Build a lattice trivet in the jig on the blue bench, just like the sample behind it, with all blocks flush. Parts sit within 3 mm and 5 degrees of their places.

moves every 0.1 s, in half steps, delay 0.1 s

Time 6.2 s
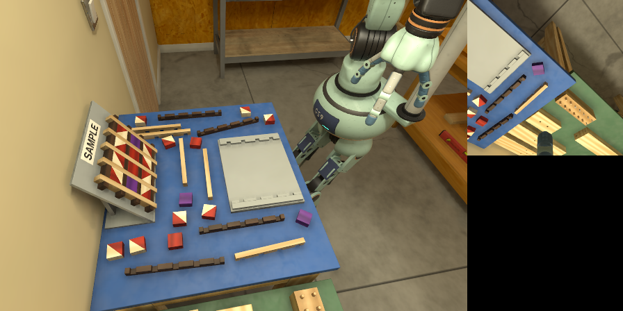C550 R587589367500600500542500409142t500418647i571541647m429541647e609513450

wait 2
B501501500
B502502500
B503502500
B504503500
B504504500
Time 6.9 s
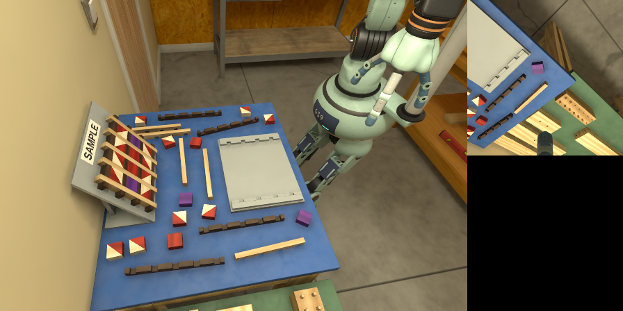C550 R586589366500600500542500409142t500418647i571541647m429541647e608513449

B505505500
B506505500
B507506500
B507506500
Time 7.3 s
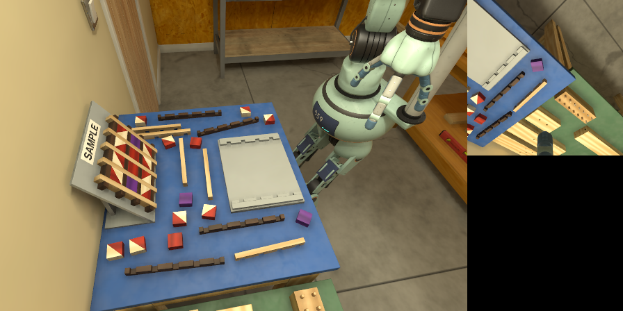C550 R585589363500600500542500409142t500418647i571541647m429541647e607513446

B507506500
B508507500
B508507500
B508507500
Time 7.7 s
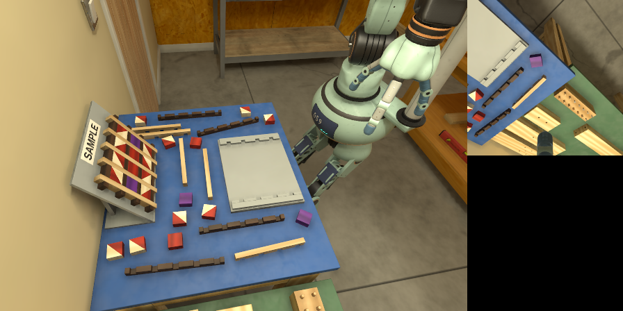C550 R583589359500600500542500409142t500418647i571541647m429541647e605513442

B508507500
B508507500
B507506499
B507506499
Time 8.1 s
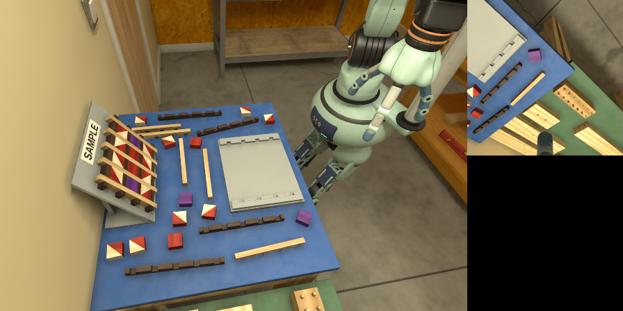C550 R581589355500600500542500409142t500418647i571541647m429541647e603513438

B506506500
B506505500
B505505500
B505504500
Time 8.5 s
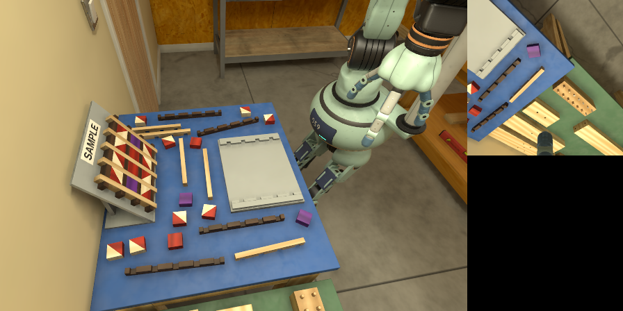C550 R580589352500600500542500409142t500418647i571541647m429541647e602513435

B504503500
B503503500
B502502500
hold
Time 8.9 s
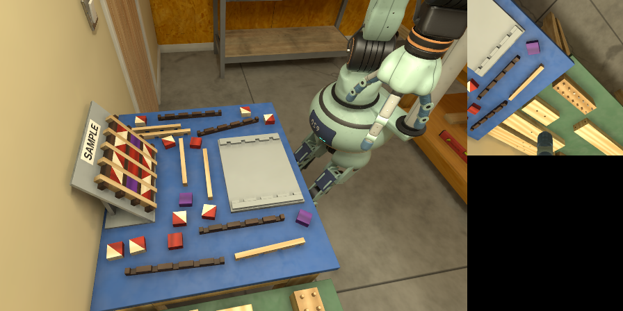C550 R579589350500600500542500409142t500418647i571541647m429541647e601513433

hold
hold
hold
hold
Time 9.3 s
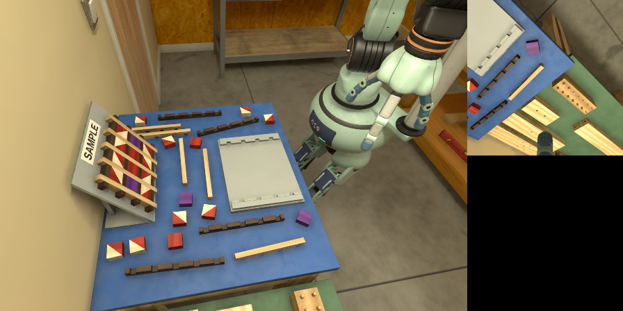C550 R579589350500600500542500409142t500418647i571541647m429541647e601513433

hold
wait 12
B500501500
B501506500
B501514500
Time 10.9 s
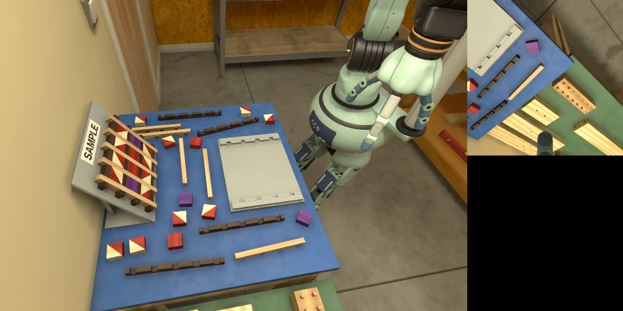C550 R579589349500600500542500409142t500418647i571541647m429541647e602513432

B502522500
B503528500
B503531501
B503532501
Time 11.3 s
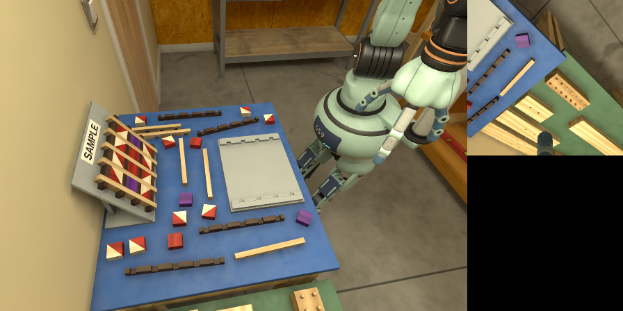C550 R583589338500600500542500409142t500418647i571541647m429541647e605513421

B503530500
B502528500
B502523500
B502517500
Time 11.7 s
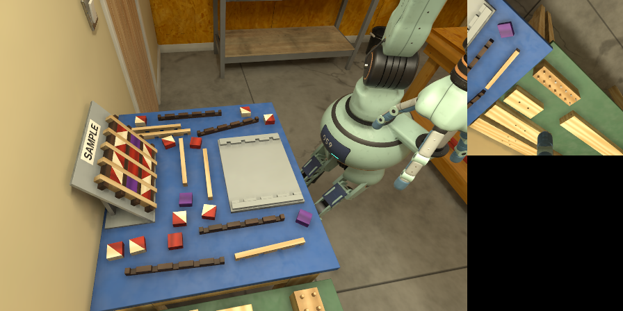C550 R587589326500600500542500409142t500418647i571541647m429541647e609513410

B501510500
B502505500
B510507500
B521515500
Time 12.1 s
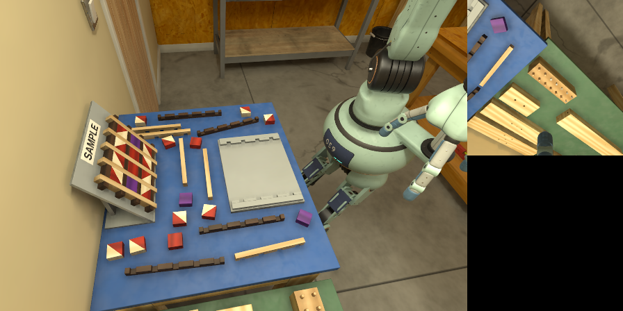C550 R588588323500600500542500409142t500418647i571541647m429541647e609513406

B530523500
B533526500
B530524500
B521517500
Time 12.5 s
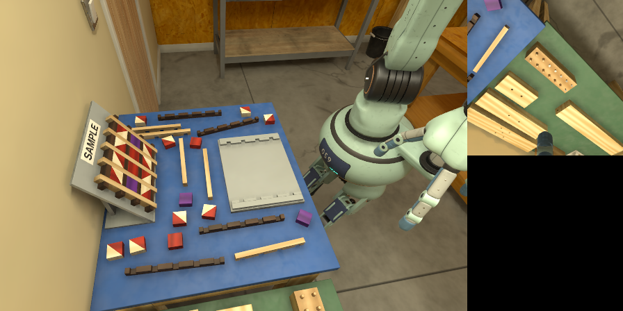C550 R579589307500600501542500409142t500418647i571541647m429541647e602513391

B509507500
hold
hold
R495502506t500511500i491495500m509495500 B501501500
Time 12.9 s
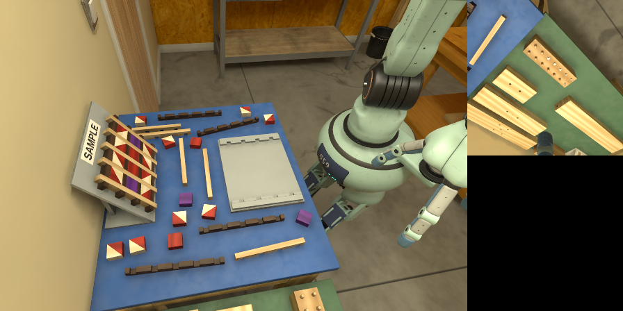C550 R578589306500600500542500409142t500418647i571541647m429541647e600513388

R484508506t500512500i490494500m510494500
R472516509500502500500t500511500i490495500m509495500
R463520518500504500500t500507499i491495499m509495499
R452528526500506500500t500506500i491495500m509495500
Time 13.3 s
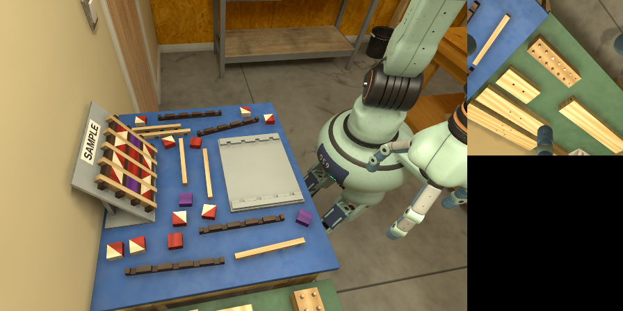C550 R572592307500600500541500409120t500432647i559534647m441534647e600513389

R444536527500506500500t500505500i491494500m509495500
R437540526500508500500t500506500i490494500m510494500
R436542530499510502500t500507500i490494500m510494500
R436546534501510503500t500508500i490495500m510494500
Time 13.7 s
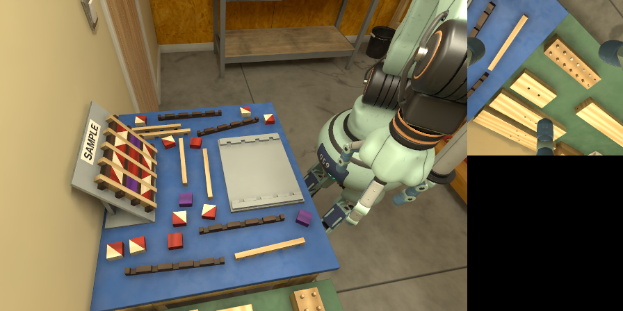C550 R559600313501600500535499406097t500439647i547527647m453527647e598514388

R435548536502512501500t500508500i490494500m510494500
R433552535500512500500t500508500i490494500m510494500
R431554534499510502500t500508500i490494500m510494500
R434556533501510503500t500508500i489494500m511494500
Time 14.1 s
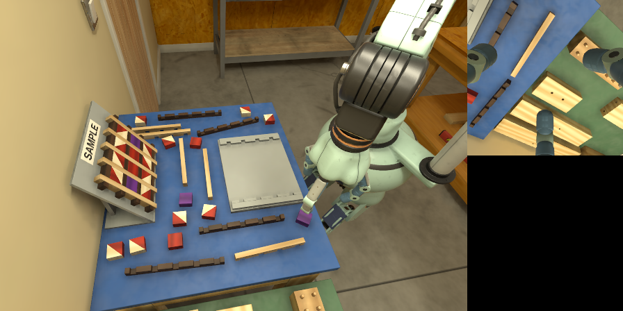C550 R544611321501600500527500404073t500449647i536520647m464520647e593515385

R439558531501512503500t500511500i489494500m511494500
R443564529499510502500t500512500i490494500m510494500
R445570528499508502500t500512500i495497500m505497500
R448574527501506503500t500512500i496498500m504498500
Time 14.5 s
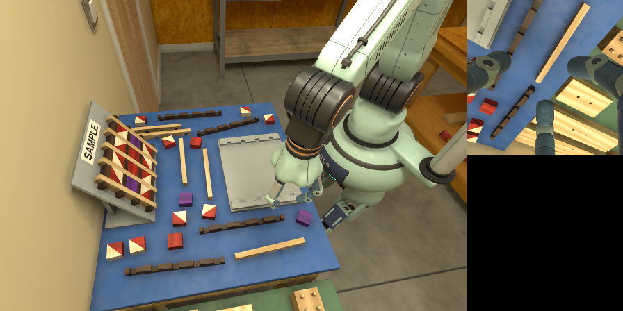C550 R532625328501600500520499402047t500463647i524514647m475514647e585519380

R453576525502506501500t500506499i498499499m502499499
R463576518t500507498i489494496m511494496
R471572511499500502500t500505500i499500500m501499500
R482558505t500507498i492495497m508495497
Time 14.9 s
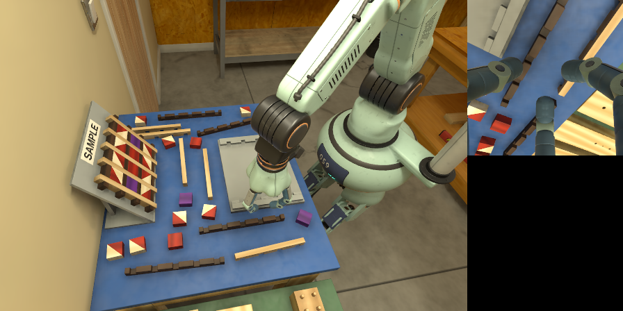C550 R523642332501600500518500402031t500472646i518511645m482510645e575524375

R492544503t500515495i484491492m516491492
R497530501t500500501i504502501m496502501
R500520500
R500510500
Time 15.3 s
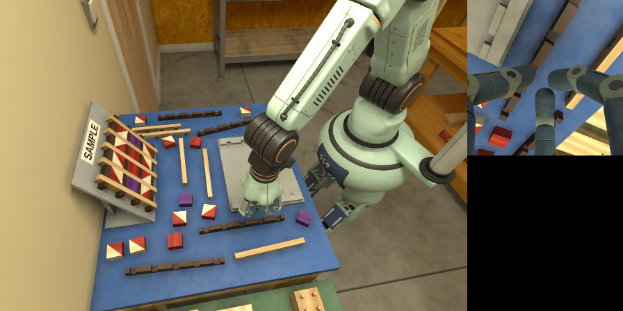C550 R522649332500600500518500402025t500477646i517510645m483509645e571527372

hold
hold
hold
R498504499
R499508497
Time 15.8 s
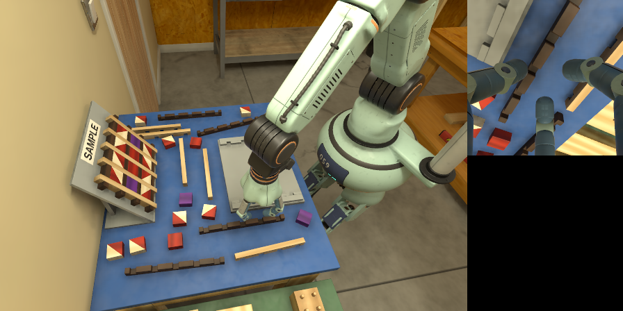C550 R522650332500600500518500402036t500474647i522513646m477513646e571527372

R498516495
R496524494
R494532495
R495538496
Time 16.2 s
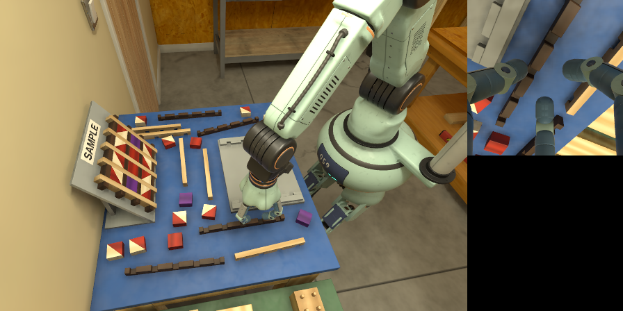C550 R521654331500600500518500402036t500474647i522513646m477513646e568530370

R496540498
R498538499
R498534499
R500528500
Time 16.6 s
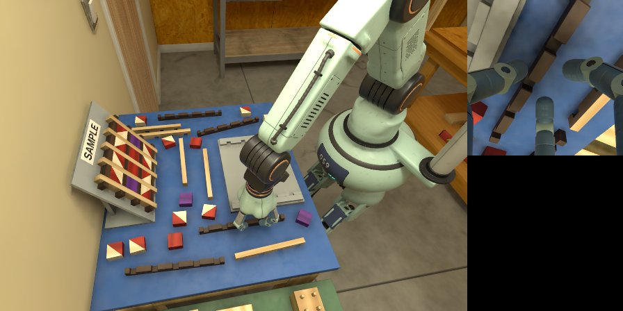C550 R521662331500600500518500402036t500474647i522513646m477513646e564534366

R502520501
R501512498
R501506498
R500502500
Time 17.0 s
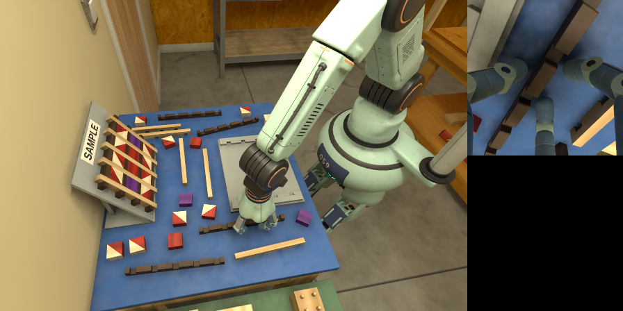C550 R521666330500600500518500402036t500474647i522513646m477513646e562536365

hold
hold
Rt500505500i496498500m504498500
hold
Rt500506500i496498500m504498500
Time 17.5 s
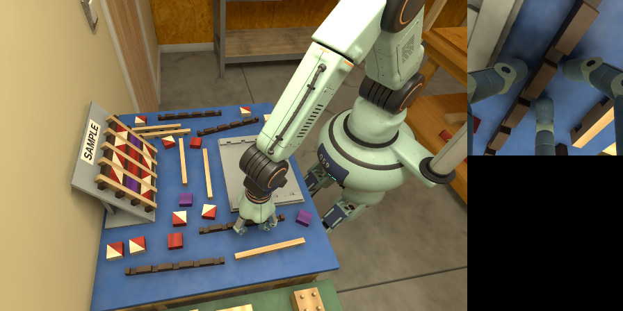C550 R521666330500600500518500402032t500476647i521512646m479512646e562536365

Rt500505500i496498500m504498500
Rt500505500i496498500m504498500
Rt500505500i496497500m504498500
Rt500506500i496497500m504498500
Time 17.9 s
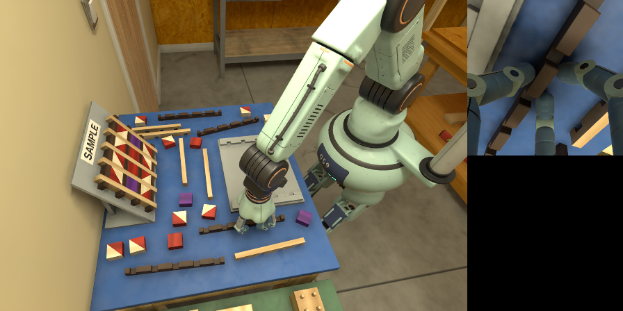C550 R521666330500600500518500402022t500482647i516510647m483510647e562536365

Rt500500499i496497500m500499500
Ri495497500m499500500
Ri495496500
hold
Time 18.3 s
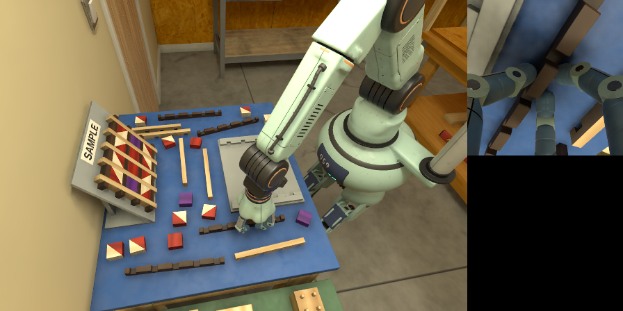C550 R521666330500600500518500402019t500482647i513509647m484509647e562536365

Rt500507498i495496496m507496497
Rt500512495i489493492m513492493
Rt500515493i486490489m517490490
Ri489490492m511491493
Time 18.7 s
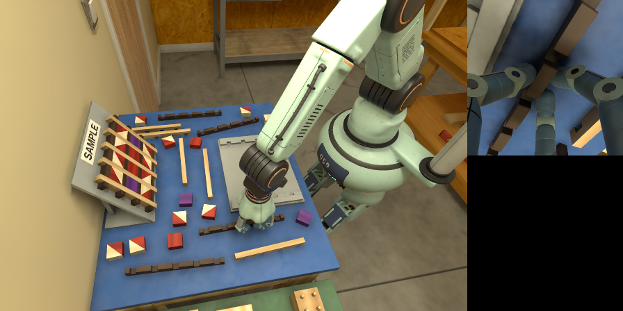C550 R521666330500600500518500402011t500483646i507508645m490508644e562536365

Ri491491494m508492495
hold
hold
R500496500
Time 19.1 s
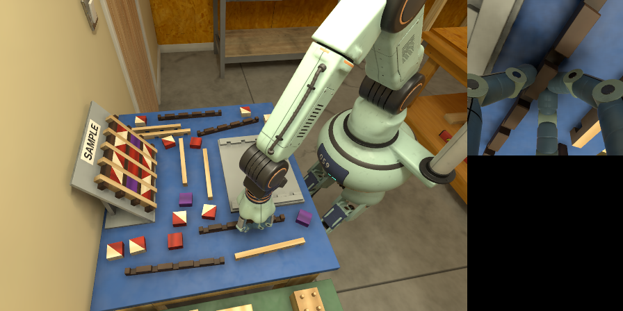C550 R521666330500600500518500402008t500483646i505507644m493507643e562536365

R499490502
R499478502
R500468504i492490494
R500460509502504501500
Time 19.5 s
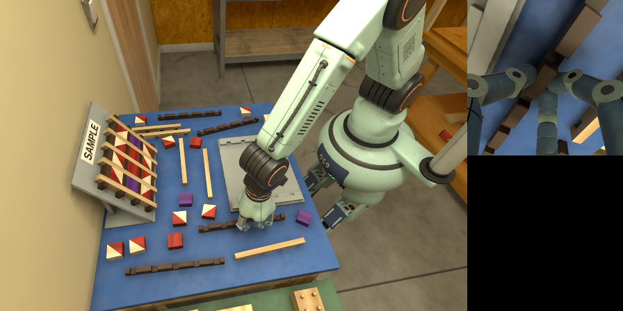C550 R520663331500600500518500402008t500483646i505507644m493507643e564533367

R498458514502508501500
R494466523501518498500
R491476529501530498500
R490484531503536499500
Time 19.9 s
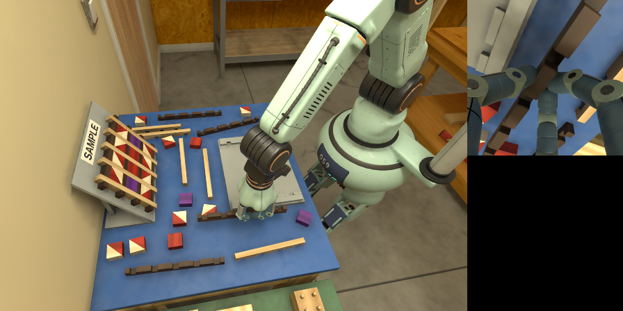C550 R520655335500600500508500400008t500483646i505507644m493507643e568529372

R489488528503536499500i492489493m507491495
R491494524503534499500
R494496523503534499500
R495496524503536499500
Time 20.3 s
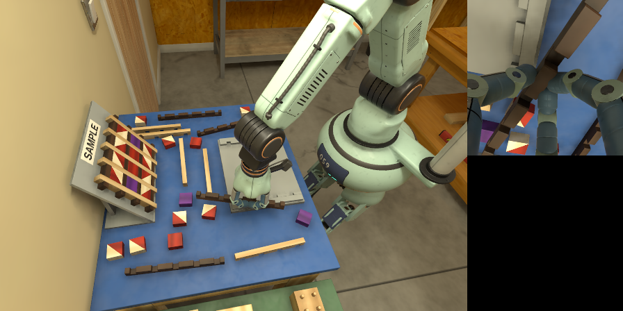C550 R518653341501600502481502402008t500483646i505507644m493507644e568528374

R493496525503536499500
R492498523503534499500
R492500523502534501500
R492500523502536501500
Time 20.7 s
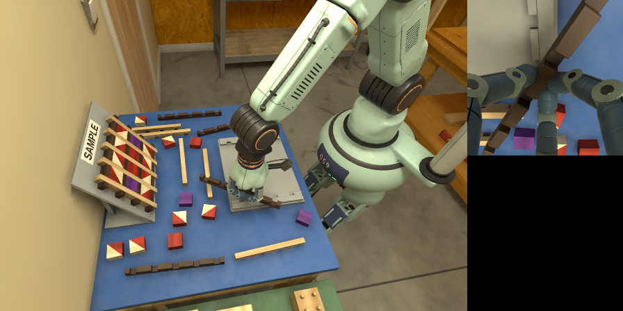C550 R516652346503600503456504410008t500483646i505507644m493507644e567528376

R494500522501536498500
R494500523501534498500
R494500523503534499500i493488493m506490494
R492500523503534499500
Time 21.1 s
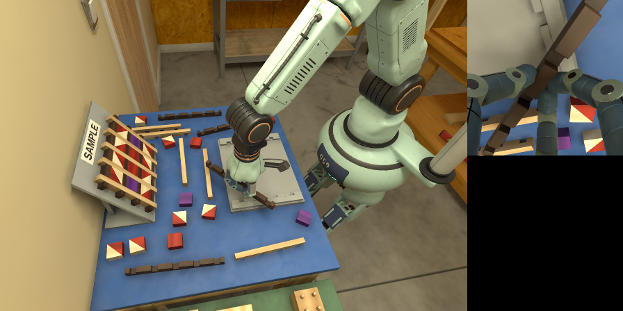C550 R515652351504600503434505425008t500483646i505507644m493507644e566528378

R491502524503534499500
R493502525502534501500
R493502525502536501500
R490500526503536499500
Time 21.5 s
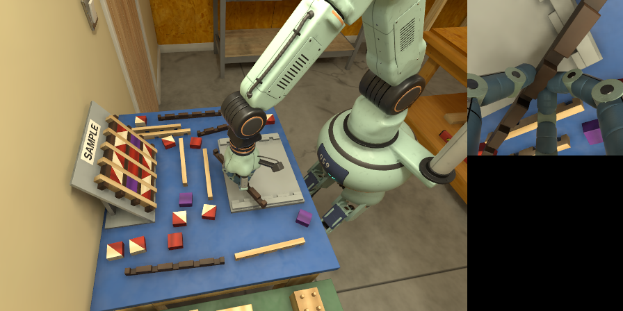C550 R513653356505600503416506445008t500483646i506506644m493506643e565528380

R489502528503534499500
R490504531503534499500
R492506532501534498500i494488494m505491495
R491508533500530500500
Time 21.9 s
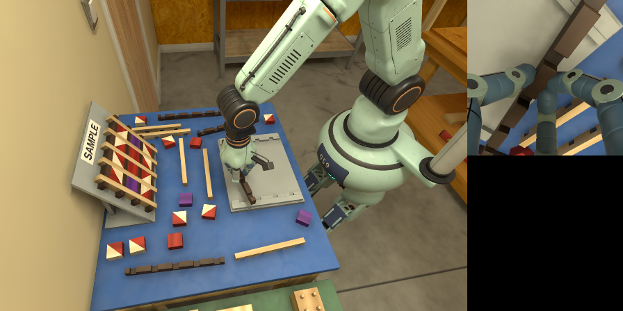C550 R511653363507600503405508469008t500483646i506506644m493506643e563529382

R492514532502522501500
R494522523502512501500
R497526516
R498522508
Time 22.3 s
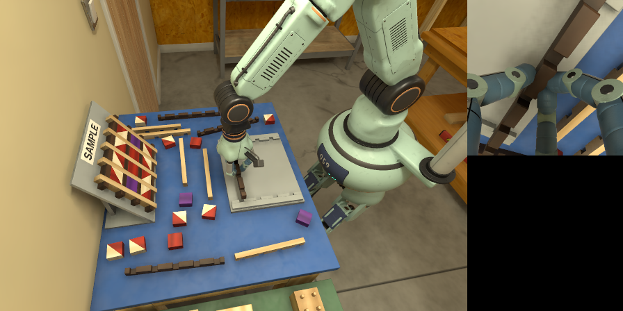C550 R509657369507600503402508483008t500483646i506506644m493506643e560530384

R499516502
hold
hold
R500500500
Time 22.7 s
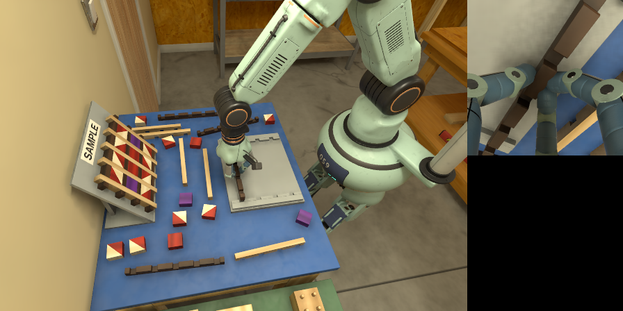C550 R509660369507600503402508483008t500483646i506506644m493506643e559531384

Rt500515493m504490496
hold
R498502499
hold
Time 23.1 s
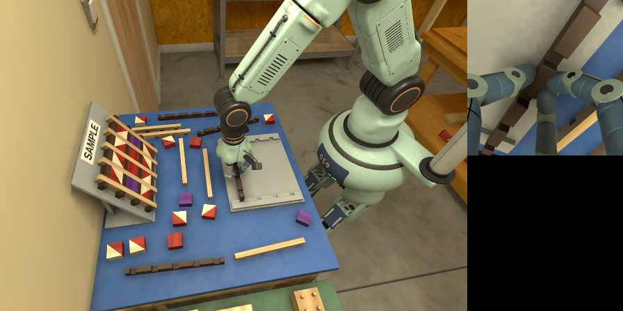C550 R509660369507600503402508483008t500482647i505506644m492506644e559531383

R498504499503500499500
R498508499
R500508500502498501500
Ri495488495
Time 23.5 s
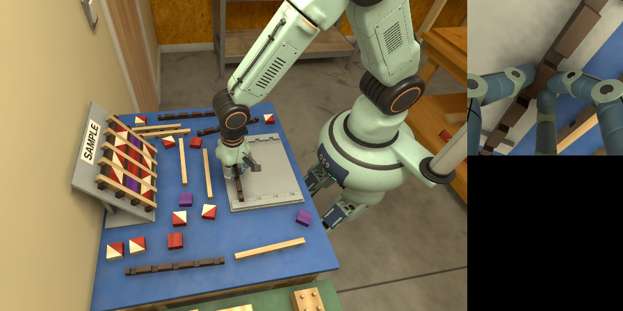C550 R509662369507600504402508482008t500482647i505506644m492506644e558532383

R502502501500500500500
hold
R500502500
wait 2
R500500500
R501498503
R501498503500498500500
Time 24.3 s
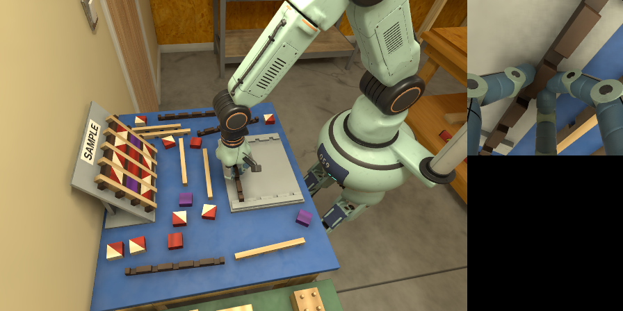C550 R509661369507600504402508482008t500482647i505506644m492506644e558532383

R500498500499496502500
hold
Rt500516492i496488494m503491496
hold
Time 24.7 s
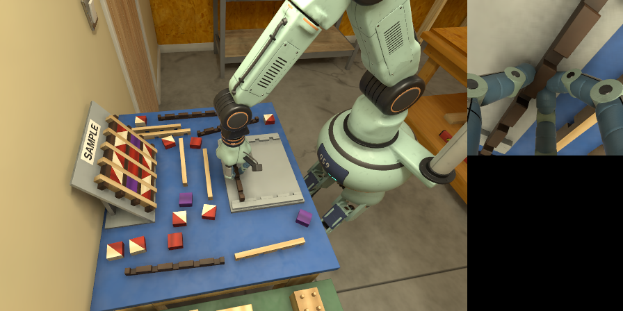C550 R509661369506600504402507480008t500482647i505506644m492506644e558532383

hold
hold
R500500500503500499500
R498500499
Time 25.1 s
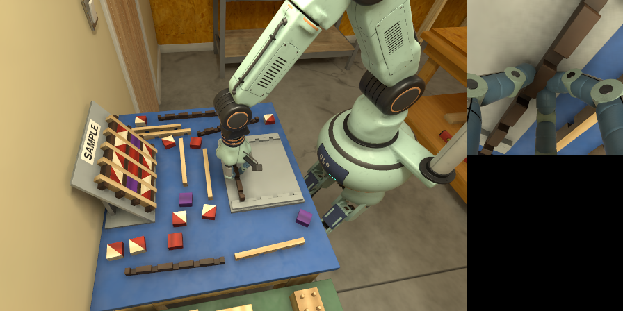C550 R509661369507600505402508481008t500482647i505506644m492506644e558532383

R498500499502500501500
R498502499
R500506500
R500506500i497488495
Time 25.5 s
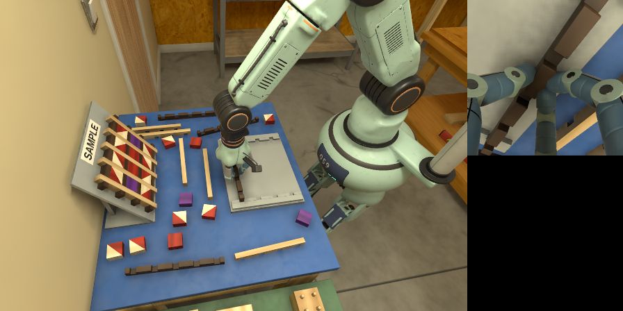C550 R509662369506600506402507481008t500482647i505506644m492506644e558532382

R499506502
R499506502
R499504502
R499504502
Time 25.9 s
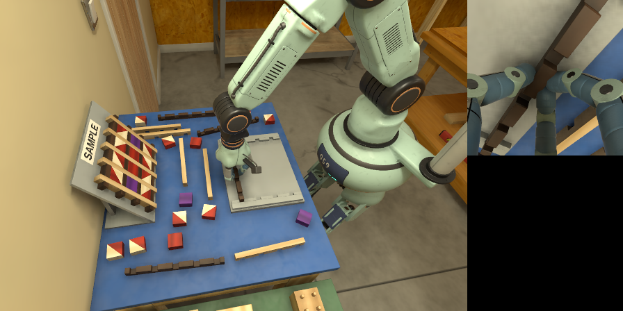C550 R509663369506600506402507481008t500482647i506506644m492506644e557533382

R499504502
hold
hold
R500504500t500508497i498495498m501496499
R500506500t500499500i499500500m500499500
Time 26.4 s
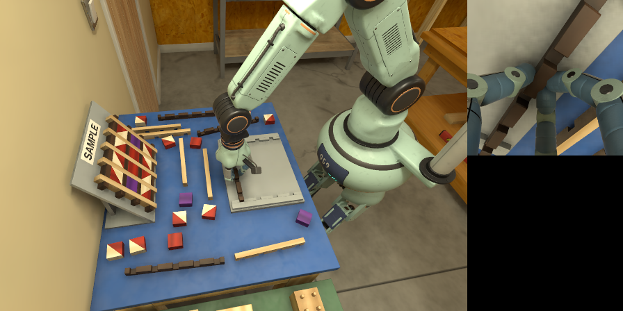C550 R509663369506600506402507481008t500482647i506506644m492506643e557533382

Rt500498500i502501500m498501500
Rt500496500i504502500m496502500
Rt500491500i514506501m490505501
Rt500491499i517507501m487506502
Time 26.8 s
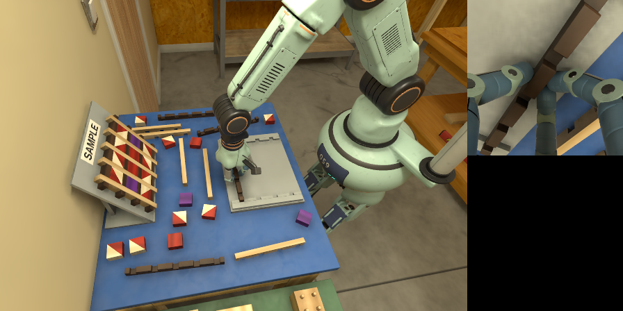C550 R509664369506600506402507481014t500478647i508508644m490507644e556534382

Rt500496499i512505502m490505502
Rt500501500m494503502
hold
hold
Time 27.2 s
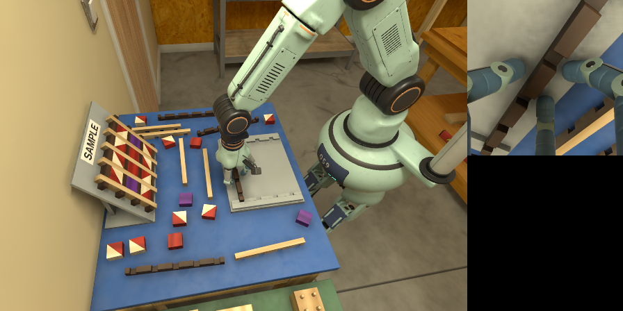C550 R509664369506600506402507481036t500473647i522513646m479513646e557534382

R498492499m499500500
R499484497
R500474496
R499464493
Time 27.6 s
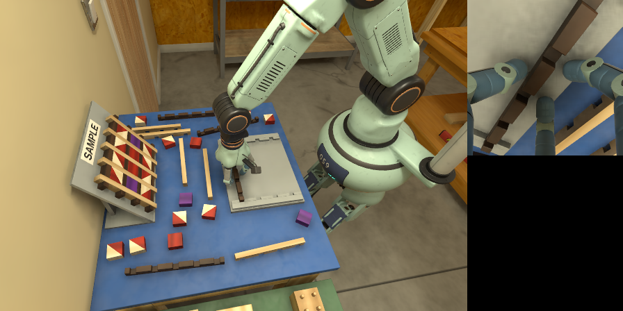C550 R508662369506600505402507481036t500474647i522513646m478513646e558532383

R491456476
R485456460500496500500
R481470447500482500500
R476482443498470499500
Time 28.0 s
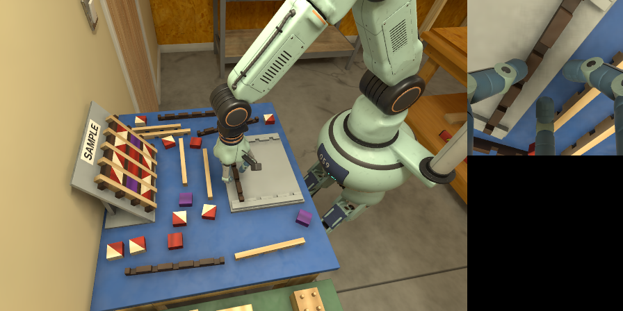C550 R506653363506600506403507478036t500474647i522513646m478513646e561530381

R477490445498466499500
R476494451498466499500
R478496457497464501500
R480498458496464500500
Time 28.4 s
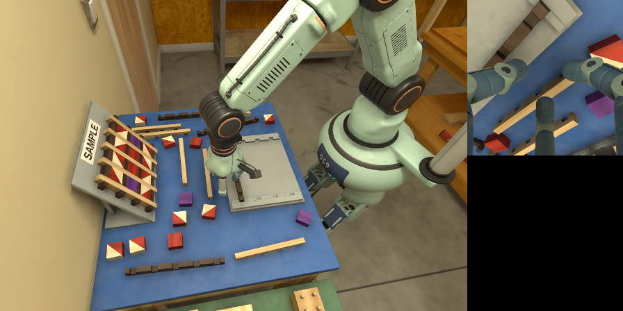C550 R501650351505600506412507454036t500474647i522513646m478513646e559534376

R481498460497464501500
R483498461497464501500
R485498462498466499500
R484498464498466499500
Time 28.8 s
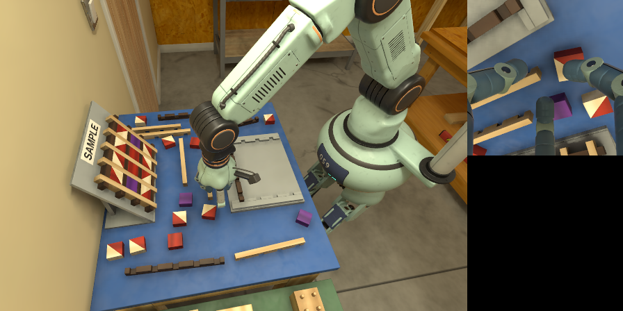C550 R497650343503600505427506432036t500474647i522513646m478513646e557537372

R483500461497464501500
R483500461497464501500
R484500464497466501500
R484500464496466500500
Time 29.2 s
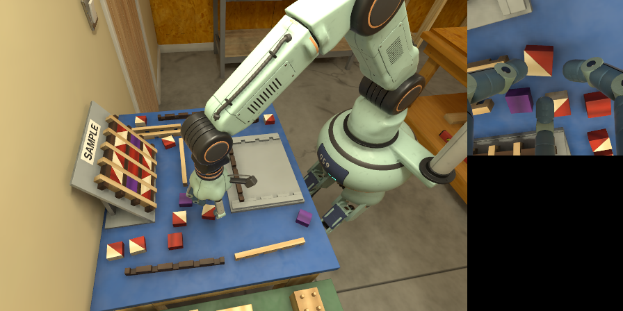C550 R493650334502600505448505415036t500474647i522513646m478513646e555540368

R484500464496464500500
R484502464497464501500
R483502461497466501500
R483504457497466501500
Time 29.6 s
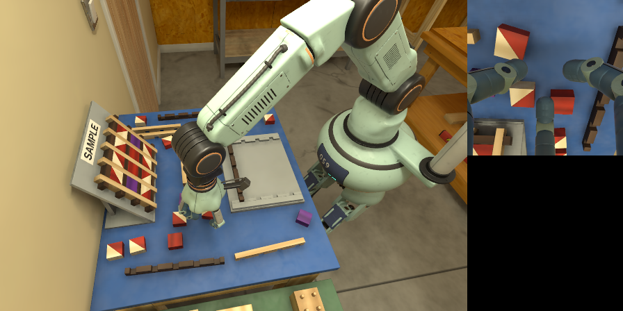C550 R490650326501600503473503404036t500474647i522513646m478513646e552545365

R482506454497464501500
R480508453497464501500
R477508450497466501500
R474510442497468501500
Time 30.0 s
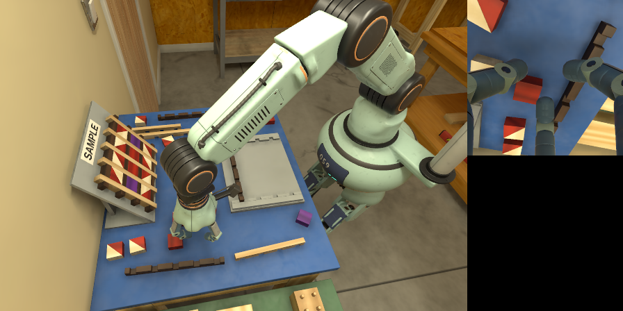C550 R486651316500600501499501400036t500474647i522513646m478513646e549552359

R475518440498478499500
R476526443
R482534458499498502500
R490538480
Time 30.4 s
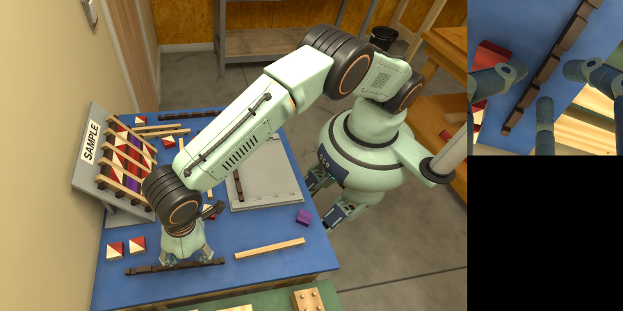C550 R480656304501600501512501401036t500474647i522513646m478513646e545565352

R496532494
R498520499
R500510500
hold
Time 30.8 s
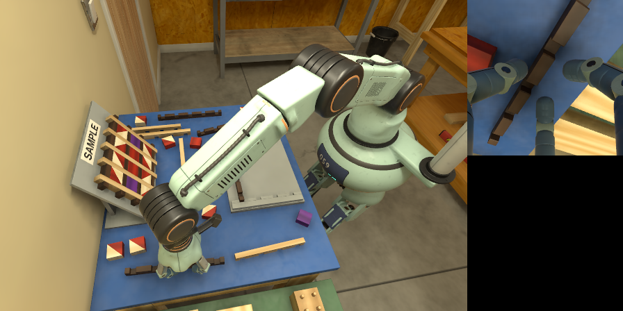C550 R479662302500600501512501401036t500474647i522513646m478513646e544568351

R500500500
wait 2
R500502500
R500506500
R499514502
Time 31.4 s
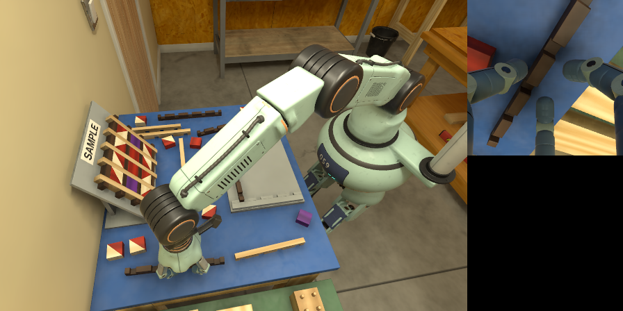C550 R479662302500600500512500401036t500474647i522513646m478513646e544569351

R499518502
R500520500
R500518500
R500514500
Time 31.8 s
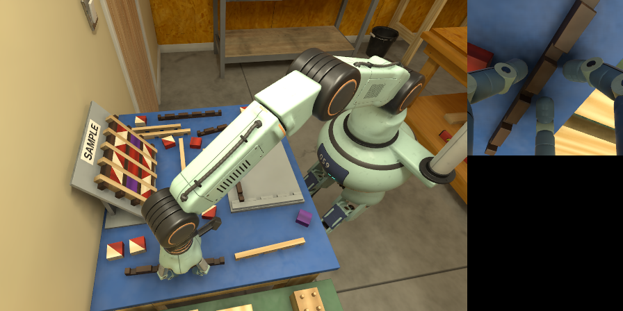C550 R479666302500600500512500401036t500474647i522513646m478513646e543571351

R500510500
hold
hold
hold
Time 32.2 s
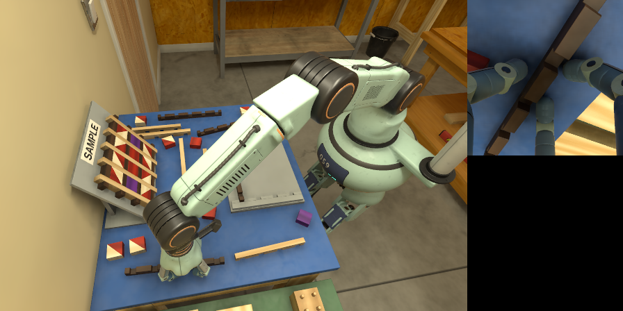C550 R479668302500600500512500401036t500474647i522513646m478513646e543571351

Rt500506499i497497500m504498500
hold
Rt500506500i496497500
Rt500504500i496498500m504498500
Rt500504500i496498500m504498500
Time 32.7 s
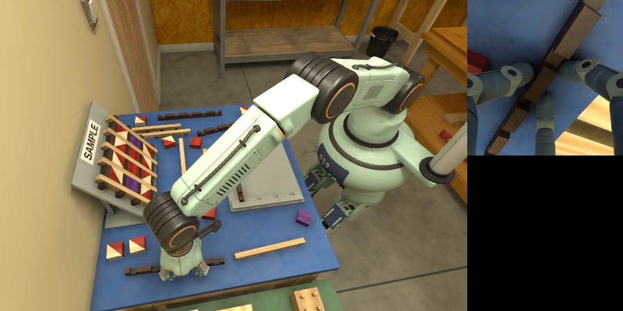C550 R479668302500600500512500401025t500481647i518510646m482511646e543571351

Rt500505500i496498500m504498500
Rt500505500i496498500m504498500
Rt500499500i496497500m502499500
Ri495497500m499500500
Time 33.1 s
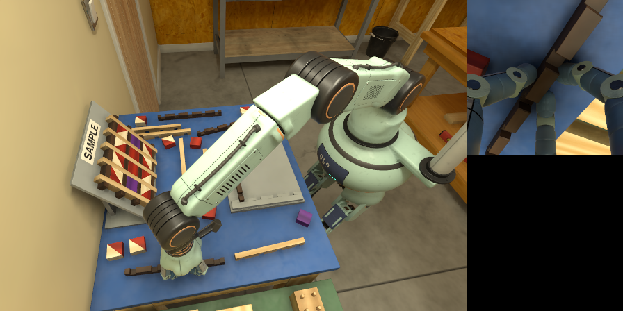C550 R479667302500600500512500401019t500483647i515510647m485510647e543571351

Ri495496499
Rt500502499i499498499m501499499
Rt500506498i497497498m505496498
Rt500508497i495496497m508495497
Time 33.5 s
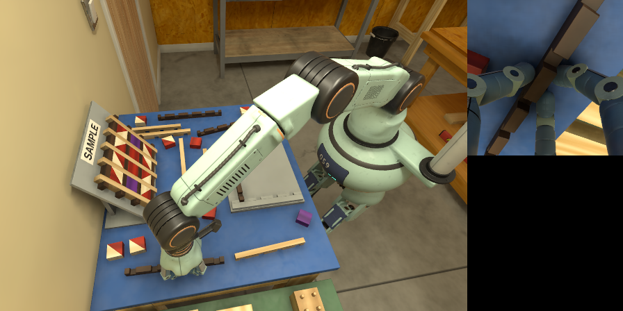C550 R479668302500600500512500401017t500482647i512508647m485509646e543571351

hold
Ri495495497m504496498
Rm501496499
Ri498495498
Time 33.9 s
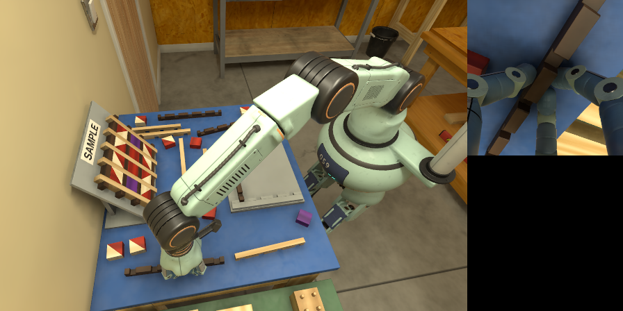C550 R479668302500600500512500401013t500483647i510507646m489508645e543571351

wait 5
R500496500i499494498m500495499
R502488501
R501480503
R503472503
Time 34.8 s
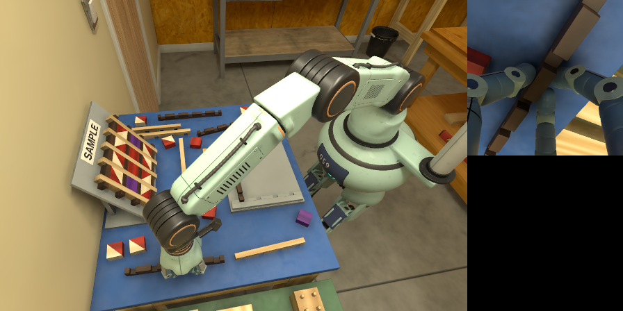C550 R479665303500600500512500401013t500482647i510507646m489507645e543570351

R507464510i496497498m504497498
R511460518
R521468536
R530476549500502500500
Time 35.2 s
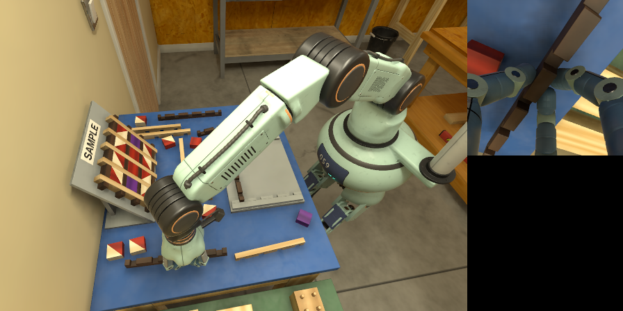C550 R482658307500600500512500401012t500483647i509507645m490507645e546561355

R535484558500514500500
R535490558501526498500i498495498m502496498
R535494554501532498500
R532496550501534498500
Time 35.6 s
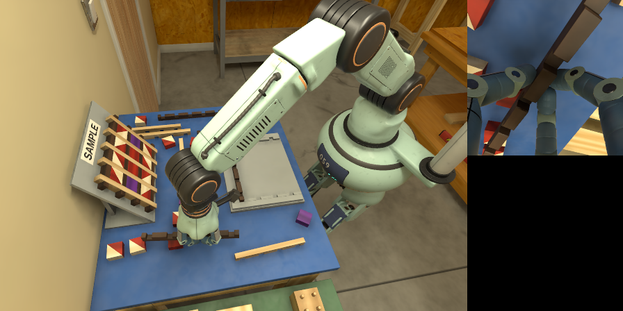C550 R490655319500600500496500400011t500482647i509507645m490507645e551548362

R527498546501534498500
R523498541503534499500
R522498539503536499500
R521498536501536498500
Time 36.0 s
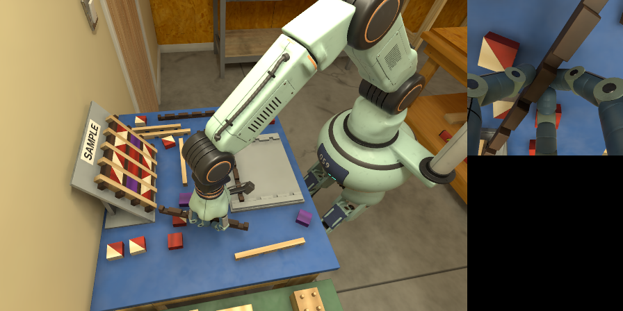C550 R495655328500600501470501405011t500482647i509507645m490507645e554542366

R523498535501534498500
R524500533501534498500
R522500532501534498500
R520502533501534498500
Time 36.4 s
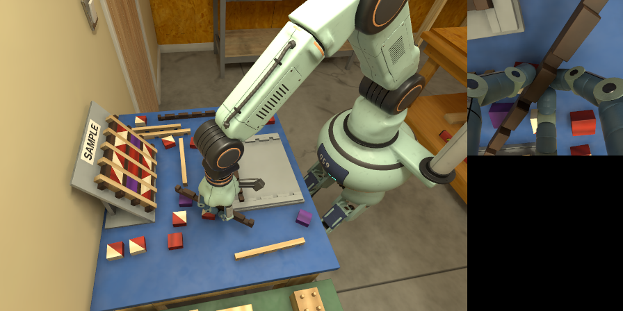C550 R500655336502600501446501416011t500482647i509507645m490507645e557537370

R518500533502534501500
R520498533502534501500
R520498533501534498500
R522498534501534498500
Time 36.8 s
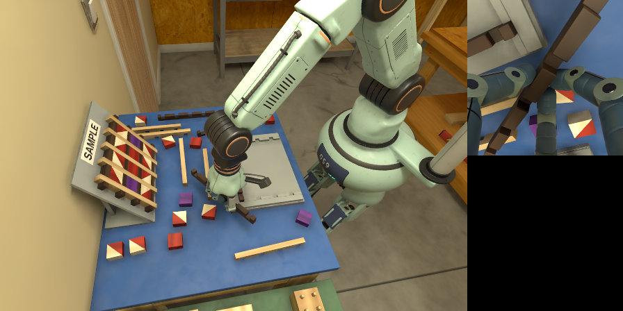C550 R504655343502600501426502432011t500482647i509507645m490507645e560534374

R522498534501534498500
R523500537501534498500
R525502540501536498500
R525502540502534501500
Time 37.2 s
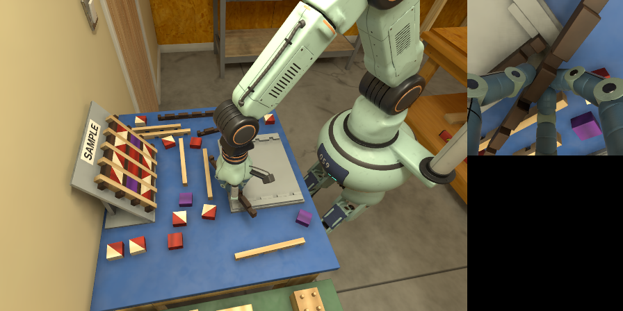C550 R509655351503600500411503454011t500482647i508507645m490507645e563530378

R525504542502534501500
R526504543501534498500
R531506547501532498500
R533506553502526501500
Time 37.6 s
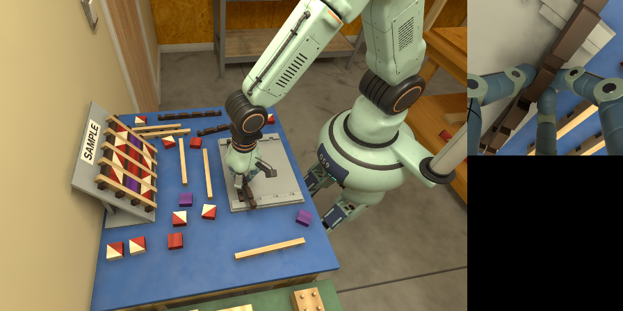C550 R515656361503600500403503478011t500482647i508507645m490507645e566527382

R530510549500514500500
R525514540501504498500
R518518528
R511518518
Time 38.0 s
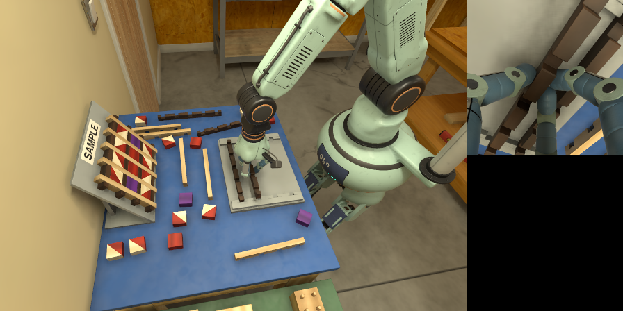C550 R521659370503600500401503484011t500482647i508507645m491507645e567525385

R507516510
R503512503
hold
R500502500
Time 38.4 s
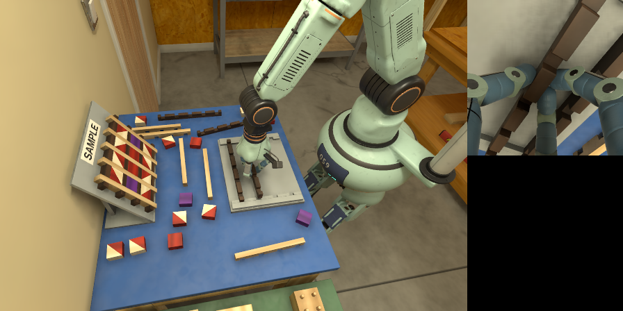C550 R522661371504600501401504484011t500482647i509507645m491507645e566526385

hold
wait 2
R497500501
R497500501503502497500
R498502499506502496500
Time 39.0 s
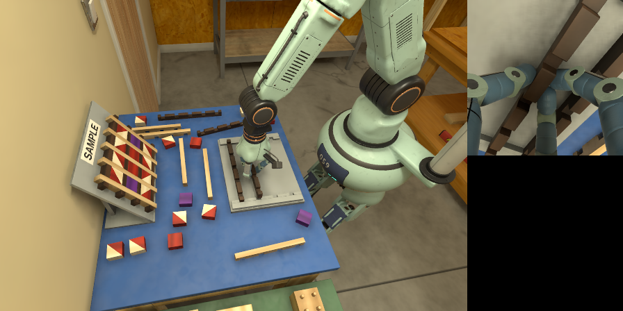C550 R522662371504600502401505485011t500482647i508507645m491507645e565527385

R498502499504500495500
hold
hold
hold
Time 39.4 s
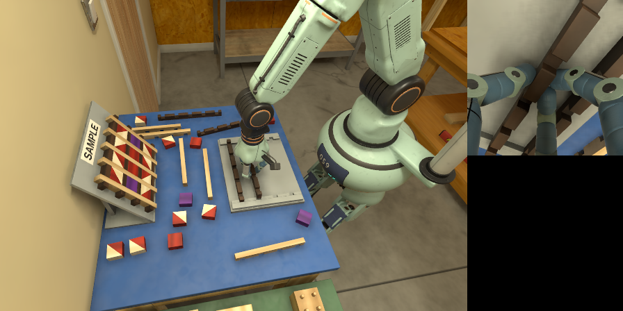C550 R521662371506600503401507485011t500482647i508507645m491507645e564527384

R499500497501500498500
R499502497
R501504498501500498500i497497498m501497499
R500504500
R500504500
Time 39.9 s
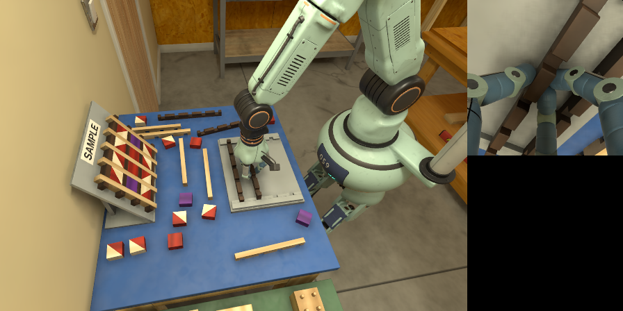C550 R521662371508600504402508485011t500482647i508507645m491507645e563528384

R500506500
R502506501
R502504501
R499504502
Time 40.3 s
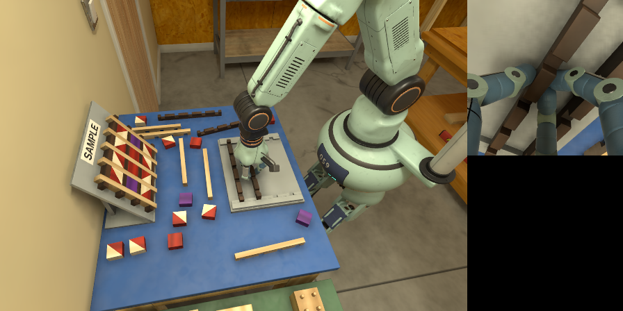C550 R521663371508600504402508485011t500483647i508507645m491507645e563529384

R500506500
R500506500
R500500500i499496499
hold
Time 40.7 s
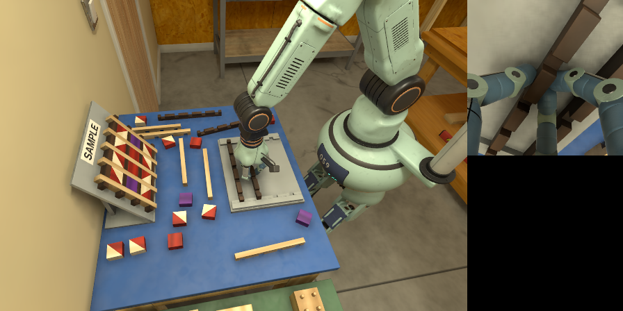C550 R521664371508600504402508485010t500483647i507507644m491508644e563529383

hold
hold
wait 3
R501500503
R501502503
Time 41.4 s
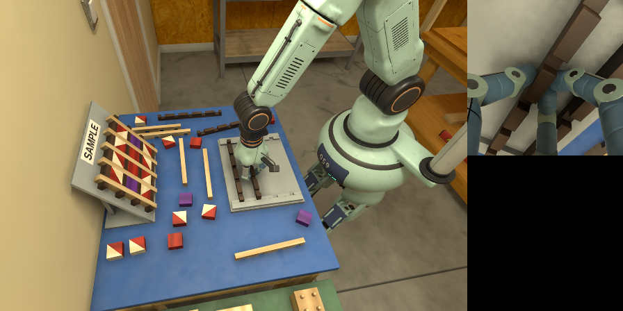C550 R521664371508600504402508485010t500483647i507507645m491508644e563529384

hold
hold
Ri500495499m501496499
R500502500
hold
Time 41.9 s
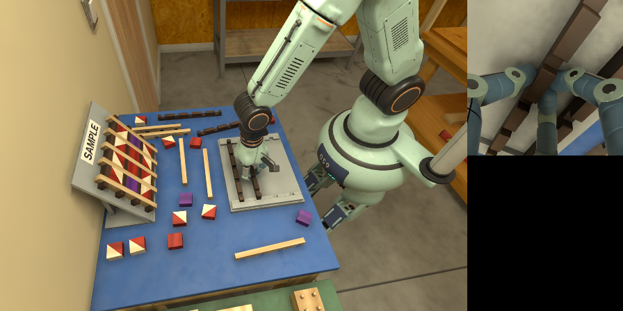C550 R521664371508600504402508485010t500483647i508507645m491508644e562529384

R499502502
R499502502
hold
R499502502
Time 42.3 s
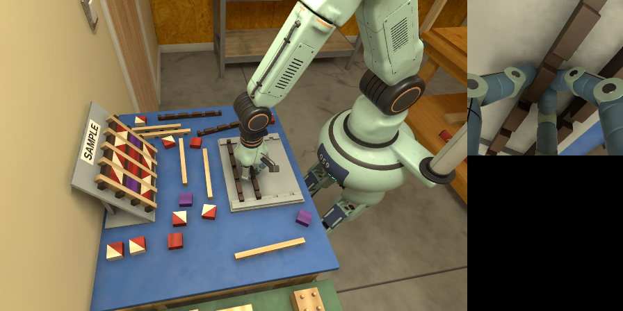C550 R521664372508600504402508485010t500483647i508507645m491507644e562529383

R499504502
hold
R499500502500498500500
hold
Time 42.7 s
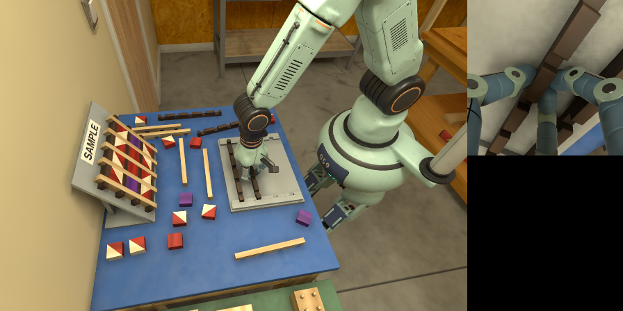C550 R521665372508600504402508484010t500483647i508507645m492507644e562529383

hold
R500500500t500504498i500497499m500498499
Rt500501500i500499500m500499500
Rt500498500i502501500m498501500
Rt500496500i504502500m496502500
R503500499t500491500i511506501m490505501
Rt500492500i514506501m488505502
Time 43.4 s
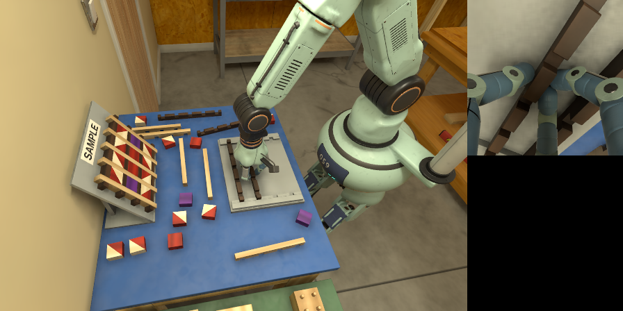C550 R521665372508600504402508484016t500479647i510509645m489509644e562529383

R500500500t500496500i511504501
Ri509502501
Ri507502502
Rm498500501
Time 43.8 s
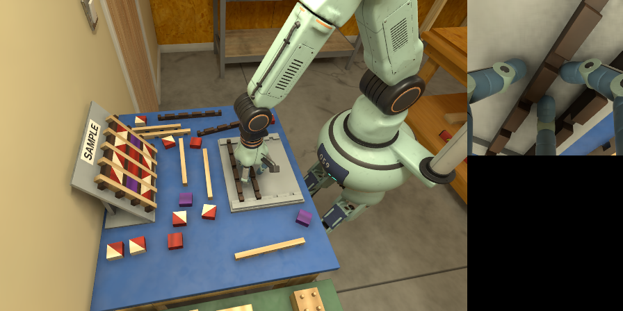C550 R521665372508600504402508484034t500473647i521512645m479513646e562529383

Ri505502502
Ri505502502
Ri505502502
Rm499500500
Ri505502502
Rm498500500
Ri505502503m499500500
R499500497
R498494499
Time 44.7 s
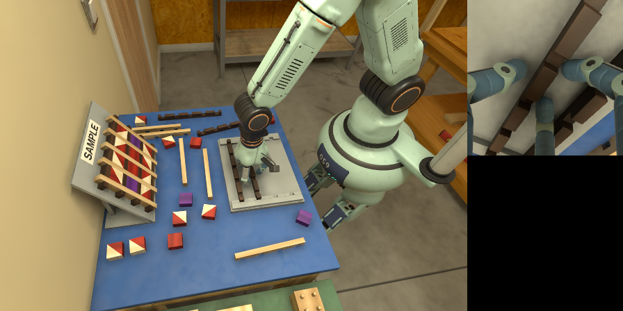C550 R521664372507600504402508484037t500474647i523513647m477513647e562529383

R497484501i505503502
R498472504i501501500
R499462513500498500500i497499499
R497460525500494500500i496498498
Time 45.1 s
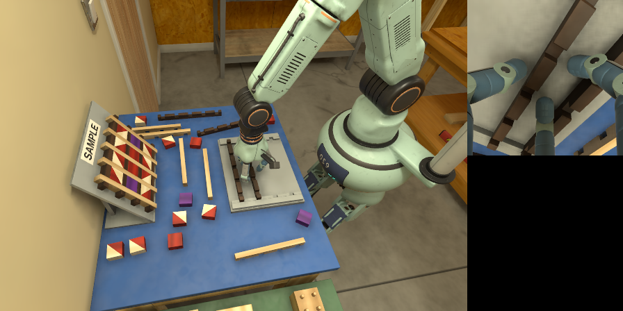C550 R521659373507600504402508483039t500474647i526515648m477513647e566526385

R496464533500486500500
R494476537498476499500
R493486539498468499500
R492492536500466500500
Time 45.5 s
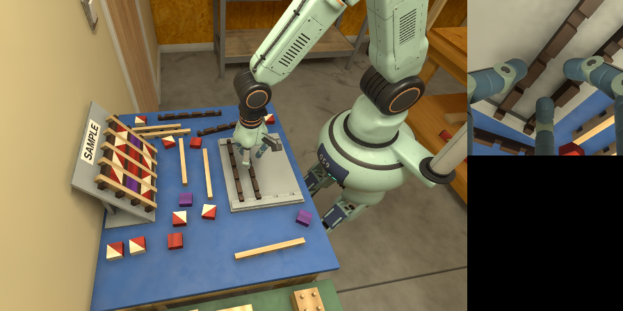C550 R520653381507600504406508467037t500474647i523513647m477513647e570523389

R492494532500466500500
R493496530500466500500
R494498532500466500500
R494498532497466501500
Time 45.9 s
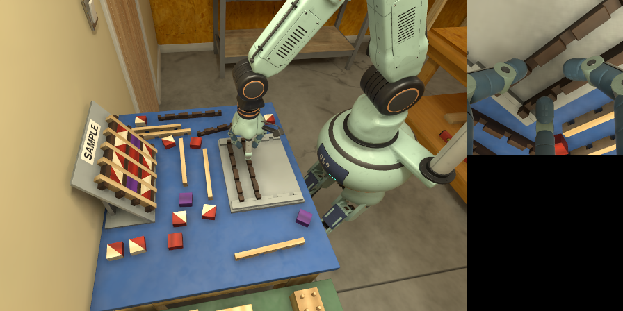C550 R518652388506600505417507444037t500474647i523513647m477513647e570523392

R495498531497466501500
R498500528500466500500
R498502528500464500500
R495502524497464501500
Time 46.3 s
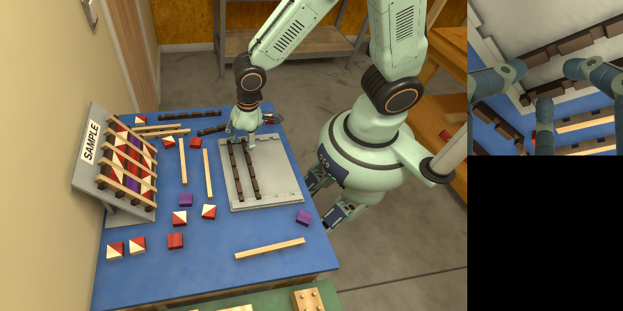C550 R517652394504600504435506424037t500474647i523513647m477513647e570522394

R495500524497466501500
R494500526500466500500
R494500526500466500500
R495502524498466499500
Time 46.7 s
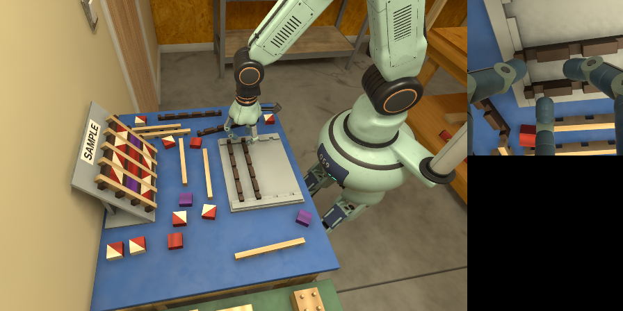C550 R516652399503600504457505410037t500474647i523513647m477513647e570522396

R497502525497466501500
R495502524499466502500
R495500524500466500500
R494500526498466499500
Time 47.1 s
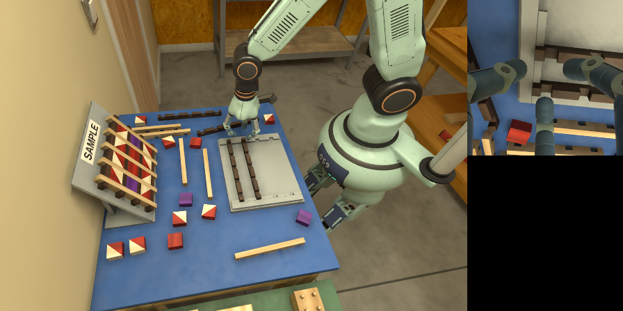C550 R515652405502600503482503402037t500474647i523513647m477513647e569523398

R494500528497466501500
R493502530499466502500
R494502532500466500500
R494504532498466499500
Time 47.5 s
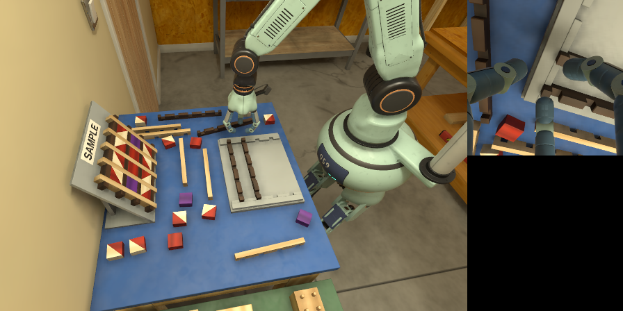C550 R514653411501600502508502400037t500474647i523513647m477513647e568523401

R492504536497466501500
R492506540499466502500
R492508545500470500500
R491514549500480500500
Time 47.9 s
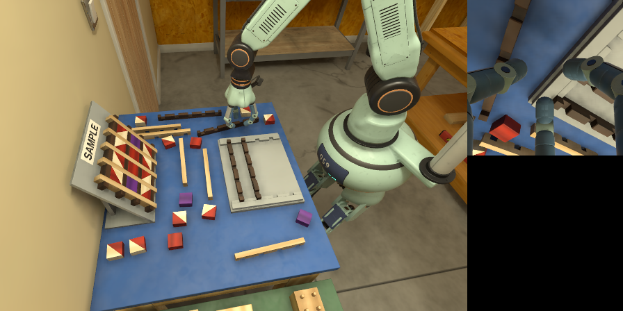C550 R512654420500600500532500405037t500474647i523513647m477513647e565525405

R490522546500490500500
R492530532500496500500
R496530518
R499524506
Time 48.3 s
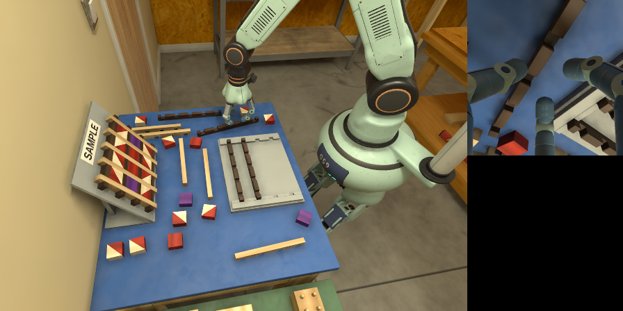C550 R511660427501600500537500407037t500474647i523513647m477513647e560528409

R502516501
hold
hold
R501500498
hold
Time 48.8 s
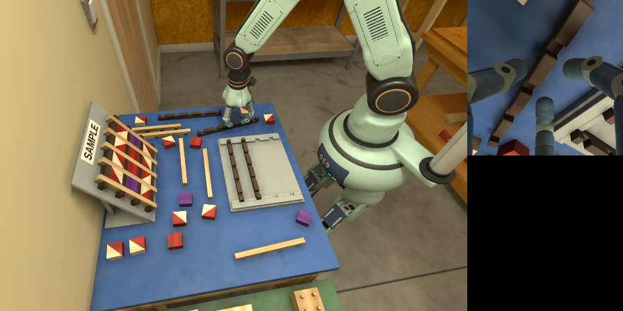C550 R511662427500600500537500407037t500474647i523513647m477513647e559529409

hold
R499504502
R499508502
R499512502
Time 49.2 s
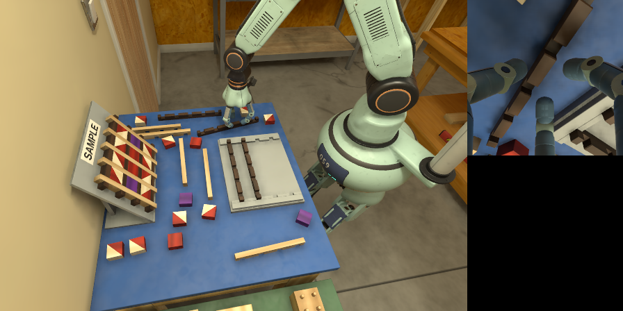C550 R511662427500600500537500407037t500474647i523513647m477513647e558530410

R500514500
R500516500
R500518500
R500514500
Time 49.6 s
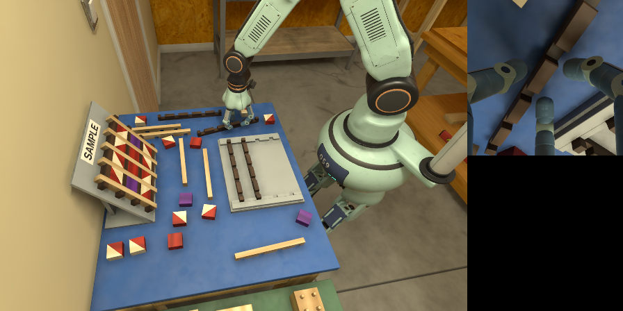C550 R511666427500600500537500407037t500474647i523513647m477513647e556532410

R501508498
hold
hold
hold
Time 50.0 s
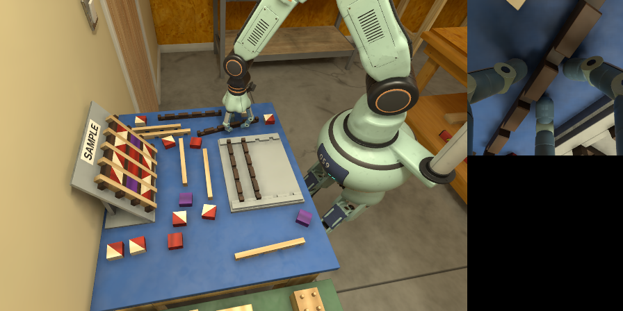C550 R511667427500600500537500407037t500474647i523513647m477513647e555532410

Rt500506500i495498500m504498500
hold
Rt500506500i495498500m504498500
Rt500506500i496497500m505498500
Rt500506500i496497500m504498500
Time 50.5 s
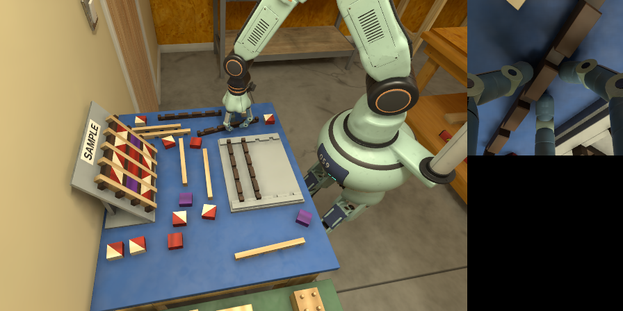C550 R511667427500600500537500407025t500481647i518511647m481511647e555532410

Rt500506500i496497500m504497500
Rt500501500i495497500m504497500
Rt500500499i495496500m500499500
Ri494496499
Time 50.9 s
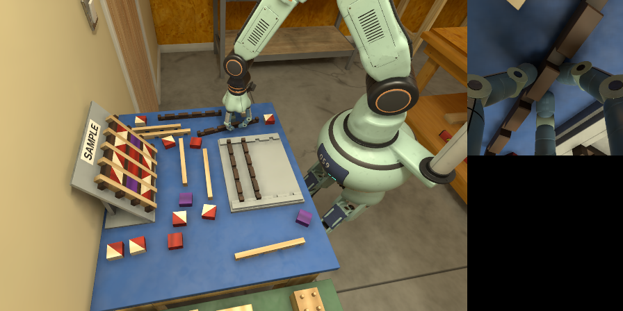C550 R511667427500600500537500407019t500482648i514509648m485509647e555532410

Ri494496499m499500499
Ri494495499
Ri494495499
Rt500503499i497497498m501499500
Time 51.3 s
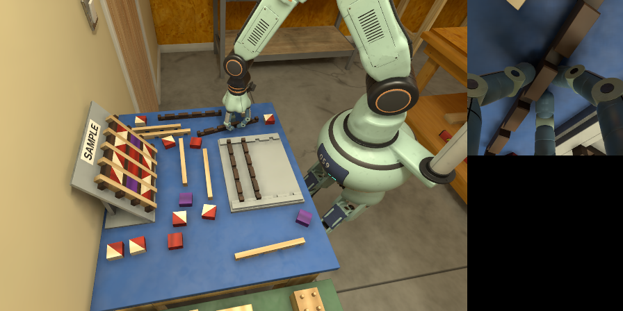C550 R511667427500600500537500407017t500481647i510507648m484509646e555532410

Rt500507497i494495496m506497498
Rt500510496i491493494m510495496
Rt500511495i490491493m510494495
Rm506495496
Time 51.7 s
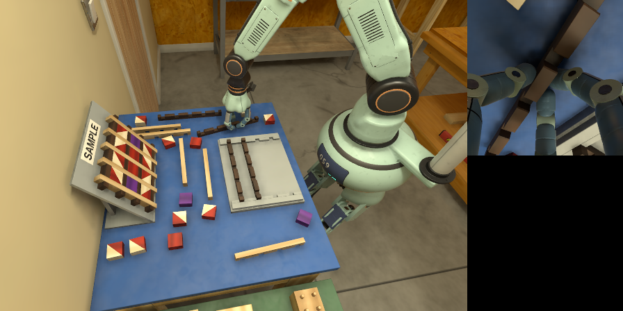C550 R511667427500600500537500407009t500483647i505507646m490507644e555532410

Ri492492494m505495497
hold
hold
R500494500
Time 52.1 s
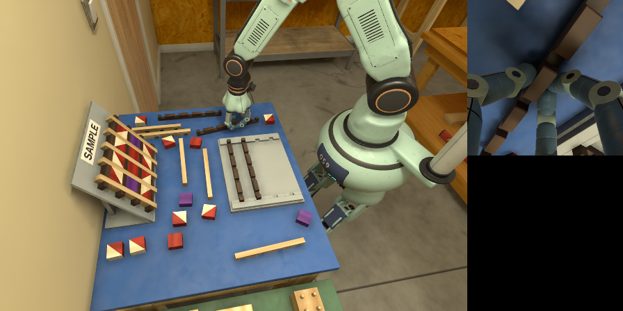C550 R511667427500600500537500407009t500483647i505507645m491507644e555532410

R500488500
R501478498
R503470495i494491495
R507462485
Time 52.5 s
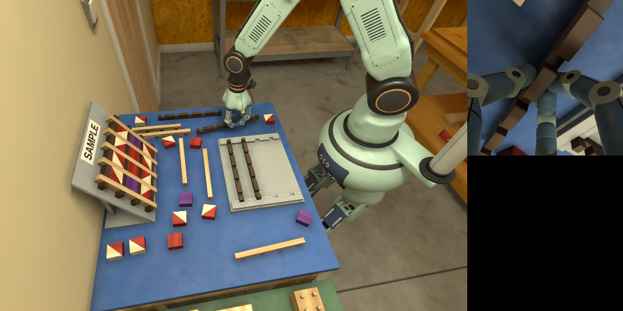C550 R511663427500600500537500407009t500483647i505507645m491507644e558530409

R511458476500502500500
R517466464500510500500
R519478454500518500500
R518486456501526498500
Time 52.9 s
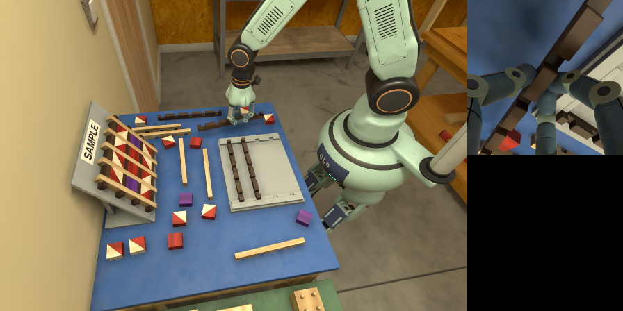C550 R514656419500600501530501405009t500483647i505507645m491507644e566525405

R515492463501532498500
R515496467500536500500
R515498467500538500500
R512498468501536498500
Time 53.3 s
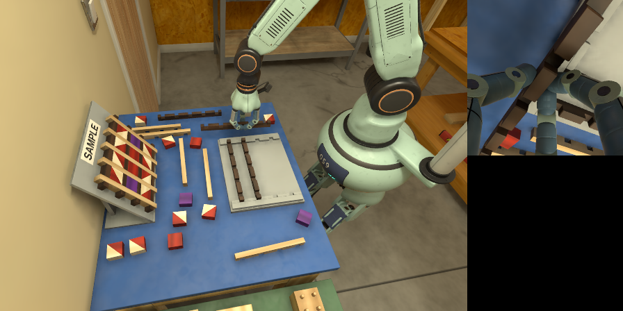C550 R518654412500600501504501400009t500483647i505507645m491507644e569523401

R512498470501536498500
R510500474501536498500
R510500474503536499500t500511495i495490495
R513500473500536500500
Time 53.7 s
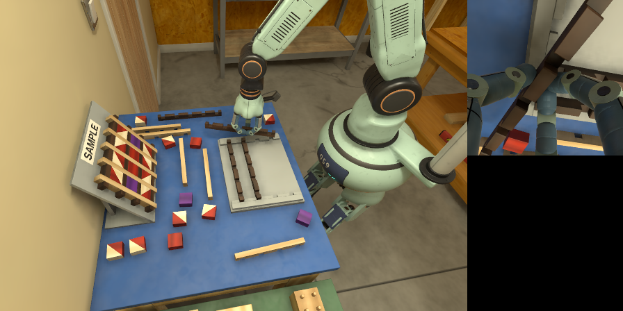C550 R520654406502600503477503403009t500483647i505507645m491507644e570522399

R513500473500536500500
R510500474501536498500
R507500475501536498500
R509500476500538500500
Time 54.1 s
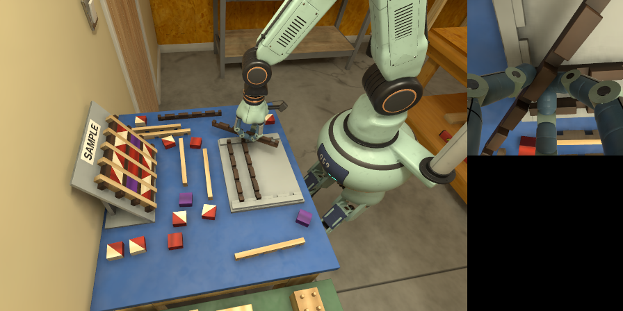C550 R522654400503600503451504413008t500483647i505507645m491507644e572522396

R512500475500536500500
R510500474501536498500
R510500474501536498500
R510500474501536498500
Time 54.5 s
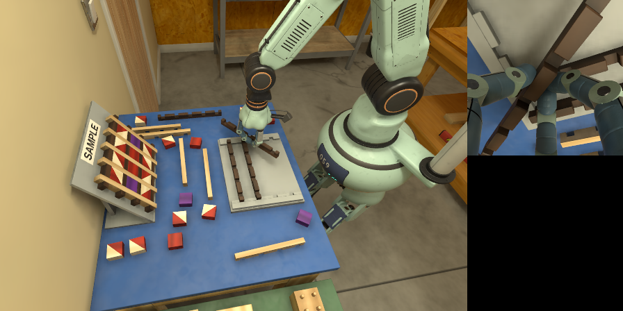C550 R525654394504600502429505430008t500483647i505507645m491507644e573521395

R513502473503536499500
R513502473502536501500
R513500473500536500500m503495498
R513500471501536498500
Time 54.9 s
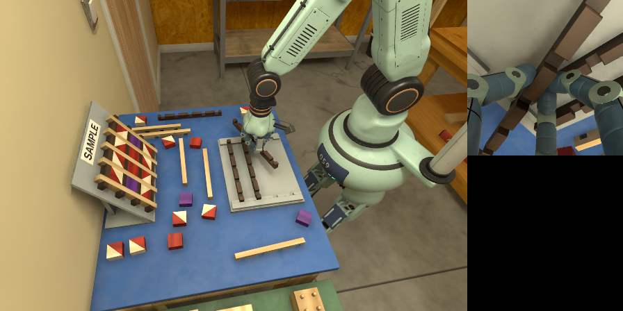C550 R527655388505600502413506452008t500483647i505507645m491507644e574521393

R515502467501536498500
R514502465500536500500i496489496
R514502465500532500500
R515506463500522500500
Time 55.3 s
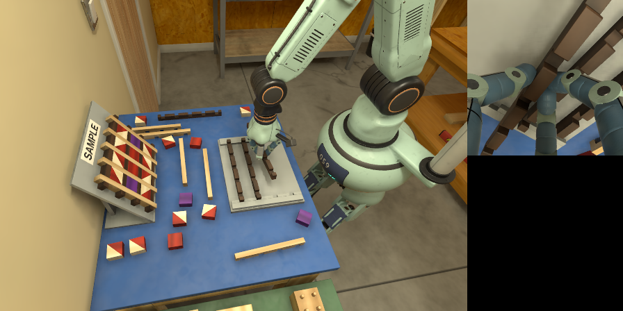C550 R530655381506600502403507476008t500483647i505506646m491507644e575521390

R515510463500514500500
R512518470
R509524480
R505522489
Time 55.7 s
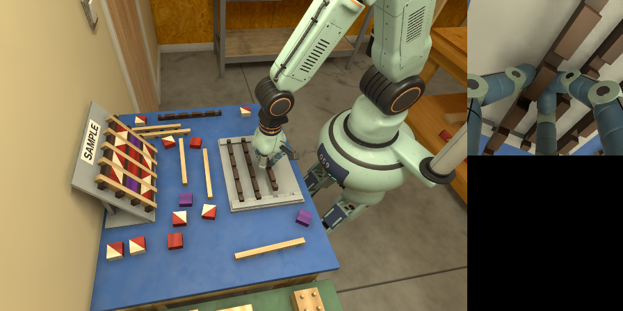C550 R533659374507600502402507482008t500483647i505506646m491507644e573522387

R500514496
hold
hold
hold
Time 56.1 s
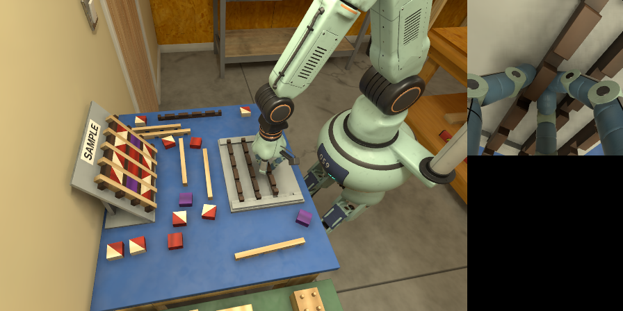C550 R533661374507600501402507482008t500483647i505506646m491507644e571523386

R500502500
R502504501
R503504499503500499500
R503504499504500500500
R501504498504498500500
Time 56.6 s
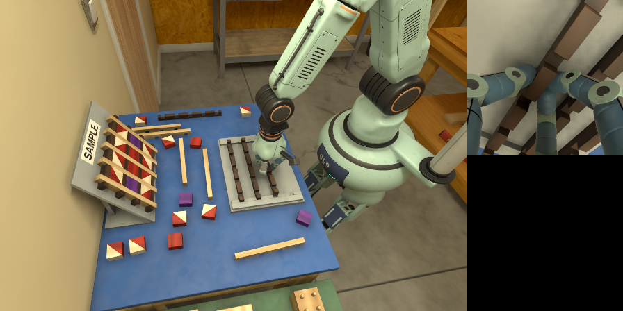C550 R534661374507600503402507482008t500483647i505506646m491507644e570524386

R501504498
R500502500502500501500
hold
R500500500
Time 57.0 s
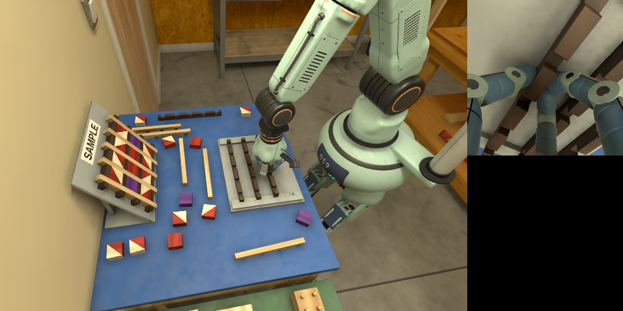C550 R534662374506600505402507482008t500483647i505506646m491507644e570524385

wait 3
R499500497
hold
hold
R500502500
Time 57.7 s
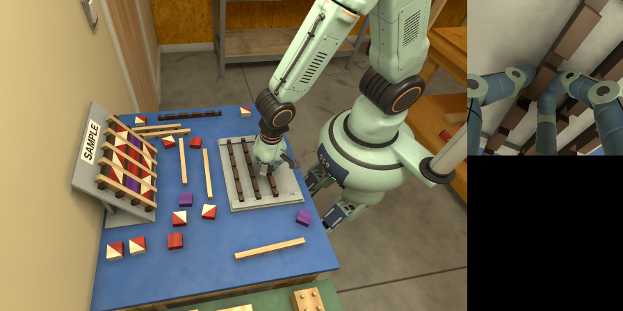C550 R534662373506600505402507482008t500483647i505506646m491507644e570524385

Rm502495498
R500504500
R502504501
R502504501
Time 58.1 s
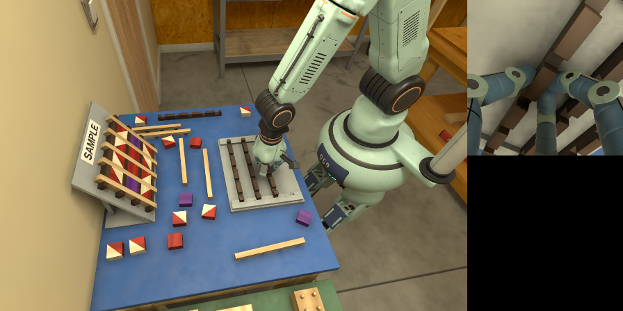C550 R534663373506600505402507482008t500483647i505506646m491507644e569524385

R502504501
R501504498
hold
R501504498
R503506499
R500500500
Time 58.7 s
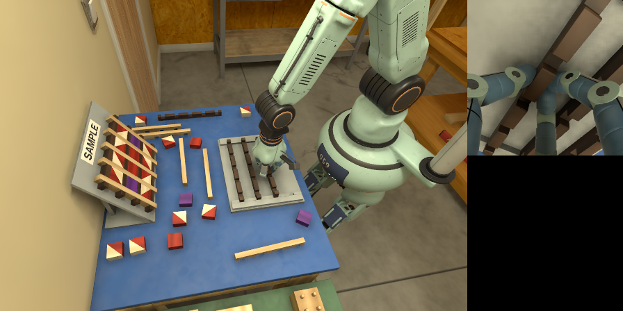C550 R534663373506600505402507482008t500483647i504506645m491507644e569525384

hold
hold
hold
Rt500512494i497489496
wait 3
R501500503500502500500
hold
hold
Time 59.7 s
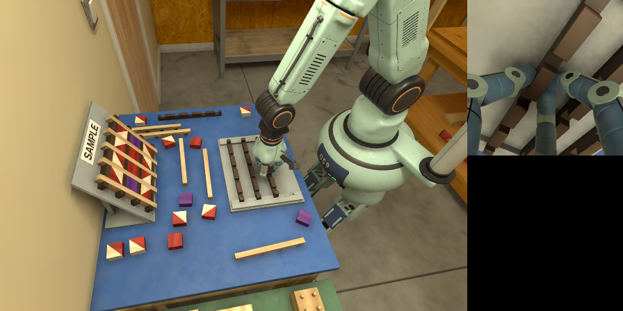C550 R534663373506600505402507483008t500483647i505506646m491507644e569524385

R500502500
R500504500
R500506500
hold
R500500500
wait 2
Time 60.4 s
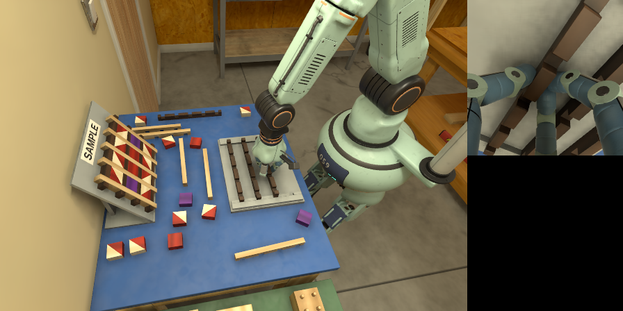C550 R534663373506600505402507483008t500482647i505506646m491507644e569525385

hold
hold
hold
R500500500
hold
R500498500
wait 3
R498502499
R497502501
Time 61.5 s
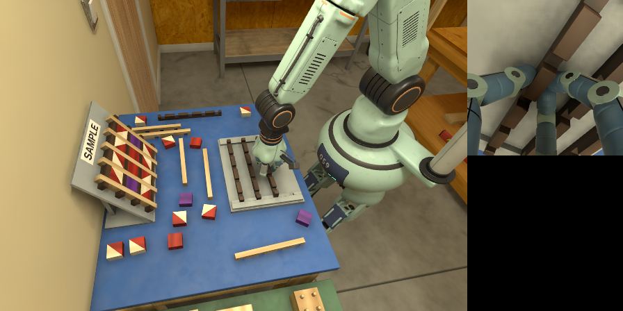C550 R534663373506600505402507483008t500482647i505506646m491507644e569525385

R499502502
R500504500
R500506500
R500508500
R500500500m501495499
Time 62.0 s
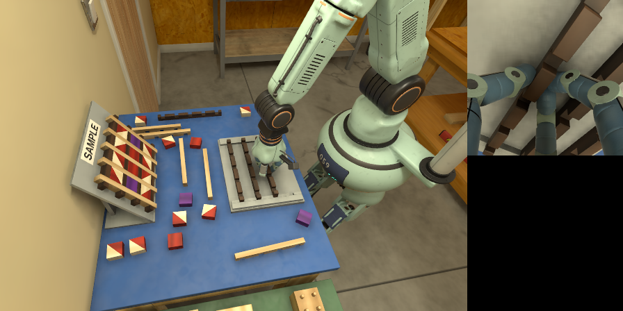C550 R533664373506600505402507483008t500482647i505506645m491506644e569525384

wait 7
R502502501
hold
R502500501500498500500
R502502501
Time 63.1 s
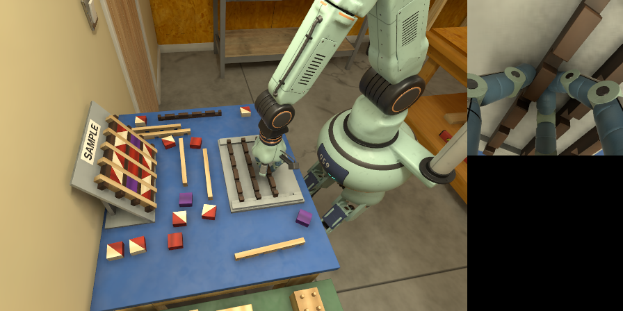C550 R534663373506600505402507482008t500482647i505506646m491506644e569525385

hold
hold
R500504500
R500506500
R502506501
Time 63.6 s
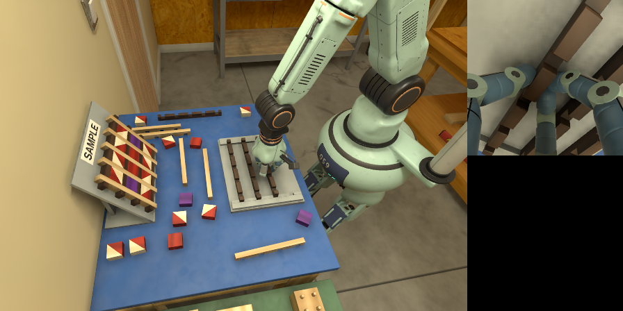C550 R534664373506600505402507482008t500482646i505506646m491506644e568525384

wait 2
R499500502t500510495i497492496m501496498
Rt500504498i499496498m500498499
Rt500499500i501500500m499500500
Rt500497500i502501500m497501500
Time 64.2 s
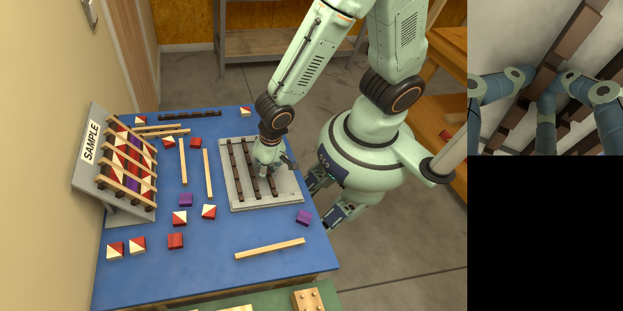C550 R534664374506600505402507482009t500482647i505507646m491507644e568525384

Rt500496500i504502500m495502501
Rt500490499i517507500m488506501
Rt500493500i520508500m488506502
Rt500497500i514505501m492504502
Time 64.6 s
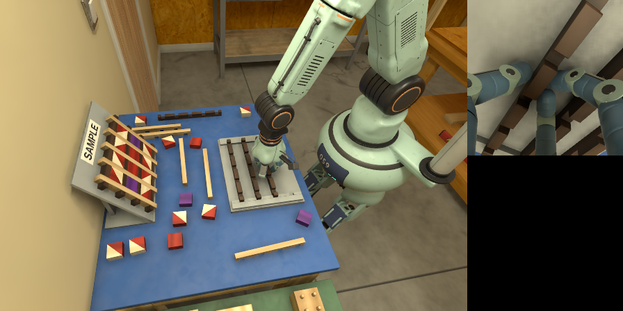C550 R534664374506600505402507482025t500475646i514511646m484510645e568525384

Ri505501501
hold
R500498500
R500492500
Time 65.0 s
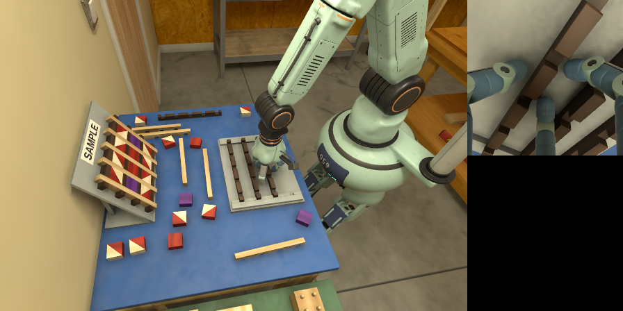C550 R534664374506600505402507482036t500474647i523513647m478513647e568525384

R500486500
R497476503
R492466507
R480462519
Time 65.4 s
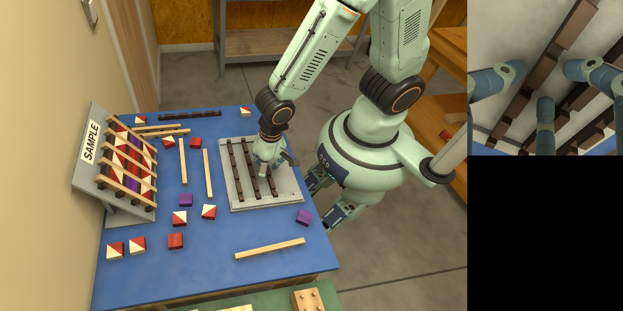C550 R533659374506600505402507482036t500474647i522513647m478513647e572522386

R466464535
R457472550500488500500
R452482561500476500500
R453490558500470500500
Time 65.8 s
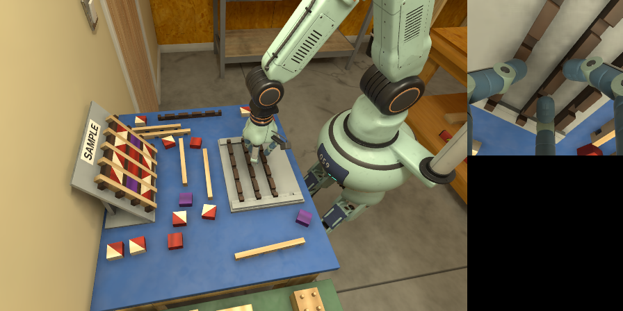C550 R524653385506600504404507473036t500474647i522513647m478513647e573521391

R460496548498466499500
R464498540499464502500
R464498539499464502500
R467498538500466500500
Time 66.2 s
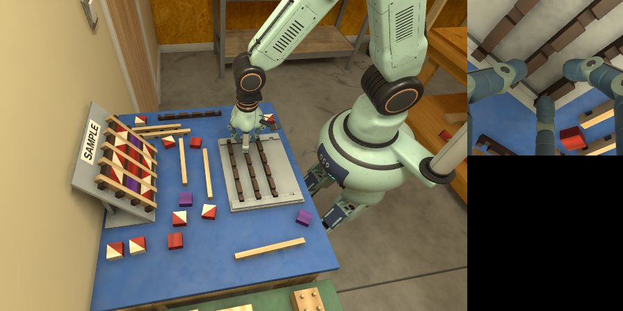C550 R516652394505600504414506449036t500474647i522513647m478513647e569523394

R468500536500466500500
R469500534499464502500
R471498533499466502500
R470498532497466501500
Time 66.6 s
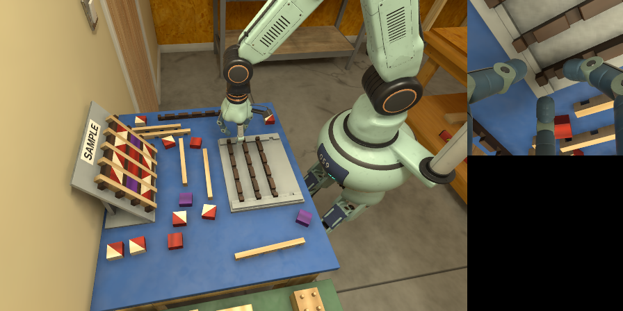C550 R509652402503600504430505428036t500474647i522513647m478513647e565525397

R470502532497466501500
R469502534499466502500
R471498535500466500500
R471498535500464500500
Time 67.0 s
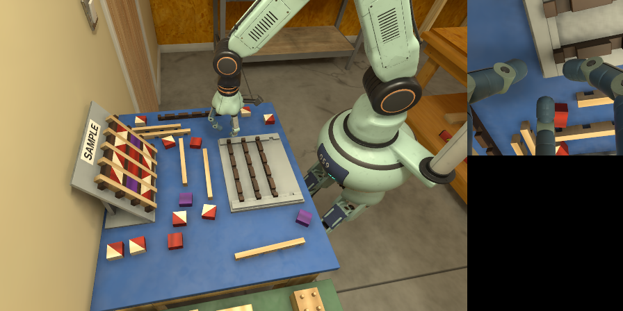C550 R502652409502600503451504413036t500474647i522513647m478513647e562527400

R469498534499464502500
R468500536497466501500
R469502538497466501500
R469502538499466502500
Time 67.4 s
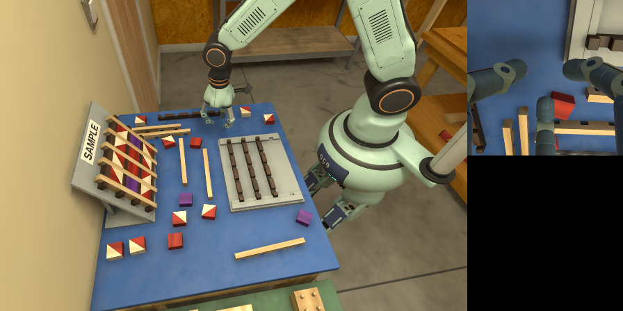C550 R495652417501600502476502403036t500474647i522513647m478513647e557530404

R467502538499466502500
R463502538499466502500
R456504543500466500500
R450506552500468500500
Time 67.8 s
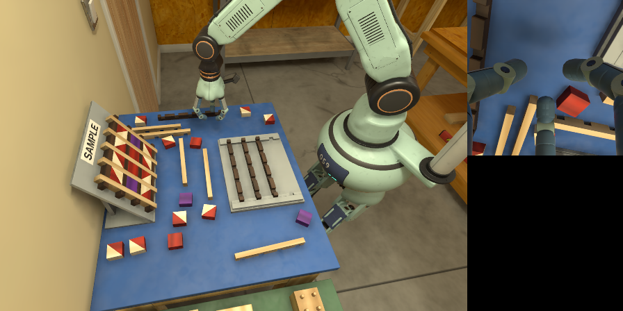C550 R487652426500600501502501400036t500474647i522513647m478513647e552535408

R446512559497472501500
R452518557499482502500
R459522550
R473528534
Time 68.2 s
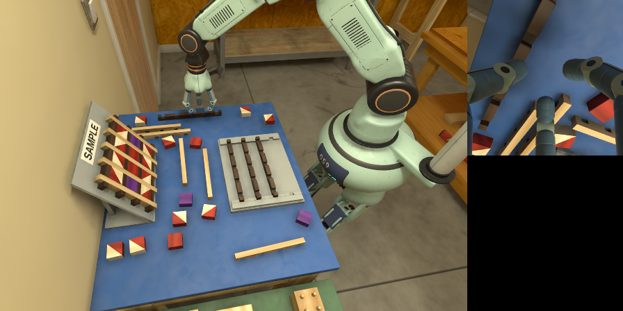C550 R477656438500600500516500401036t500474647i522513647m478513647e544543415

R484534521
R493528510
R499518502
R501508498
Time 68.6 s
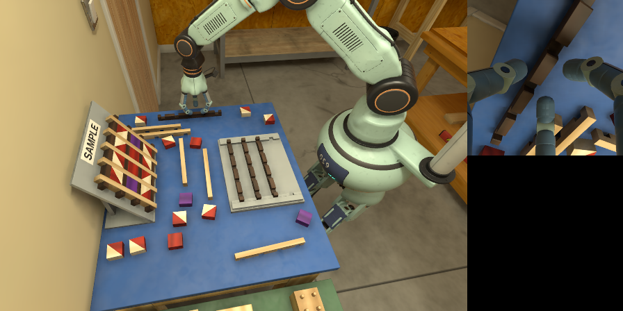C550 R475661440500600500516500401036t500474647i522513647m478513647e541548417

hold
hold
R500504500
R501508498
R501512498
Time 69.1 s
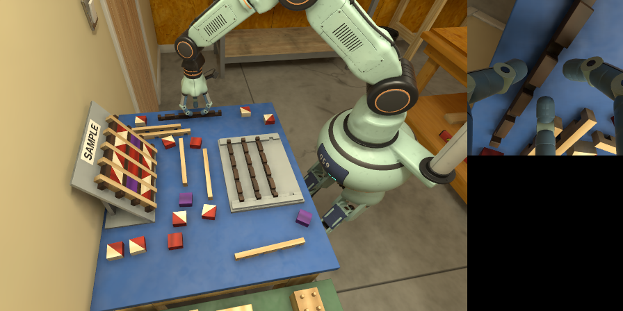C550 R475662440500600501516501401036t500474647i522513647m478513647e541548417

R501516498498500499500
R499518497
R498516499
R500512500
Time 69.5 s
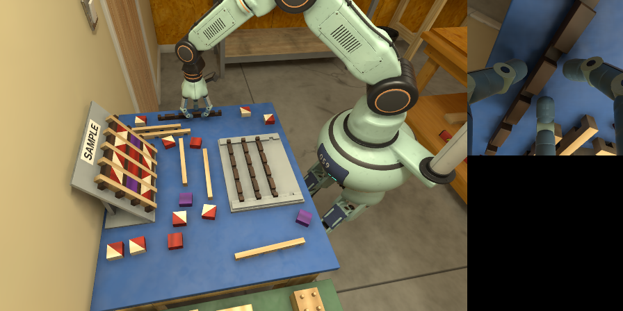C550 R475666440500600500516500401036t500474647i522513647m478513647e539550418

R500508500
R500504500
hold
hold
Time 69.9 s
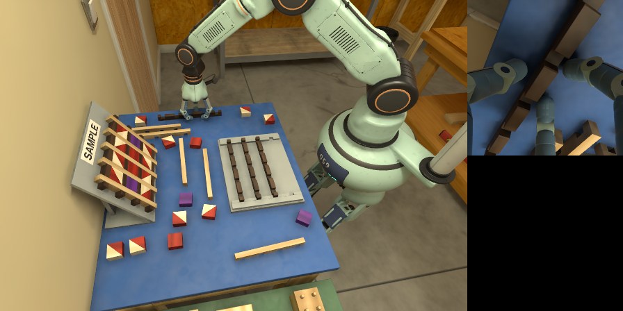C550 R475667440500600500516500401036t500474647i522513647m478513647e539551418

Rt500505500i496497500m504497500
hold
Rt500505500i496497500m504497500
Rt500505500i495498500m505497500
Rt500505500i495498500m505497500
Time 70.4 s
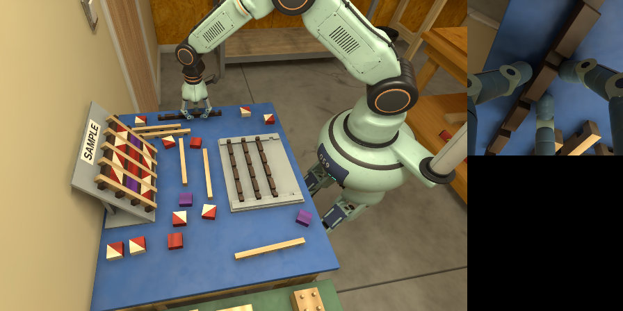C550 R475667440500600500516500401025t500480647i518510647m482510647e539551418

Rt500505500i495498500m505497500
Rt500503500i495497500m505497500
Rt500499500i495497500m501499500
Ri495496499
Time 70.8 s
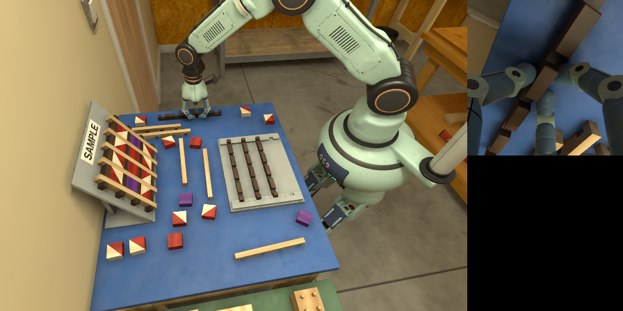C550 R475667440500600500516500401017t500482647i513508647m486508648e539551418

Rt500500499i497497499m499500499
Rt500507498i497497498m506496497
Rt500511496i494495496m510494495
Rt500512495i491493494m513492494
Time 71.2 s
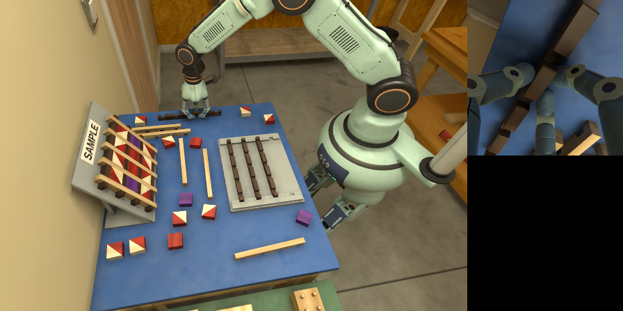C550 R475667440500600500516500401013t500482647i510507647m489508646e539551418

Rm509493495
Ri495493496m504493497
Rt500510496m502493498
Ri496493497
Ri496492497m502492498
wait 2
R501496498t500511495i497492497m501492497
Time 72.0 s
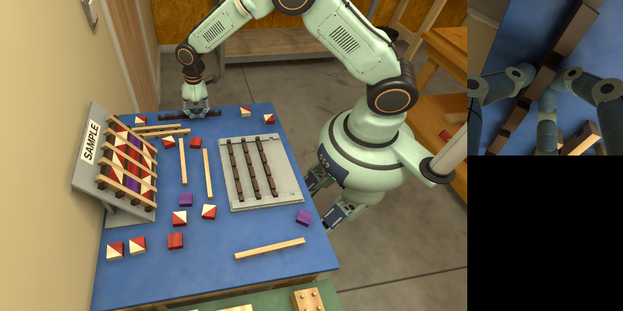C550 R475667440500600500516500401009t500482647i508506645m493506645e539551418

R501490498
R501482498t500510495i493494495m506494495
R501474498
R506466492
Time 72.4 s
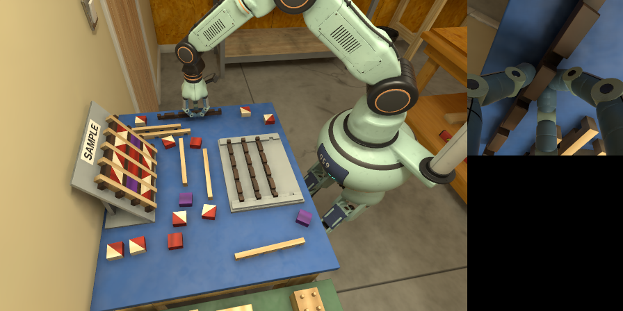C550 R475664439500600500516500401008t500482647i507506645m493506645e540549417

R517462483
R531464470
R544470458
R553482452501506498500
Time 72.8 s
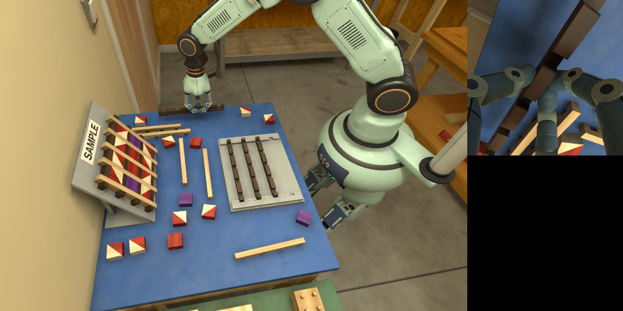C550 R480657435500600500516500401008t500482647i507506645m493506644e547540413

R558490452502514496500
R555492453503524497500
R551492456503532497500
R549494457504534495500
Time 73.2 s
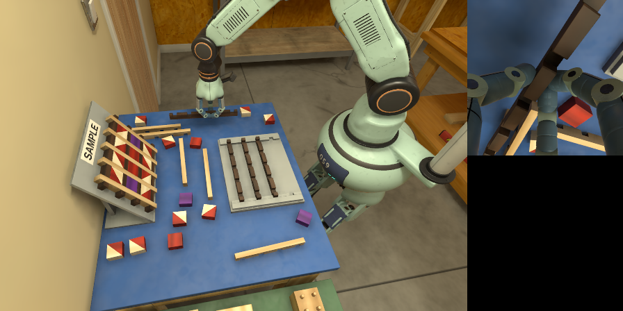C550 R492654424501600502502502400008t500482647i507506645m494506644e554533407

R545496459504534495500
R541498464504534495500
R538498467504534495500i495493496
R534498469503534497500
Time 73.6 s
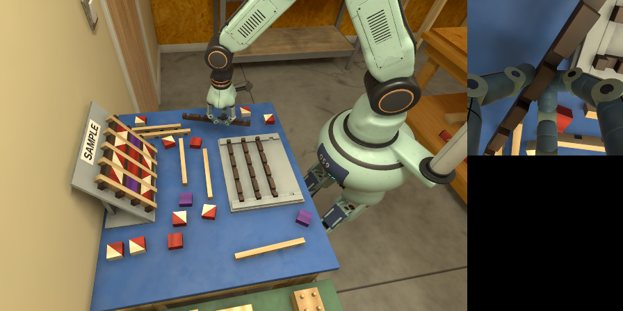C550 R501653416504600505477506403008t500482647i507506645m494506644e559529402

R533498471503534497500
R533500471504534495500i494494495
R532500469504534495500
R532500469503534497500
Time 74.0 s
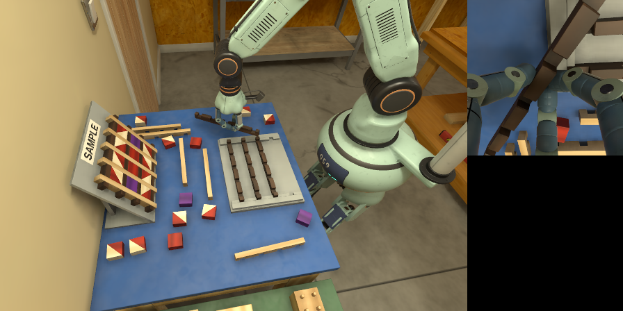C550 R509653409508599507453510412008t500482647i507506645m494506644e562527399

R532498469503534497500
R532498469504534495500
R532500469504534495500
R532502469503534497500
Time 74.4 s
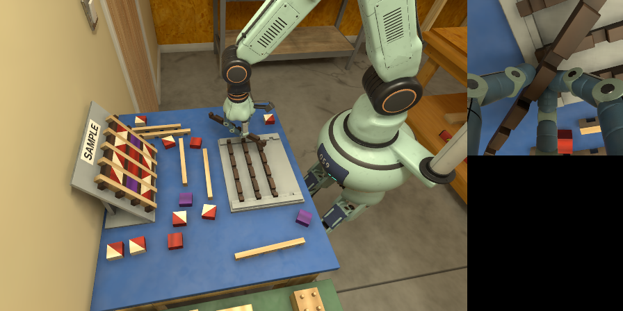C550 R516653402512599508432514428008t500482647i507506644m494506644e565525396

R534502469503536497500
R535500468504534495500
R536500466504534495500
R537502464503534497500
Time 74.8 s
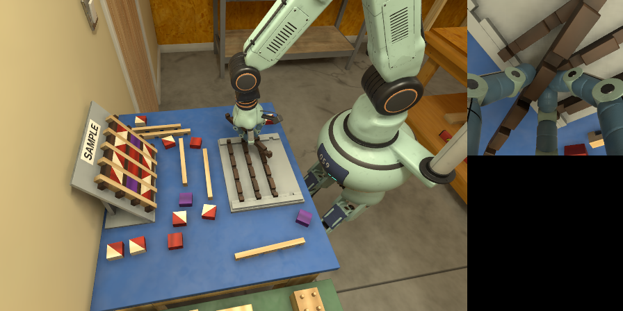C550 R523653395516598507416518448008t500482647i507506644m494506644e568524394

R537504464503534497500
R543504460503534497500
R549506457503532497500
R554510455503526497500
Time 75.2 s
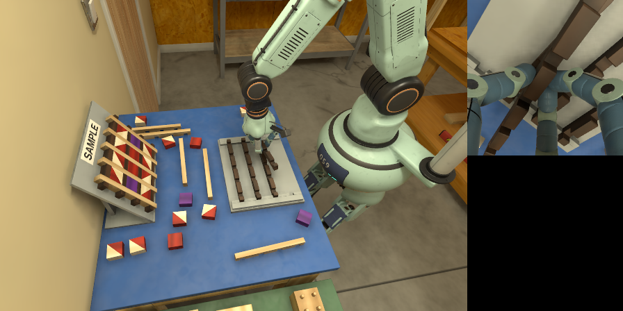C550 R532654387520598506406520472008t500482647i507506644m494506644e571522391

R553512456502520496500
R546512462
R537514469
R524518476
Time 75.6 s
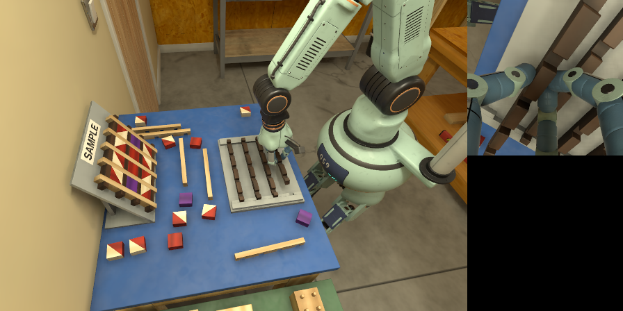C550 R543657378522597505404522484008t500482647i507506644m494506644e573522387

R513522486
R505518494
R503512499
hold
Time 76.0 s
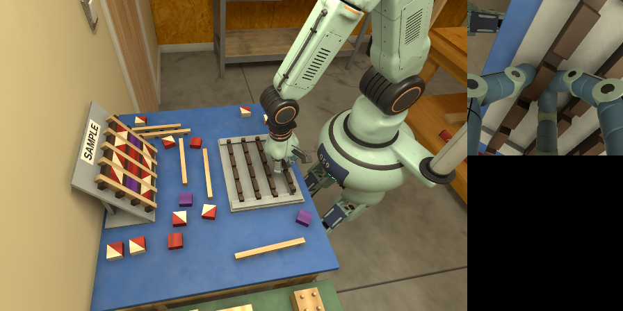C550 R546661375522597505404523484008t500482647i507506644m494506644e571523386

R500502500
hold
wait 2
R497500501502500501500
R497502503
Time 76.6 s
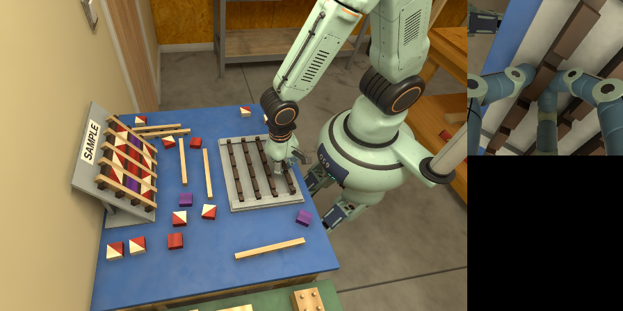C550 R546661375522597505404522484008t500482647i507506644m494506644e571523385

R497504503504500502500
R497504503
R497504501503500499500
R500504500503500499500
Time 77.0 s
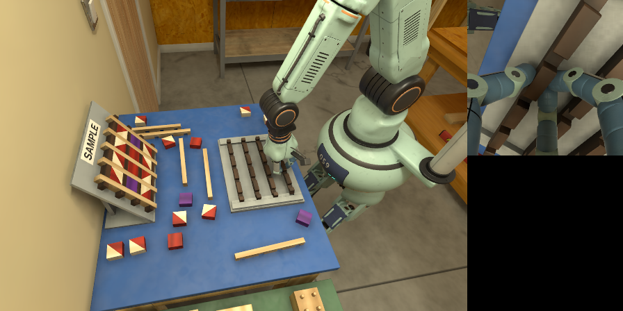C550 R545662376521598507404522484008t500482647i507506644m494506644e570524385

R500502500504500502500
R500502500
R500502500501498503500
R500502500499500506500
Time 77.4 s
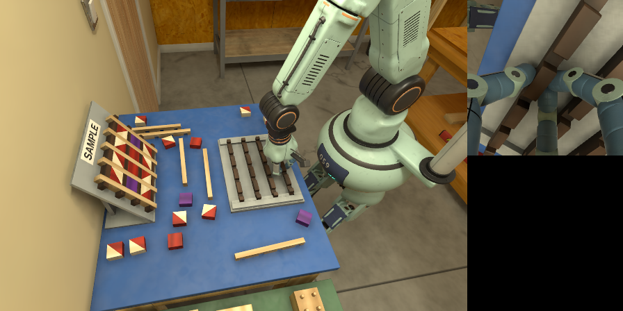C550 R545663376521597509404522485008t500482647i507506644m494506644e570524384

R502502501498500508500
R504504500498500510500
R504504500499500513500
R504502500499500513500
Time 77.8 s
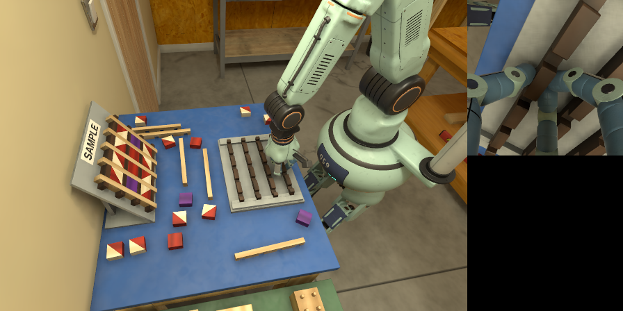C550 R546663376514599507402515484008t500482647i507506644m494506644e572523385

R504502500498500510500
R504504502498500508500
hold
R502500501499500502500
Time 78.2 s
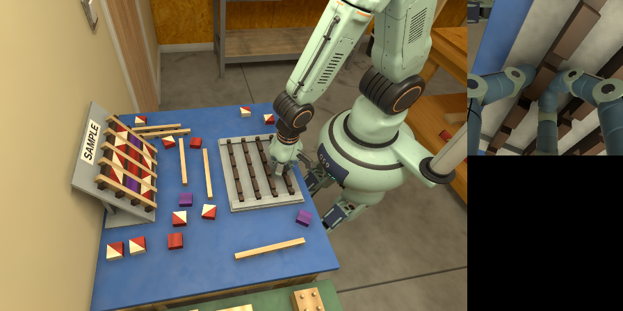C550 R546664376507600506402508484008t500483647i507507644m494507644e574522385

hold
hold
Rt500507497i496495497m504495497
R501500498t500502499i498498499m501498499
Rt500499500i501501500m499500500
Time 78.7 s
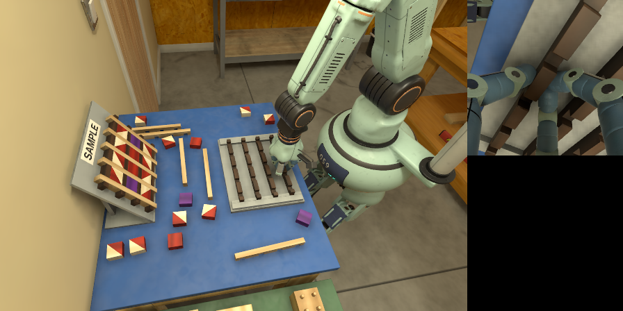C550 R546664376506600506402507484008t500482647i507507644m494507644e574522385

Rt500497500i503502500m497502500
Rt500495500i505502500m496502500
Rt500490499i514506501m486506501
Rt500494500i513505502m486505502
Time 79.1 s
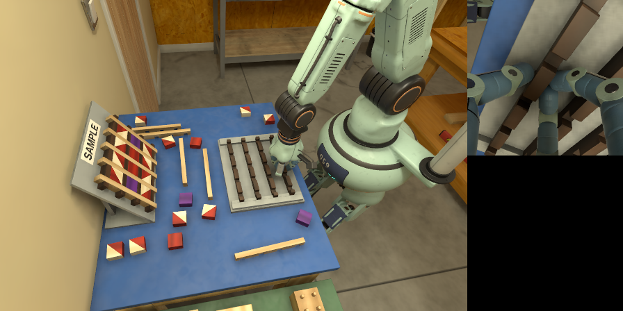C550 R546664375507600506402507484016t500478647i510509644m491509644e574522385

Rt500497500
Rt500501500i505501501m495501501
hold
hold
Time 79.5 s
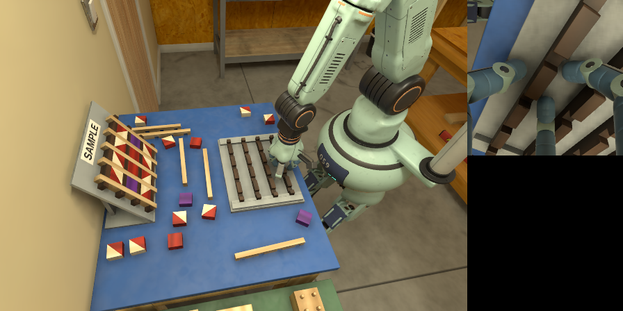C550 R546664375507600506402507484035t500474646i522513646m478513646e574522385

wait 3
R500494500
R497486501
R493474501
R484466501
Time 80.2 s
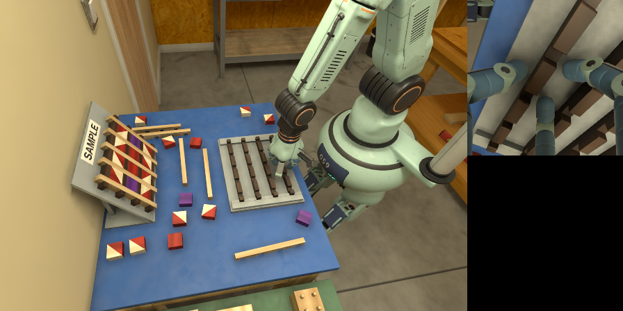C550 R545661376506600506402507484035t500474646i522513646m478513646e577520386

R463466498
R444472496
R425482496499500502500
R411488496498500504500
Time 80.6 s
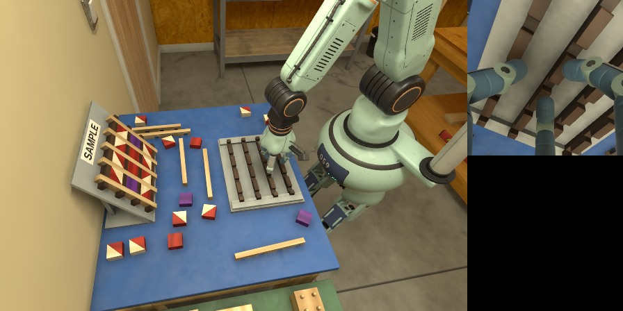C550 R534655375506600505401507484035t500474646i522513646m478513646e576520388

R409494497496500505500
R409496495496500505500
R410498498497500505500
R409500497497502505500
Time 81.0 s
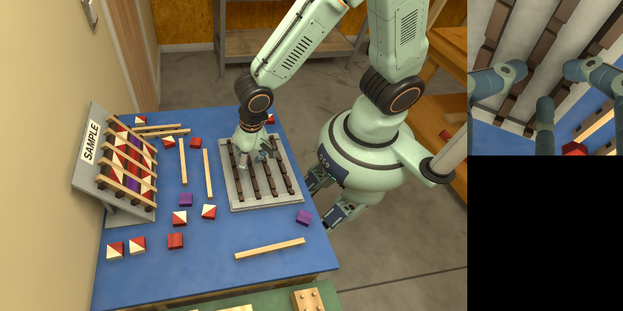C550 R514654374504600503401504484035t500474646i522513646m478513646e567525387

R406504498496502505500
R411508496496500505500
R418512495
R429518496498500504500
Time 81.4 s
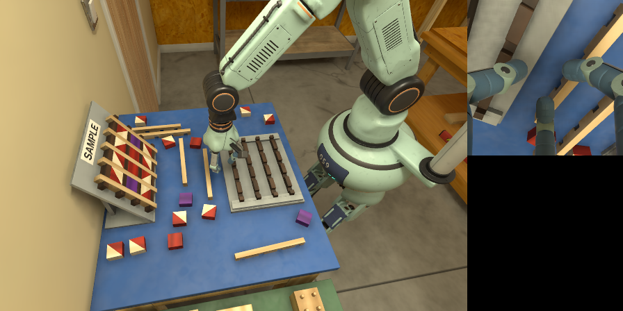C550 R495655373501600500401502485035t500474646i522513646m478513646e556533386

R449524496
R466526497
R483522499
R496518500
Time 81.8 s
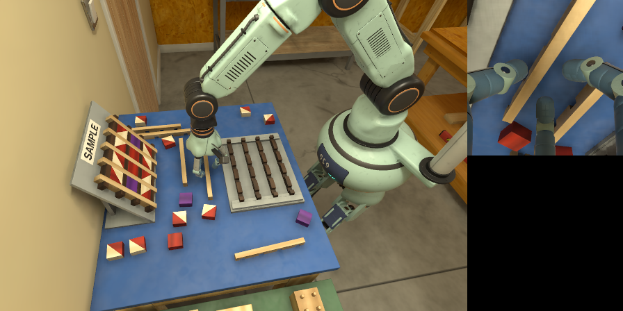C550 R486660373501600500401501485035t500474646i522513646m478513646e549539386

hold
hold
hold
R500504500
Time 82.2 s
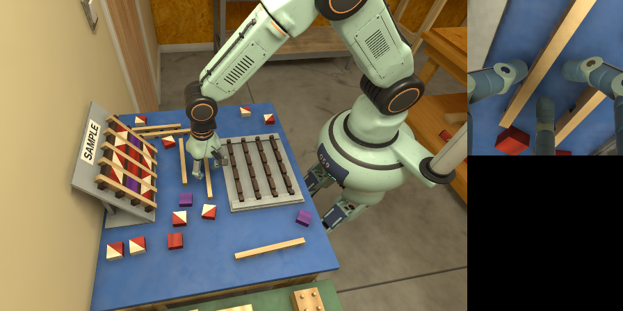C550 R487661373500600500401500485035t500474646i522513646m478513646e549539386

R502508501
R502512501
R502516501
R502520501502500501500
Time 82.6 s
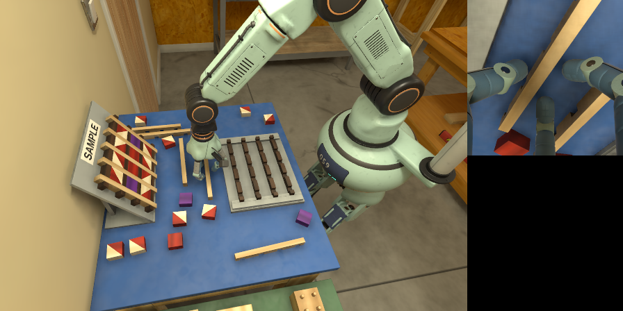C550 R487664373500600500401500485035t500474646i522513646m478513646e548540385

R504520502
R502514501
R500508500
R500504500
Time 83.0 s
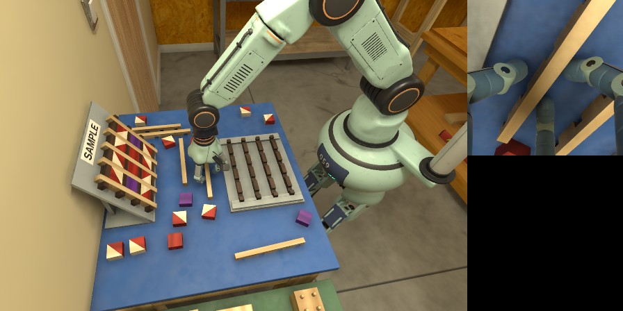C550 R487667373500600501401500485035t500474646i522513646m478513646e547542385

R500502500
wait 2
Rt500504500i497498500m503498500
hold
Rt500504500i497498500m503498500
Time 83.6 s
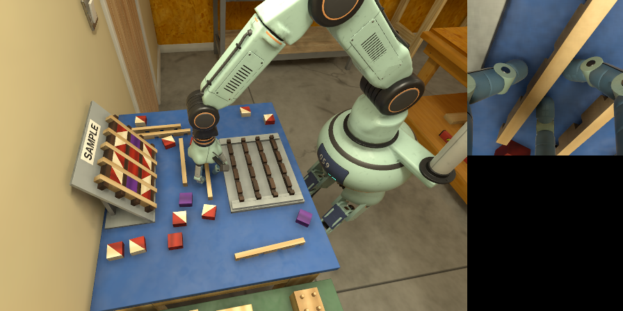C550 R487667373500600501401500485032t500476646i521512646m479512646e547542385

Rt500504500i496498500m503498500
Rt500504500m503498500
Rt500504500i496498500m503498500
Rt500504500i496498500m504498500
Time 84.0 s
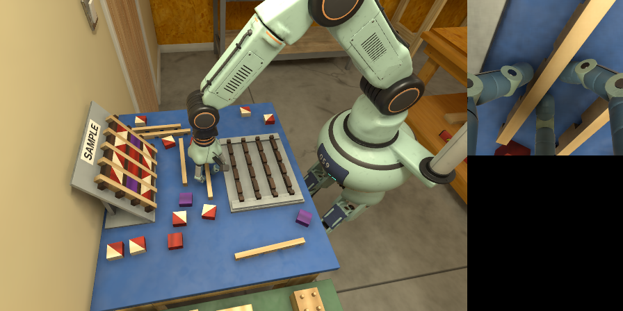C550 R487667373500600501401500485023t500481646i517510646m483510646e547542385

Rt500504500i496498500
Rt500499500i496497500m504498500
Rt500499500i496497500m499500500
Ri496496500
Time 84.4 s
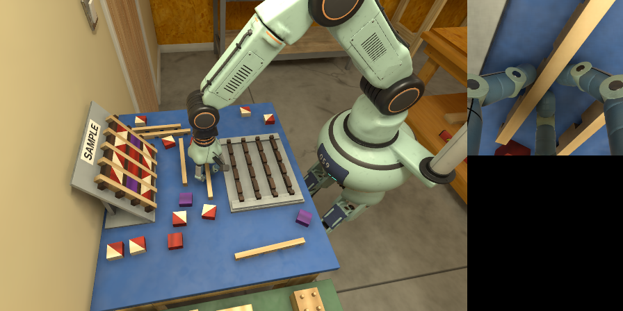C550 R487667373500600501401500485018t500482647i514509647m486509647e547542385

Rt500504499i498498499m503498499
Rt500508497i495496497m508495497
Rt500509496i494495495m509494496
Rt500509497i494495496
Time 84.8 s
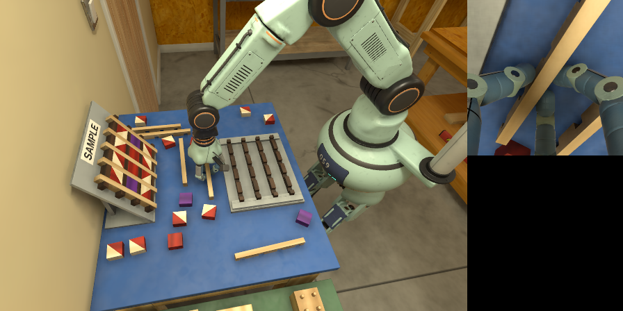C550 R487667373500600501401500485014t500483647i511508646m489508646e547542385

Rt500509497m503495498
Rt500508497i497495498m501495499
Ri498494498
hold
hold
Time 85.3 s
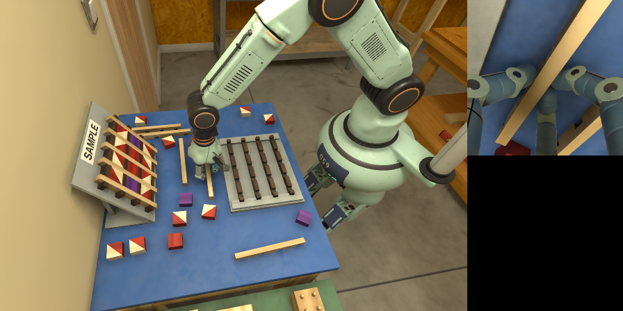C550 R487667373500600501401500485012t500483647i509507645m490508645e547542385

R500496500
R500490500
R498480499i499493498m501494498
R500470500
R507460499
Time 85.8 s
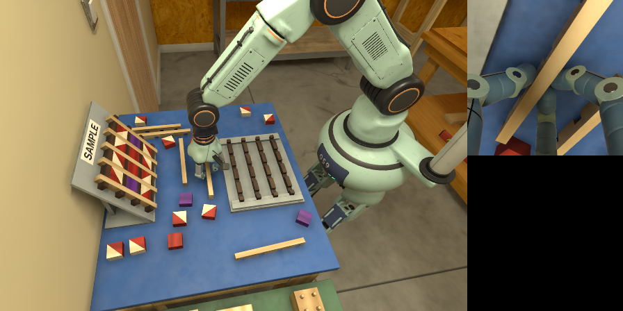C550 R487664373500600501401500485012t500483647i510507645m490507645e548540385

R515456496500498500500
R524460496500488500500t500509496i499494499m500494499
R530470496501478498500
R533480495501472498500
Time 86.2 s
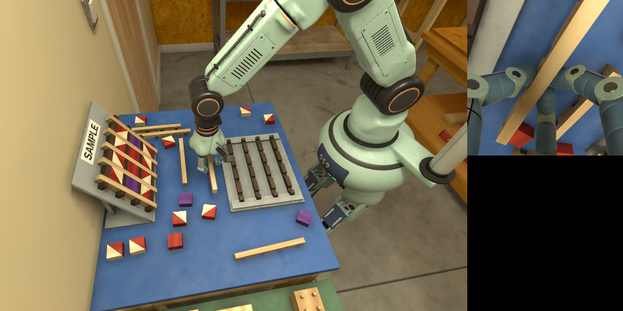C550 R491656373499600501402500479012t500483647i510507646m490507645e555534386

R533488495501468498500
R531492495501464498500
R527494495503466499500
R525494494503466499500
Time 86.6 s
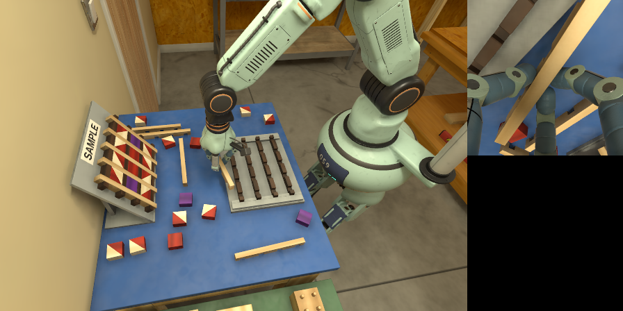C550 R498653372500600501410501456012t500483647i510507646m490507645e560530386

R525496494501466498500
R527498495501466498500
R526498497503466499500
R525498498503466499500
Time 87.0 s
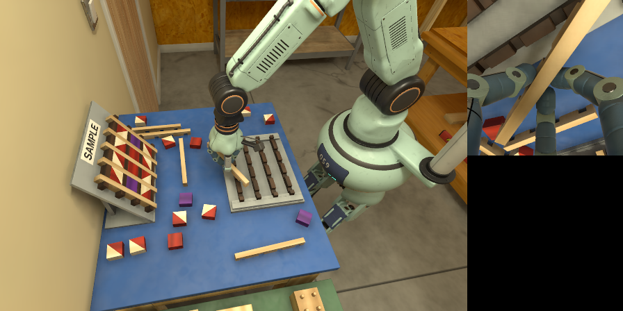C550 R504652370500600503425502434012t500483647i510507646m490507645e563528385

R523500498501466498500
R522502495501466498500
R523500493501466498500
R523500493503466499500
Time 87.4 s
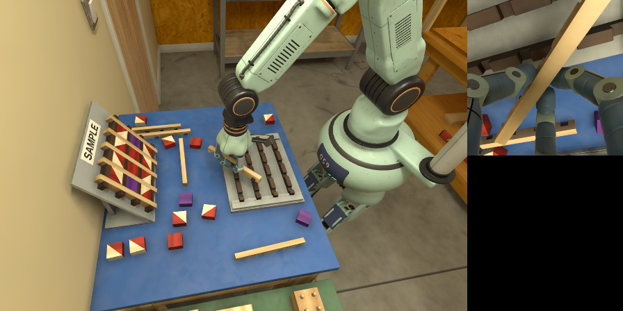C550 R509652370500600504444503417012t500483647i510507646m490507645e566526385

R522500495503466499500
R522500495501466498500
R522500495501466498500
R524500496503466499500
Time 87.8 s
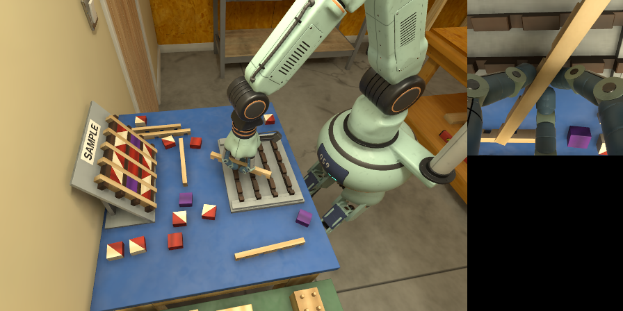C550 R514652368499600505468505405012t500483647i510507646m490507645e569525385

R524500496503466499500
R526502497501466498500
R530504496501466498500
R533504495501468498500
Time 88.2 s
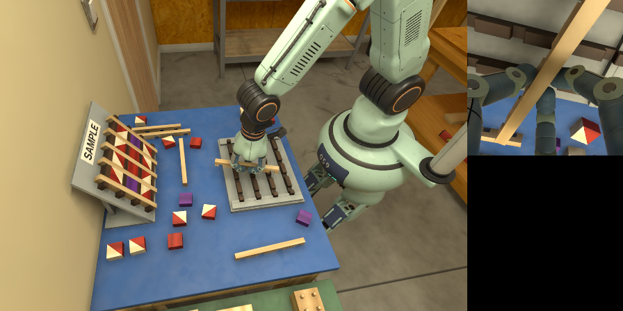C550 R519653368499600506493506400012t500483647i510507646m490507645e572523384

R534504494501470498500
R534508494501476498500
R531512495500484500500
R527518495500492500500
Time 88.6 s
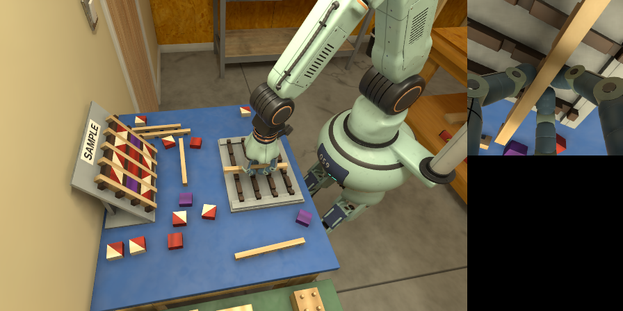C550 R527654366498600507513507401012t500483647i510507646m490507645e575522384

R521520497
R512518499
R504514500
hold
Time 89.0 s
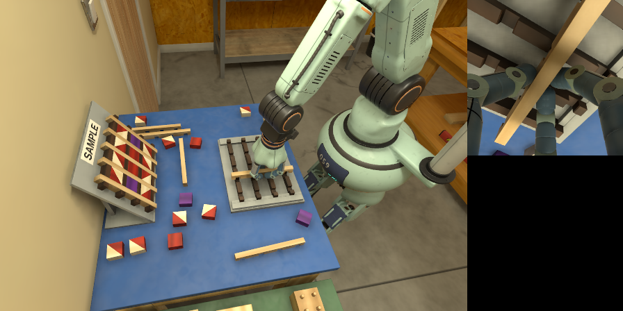C550 R530658366498600507516507401012t500483647i510507646m490507645e573523383

R500502500
hold
hold
R500502500t500513494i496492496m503492497
R498502499t500514493i496491495
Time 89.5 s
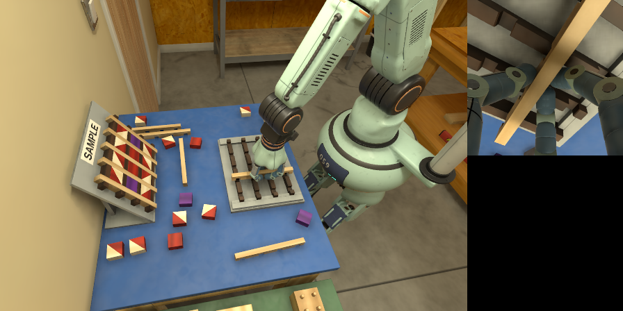C550 R530659366498600507516507401012t500483647i510507646m490507645e573523383

Rt500513494i496491496
R501500498
hold
R503502499498500499500
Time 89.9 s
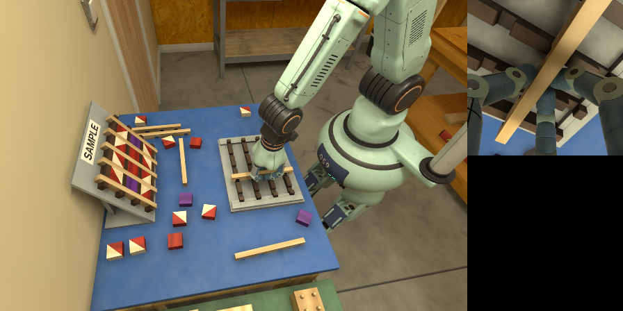C550 R530659365498600507515507401011t500483647i509507645m490507645e573523382

R500502500
R498500499i498491497m502491497
hold
hold
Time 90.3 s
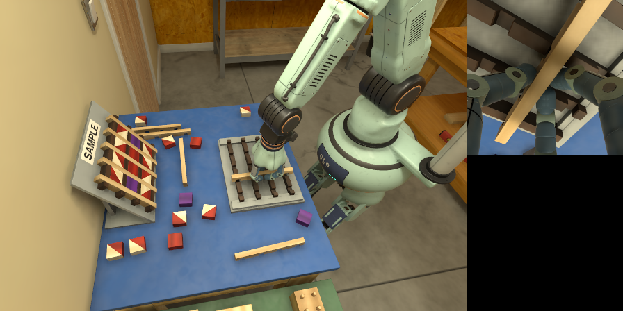C550 R530659365499600506515506401011t500483647i509506645m490506645e573523382

hold
R500500500499498502500t500511495i491494495m509494495
R503500499498498504500
hold
R501504498i495493496m505494496
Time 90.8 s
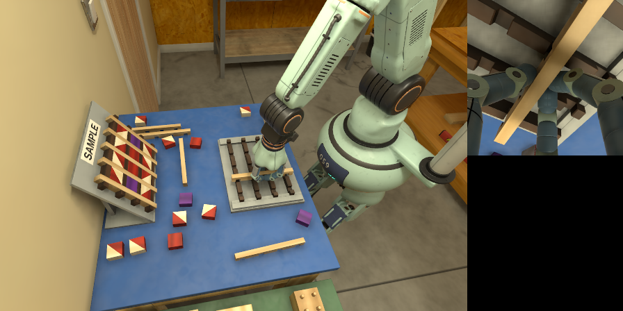C550 R531659365497600505516505401008t500483647i506507644m493507644e573523383

R500506500
R500506500
R500504500i496492496m504493496
R500504500i494493496m505494496
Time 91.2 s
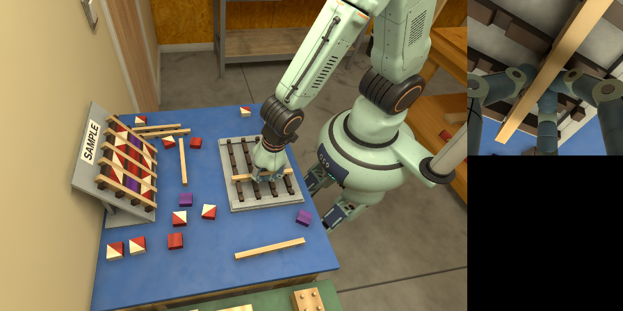C550 R531660365497600505516506401008t500483647i506507644m493507644e572523382

R500506500
R500506500
R500506500
R500506500
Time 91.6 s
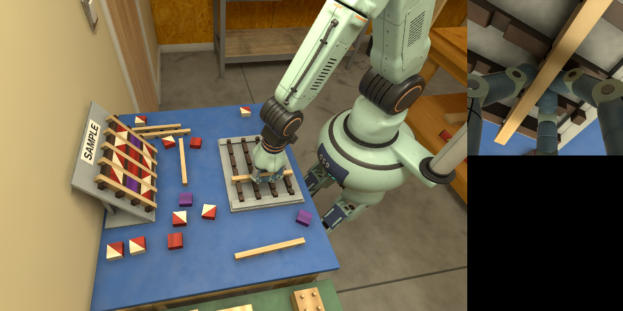C550 R531662365497600505516506401008t500483647i506507644m493507644e571524382

R500506500
R500506500
hold
hold
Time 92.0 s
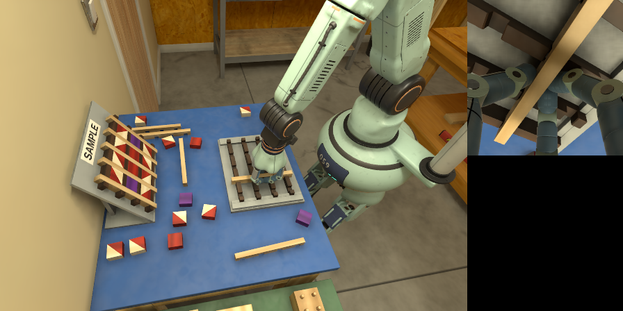C550 R531662365497600505516505401008t500483647i506507644m493507644e571524381

Rt500496499i503502500m497502500
hold
hold
Rt500496500i503501500m497502500
Rt500495501i503501500
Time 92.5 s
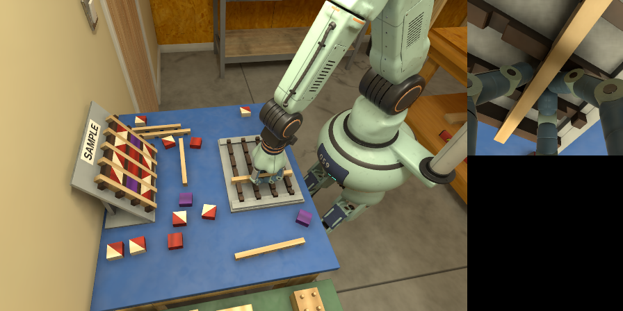C550 R530663365497600505516505401012t500479646i506508643m492508643e571524381

R500502500t500497501m497501500
Ri504500500m497501500
hold
Ri506500501m496501500
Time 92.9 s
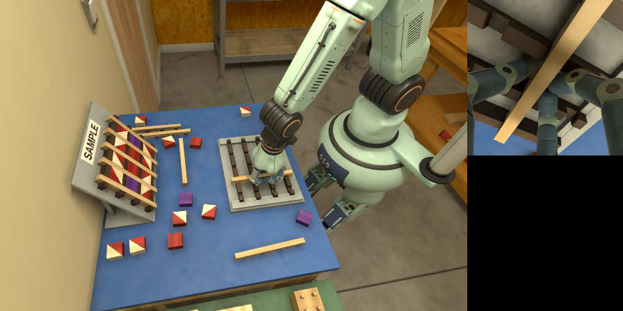C550 R530663365497600505516505401015t500475647i507508642m491508642e571525381

Ri507501503m495502502
Rm493502503
Ri507502503
Ri507502503m493502503
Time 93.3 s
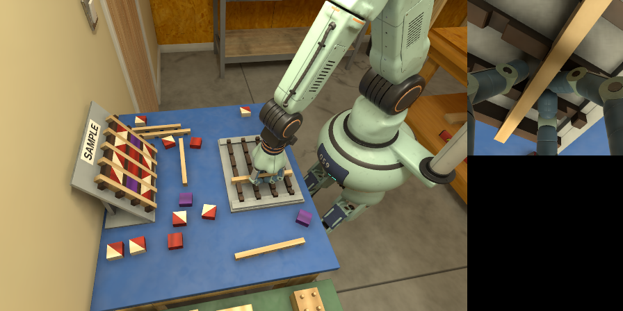C550 R530663365497600505516505401017t500475647i508508642m490509642e571524381

hold
R500500500i507503503m493503503
R501498498i506503503
R501494498i506503503
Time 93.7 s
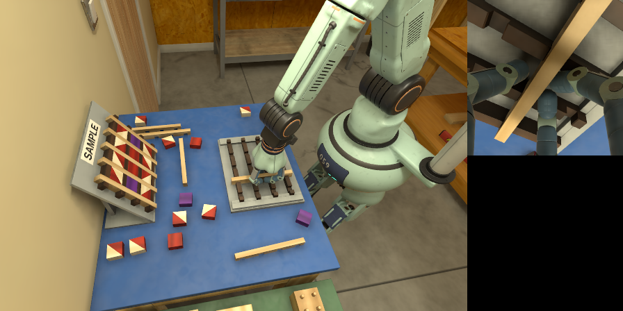C550 R530662365497600505516505401019t500475647i509508642m488509643e571524381

R501490498i506504503m494503503
R502488496i506504503m495503502
R502488496m498502502
R501490498i500500501m502499500
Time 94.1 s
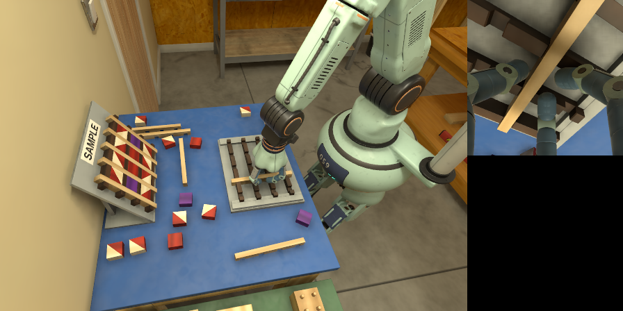C550 R531660364497600505516505401028t500475647i515512645m483512645e573523382

Ri498497501m502498501
Ri498496501m502497501
R498500499i498496500m502497500
Rm502497500
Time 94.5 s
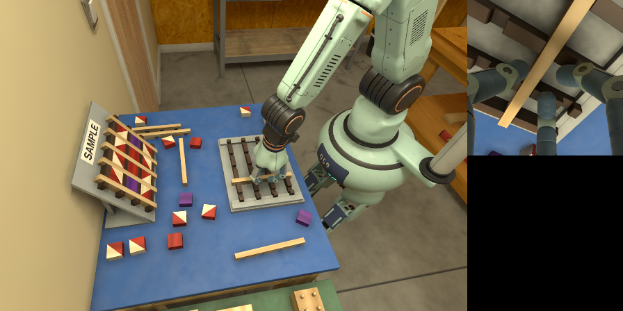C550 R531659364497600505516506401025t500475647i514510647m484510646e573523382

Rm502498500
R499498502i508504500m493503500
R499492502
R499484502m493504500
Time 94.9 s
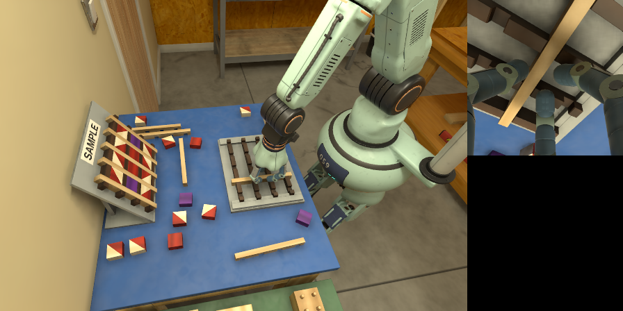C550 R531658364497600505516506401029t500475647i518511646m482510646e574522383

R489478504
R476474509500504500500
R462480511500512500500
R454486514500522500500
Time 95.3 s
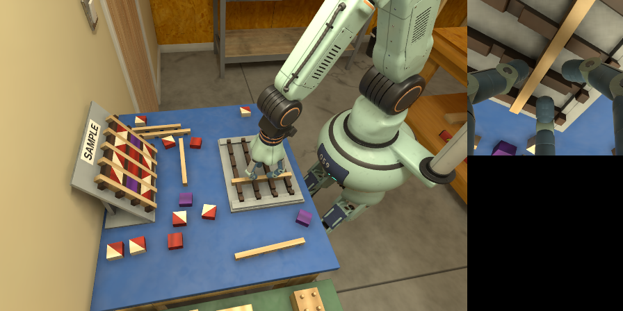C550 R526653366497600505512505401034t500475647i522513646m478512646e575521385

R450492517499530502500
R450494517499534502500
R452496518497536501500
R453498516497536501500
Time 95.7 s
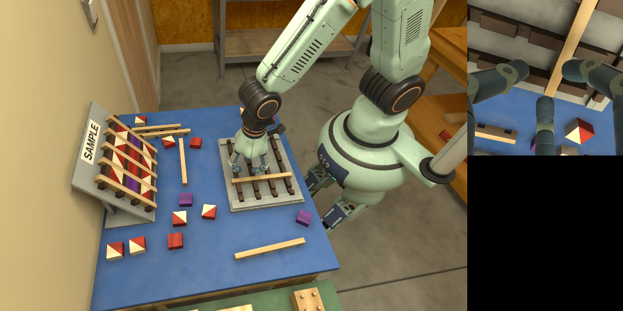C550 R515652370498600504488504401034t500475647i522513646m478513646e570524386

R456498515499536502500
R459500512500536500500
R462500511500536500500
R461500513499536502500
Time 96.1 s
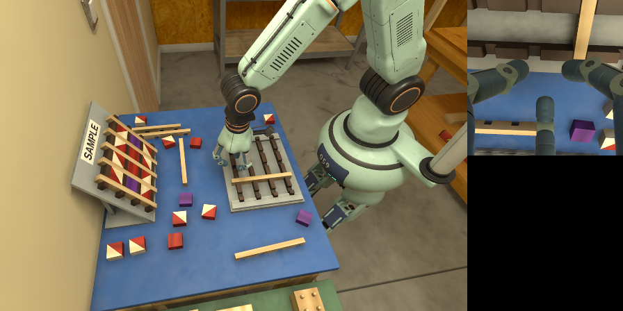C550 R506652372499600504461504408034t500475647i522513646m478513646e565527386

R461498513499536502500
R462500511497536501500
R462500511497536501500
R463502514499536502500
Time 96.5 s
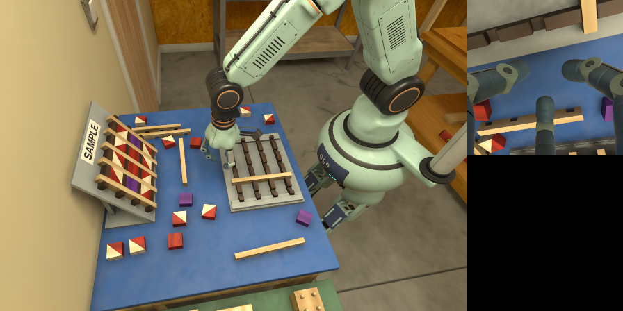C550 R498652375500600503437502422034t500475647i522513646m478513646e560530387

R463502514499536502500
R463502514497536501500
R461500513497536501500
R458500514500536500500
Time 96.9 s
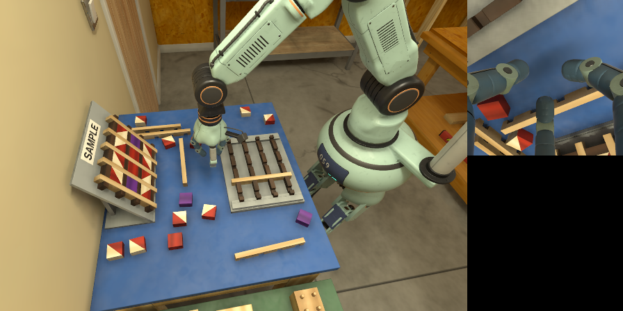C550 R489652378500600502419501442034t500475647i522513646m478513646e555533388

R456502515500536500500
R454504514499536502500
R449504514499536502500
R447506515497534501500
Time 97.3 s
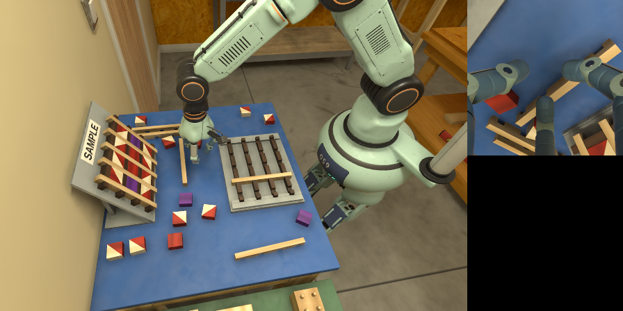C550 R479652381500600501406501467034t500475647i522513646m478513646e549539390

R444512516497528501500
R444518516499520502500
R459526512
R474530508
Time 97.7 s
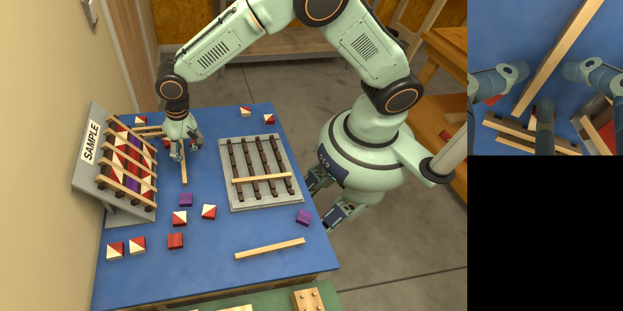C550 R468656384500600500402500481034t500475647i522513646m478513646e541547391

R488526503
R497518501
R500510500500502500500
hold
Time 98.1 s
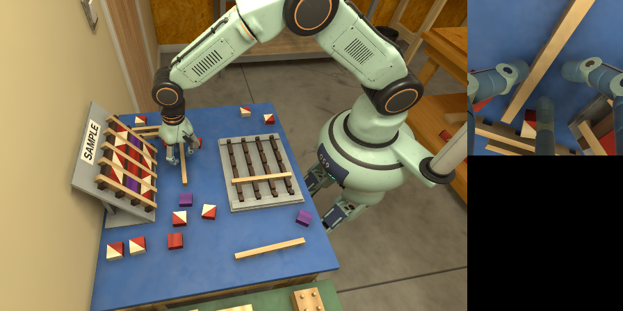C550 R467661385500600500402500482034t500475647i522513646m478513646e539550391

hold
hold
R503502499
R503506499
R503512499
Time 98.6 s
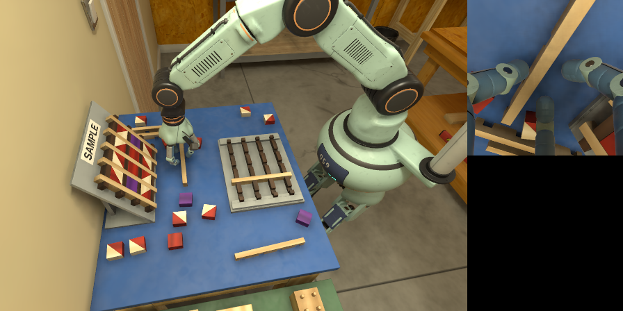C550 R467661385500600500402500482034t500475647i522513646m478513646e539550391

R503516499500498500500
R500518500
R499520502
R499516502
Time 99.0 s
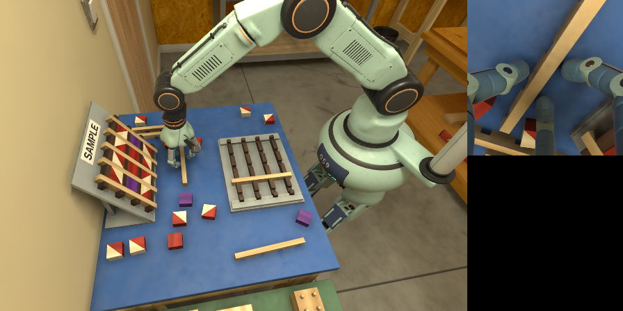C550 R467665385500600500402500481034t500475647i522513646m478513646e537552391

R500510500
hold
R501502498
hold
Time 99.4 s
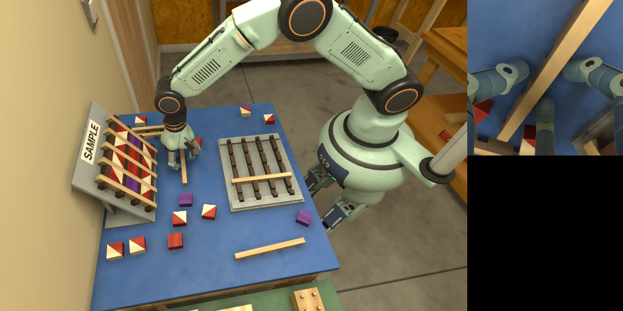C550 R467666385500600500402500481034t500475647i522513646m478513646e537552391

hold
Rt500506499i496498500m504498500
hold
Rt500506500i496498500m504498500
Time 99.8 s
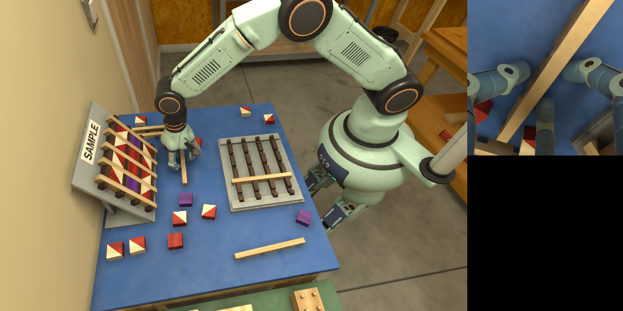C550 R467667385500600500402500481028t500480646i519511647m480511646e537552391

Rt500505500i496497500m504498500
Rt500504500i496497500m504498500
Rt500505500i496497500m504497500
Rt500500499i495497500m502499500
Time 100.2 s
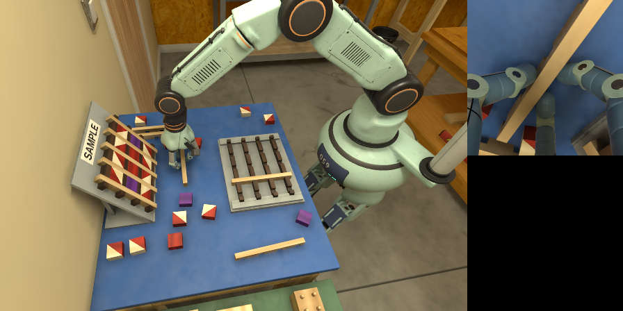C550 R467667385500600500402500481020t500483647i516510647m484510647e537552391

Ri495497500m499500500
Rt500499499i494496499
Rt500505499i497498498m504497498
Rt500510497i495496496m509494496
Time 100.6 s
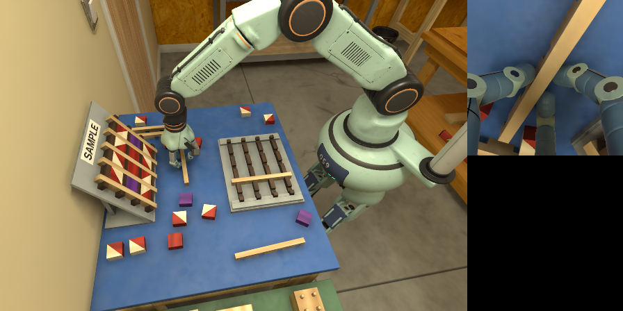C550 R467667385500600500402500481018t500482647i511508647m484510647e537552391

Rt500513495i493494494m512493494
Rt500511495m509493495
Ri494492496m504493497
Ri496492497m501493499
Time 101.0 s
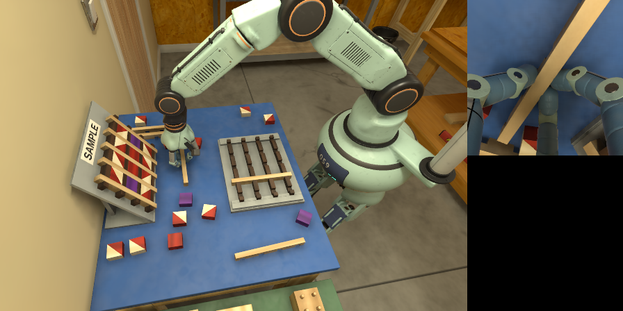C550 R467667385500600500402500481011t500484647i509508645m491508644e537552391

Ri497491497
hold
hold
R499494502i498491497m501493498
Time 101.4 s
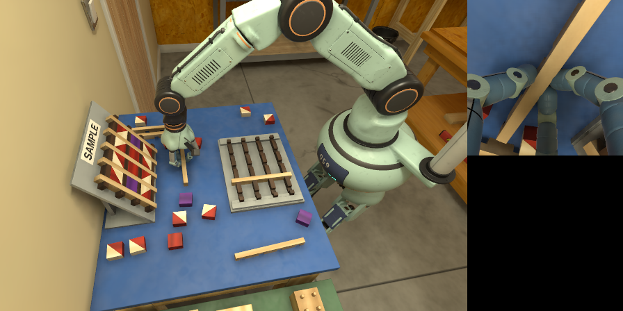C550 R467667385500600500402500481011t500484647i509508645m491508645e537552391

R497488501
R499478502i499491497m500492498
R502470501
R512462499
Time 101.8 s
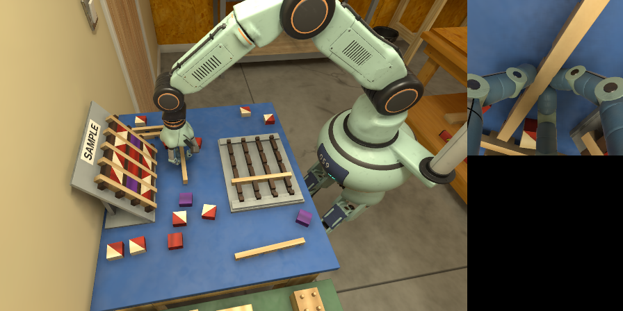C550 R467662385500600500402500481011t500483647i509507645m491507645e539550391

R523458498
R542462495i500491498m499492498
R556470493500496500500
R559480492501484498500
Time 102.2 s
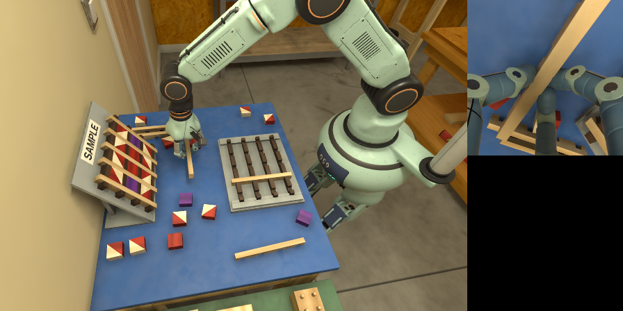C550 R475654384499600500402499480011t500483647i509507645m490507645e546541391

R554488492502472496500
R545494492502464496500
R542498495503462499500
R537498495503464499500t500511495i493495495m506495496
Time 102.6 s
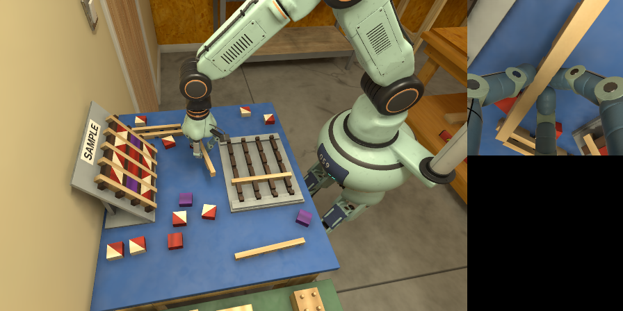C550 R486653382500600502410501457011t500483647i509507645m490507645e553535390

R536496494502464496500
R533498495502464496500
R532498497503464499500i496494497
R532498497503464499500
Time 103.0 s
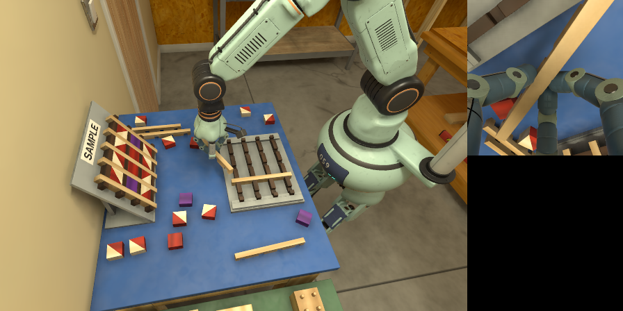C550 R493652382501600504425503434010t500483647i507508644m492508644e557531389

R532498497501464498500
R530502496502464496500
R530502496502464496500
R529500496503464499500i497493498m504493497
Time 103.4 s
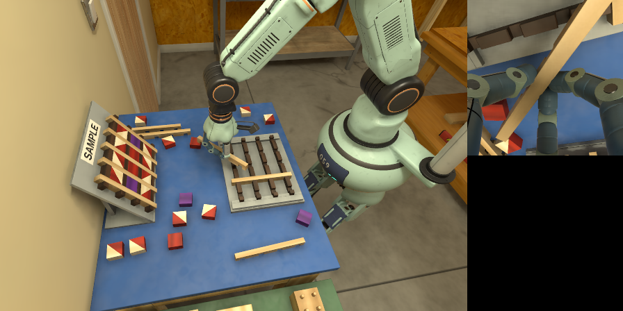C550 R500652381501600505446505416010t500483647i507508644m492508644e561529389

R529498496503464499500
R531498495501464498500
R532500497501464498500i495494497m504495497
R531500499503464499500
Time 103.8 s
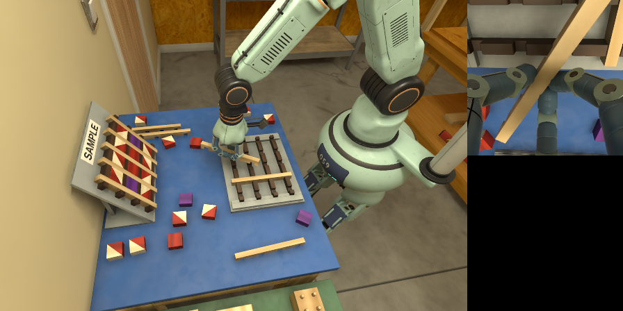C550 R507652380500600506471506405009t500483647i507508644m492508644e565526389

R534500498503464499500
R537502495501464498500
R537502495502464496500
R542502495503464497500
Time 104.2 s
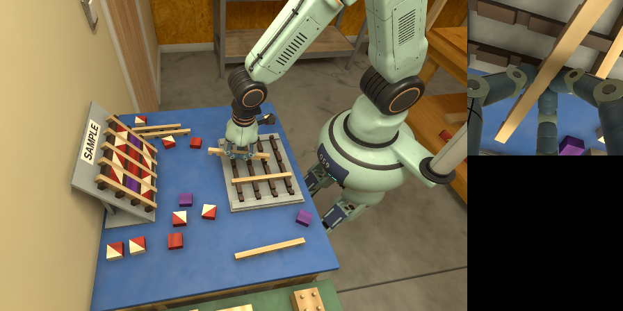C550 R515652379499600508498508400009t500483647i507508644m492508644e570524388

R545504494503468499500
R551508495500478500500
R550514497500488500500
R538518498
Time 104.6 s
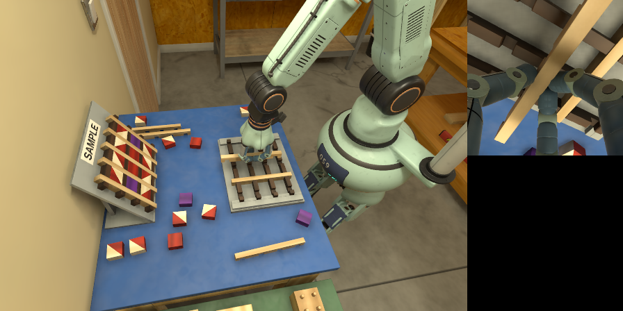C550 R525654378498600508516509402009t500483647i507508644m492508644e575521388

R523520498
R511518496
R503514497
hold
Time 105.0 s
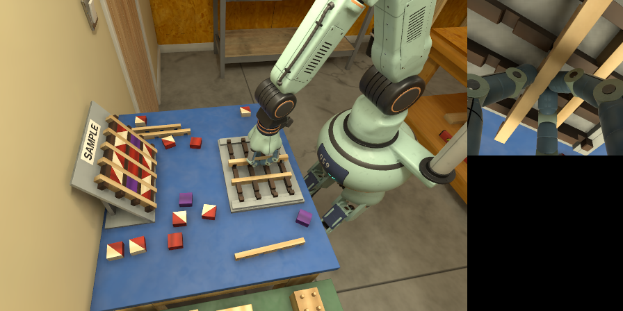C550 R528658378498600509516509402009t500483647i507508644m492508644e573522387

R500502500
hold
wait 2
R500500500500498500500
R501500498503496499500
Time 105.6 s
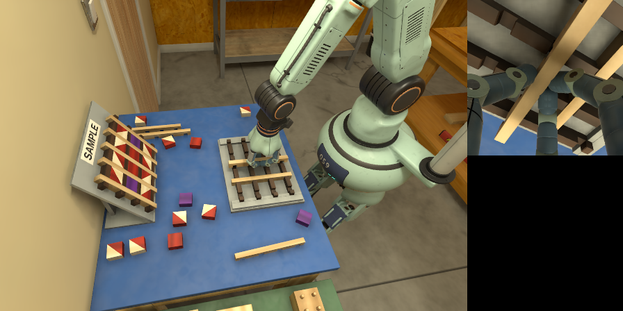C550 R528658378498600509516509402009t500483647i507508644m492508644e573522387

hold
hold
R498502499
R498504499
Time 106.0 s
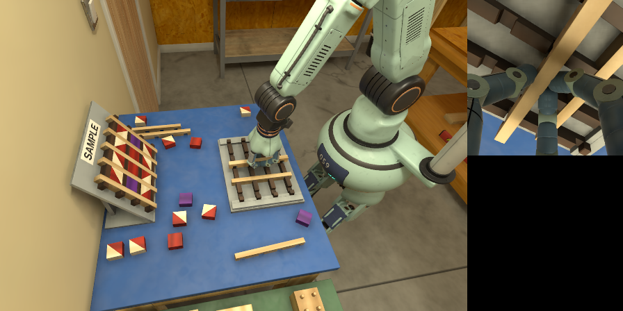C550 R528658377498600510518510402009t500483647i507508644m492508644e573522386

R500506500
R500506500
R502506501
R502504501i496493496
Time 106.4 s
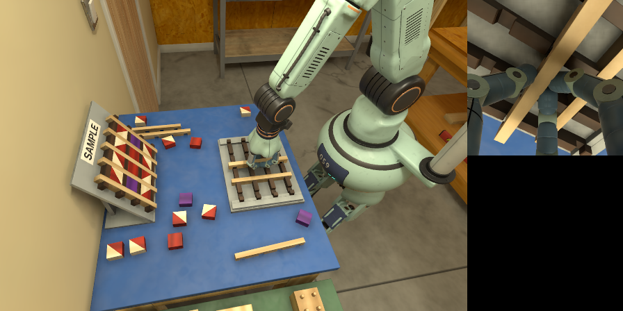C550 R528660377498600510517510402009t500483647i507508644m492508644e572523386

R500506500
R499508502
R499508502
R499506502
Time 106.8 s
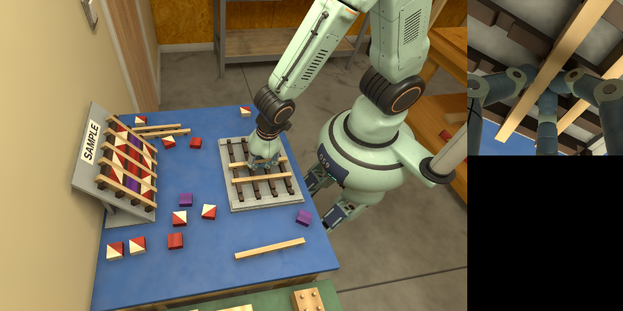C550 R528661378498600510517510402009t500483647i507508644m492508644e570524386

R502506501
R500506500
R500504500
hold
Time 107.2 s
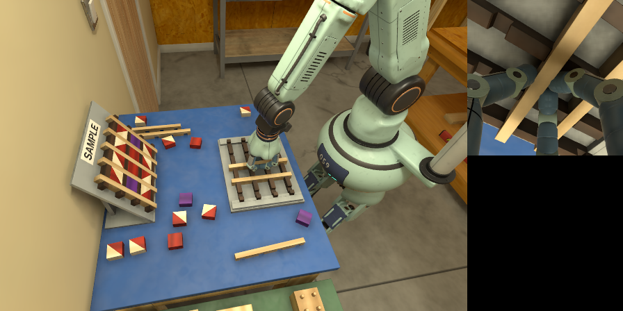C550 R528662378498600510517510402009t500484647i506508644m492508644e570524385

hold
Rt500497499i503501500m497501500
hold
Rt500497499m497501500
Rt500496500i503501500m497501500
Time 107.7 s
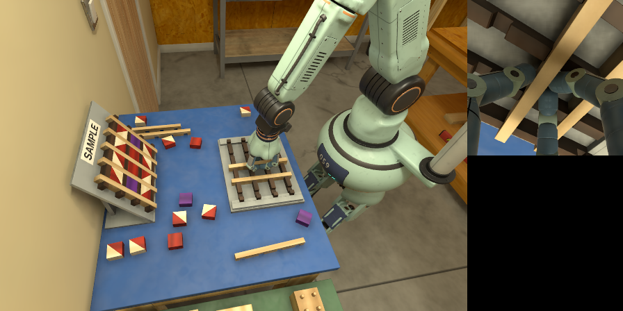C550 R528662378498600510517510402013t500481646i507508643m491509643e570524385

Rt500495500i503501500
Rt500494501m497501500
Ri503500500m497501500
Ri503500500
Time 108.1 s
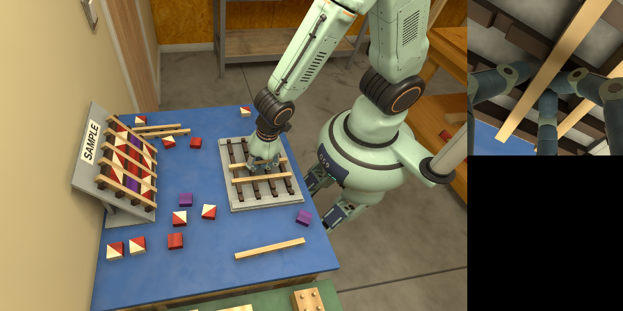C550 R528662378498600510517510402018t500475646i508509642m489509643e570524385

Ri504500500m496502501
Ri504500501m495503502
Ri505501502
Ri506502503
Ri506503503m496502502
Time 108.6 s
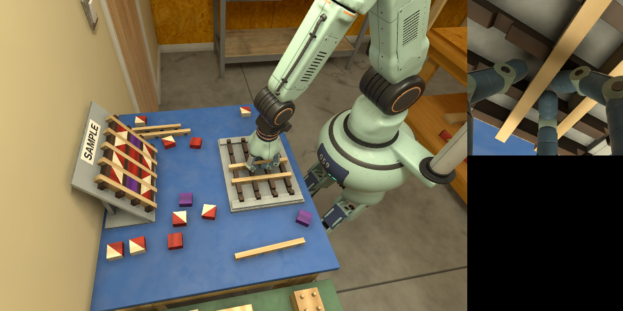C550 R529662378498600510517510402021t500474647i510509642m488510643e570524385

Rm497501502
R501500498i505504503
R499498497m498500502
R499494497i505504503
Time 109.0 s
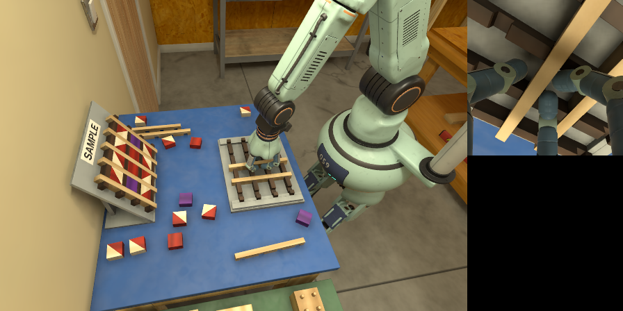C550 R528662378498600510517510402022t500474647i511510643m488510643e570524385

R500490496i505504503
R499486497i505503502
R501484498t500501500i502500501
R502478492i499496501m500498501
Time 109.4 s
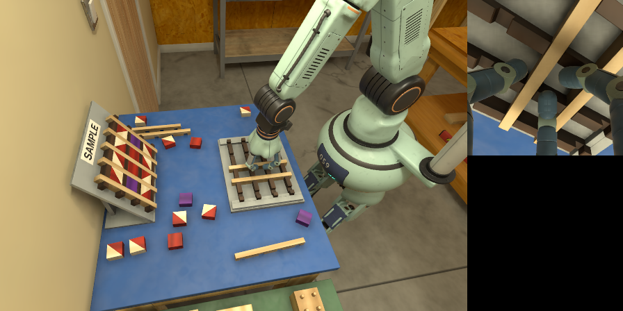C550 R528659377498600510518510402027t500474647i516514645m487510644e572522386

R503470479i499496501m501497501
R502472461i499496501
R506482445498498499500i498497501
R504486429496498498500i498498500m500500501
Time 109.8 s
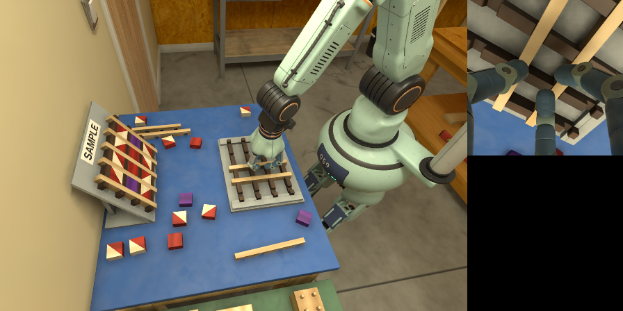C550 R529654369498600509518510402022t500475647i515509647m487508646e576521385

R503490418496498498500
R505494414494498499500
R507498413494496499500
R508498411495496497500
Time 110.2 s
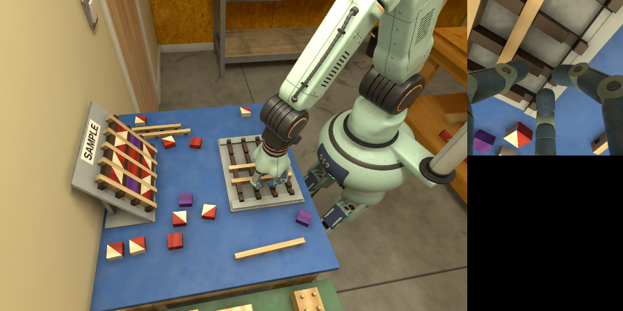C550 R530652351498600506520507402022t500475647i513508646m487508646e576522379

R505498409494496499500
R502500410492498498500
R500500414492498498500
R504504416495496497500
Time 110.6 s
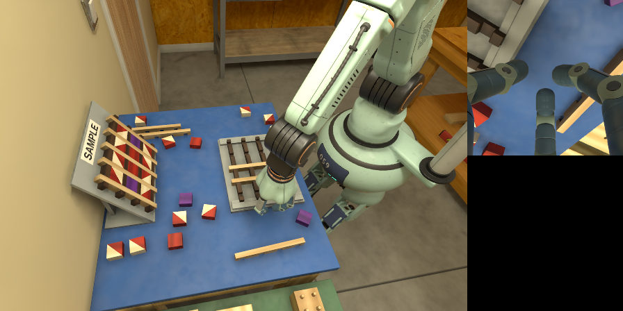C550 R531652331499600502522502403022t500475647i513508646m487508646e574526371

R507512419
R507520428496498500500
R506524439
R502528457
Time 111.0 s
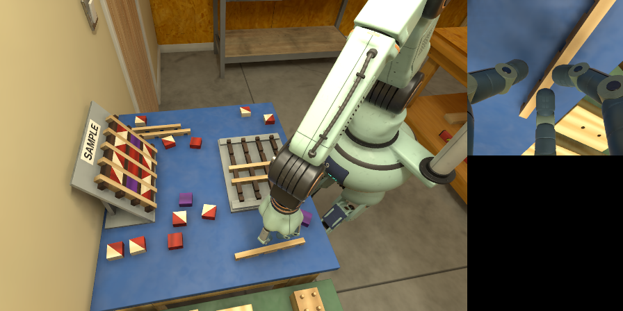C550 R532655315500600501524501403022t500475647i513508646m487508646e572531362

R500530476
R500524491
R498516499
hold
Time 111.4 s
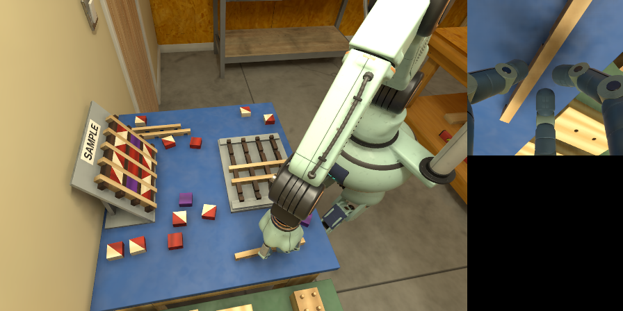C550 R532661312500600500524500403022t500475647i513508646m487508646e570535359

hold
R500500500
hold
Ri508504500m492504500
R500502500
R500504500
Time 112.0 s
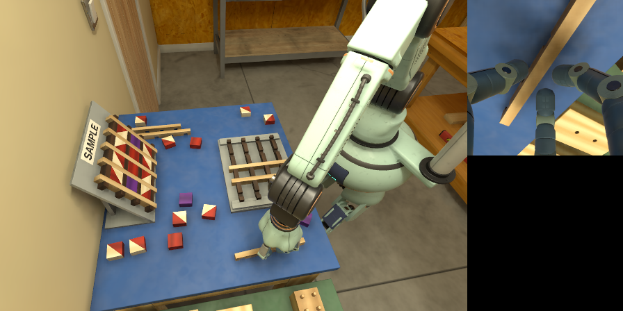C550 R532661312500600500524500403026t500475647i516510646m484510646e569535359

R500508500i504502500
R500512500
R500516500
R501518503
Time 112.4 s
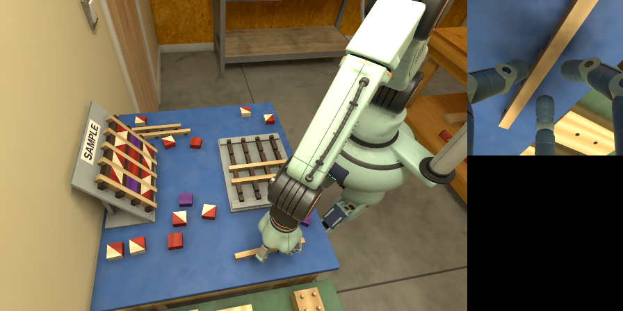C550 R532663312500600500524500403034t500475647i521512646m479512647e569536358

R502518501
R501514498
R501508498
R500506500
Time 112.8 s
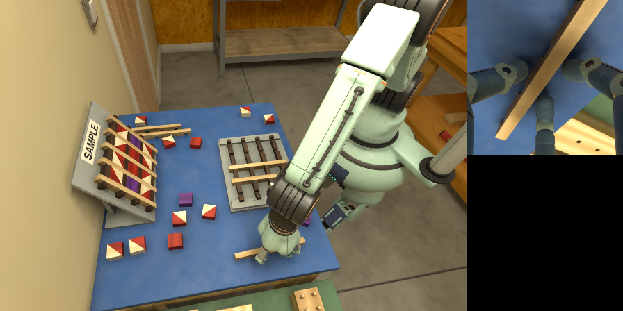C550 R532666312500600500524500403034t500475647i522512646m479512647e568538356

hold
hold
hold
Rt500506500i496498500m504498500
hold
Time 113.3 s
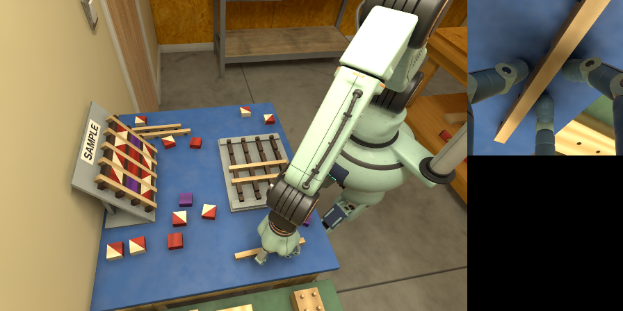C550 R532667312500600500524500403032t500476647i521512646m479512647e567538356

Rt500506500i496498500m504498500
Rt500506500i496498500m504497500
Rt500506500i496498500m504497500
Rt500506500i496498500m504497500
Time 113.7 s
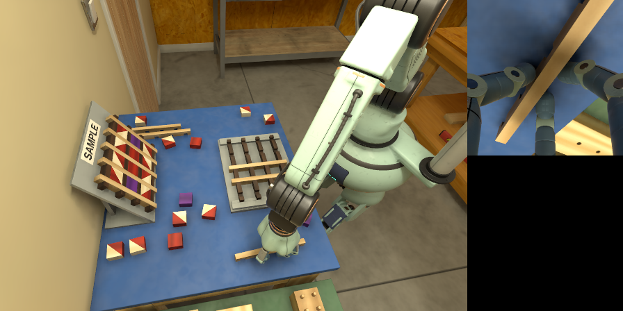C550 R532667312500600500524500403021t500483647i517510647m484509647e567538356

Rt500500499i496497500m500500499
Ri495496500
hold
Ri495496499m499500500
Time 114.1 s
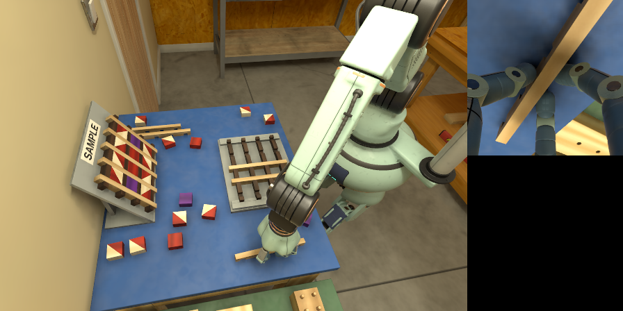C550 R532667312500600500524500403019t500482647i513508648m484510646e567538356

Rt500505498i497497497m503498499
Rt500509497i494495496m507495497
Rt500511495i491494494m511493495
Ri492493495m508494496
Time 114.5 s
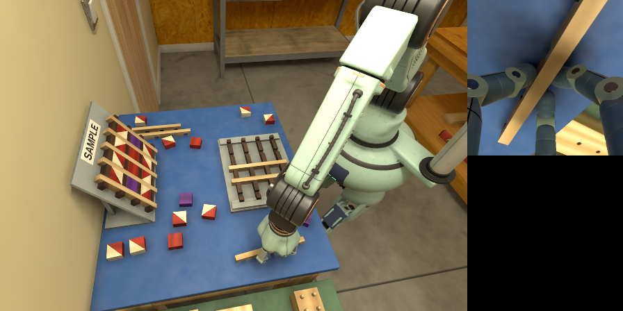C550 R532667312500600500524500403013t500483647i510508646m488508645e567538356

Rt500510496i493492495m505495497
Rt500509496i494493496m504495497
Ri495493496
hold
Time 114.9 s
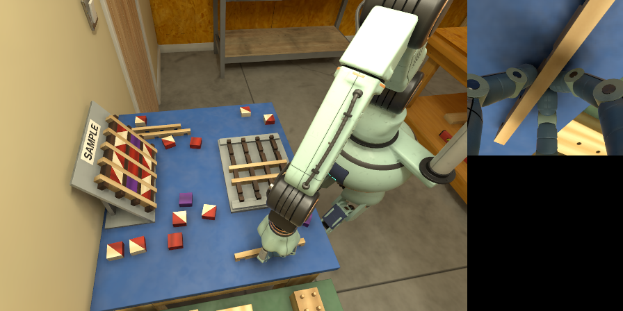C550 R532667312500600500524500403010t500484646i507508645m491508644e567538356

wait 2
R500494500
R499488502
R499480502
R500472504
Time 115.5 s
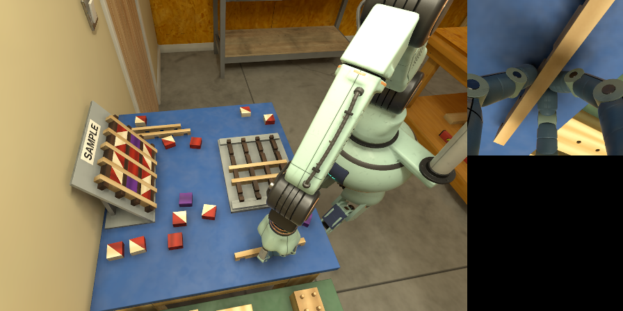C550 R532665312500600500524500403009t500484646i507508644m491508644e568536357

R500462509
R501456518
R500460538503502499500
R501470555504504500500
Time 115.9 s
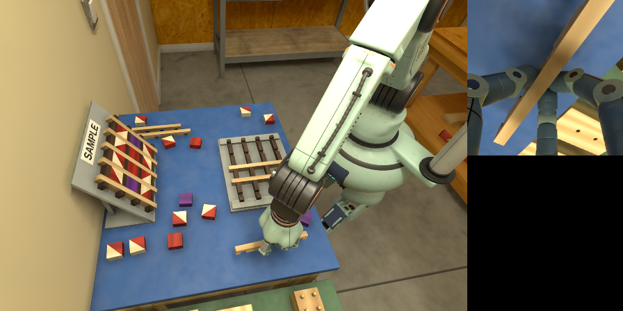C550 R532657315500600500524500403009t500484646i507508644m491508644e572531363

R500480566504504500500
R501488569504504500500
R501496573506504501500i496492497m503495498
R500502575508504502500
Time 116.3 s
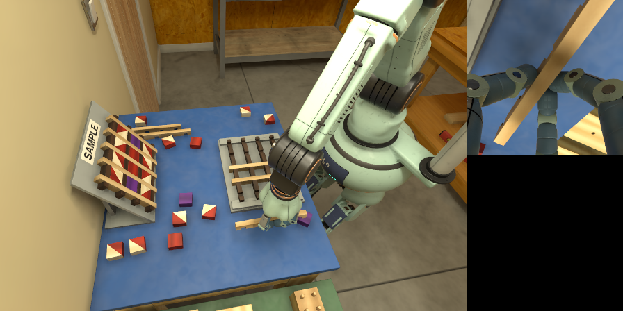C550 R533653330500600503521503402009t500484646i507508644m491508644e574526371

R499504574506504501500
R500506571504504500500
R502508563504502500500
R501510549
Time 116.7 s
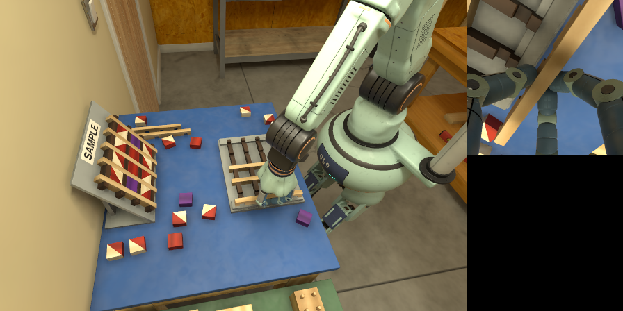C550 R533654346499600506518506402009t500484646i506508645m491508644e575524377

R499514535
R500518524502500501500
R500516513
R500512504
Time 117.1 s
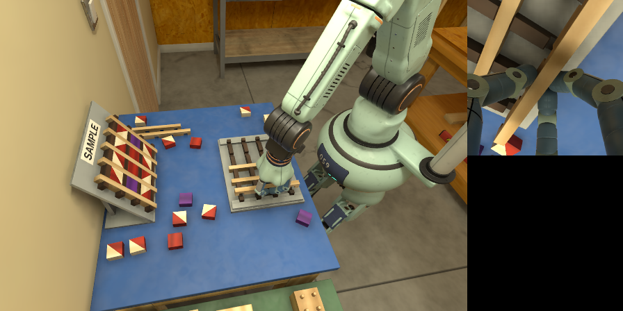C550 R533658353499600508518508402009t500484646i506508645m491508644e574524377

hold
hold
R498500499
Rt500510496m502494498
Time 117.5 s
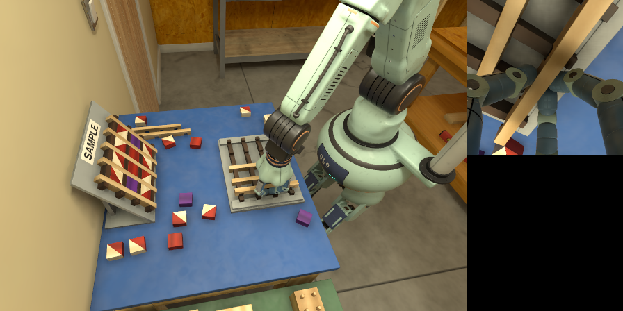C550 R533659353499600508518508402009t500484646i506508645m491508644e573524377

hold
R501500498498500499500
hold
R501500498498502499500
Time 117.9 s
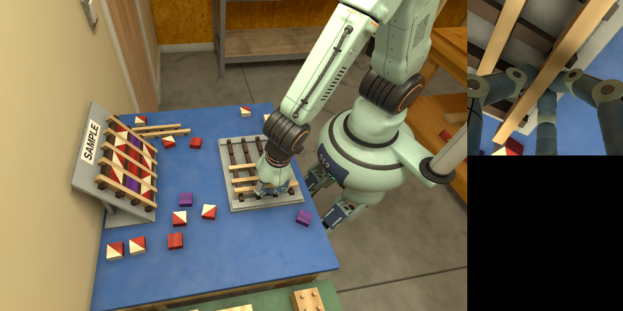C550 R533659353500600507518507402009t500483647i506507645m491507644e573524377

hold
R500504500
R500506500t500510495i497492496
R500506500
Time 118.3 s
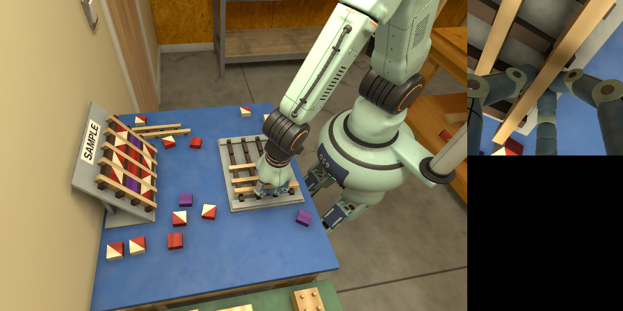C550 R533659353500600507517506402009t500483647i506507645m491507644e572525377

R500506500
R500506500
R498506499
R498508499
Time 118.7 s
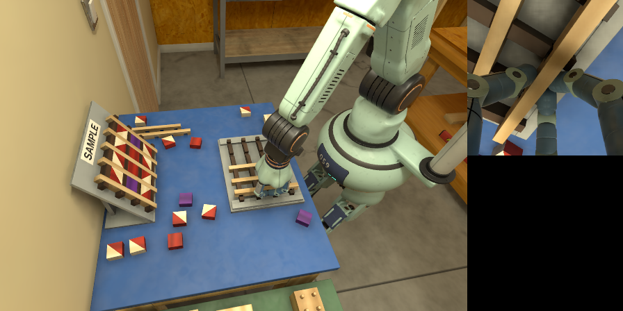C550 R533661353500600507517507402009t500483647i506507644m491507644e571525376

R500508500i498491497
R502506501
R502506501
R500506500
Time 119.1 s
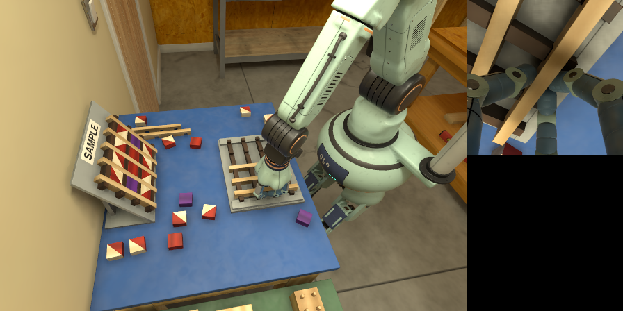C550 R533662353500600507517506402009t500483647i507507644m491507644e571526376

R500506500t500510496i495494496m504496497
R502506501
R500500500
R500498500
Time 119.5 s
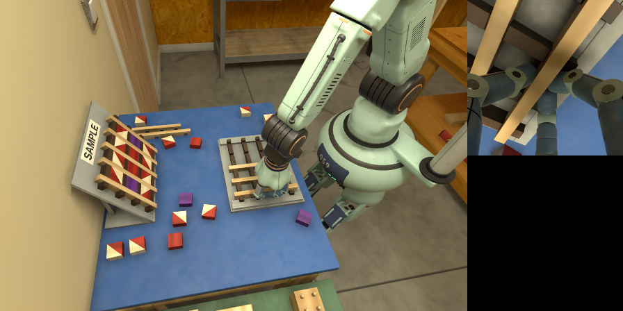C550 R533663353500600506517506402009t500483647i505507644m492507643e570526376

Ri497493498m503495498
hold
hold
hold
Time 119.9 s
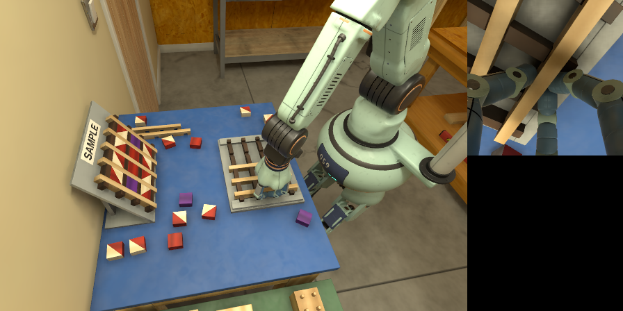C550 R533662353500600507517506402009t500483647i505507644m492508644e570526376

Rt500497499i503501500m497501500
hold
Rt500497499
Rt500496500i503501500m497501500
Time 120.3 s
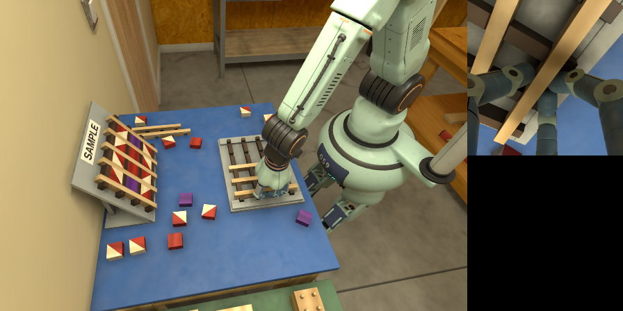C550 R533662353500600507517506402013t500480646i507508644m490508643e571526376

Rt500495500i503501500m497501500
Rt500494501
Ri503501500m497502500
Ri503501500
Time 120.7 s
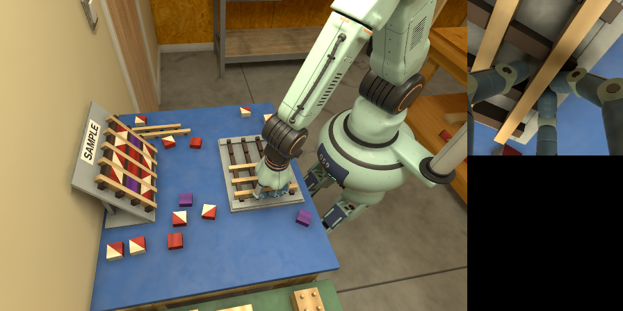C550 R533662353500600507517506402018t500474647i508509643m489509643e571526376

Rm497502501
Ri504502501m495503502
Ri505502502
Ri506503503m495502503
hold
Rt500501500i506502503m495501502
Rm494501503
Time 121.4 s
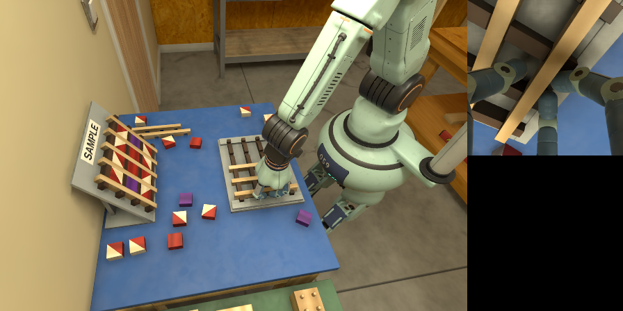C550 R533662353500600506517506402021t500474647i509510643m488510643e571526376

Rt500502499i509501503m493501503
R500500500t500503500i511502504m492501504
R500496500i513503505m491501504
R500494500t500502500i514503505m490502504
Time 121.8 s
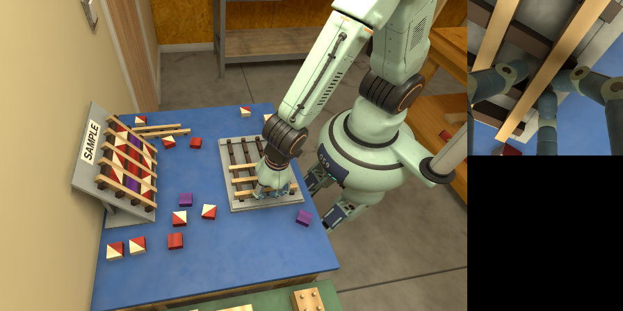C550 R533662353500600506517506402021t500476647i511510643m487510644e571526376

R502490501i515503505m489502504
R503486499i516503505m488502504
R500482500i518503505m486502504
R495472502i520503505m485502504
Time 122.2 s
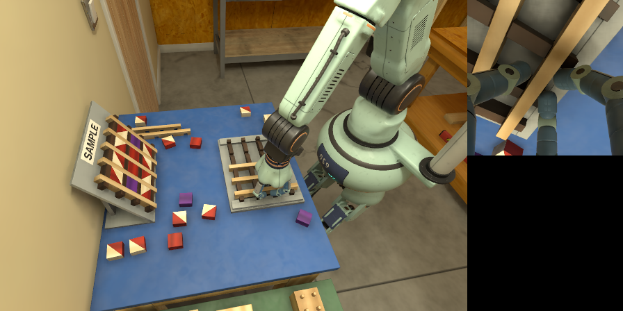C550 R533659353500600507517507402021t500477647i511510644m486510645e573525377

R485466508i517503504m485502504
R468472522i498500499m501500499
R451478535i491499498m507499498
R440482543
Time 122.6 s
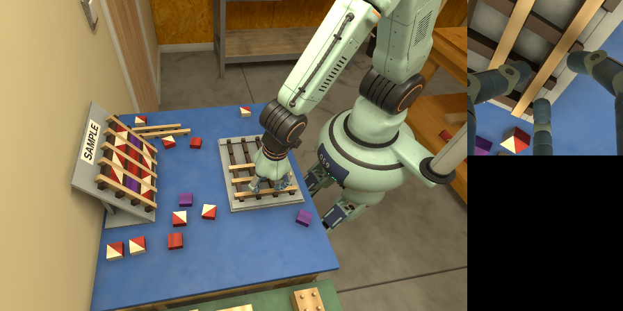C550 R528653356500600506517506402038t500478647i527513648m474512648e574523381

R433488548500500500500
R429492553
R425496553499500502500m501500500
R425498553
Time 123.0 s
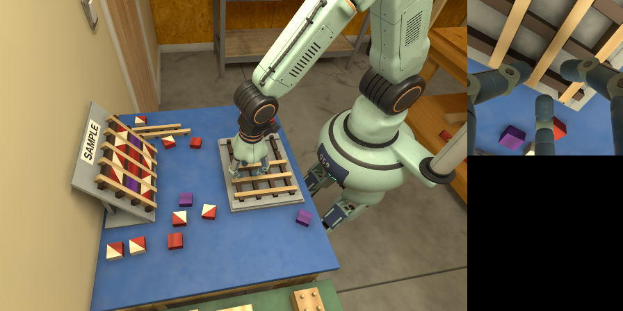C550 R513651367500600506517506402030t500477647i520512647m480511647e568525385

R426496554499500502500i499500500
R429496553
R428498550497500501500
R425498553
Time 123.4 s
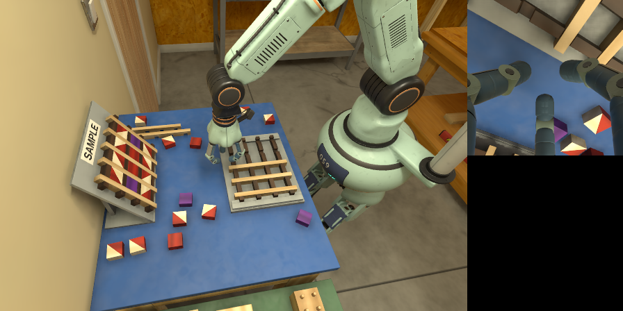C550 R497650378500600504517504402030t500477647i520512647m480511647e559530389

R424498555
R424498555499502502500
R425500553
R426504550499500502500
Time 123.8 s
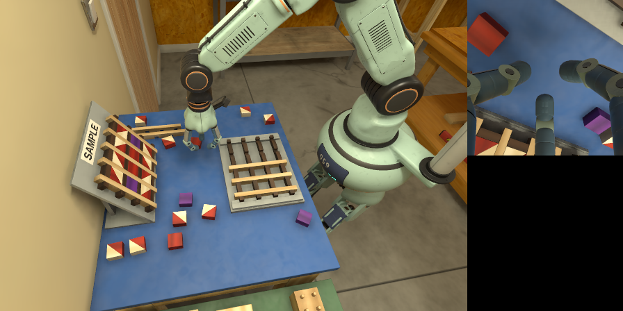C550 R480649390500600503516503401030t500477647i520511647m480511647e549537394

R425508547497500501500
R427510548
R429508549
R430506547
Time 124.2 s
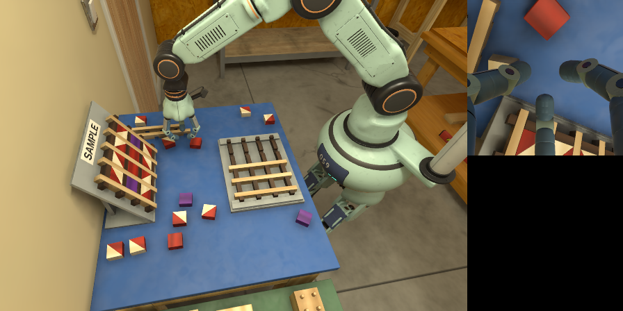C550 R464651401500600501516501401029t500477647i520511647m480511647e539548399

R426506550499500502500
R425510553
R429516553
R439522547
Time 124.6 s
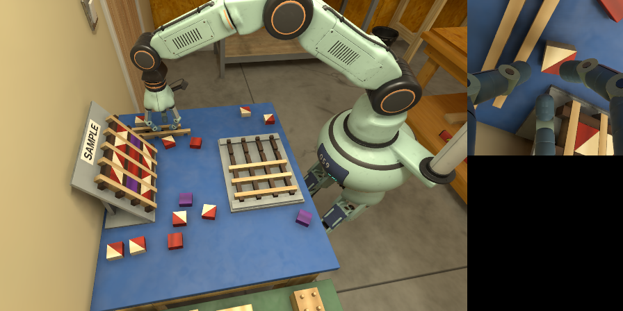C550 R448653412500600501517501401029t500477647i520511647m480511647e529565406

R450528536
R467534524
R482534511
R492526503
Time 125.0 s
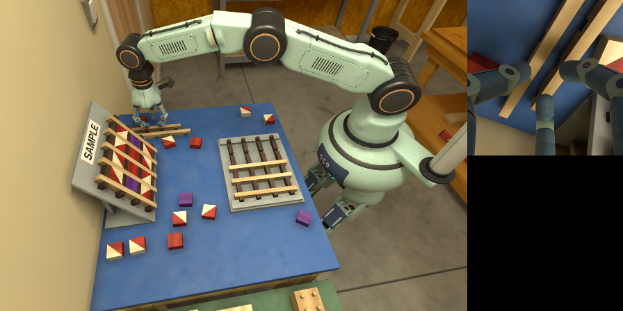C550 R439659419500600501517501401029t500477647i520511647m480511647e524580409

R497516501
hold
R500502500
hold
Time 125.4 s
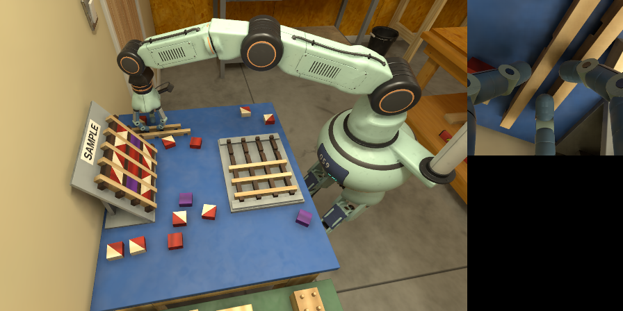C550 R439662419500600501517501401029t500477647i520511647m480511647e523581410

hold
hold
R500502500498502499500
hold
R500506500
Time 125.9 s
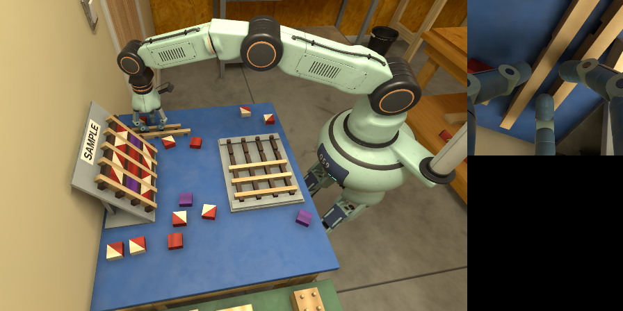C550 R439662419500600500516500401029t500477647i520511647m480511647e523582410

R501508498
R503510499
R503508499
R500506500
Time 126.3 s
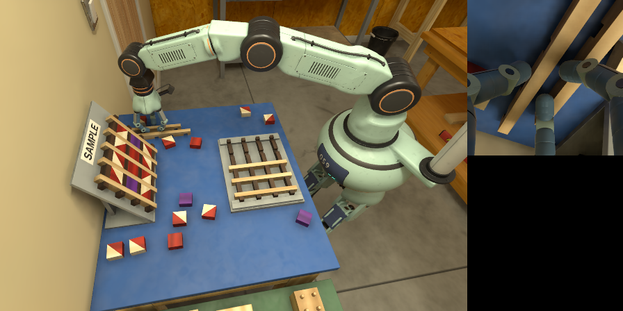C550 R439664419500600500516500401029t500477647i520511647m480511647e523582410

R497508501
R499508502
R500508500
hold
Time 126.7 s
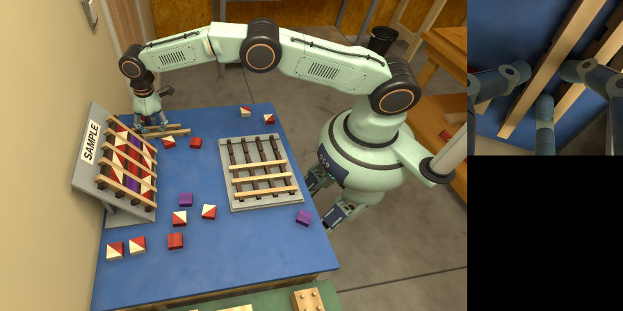C550 R439666419500600500516500401029t500477647i519511647m480511647e523583410

R498504499
hold
R500502500
hold
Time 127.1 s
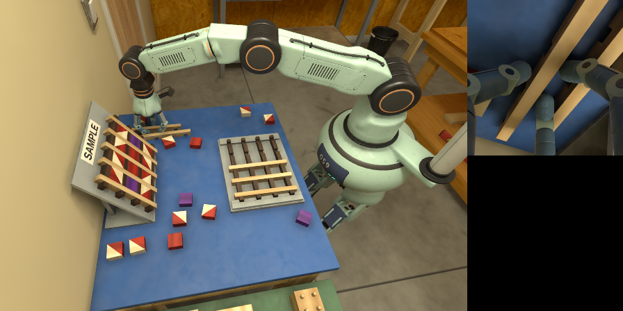C550 R439666419500600500516500401029t500477647i519511647m480511647e523584410

hold
Rt500505500i495497500m505497500
R499502502
Rt500505500i495497500m505497500
Rt500505500i495497499m505497499
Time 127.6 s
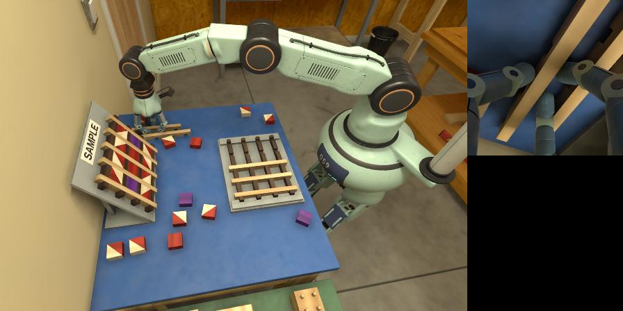C550 R439667419500600500516500401020t500482647i515509647m484509647e523584410

Rt500499500i499499500m506497500
Rt500499499
Rt500499499m505496499
Rt500504499i497498498m503498498
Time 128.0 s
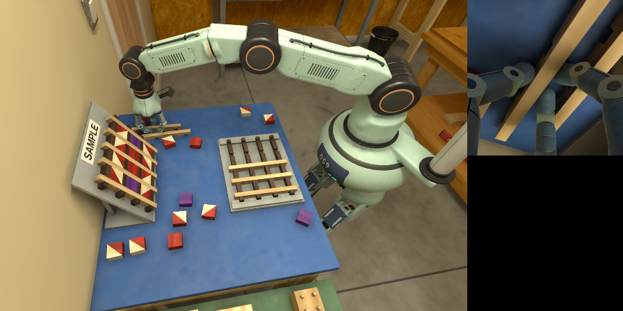C550 R439667419500600500516500401017t500480647i514508647m489507648e523584410

Rt500509497i492495496m505496496
Rt500512496i489493494m508494494
Rm508493495
Ri493494496m508493495
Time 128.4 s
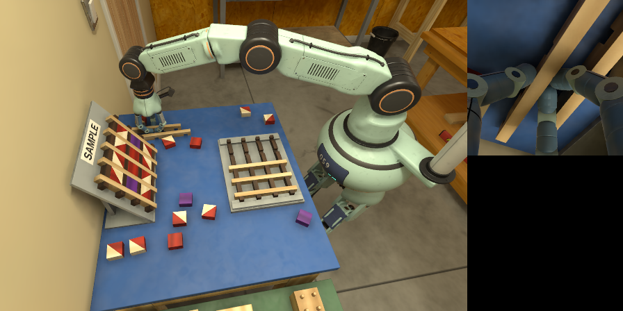C550 R439667419500600500516500401009t500483647i508507644m493507645e523584410

hold
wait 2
R500496500
R500490500
R500480500
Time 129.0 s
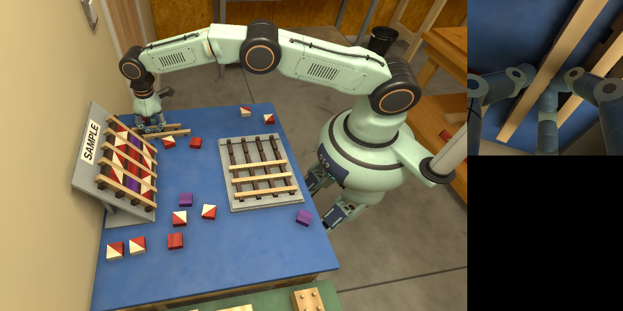C550 R439666419500600500516500401009t500483647i507507644m493507645e523584410

R503470499
R510464498
R519458493
R535460487
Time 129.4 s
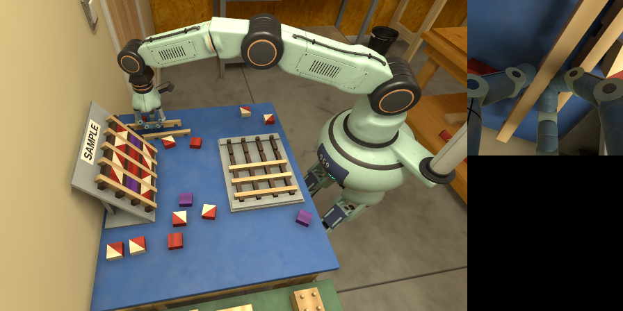C550 R440659419500600500516500401009t500483647i507507644m494507645e525576409

R553466481
R566476476
R574482475
R574488475503500499500m505493496
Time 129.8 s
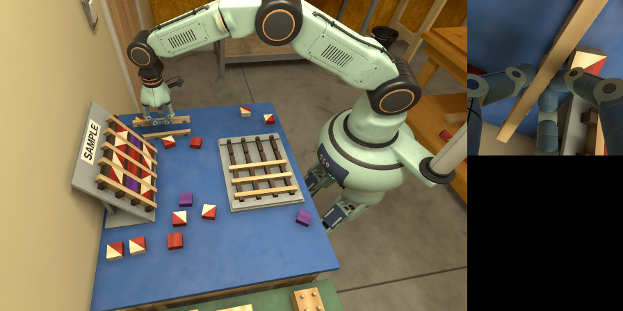C550 R452653414499600500516500401009t500483647i507507644m494507645e534556405

R572490474
R572494474503500499500
R574496475503500499500
R574500477503500499500
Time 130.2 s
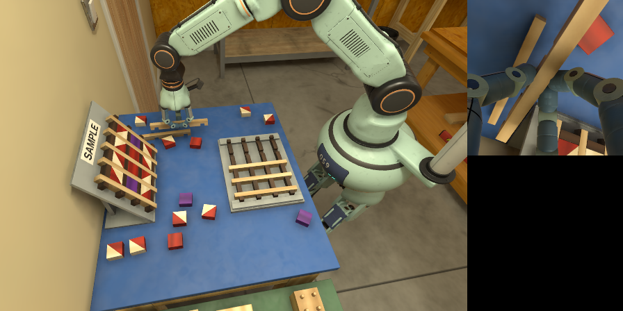C550 R468651409499600502516502401009t500483647i507507644m494507645e544543401

R574502479503500499500
R572502478503500499500
R571502476503500499500
R574502475503498499500
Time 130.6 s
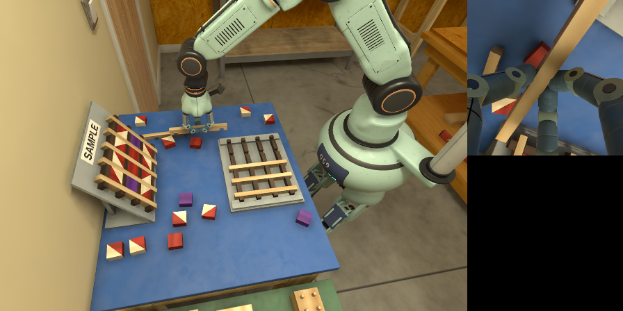C550 R484652404499600504516504401009t500483647i507507644m494507645e553534398

R576500474503500499500
R574500473503500499500
R574500473503500499500
R571504476503500499500
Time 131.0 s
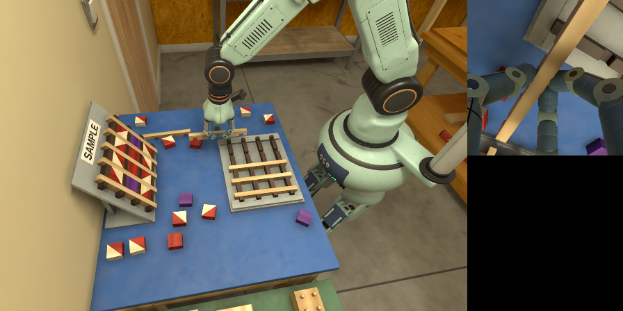C550 R500652398498600506516507402009t500483647i507507644m494507645e563527395

R570506477503500499500
R570506477
R568506477
R560508479
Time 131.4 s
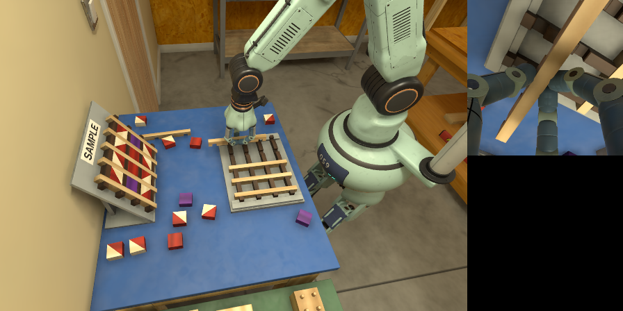C550 R515653393498600508516508402009t500483647i507507644m494507645e571522393

R550512483
R536518490
R522520495
R512518499
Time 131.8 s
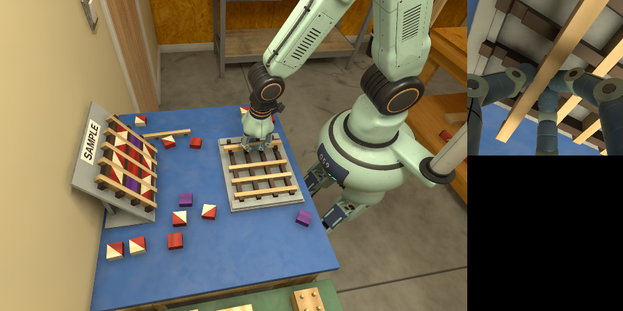C550 R525656390498600508516508402009t500483647i507507644m494507645e573521392

R503512499
R500506500
hold
hold
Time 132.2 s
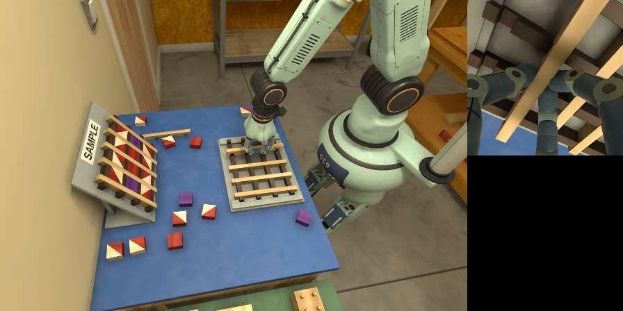C550 R526659390499600508516508402009t500483647i507507644m494507645e572522392

hold
R501500498502500501500
R499500497504500502500
hold
R500502500
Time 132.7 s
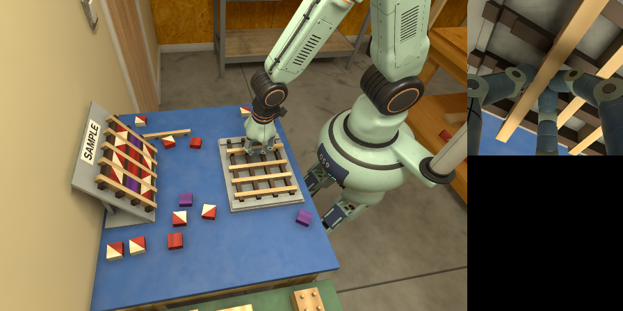C550 R526659390498600509516510402009t500483647i507507644m494507645e572522391

R502504501
R502506501
R500506500
R500506500
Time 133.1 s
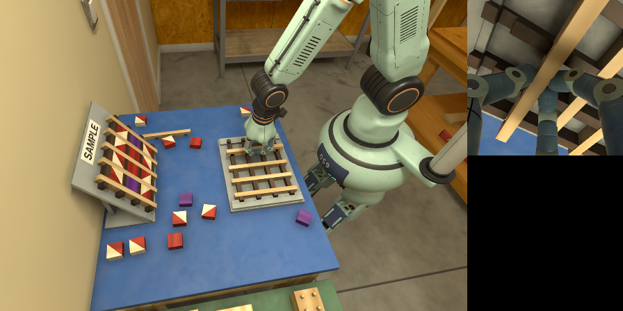C550 R526659390498600509516510402009t500483647i507507644m494507645e571522391

R502506501
R503506499
R501504498
R500506500
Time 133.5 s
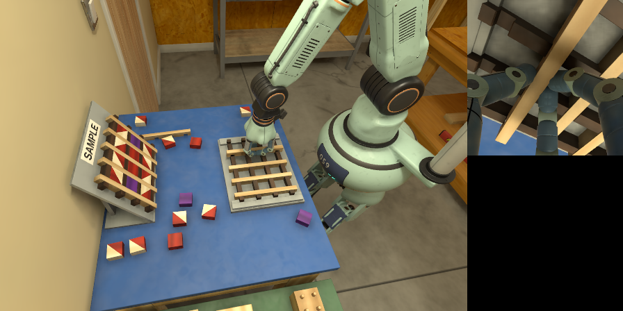C550 R526661390498600509516510402008t500483647i507507644m494507645e570523391

R500506500
R500506500
R500506500
hold
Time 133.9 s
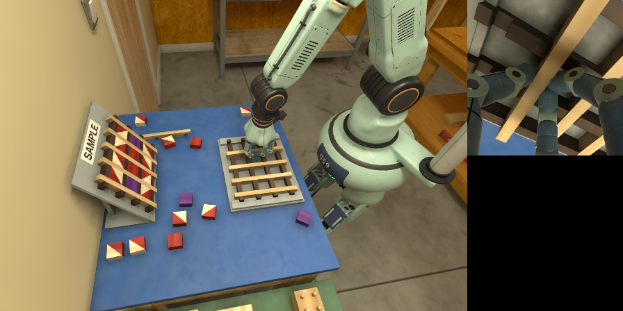C550 R526662390498600509516510402008t500483647i507507644m494507645e569524390

hold
hold
Rt500497499i503501500m497501500
hold
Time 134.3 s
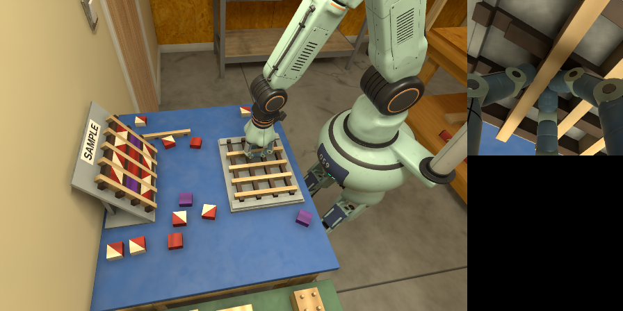C550 R526662390498600509516510402009t500482647i507507644m493507645e569524390

Rt500497499
Rt500496500i503501500m497501500
Rt500495500i503501500
Rt500494501i503501500m497501500
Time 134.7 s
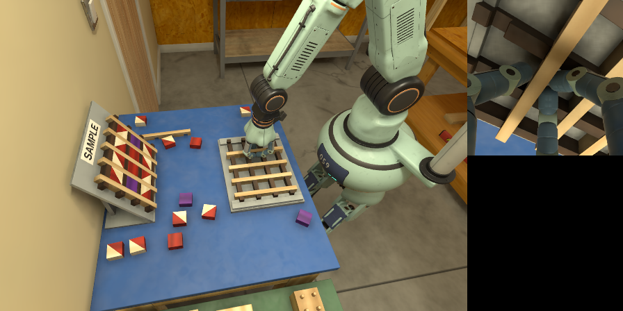C550 R526662390498600509516510402015t500477646i509508643m492508644e569524390

Rt500493501i503501500m497501500
Rt500493501m497501500
Rt500493501i503500500m497501500
Rt500493501i503500500
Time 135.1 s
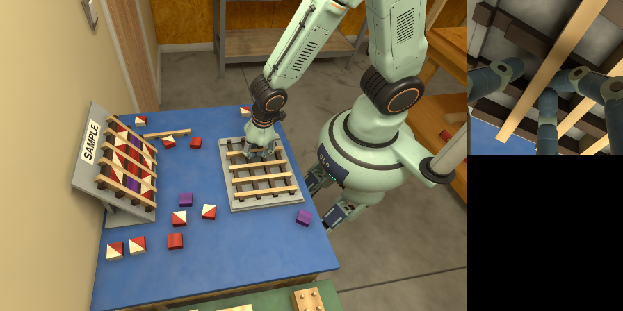C550 R526662390498600509516510402022t500469647i510509642m491509643e569524390

Rt500494501i503500500m497500500
Rt500494500i503501500m497501500
Rt500495499i504502500m496501500
R501500498t500495499i504503501m495502501
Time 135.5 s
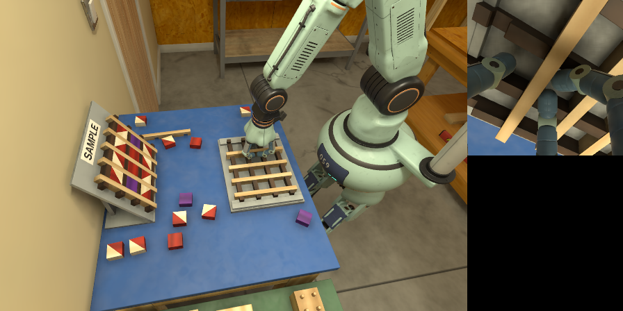C550 R526662390498600509516510402028t500461648i511509641m489509642e569524390

R502496496t500494500i505504503m494503503
R501492498t500493500i505504503m495504503
R499490497t500493500i505504503m495504503
R498486499i506503502m495504502
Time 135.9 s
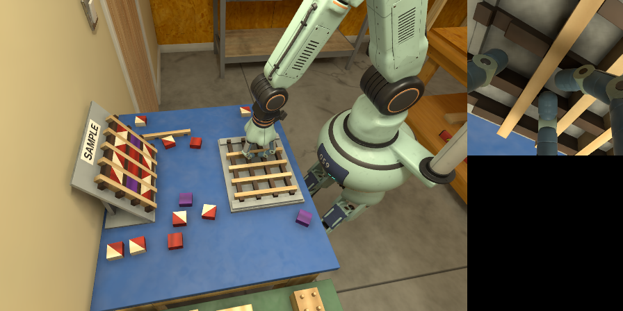C550 R526661389498600509516510402041t500454647i515512643m485512644e570523390

R497484501i503500502m497501502
R492476503i500497501m500498501
R480468504m501496501
R458470505500508500500
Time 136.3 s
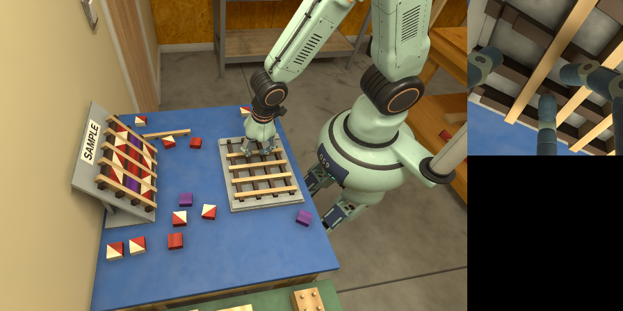C550 R524655390498600509516510402044t500452647i517511645m483512646e574521392

R441480508498516499500i498498501m501498501
R431490510497524501500
R431494512497532501500i499499501
R436496514497536501500i500500501
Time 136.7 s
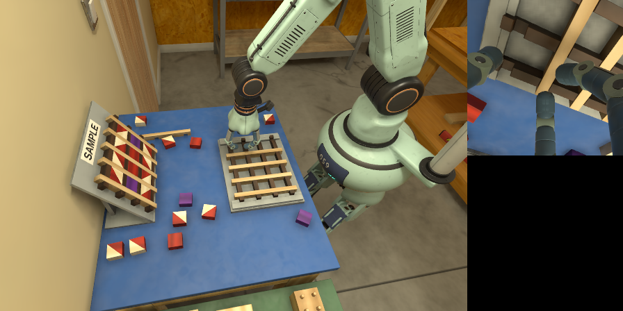C550 R510652392500600508499508400041t500452647i516510646m484510647e567524393

R441496512499536502500
R446498512499536502500
R448498511497536503500
R449498510497536503500
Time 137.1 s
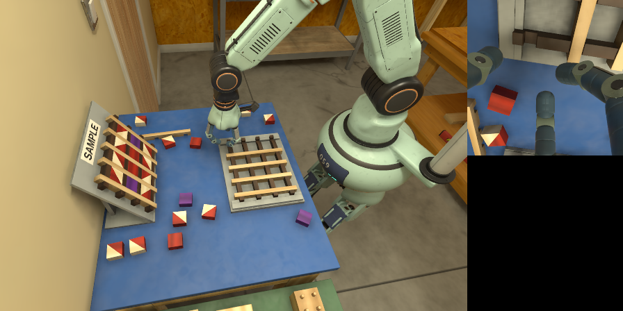C550 R498652394501600506471506404042t500452647i516510647m484510647e560529394

R450496508498536504500
R450498508499536502500
R452502509497536501500
R452506509497534503500
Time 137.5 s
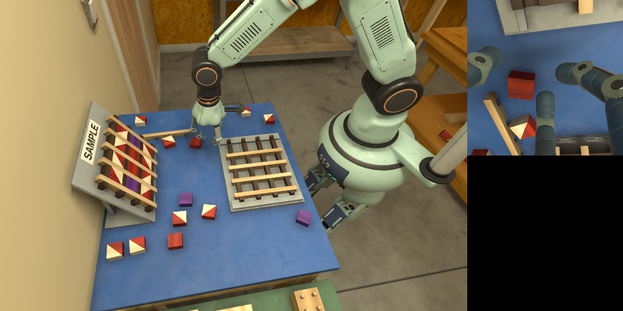C550 R487651396501600504446504416042t500452647i516510647m484510647e554533395

R451506510497534503500
R449504510497536501500
R448502507497536501500
R443502509498536504500
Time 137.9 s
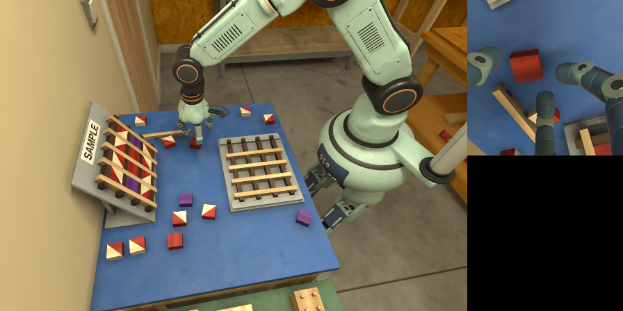C550 R476652398502600502426502433042t500452647i516510647m484510647e547540397

R438502511498534504500
R427506510497530501500
R420512511497524501500
R422520510499514502500
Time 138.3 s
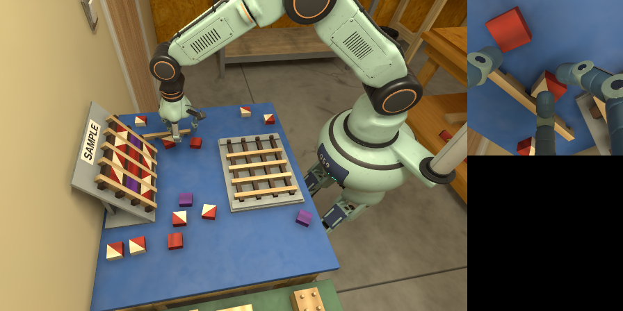C550 R461653400501600500413501451042t500452647i516510647m484510647e537551399

R434524509
R453528507
R471530504
R486526502
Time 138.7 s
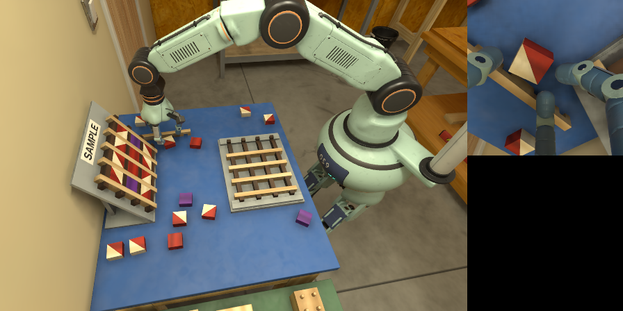C550 R450659402501600500412501453042t500452647i516510647m484510647e530563400

R496518500
hold
R502502501
hold
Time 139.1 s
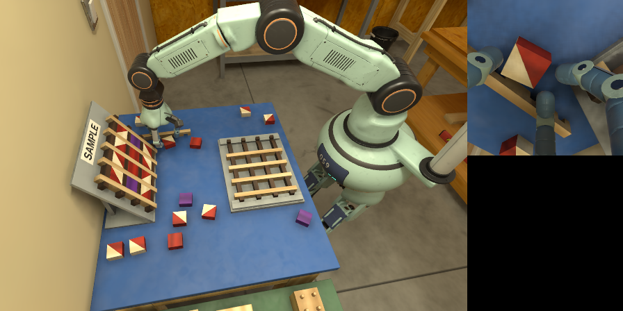C550 R450662402500600500412500453042t500452647i516510647m484510647e529564400

hold
R500502500
R498506499
R497510501
R499514502
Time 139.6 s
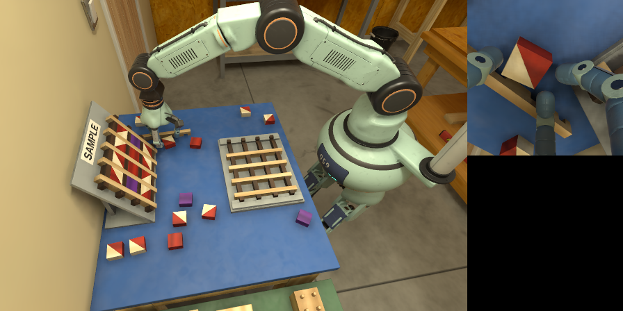C550 R449663402500600500412500453042t500452647i516510647m484510647e529565400

R499516502
R499516502
R500512500
R500508500
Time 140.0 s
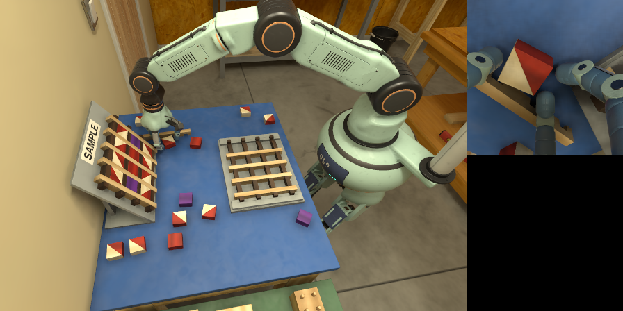C550 R449666403500600500412500453042t500452647i516510647m484510647e528567400

hold
hold
hold
Rt500507500i496497499m504497499
Rt500506501
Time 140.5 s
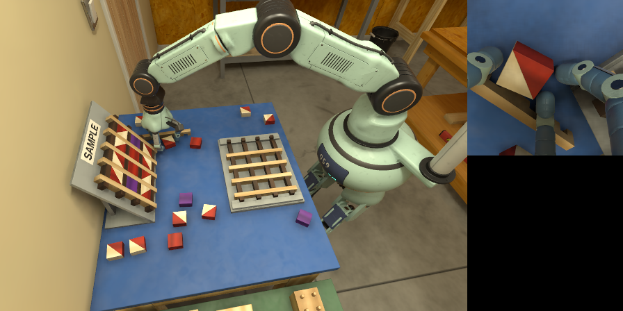C550 R449667402500600500412500453040t500453647i516509647m484509647e528567400

Rt500506501i496497499
Rt500506501i496498499m504498499
Rt500507500i496497499m504498499
Rt500507499i496497498m504497498
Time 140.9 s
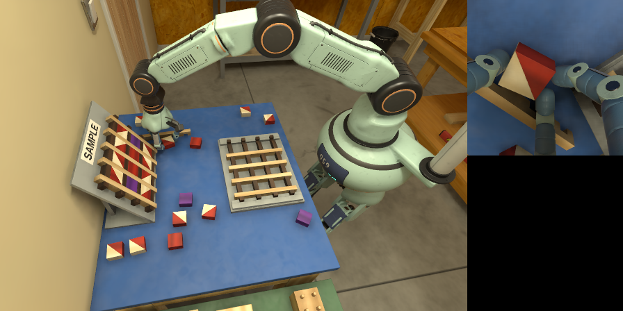C550 R449666403500600500412500453030t500459649i511508646m488508646e528567400

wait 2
Ri499497499m502497499
Rm501497499
Rm500497500
hold
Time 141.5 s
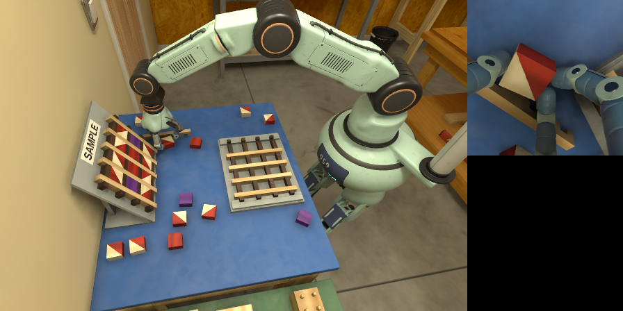C550 R449666402500600500412500453029t500459648i511508646m489507646e528567400

hold
R500494500
R500488500m501497499
R502478501
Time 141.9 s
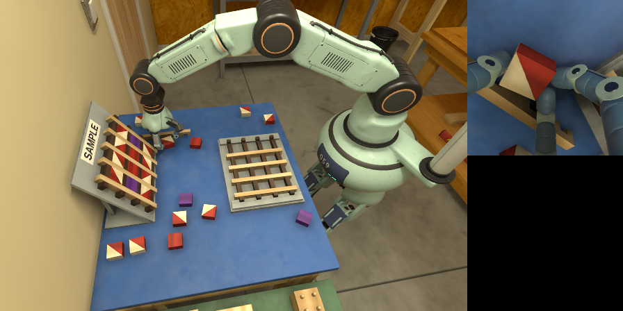C550 R449666402500600500412500453029t500459648i511508646m489507646e528566400

R504470500
R515460496
R529458494
R548460491498504499500
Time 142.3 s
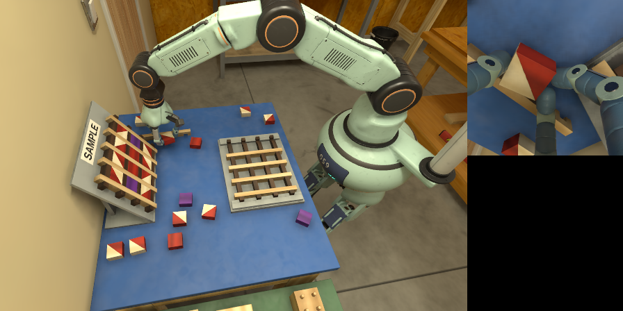C550 R451659402500600500412500453029t500459648i511508646m489507646e532559400

R565466488499506497500
R577476487500508496500
R585486484498508495500
R586492485498510495500
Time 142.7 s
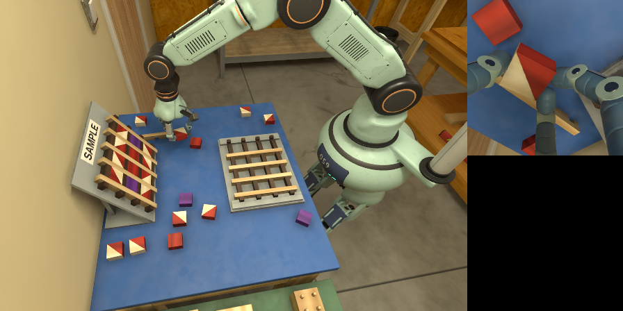C550 R466653399501600499410501457029t500459648i511508646m489507646e542545398

R584492486498512495500
R584494486497512492500
R585496484497512492500
R585500484498512495500
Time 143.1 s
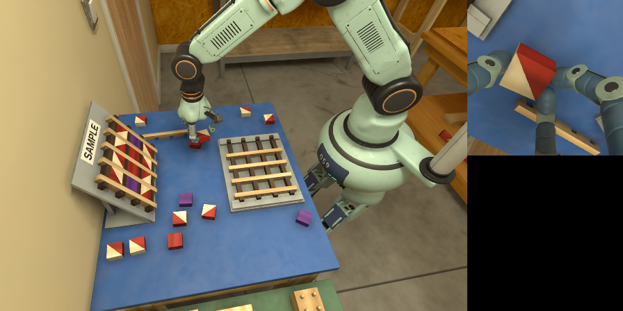C550 R485651396505600497406504465029t500459648i511508646m489507646e552534397

R585502484498512495500
R587500483497512492500
R587500483497512492500
R589502484498512495500
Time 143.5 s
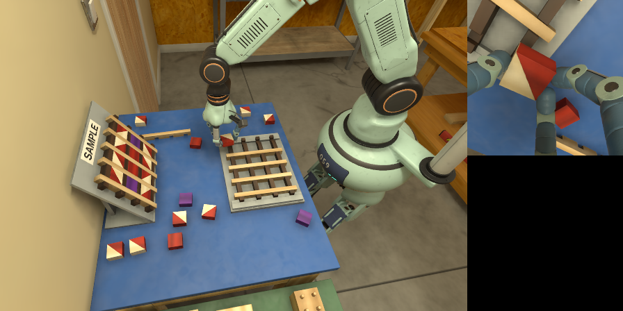C550 R504651392508600495404507474029t500459648i511508646m489507646e562527396

R587504483498510495500
R585504484498508495500
R580506489498506495500
R570508491
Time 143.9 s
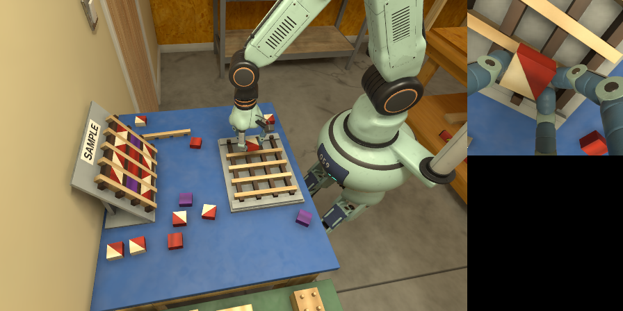C550 R523652389510599493402509481029t500459648i511508646m489507646e572522395

R557512491499502497500
R541514493
R529516494
R515516496
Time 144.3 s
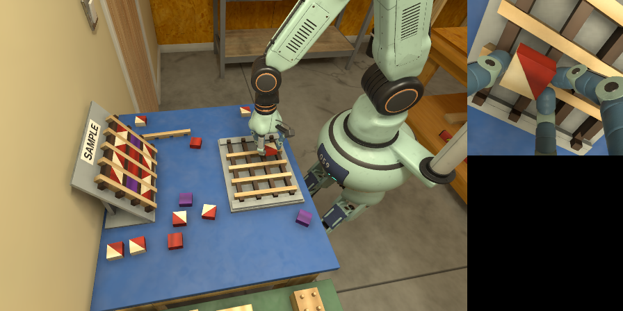C550 R534655387511599493402510482029t500459648i511508646m489507646e575520394

R505514498
hold
R500502500
hold
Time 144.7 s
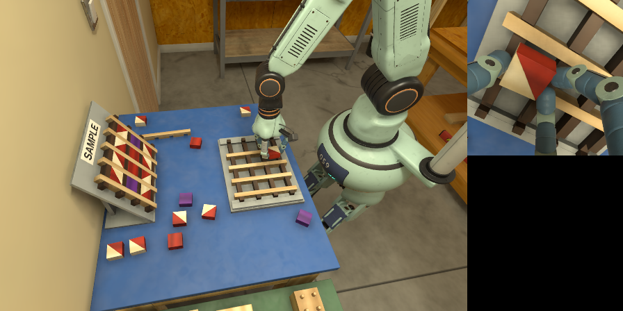C550 R535657387512599493402510482029t500459648i511508646m489507646e573521394

hold
R498502499502500501500
R497504497504500502500
R497504497504498502500
R497504497
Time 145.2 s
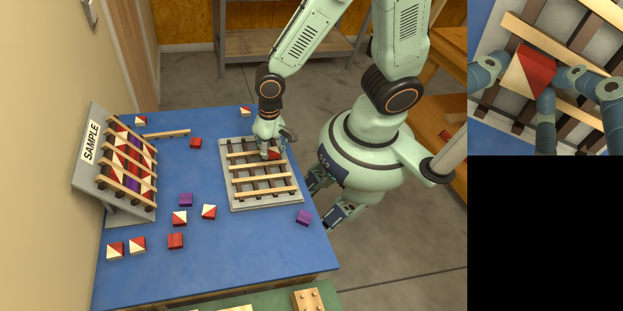C550 R535658386511599494402510482029t500459648i511508646m489507646e573521393

R499504497
R498504499
hold
R500502500
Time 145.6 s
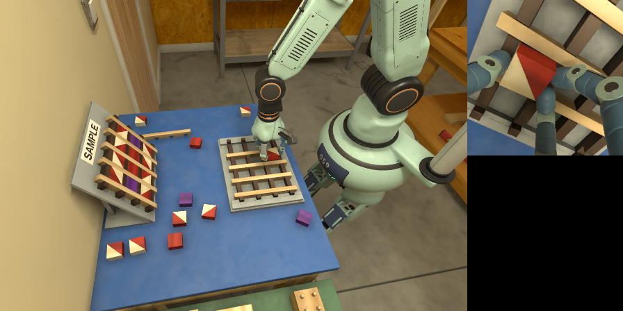C550 R535659386511599495402510481029t500459648i511508646m489507646e572522393

hold
hold
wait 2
R497500501502502501500
hold
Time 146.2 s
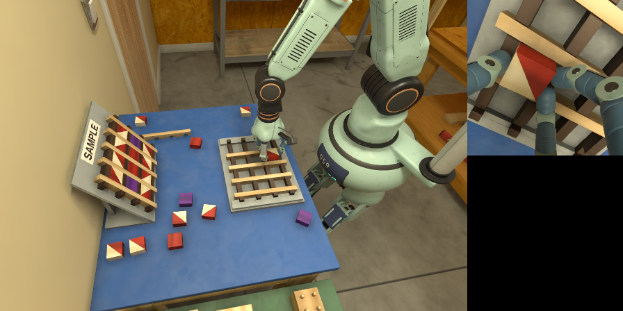C550 R535659386511599495402510482029t500459648i511508646m489507646e572522393

R497500501504500502500
R499500502505500504500
R502500501506500507500
R503502499505500509500
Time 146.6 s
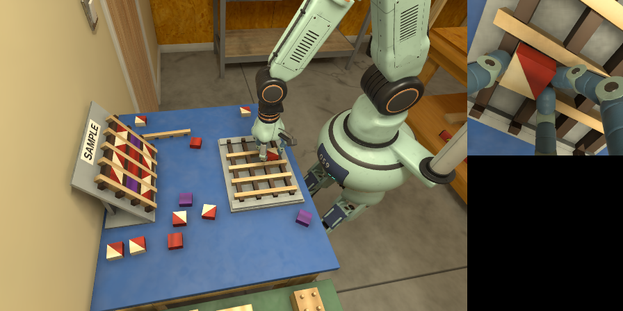C550 R534659386508600498402507483029t500459648i511507646m489507646e573521392

R501502498505500509500
R501502498506500507500
R501502498506500507500
R501502498
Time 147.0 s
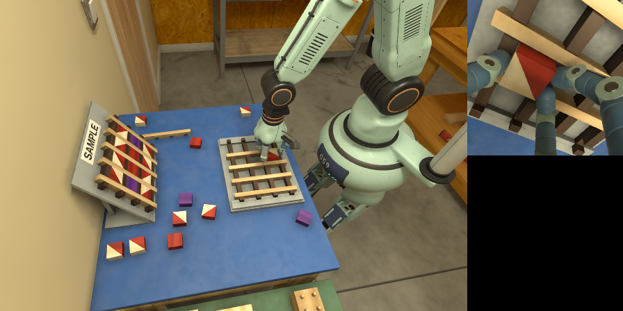C550 R535660386502600502402502483029t500459648i511507646m489507646e575521391

hold
hold
Rt500494500i502501500m498501500
Rt500493501
hold
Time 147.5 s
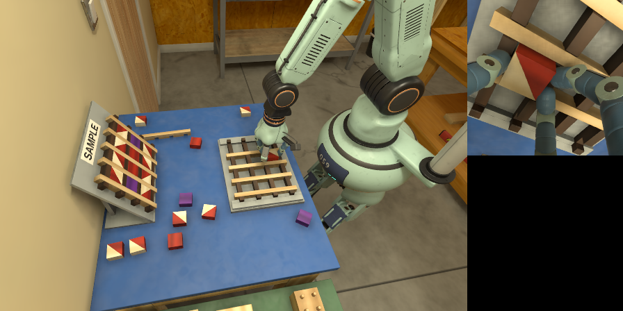C550 R535660386501600502402502483031t500456648i511508646m489507646e575520391

Rt500495500i502501500m498501500
Rt500498499i502501500m498501500
Rt500498499i503501501m497501501
Rt500498499i503501501m497501501
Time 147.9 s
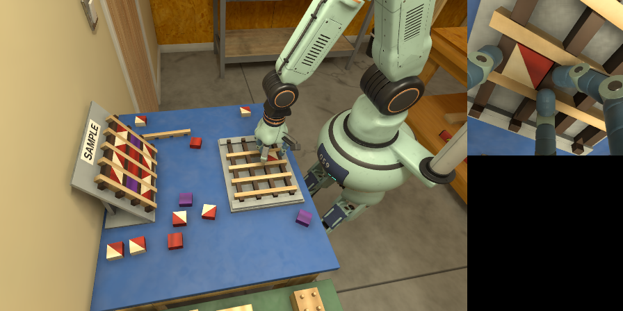C550 R535660386501600502402502483040t500450648i514509646m485509646e575520391

Rt500499499
Rt500500499
Rt500501499i501500500
Rt500502499
hold
Rt500506500i506503500m494503500
R502494501t500512500
R500488500t500512500
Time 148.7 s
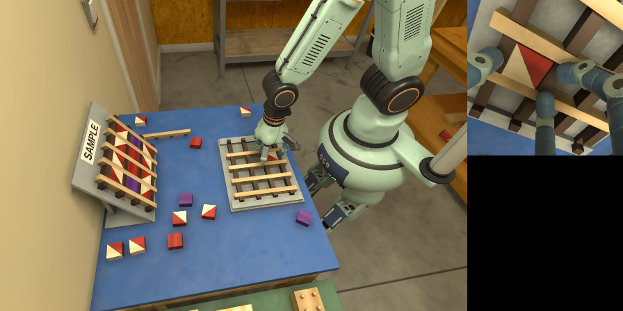C550 R535659386501600502402502483043t500456647i520511646m480511647e575520391

R495476502t500512500
R484468506500498500500t500512500
R464470510500494500500t500506500i499500500m501500500
R449476514500490500500t500502499i495497498m505497498
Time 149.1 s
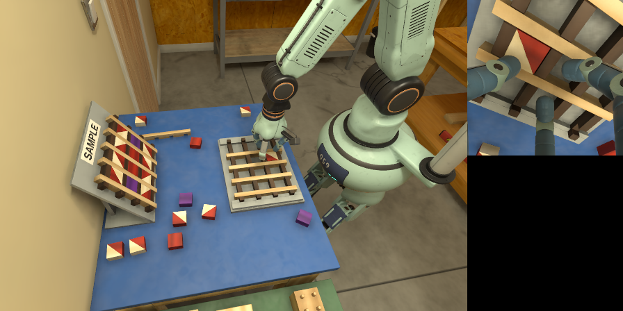C550 R531653387501600502402501481037t500471647i522512646m478512647e579519393

R437482517500480500500t500504500i500501500m500501500
R432488519500470500500t500504499i497499499m503498499
R433492520500466500500t500506498i495497498m505497498
R440494521500466500500t500502501i502501501m498501501
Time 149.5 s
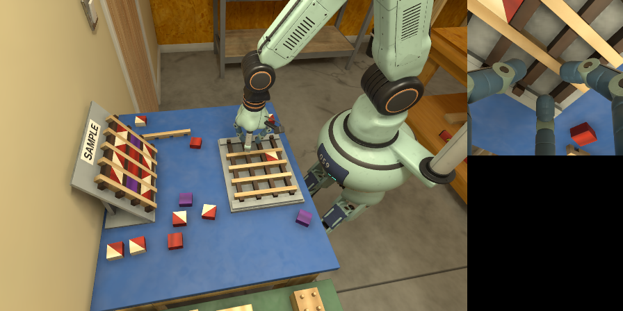C550 R517650391501600502408502462029t500474646i518511645m482511646e572521394

R446496517502466501500t500501501
R448498513502464501500
R450498512500464500500
R452498513500466500500
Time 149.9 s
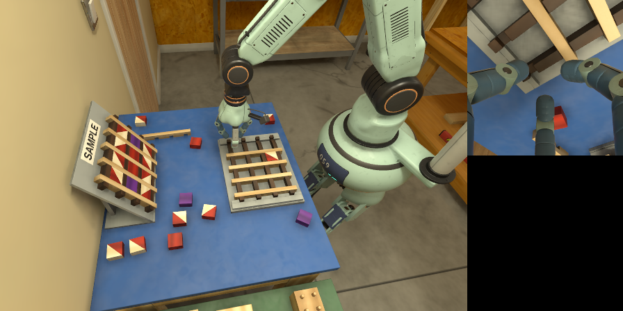C550 R505649394501600502421502438033t500475647i521512647m479512647e566525395

R454500514499466502500
R456502515499466502500
R456502515500466500500
R456502515500466500500
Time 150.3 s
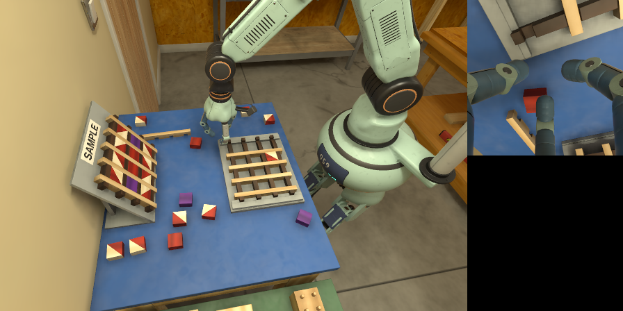C550 R495650398500600502440502420034t500475647i521513647m479512647e560529396

R457502513500466500500
R457502513500464500500
R457502513499464502500
R456502510499466502500
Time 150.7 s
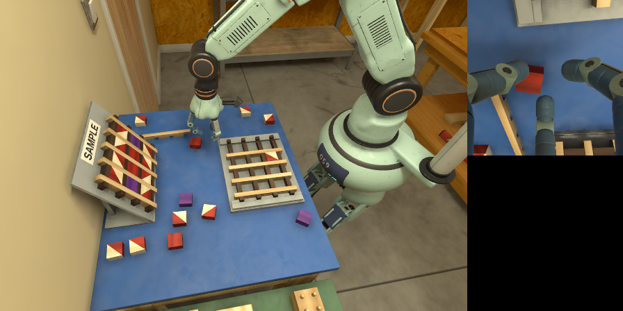C550 R486650401500600502463501407034t500475647i521513647m479512647e554533398

R456504510500466500500
R455504512500466500500
R449502514500466500500
R444500516500466500500
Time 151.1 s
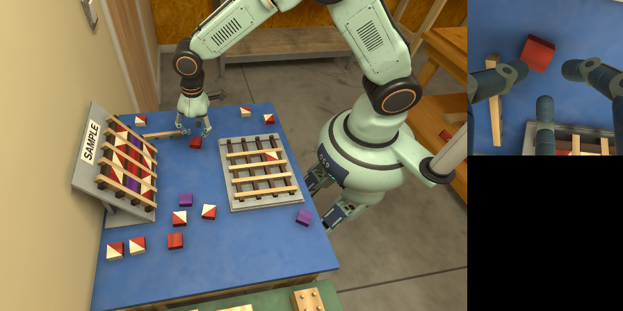C550 R475650403500600501488501401034t500475647i521513647m479512647e547539399

R440502516500466500500
R437506517499466502500
R431510521499468502500
R426514523499472502500
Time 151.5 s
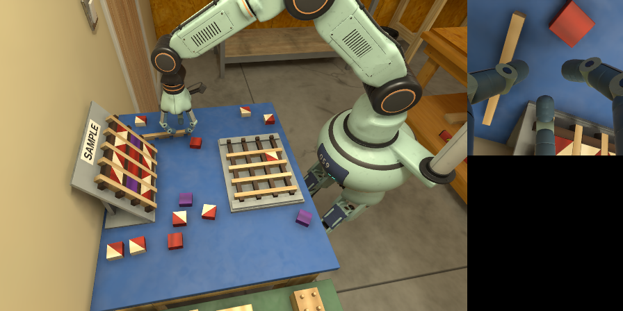C550 R462651407500600501514501401034t500475647i521513647m479512647e538549402

R430520523500484500500
R441526519
R462532511
R481534507
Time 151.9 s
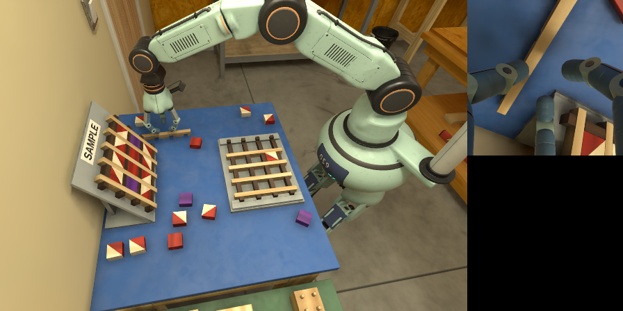C550 R449657411501600501521501402034t500475647i521513647m479512647e530563404

R494528504
R499520502499500502500
R500512500
hold
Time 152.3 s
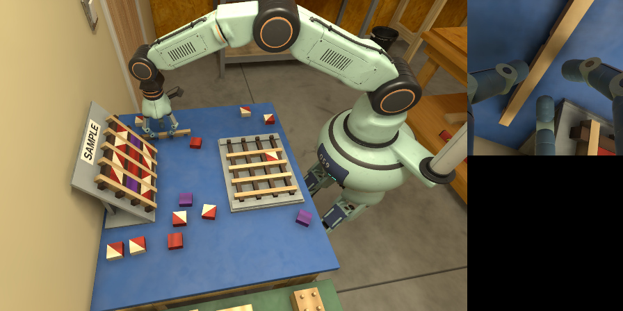C550 R448662411500600500521500402034t500475647i521513647m479512647e528566405

R500500500
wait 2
R499502502
R499506502
R499510502
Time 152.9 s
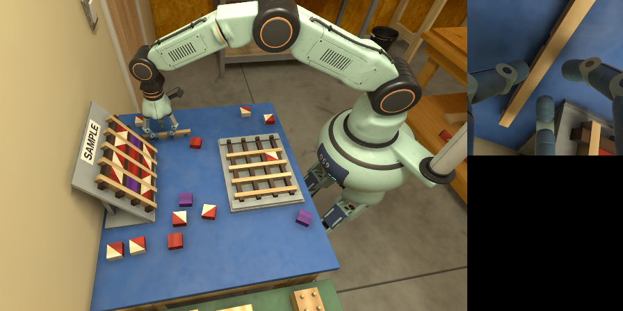C550 R448662412500600500521501402034t500475647i521513647m479512647e528567405

R499514502
R501516503
R502516501
R500512500
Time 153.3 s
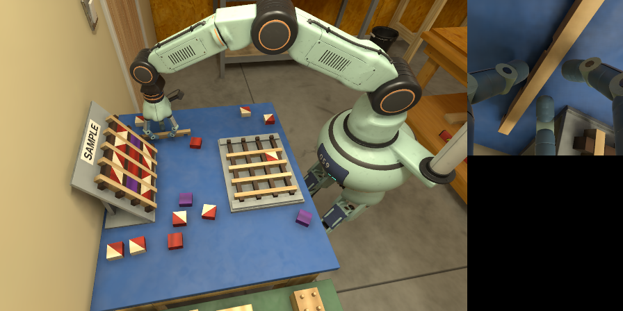C550 R448665412500600500521500402034t500475647i521513647m479512647e528568405

R498508499
hold
hold
hold
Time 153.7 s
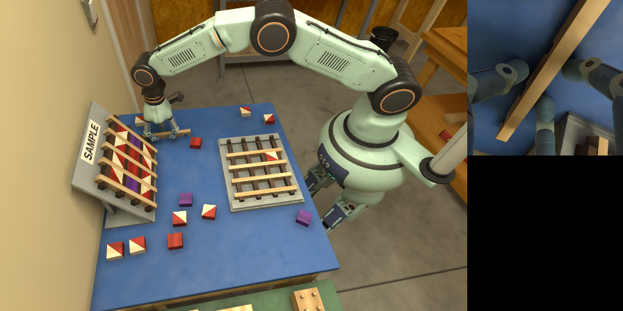C550 R448666412500600500521500402034t500475647i521513647m479512647e527569405

Rt500505500i496497500m505497500
hold
Rt500505500i495497500m505497500
Rt500505500i495497500m505497500
Rt500505500i495498500m505497500
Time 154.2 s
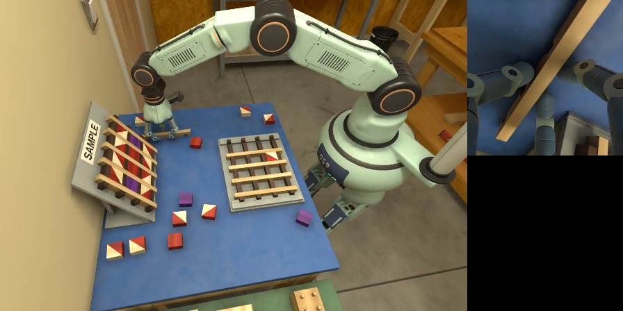C550 R448666412500600500521500402022t500481647i517509647m484509647e527569405

Rt500505500i495497500m505497500
Rt500500499i495497499m501499499
Rt500499499i495496499
Ri494496499
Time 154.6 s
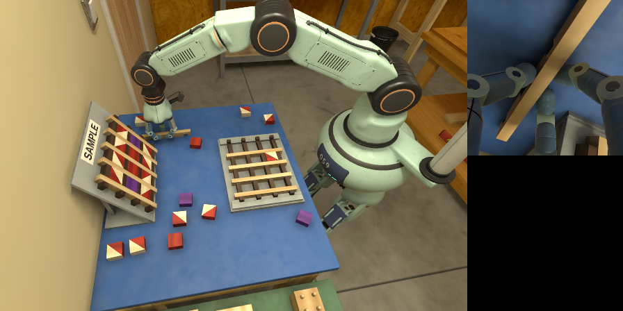C550 R448666412500600501521501402017t500481647i512508647m486508647e527569405

Rt500502499i499499499m502498499
Rt500507497i496497497m506496497
Rt500510496i493495495m510494495
Rt500511496i491493495m510493495
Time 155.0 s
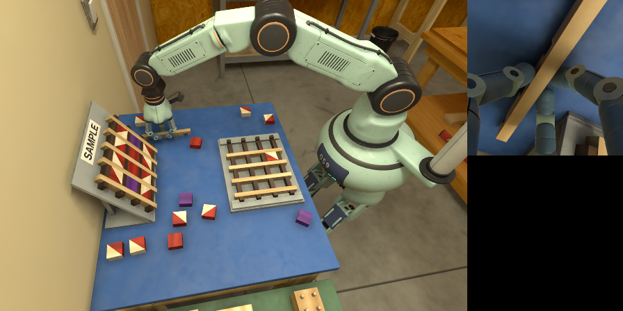C550 R448666412500600500521500402012t500482646i509507646m490507645e527569405

Ri493493495m507494496
Rt500510496i496493497m503494498
Rt500509496i497493497
Ri497492497m502493498
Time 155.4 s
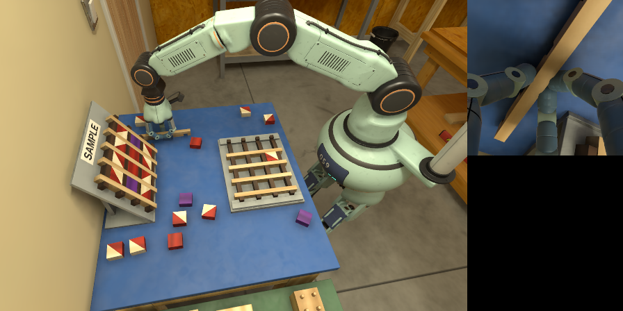C550 R448666412500600500521500402009t500483647i507507645m493507645e527569405

hold
hold
R500494500
R501488498i498492497m501493498
R501480498
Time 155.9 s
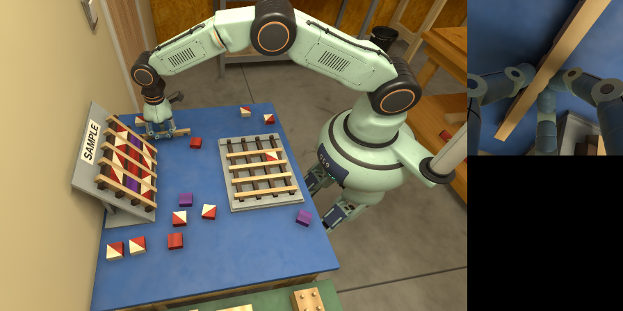C550 R448665412500600500521500402009t500482647i507506645m492506645e528568405

R504472502
R510464502
R522460501t500511495i499492497m500493498
R541462497
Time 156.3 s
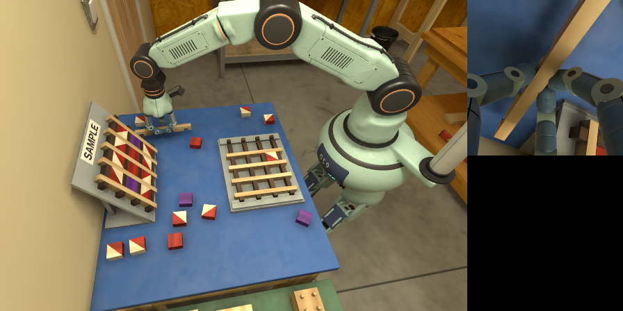C550 R450658412500600500521501402009t500482647i507506645m492506645e530562405

R561470493
R570480491
R573486490502500501500
R576490489503502499500
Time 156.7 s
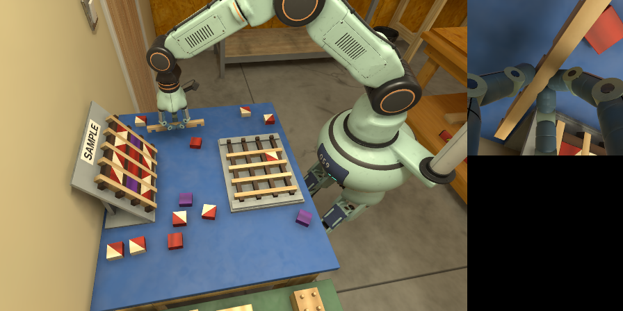C550 R465653410499600501521501402009t500482647i507506645m492506645e540547403

R579492486
R581494487503502499500
R580498489i500492498
R578500490
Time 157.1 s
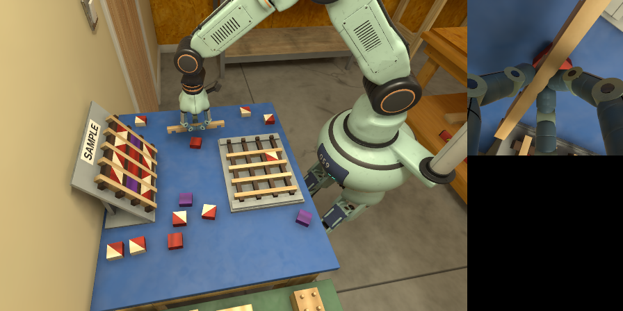C550 R482652408499600503519503402009t500482647i507506645m492506645e551536400

R573502490503500499500
R573502490503502499500
R575502491503502499500
R576502489
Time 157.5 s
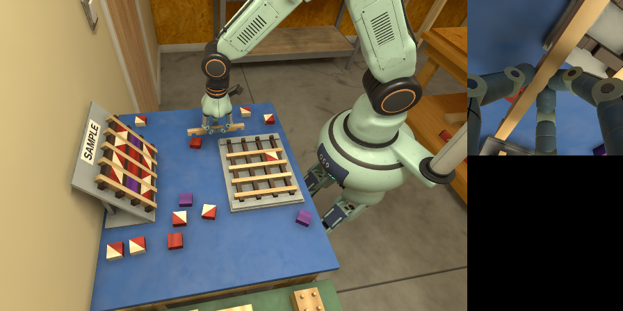C550 R498653406498600504519505402009t500482647i508506645m492506645e560528399

R577506487503500499500
R573508490
R568508492
R561508493500502500500
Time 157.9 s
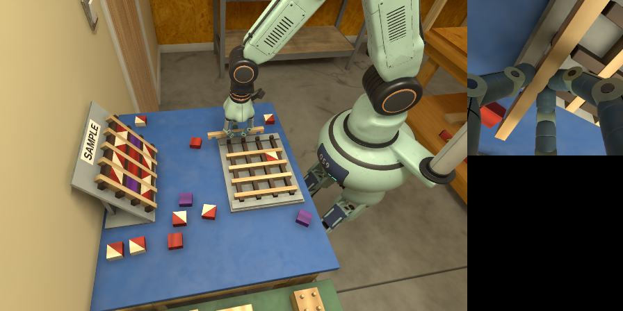C550 R514654403498600506519506402009t500482647i508506645m492506645e569523397

R552510493
R538514494
R524516496
R512516499
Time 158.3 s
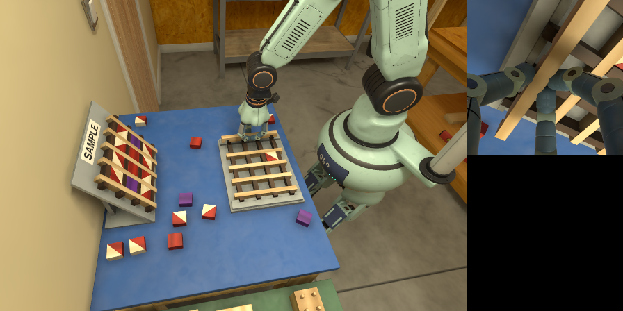C550 R523657402498600506518506402009t500482647i508506645m492506645e571522397

R504512500
R500506500
R500502500
hold
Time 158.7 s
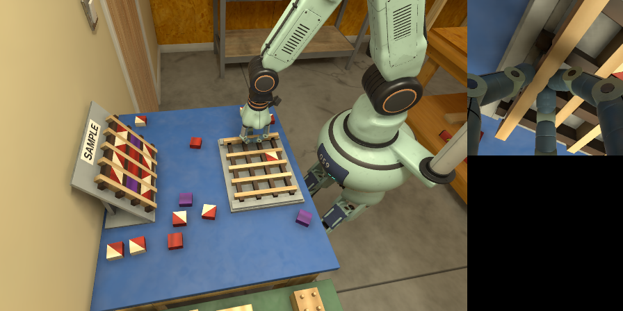C550 R524659402498600506518506402009t500482647i508506645m492506645e570522396

hold
hold
R502500501
R503500499499502502500
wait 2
R501502498
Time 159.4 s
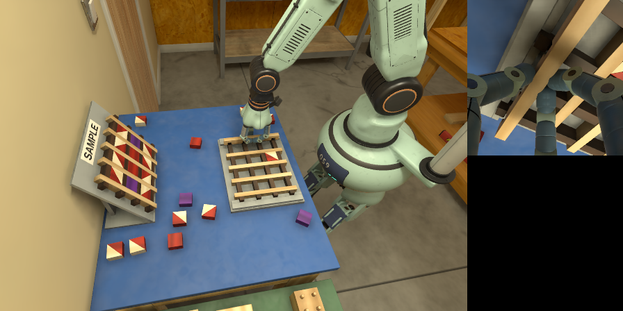C550 R524659402497600505517506402009t500482647i508506645m492506645e571522397

R501504498
hold
R500504500
R502504501
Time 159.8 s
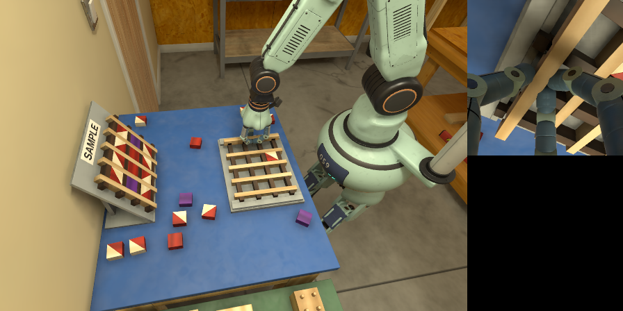C550 R524660402497600505517506402009t500482647i508506645m492506645e570522396

R502504501
R502504501
R499506502
R499506502
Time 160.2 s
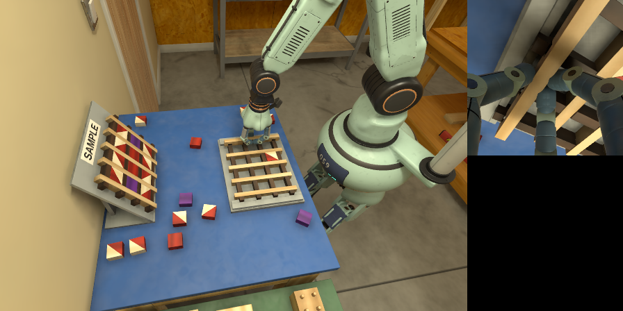C550 R524661402497600505517506402009t500482647i508506645m492506645e569523396

R501506503
R502504501
R499504502
hold
R500500500
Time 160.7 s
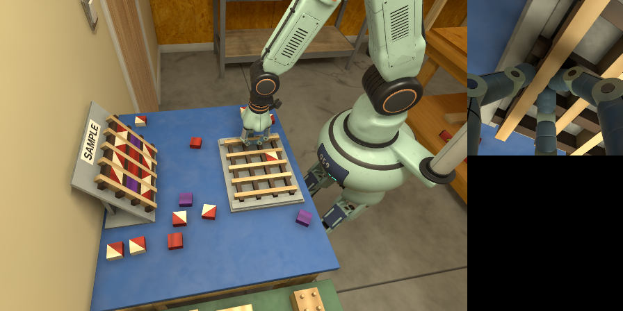C550 R524661402497600505517506402009t500482647i508506645m492506645e568523397

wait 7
R500500500
R500500500498500499500
R498500499
hold
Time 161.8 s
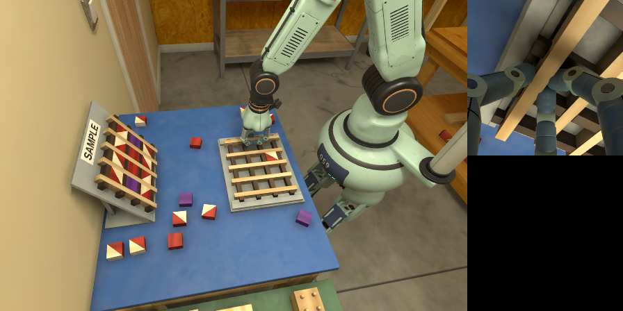C550 R524661402498600505517505402009t500482647i508506645m492506645e568523397

R499502497
Rm499493499
R500502500
R500504500
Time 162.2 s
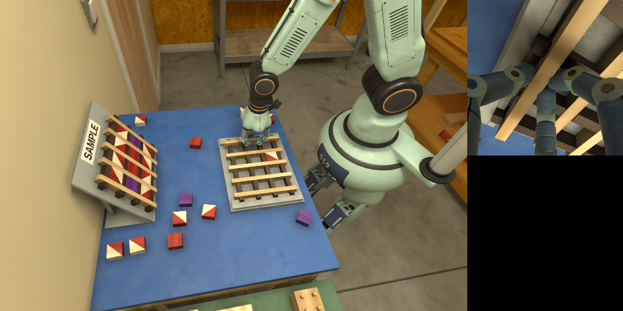C550 R524662402498600505517505402009t500482647i508506645m492506645e568523397

hold
R500502500
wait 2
Rt500504498i502500500m498499500
Rt500497499i503501500m497501500
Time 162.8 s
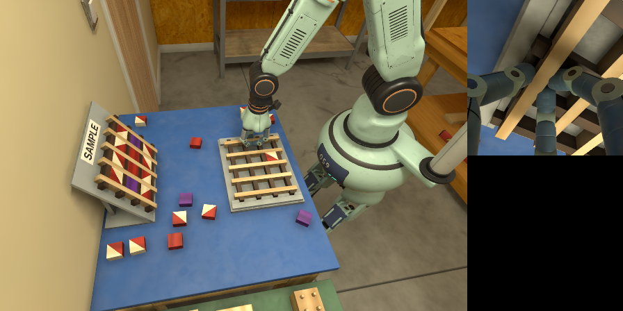C550 R524662402498600504517505402009t500482647i508506645m492506645e568524397

Rt500497499
Rt500496499i503501500m497501500
Rt500496500m497501500
Rt500495500i503500500
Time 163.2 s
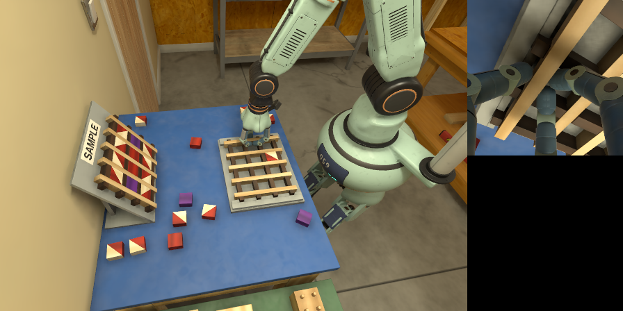C550 R524662402498600504517505402014t500478646i509507644m491507644e568524397

Rt500494501i503500500m497500500
Rt500493501i504500500m497500500
Rt500493501i504500500m497500500
Rt500493501i503500500m497500500
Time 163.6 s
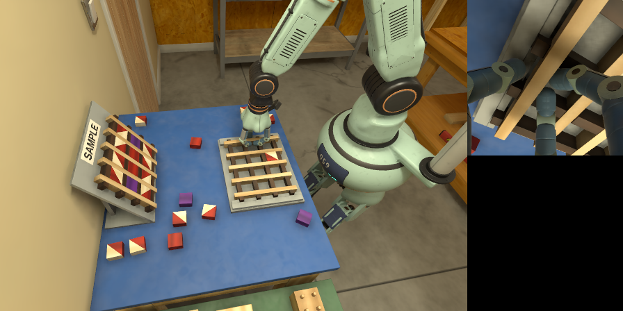C550 R524662402498600504517505402020t500470647i510507643m490507643e568524397

Rt500494500m496500500
Rt500494500i503501500m496501501
Rt500494500m495502502
R500498500t500494500i503502500m495503503
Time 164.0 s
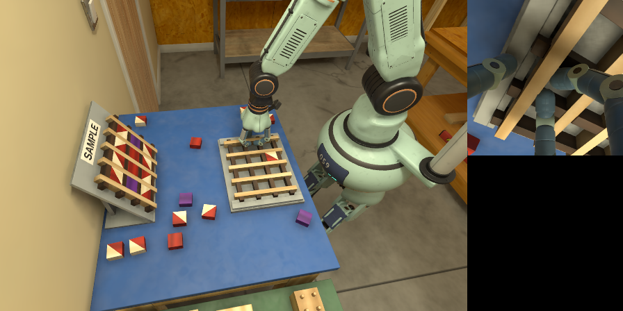C550 R524662402498600504517505402027t500463647i511507642m488507642e568524397

R500496500t500494500i504503502m495504503
R500492500t500494500i505504503m495505503
R500488500t500494499i505504502
R498486499t500494499i505504502m495504502
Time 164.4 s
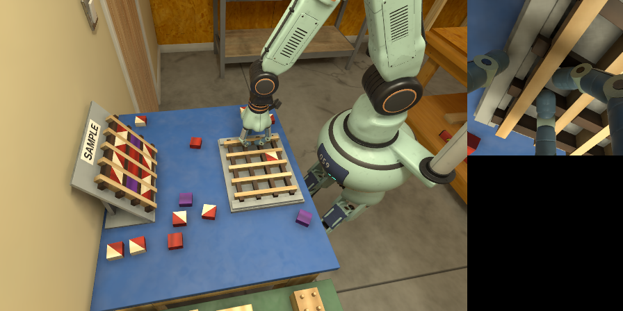C550 R524661402498600504517505402037t500455647i515510644m485510645e569523397

R498484499i503501502m498500501
R492476498t500498500i500498501m500498501
R481470498500502500500i498497501
R461474499500504500500i498498500
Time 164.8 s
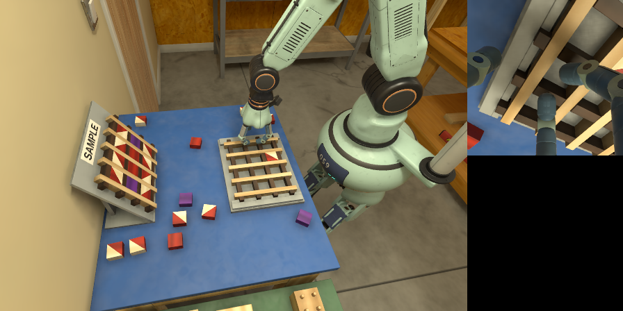C550 R523656401498600505517505402045t500451646i518511646m483511646e573521397

R443484500501508498500t500501500i499499501
R426490499501514498500
R415494498500516500500
R408496499500518500500
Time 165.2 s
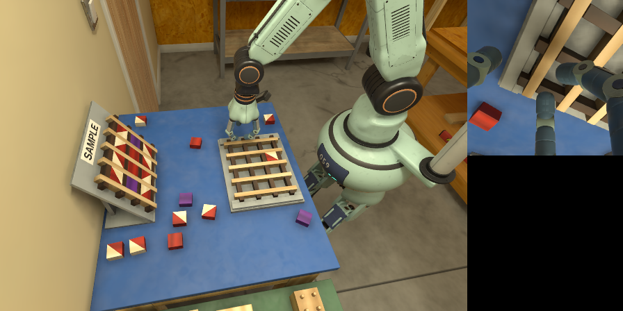C550 R509653401499600505509505401042t500451646i517510647m483510647e565525397

R403500499500520500500
R405506496500518500500
R409512493500516500500
R419518493502510501500
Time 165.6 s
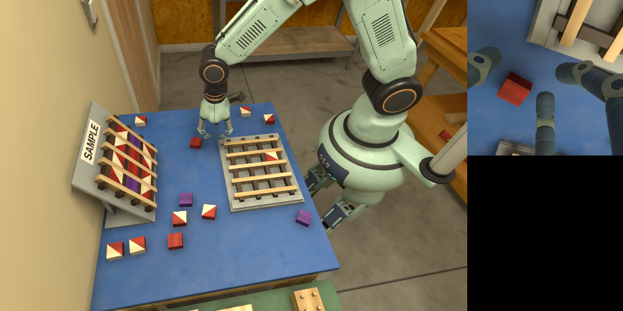C550 R489653401501600505495505400042t500451646i516510647m483510647e552535397

R435522498
R456528499
R477534502
R491528500
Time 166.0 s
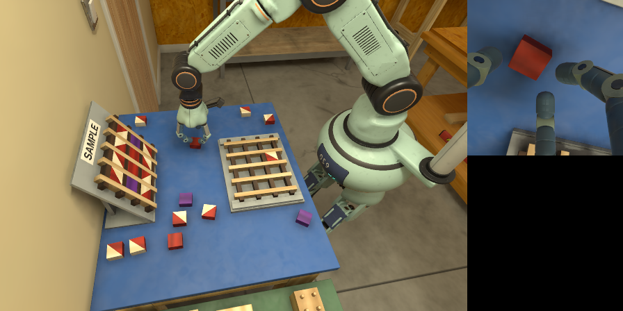C550 R477659400501600506492506400042t500451646i516510647m483510647e544543396

R498518499
R501508498
hold
hold
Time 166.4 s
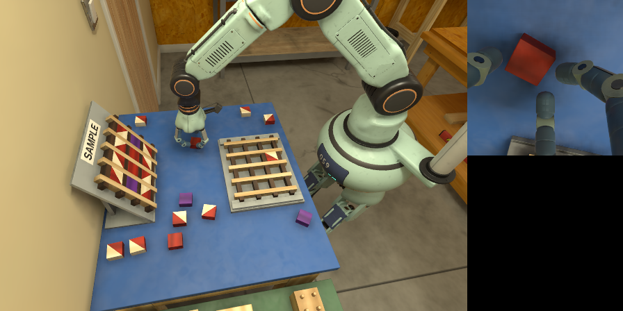C550 R476662400500600506492506400042t500451646i516510647m483510647e543544396

R502502501
R502506501
R502508501498502499500
R504512500
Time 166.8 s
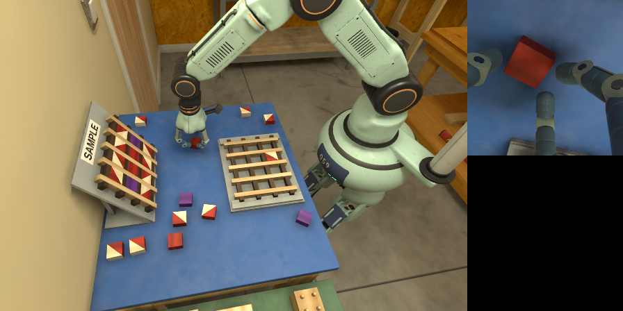C550 R476663400501600505492505400042t500451646i516510647m483510647e542545397

R503514499
R502514501
R500512500
R500508500
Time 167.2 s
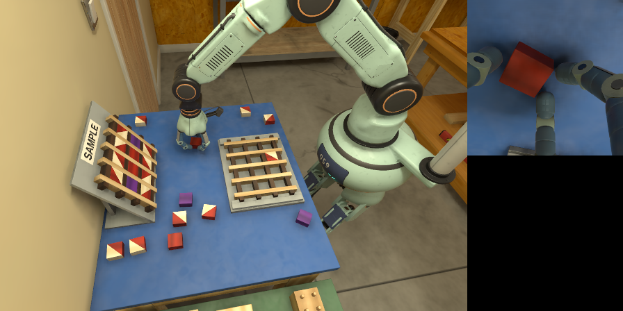C550 R477666400501600505492505400042t500451646i516510647m483510647e541546397

R500504500
hold
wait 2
Rt500505501i496498499m503498500
Rt500504501
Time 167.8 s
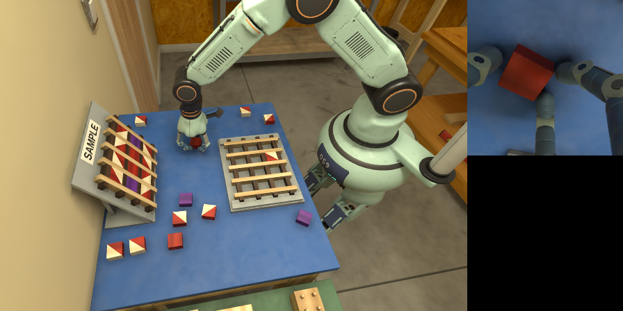C550 R477667400501600505492505400042t500451646i516510647m483510647e541546397

Rt500504501i496498499m504498499
Rt500505501i496498499m504497499
Rt500506501i496498499m504497499
Rt500506500i496497499m504497499
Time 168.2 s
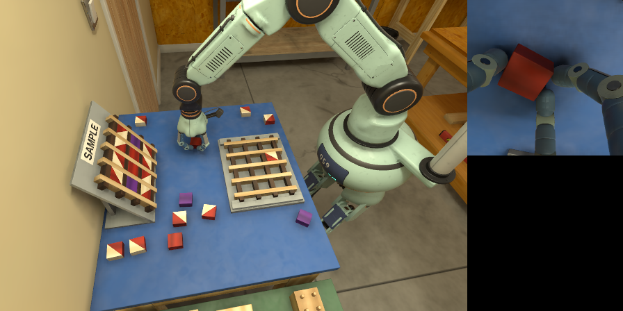C550 R477667400501600505492505400032t500457648i512507646m488507646e541546397

Rt500507500m504497498
Rt500507500i497496499m504497498
Rt500507499m503497498
Ri498495498m502497499
Rm501497499
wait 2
R500496500i499496499
R500488500
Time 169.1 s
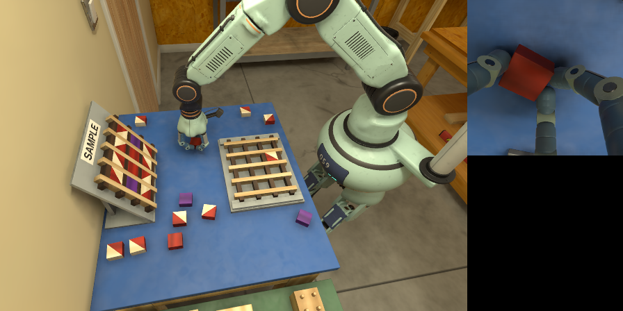C550 R477666400501600505492505400028t500459648i510507646m490507646e541546397

R500478500
R500470500i498496498
R507462499500498500500
R520458496
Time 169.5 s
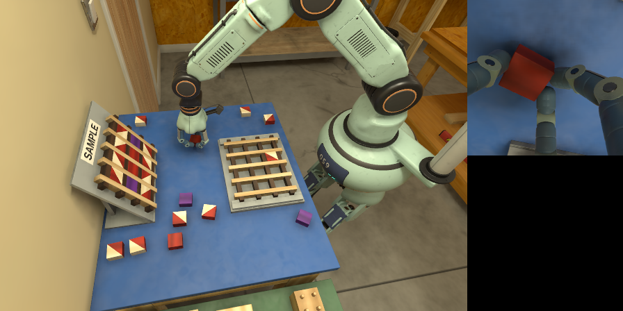C550 R477661400501600505492505400028t500459648i510507646m490507646e544542397

R542460486503496497500
R557468476504492495500
R569478470504488495500
R576486469504488495500
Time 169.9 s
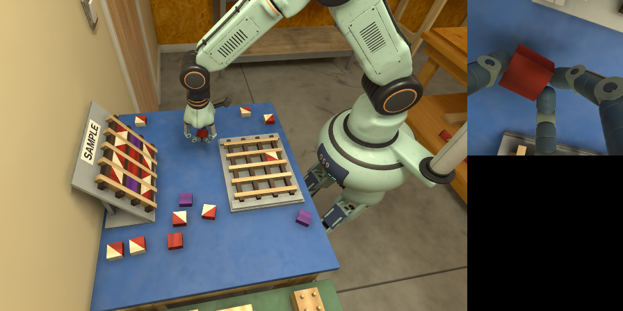C550 R487653397502600507496507400028t500459648i510507646m490507646e553534394

R579488468504486495500
R577492467505486494500
R579498468505486494500
R581504469505486494500
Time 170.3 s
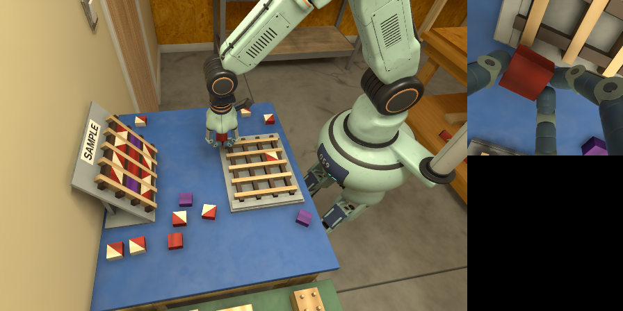C550 R504651390504599511507511401028t500459648i510507646m490507646e563527390

R579504473505488494500
R574504475504490495500
R562504476503494497500
R552508478
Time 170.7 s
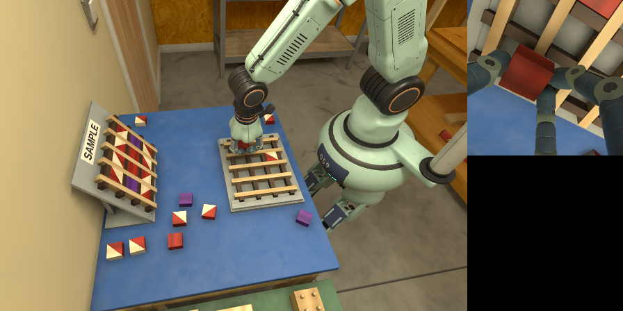C550 R521652384505599515516514402028t500459648i510507645m490507646e571523388

R538514485501498498500
R525518489
R511518494
R503514497
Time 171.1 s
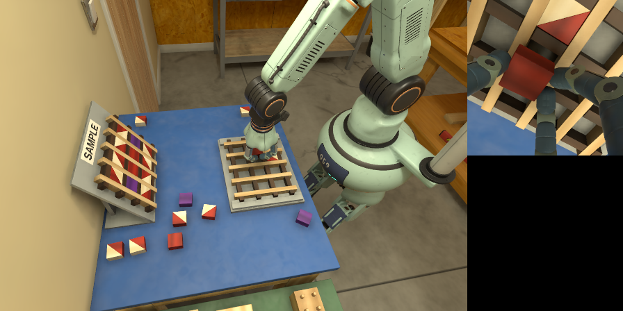C550 R528655381506598516517515403028t500459648i510507645m490507646e571523386

R501508498498500499500
R500502500
hold
hold
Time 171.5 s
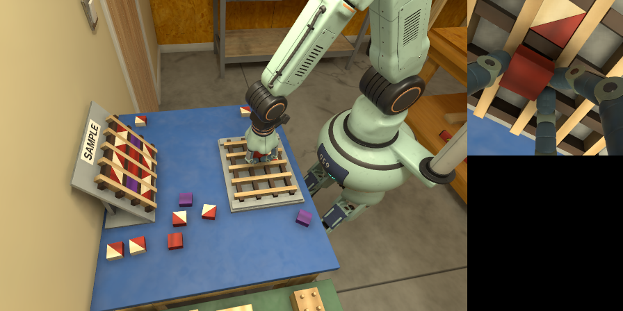C550 R528657381506599516517514403028t500459648i510507645m490507646e571523386

hold
R500502500501500503500
R500504500501498503500
R502506501
R502508501
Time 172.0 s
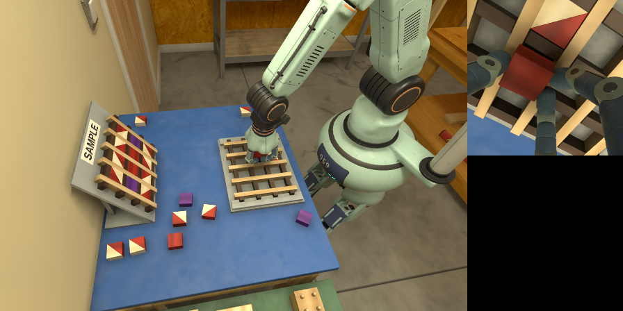C550 R528657381505599516518515403028t500459648i510507645m490507646e571523386

R500508500
R499506497
hold
hold
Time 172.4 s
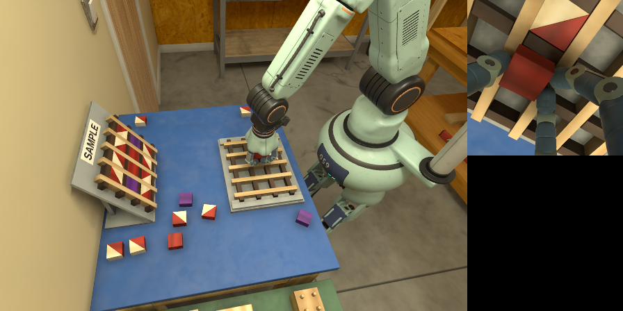C550 R528659380505599516518515403028t500459648i510507645m490507646e570524385

hold
R498500499
hold
R499502497499500502500
R499502497497500503500
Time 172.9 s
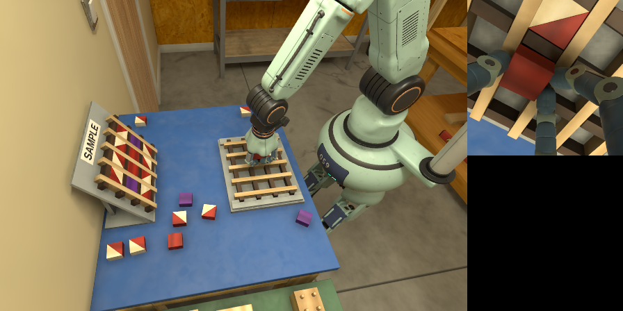C550 R528659380504599516518515403028t500459648i510507645m490507646e569524385

R500500500494500504500
R501500503493500506500
R500502504493500506500
R501502503491500505500
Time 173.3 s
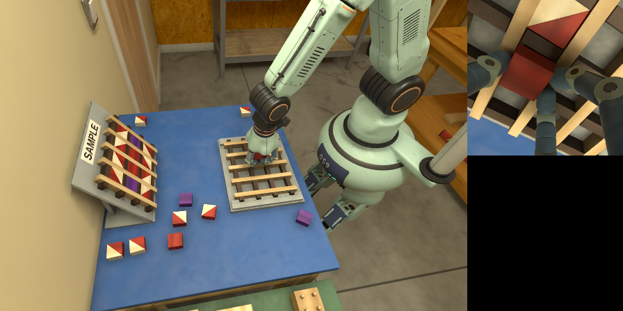C550 R528659380501599511517511402028t500459648i510507645m490507646e571523387

R501502503491500505500
R501504503493500506500
hold
R500502500499500502500
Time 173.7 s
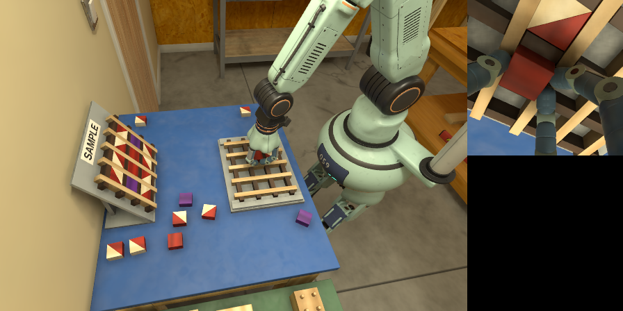C550 R528660381498600506517507402028t500459648i510507645m490507646e572522388

hold
hold
Rt500494500i502501500m498501500
Rt500493501
Rt500493501
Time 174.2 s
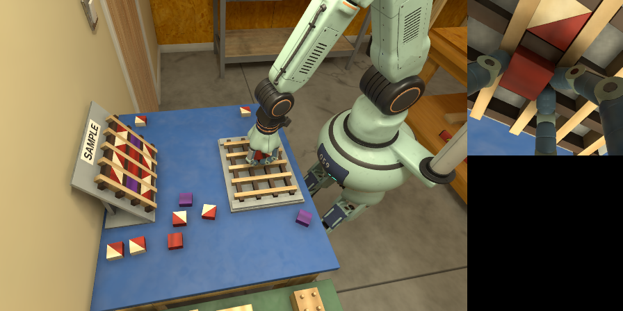C550 R528660381497600506517507402030t500456648i510507645m490507645e572522388

Rt500494500i502501500m498501500
Rt500497499
Rt500498499m498501500
Rt500498499i502501500
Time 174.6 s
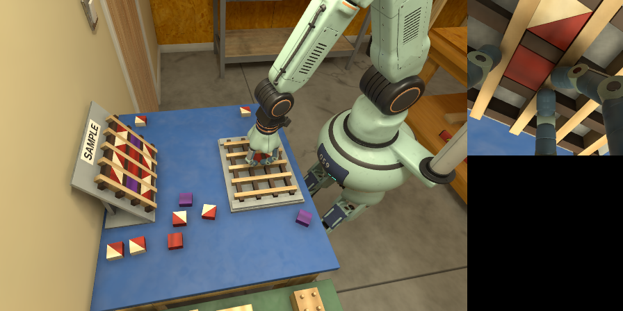C550 R528660381497600506517507402038t500449648i512508645m487508645e572522388

Rm498501500
hold
Ri502501500m498501500
Ri502501500m498501500
Ri502501500m498501500
R499498502i502501500m498501500
R499494502
R501488503t500501500i501500501m499500501
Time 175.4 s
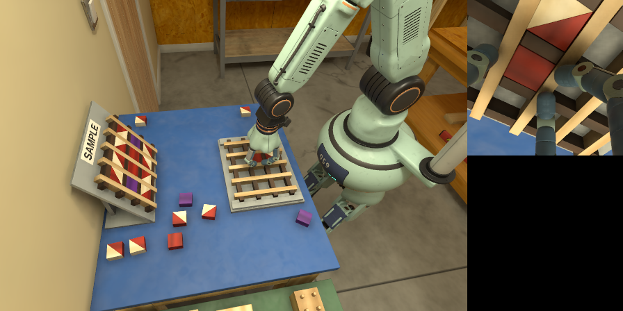C550 R528660381497600506517507402043t500448648i515510645m484510645e572522388

R499478506t500502500
R500470515t500502500m500499501
R499474535t500502499
R498482556i500500501
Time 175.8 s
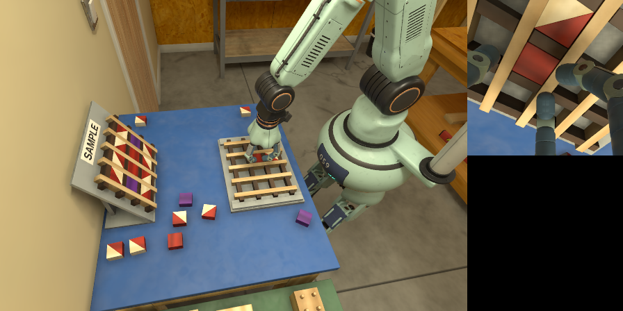C550 R528655383497600506517506402043t500449648i516510646m484510646e577520391

R493486572t500501499
R490488579499500497500
R489492581
R488494583
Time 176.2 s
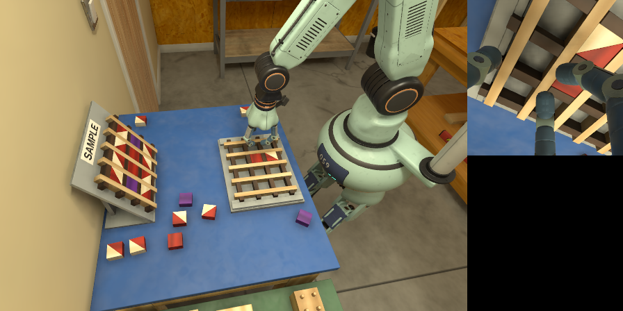C550 R526652399498600505517505402042t500451647i516510647m484509646e578519397

R493498583
R494502583
R493504583
R491504582
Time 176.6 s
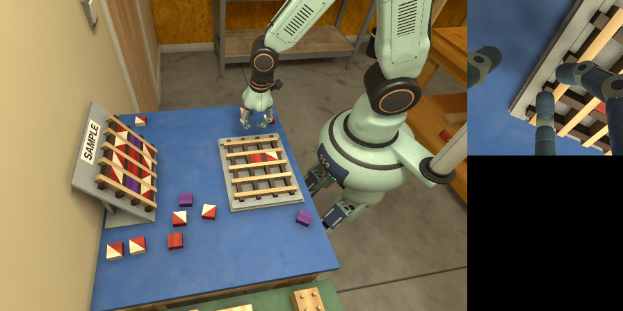C550 R525652417499600505517505402042t500451647i516510647m484509646e575520403

R491508582501500498500
R491512582
R490520573
R492524560
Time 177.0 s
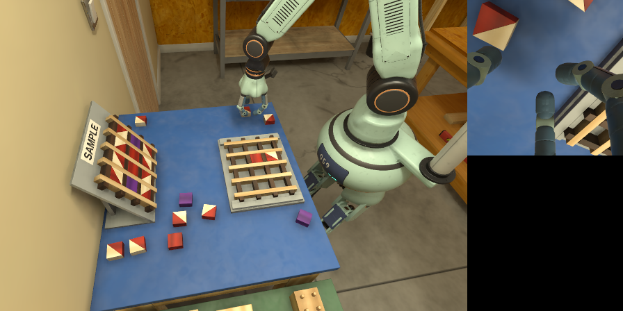C550 R523654435499600504517504402042t500451647i516510647m484509646e570523410

R495530540
R499534522
R500528509
R499518502
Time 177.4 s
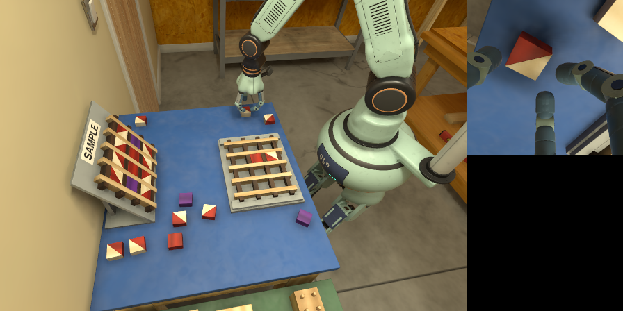C550 R522660442500600505517505402042t500451647i516510647m484509646e564527415

R501508498
hold
R500500500
hold
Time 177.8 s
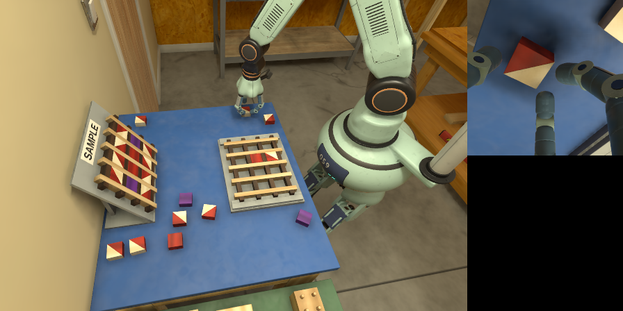C550 R522662442499600505517505402042t500451647i516510647m484509646e563527415

hold
R500502500
R500506500
R498510499500498500500
R499512497
R501514498
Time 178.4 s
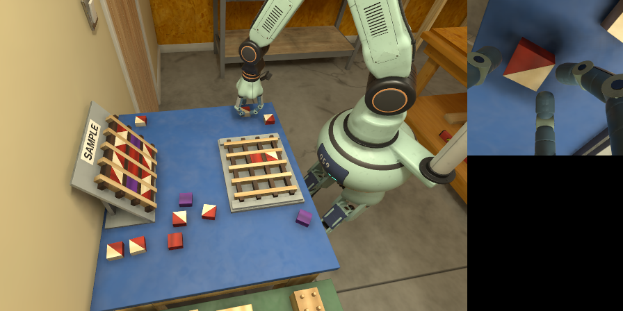C550 R522664442499600505518505402042t500451647i516510647m484509646e562528415

R500516500502500501500
R498514499
R498508499
R500504500
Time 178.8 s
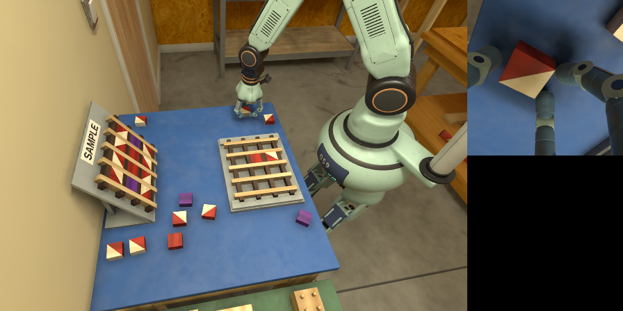C550 R521667442499600506518506402042t500451647i516510647m484509646e560529416

hold
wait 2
Rt500504500i498498499m502499500
Rt500503501i498498500
Rt500503501
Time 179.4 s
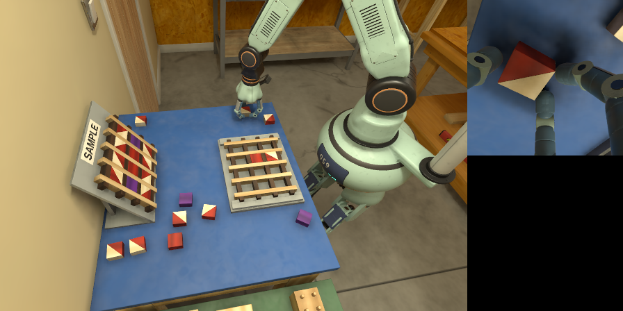C550 R521667442499600506518506402038t500453647i515509646m485509646e560529416

Rt500503501i498498500m502499500
Rt500504500i497498499m502499499
Rt500504500i497498499m503498500
Rt500504500i497498499m503498499
Rt500504500i496498498
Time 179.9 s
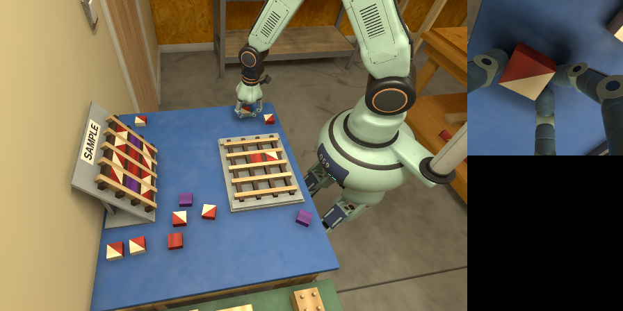C550 R521667442499600506518506402032t500457648i512507646m488507646e560529416

Rm503498498
Ri498498499m503498499
Ri500498500
Rm501498500
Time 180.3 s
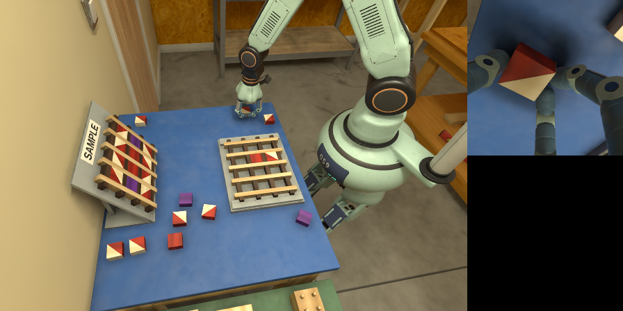C550 R521667442499600506518506402029t500458648i511507646m489507645e560529416

Rm500498500
R500494500
R500488500
R500480500
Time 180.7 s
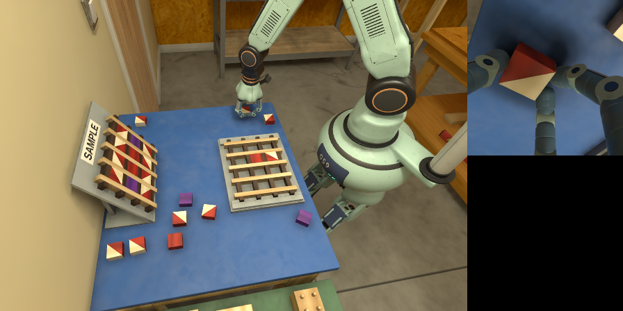C550 R521666442499600506518506402030t500458648i511507646m489507646e561529416

R502472501
R503462495
R507458485
R512460466503500499500
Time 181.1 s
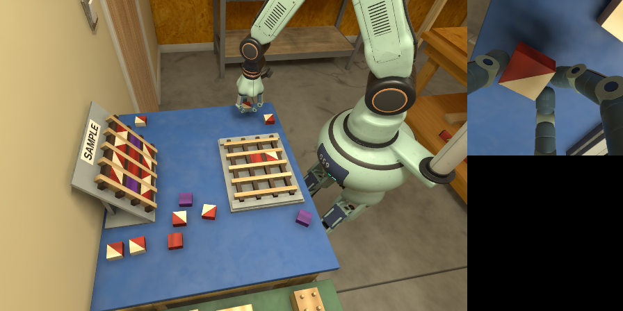C550 R522658441499600506518506402030t500457648i511507646m489507646e567525413

R518466447503500497500
R522478433504500495500
R527490427506500496500
R528494425506500496500
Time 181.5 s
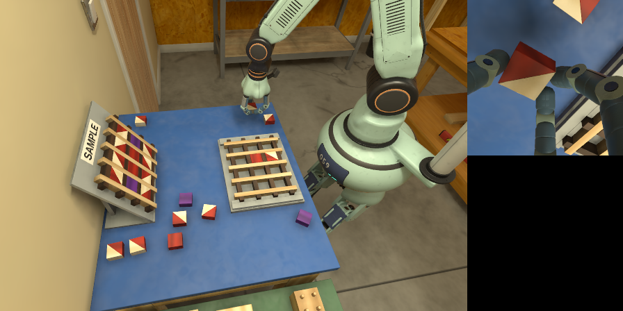C550 R527653427501599510518510402030t500457648i511507646m489507646e574520404

R528496425504500495500
R526498424504500495500
R523500422505500498500
R521502426503500497500
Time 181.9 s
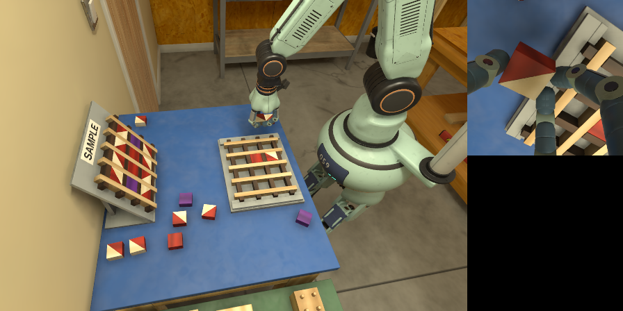C550 R533652411503599515518514403030t500457648i511507646m489507646e579518398

R520504434503500497500
R518508442
R516512450
R512516464
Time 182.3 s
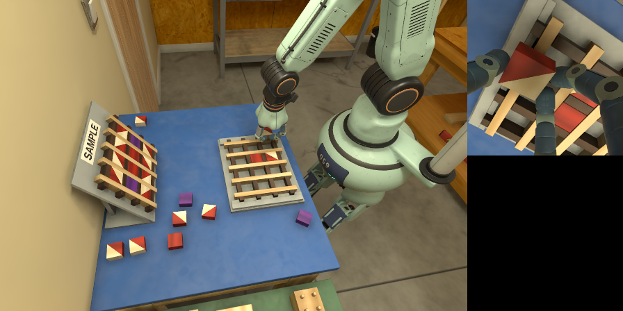C550 R537654398504598517518516403030t500457648i511507646m489507646e580518393

R510518478
R505518489
R502514496
R500508500
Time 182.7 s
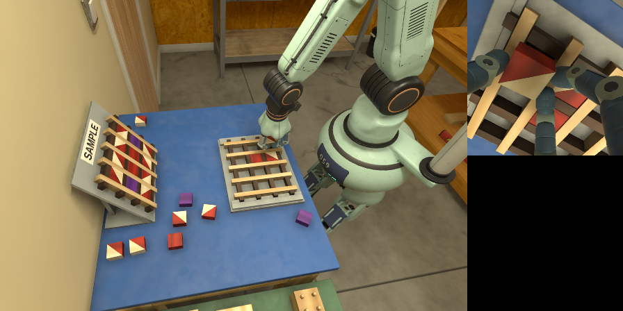C550 R538657395504598517518516403030t500457648i511507646m489507646e577520392

hold
hold
hold
R500500500498498499500
R500500500496498498500
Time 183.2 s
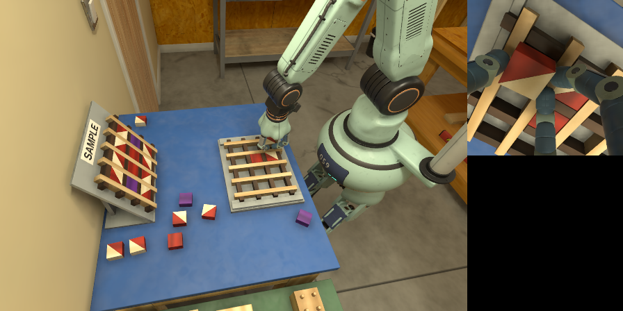C550 R538658395504599516518515403030t500457648i511507646m489507646e576520392

R499500502496500500500
R500502500
hold
R499504497
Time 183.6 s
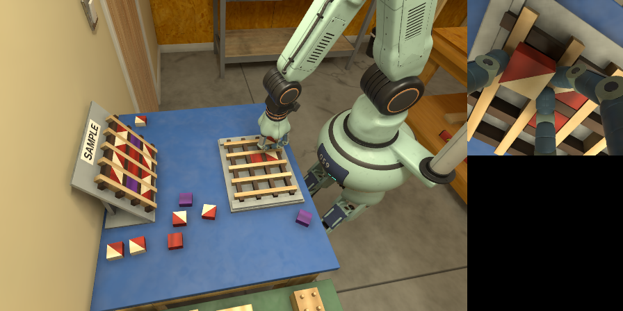C550 R538658395504599514519513403030t500457648i511507646m489507646e576520392

R498504499
hold
hold
hold
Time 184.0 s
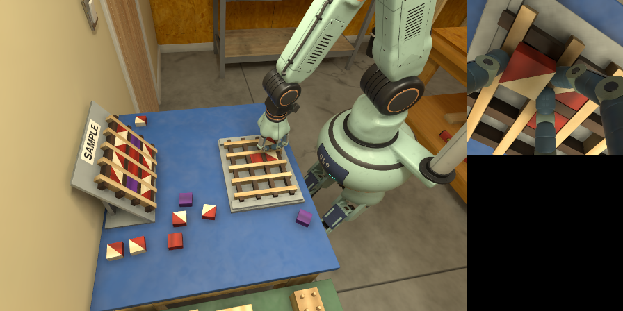C550 R538659395504599514519513403030t500457648i511507646m489507646e576520392

hold
R501502498499500497500
R500504496498500499500
R500502496497500501500
R501502498496500505500
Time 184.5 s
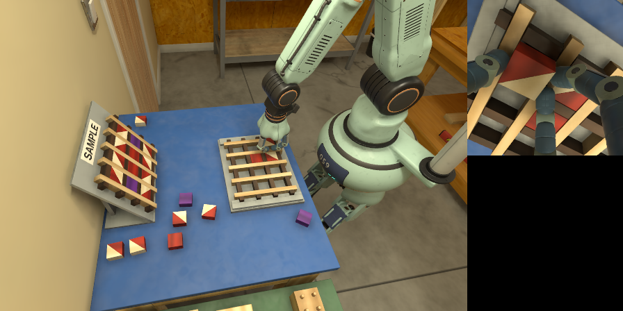C550 R538659394505599513519512403030t500457648i511507646m489506646e575520392

R502502501493500506500
R502502501491500505500
R502502501490500507500
R503504503493500506500
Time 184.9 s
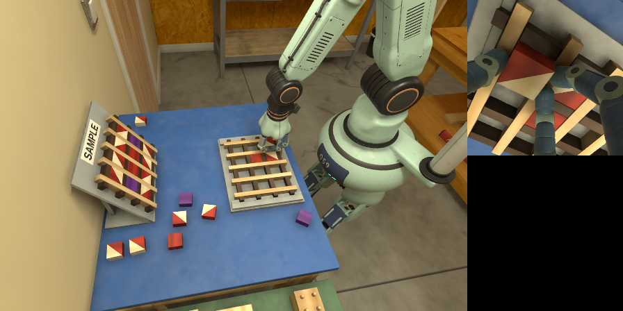C550 R538660394500600507518507402030t500457648i511506646m489506646e577519393

R500504504494500504500
R499502502496500505500
hold
R499500502500500500500
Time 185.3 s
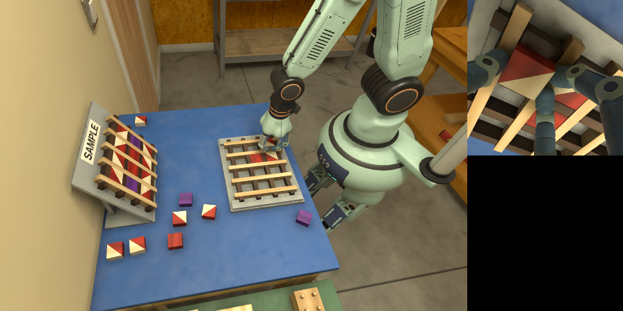C550 R538660395497600504518504402029t500457648i511507646m489506646e577519394

hold
R500502500
Rt500493500i502501500m498501500
hold
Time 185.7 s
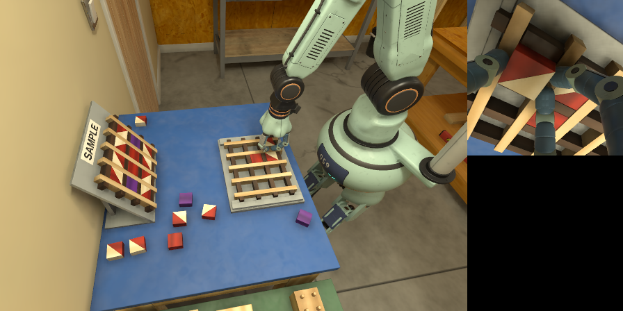C550 R538660395498600504518504402030t500456648i511507645m489506646e577519394

Rt500493500
Rt500495500i502501500
Rm498501500
hold
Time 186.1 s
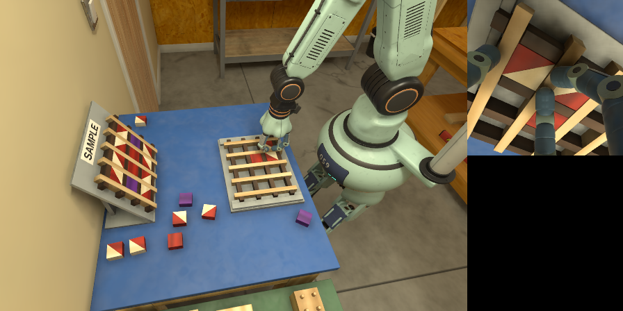C550 R538660395498600504518504402038t500448648i512508645m488507645e577519394

Ri502501500m499502500
Rm498502500
hold
Ri503502501m497501501
hold
Ri504502502m497501501
Ri504502502m496501502
R500496500
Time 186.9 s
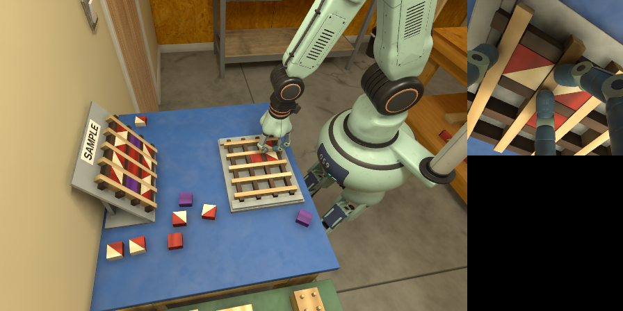C550 R538660395498600504518504402042t500448648i515509645m485509646e577519394

R499488497m496501501
R499478502t500501499i501501500m499500500
R502470510i499499500m501500500
R499508497t500502499
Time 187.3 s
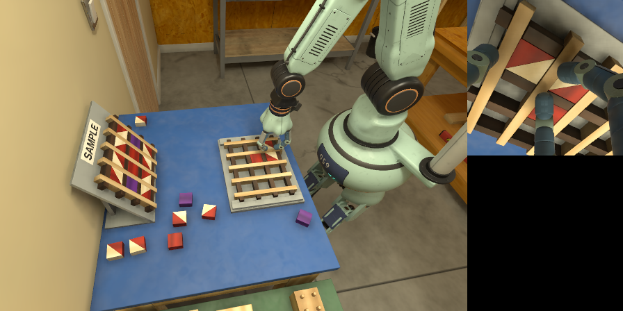C550 R538656396498600504518504402045t500449647i517510647m482510647e582517395

Rt500502499
hold
Rt500501500
R504498502
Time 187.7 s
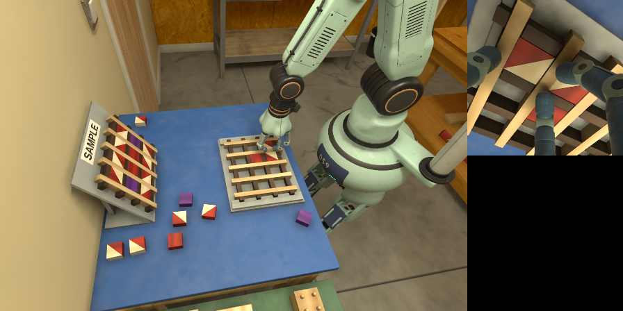C550 R538659394498600504518504402043t500451647i517510647m483509647e579518394

R502498501
R499492502
R499486506
R501484521
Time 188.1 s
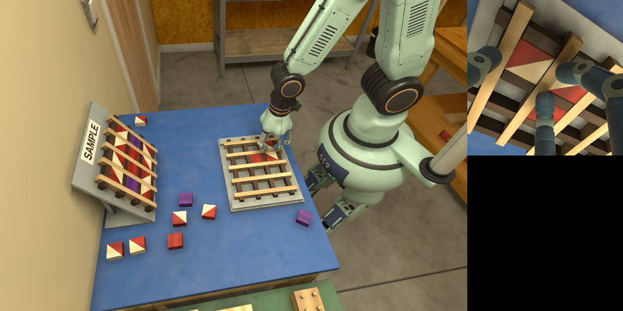C550 R538657395498600504518504402043t500451647i517510647m483509647e581518395

R504484535
R506488549
R508492563500502500500
R511496576503504499500
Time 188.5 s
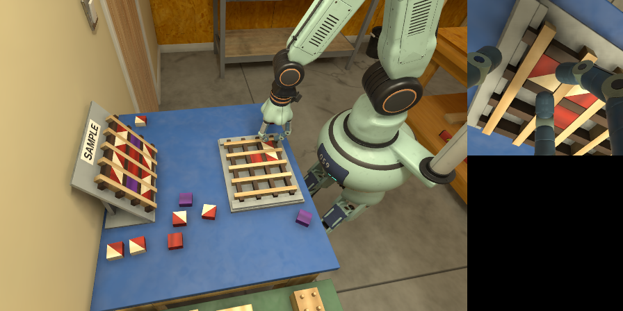C550 R539654405498600503518504402042t500451647i517510647m483509647e584516398

R513498581503504499500
R514500584503504499500
R512504583
R510510573503502499500
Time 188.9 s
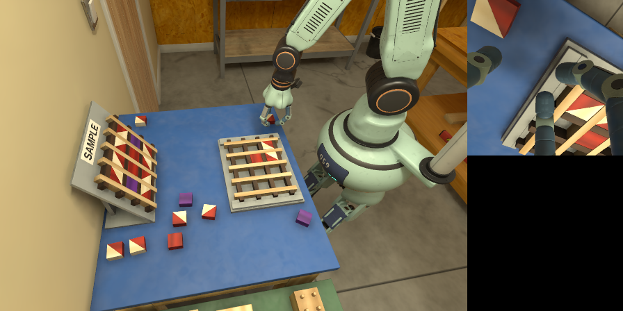C550 R542654423498600504515504401042t500451647i517509647m483509647e583516403

R508518559
R507526536
R505530518
R503524508
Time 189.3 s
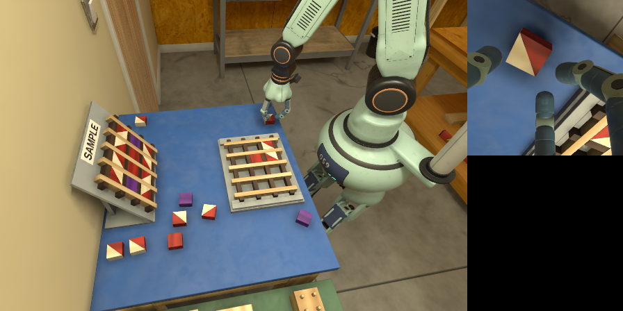C550 R544659432499600505515505401042t500451647i517509647m483509647e577519408

R501516503
R501508498
hold
hold
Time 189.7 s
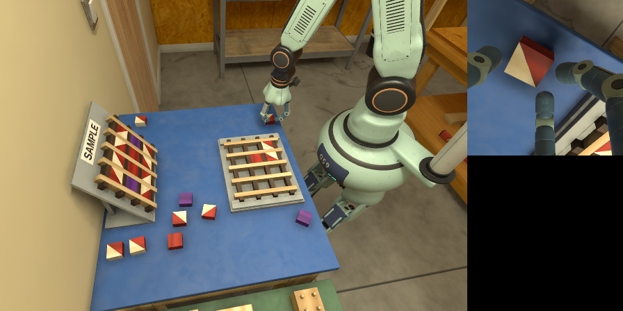C550 R544661432499600505515505401042t500451647i517509647m483509647e575520409

R497504501
R497506501
R498512499
R499516497
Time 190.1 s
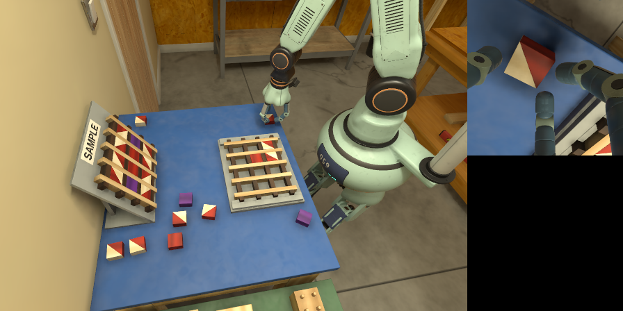C550 R543663432499600505515505401042t500451647i517509647m483509647e573521409

R500518500
R500518500
R500514500
R498508499
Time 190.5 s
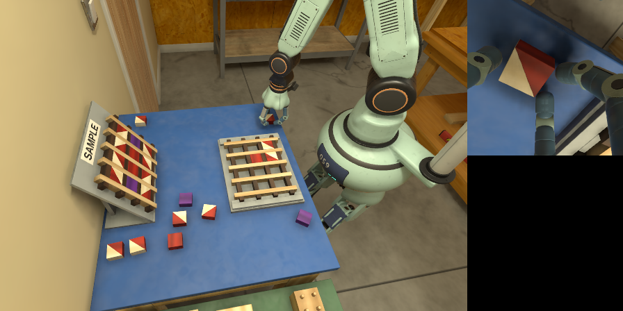C550 R543666432499600505515505401042t500451647i517509647m483509647e570523411

hold
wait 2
Rt500507500i496498499m504498499
Rt500506501
Rt500505501i496498499m504498499
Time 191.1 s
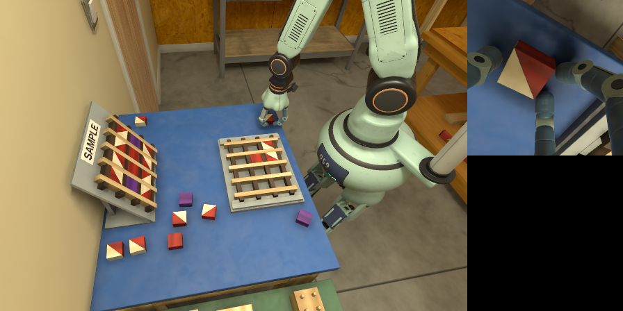C550 R543667432499600505515505401038t500454647i515509646m485509646e569523411

Rt500505501i496498499m504498499
Rt500506500i496498499m504498499
Rt500507500i496497499m504498499
Rt500507500m504497499
Ri497496498
Rt500506499
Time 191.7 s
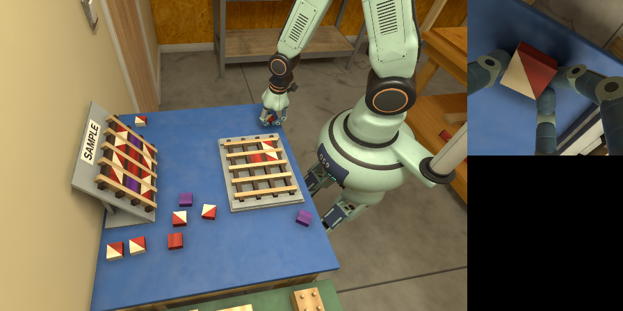C550 R543667432499600505515505401028t500459649i511507646m490507646e569523411

Ri498496499m501496499
hold
Ri499496499
hold
R502496501
R502488501
R500476500
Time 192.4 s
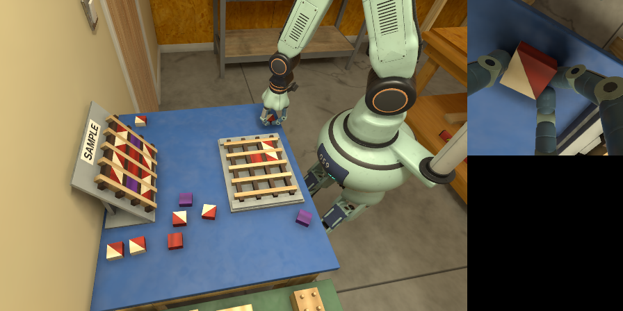C550 R544666432499600505515505401028t500459648i511507646m490507646e571522411

R498468499501502498500
R499466497501506498500
R499466493500512500500
R501470487500522500500
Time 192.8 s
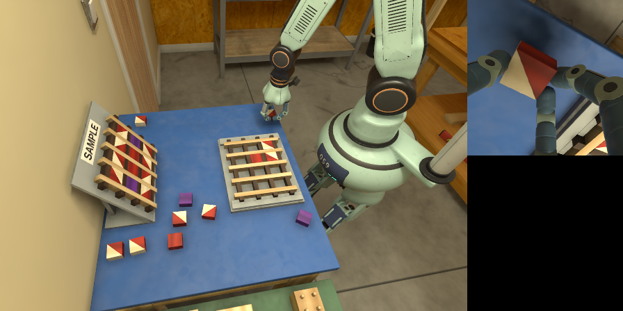C550 R543658431499600506510506401028t500459648i511507646m490507646e578519407

R503478484500528500500
R500484480502532501500
R497488479502534501500
R497492479500534500500
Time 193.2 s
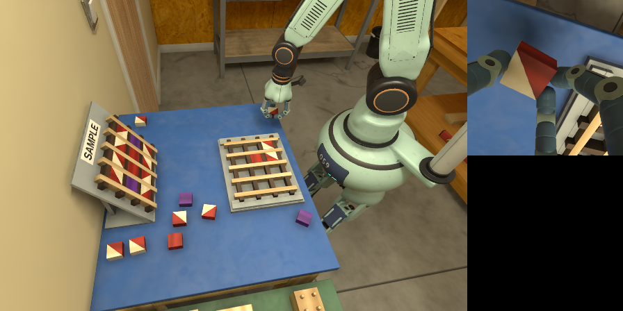C550 R543654427500600507486507401028t500459648i510507646m490507646e582517404

R499494479499534502500
R499494479501534503500
R500494480502534501500
R500496480500534500500
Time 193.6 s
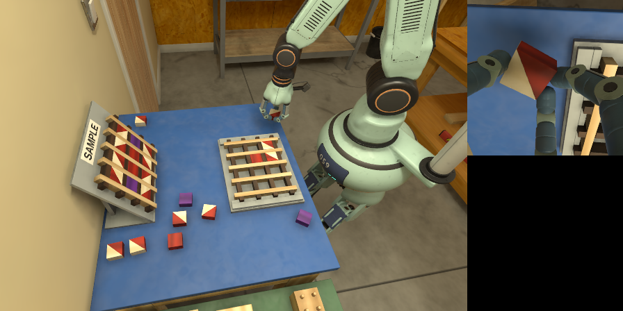C550 R543653423501600508461507408028t500459648i510507646m490507646e584516402

R499498482500534500500
R498498481500534500500
R497496483500534500500
R497498483502534501500
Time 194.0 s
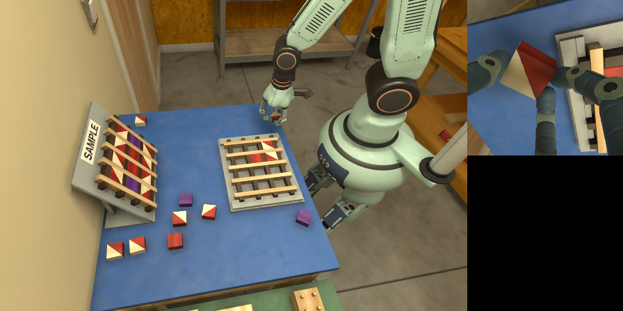C550 R543652419503600507439508421028t500459648i510507646m490507646e585516401

R499500482502534501500
R499500482500534500500
R501498483500536500500
R501498483501534498500
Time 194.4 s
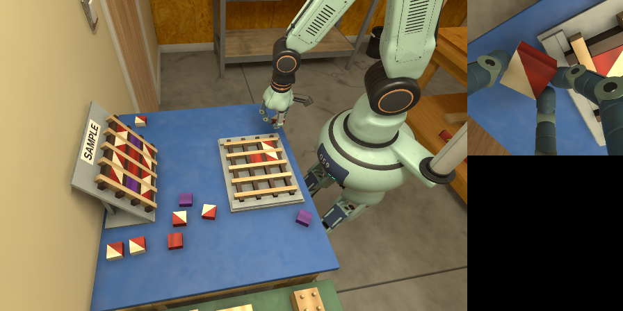C550 R543652415505600508420508440028t500459648i510507646m490507646e585516400

R499498484503534499500
R498498486502534501500
R498500486500534500500
R499500484501534498500
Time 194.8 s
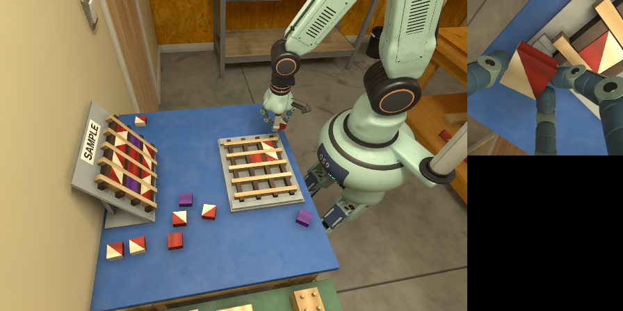C550 R543652412507599507408509463028t500459648i510507646m490507646e584516399

R499500484501534498500
R499498484500534500500
R500498487500534500500
R499500484501534498500
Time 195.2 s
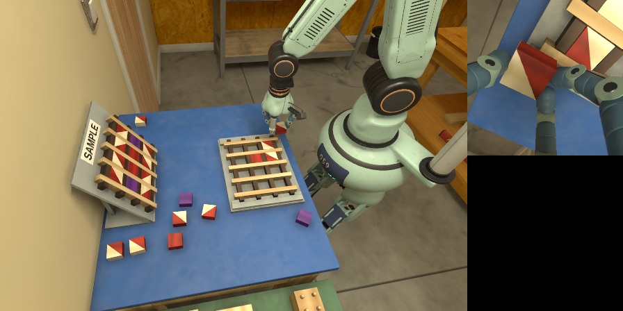C550 R542652408509599506401510488028t500459648i510507646m490507646e584516398

R499500484501534498500
R499500484503534499500
R499498484502536501500
R499498482500534500500
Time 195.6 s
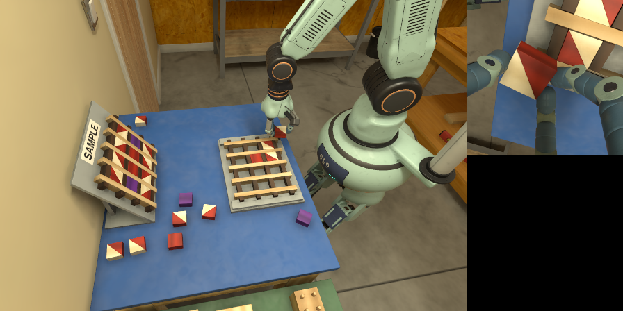C550 R542652405511599505402511514028t500459648i510507646m490507646e583517397

R500500485501534498500
R500502485501534498500
R499500484499534497500
R499500484499534497500
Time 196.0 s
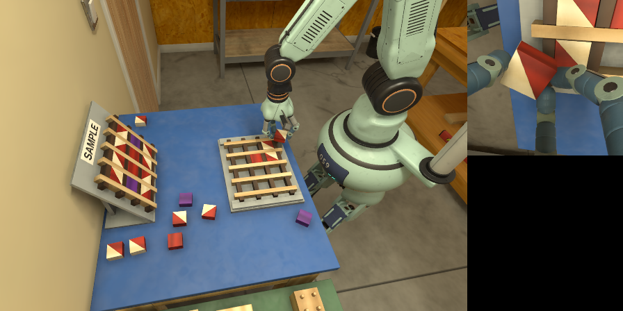C550 R542652401514599502409512539028t500459648i510507646m490507646e582517397

R499500484500534500500
R499500484500534500500
R499500484501534498500
R497502483501534498500
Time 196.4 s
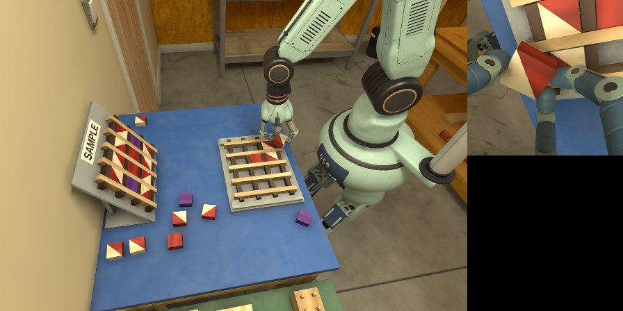C550 R542652398515599499422512561028t500459648i510507646m490507646e581517396

R498500481501534498500
R500500480498534499500
R500502480498534499500
R499504482501534498500
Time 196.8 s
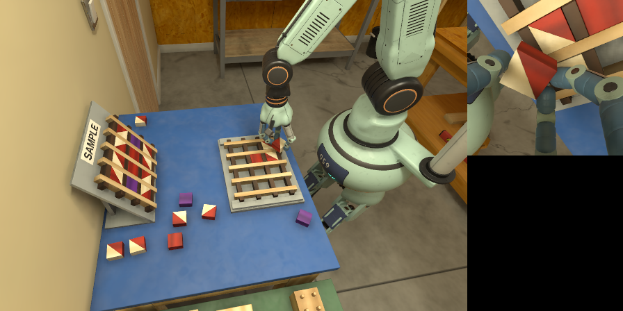C550 R542652393515599495441513579028t500459648i510507646m490507646e581518396

R499504479501534498500
R499502478498536499500
R499502478498534499500
R499502478498532499500
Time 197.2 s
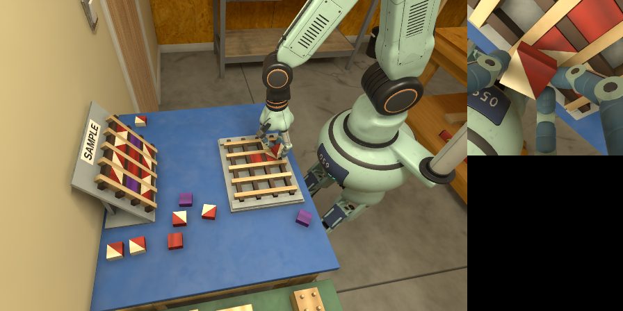C550 R542653389514599491464514592028t500459648i510507646m490507646e580518395

R500504476498530499500
R498504475500526500500
R496504471501520498500
R496510471498510499500
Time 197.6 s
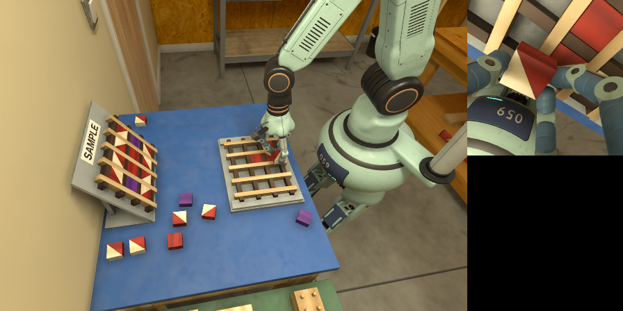C550 R541653383513598489482514598028t500459648i510507646m490507646e579518394

R498516475498504499500
R500516485
R501514494
R501508498
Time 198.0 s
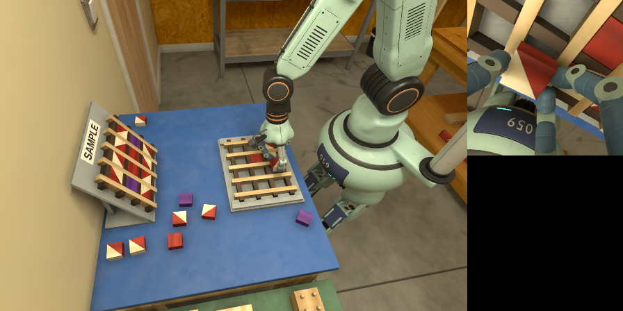C550 R541657379513598488484514598028t500459648i510507646m490507646e576520392

hold
hold
R500500500499500502500
R499500502
R499504502499500502500
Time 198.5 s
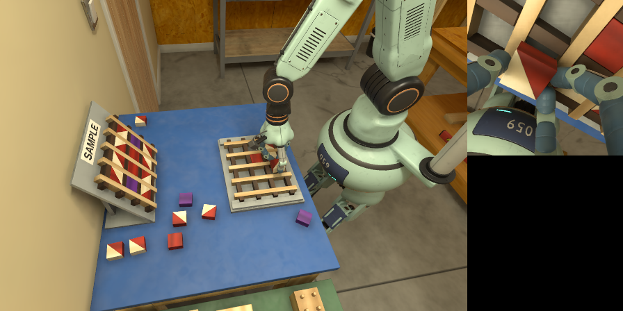C550 R541657379513598487484515598028t500459648i510507646m490507646e576520392

R499508502
R500508500
R500508500
hold
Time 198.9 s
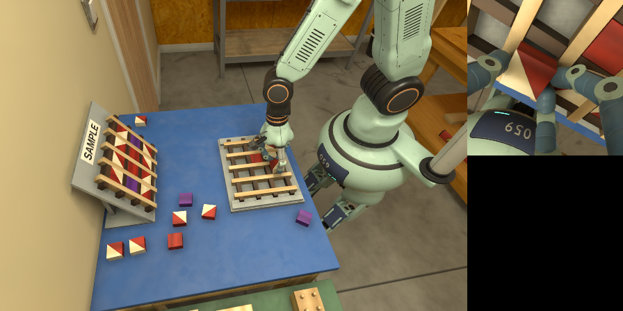C550 R541659379512598487484515598028t500459648i510507646m490507646e574521392

hold
hold
R499500502
R497500503
R495502502
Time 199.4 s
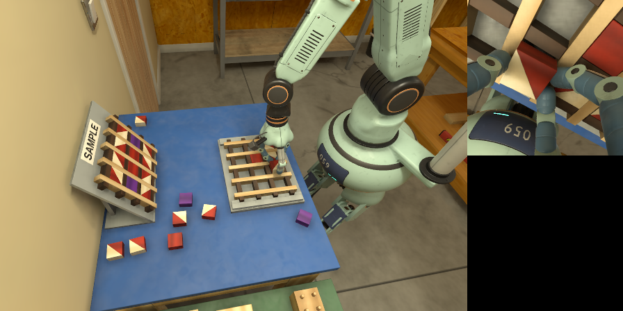C550 R541659380512598487484515598028t500459648i510507646m490507646e574521392

R497502501501500503500
R500502500504500506500
R501502498506500507500
R501502498507500510500
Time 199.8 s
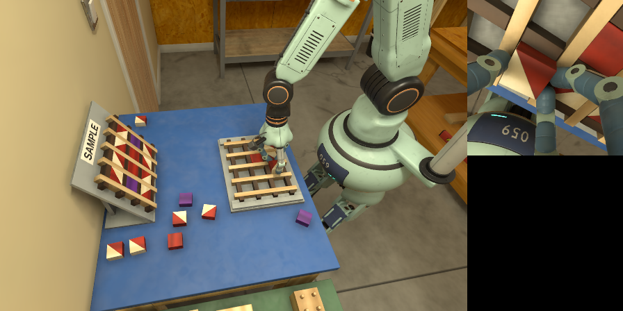C550 R540660380509599489484513598028t500459648i510507646m490507646e575520392

R501502498505500509500
R502502496506500507500
R503502497504500506500
R503502499502500505500
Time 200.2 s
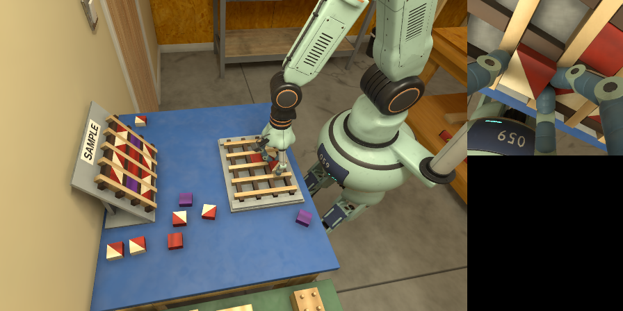C550 R540660379503600493483508598028t500459648i510507646m490507646e577520391

hold
hold
Rt500492500i503501500m497501500
Rt500491500
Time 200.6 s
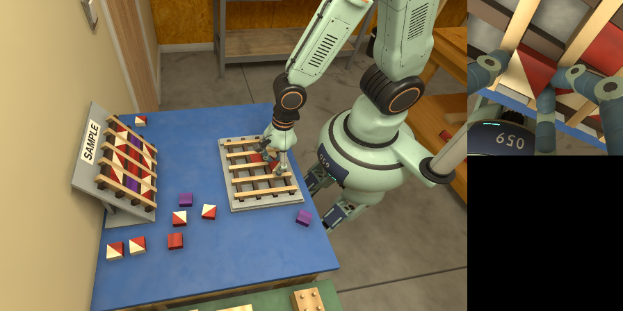C550 R541660379502600493483507598029t500457648i511507646m490507646e577519391

Rt500490501
Rt500492500i502502500m498502500
Rt500496499i502502500m498502500
Rt500499499m498502500
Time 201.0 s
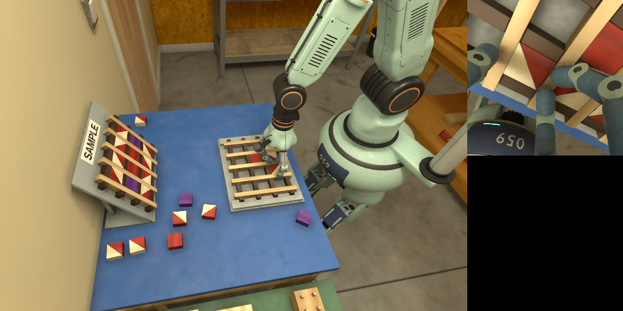C550 R541660379502600493483507598040t500446648i513508645m487508645e577520391

Ri502502500m498502500
Ri502502500m497502500
Ri503502500m497502501
Ri503501501
Rm497501501
Rm496501501
Ri503500501m495501502
R498496499m495501502
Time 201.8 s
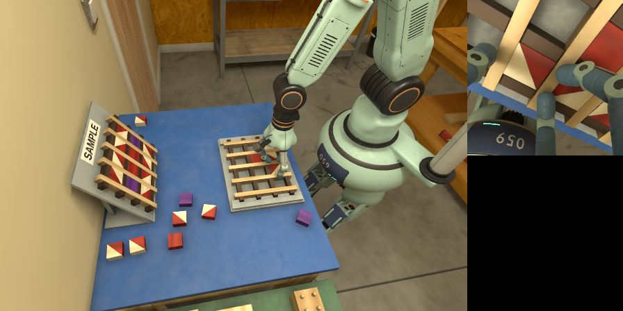C550 R541660379502600493483507598045t500447648i516510645m484510646e577519391

R499488497i504501501
R503478495t500501500i501500501m499501501
R505470489501498498500t500503499i499500500m502499499
R499508502500500500500i498499500m503499499
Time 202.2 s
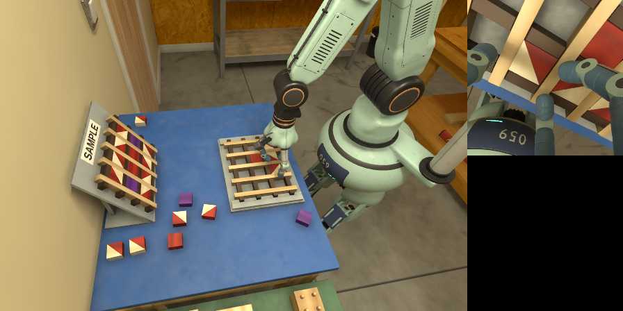C550 R541656378502600494482507598048t500448648i519511647m480511647e582518391

R497522507t500503499
Rm502499500
hold
hold
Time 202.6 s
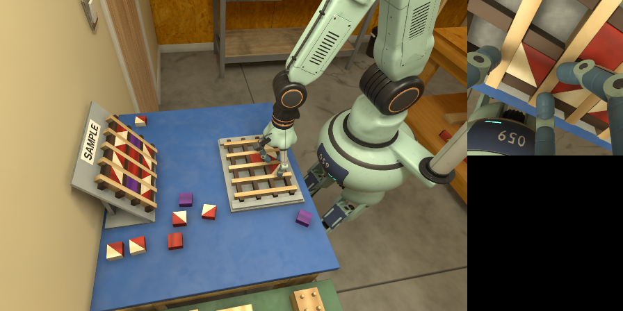C550 R540658379502600493483507598043t500451647i517510646m483510647e579519391

R500494500t500501500
R499488497
R500480491500496500500
R503474484500490500500
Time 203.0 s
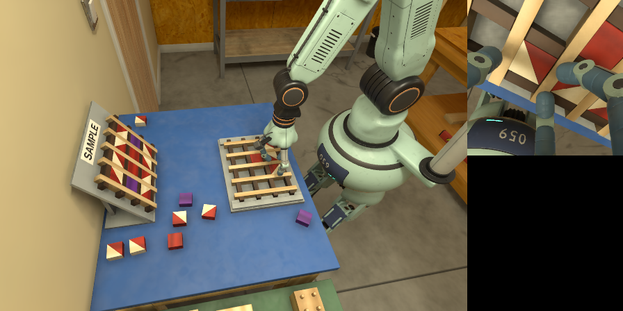C550 R540656378502600493482507598042t500451647i517510646m483510647e581518391

R509478471500484500500
R513486462500478500500
R516492457500472500500
R517494455500468500500
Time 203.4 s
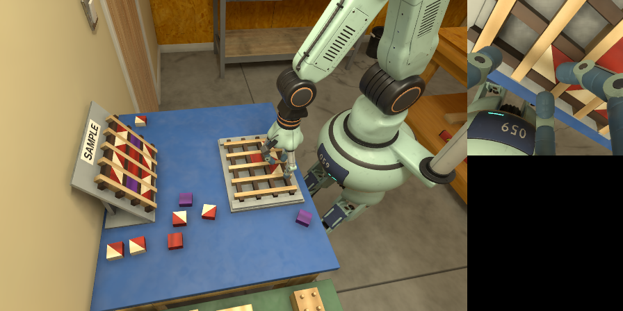C550 R543652371502600494466506594042t500451647i517510646m483510647e585516390

R516496457500468500500
R514498460500468500500
R514500460498468499500
R513498458498468499500
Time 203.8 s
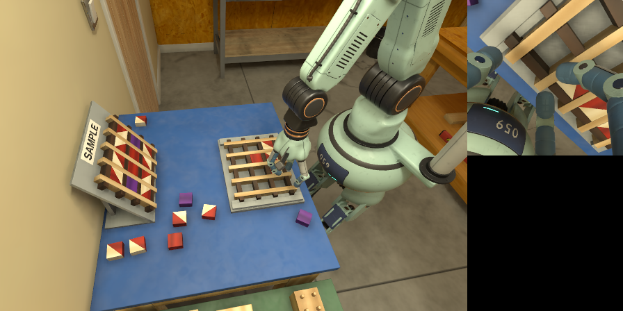C550 R546652362503600495444506583042t500451647i517510646m483510647e586517388

R513500458500468500500
R510502459500468500500
R510502459500468500500
R513502458500468500500
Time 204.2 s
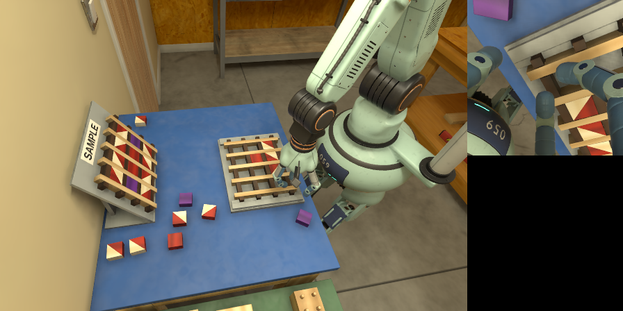C550 R549652352504600497426505567042t500451647i517510646m483510647e585518384

R516504457498468499500
R517506453498468499500
R518514451500474500500
R517524453500482500500
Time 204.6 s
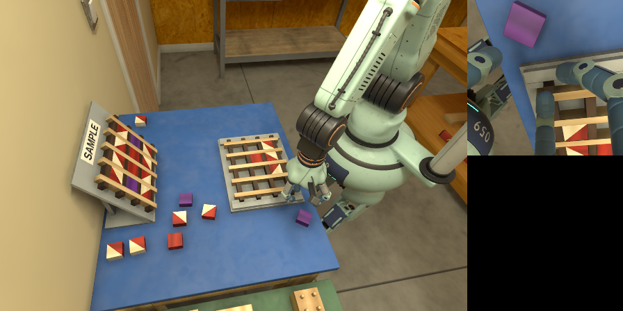C550 R552653342505600498412505548042t500451647i517510646m483510647e584519379

R511532467
R505534485498498499500
R500528496
R500518500
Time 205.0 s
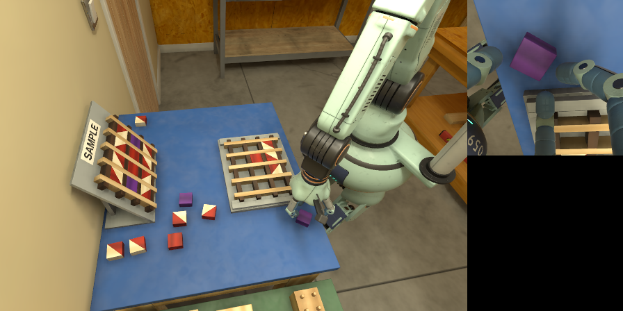C550 R554660338505600498411506545042t500451647i517510646m483510647e579523373

R500510500
hold
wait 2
R500502500
R499504502
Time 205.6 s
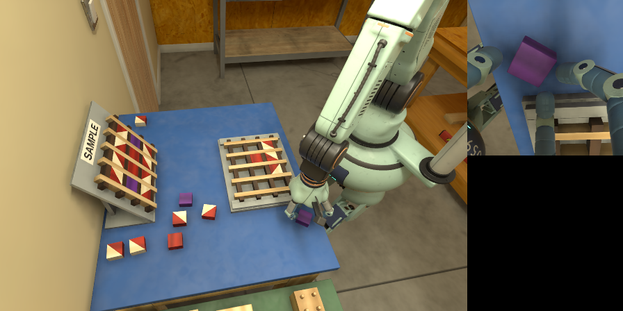C550 R554661338505600498411506545042t500451647i517510646m483510647e579524372

R497510501499498502500
R497516501
R499518502
R499516502
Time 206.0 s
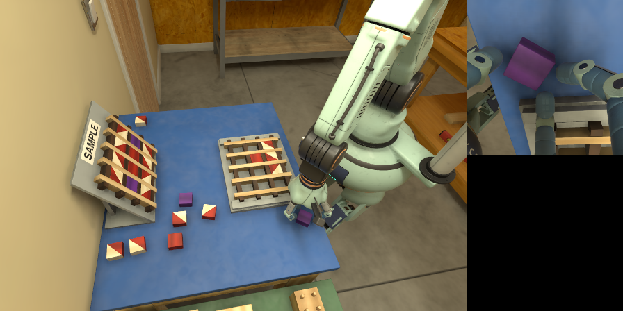C550 R554664338505600497410505544042t500451647i517510646m483510647e577525370

R500512500
R500508500
hold
hold
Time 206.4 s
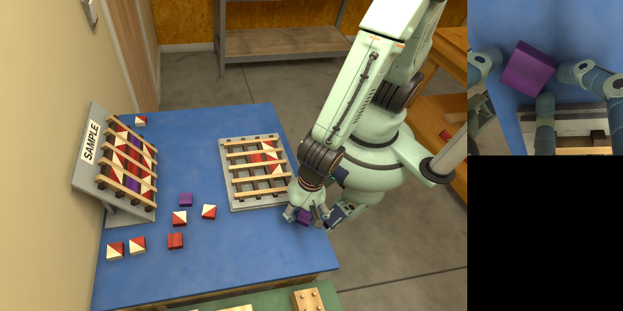C550 R553666338504600497410505544042t500451647i517510646m483510647e576526369

hold
Rt500507500i497498500m504498499
Rt500506501
Rt500505501i497498500
Rt500505500i496498499m504498499
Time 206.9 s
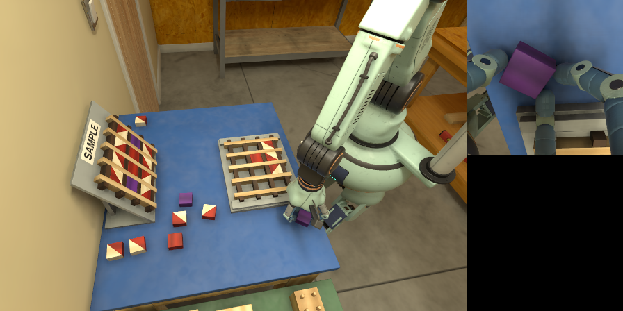C550 R553666338504600497410505544034t500457648i515508646m487508646e576526369

Rt500506500i496498499m503498499
Rt500507500i496498499m503497499
Ri496497498
hold
Rm502496499
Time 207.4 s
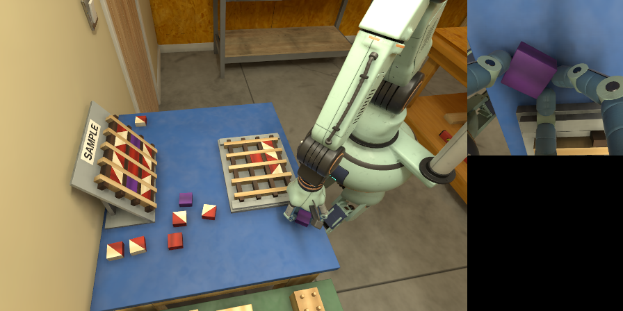C550 R553666338504600497410505544030t500459648i511508646m488508646e576526369

R500502500i499497499
hold
Rt500506499i500497500
R500500500
R500496500
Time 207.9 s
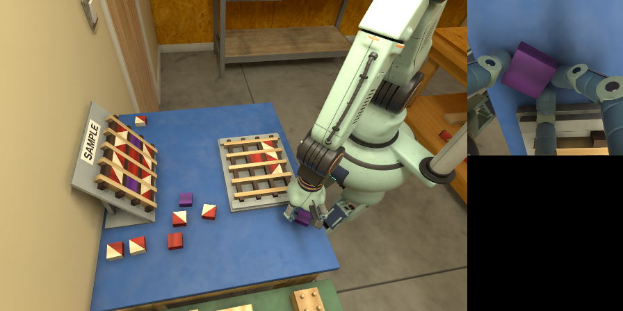C550 R553666338505600497410505544030t500459648i512508646m488508646e576526369

R500488500
R500478500
R499470502
R494458504501494498500
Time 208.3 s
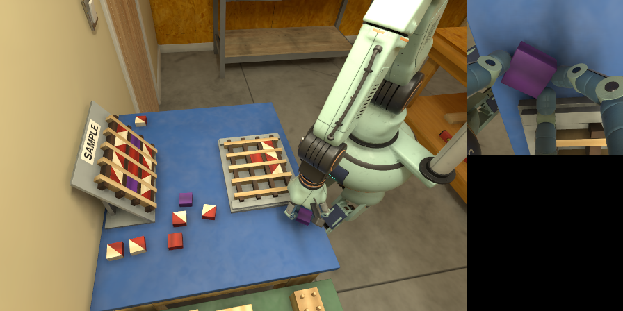C550 R553662338504600497410505544030t500459648i512508646m489508646e578524372

R490454508503486497500
R475458517503478497500
R460466525504472495500
R453480531505470494500
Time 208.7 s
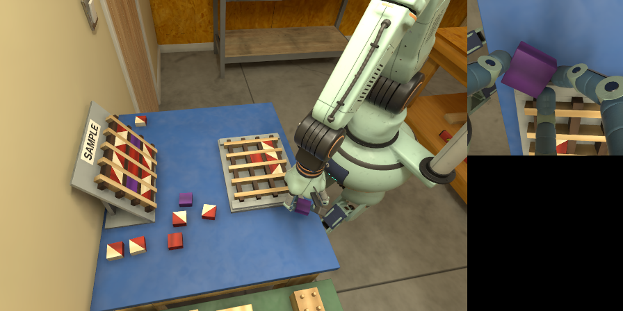C550 R548653342507600500405507530030t500459648i512508646m489508646e581521378

R449490534505468494500
R454496534505468494500
R455498534504466495500
R455500536504468495500
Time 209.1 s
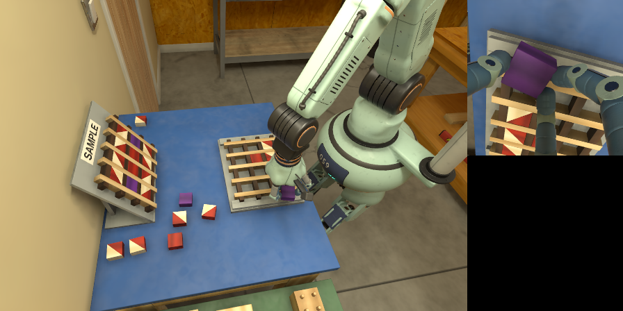C550 R538651349511599505401511506030t500459648i512508646m489508646e576522379

R454502538504470495500
R456506537505474498500
R461508532503480497500
R471516524503490499500
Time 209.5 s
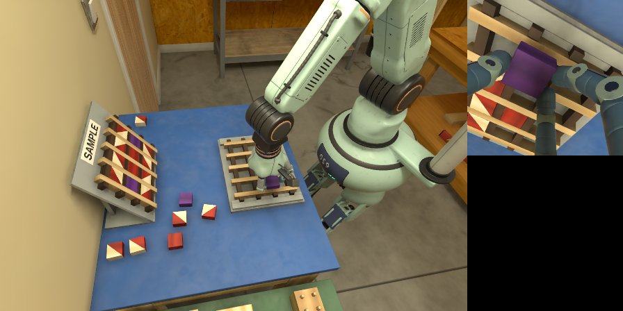C550 R529652357513599510402514487030t500459648i512508646m489508646e570525379

R482522516
R493522506
R499514502
R502508501
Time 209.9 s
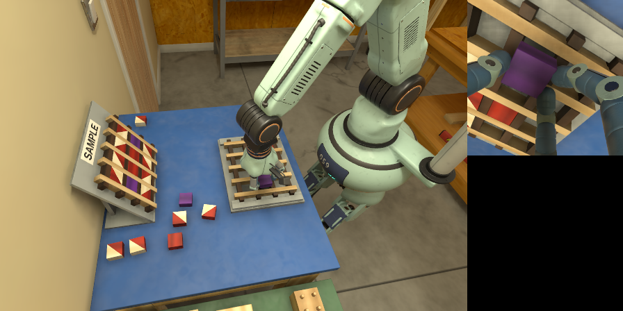C550 R526657359512599511402514486030t500459648i512508646m489508646e567527378

hold
hold
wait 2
R497502501499500497500
R498504504497502497500
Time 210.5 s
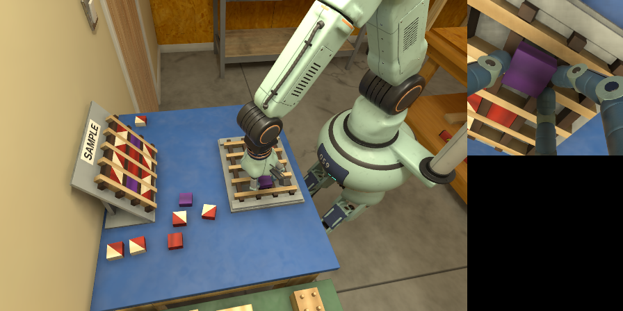C550 R526657359512599511402514486030t500459648i512508646m489508646e567528378

R498506504
R499506502500500500500
R500506500
hold
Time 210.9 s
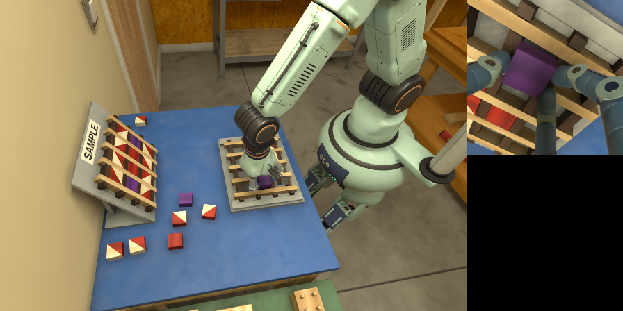C550 R526658360514599510402515486030t500459648i512508646m489508646e565528378

R500502500
hold
hold
hold
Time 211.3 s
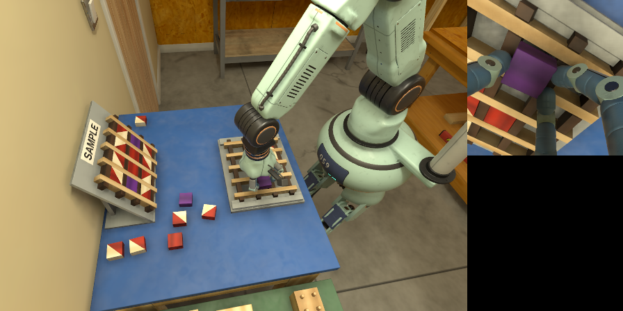C550 R526659360514599510402515486030t500459648i512508646m489508646e565528378

R501500498
R501500498498500499500
R501500498497500501500
R500500500497502503500
R501500503494500504500
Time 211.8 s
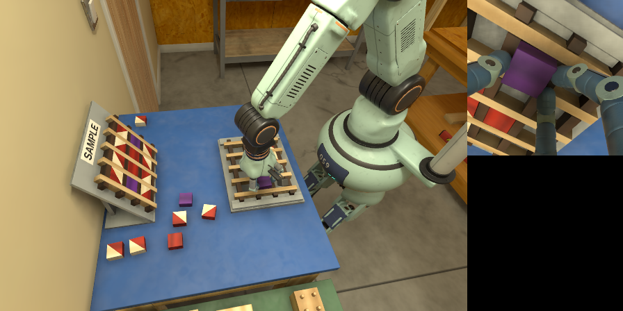C550 R526659359513599509402514486030t500459648i512508646m489508646e566528378

R501502503491500505500
R503502503490500507500
R503502503492500507500
R501502503493500506500
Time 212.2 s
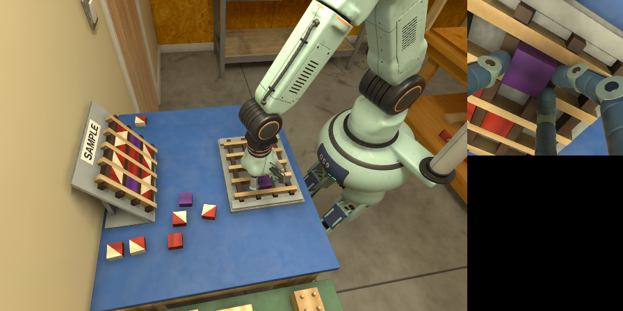C550 R526659360509600503401509486030t500459648i512508646m489508646e568526381

R501502503494500504500
R501502503
hold
hold
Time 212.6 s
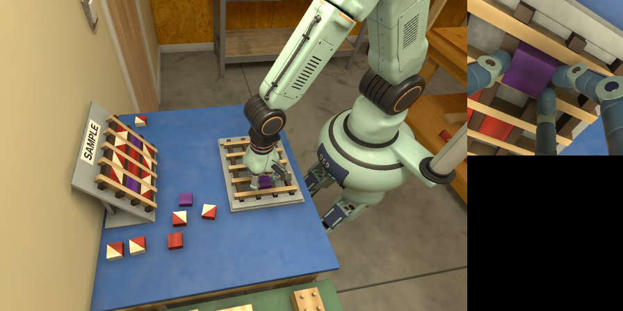C550 R527660360507600499401506486030t500459648i512507646m489508646e568526381

hold
Rt500492500i503501500m497501500
Rt500490501
Rt500490501
Rt500492500i503502500m498502500
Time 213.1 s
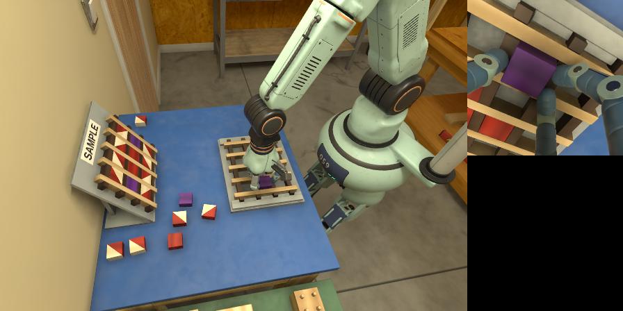C550 R527660360507600499401507486037t500452649i514508646m487509646e568526381

Rt500496499i501501500m497502500
Rt500499499
Rt500502499m498500500
Rt500503499i501500501
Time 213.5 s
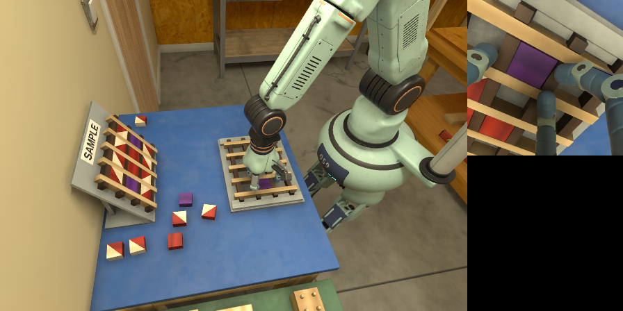C550 R527660360507600500401507485044t500447648i515509646m484511646e568526381

Rm499499501
Rt500502499i501500500
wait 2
R500494500m501500500
R500486500
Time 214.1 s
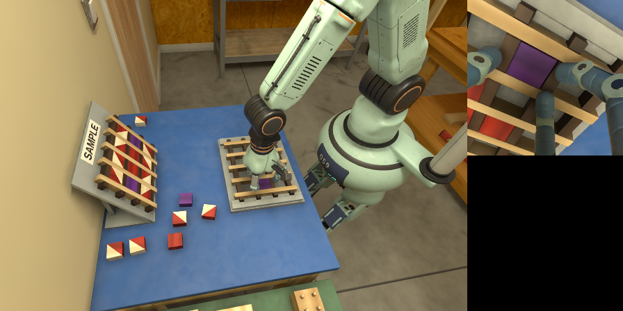C550 R527659360507600500401507485042t500451647i516509646m483510647e568526381

R494476499
R485468495
R468470483500504500500
R451478473500508500500t500501500m499500500
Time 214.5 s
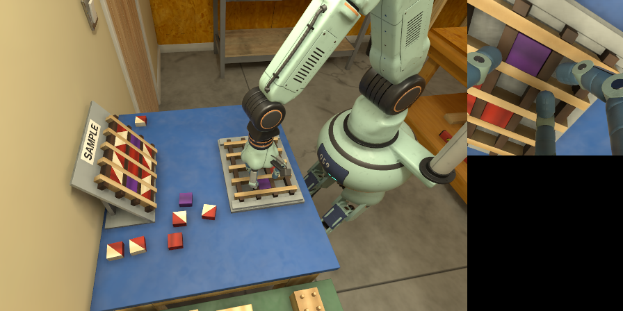C550 R523653359507600499401506487042t500451647i516509646m484510647e570524382

R436488466502514501500
R425494463502516501500
R419498460500518500500
R417502459500520500500
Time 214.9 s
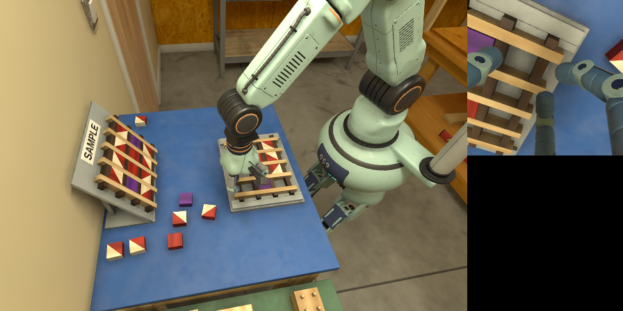C550 R507651351507600500400507498042t500451647i516509646m483510647e562531378

R417506459501518503500
R417512459501516503500
R430520465501512503500
R448528474499508502500
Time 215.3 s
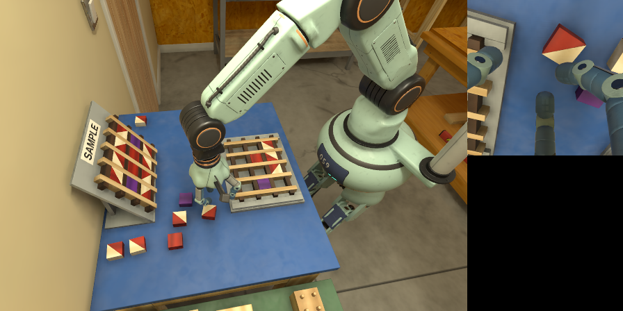C550 R490654342506600500401506510042t500451647i516509646m483510647e551542373

R470534484
R484534492
R495528497
R502520501
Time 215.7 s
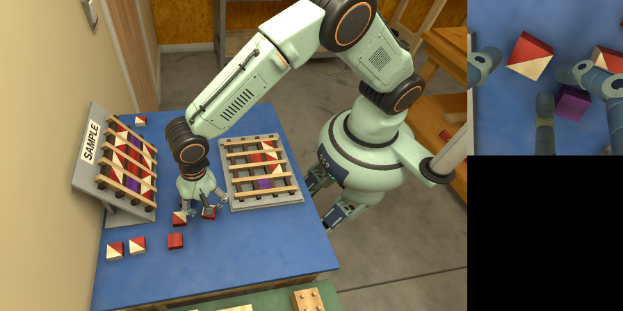C550 R486660340506600499401506512042t500451647i516509646m483510647e547548371

hold
R500502500
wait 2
R501502498
R501506498
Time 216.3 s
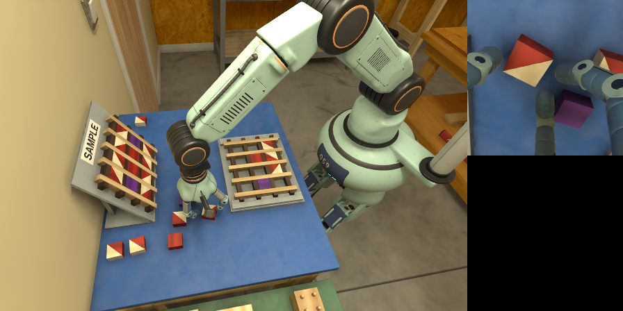C550 R486662340506600499401506512042t500451647i516509646m483510647e546548370

R503510499
R503514499
R501516498
R501516498
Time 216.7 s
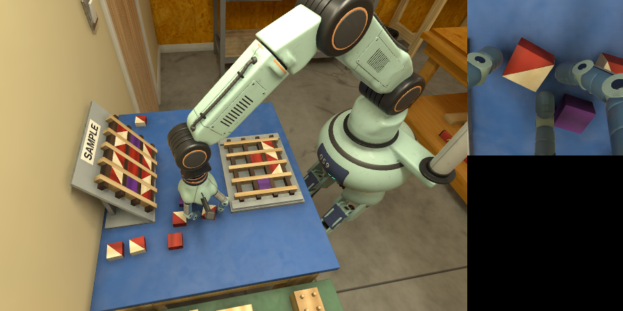C550 R487664340506600499401506512042t500451647i516509646m483510647e546549370

R500512500
R500508500
R500504500
R500502500
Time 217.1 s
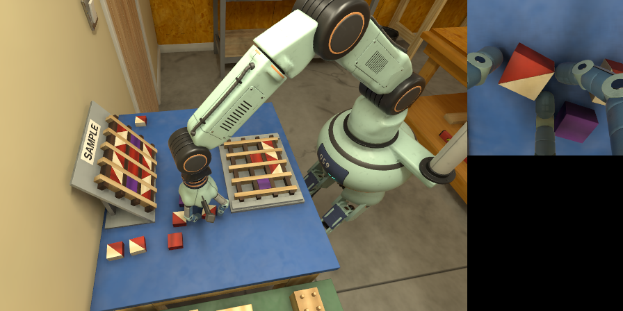C550 R487667340506600499401506512042t500451647i516509646m483510647e545550370

hold
hold
Rt500508499i497499500m503499500
Rt500506501i496498500m504498500
Rt500505501i496498499m504498499
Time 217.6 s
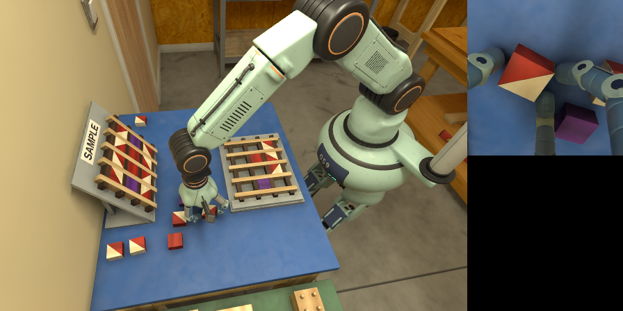C550 R487667340506600499401506512036t500457647i515509647m485509647e545550370

Rt500504501i496497498m504497498
Rt500506500i496497498m505497498
Rt500506500
Rt500507500i497497499m504497499
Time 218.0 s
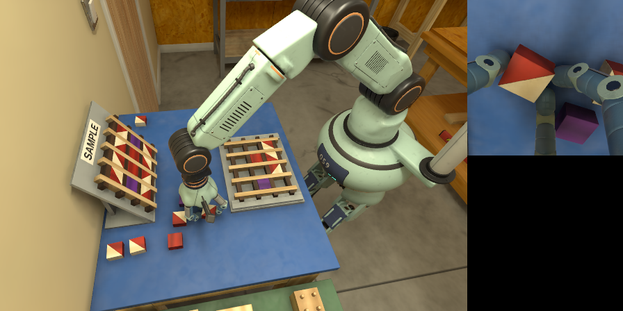C550 R487667340506600499401506512030t500459648i512508645m489508646e545550370

Rm502497499
Ri499497500m500497500
hold
Ri500497500m499497500
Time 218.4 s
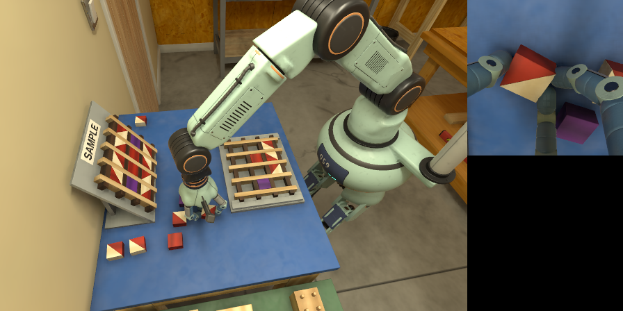C550 R487667340506600499401506512028t500460649i511507646m489508646e545550370

hold
R500500500
R502494501
R502486501
R502474501
R504464502502498501500
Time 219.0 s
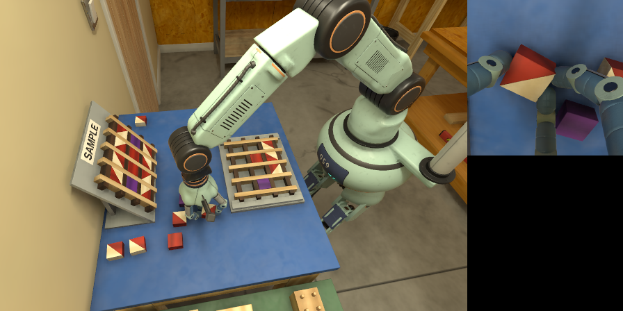C550 R487665340506600499401506512029t500460649i511507646m489507646e546549370

R509456504
R521454507501498498500
R540458514502494496500
R558466522503490497500
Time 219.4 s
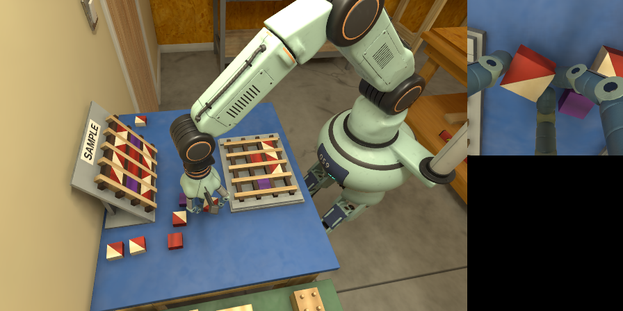C550 R490655341506600500401506510029t500460649i511507646m489507646e552541372

R570476530503488497500
R575484533504486495500
R582492533505484494500
R583496534505484494500
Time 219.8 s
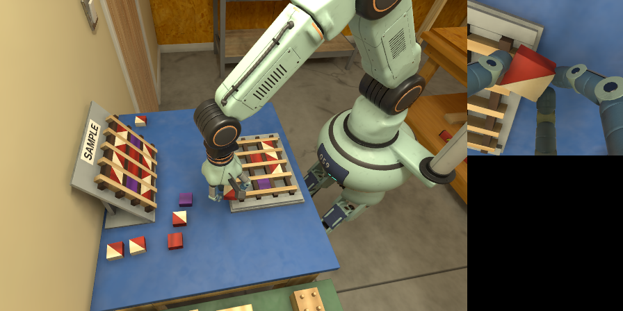C550 R506651348508600503400508500029t500460649i511507646m489507646e562531376

R583498534505484494500
R582500533507486494500
R581506531507488494500
R577510529504488495500
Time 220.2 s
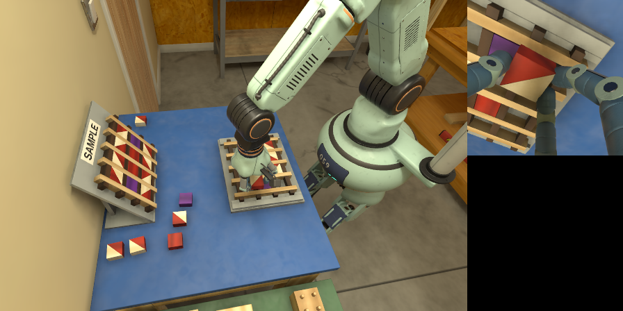C550 R524651355510599508401511490029t500460649i511507646m489507646e571525379

R566512524502492496500
R553514518502496496500
R536518512
R523522508
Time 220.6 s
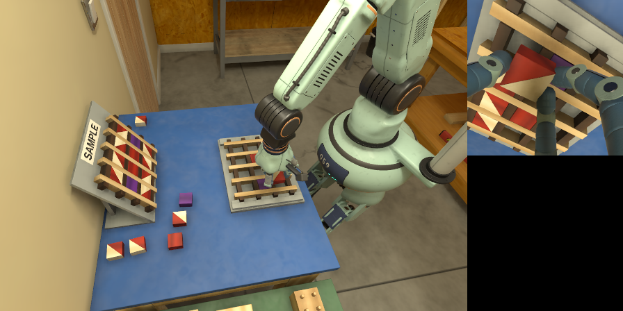C550 R537654360512599511402513484029t500460649i511507646m489507646e575522381

R510520507
R503516503
R499508502
hold
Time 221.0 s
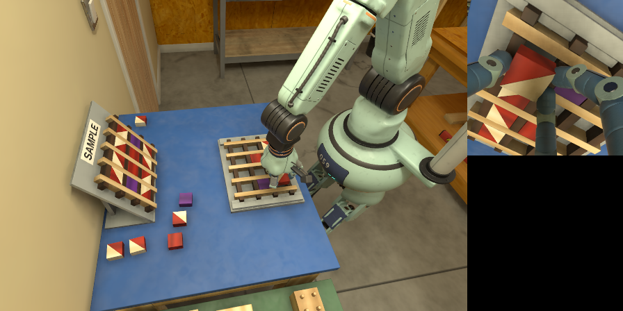C550 R540658361512599511402514484029t500460649i511507646m489507646e573524380

hold
hold
hold
R499502497501500498500
R499504497
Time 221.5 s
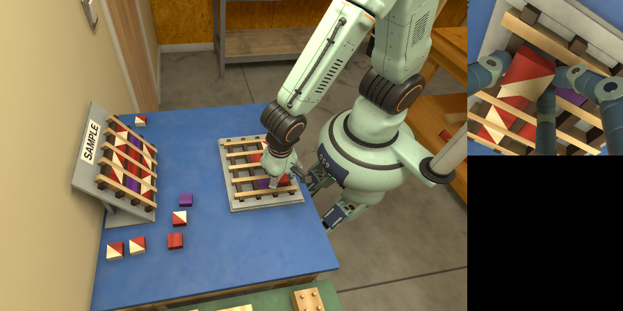C550 R539658361513599511402514485029t500460649i511507646m489507646e573524380

R500506500
R502506501
R500506500
hold
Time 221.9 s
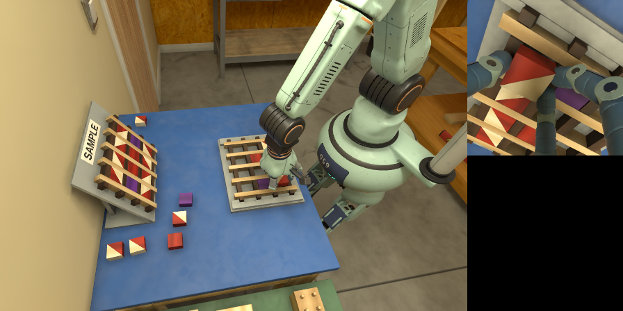C550 R539659361513599511402515485029t500460649i511507646m489507646e572524379

hold
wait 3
R499500497
hold
R500502500498498504500
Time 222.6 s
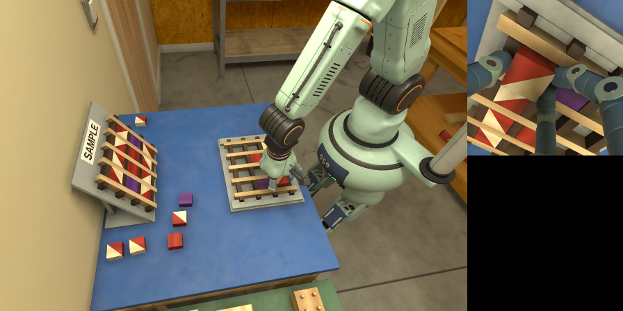C550 R539659361513599511402515485029t500460649i511507646m489507646e572525379

R499504502495498506500
R501504503491500505500
R501502503491500505500
R501502503493500506500
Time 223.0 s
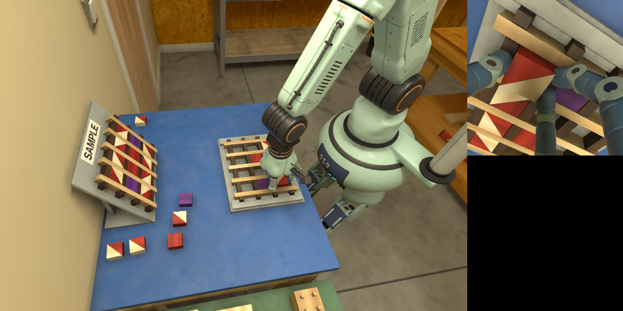C550 R539660361509599506402510483029t500460649i511507646m489507646e573523380

R501502503493500506500
R501502503494500504500
R501502503
hold
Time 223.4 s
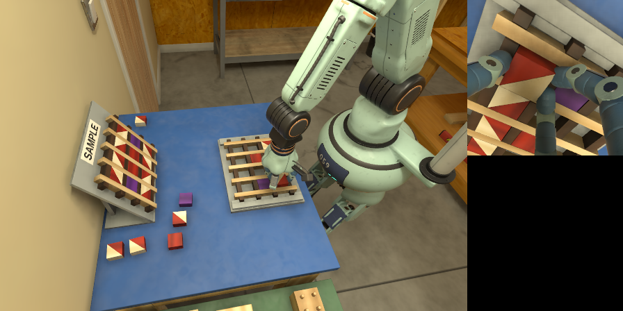C550 R539660361506600502402506483028t500460649i511507646m489507646e574523382

hold
Rt500492500i503501500m497501500
Rt500491501
Rt500490501
Rt500492500i502502500m498502500
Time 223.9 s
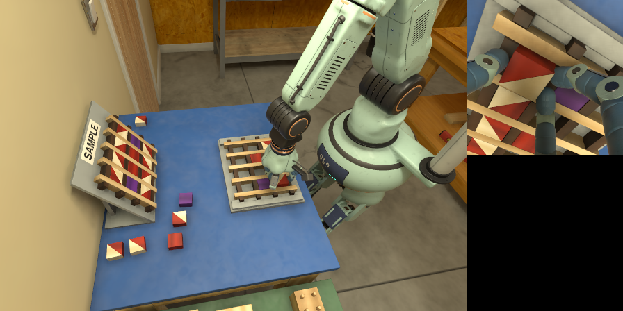C550 R539660361506600502402506483035t500453649i512508646m488508646e574523382

Rt500495499i502502500m498502500
Rm498502500
Rt500499499i503502500m498502500
Ri504502500m497502500
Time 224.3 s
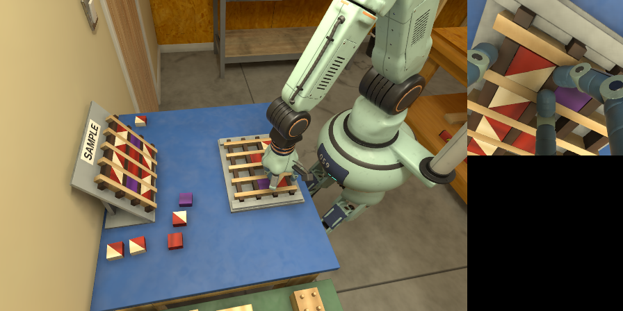C550 R539660361506600502402506483042t500447649i513509645m486509646e574523382

Ri504502501m497502501
Ri502501501m498501501
Ri500499501m499500501
Ri498498501m500499501
R500500500m501498501
R500494500
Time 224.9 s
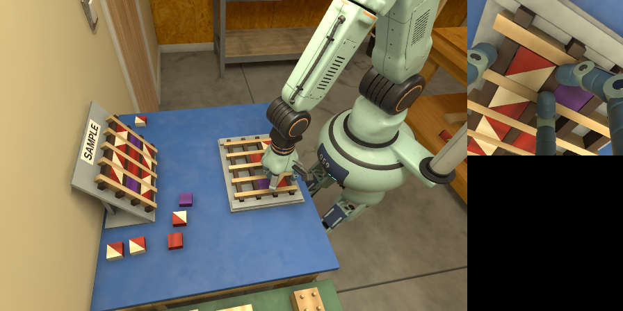C550 R539660361506600502402506483044t500446648i515510646m484510646e574522382

R500488500
R492478498t500502500i501500500m500500499
R478470494t500503499i502501500m499501500
R504508500t500503499
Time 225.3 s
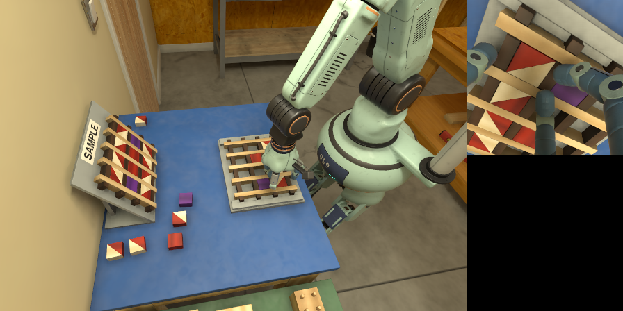C550 R538656361506600502402506483042t500447648i515509646m485509646e577521383

Rt500503499
Rm499500500
hold
hold
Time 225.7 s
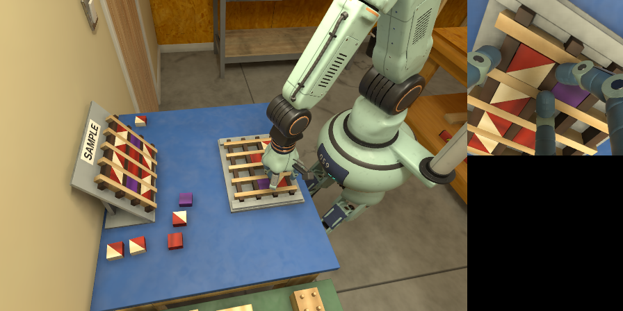C550 R539658361506600502402507483042t500450647i516510647m484510647e576522382

R499494502
R496486500
R486480498
R471476495
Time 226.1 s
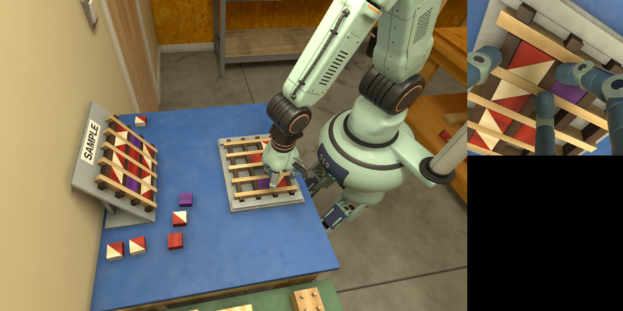C550 R538656361506600502402506483042t500451647i516510647m484509647e577521383

R452480493500502500500
R436486490
R424492487500504500500
R417496484500506500500
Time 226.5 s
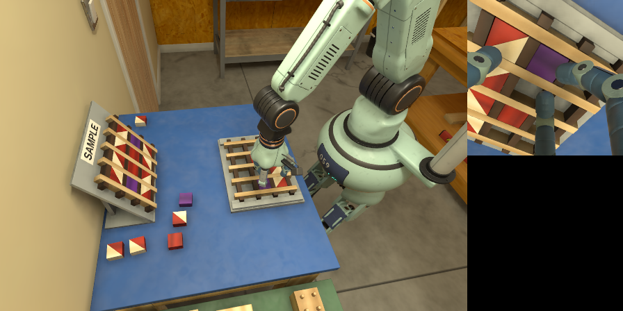C550 R527652359506600502402507484042t500451647i516510647m484509647e572523382

R409494482499506502500
R404492480499506502500
R405496482499506502500
R406502485499506502500
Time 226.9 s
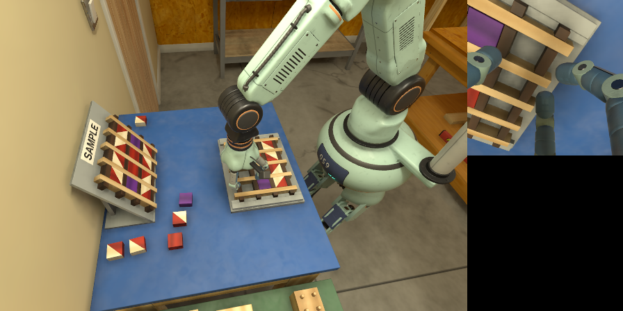C550 R507651355506600501401507489042t500451647i516510647m484509647e561531380

R406504485499506502500
R406506485499506502500
R408508484499504502500
R409510482499504502500
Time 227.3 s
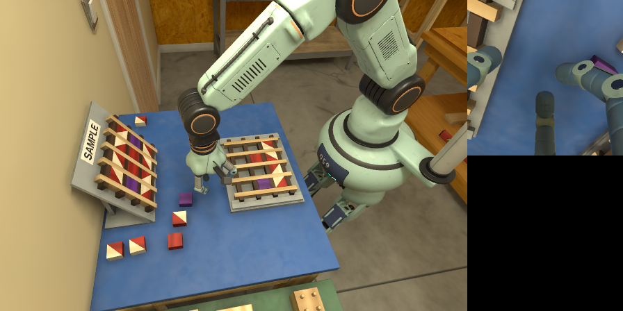C550 R486652352507600501400507493042t500451647i516510647m484509647e549542377

R417514484
R431520488
R455530492
R477536498
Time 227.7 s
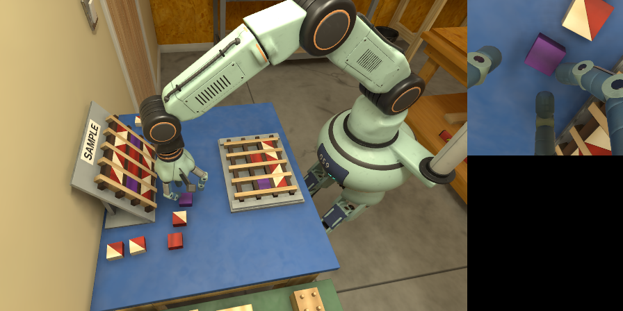C550 R470655349506600501400506494042t500451647i516510647m484509647e539556375

R493530501
R500520500
R502510501
R500504500
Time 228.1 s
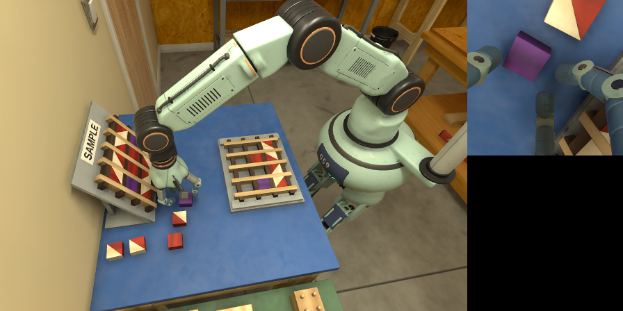C550 R468661349506600500400506494042t500451647i516510647m484509647e537558374

hold
hold
R503502499
R504506500
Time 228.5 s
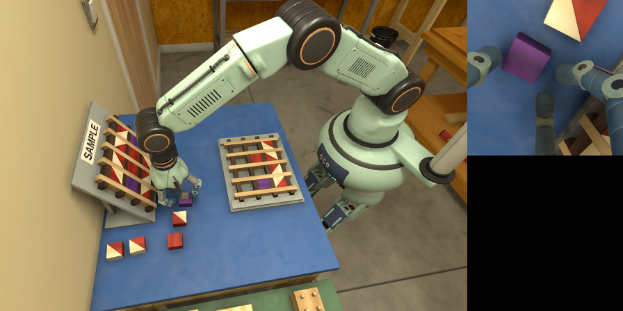C550 R468661349506600500400506494042t500451647i516510647m484509647e537558374

R504512500
R506516501
R504518500
R503518499
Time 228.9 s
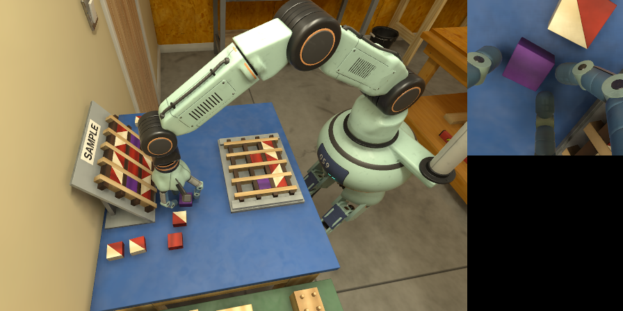C550 R469664349506600500400506494042t500451647i516510647m484509647e537559374

R501514498
R498508499
hold
R500502500
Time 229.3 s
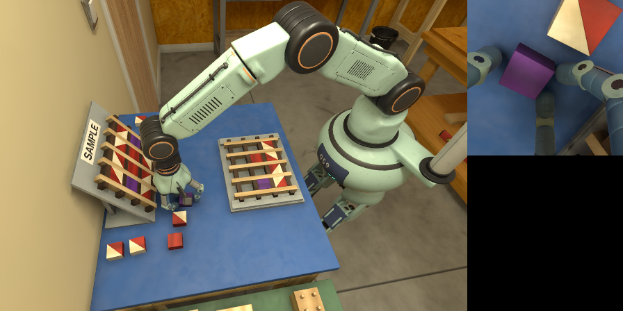C550 R469667349506600500400506494042t500451647i516510647m484509647e537560374

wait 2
Rt500508499i498498500m503499500
Rt500506500i497498499m504498499
Rt500505501i496498499
Rt500504501i496498499m504497499
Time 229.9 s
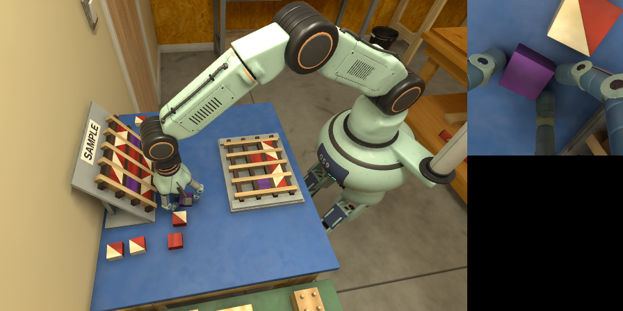C550 R469667349506600500400506494035t500456647i514508646m486508646e537560374

Rt500505501i496498499m504497499
Rt500506501i496497499
Rm504497498
Rt500507500i497496499
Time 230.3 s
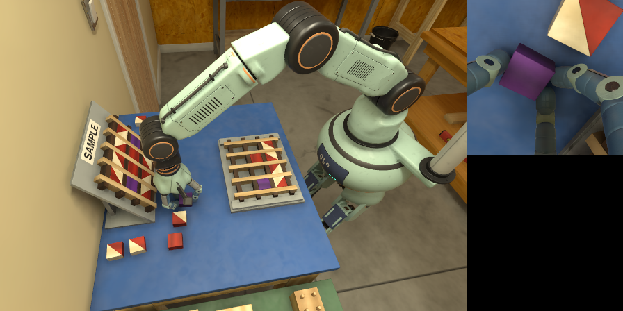C550 R469667349506600500400506494029t500458649i511507646m489507646e537560374

hold
Rm502497499
Ri499497499m501497499
hold
R500500500
R500496500
R500490500
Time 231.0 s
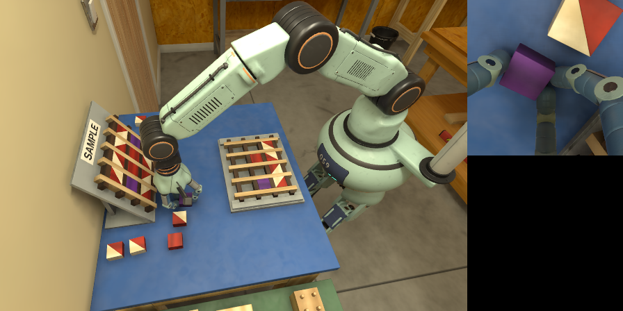C550 R469666349506600500400506494029t500459649i511507646m489507646e537560374

R502480501
R504470500
R509458504
R515454511
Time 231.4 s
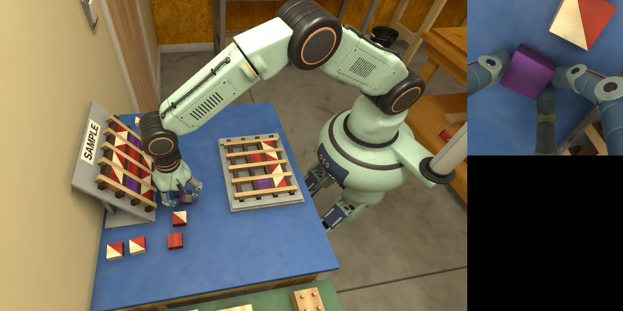C550 R470661349505600500400505494029t500459649i511507646m489507646e539556374

R526458525
R538466537503498499500
R550474545503496497500
R556482550504496495500
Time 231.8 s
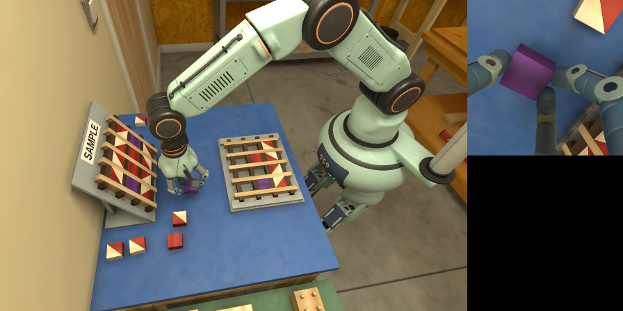C550 R477653355505600501400506493029t500459649i511507646m489507646e546545379

R560488556504496495500
R560490561504494495500
R563496560505494494500
R564500556505496494500
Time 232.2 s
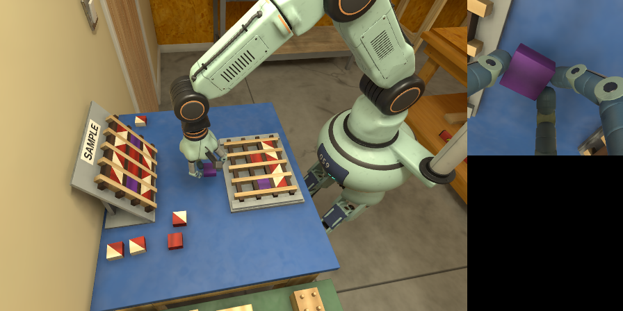C550 R490650367508600504401508490029t500459649i511507646m489507646e553536384

R562502555505496494500
R558502556506496496500
R555506557506496496500
R554506556504496495500
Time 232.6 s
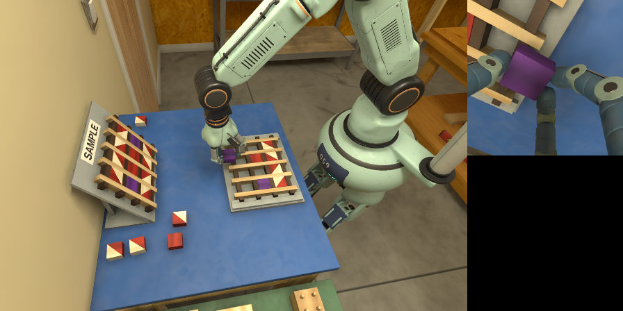C550 R503651380511599508402512487029t500459649i511507646m489507646e560529388

R554506554504496495500
R552508549
R547510542503498497500
R539512536
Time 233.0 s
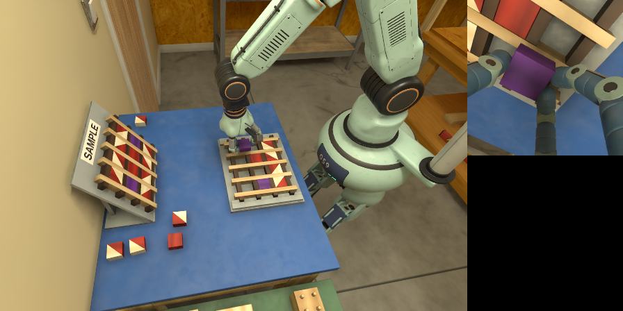C550 R515653391513599510402514485029t500459649i511507646m489507646e565526392

R528518526
R517522517
R509520509
R504514502
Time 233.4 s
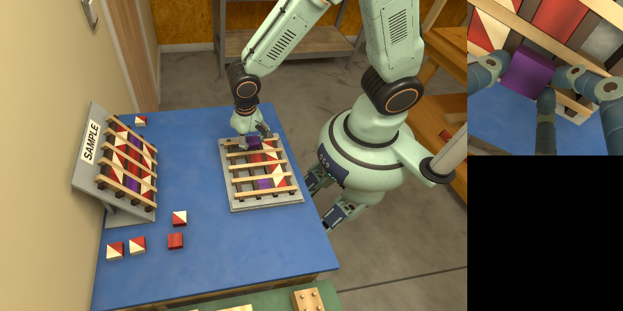C550 R520657396513598511402515485029t500459649i511507646m490507646e564526393

R500506500
hold
hold
hold
R498500499498500499500
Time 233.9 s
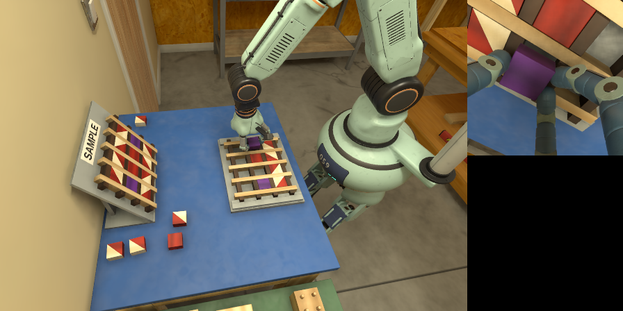C550 R520658396513598511402515485029t500459649i511507646m490507646e564526393

R499502497497500497500
R499502497
R498504499
hold
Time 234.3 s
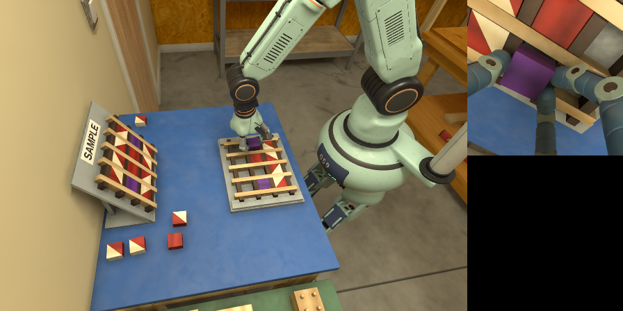C550 R520658396515598510403516485029t500459649i511507646m490507646e563527393

hold
hold
R498500499
R499502497
R499502497497500501500
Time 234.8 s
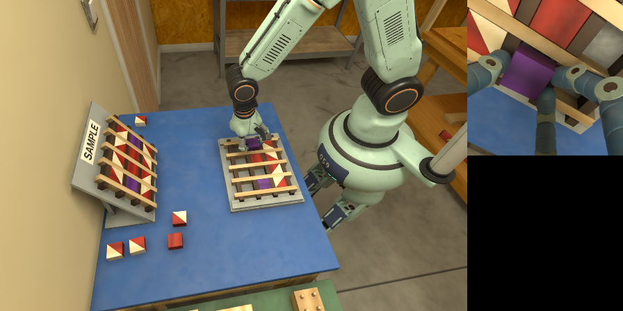C550 R520659396515598510403516485029t500459649i511507646m490507646e562527393

hold
R500500500494500504500
R502502501493500506500
R502502501492500507500
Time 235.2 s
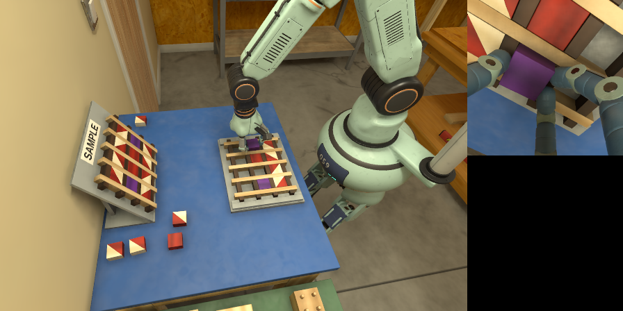C550 R520659396513599506402513484028t500459649i511507646m489507646e563527394

R501502503490500507500
R501500503491500505500
R501502503494500504500
R499502502497500503500
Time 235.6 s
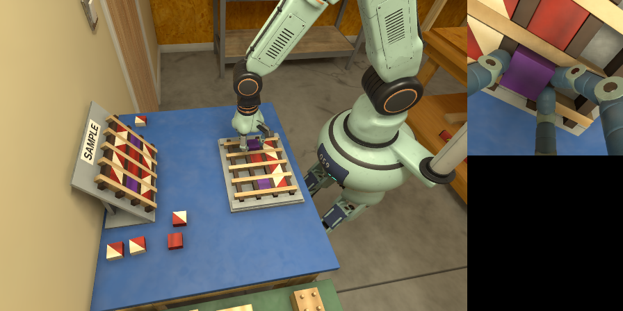C550 R520659396509600501402509483028t500459649i511507646m490507646e565526395

hold
hold
Rt500493500i503501500m497501500
Rt500491500
Rt500490501
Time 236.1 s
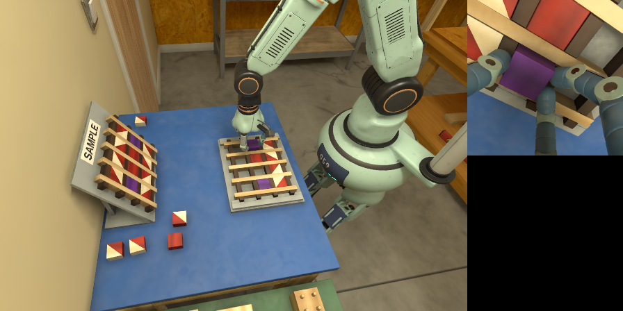C550 R520660396508600500402508483031t500456649i511507646m489507645e565525396

Rt500493499i503502500m497502500
Rt500497498i503502500m496502500
Rt500498499m497501501
Rt500502499i502501501m498501501
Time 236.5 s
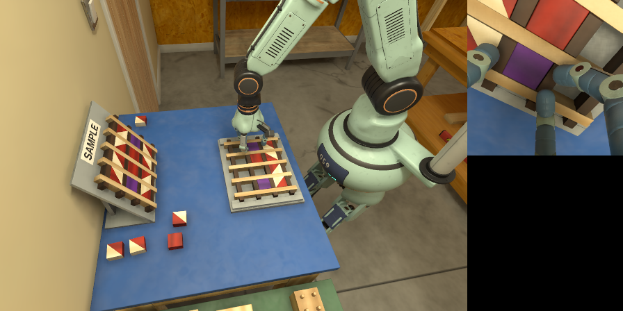C550 R520660396508600500402508483042t500448648i515509646m485509645e565526396

Rt500503499
hold
Rt500502499
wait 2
R501494498
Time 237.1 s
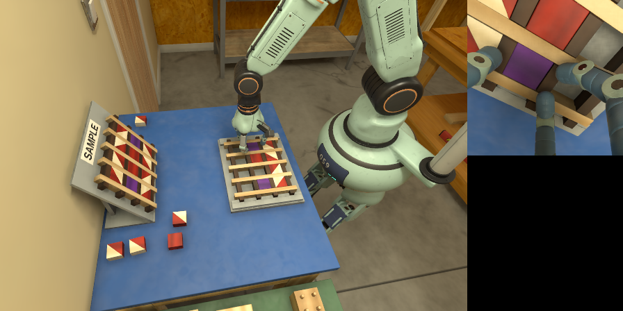C550 R520660396508600500402508483042t500451647i516510647m484510646e565525396

R499486497
R494476495
R486470487
R475474473
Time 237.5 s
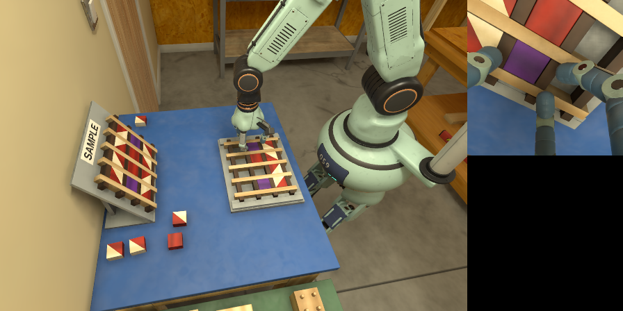C550 R519655395508600500402508483042t500451647i516510647m484510646e567524395

R467482458
R455488446500502500500
R446492440
R445496437
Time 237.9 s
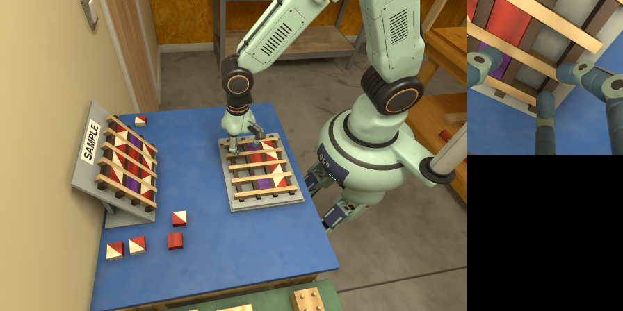C550 R509652384508600500402508484042t500451647i516510647m484510646e564526391

R445496437499502502500
R444496435
R445496433
R444496435499502502500
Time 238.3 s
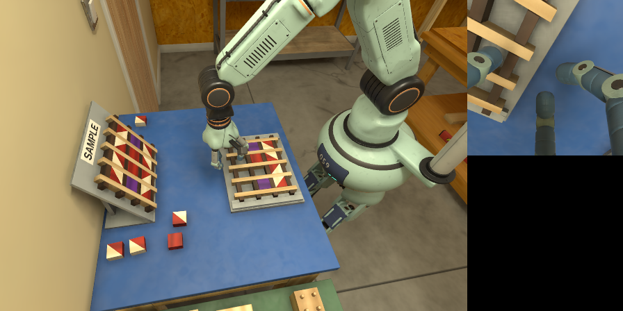C550 R497651369508600500401508485042t500451647i516510647m484510646e557532385

R444498436
R444500435501502503500
R444504435
R443506434
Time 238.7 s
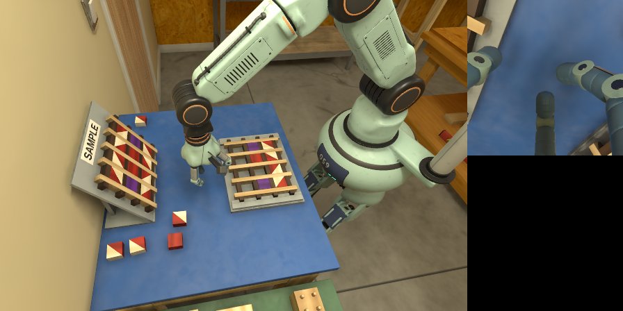C550 R485651355507600501401507487042t500451647i516510647m484510646e550541378

R443508434498500504500
R444510435498502504500
R448514436
R452520442
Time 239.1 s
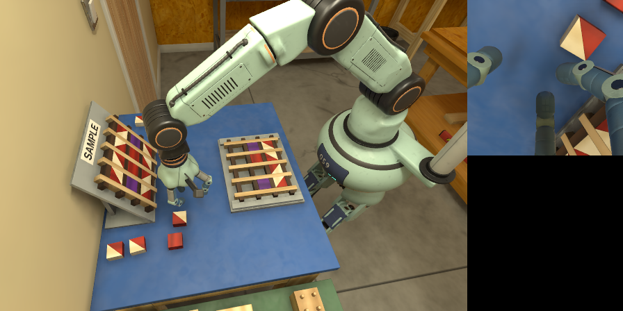C550 R473653341506600501401506487042t500451647i516510647m484510646e542554371

R461526451
R473532468
R485534484
R495526496
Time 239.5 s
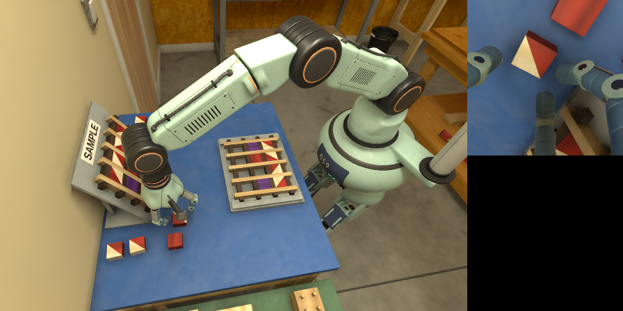C550 R467659333506600501401506487042t500451647i516510647m484510646e537565367

R500516500
R502508501
hold
hold
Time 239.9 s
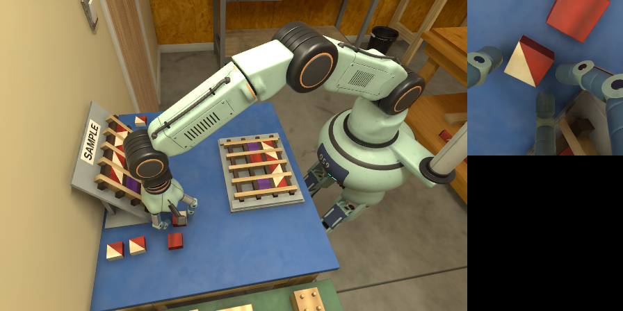C550 R467662333505600501401505487042t500451647i516510647m484510646e536566367

R500504500
R500506500
R500510500
R500514500
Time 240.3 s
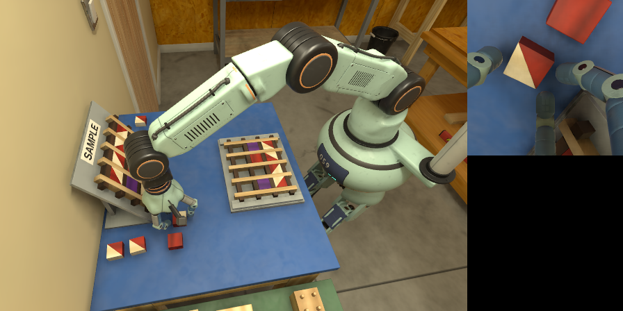C550 R467663333505600501401505487042t500451647i516510647m484510646e536566366

R500518500
R500516500
R500512500
R500508500
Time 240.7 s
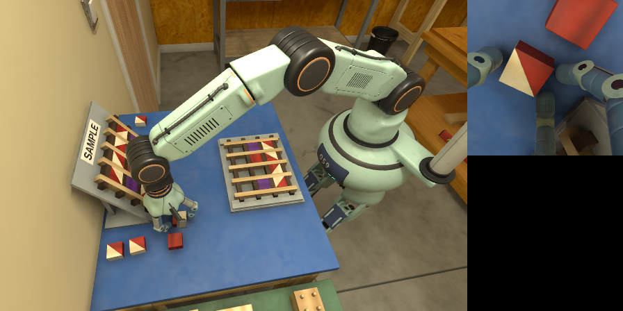C550 R467666333505600501401505487042t500451647i516510647m484510646e536568366

hold
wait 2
Rt500506501i496497499m503498500
Rt500505501
Rt500505501m503498499
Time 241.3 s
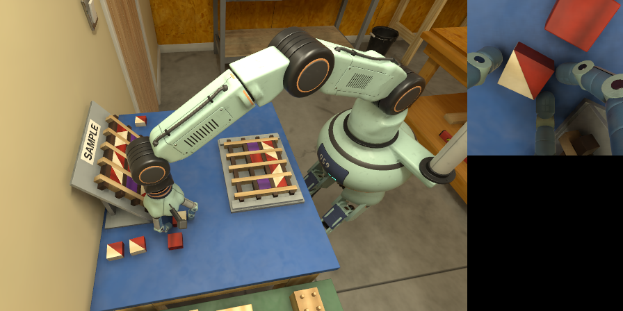C550 R467666333505600501401505487038t500454647i515509646m485509646e535568366

Rt500506501i496498499m504497499
Rt500506501i496498499m504497499
Rt500507500i496497499m504498499
Rt500508499i496497498m504497498
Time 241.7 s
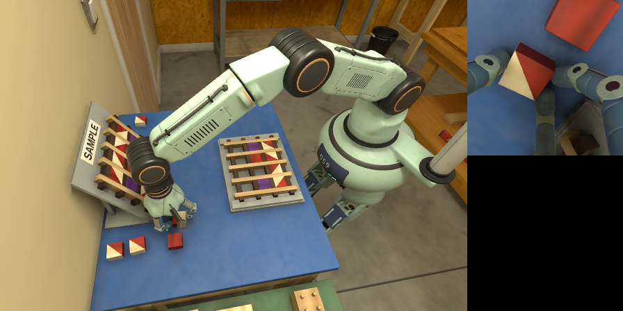C550 R467666333505600501401505487030t500458649i511507646m488507646e535568366

R500502500t500507499i497497498
Ri498496499
Ri499496499m502497499
Ri500496499m501497499
hold
R500500500
R500496500
R500488500
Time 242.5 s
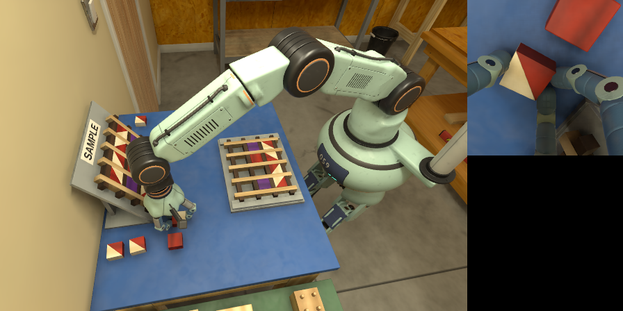C550 R467666333505600501401506487029t500459649i511507646m489508646e536568366

R500478500
R500470500
R505458503
R514450509503498499500
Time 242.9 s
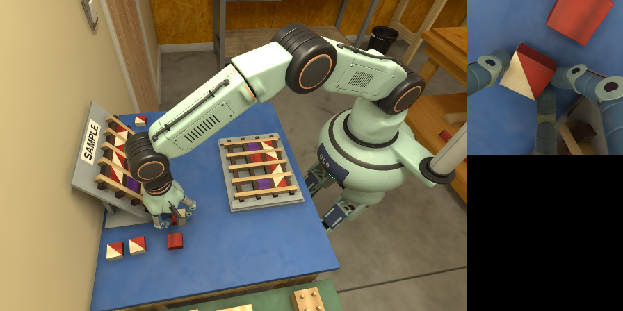C550 R467661333505600501401505487029t500459649i511507646m489508646e537564367

R532454517503498497500
R551464524503498497500
R563474529504498495500
R571484537504498495500
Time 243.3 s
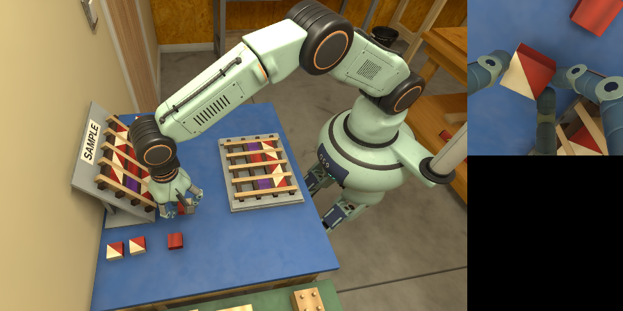C550 R475652338506600503401507486029t500459649i511507646m489508646e544551370

R572494540505498494500
R575496539507498494500
R577498538507498494500
R580500537507498494500
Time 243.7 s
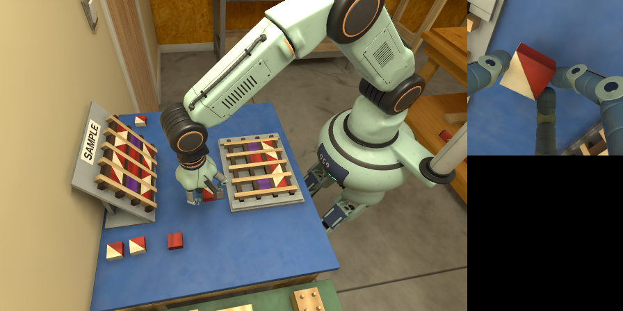C550 R491651346509599507402510485029t500459649i511507646m489508646e553540373

R574502535505498494500
R569504532504498495500
R559508530
R550512525502500496500
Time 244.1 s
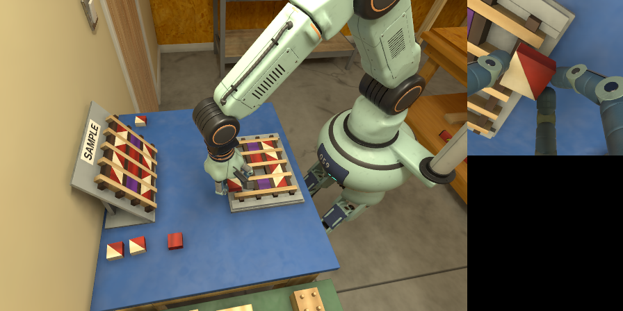C550 R507651354512599510402513484029t500459649i511507646m489508646e560532377

R534518518502500496500
R519522511
R508520506
R503514503
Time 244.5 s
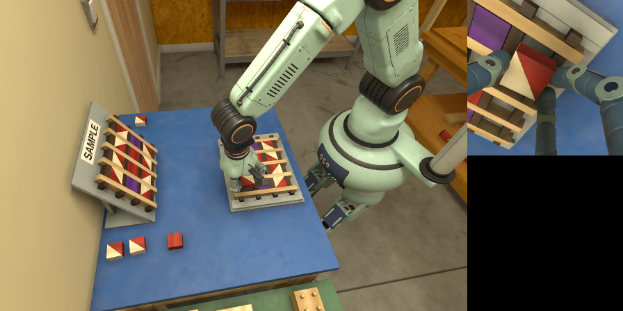C550 R514655357513599511402515484029t500459649i511507646m489508646e561532377

hold
hold
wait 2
R500502500502502501500
R502502501
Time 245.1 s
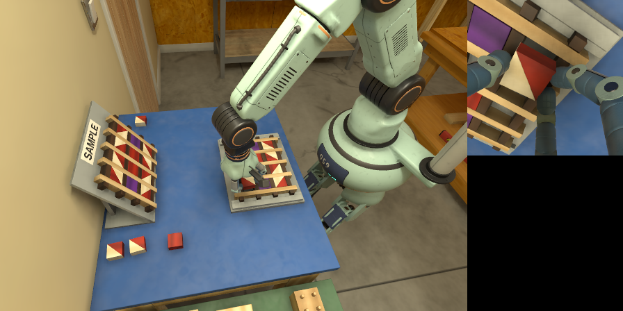C550 R514657357513598511402515484029t500459649i511507646m489508646e560532377

R503506499
R501508498
R500508500
R502506501
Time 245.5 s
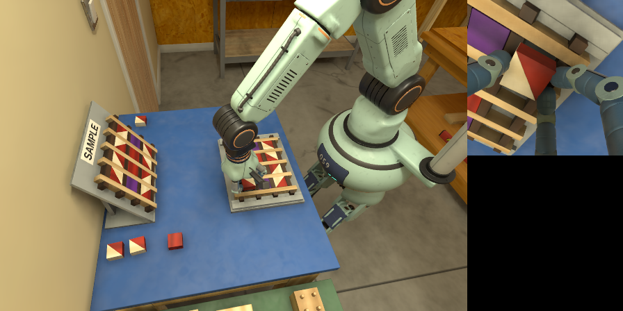C550 R514658357513598512402515485029t500459649i511507646m489508646e560533376

R502504501
hold
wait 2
R498500499
R497500497
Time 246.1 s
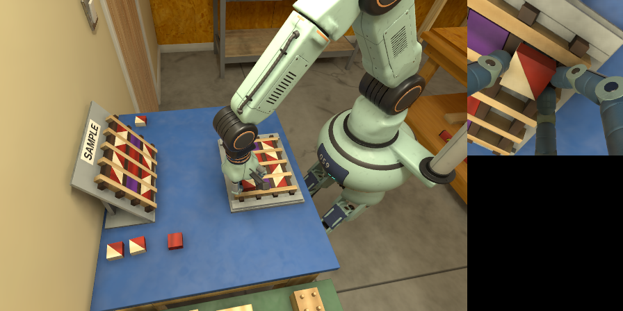C550 R514659357513598512402515485029t500459649i511507646m489508646e559533376

R497500497
R498500499497500503500
R500502500493500506500
R501502503490502507500
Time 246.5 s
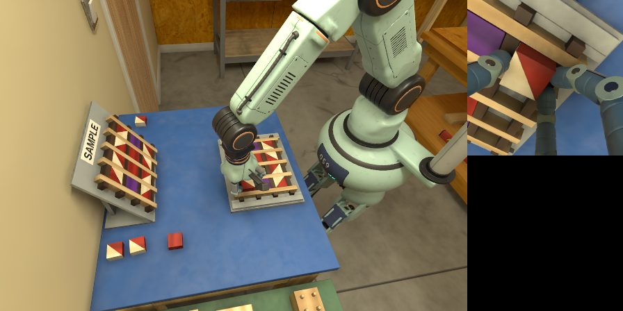C550 R514659357512599510402513484029t500459649i511507646m489507646e560533377

R501504503491500505500
R501502503493500506500
R501502503493500506500
R501502503494500504500
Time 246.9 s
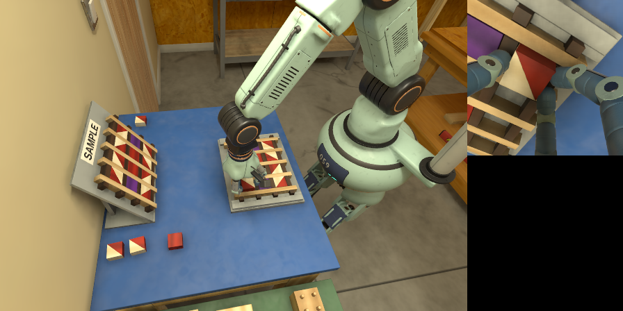C550 R514659357507600504402508484029t500459649i511507646m489507646e561531378

R501502503497500503500
hold
hold
Rt500493500i503501500m497501500
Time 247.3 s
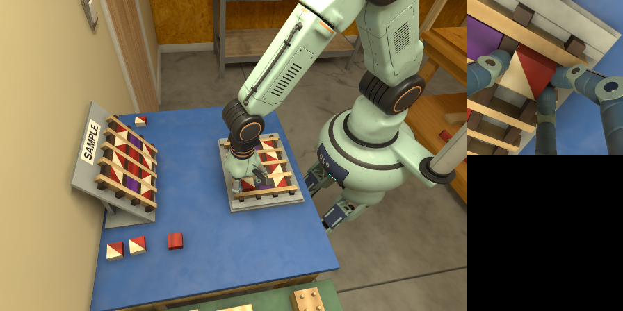C550 R514660357506600502401506484029t500459649i511507646m489507646e562531379

Rt500491501
Rt500490501
Rt500493500i503502500m497502500
Rt500497498i503502500m497502500
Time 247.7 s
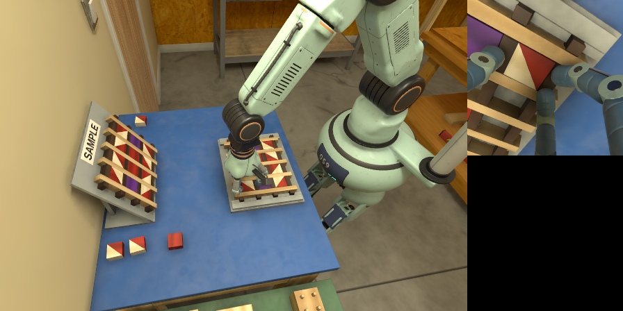C550 R514660358506600502401506484038t500450649i513508646m487508646e562531379

Rt500498498i503501501m497501501
Rt500501499
Rt500503499
hold
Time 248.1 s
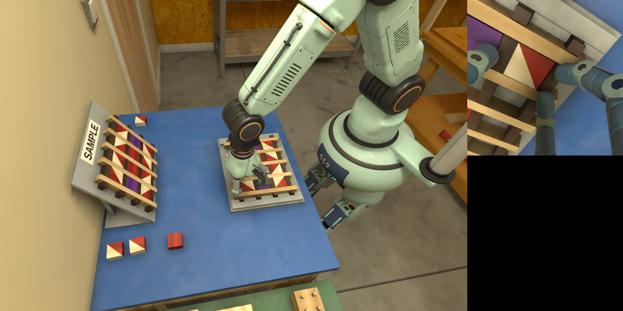C550 R514660358506600502401506484043t500449648i516509646m484510646e562531379

Ri501501501
hold
Ri502501501
hold
R499494497i503501501
R497486497
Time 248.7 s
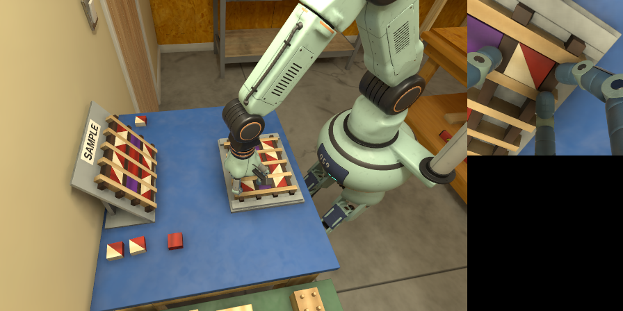C550 R514659357506600502401506484043t500451647i517510647m483510646e562530379

R494476495i501500500
R487470490i499500500
R472474476i498499499
R455482464
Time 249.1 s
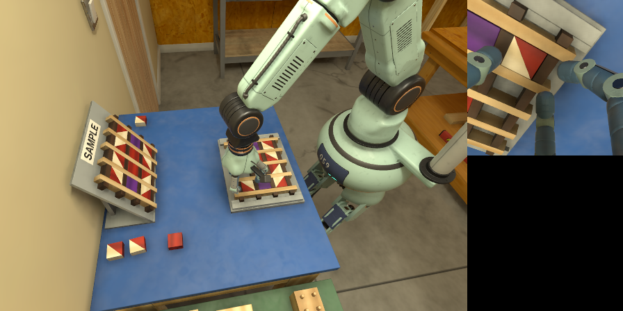C550 R511654355506600502401506484043t500451647i518510647m483510646e563530379

R444490454
R438494449
R437496446
R435498446
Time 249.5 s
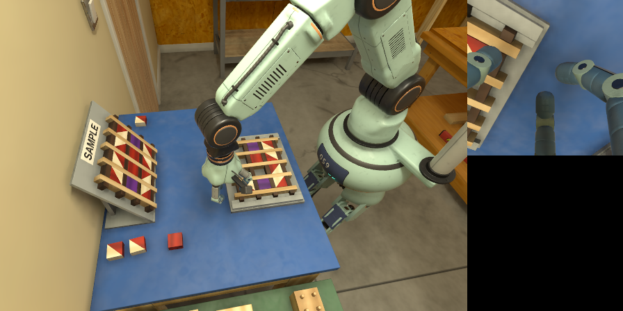C550 R498652344506600502401506484042t500451647i517509646m483510646e556537374

R436500448497498501500
R435502450
R433504449
R432506447
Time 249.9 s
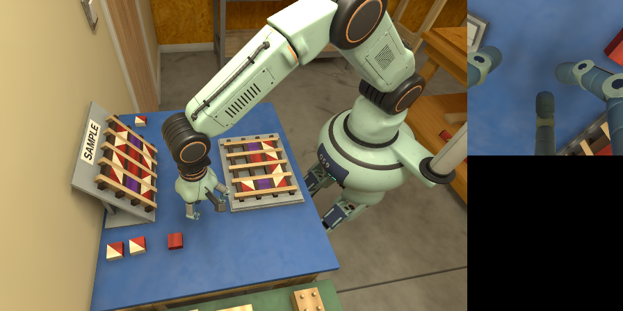C550 R483652333506600501402507483042t500451647i517509646m483510646e547549368

R435508446
R439512445499498502500
R447518453
R453524463
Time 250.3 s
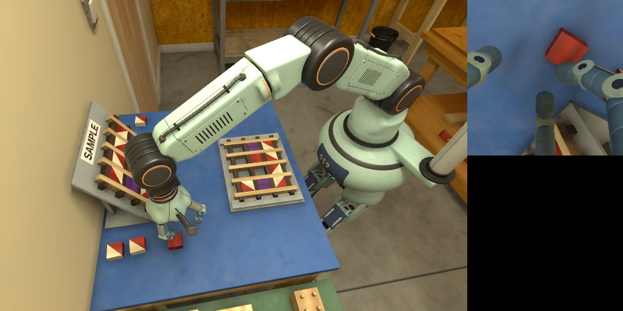C550 R470654321506600501402507482042t500451647i517509646m483510646e539566361

R467532476
R483536485
R494526493
R499516497
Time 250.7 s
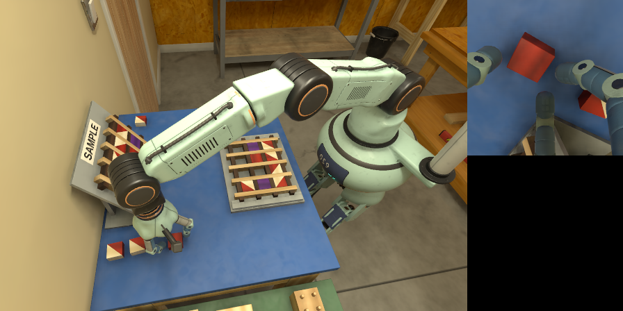C550 R466661318506600501402506482042t500451647i517509646m483510646e536577358

R500508500
hold
hold
R500502500
R502506501
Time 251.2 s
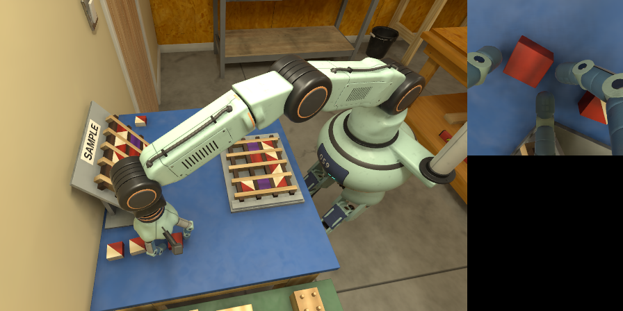C550 R466662318506600501402506482042t500451647i517509646m483510646e535578358

R500510500
R500512500
R500516500
R500516500
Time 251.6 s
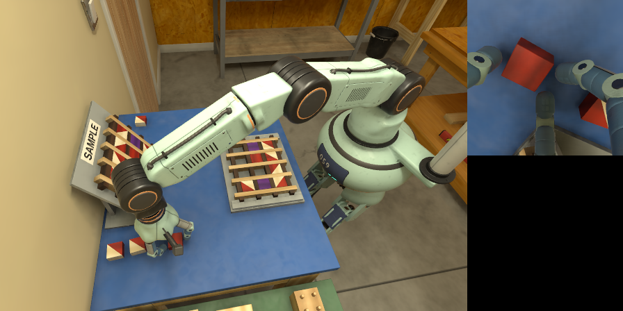C550 R466664318506600501402506482042t500451647i517509646m483510646e535579358

R500512500
R500506500
hold
R500502500
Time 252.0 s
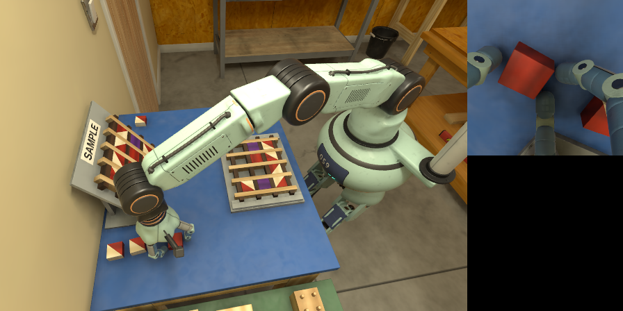C550 R466667318506600501402506482042t500451647i517509646m483510646e535579358

hold
R500500500
Rt500508499i497499500m503498500
Rt500506501i496498500
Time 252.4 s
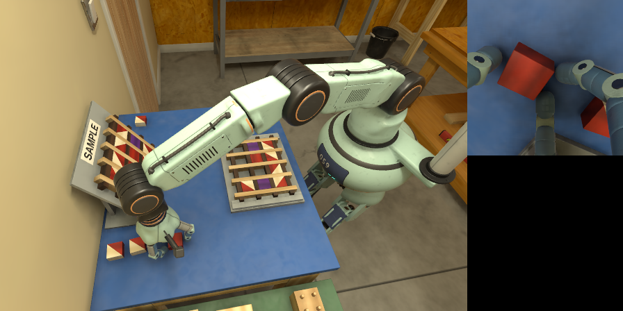C550 R466667318506600501402506482041t500452647i516509646m484509647e535580358

Rt500505501m504498499
Rt500504501i496497499m504498499
Rt500506500i495497498m504497498
Rt500506500i495497497m504497498
Rt500506500i495496497m504497498
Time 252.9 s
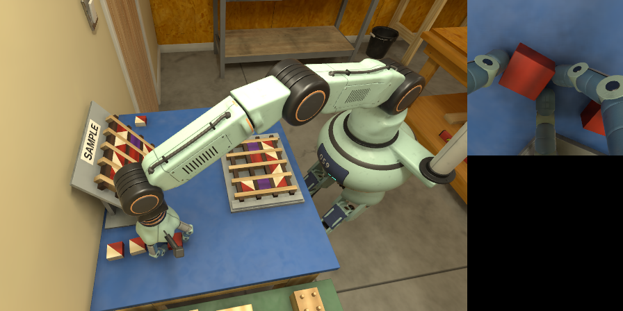C550 R466667318506600501402506482030t500458648i512508646m488507646e535580358

Ri497496498m503497499
Ri499497500
Ri500497500m501497500
Ri501497500m500497500
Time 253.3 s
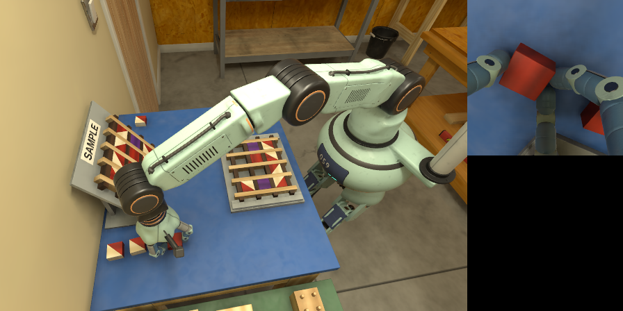C550 R466667318506600501402506482028t500459648i510507646m490507646e535580358

hold
hold
R500496500
R502488501
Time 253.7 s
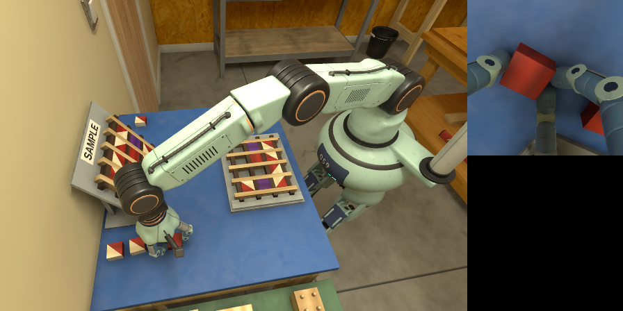C550 R466667318506600501402506482029t500459648i511507646m489507646e535579358

R504476502
R505468503
R508458506
R512454512
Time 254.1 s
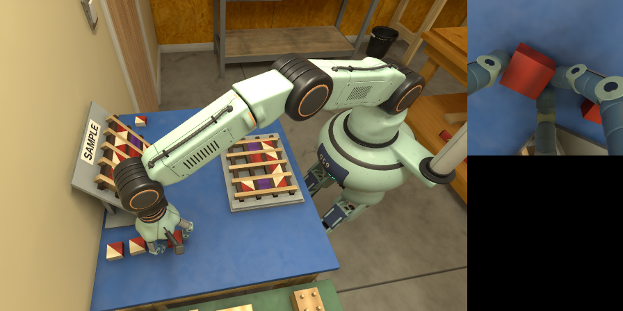C550 R467661318506600501402506482029t500459648i511507646m489507646e537574359

R528458526
R544464538503500499500
R555474548503500497500
R559486554503500497500
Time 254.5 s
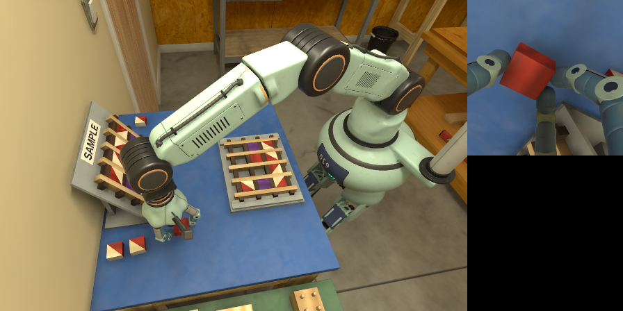C550 R474653324505600502402506482029t500459648i511507646m489507646e543557364

R559490558504502495500
R556490559504502495500
R558492556504500495500
R561494555504500495500
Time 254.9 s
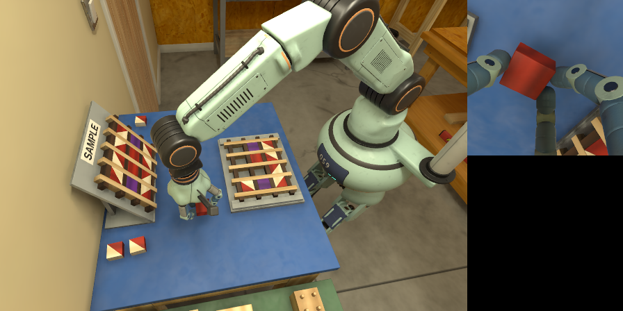C550 R486650337508600504402508483029t500459648i511507646m489507646e550544370

R562496555506500496500
R566498557507500494500
R564500556
R560502556504500495500
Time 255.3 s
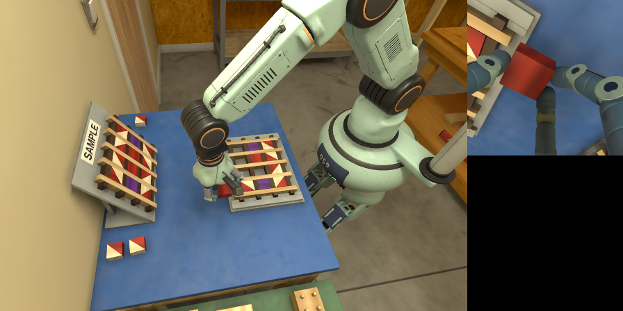C550 R501650349510599508402511484029t500459648i511507646m489507646e558534376

R559504558504500495500
R558506556504500495500
R555508552
R551508548503502497500
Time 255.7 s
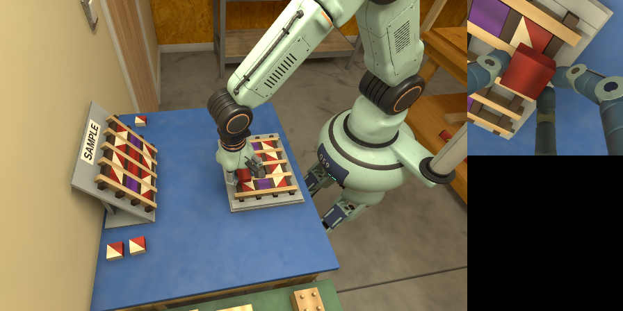C550 R514651362512599510402514484029t500459648i511507646m489507646e564528381

R546510543
R539512536
R528516526
R520520518
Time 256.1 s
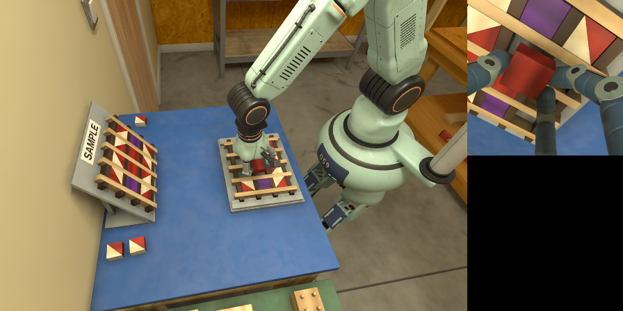C550 R523653371513599511402515485029t500459648i511507646m489507646e568526384

R511518510
R504514502
hold
R500502500
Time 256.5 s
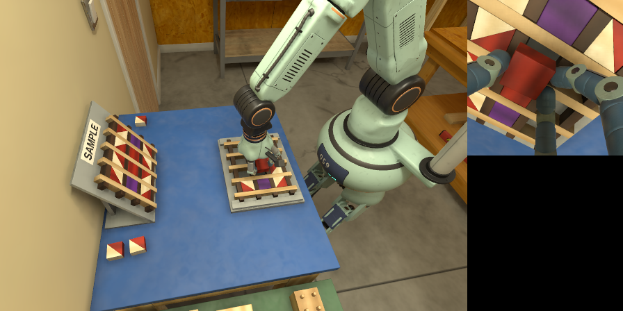C550 R525657372514598511402515485029t500459648i511507646m489507646e566526384

hold
hold
hold
R497500497503500499500
R495500496505500498500
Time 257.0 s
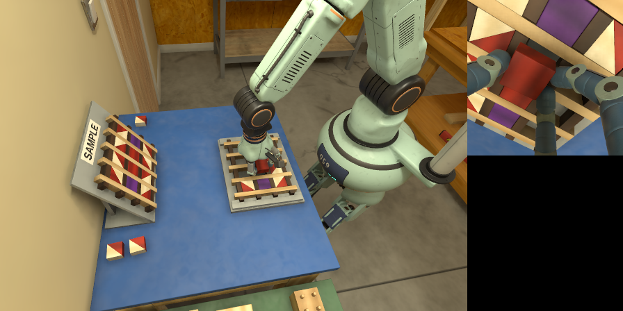C550 R525657372514598512402515485029t500459648i511507646m489507646e566527383

R497504497503500497500
R498508499
R498508499
R498506499
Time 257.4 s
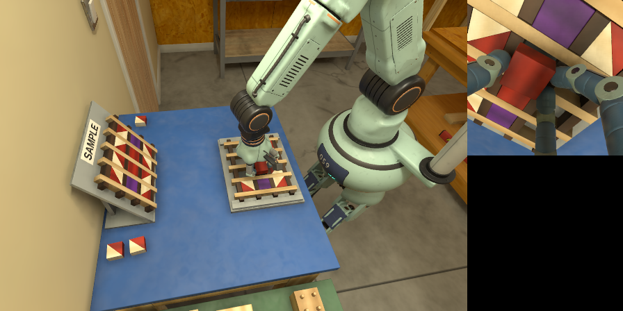C550 R524658372515598513403517485029t500459648i511507646m489507646e564528382

hold
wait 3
R499500497
R497500497499500502500
R497500497497500503500
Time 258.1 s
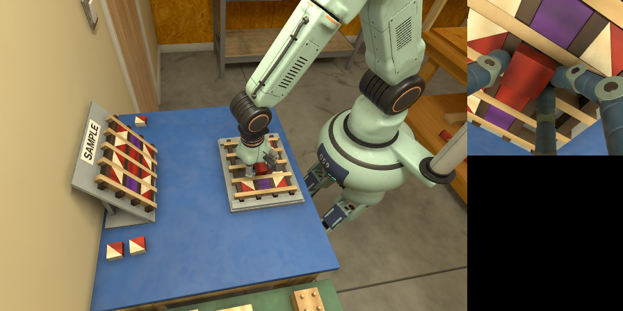C550 R524659371515598513403517485029t500459648i511507646m489507646e564528382

R498502499494500504500
R499502502493500506500
R502502501492500507500
R502502501492500507500
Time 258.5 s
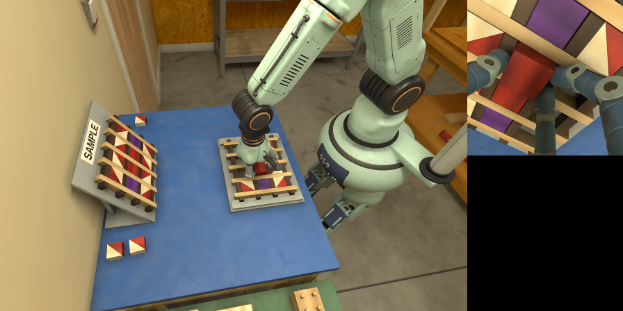C550 R524659371511599509402513485029t500458649i511506646m489506646e566527383

R501502503493500506500
R501502503494500504500
R502502501495500502500
hold
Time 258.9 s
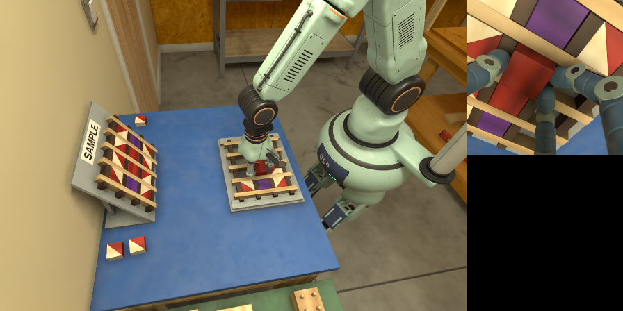C550 R524659371508600504402508484029t500458649i511506646m489506646e567526385

R500500500
hold
hold
Rt500492500i503501500m497501500
Rt500490501
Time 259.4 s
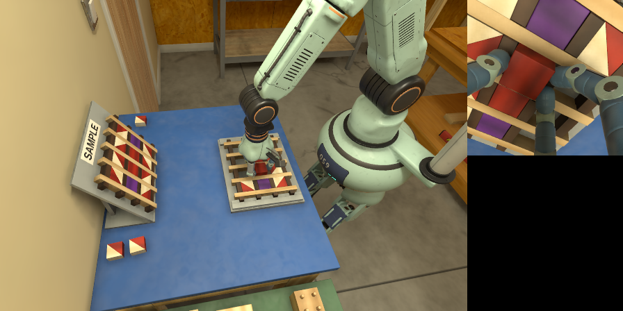C550 R524659371508600503402508484030t500457649i511507646m489507646e567526385

Rt500490501
Rt500494499i503502500m498502500
Ri503502500m497502500
Ri503502501
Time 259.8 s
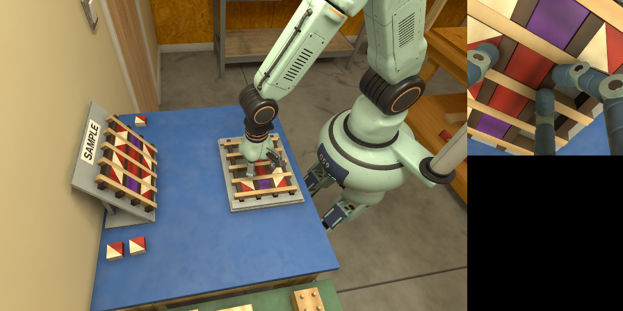C550 R524659371508600503402508484042t500447648i515508646m486508646e567526385

Rt500502499
Rt500503499m499501501
Rt500504499
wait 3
R500494500
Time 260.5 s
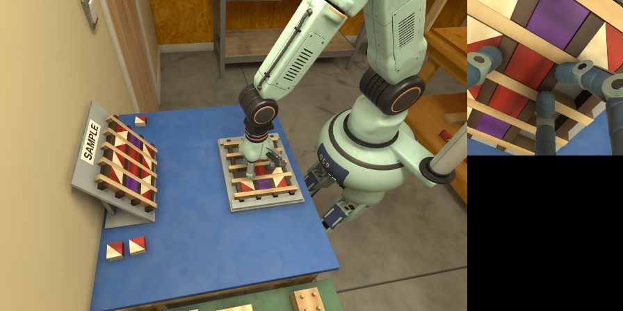C550 R524659371508600503402508484042t500451647i517509647m484510647e567526385

R501486498
R499472497
R496462494
R491464482500492500500
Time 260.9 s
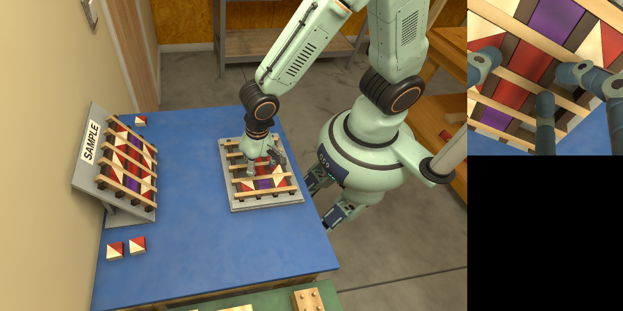C550 R524654371507600503402508484042t500451647i517509647m484510647e571523386

R484472473502484501500
R479484468501474503500
R478492466501468503500
R480496467501466503500
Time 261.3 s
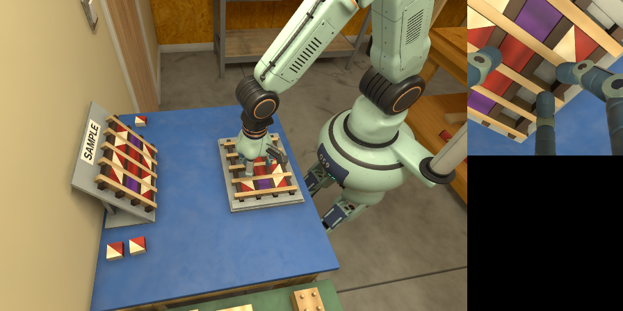C550 R520650364505600505406507467042t500451647i517509647m484510647e571523384

R482498467501464503500
R484500473501464503500
R483500475501464503500
R484500477500466504500
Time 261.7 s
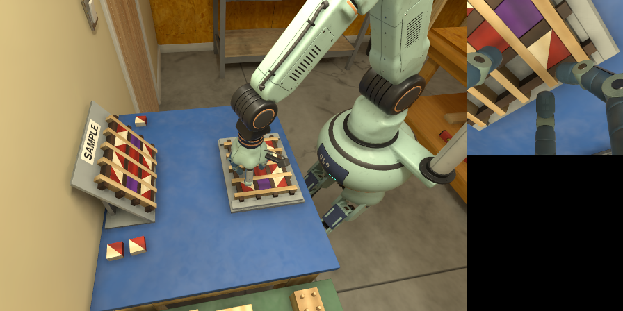C550 R516649358502600507418506443042t500451647i517509647m484510647e570525381

R486498478500466504500
R486498478501464503500
R487500476501464503500
R487500476501466503500
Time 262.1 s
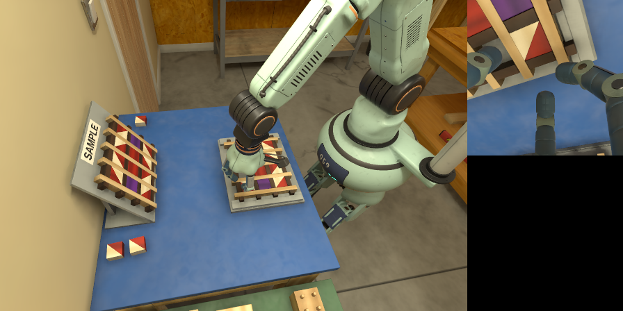C550 R513649353498600508436504423042t500451647i517509647m484510647e569526379

R486500478501466503500
R484500477500464504500
R484500477500466504500
R486502478501466503500
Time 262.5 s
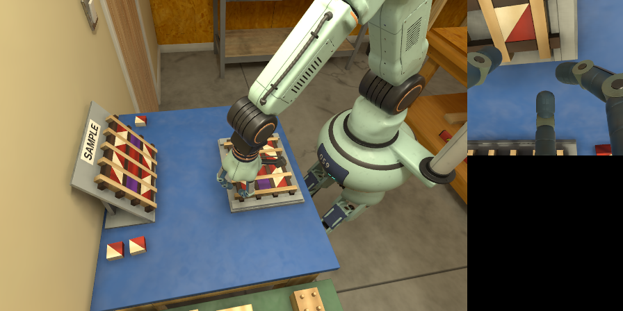C550 R509649348493600507458503409042t500451647i517509647m484510647e568527377

R486502478501464503500
R484500477501464503500
R487500476500466504500
R488500474500466504500
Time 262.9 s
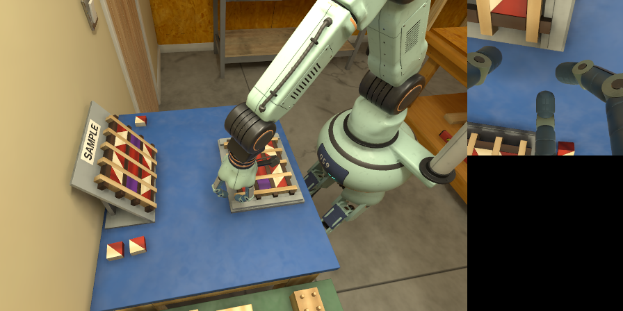C550 R506649343489599506484504401042t500451647i517509647m484510647e567529375

R486500474501466503500
R483502475503464503500
R481504474501466503500
R481502474501468503500
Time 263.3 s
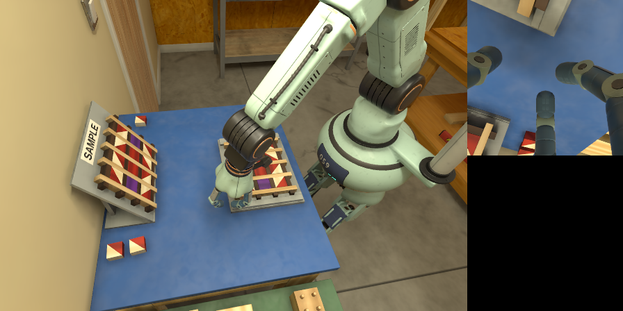C550 R503650337486599503510505401042t500451647i517509647m484510647e565531372

R485500475501474503500
R486498478501478503500
R485500480499482502500
R490500484499488502500
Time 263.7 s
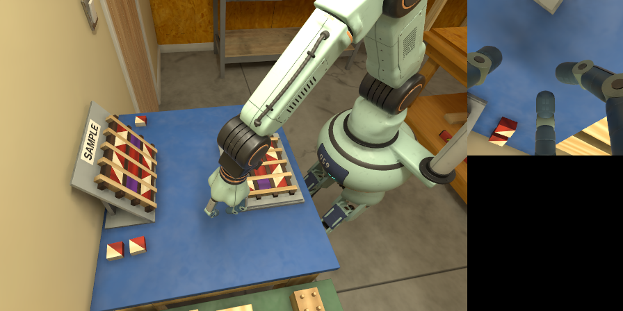C550 R499650332484599501527506404042t500451647i517509647m484510647e564532370

R493500490499494502500
R498500495
R499500497500498500500
R500500500
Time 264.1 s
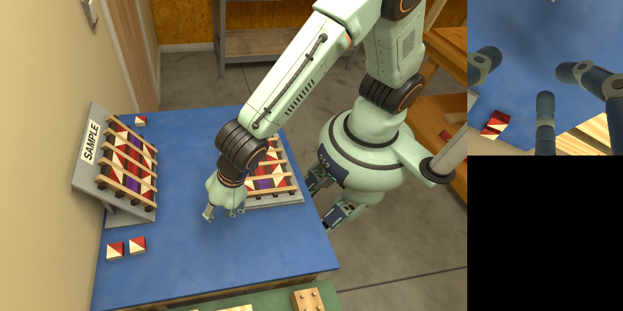C550 R498650331483599501530506405042t500451647i517509647m484510647e563533370

hold
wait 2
B504501500
B517502500
B532504500
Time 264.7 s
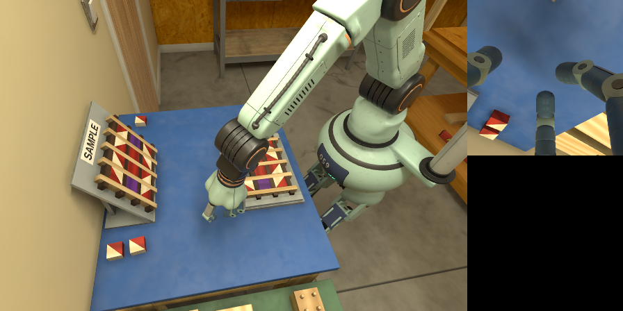C550 R498649330483599501530506405042t500451647i517509647m484510647e561533368

B543505499
B544505499
B534504500
B517502500
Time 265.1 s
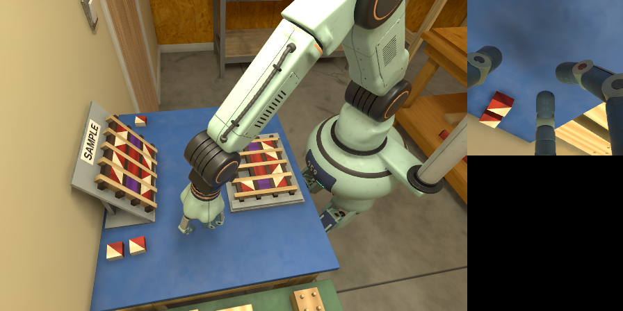C550 R482650321484599501530506405042t500451647i517509647m484510647e546533359

hold
hold
hold
hold
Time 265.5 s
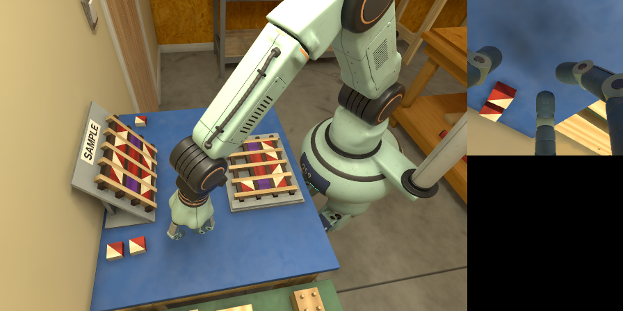C550 R481649320483599501530506405042t500451647i517509647m484510647e546533359

hold
hold
hold
R496500498
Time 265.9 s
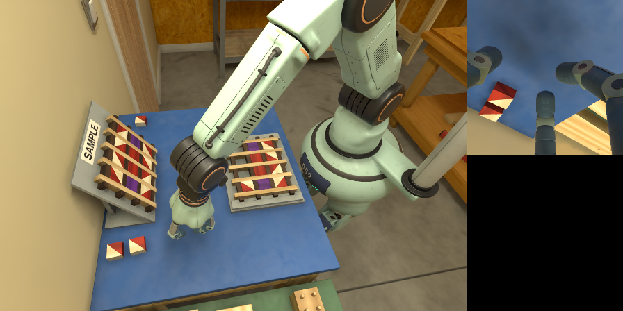C550 R481650320484599501530506405042t500451647i517509647m484510647e546533359

R488500497
R482500496
R477498494
R467498491
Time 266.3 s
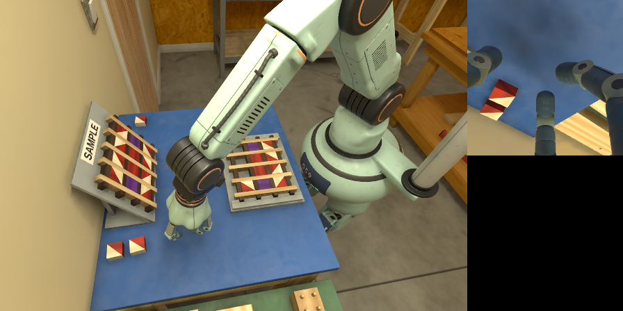C550 R478650319484599501530506405042t500451647i517509647m484510647e544535358

R457500489
R445504486
R440506483
R436506481500502500500
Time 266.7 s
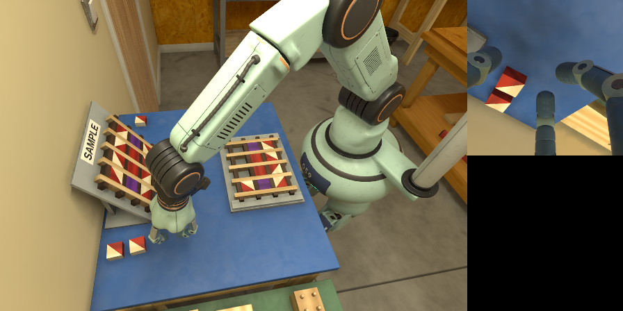C550 R467650316484599501530506405042t500451647i517509647m484510647e537541355

R437504479
R435506479
R434510480500500500500
R436516481
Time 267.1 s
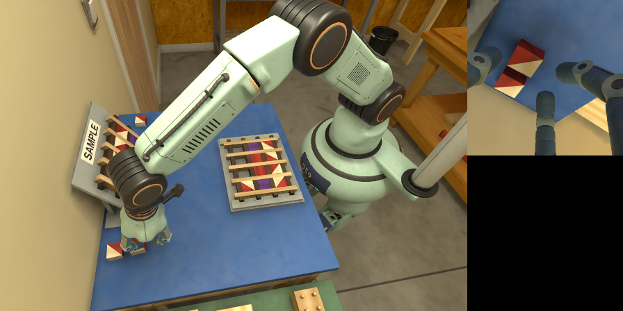C550 R453651312485599501529506405042t500451647i517509647m484510647e528553352

R441522484
R451524486
R459524488
R471524491
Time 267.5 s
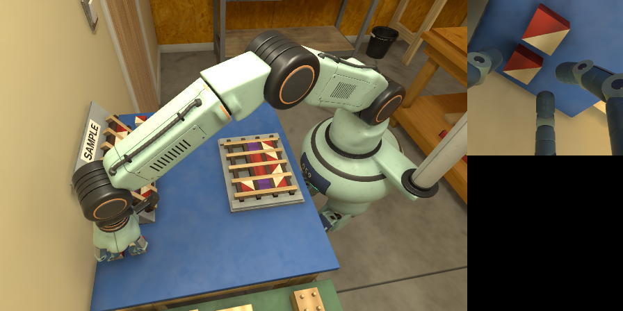C550 R442656309485599502529506405042t500451647i517509647m484510647e521567349

R482524496
R490518498
R496512498498502499500
hold
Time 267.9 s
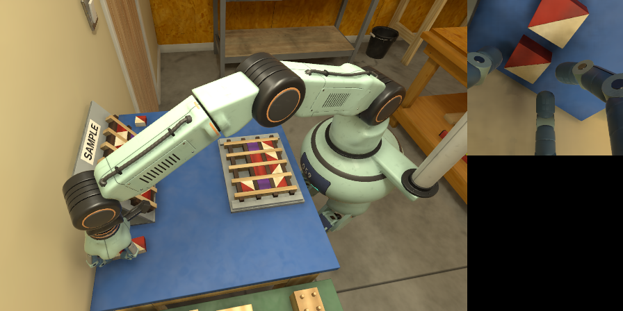C550 R438660308485599501529506405042t500451647i517509647m484510647e519572348

R498500499500500500500
hold
hold
R500502500
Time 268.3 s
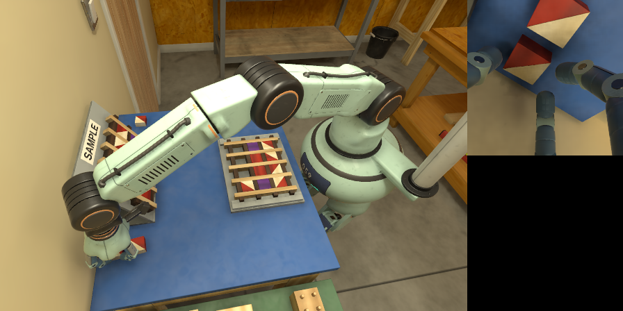C550 R438660308485599501529505404042t500451647i517509647m484510647e519573348

R500504500
R500506500
R498510499
R497512501
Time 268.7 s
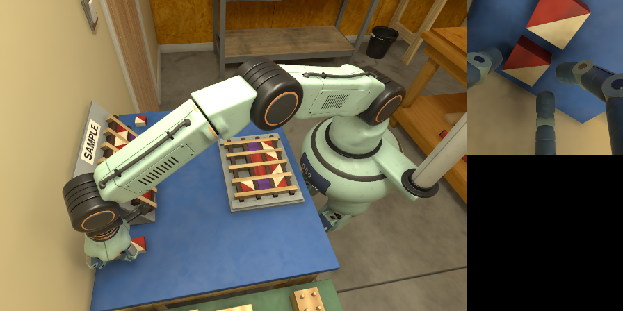C550 R438662307485599501529505404042t500451647i517509647m484510647e519574348

R497510501
R497508501
R496510500499502502500
R496510500
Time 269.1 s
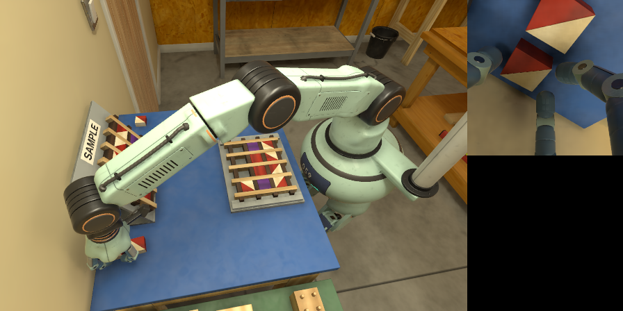C550 R437664308485599501528505404042t500451647i517509647m484510647e518575348

R496510500
R496510498
R498510499
R499508502
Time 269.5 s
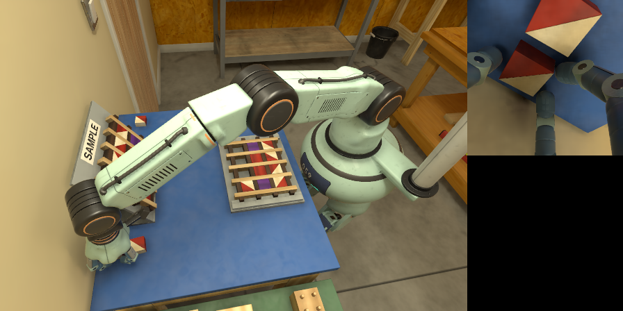C550 R436666307485599501528505404042t500451647i517509647m484510647e518577348

hold
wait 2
Rt500508500i497499500m503498500
Rt500506501i496498499m504497499
Rt500505501m504497499
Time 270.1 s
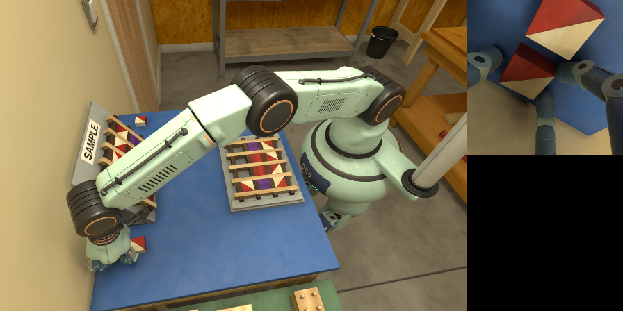C550 R436667308485599501528505404038t500455647i516509647m485509647e518577348

Rt500505501i496497499m505497498
Rt500506500i496497499m505497498
Rt500507500m505497498
Ri496497498m505496497
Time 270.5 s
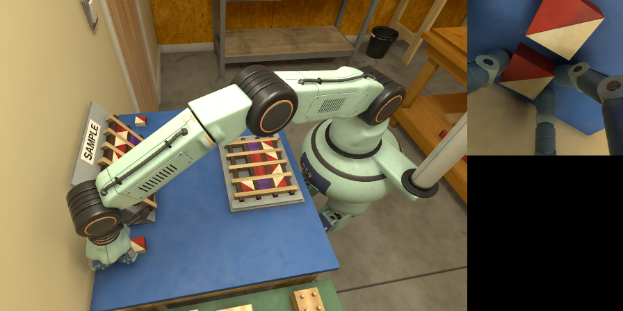C550 R436667308485599501528505404030t500458648i512508646m489507646e518577348

Ri497497499m503496498
Ri498497499
Ri500497499m501496499
Rt500506499i500497499
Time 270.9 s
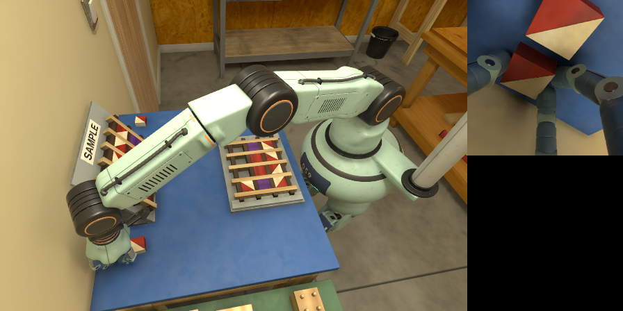C550 R436667308485599501528505404028t500459648i511507646m490507645e518577348

hold
R500500500
R500494500
R498488499
R498478499
R503468499
R512458499
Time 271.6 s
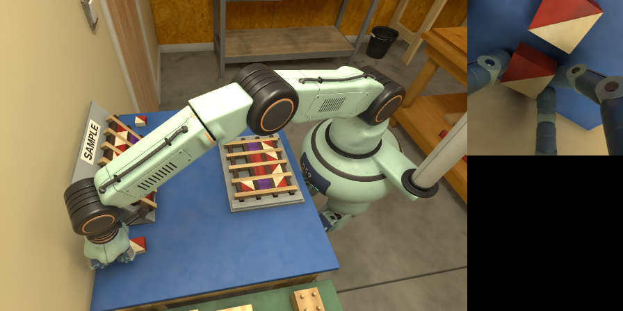C550 R436663308484599501528505404028t500459648i511507646m490507645e518575348

R524452500
R545456503
R563464507
R575474515
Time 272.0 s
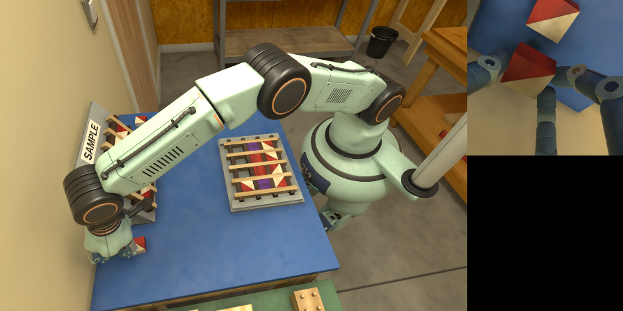C550 R443654308484599501528505404028t500459648i511507646m490507645e525560350

R582482523501502498500
R582490527502510496500
R581496529502522496500
R574498530502530496500
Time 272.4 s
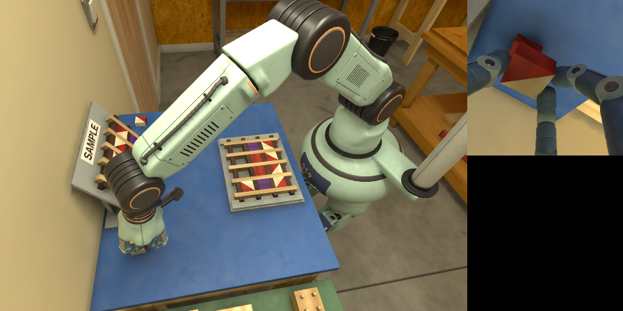C550 R461650313485599502523505403028t500459648i511507646m490507645e535545354

R566498533502534496500
R557500535503534495500
R552500535503536495500
R545498536503536495500
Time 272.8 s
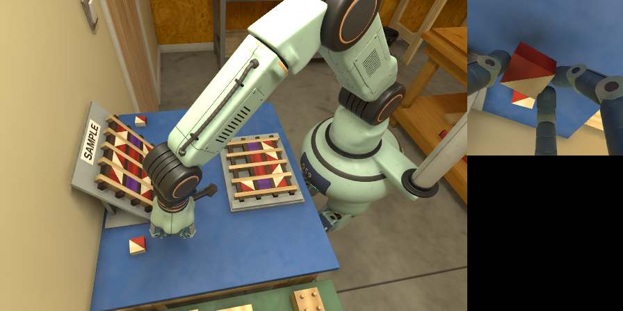C550 R475650320488599506498506400028t500459648i511507646m490507645e541537357

R542496537502536496500
R539498536502536496500
R535500534502534496500
R532500535502534496500
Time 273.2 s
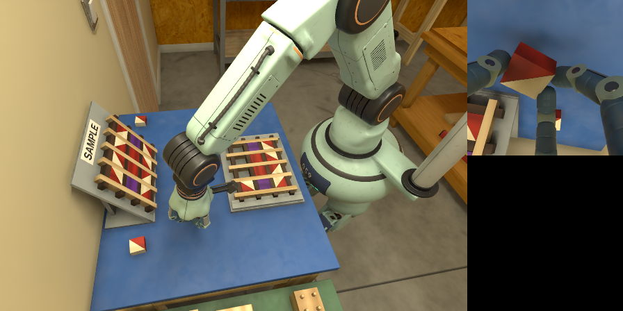C550 R484650328492599510471507404028t500459648i511507646m490507645e545532360

R531500537503536495500
R531498537503536495500
R531500537502536496500
R527500537502536496500
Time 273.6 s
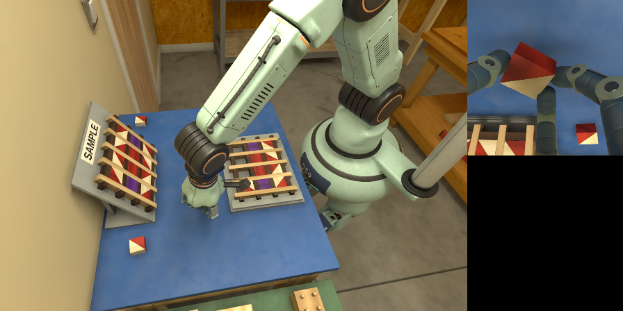C550 R491650336498599512447509416028t500459648i511507646m490507645e548529364

R524500540502536496500
R524502544502534496500
R525502547502534496500
R524500549502536496500
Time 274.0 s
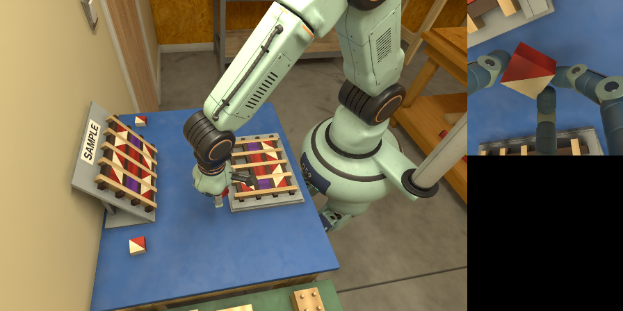C550 R497650345504599513427511433028t500459648i511507646m490507645e550527368

R523500550502536496500
R525500551502536496500
R525502551502534496500
R519502553502534496500
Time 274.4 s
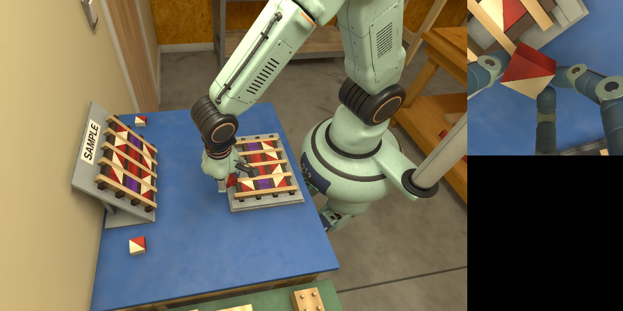C550 R502650356509599512412513455028t500459648i511507646m490507645e552524373

R517504559502534496500
R519506568502532496500
R522508572501530498500
R520510567501520498500
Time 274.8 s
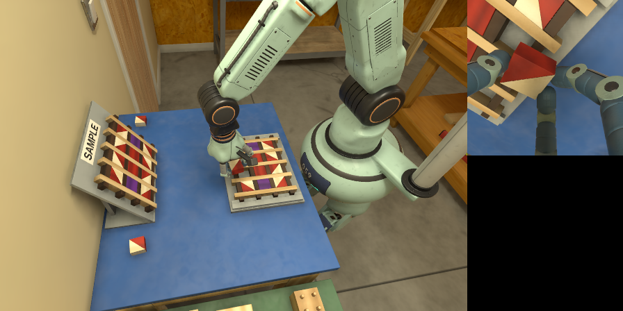C550 R506651370514599509404516478028t500459648i511507646m490507645e553523378

R517514554
R512518541502502501500
R507520528
R504518515
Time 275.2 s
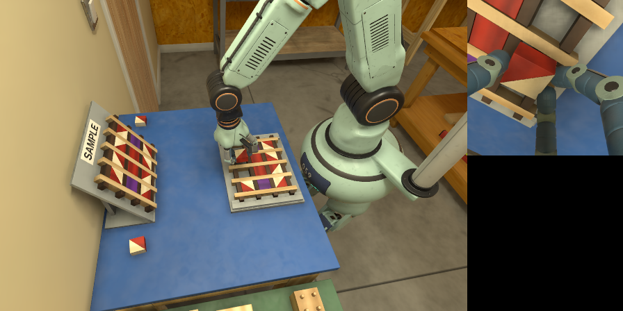C550 R510655381515599508402516485028t500459648i511507646m490507645e552523381

R500514504
R500508500
hold
hold
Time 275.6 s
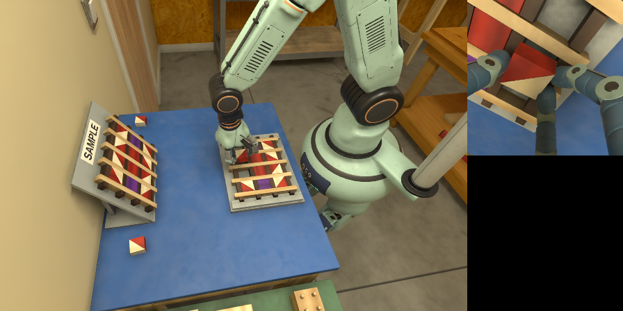C550 R510657382515599509402516485028t500459648i511507646m490507645e550524381

hold
R498500499
R499502497499500497500
R499504497
R501506498
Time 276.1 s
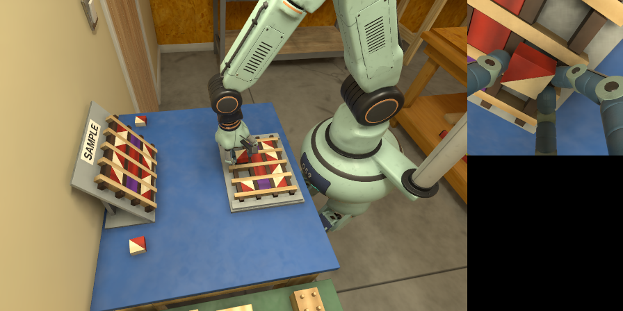C550 R510658382516598508403517485028t500459648i511507646m490507645e549524381

R501506498
R500506500
hold
hold
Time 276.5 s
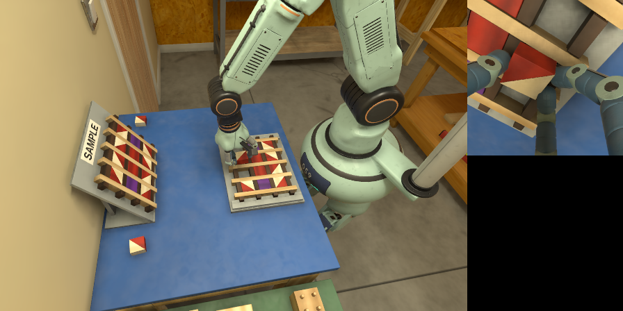C550 R510659382516598508403517485028t500459648i511507646m490507645e548525381

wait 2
R497502501
R497502501502500501500
R499502502503500503500
R500502500504500506500
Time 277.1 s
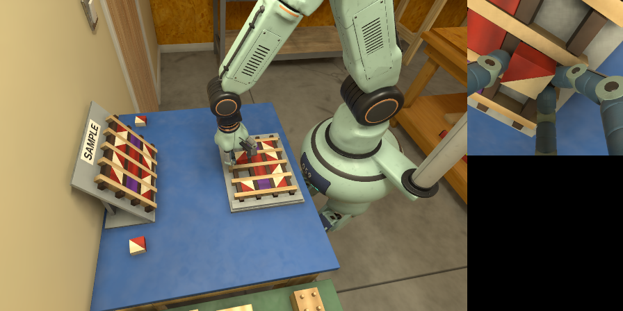C550 R510659382515598509402516485028t500459648i511507646m490507645e548525381

R501502498506500507500
R503502499506500507500
R503502499505500509500
R503500499505500509500
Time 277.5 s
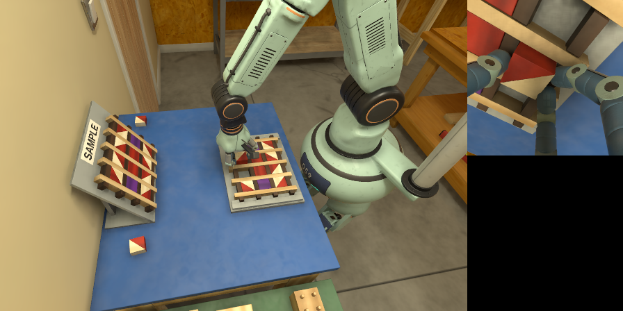C550 R510660382509599513402511486028t500459648i511507646m490507645e550524380

R503500499506500507500
R501502498
hold
R500500500
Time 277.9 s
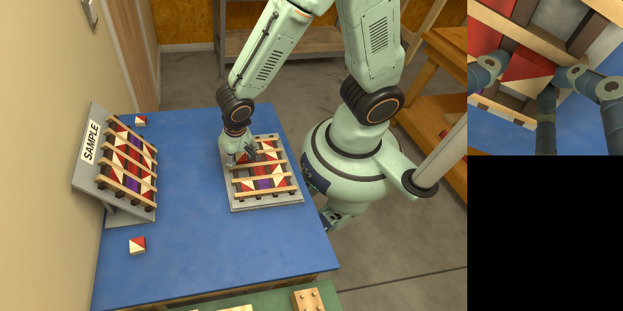C550 R510660382506599515401508486028t500459648i511507646m490507645e551524379

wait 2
Rt500492500i503501500m497501500
Rt500490501
Rt500490501
Rt500492500i502502500m498502500
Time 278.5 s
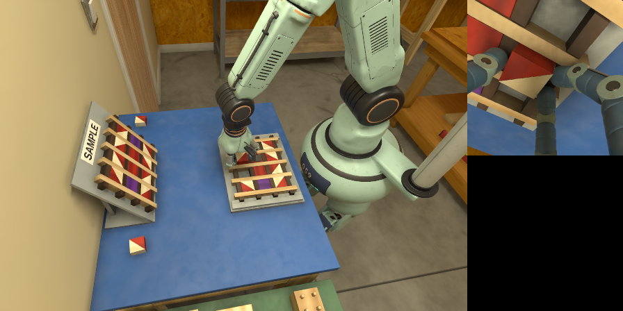C550 R510660382506599515401508486036t500451649i513507645m489508645e551524379

Rt500496499i502502500m498502500
Rt500499499i502503500m498502500
Rt500501499i503502500m497502500
Ri504502501
Ri504502501
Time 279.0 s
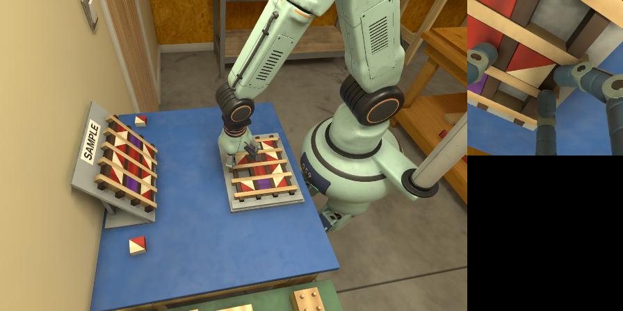C550 R510660382506599515401508486044t500447648i515510645m485510645e551524379

Ri504502502
Ri504501502
Ri503500501
Ri502499501
R500494500i501499501
R499486497i500499501
R497476492t500501499
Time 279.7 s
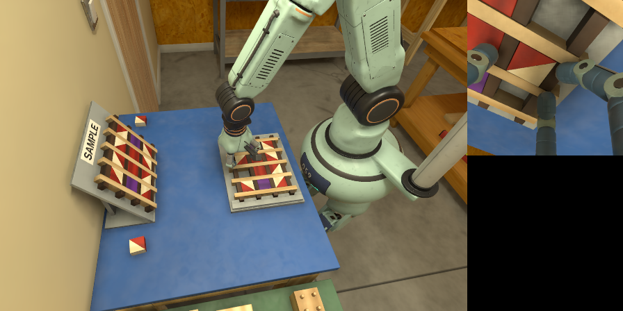C550 R510658382506599515401508486045t500447648i517509646m484511645e552523380

R496472485t500503499i499500500m499499501
R491472467
R483476446
R477484430497498501500t500502500
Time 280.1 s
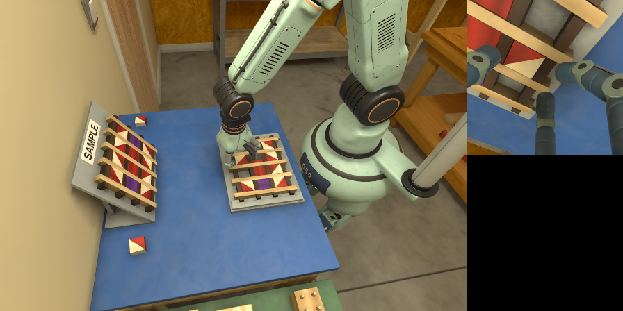C550 R508652374506599516401508486043t500450647i517509646m483510646e556521378

R474494424496496500500
R469496419496494500500
R465494418494494499500
R463494419493494501500
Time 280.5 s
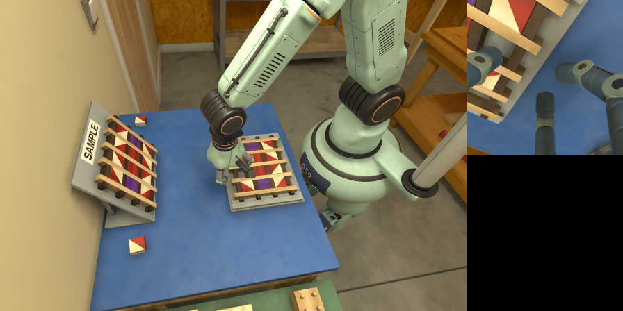C550 R501651357505599513402508482042t500451647i517509646m483510646e552524372

R461498422493494501500
R459498422491494500500
R455498422491494500500
R450500428493494501500
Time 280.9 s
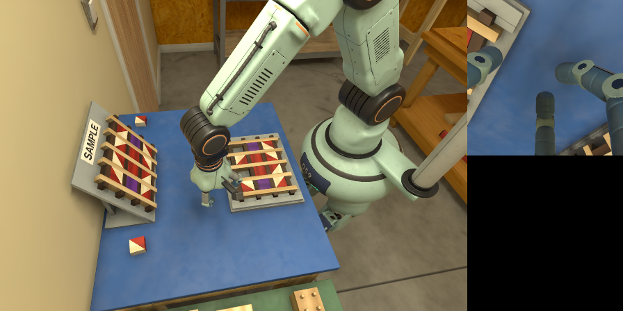C550 R492650340505600508403506477042t500451647i517509646m483510646e546530366

R444502435493494501500
R438500438492494503500
R431500444493494501500
R426500450493496501500
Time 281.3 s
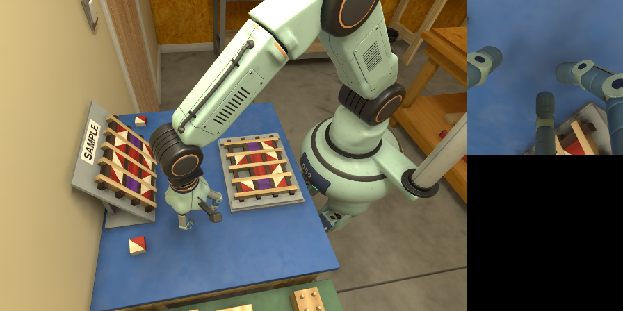C550 R479650326504600504404505473042t500451647i517509646m483510646e538538359

R421504457495496502500
R416506463
R411508470
R411510474
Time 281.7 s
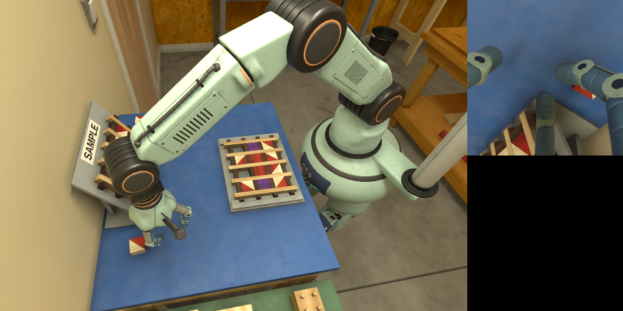C550 R461651317504600502404504471042t500451647i517509646m483510646e528552355

R414514480
R427520486
R444528492
R465534495
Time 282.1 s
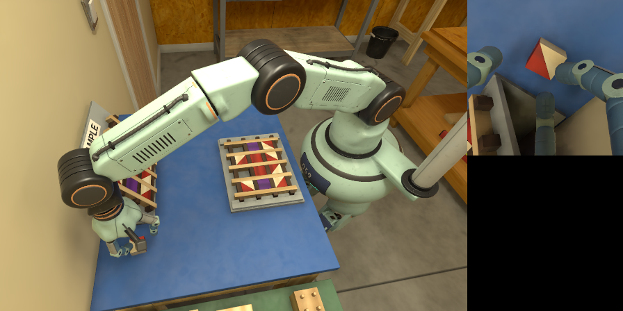C550 R445655314504600502404504471042t500451647i517509646m483510646e518572352

R482536496
R495530497
R498520499
R500508500
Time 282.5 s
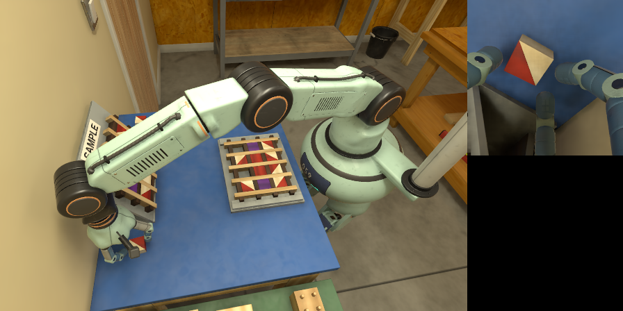C550 R442661314503600502404504471042t500451647i517509646m483510646e516578351

R500502500
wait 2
R500502500
R500504500
R499510502
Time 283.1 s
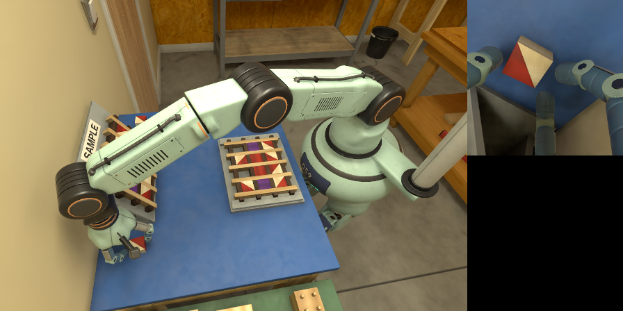C550 R442662314503600501404503471042t500451647i517509646m483510646e516578351

R501514503
R501516503
R500516500
R500514500
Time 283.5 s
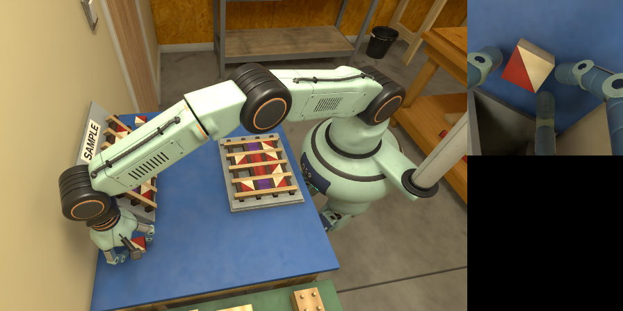C550 R443665314503600501404504471042t500451647i517509646m483510646e515579351

R500508500
hold
hold
Rt500509499i497499500m502498500
Rt500506501m503498500
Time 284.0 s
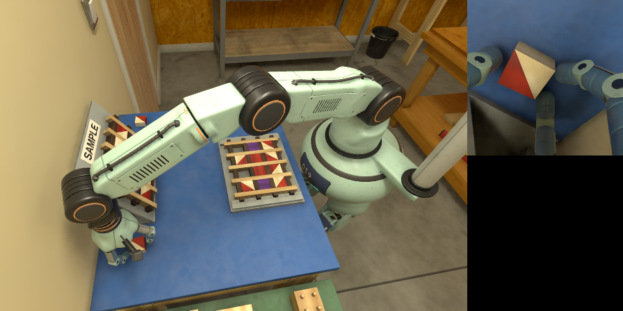C550 R443666314503600501404504471042t500452647i516509646m483510646e515579351

Rt500505501i497498500m503498500
Rt500504501i496498499m504498499
Rt500505501i496497499m504498499
Rt500506500i496497498m504497498
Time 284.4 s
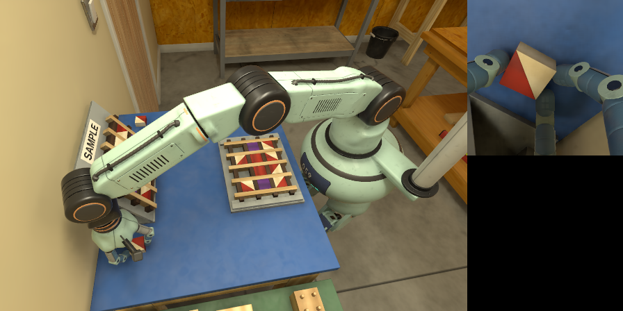C550 R443666314503600501404503471032t500458648i512508646m487508646e515579351

Rm504497498
R500502500m503497499
Rm502498499
Ri499497500m500498500
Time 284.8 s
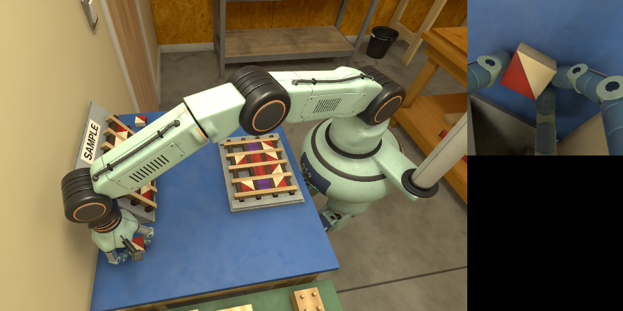C550 R443666314503600501404504471029t500459648i511508646m489507646e515579351

Ri500497500
hold
R500500500
R500496500
R500488500
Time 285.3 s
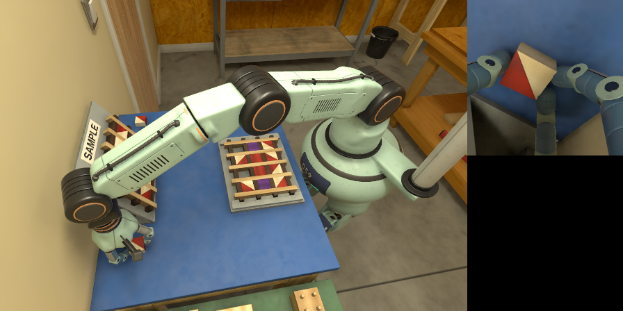C550 R443666314503600502404504471030t500459648i512508646m489508646e515579351

R500478500
R502468501
R508458502
R516450503
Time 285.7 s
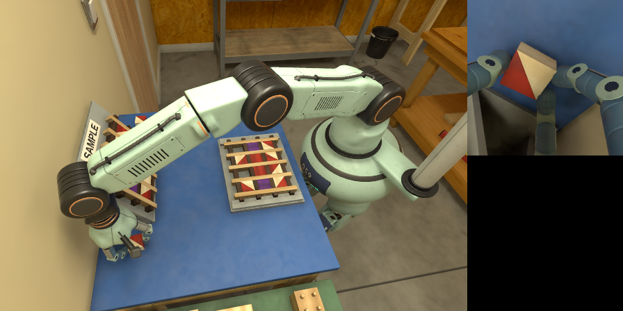C550 R443660314503600501404503471030t500459648i512508646m489508646e517575351

R539452507
R561460511
R576472517501498498500
R579482524499494497500
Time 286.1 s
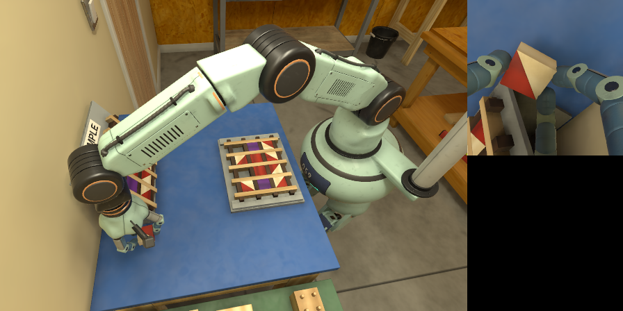C550 R455651317503600501405503470030t500459648i512508646m489508646e525557354

R582488532500484496500
R581492535502476496500
R573498538502470496500
R565500541503466495500
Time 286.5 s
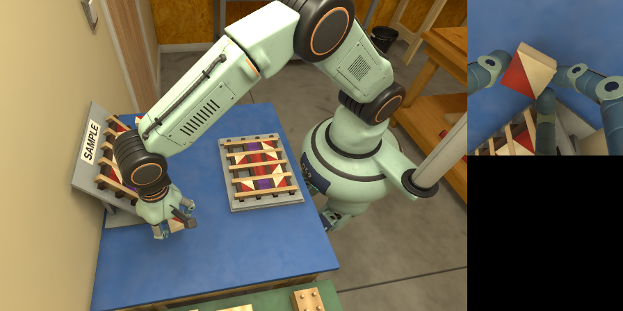C550 R472649324504600502411505455030t500459648i512508646m489508646e535542359

R557498544503464495500
R551496546501464494500
R545498545500466496500
R543500544502466496500
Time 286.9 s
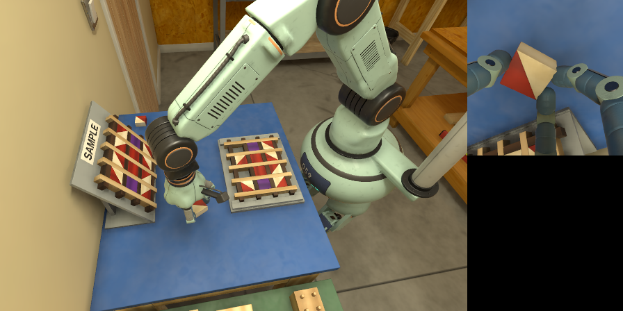C550 R484649334506600504426507433030t500459648i512508646m489508646e541534364

R540502543503464495500
R537504544503464495500
R534502546502464496500
R532502550502466496500
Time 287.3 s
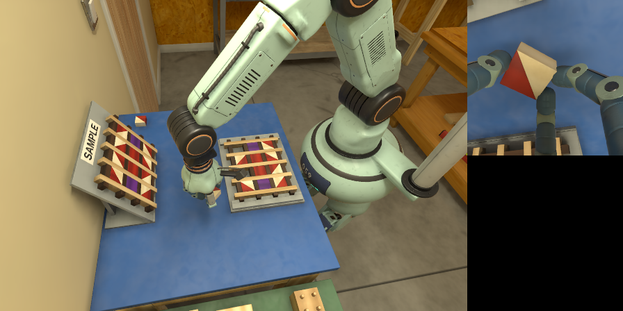C550 R492650344507599507447510416030t500459648i512508646m489508646e546529368

R531500552502466496500
R531502552502466496500
R530502554502466496500
R529504556502464496500
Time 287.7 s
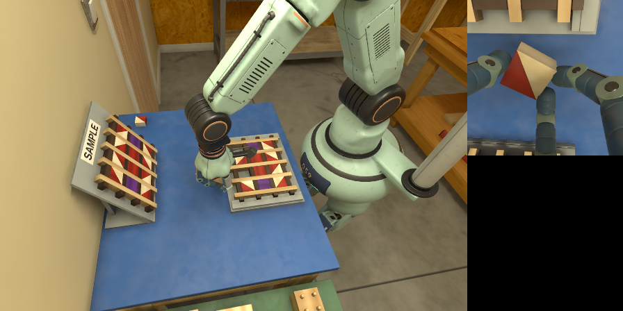C550 R499650355508599509471511405030t500459648i512508646m489508646e550525372

R528502559502464496500
R529500562502466496500
R531500567502466496500
R531502572502466496500
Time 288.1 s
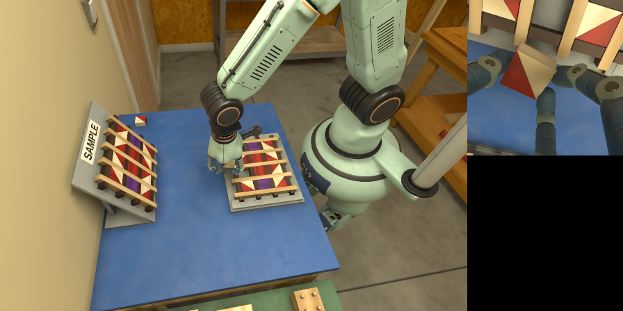C550 R506651369507599512498512401030t500459648i512508646m489508646e555522377

R526504572502470496500
R521506569502474496500
R520510562501484498500
R519514553503492499500
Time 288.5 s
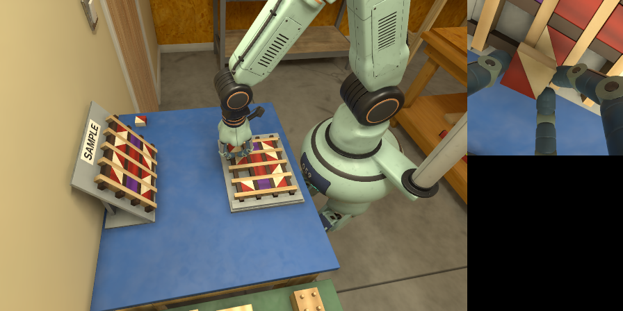C550 R511652384507599513517511402030t500459648i512508646m489508646e557520382

R515518538
R511520525
R505518513
R502512505
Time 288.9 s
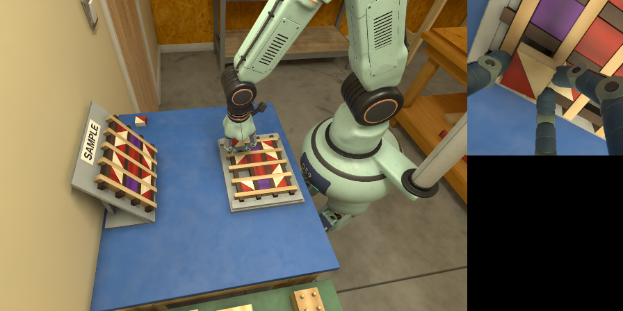C550 R513656390507599514518512402030t500459648i512508646m489508646e555521383

hold
R500502500
hold
hold
hold
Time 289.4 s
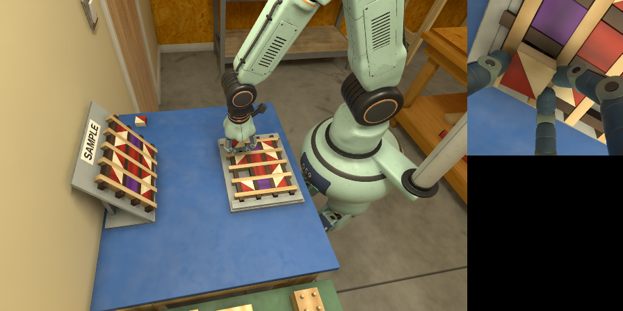C550 R513657390507599514518513402030t500459648i512508646m489508646e555521383

hold
R502502501500502500500
R502506501
R501508503
R501506503
R500504500
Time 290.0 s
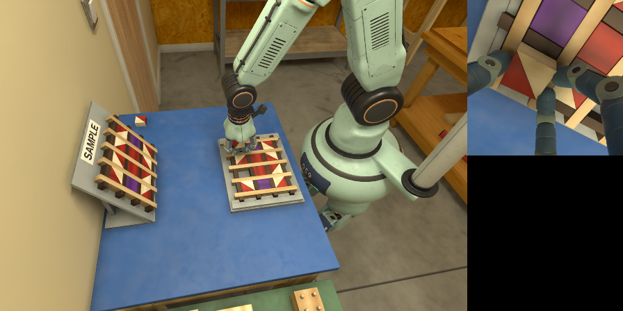C550 R513658391507599514517513402030t500459648i512508646m489508646e554522383

R500502500
R500500500
hold
hold
hold
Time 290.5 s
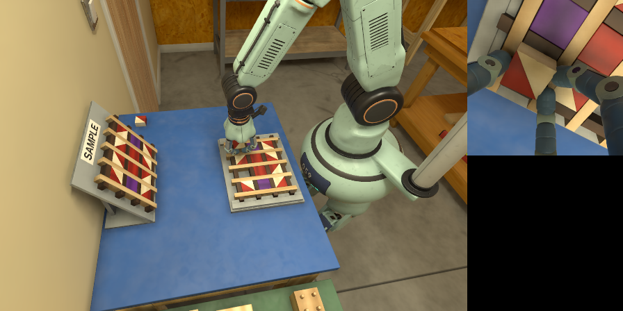C550 R514658391507599514517513402030t500459648i512508646m489508646e553522383

R498500499
R497500497499498502500
R497502497497498501500
R499502497495500502500
R500502500493500506500
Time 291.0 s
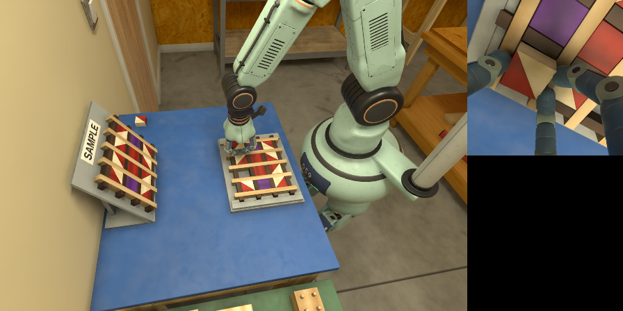C550 R513659390506599512518511402030t500459648i512507646m489507646e553522384

R501502503490500507500
R501502503490500507500
R503502503493500506500
R503502503494500504500
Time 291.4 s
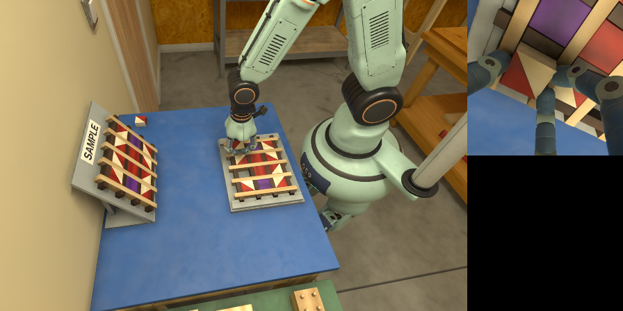C550 R513659391501600506517506402030t500459649i512507646m489507646e555521385

R501502503497500503500
hold
hold
Rt500492500i503501500m497501500
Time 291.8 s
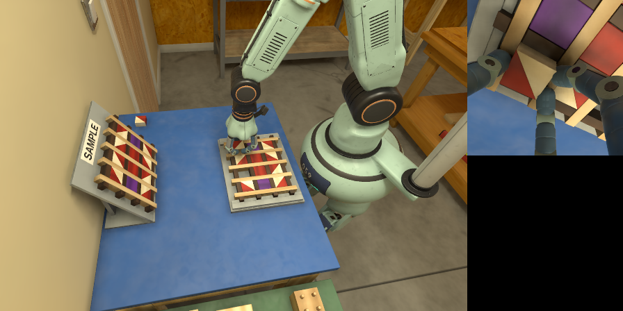C550 R513659391500600504517504402030t500459649i512507646m489507646e555521386

Rt500491501
Rt500490501
Rt500493500i502502500m498502500
Rt500497498i503502500m497502500
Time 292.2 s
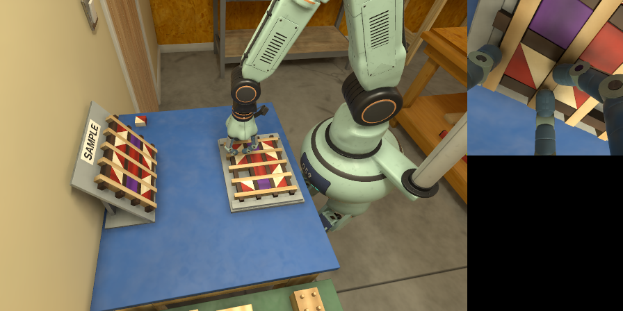C550 R513659391500600504517504402041t500448649i515508646m486508646e555521386

hold
Rt500501499
Rt500504499m499500501
hold
hold
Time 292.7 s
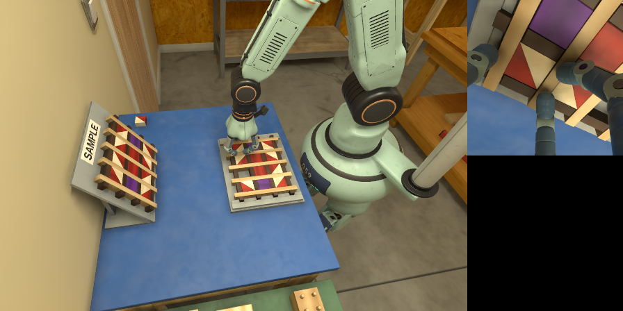C550 R513659391500600505517504402044t500450647i517510646m483510646e555521386

hold
hold
R500492500
R498486499
R495476502
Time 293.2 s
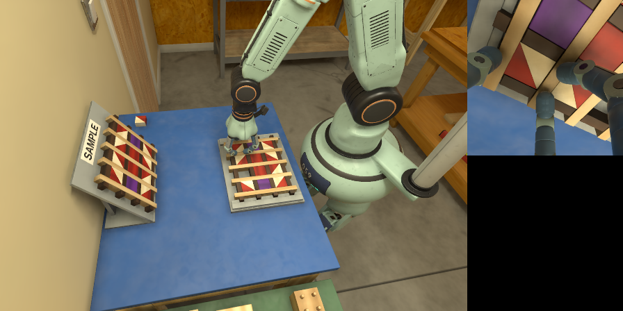C550 R513658391500600505517504402043t500451647i517510646m483510647e557520386

R487470505
R466472515
R445480523
R429486529
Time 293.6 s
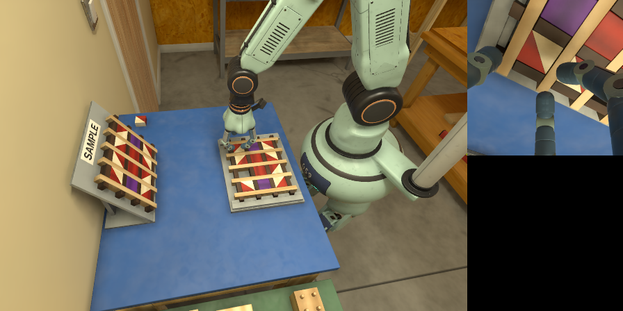C550 R508653393500600504517504402043t500451647i517510646m483510647e557520387

R422490530499502502500
R417494532
R418496530
R415498531501502503500
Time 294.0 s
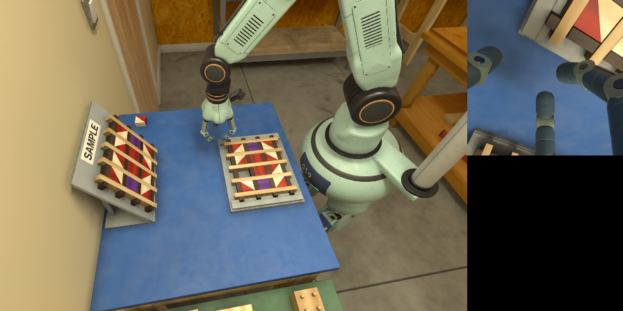C550 R491651400500600504516504401043t500451647i517510646m483510647e548525390

R415500531
R419502533501502503500
R416502534501504503500
R414502533
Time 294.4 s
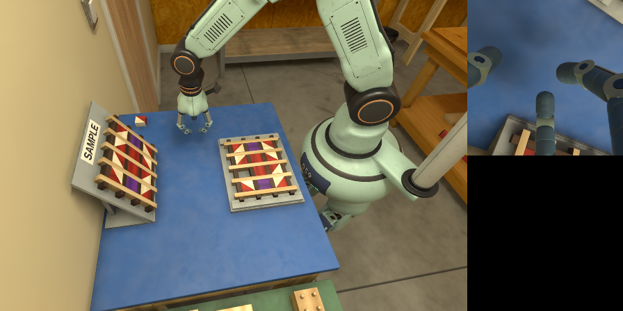C550 R473651407499600504515504401043t500451647i517510646m483510647e537532393

R415502531
R419502533501502503500
R418502535
R417502536501502503500
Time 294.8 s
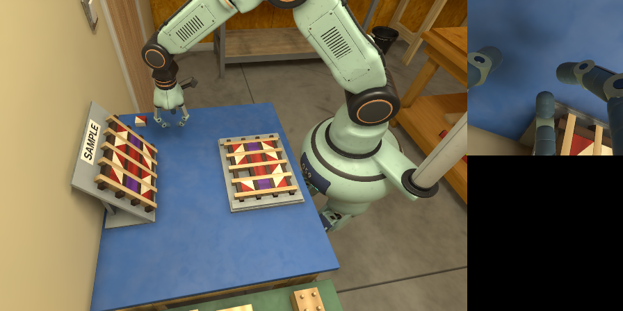C550 R454651414499600504513505401043t500451647i517510646m483510647e526543398

R415504536
R417508532
R420512529
R430518527
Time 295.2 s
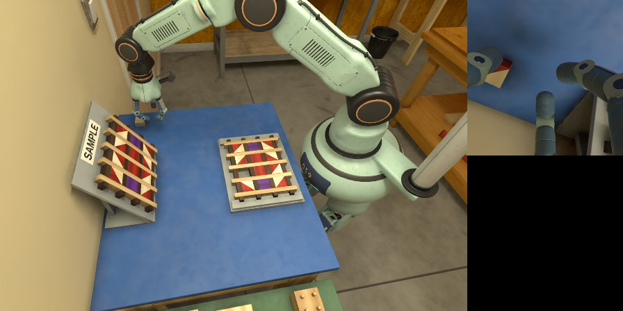C550 R436652421499600505512505401043t500451647i517510646m483510647e515559403

R443524524
R462532515
R481536509
R492530503
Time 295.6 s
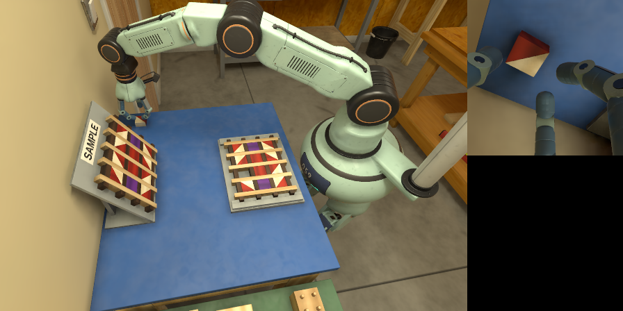C550 R426658426498600505512505401043t500451647i517510646m483510647e509574406

R496520498
hold
R500502500
hold
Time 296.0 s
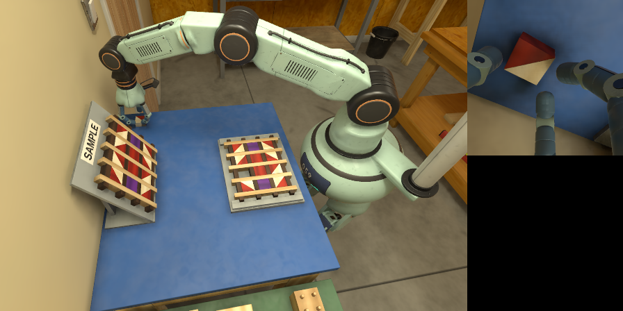C550 R425662425498600505512505401043t500451647i517510646m483510647e508575406

hold
R502502501
R503504499
R502510501
R502514501
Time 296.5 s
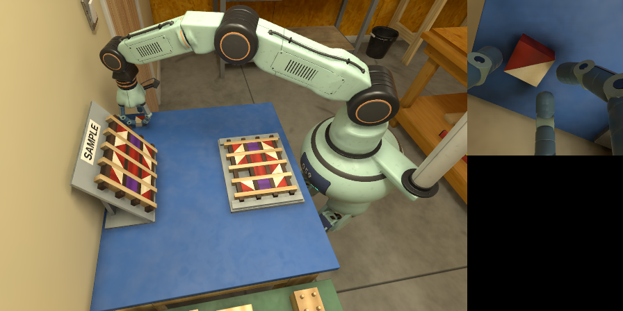C550 R425662426498600505512505401043t500451647i517510646m483510647e508575406

R501516503
R501514503502500501500
R501512503
R500508500
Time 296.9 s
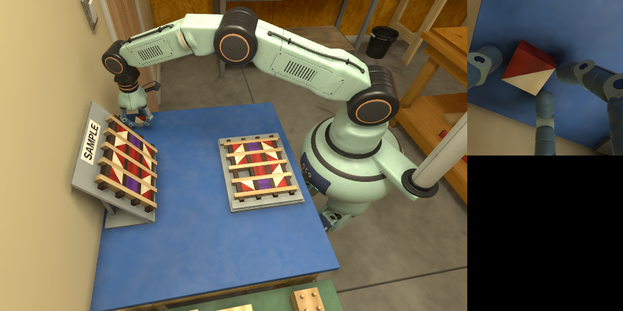C550 R426666426497600506512506401043t500451647i517510646m483510647e508576406

hold
hold
hold
Rt500507500i497498500m504498499
Rt500505501
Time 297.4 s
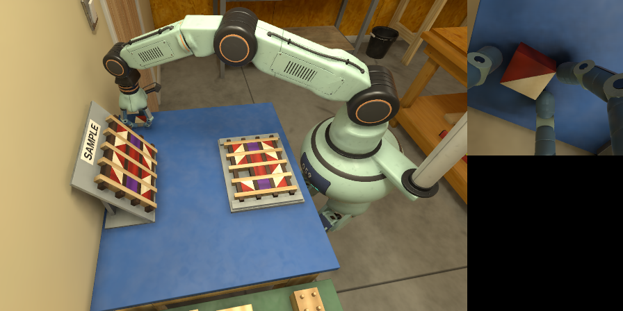C550 R426666426497600506512506401041t500452647i517510646m484510647e508576406

Rt500505501i497498500m504498499
Rt500505501i496498499m504498499
Rt500506500i496498499m504498499
Rt500507500i496498499m504497499
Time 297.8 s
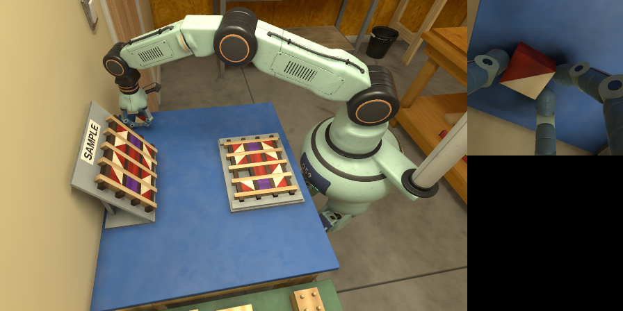C550 R426666426497600506512506401031t500458648i513508646m488508646e508576406

Rt500507500i496497499m503496499
Ri497497499
Ri498497499
Rt500506499i499497499
hold
Ri500497499
hold
R502496501
R503488499
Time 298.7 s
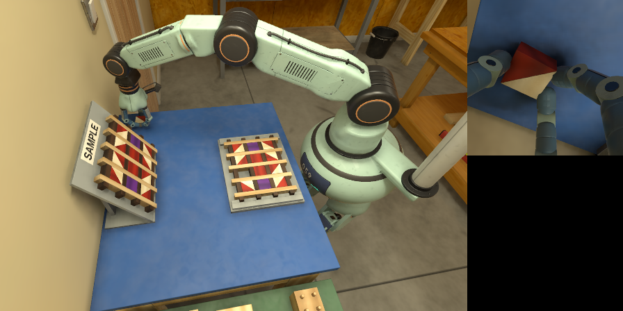C550 R426666426497600506512506401029t500459649i512508646m489508646e508576406

R503476499
R502468501
R504460500
R513454495
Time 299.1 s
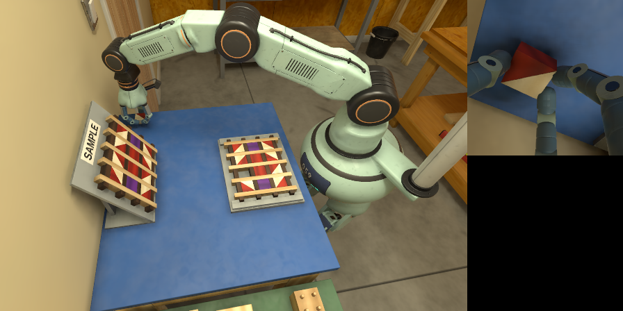C550 R426661426497600506512506401030t500459649i512508646m489508646e509571405

R535452487
R556458480
R570468473501500498500
R577478472
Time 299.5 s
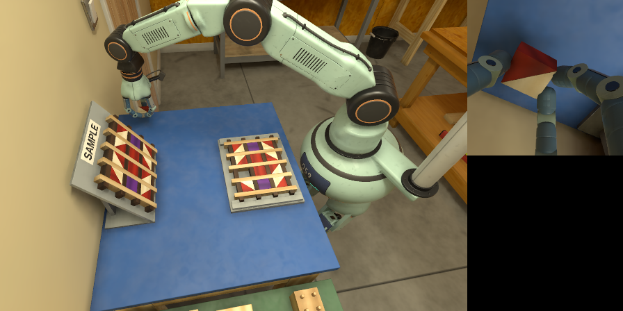C550 R435651423497600506512506401029t500459649i512508646m489508646e517555402

R580488471502500496500
R579492468
R577496463502498496500
R578496459503498497500
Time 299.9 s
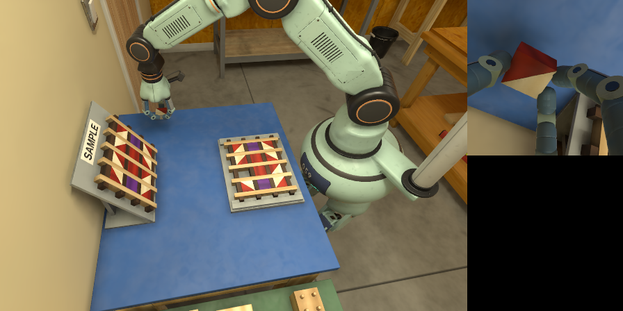C550 R452649416498600507512507401029t500459649i512508646m489508646e528541397

R577500457504500495500
R574502455
R569502455502498496500
R569502455503498497500
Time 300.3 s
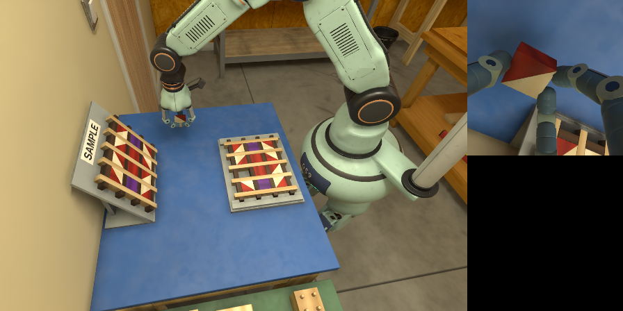C550 R469649407499600509513509401029t500459649i512508646m489508646e538532391

R568502454504498495500
R567500450
R567500445502500496500
R568500443503500497500
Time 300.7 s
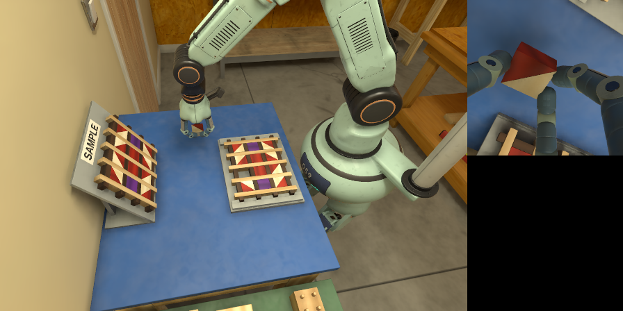C550 R484649396501599512515512402029t500459649i512508646m489508646e546526386

R568502443503498497500
R565504444502498496500
R565504446502500496500
R562504447502500496500
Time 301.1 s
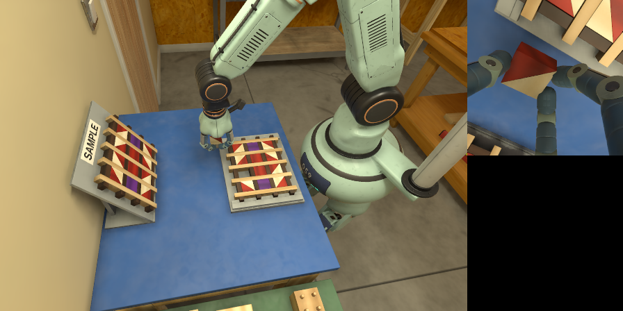C550 R499650384502599515515514402029t500459649i512508646m489508646e554522381

R563506445
R559508444
R550510450499500497500
R540514461
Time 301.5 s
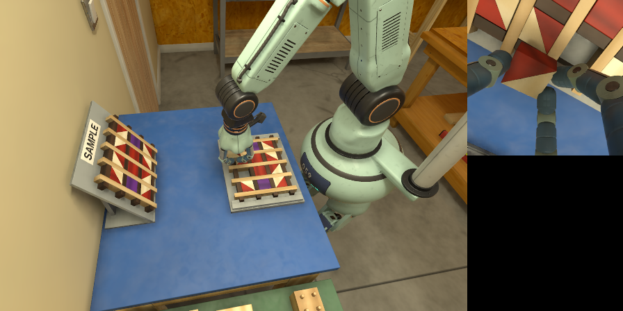C550 R512651372503599516516515402029t500459649i512508646m489508646e560520377

R529520471
R519522478
R510518489
R503514497
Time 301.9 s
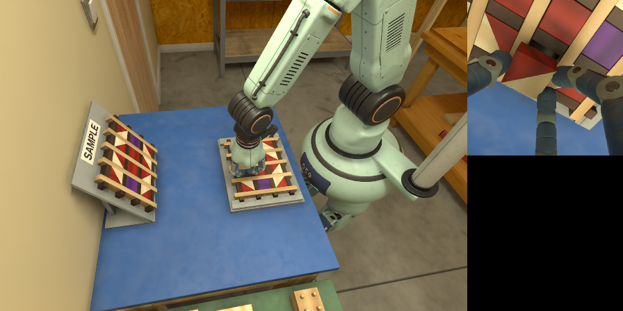C550 R518655366504599516516515402029t500459649i512508646m489508646e558521375

hold
hold
hold
R500500500501500503500
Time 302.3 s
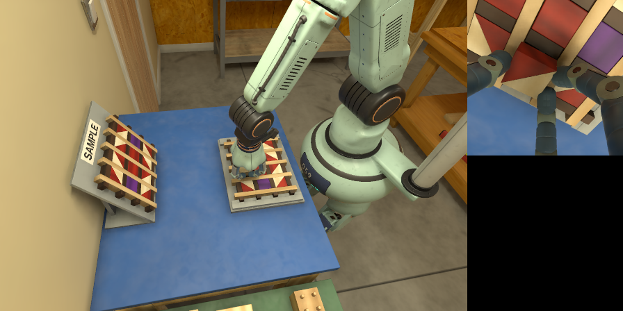C550 R518657366504599515516514402029t500459649i512508646m489508646e558521375

R500502500
R499504502500500504500
R497506501
R497506501
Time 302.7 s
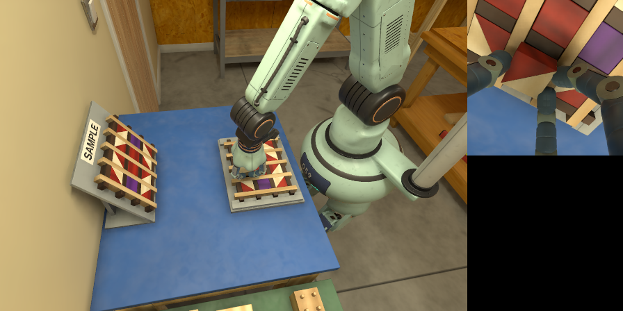C550 R517657366502599516515515402029t500459649i512508646m489508646e558521374

R498504499
R498504499
hold
hold
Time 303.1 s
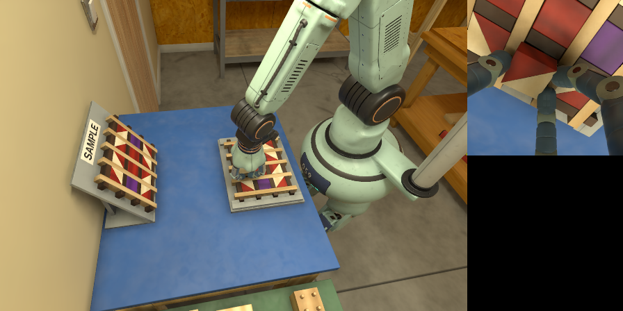C550 R517658366502599516515515402029t500459649i512508646m489508646e557522374

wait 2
R498500499
R499500497
R499500497497502501500
R499502497495502502500
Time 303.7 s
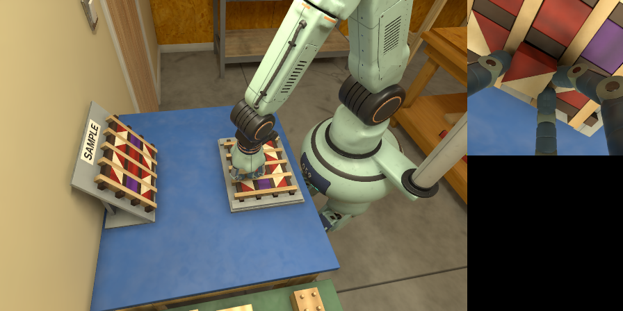C550 R517658366502599515515515402029t500459649i512508646m489508646e557522374

R500502500493500506500
R502502501492498507500
R503502503490500507500
R503502503491500505500
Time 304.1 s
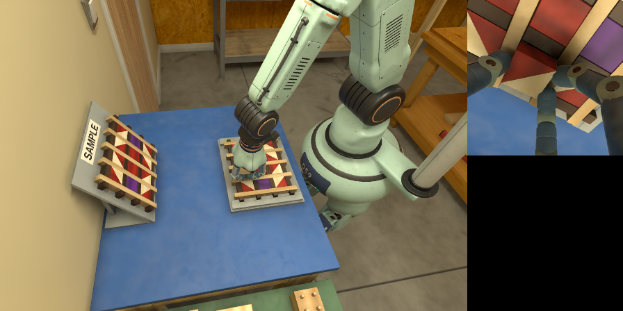C550 R517659366497600509514509401029t500459649i512507646m490508646e558521376

R502502501494500504500
R502502501497500503500
hold
hold
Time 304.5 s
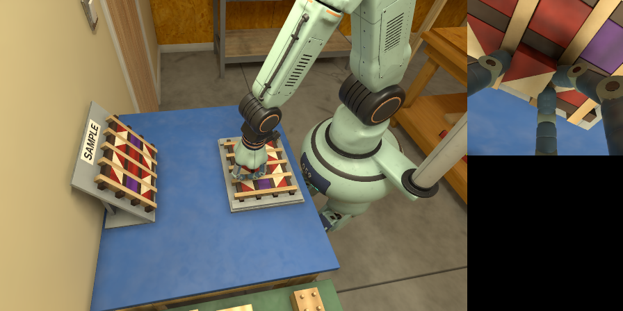C550 R517659366495600506514506401029t500459649i512507646m490508646e559520377

hold
Rt500492500i503501500m497501500
Rt500491501
Rt500490501
Rt500493499i503502500m498502499
Rt500497498m496502500
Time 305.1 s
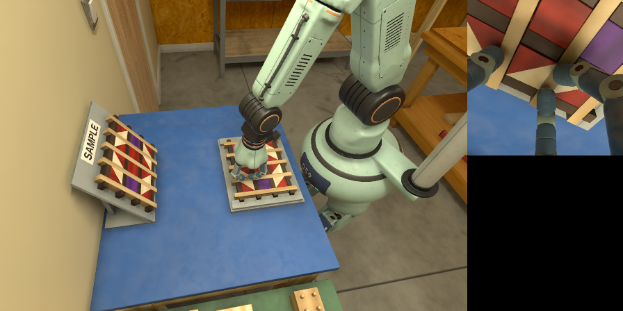C550 R517659366495600506514507401039t500450650i515508646m487509646e559520377

Rm497501501
Rt500502499i501500501m497500501
Rt500503499
hold
hold
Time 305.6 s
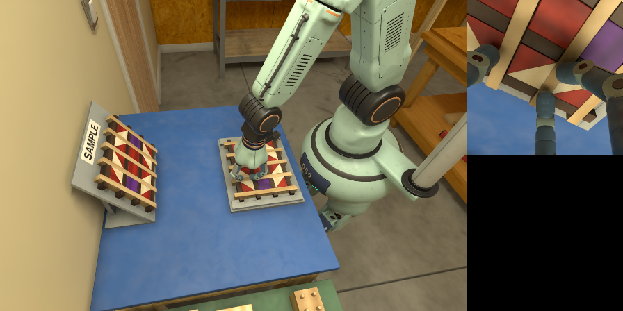C550 R517659366495600506514507401042t500451647i517509647m484510646e559520377

hold
R499494497
R499484497
R501474498
R503468499
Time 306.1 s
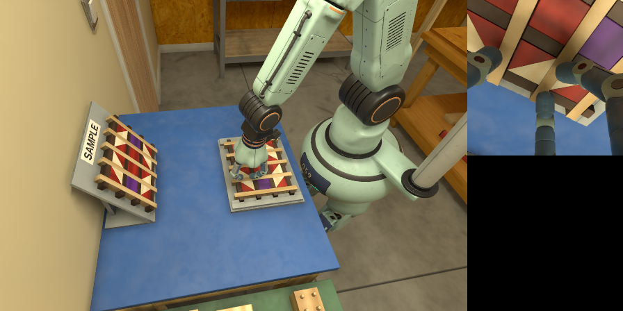C550 R517656366495600506514507401042t500451647i517509647m484510646e562519378

R502468501
R500472500
R500484500
R500494500
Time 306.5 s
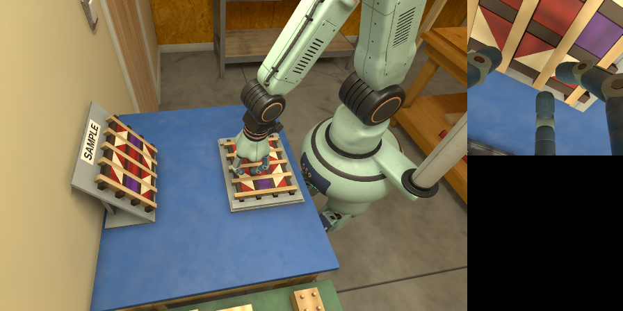C550 R518650366495600506514507401042t500451647i517509647m484510646e567517380

hold
hold
R500494500t500503500i523514500m477513500
R497484501t500491500i533520500m466519500
R497474505t500479500i540524499m459523500
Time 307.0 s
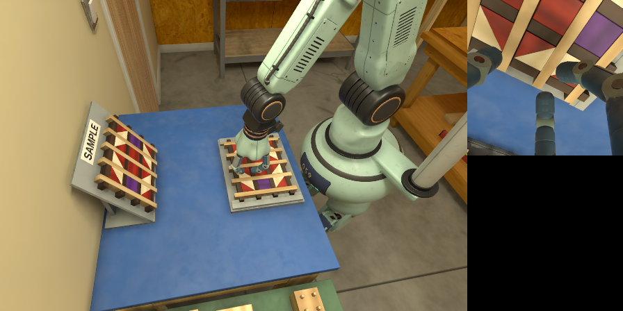C550 R518649366495600506514507401056t500452647i526515648m474515647e569516380

R498466514498500499500t500468500i538522499m462522499
R495456529m474515499
R491452544499500497500
R486454558499498497500t500495499i504502499
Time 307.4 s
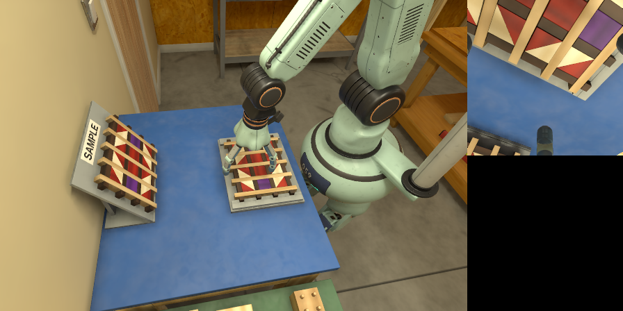C550 R517641370496600505514505401142t500420647i569540647m431540647e576514384

R484456568496498498500
R484462577t500499500
R482468582499500497500
R478474585500500496500
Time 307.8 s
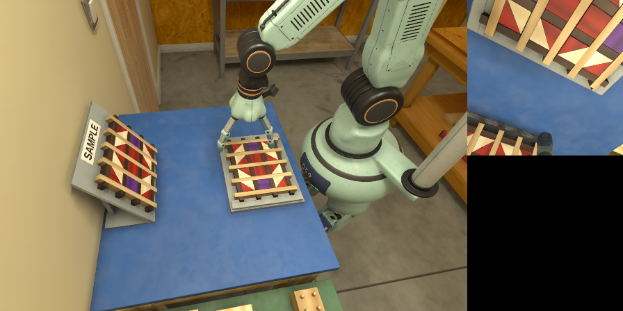C550 R513632386497600502515502401142t500417647i571541647m429541647e581513386

R478478585499498497500
R481480579499498497500
R485480570
R488484559
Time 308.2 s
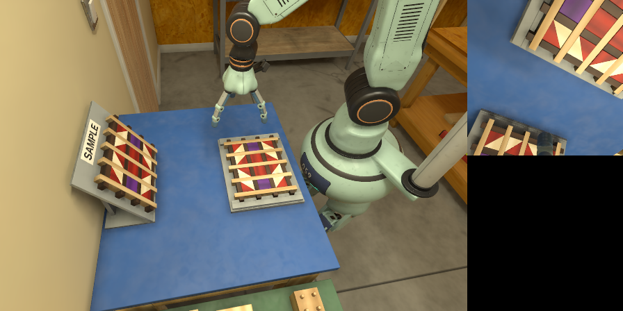C550 R509627403499600500516500401142t500418647i571541647m429541647e578513388

R488490545
R492494532501500498500
R495496520
R498498508
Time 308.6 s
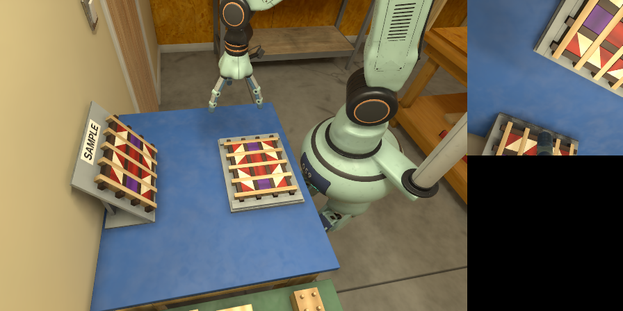C550 R507624412500600500517500401142t500418647i571541647m429541647e575514389

R501500503
hold
hold
hold
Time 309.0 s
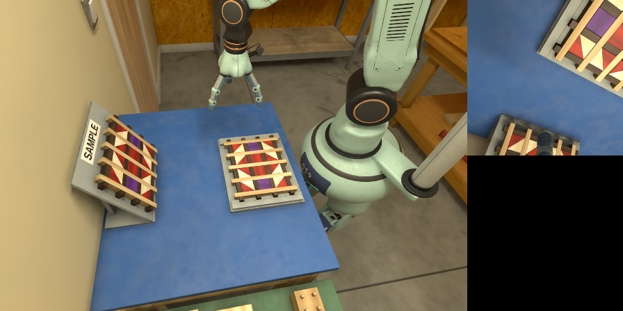C550 R507624413500600500516500401142t500418647i571541647m429541647e575514389

hold
hold
hold
hold
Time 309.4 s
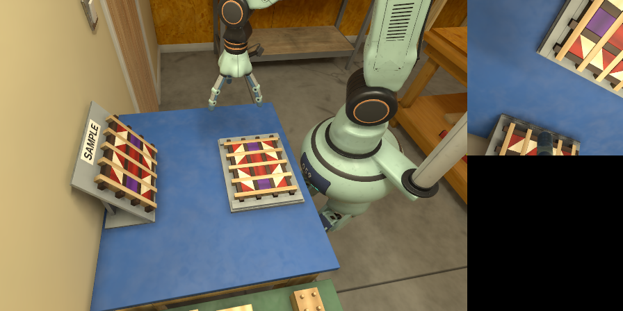C550 R507624413500600500516500401142t500418647i571541647m429541647e575514389

hold
hold
hold
hold
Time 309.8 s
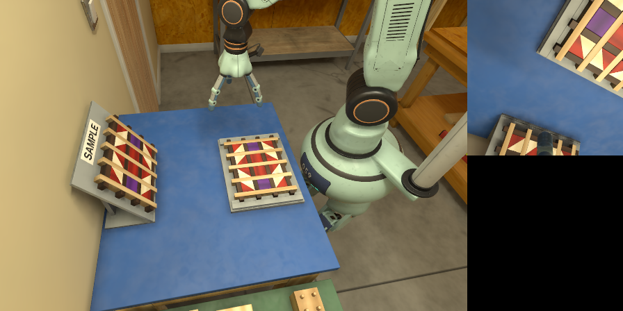C550 R507624413500600500516500401142t500418647i571541647m429541647e575514389

done
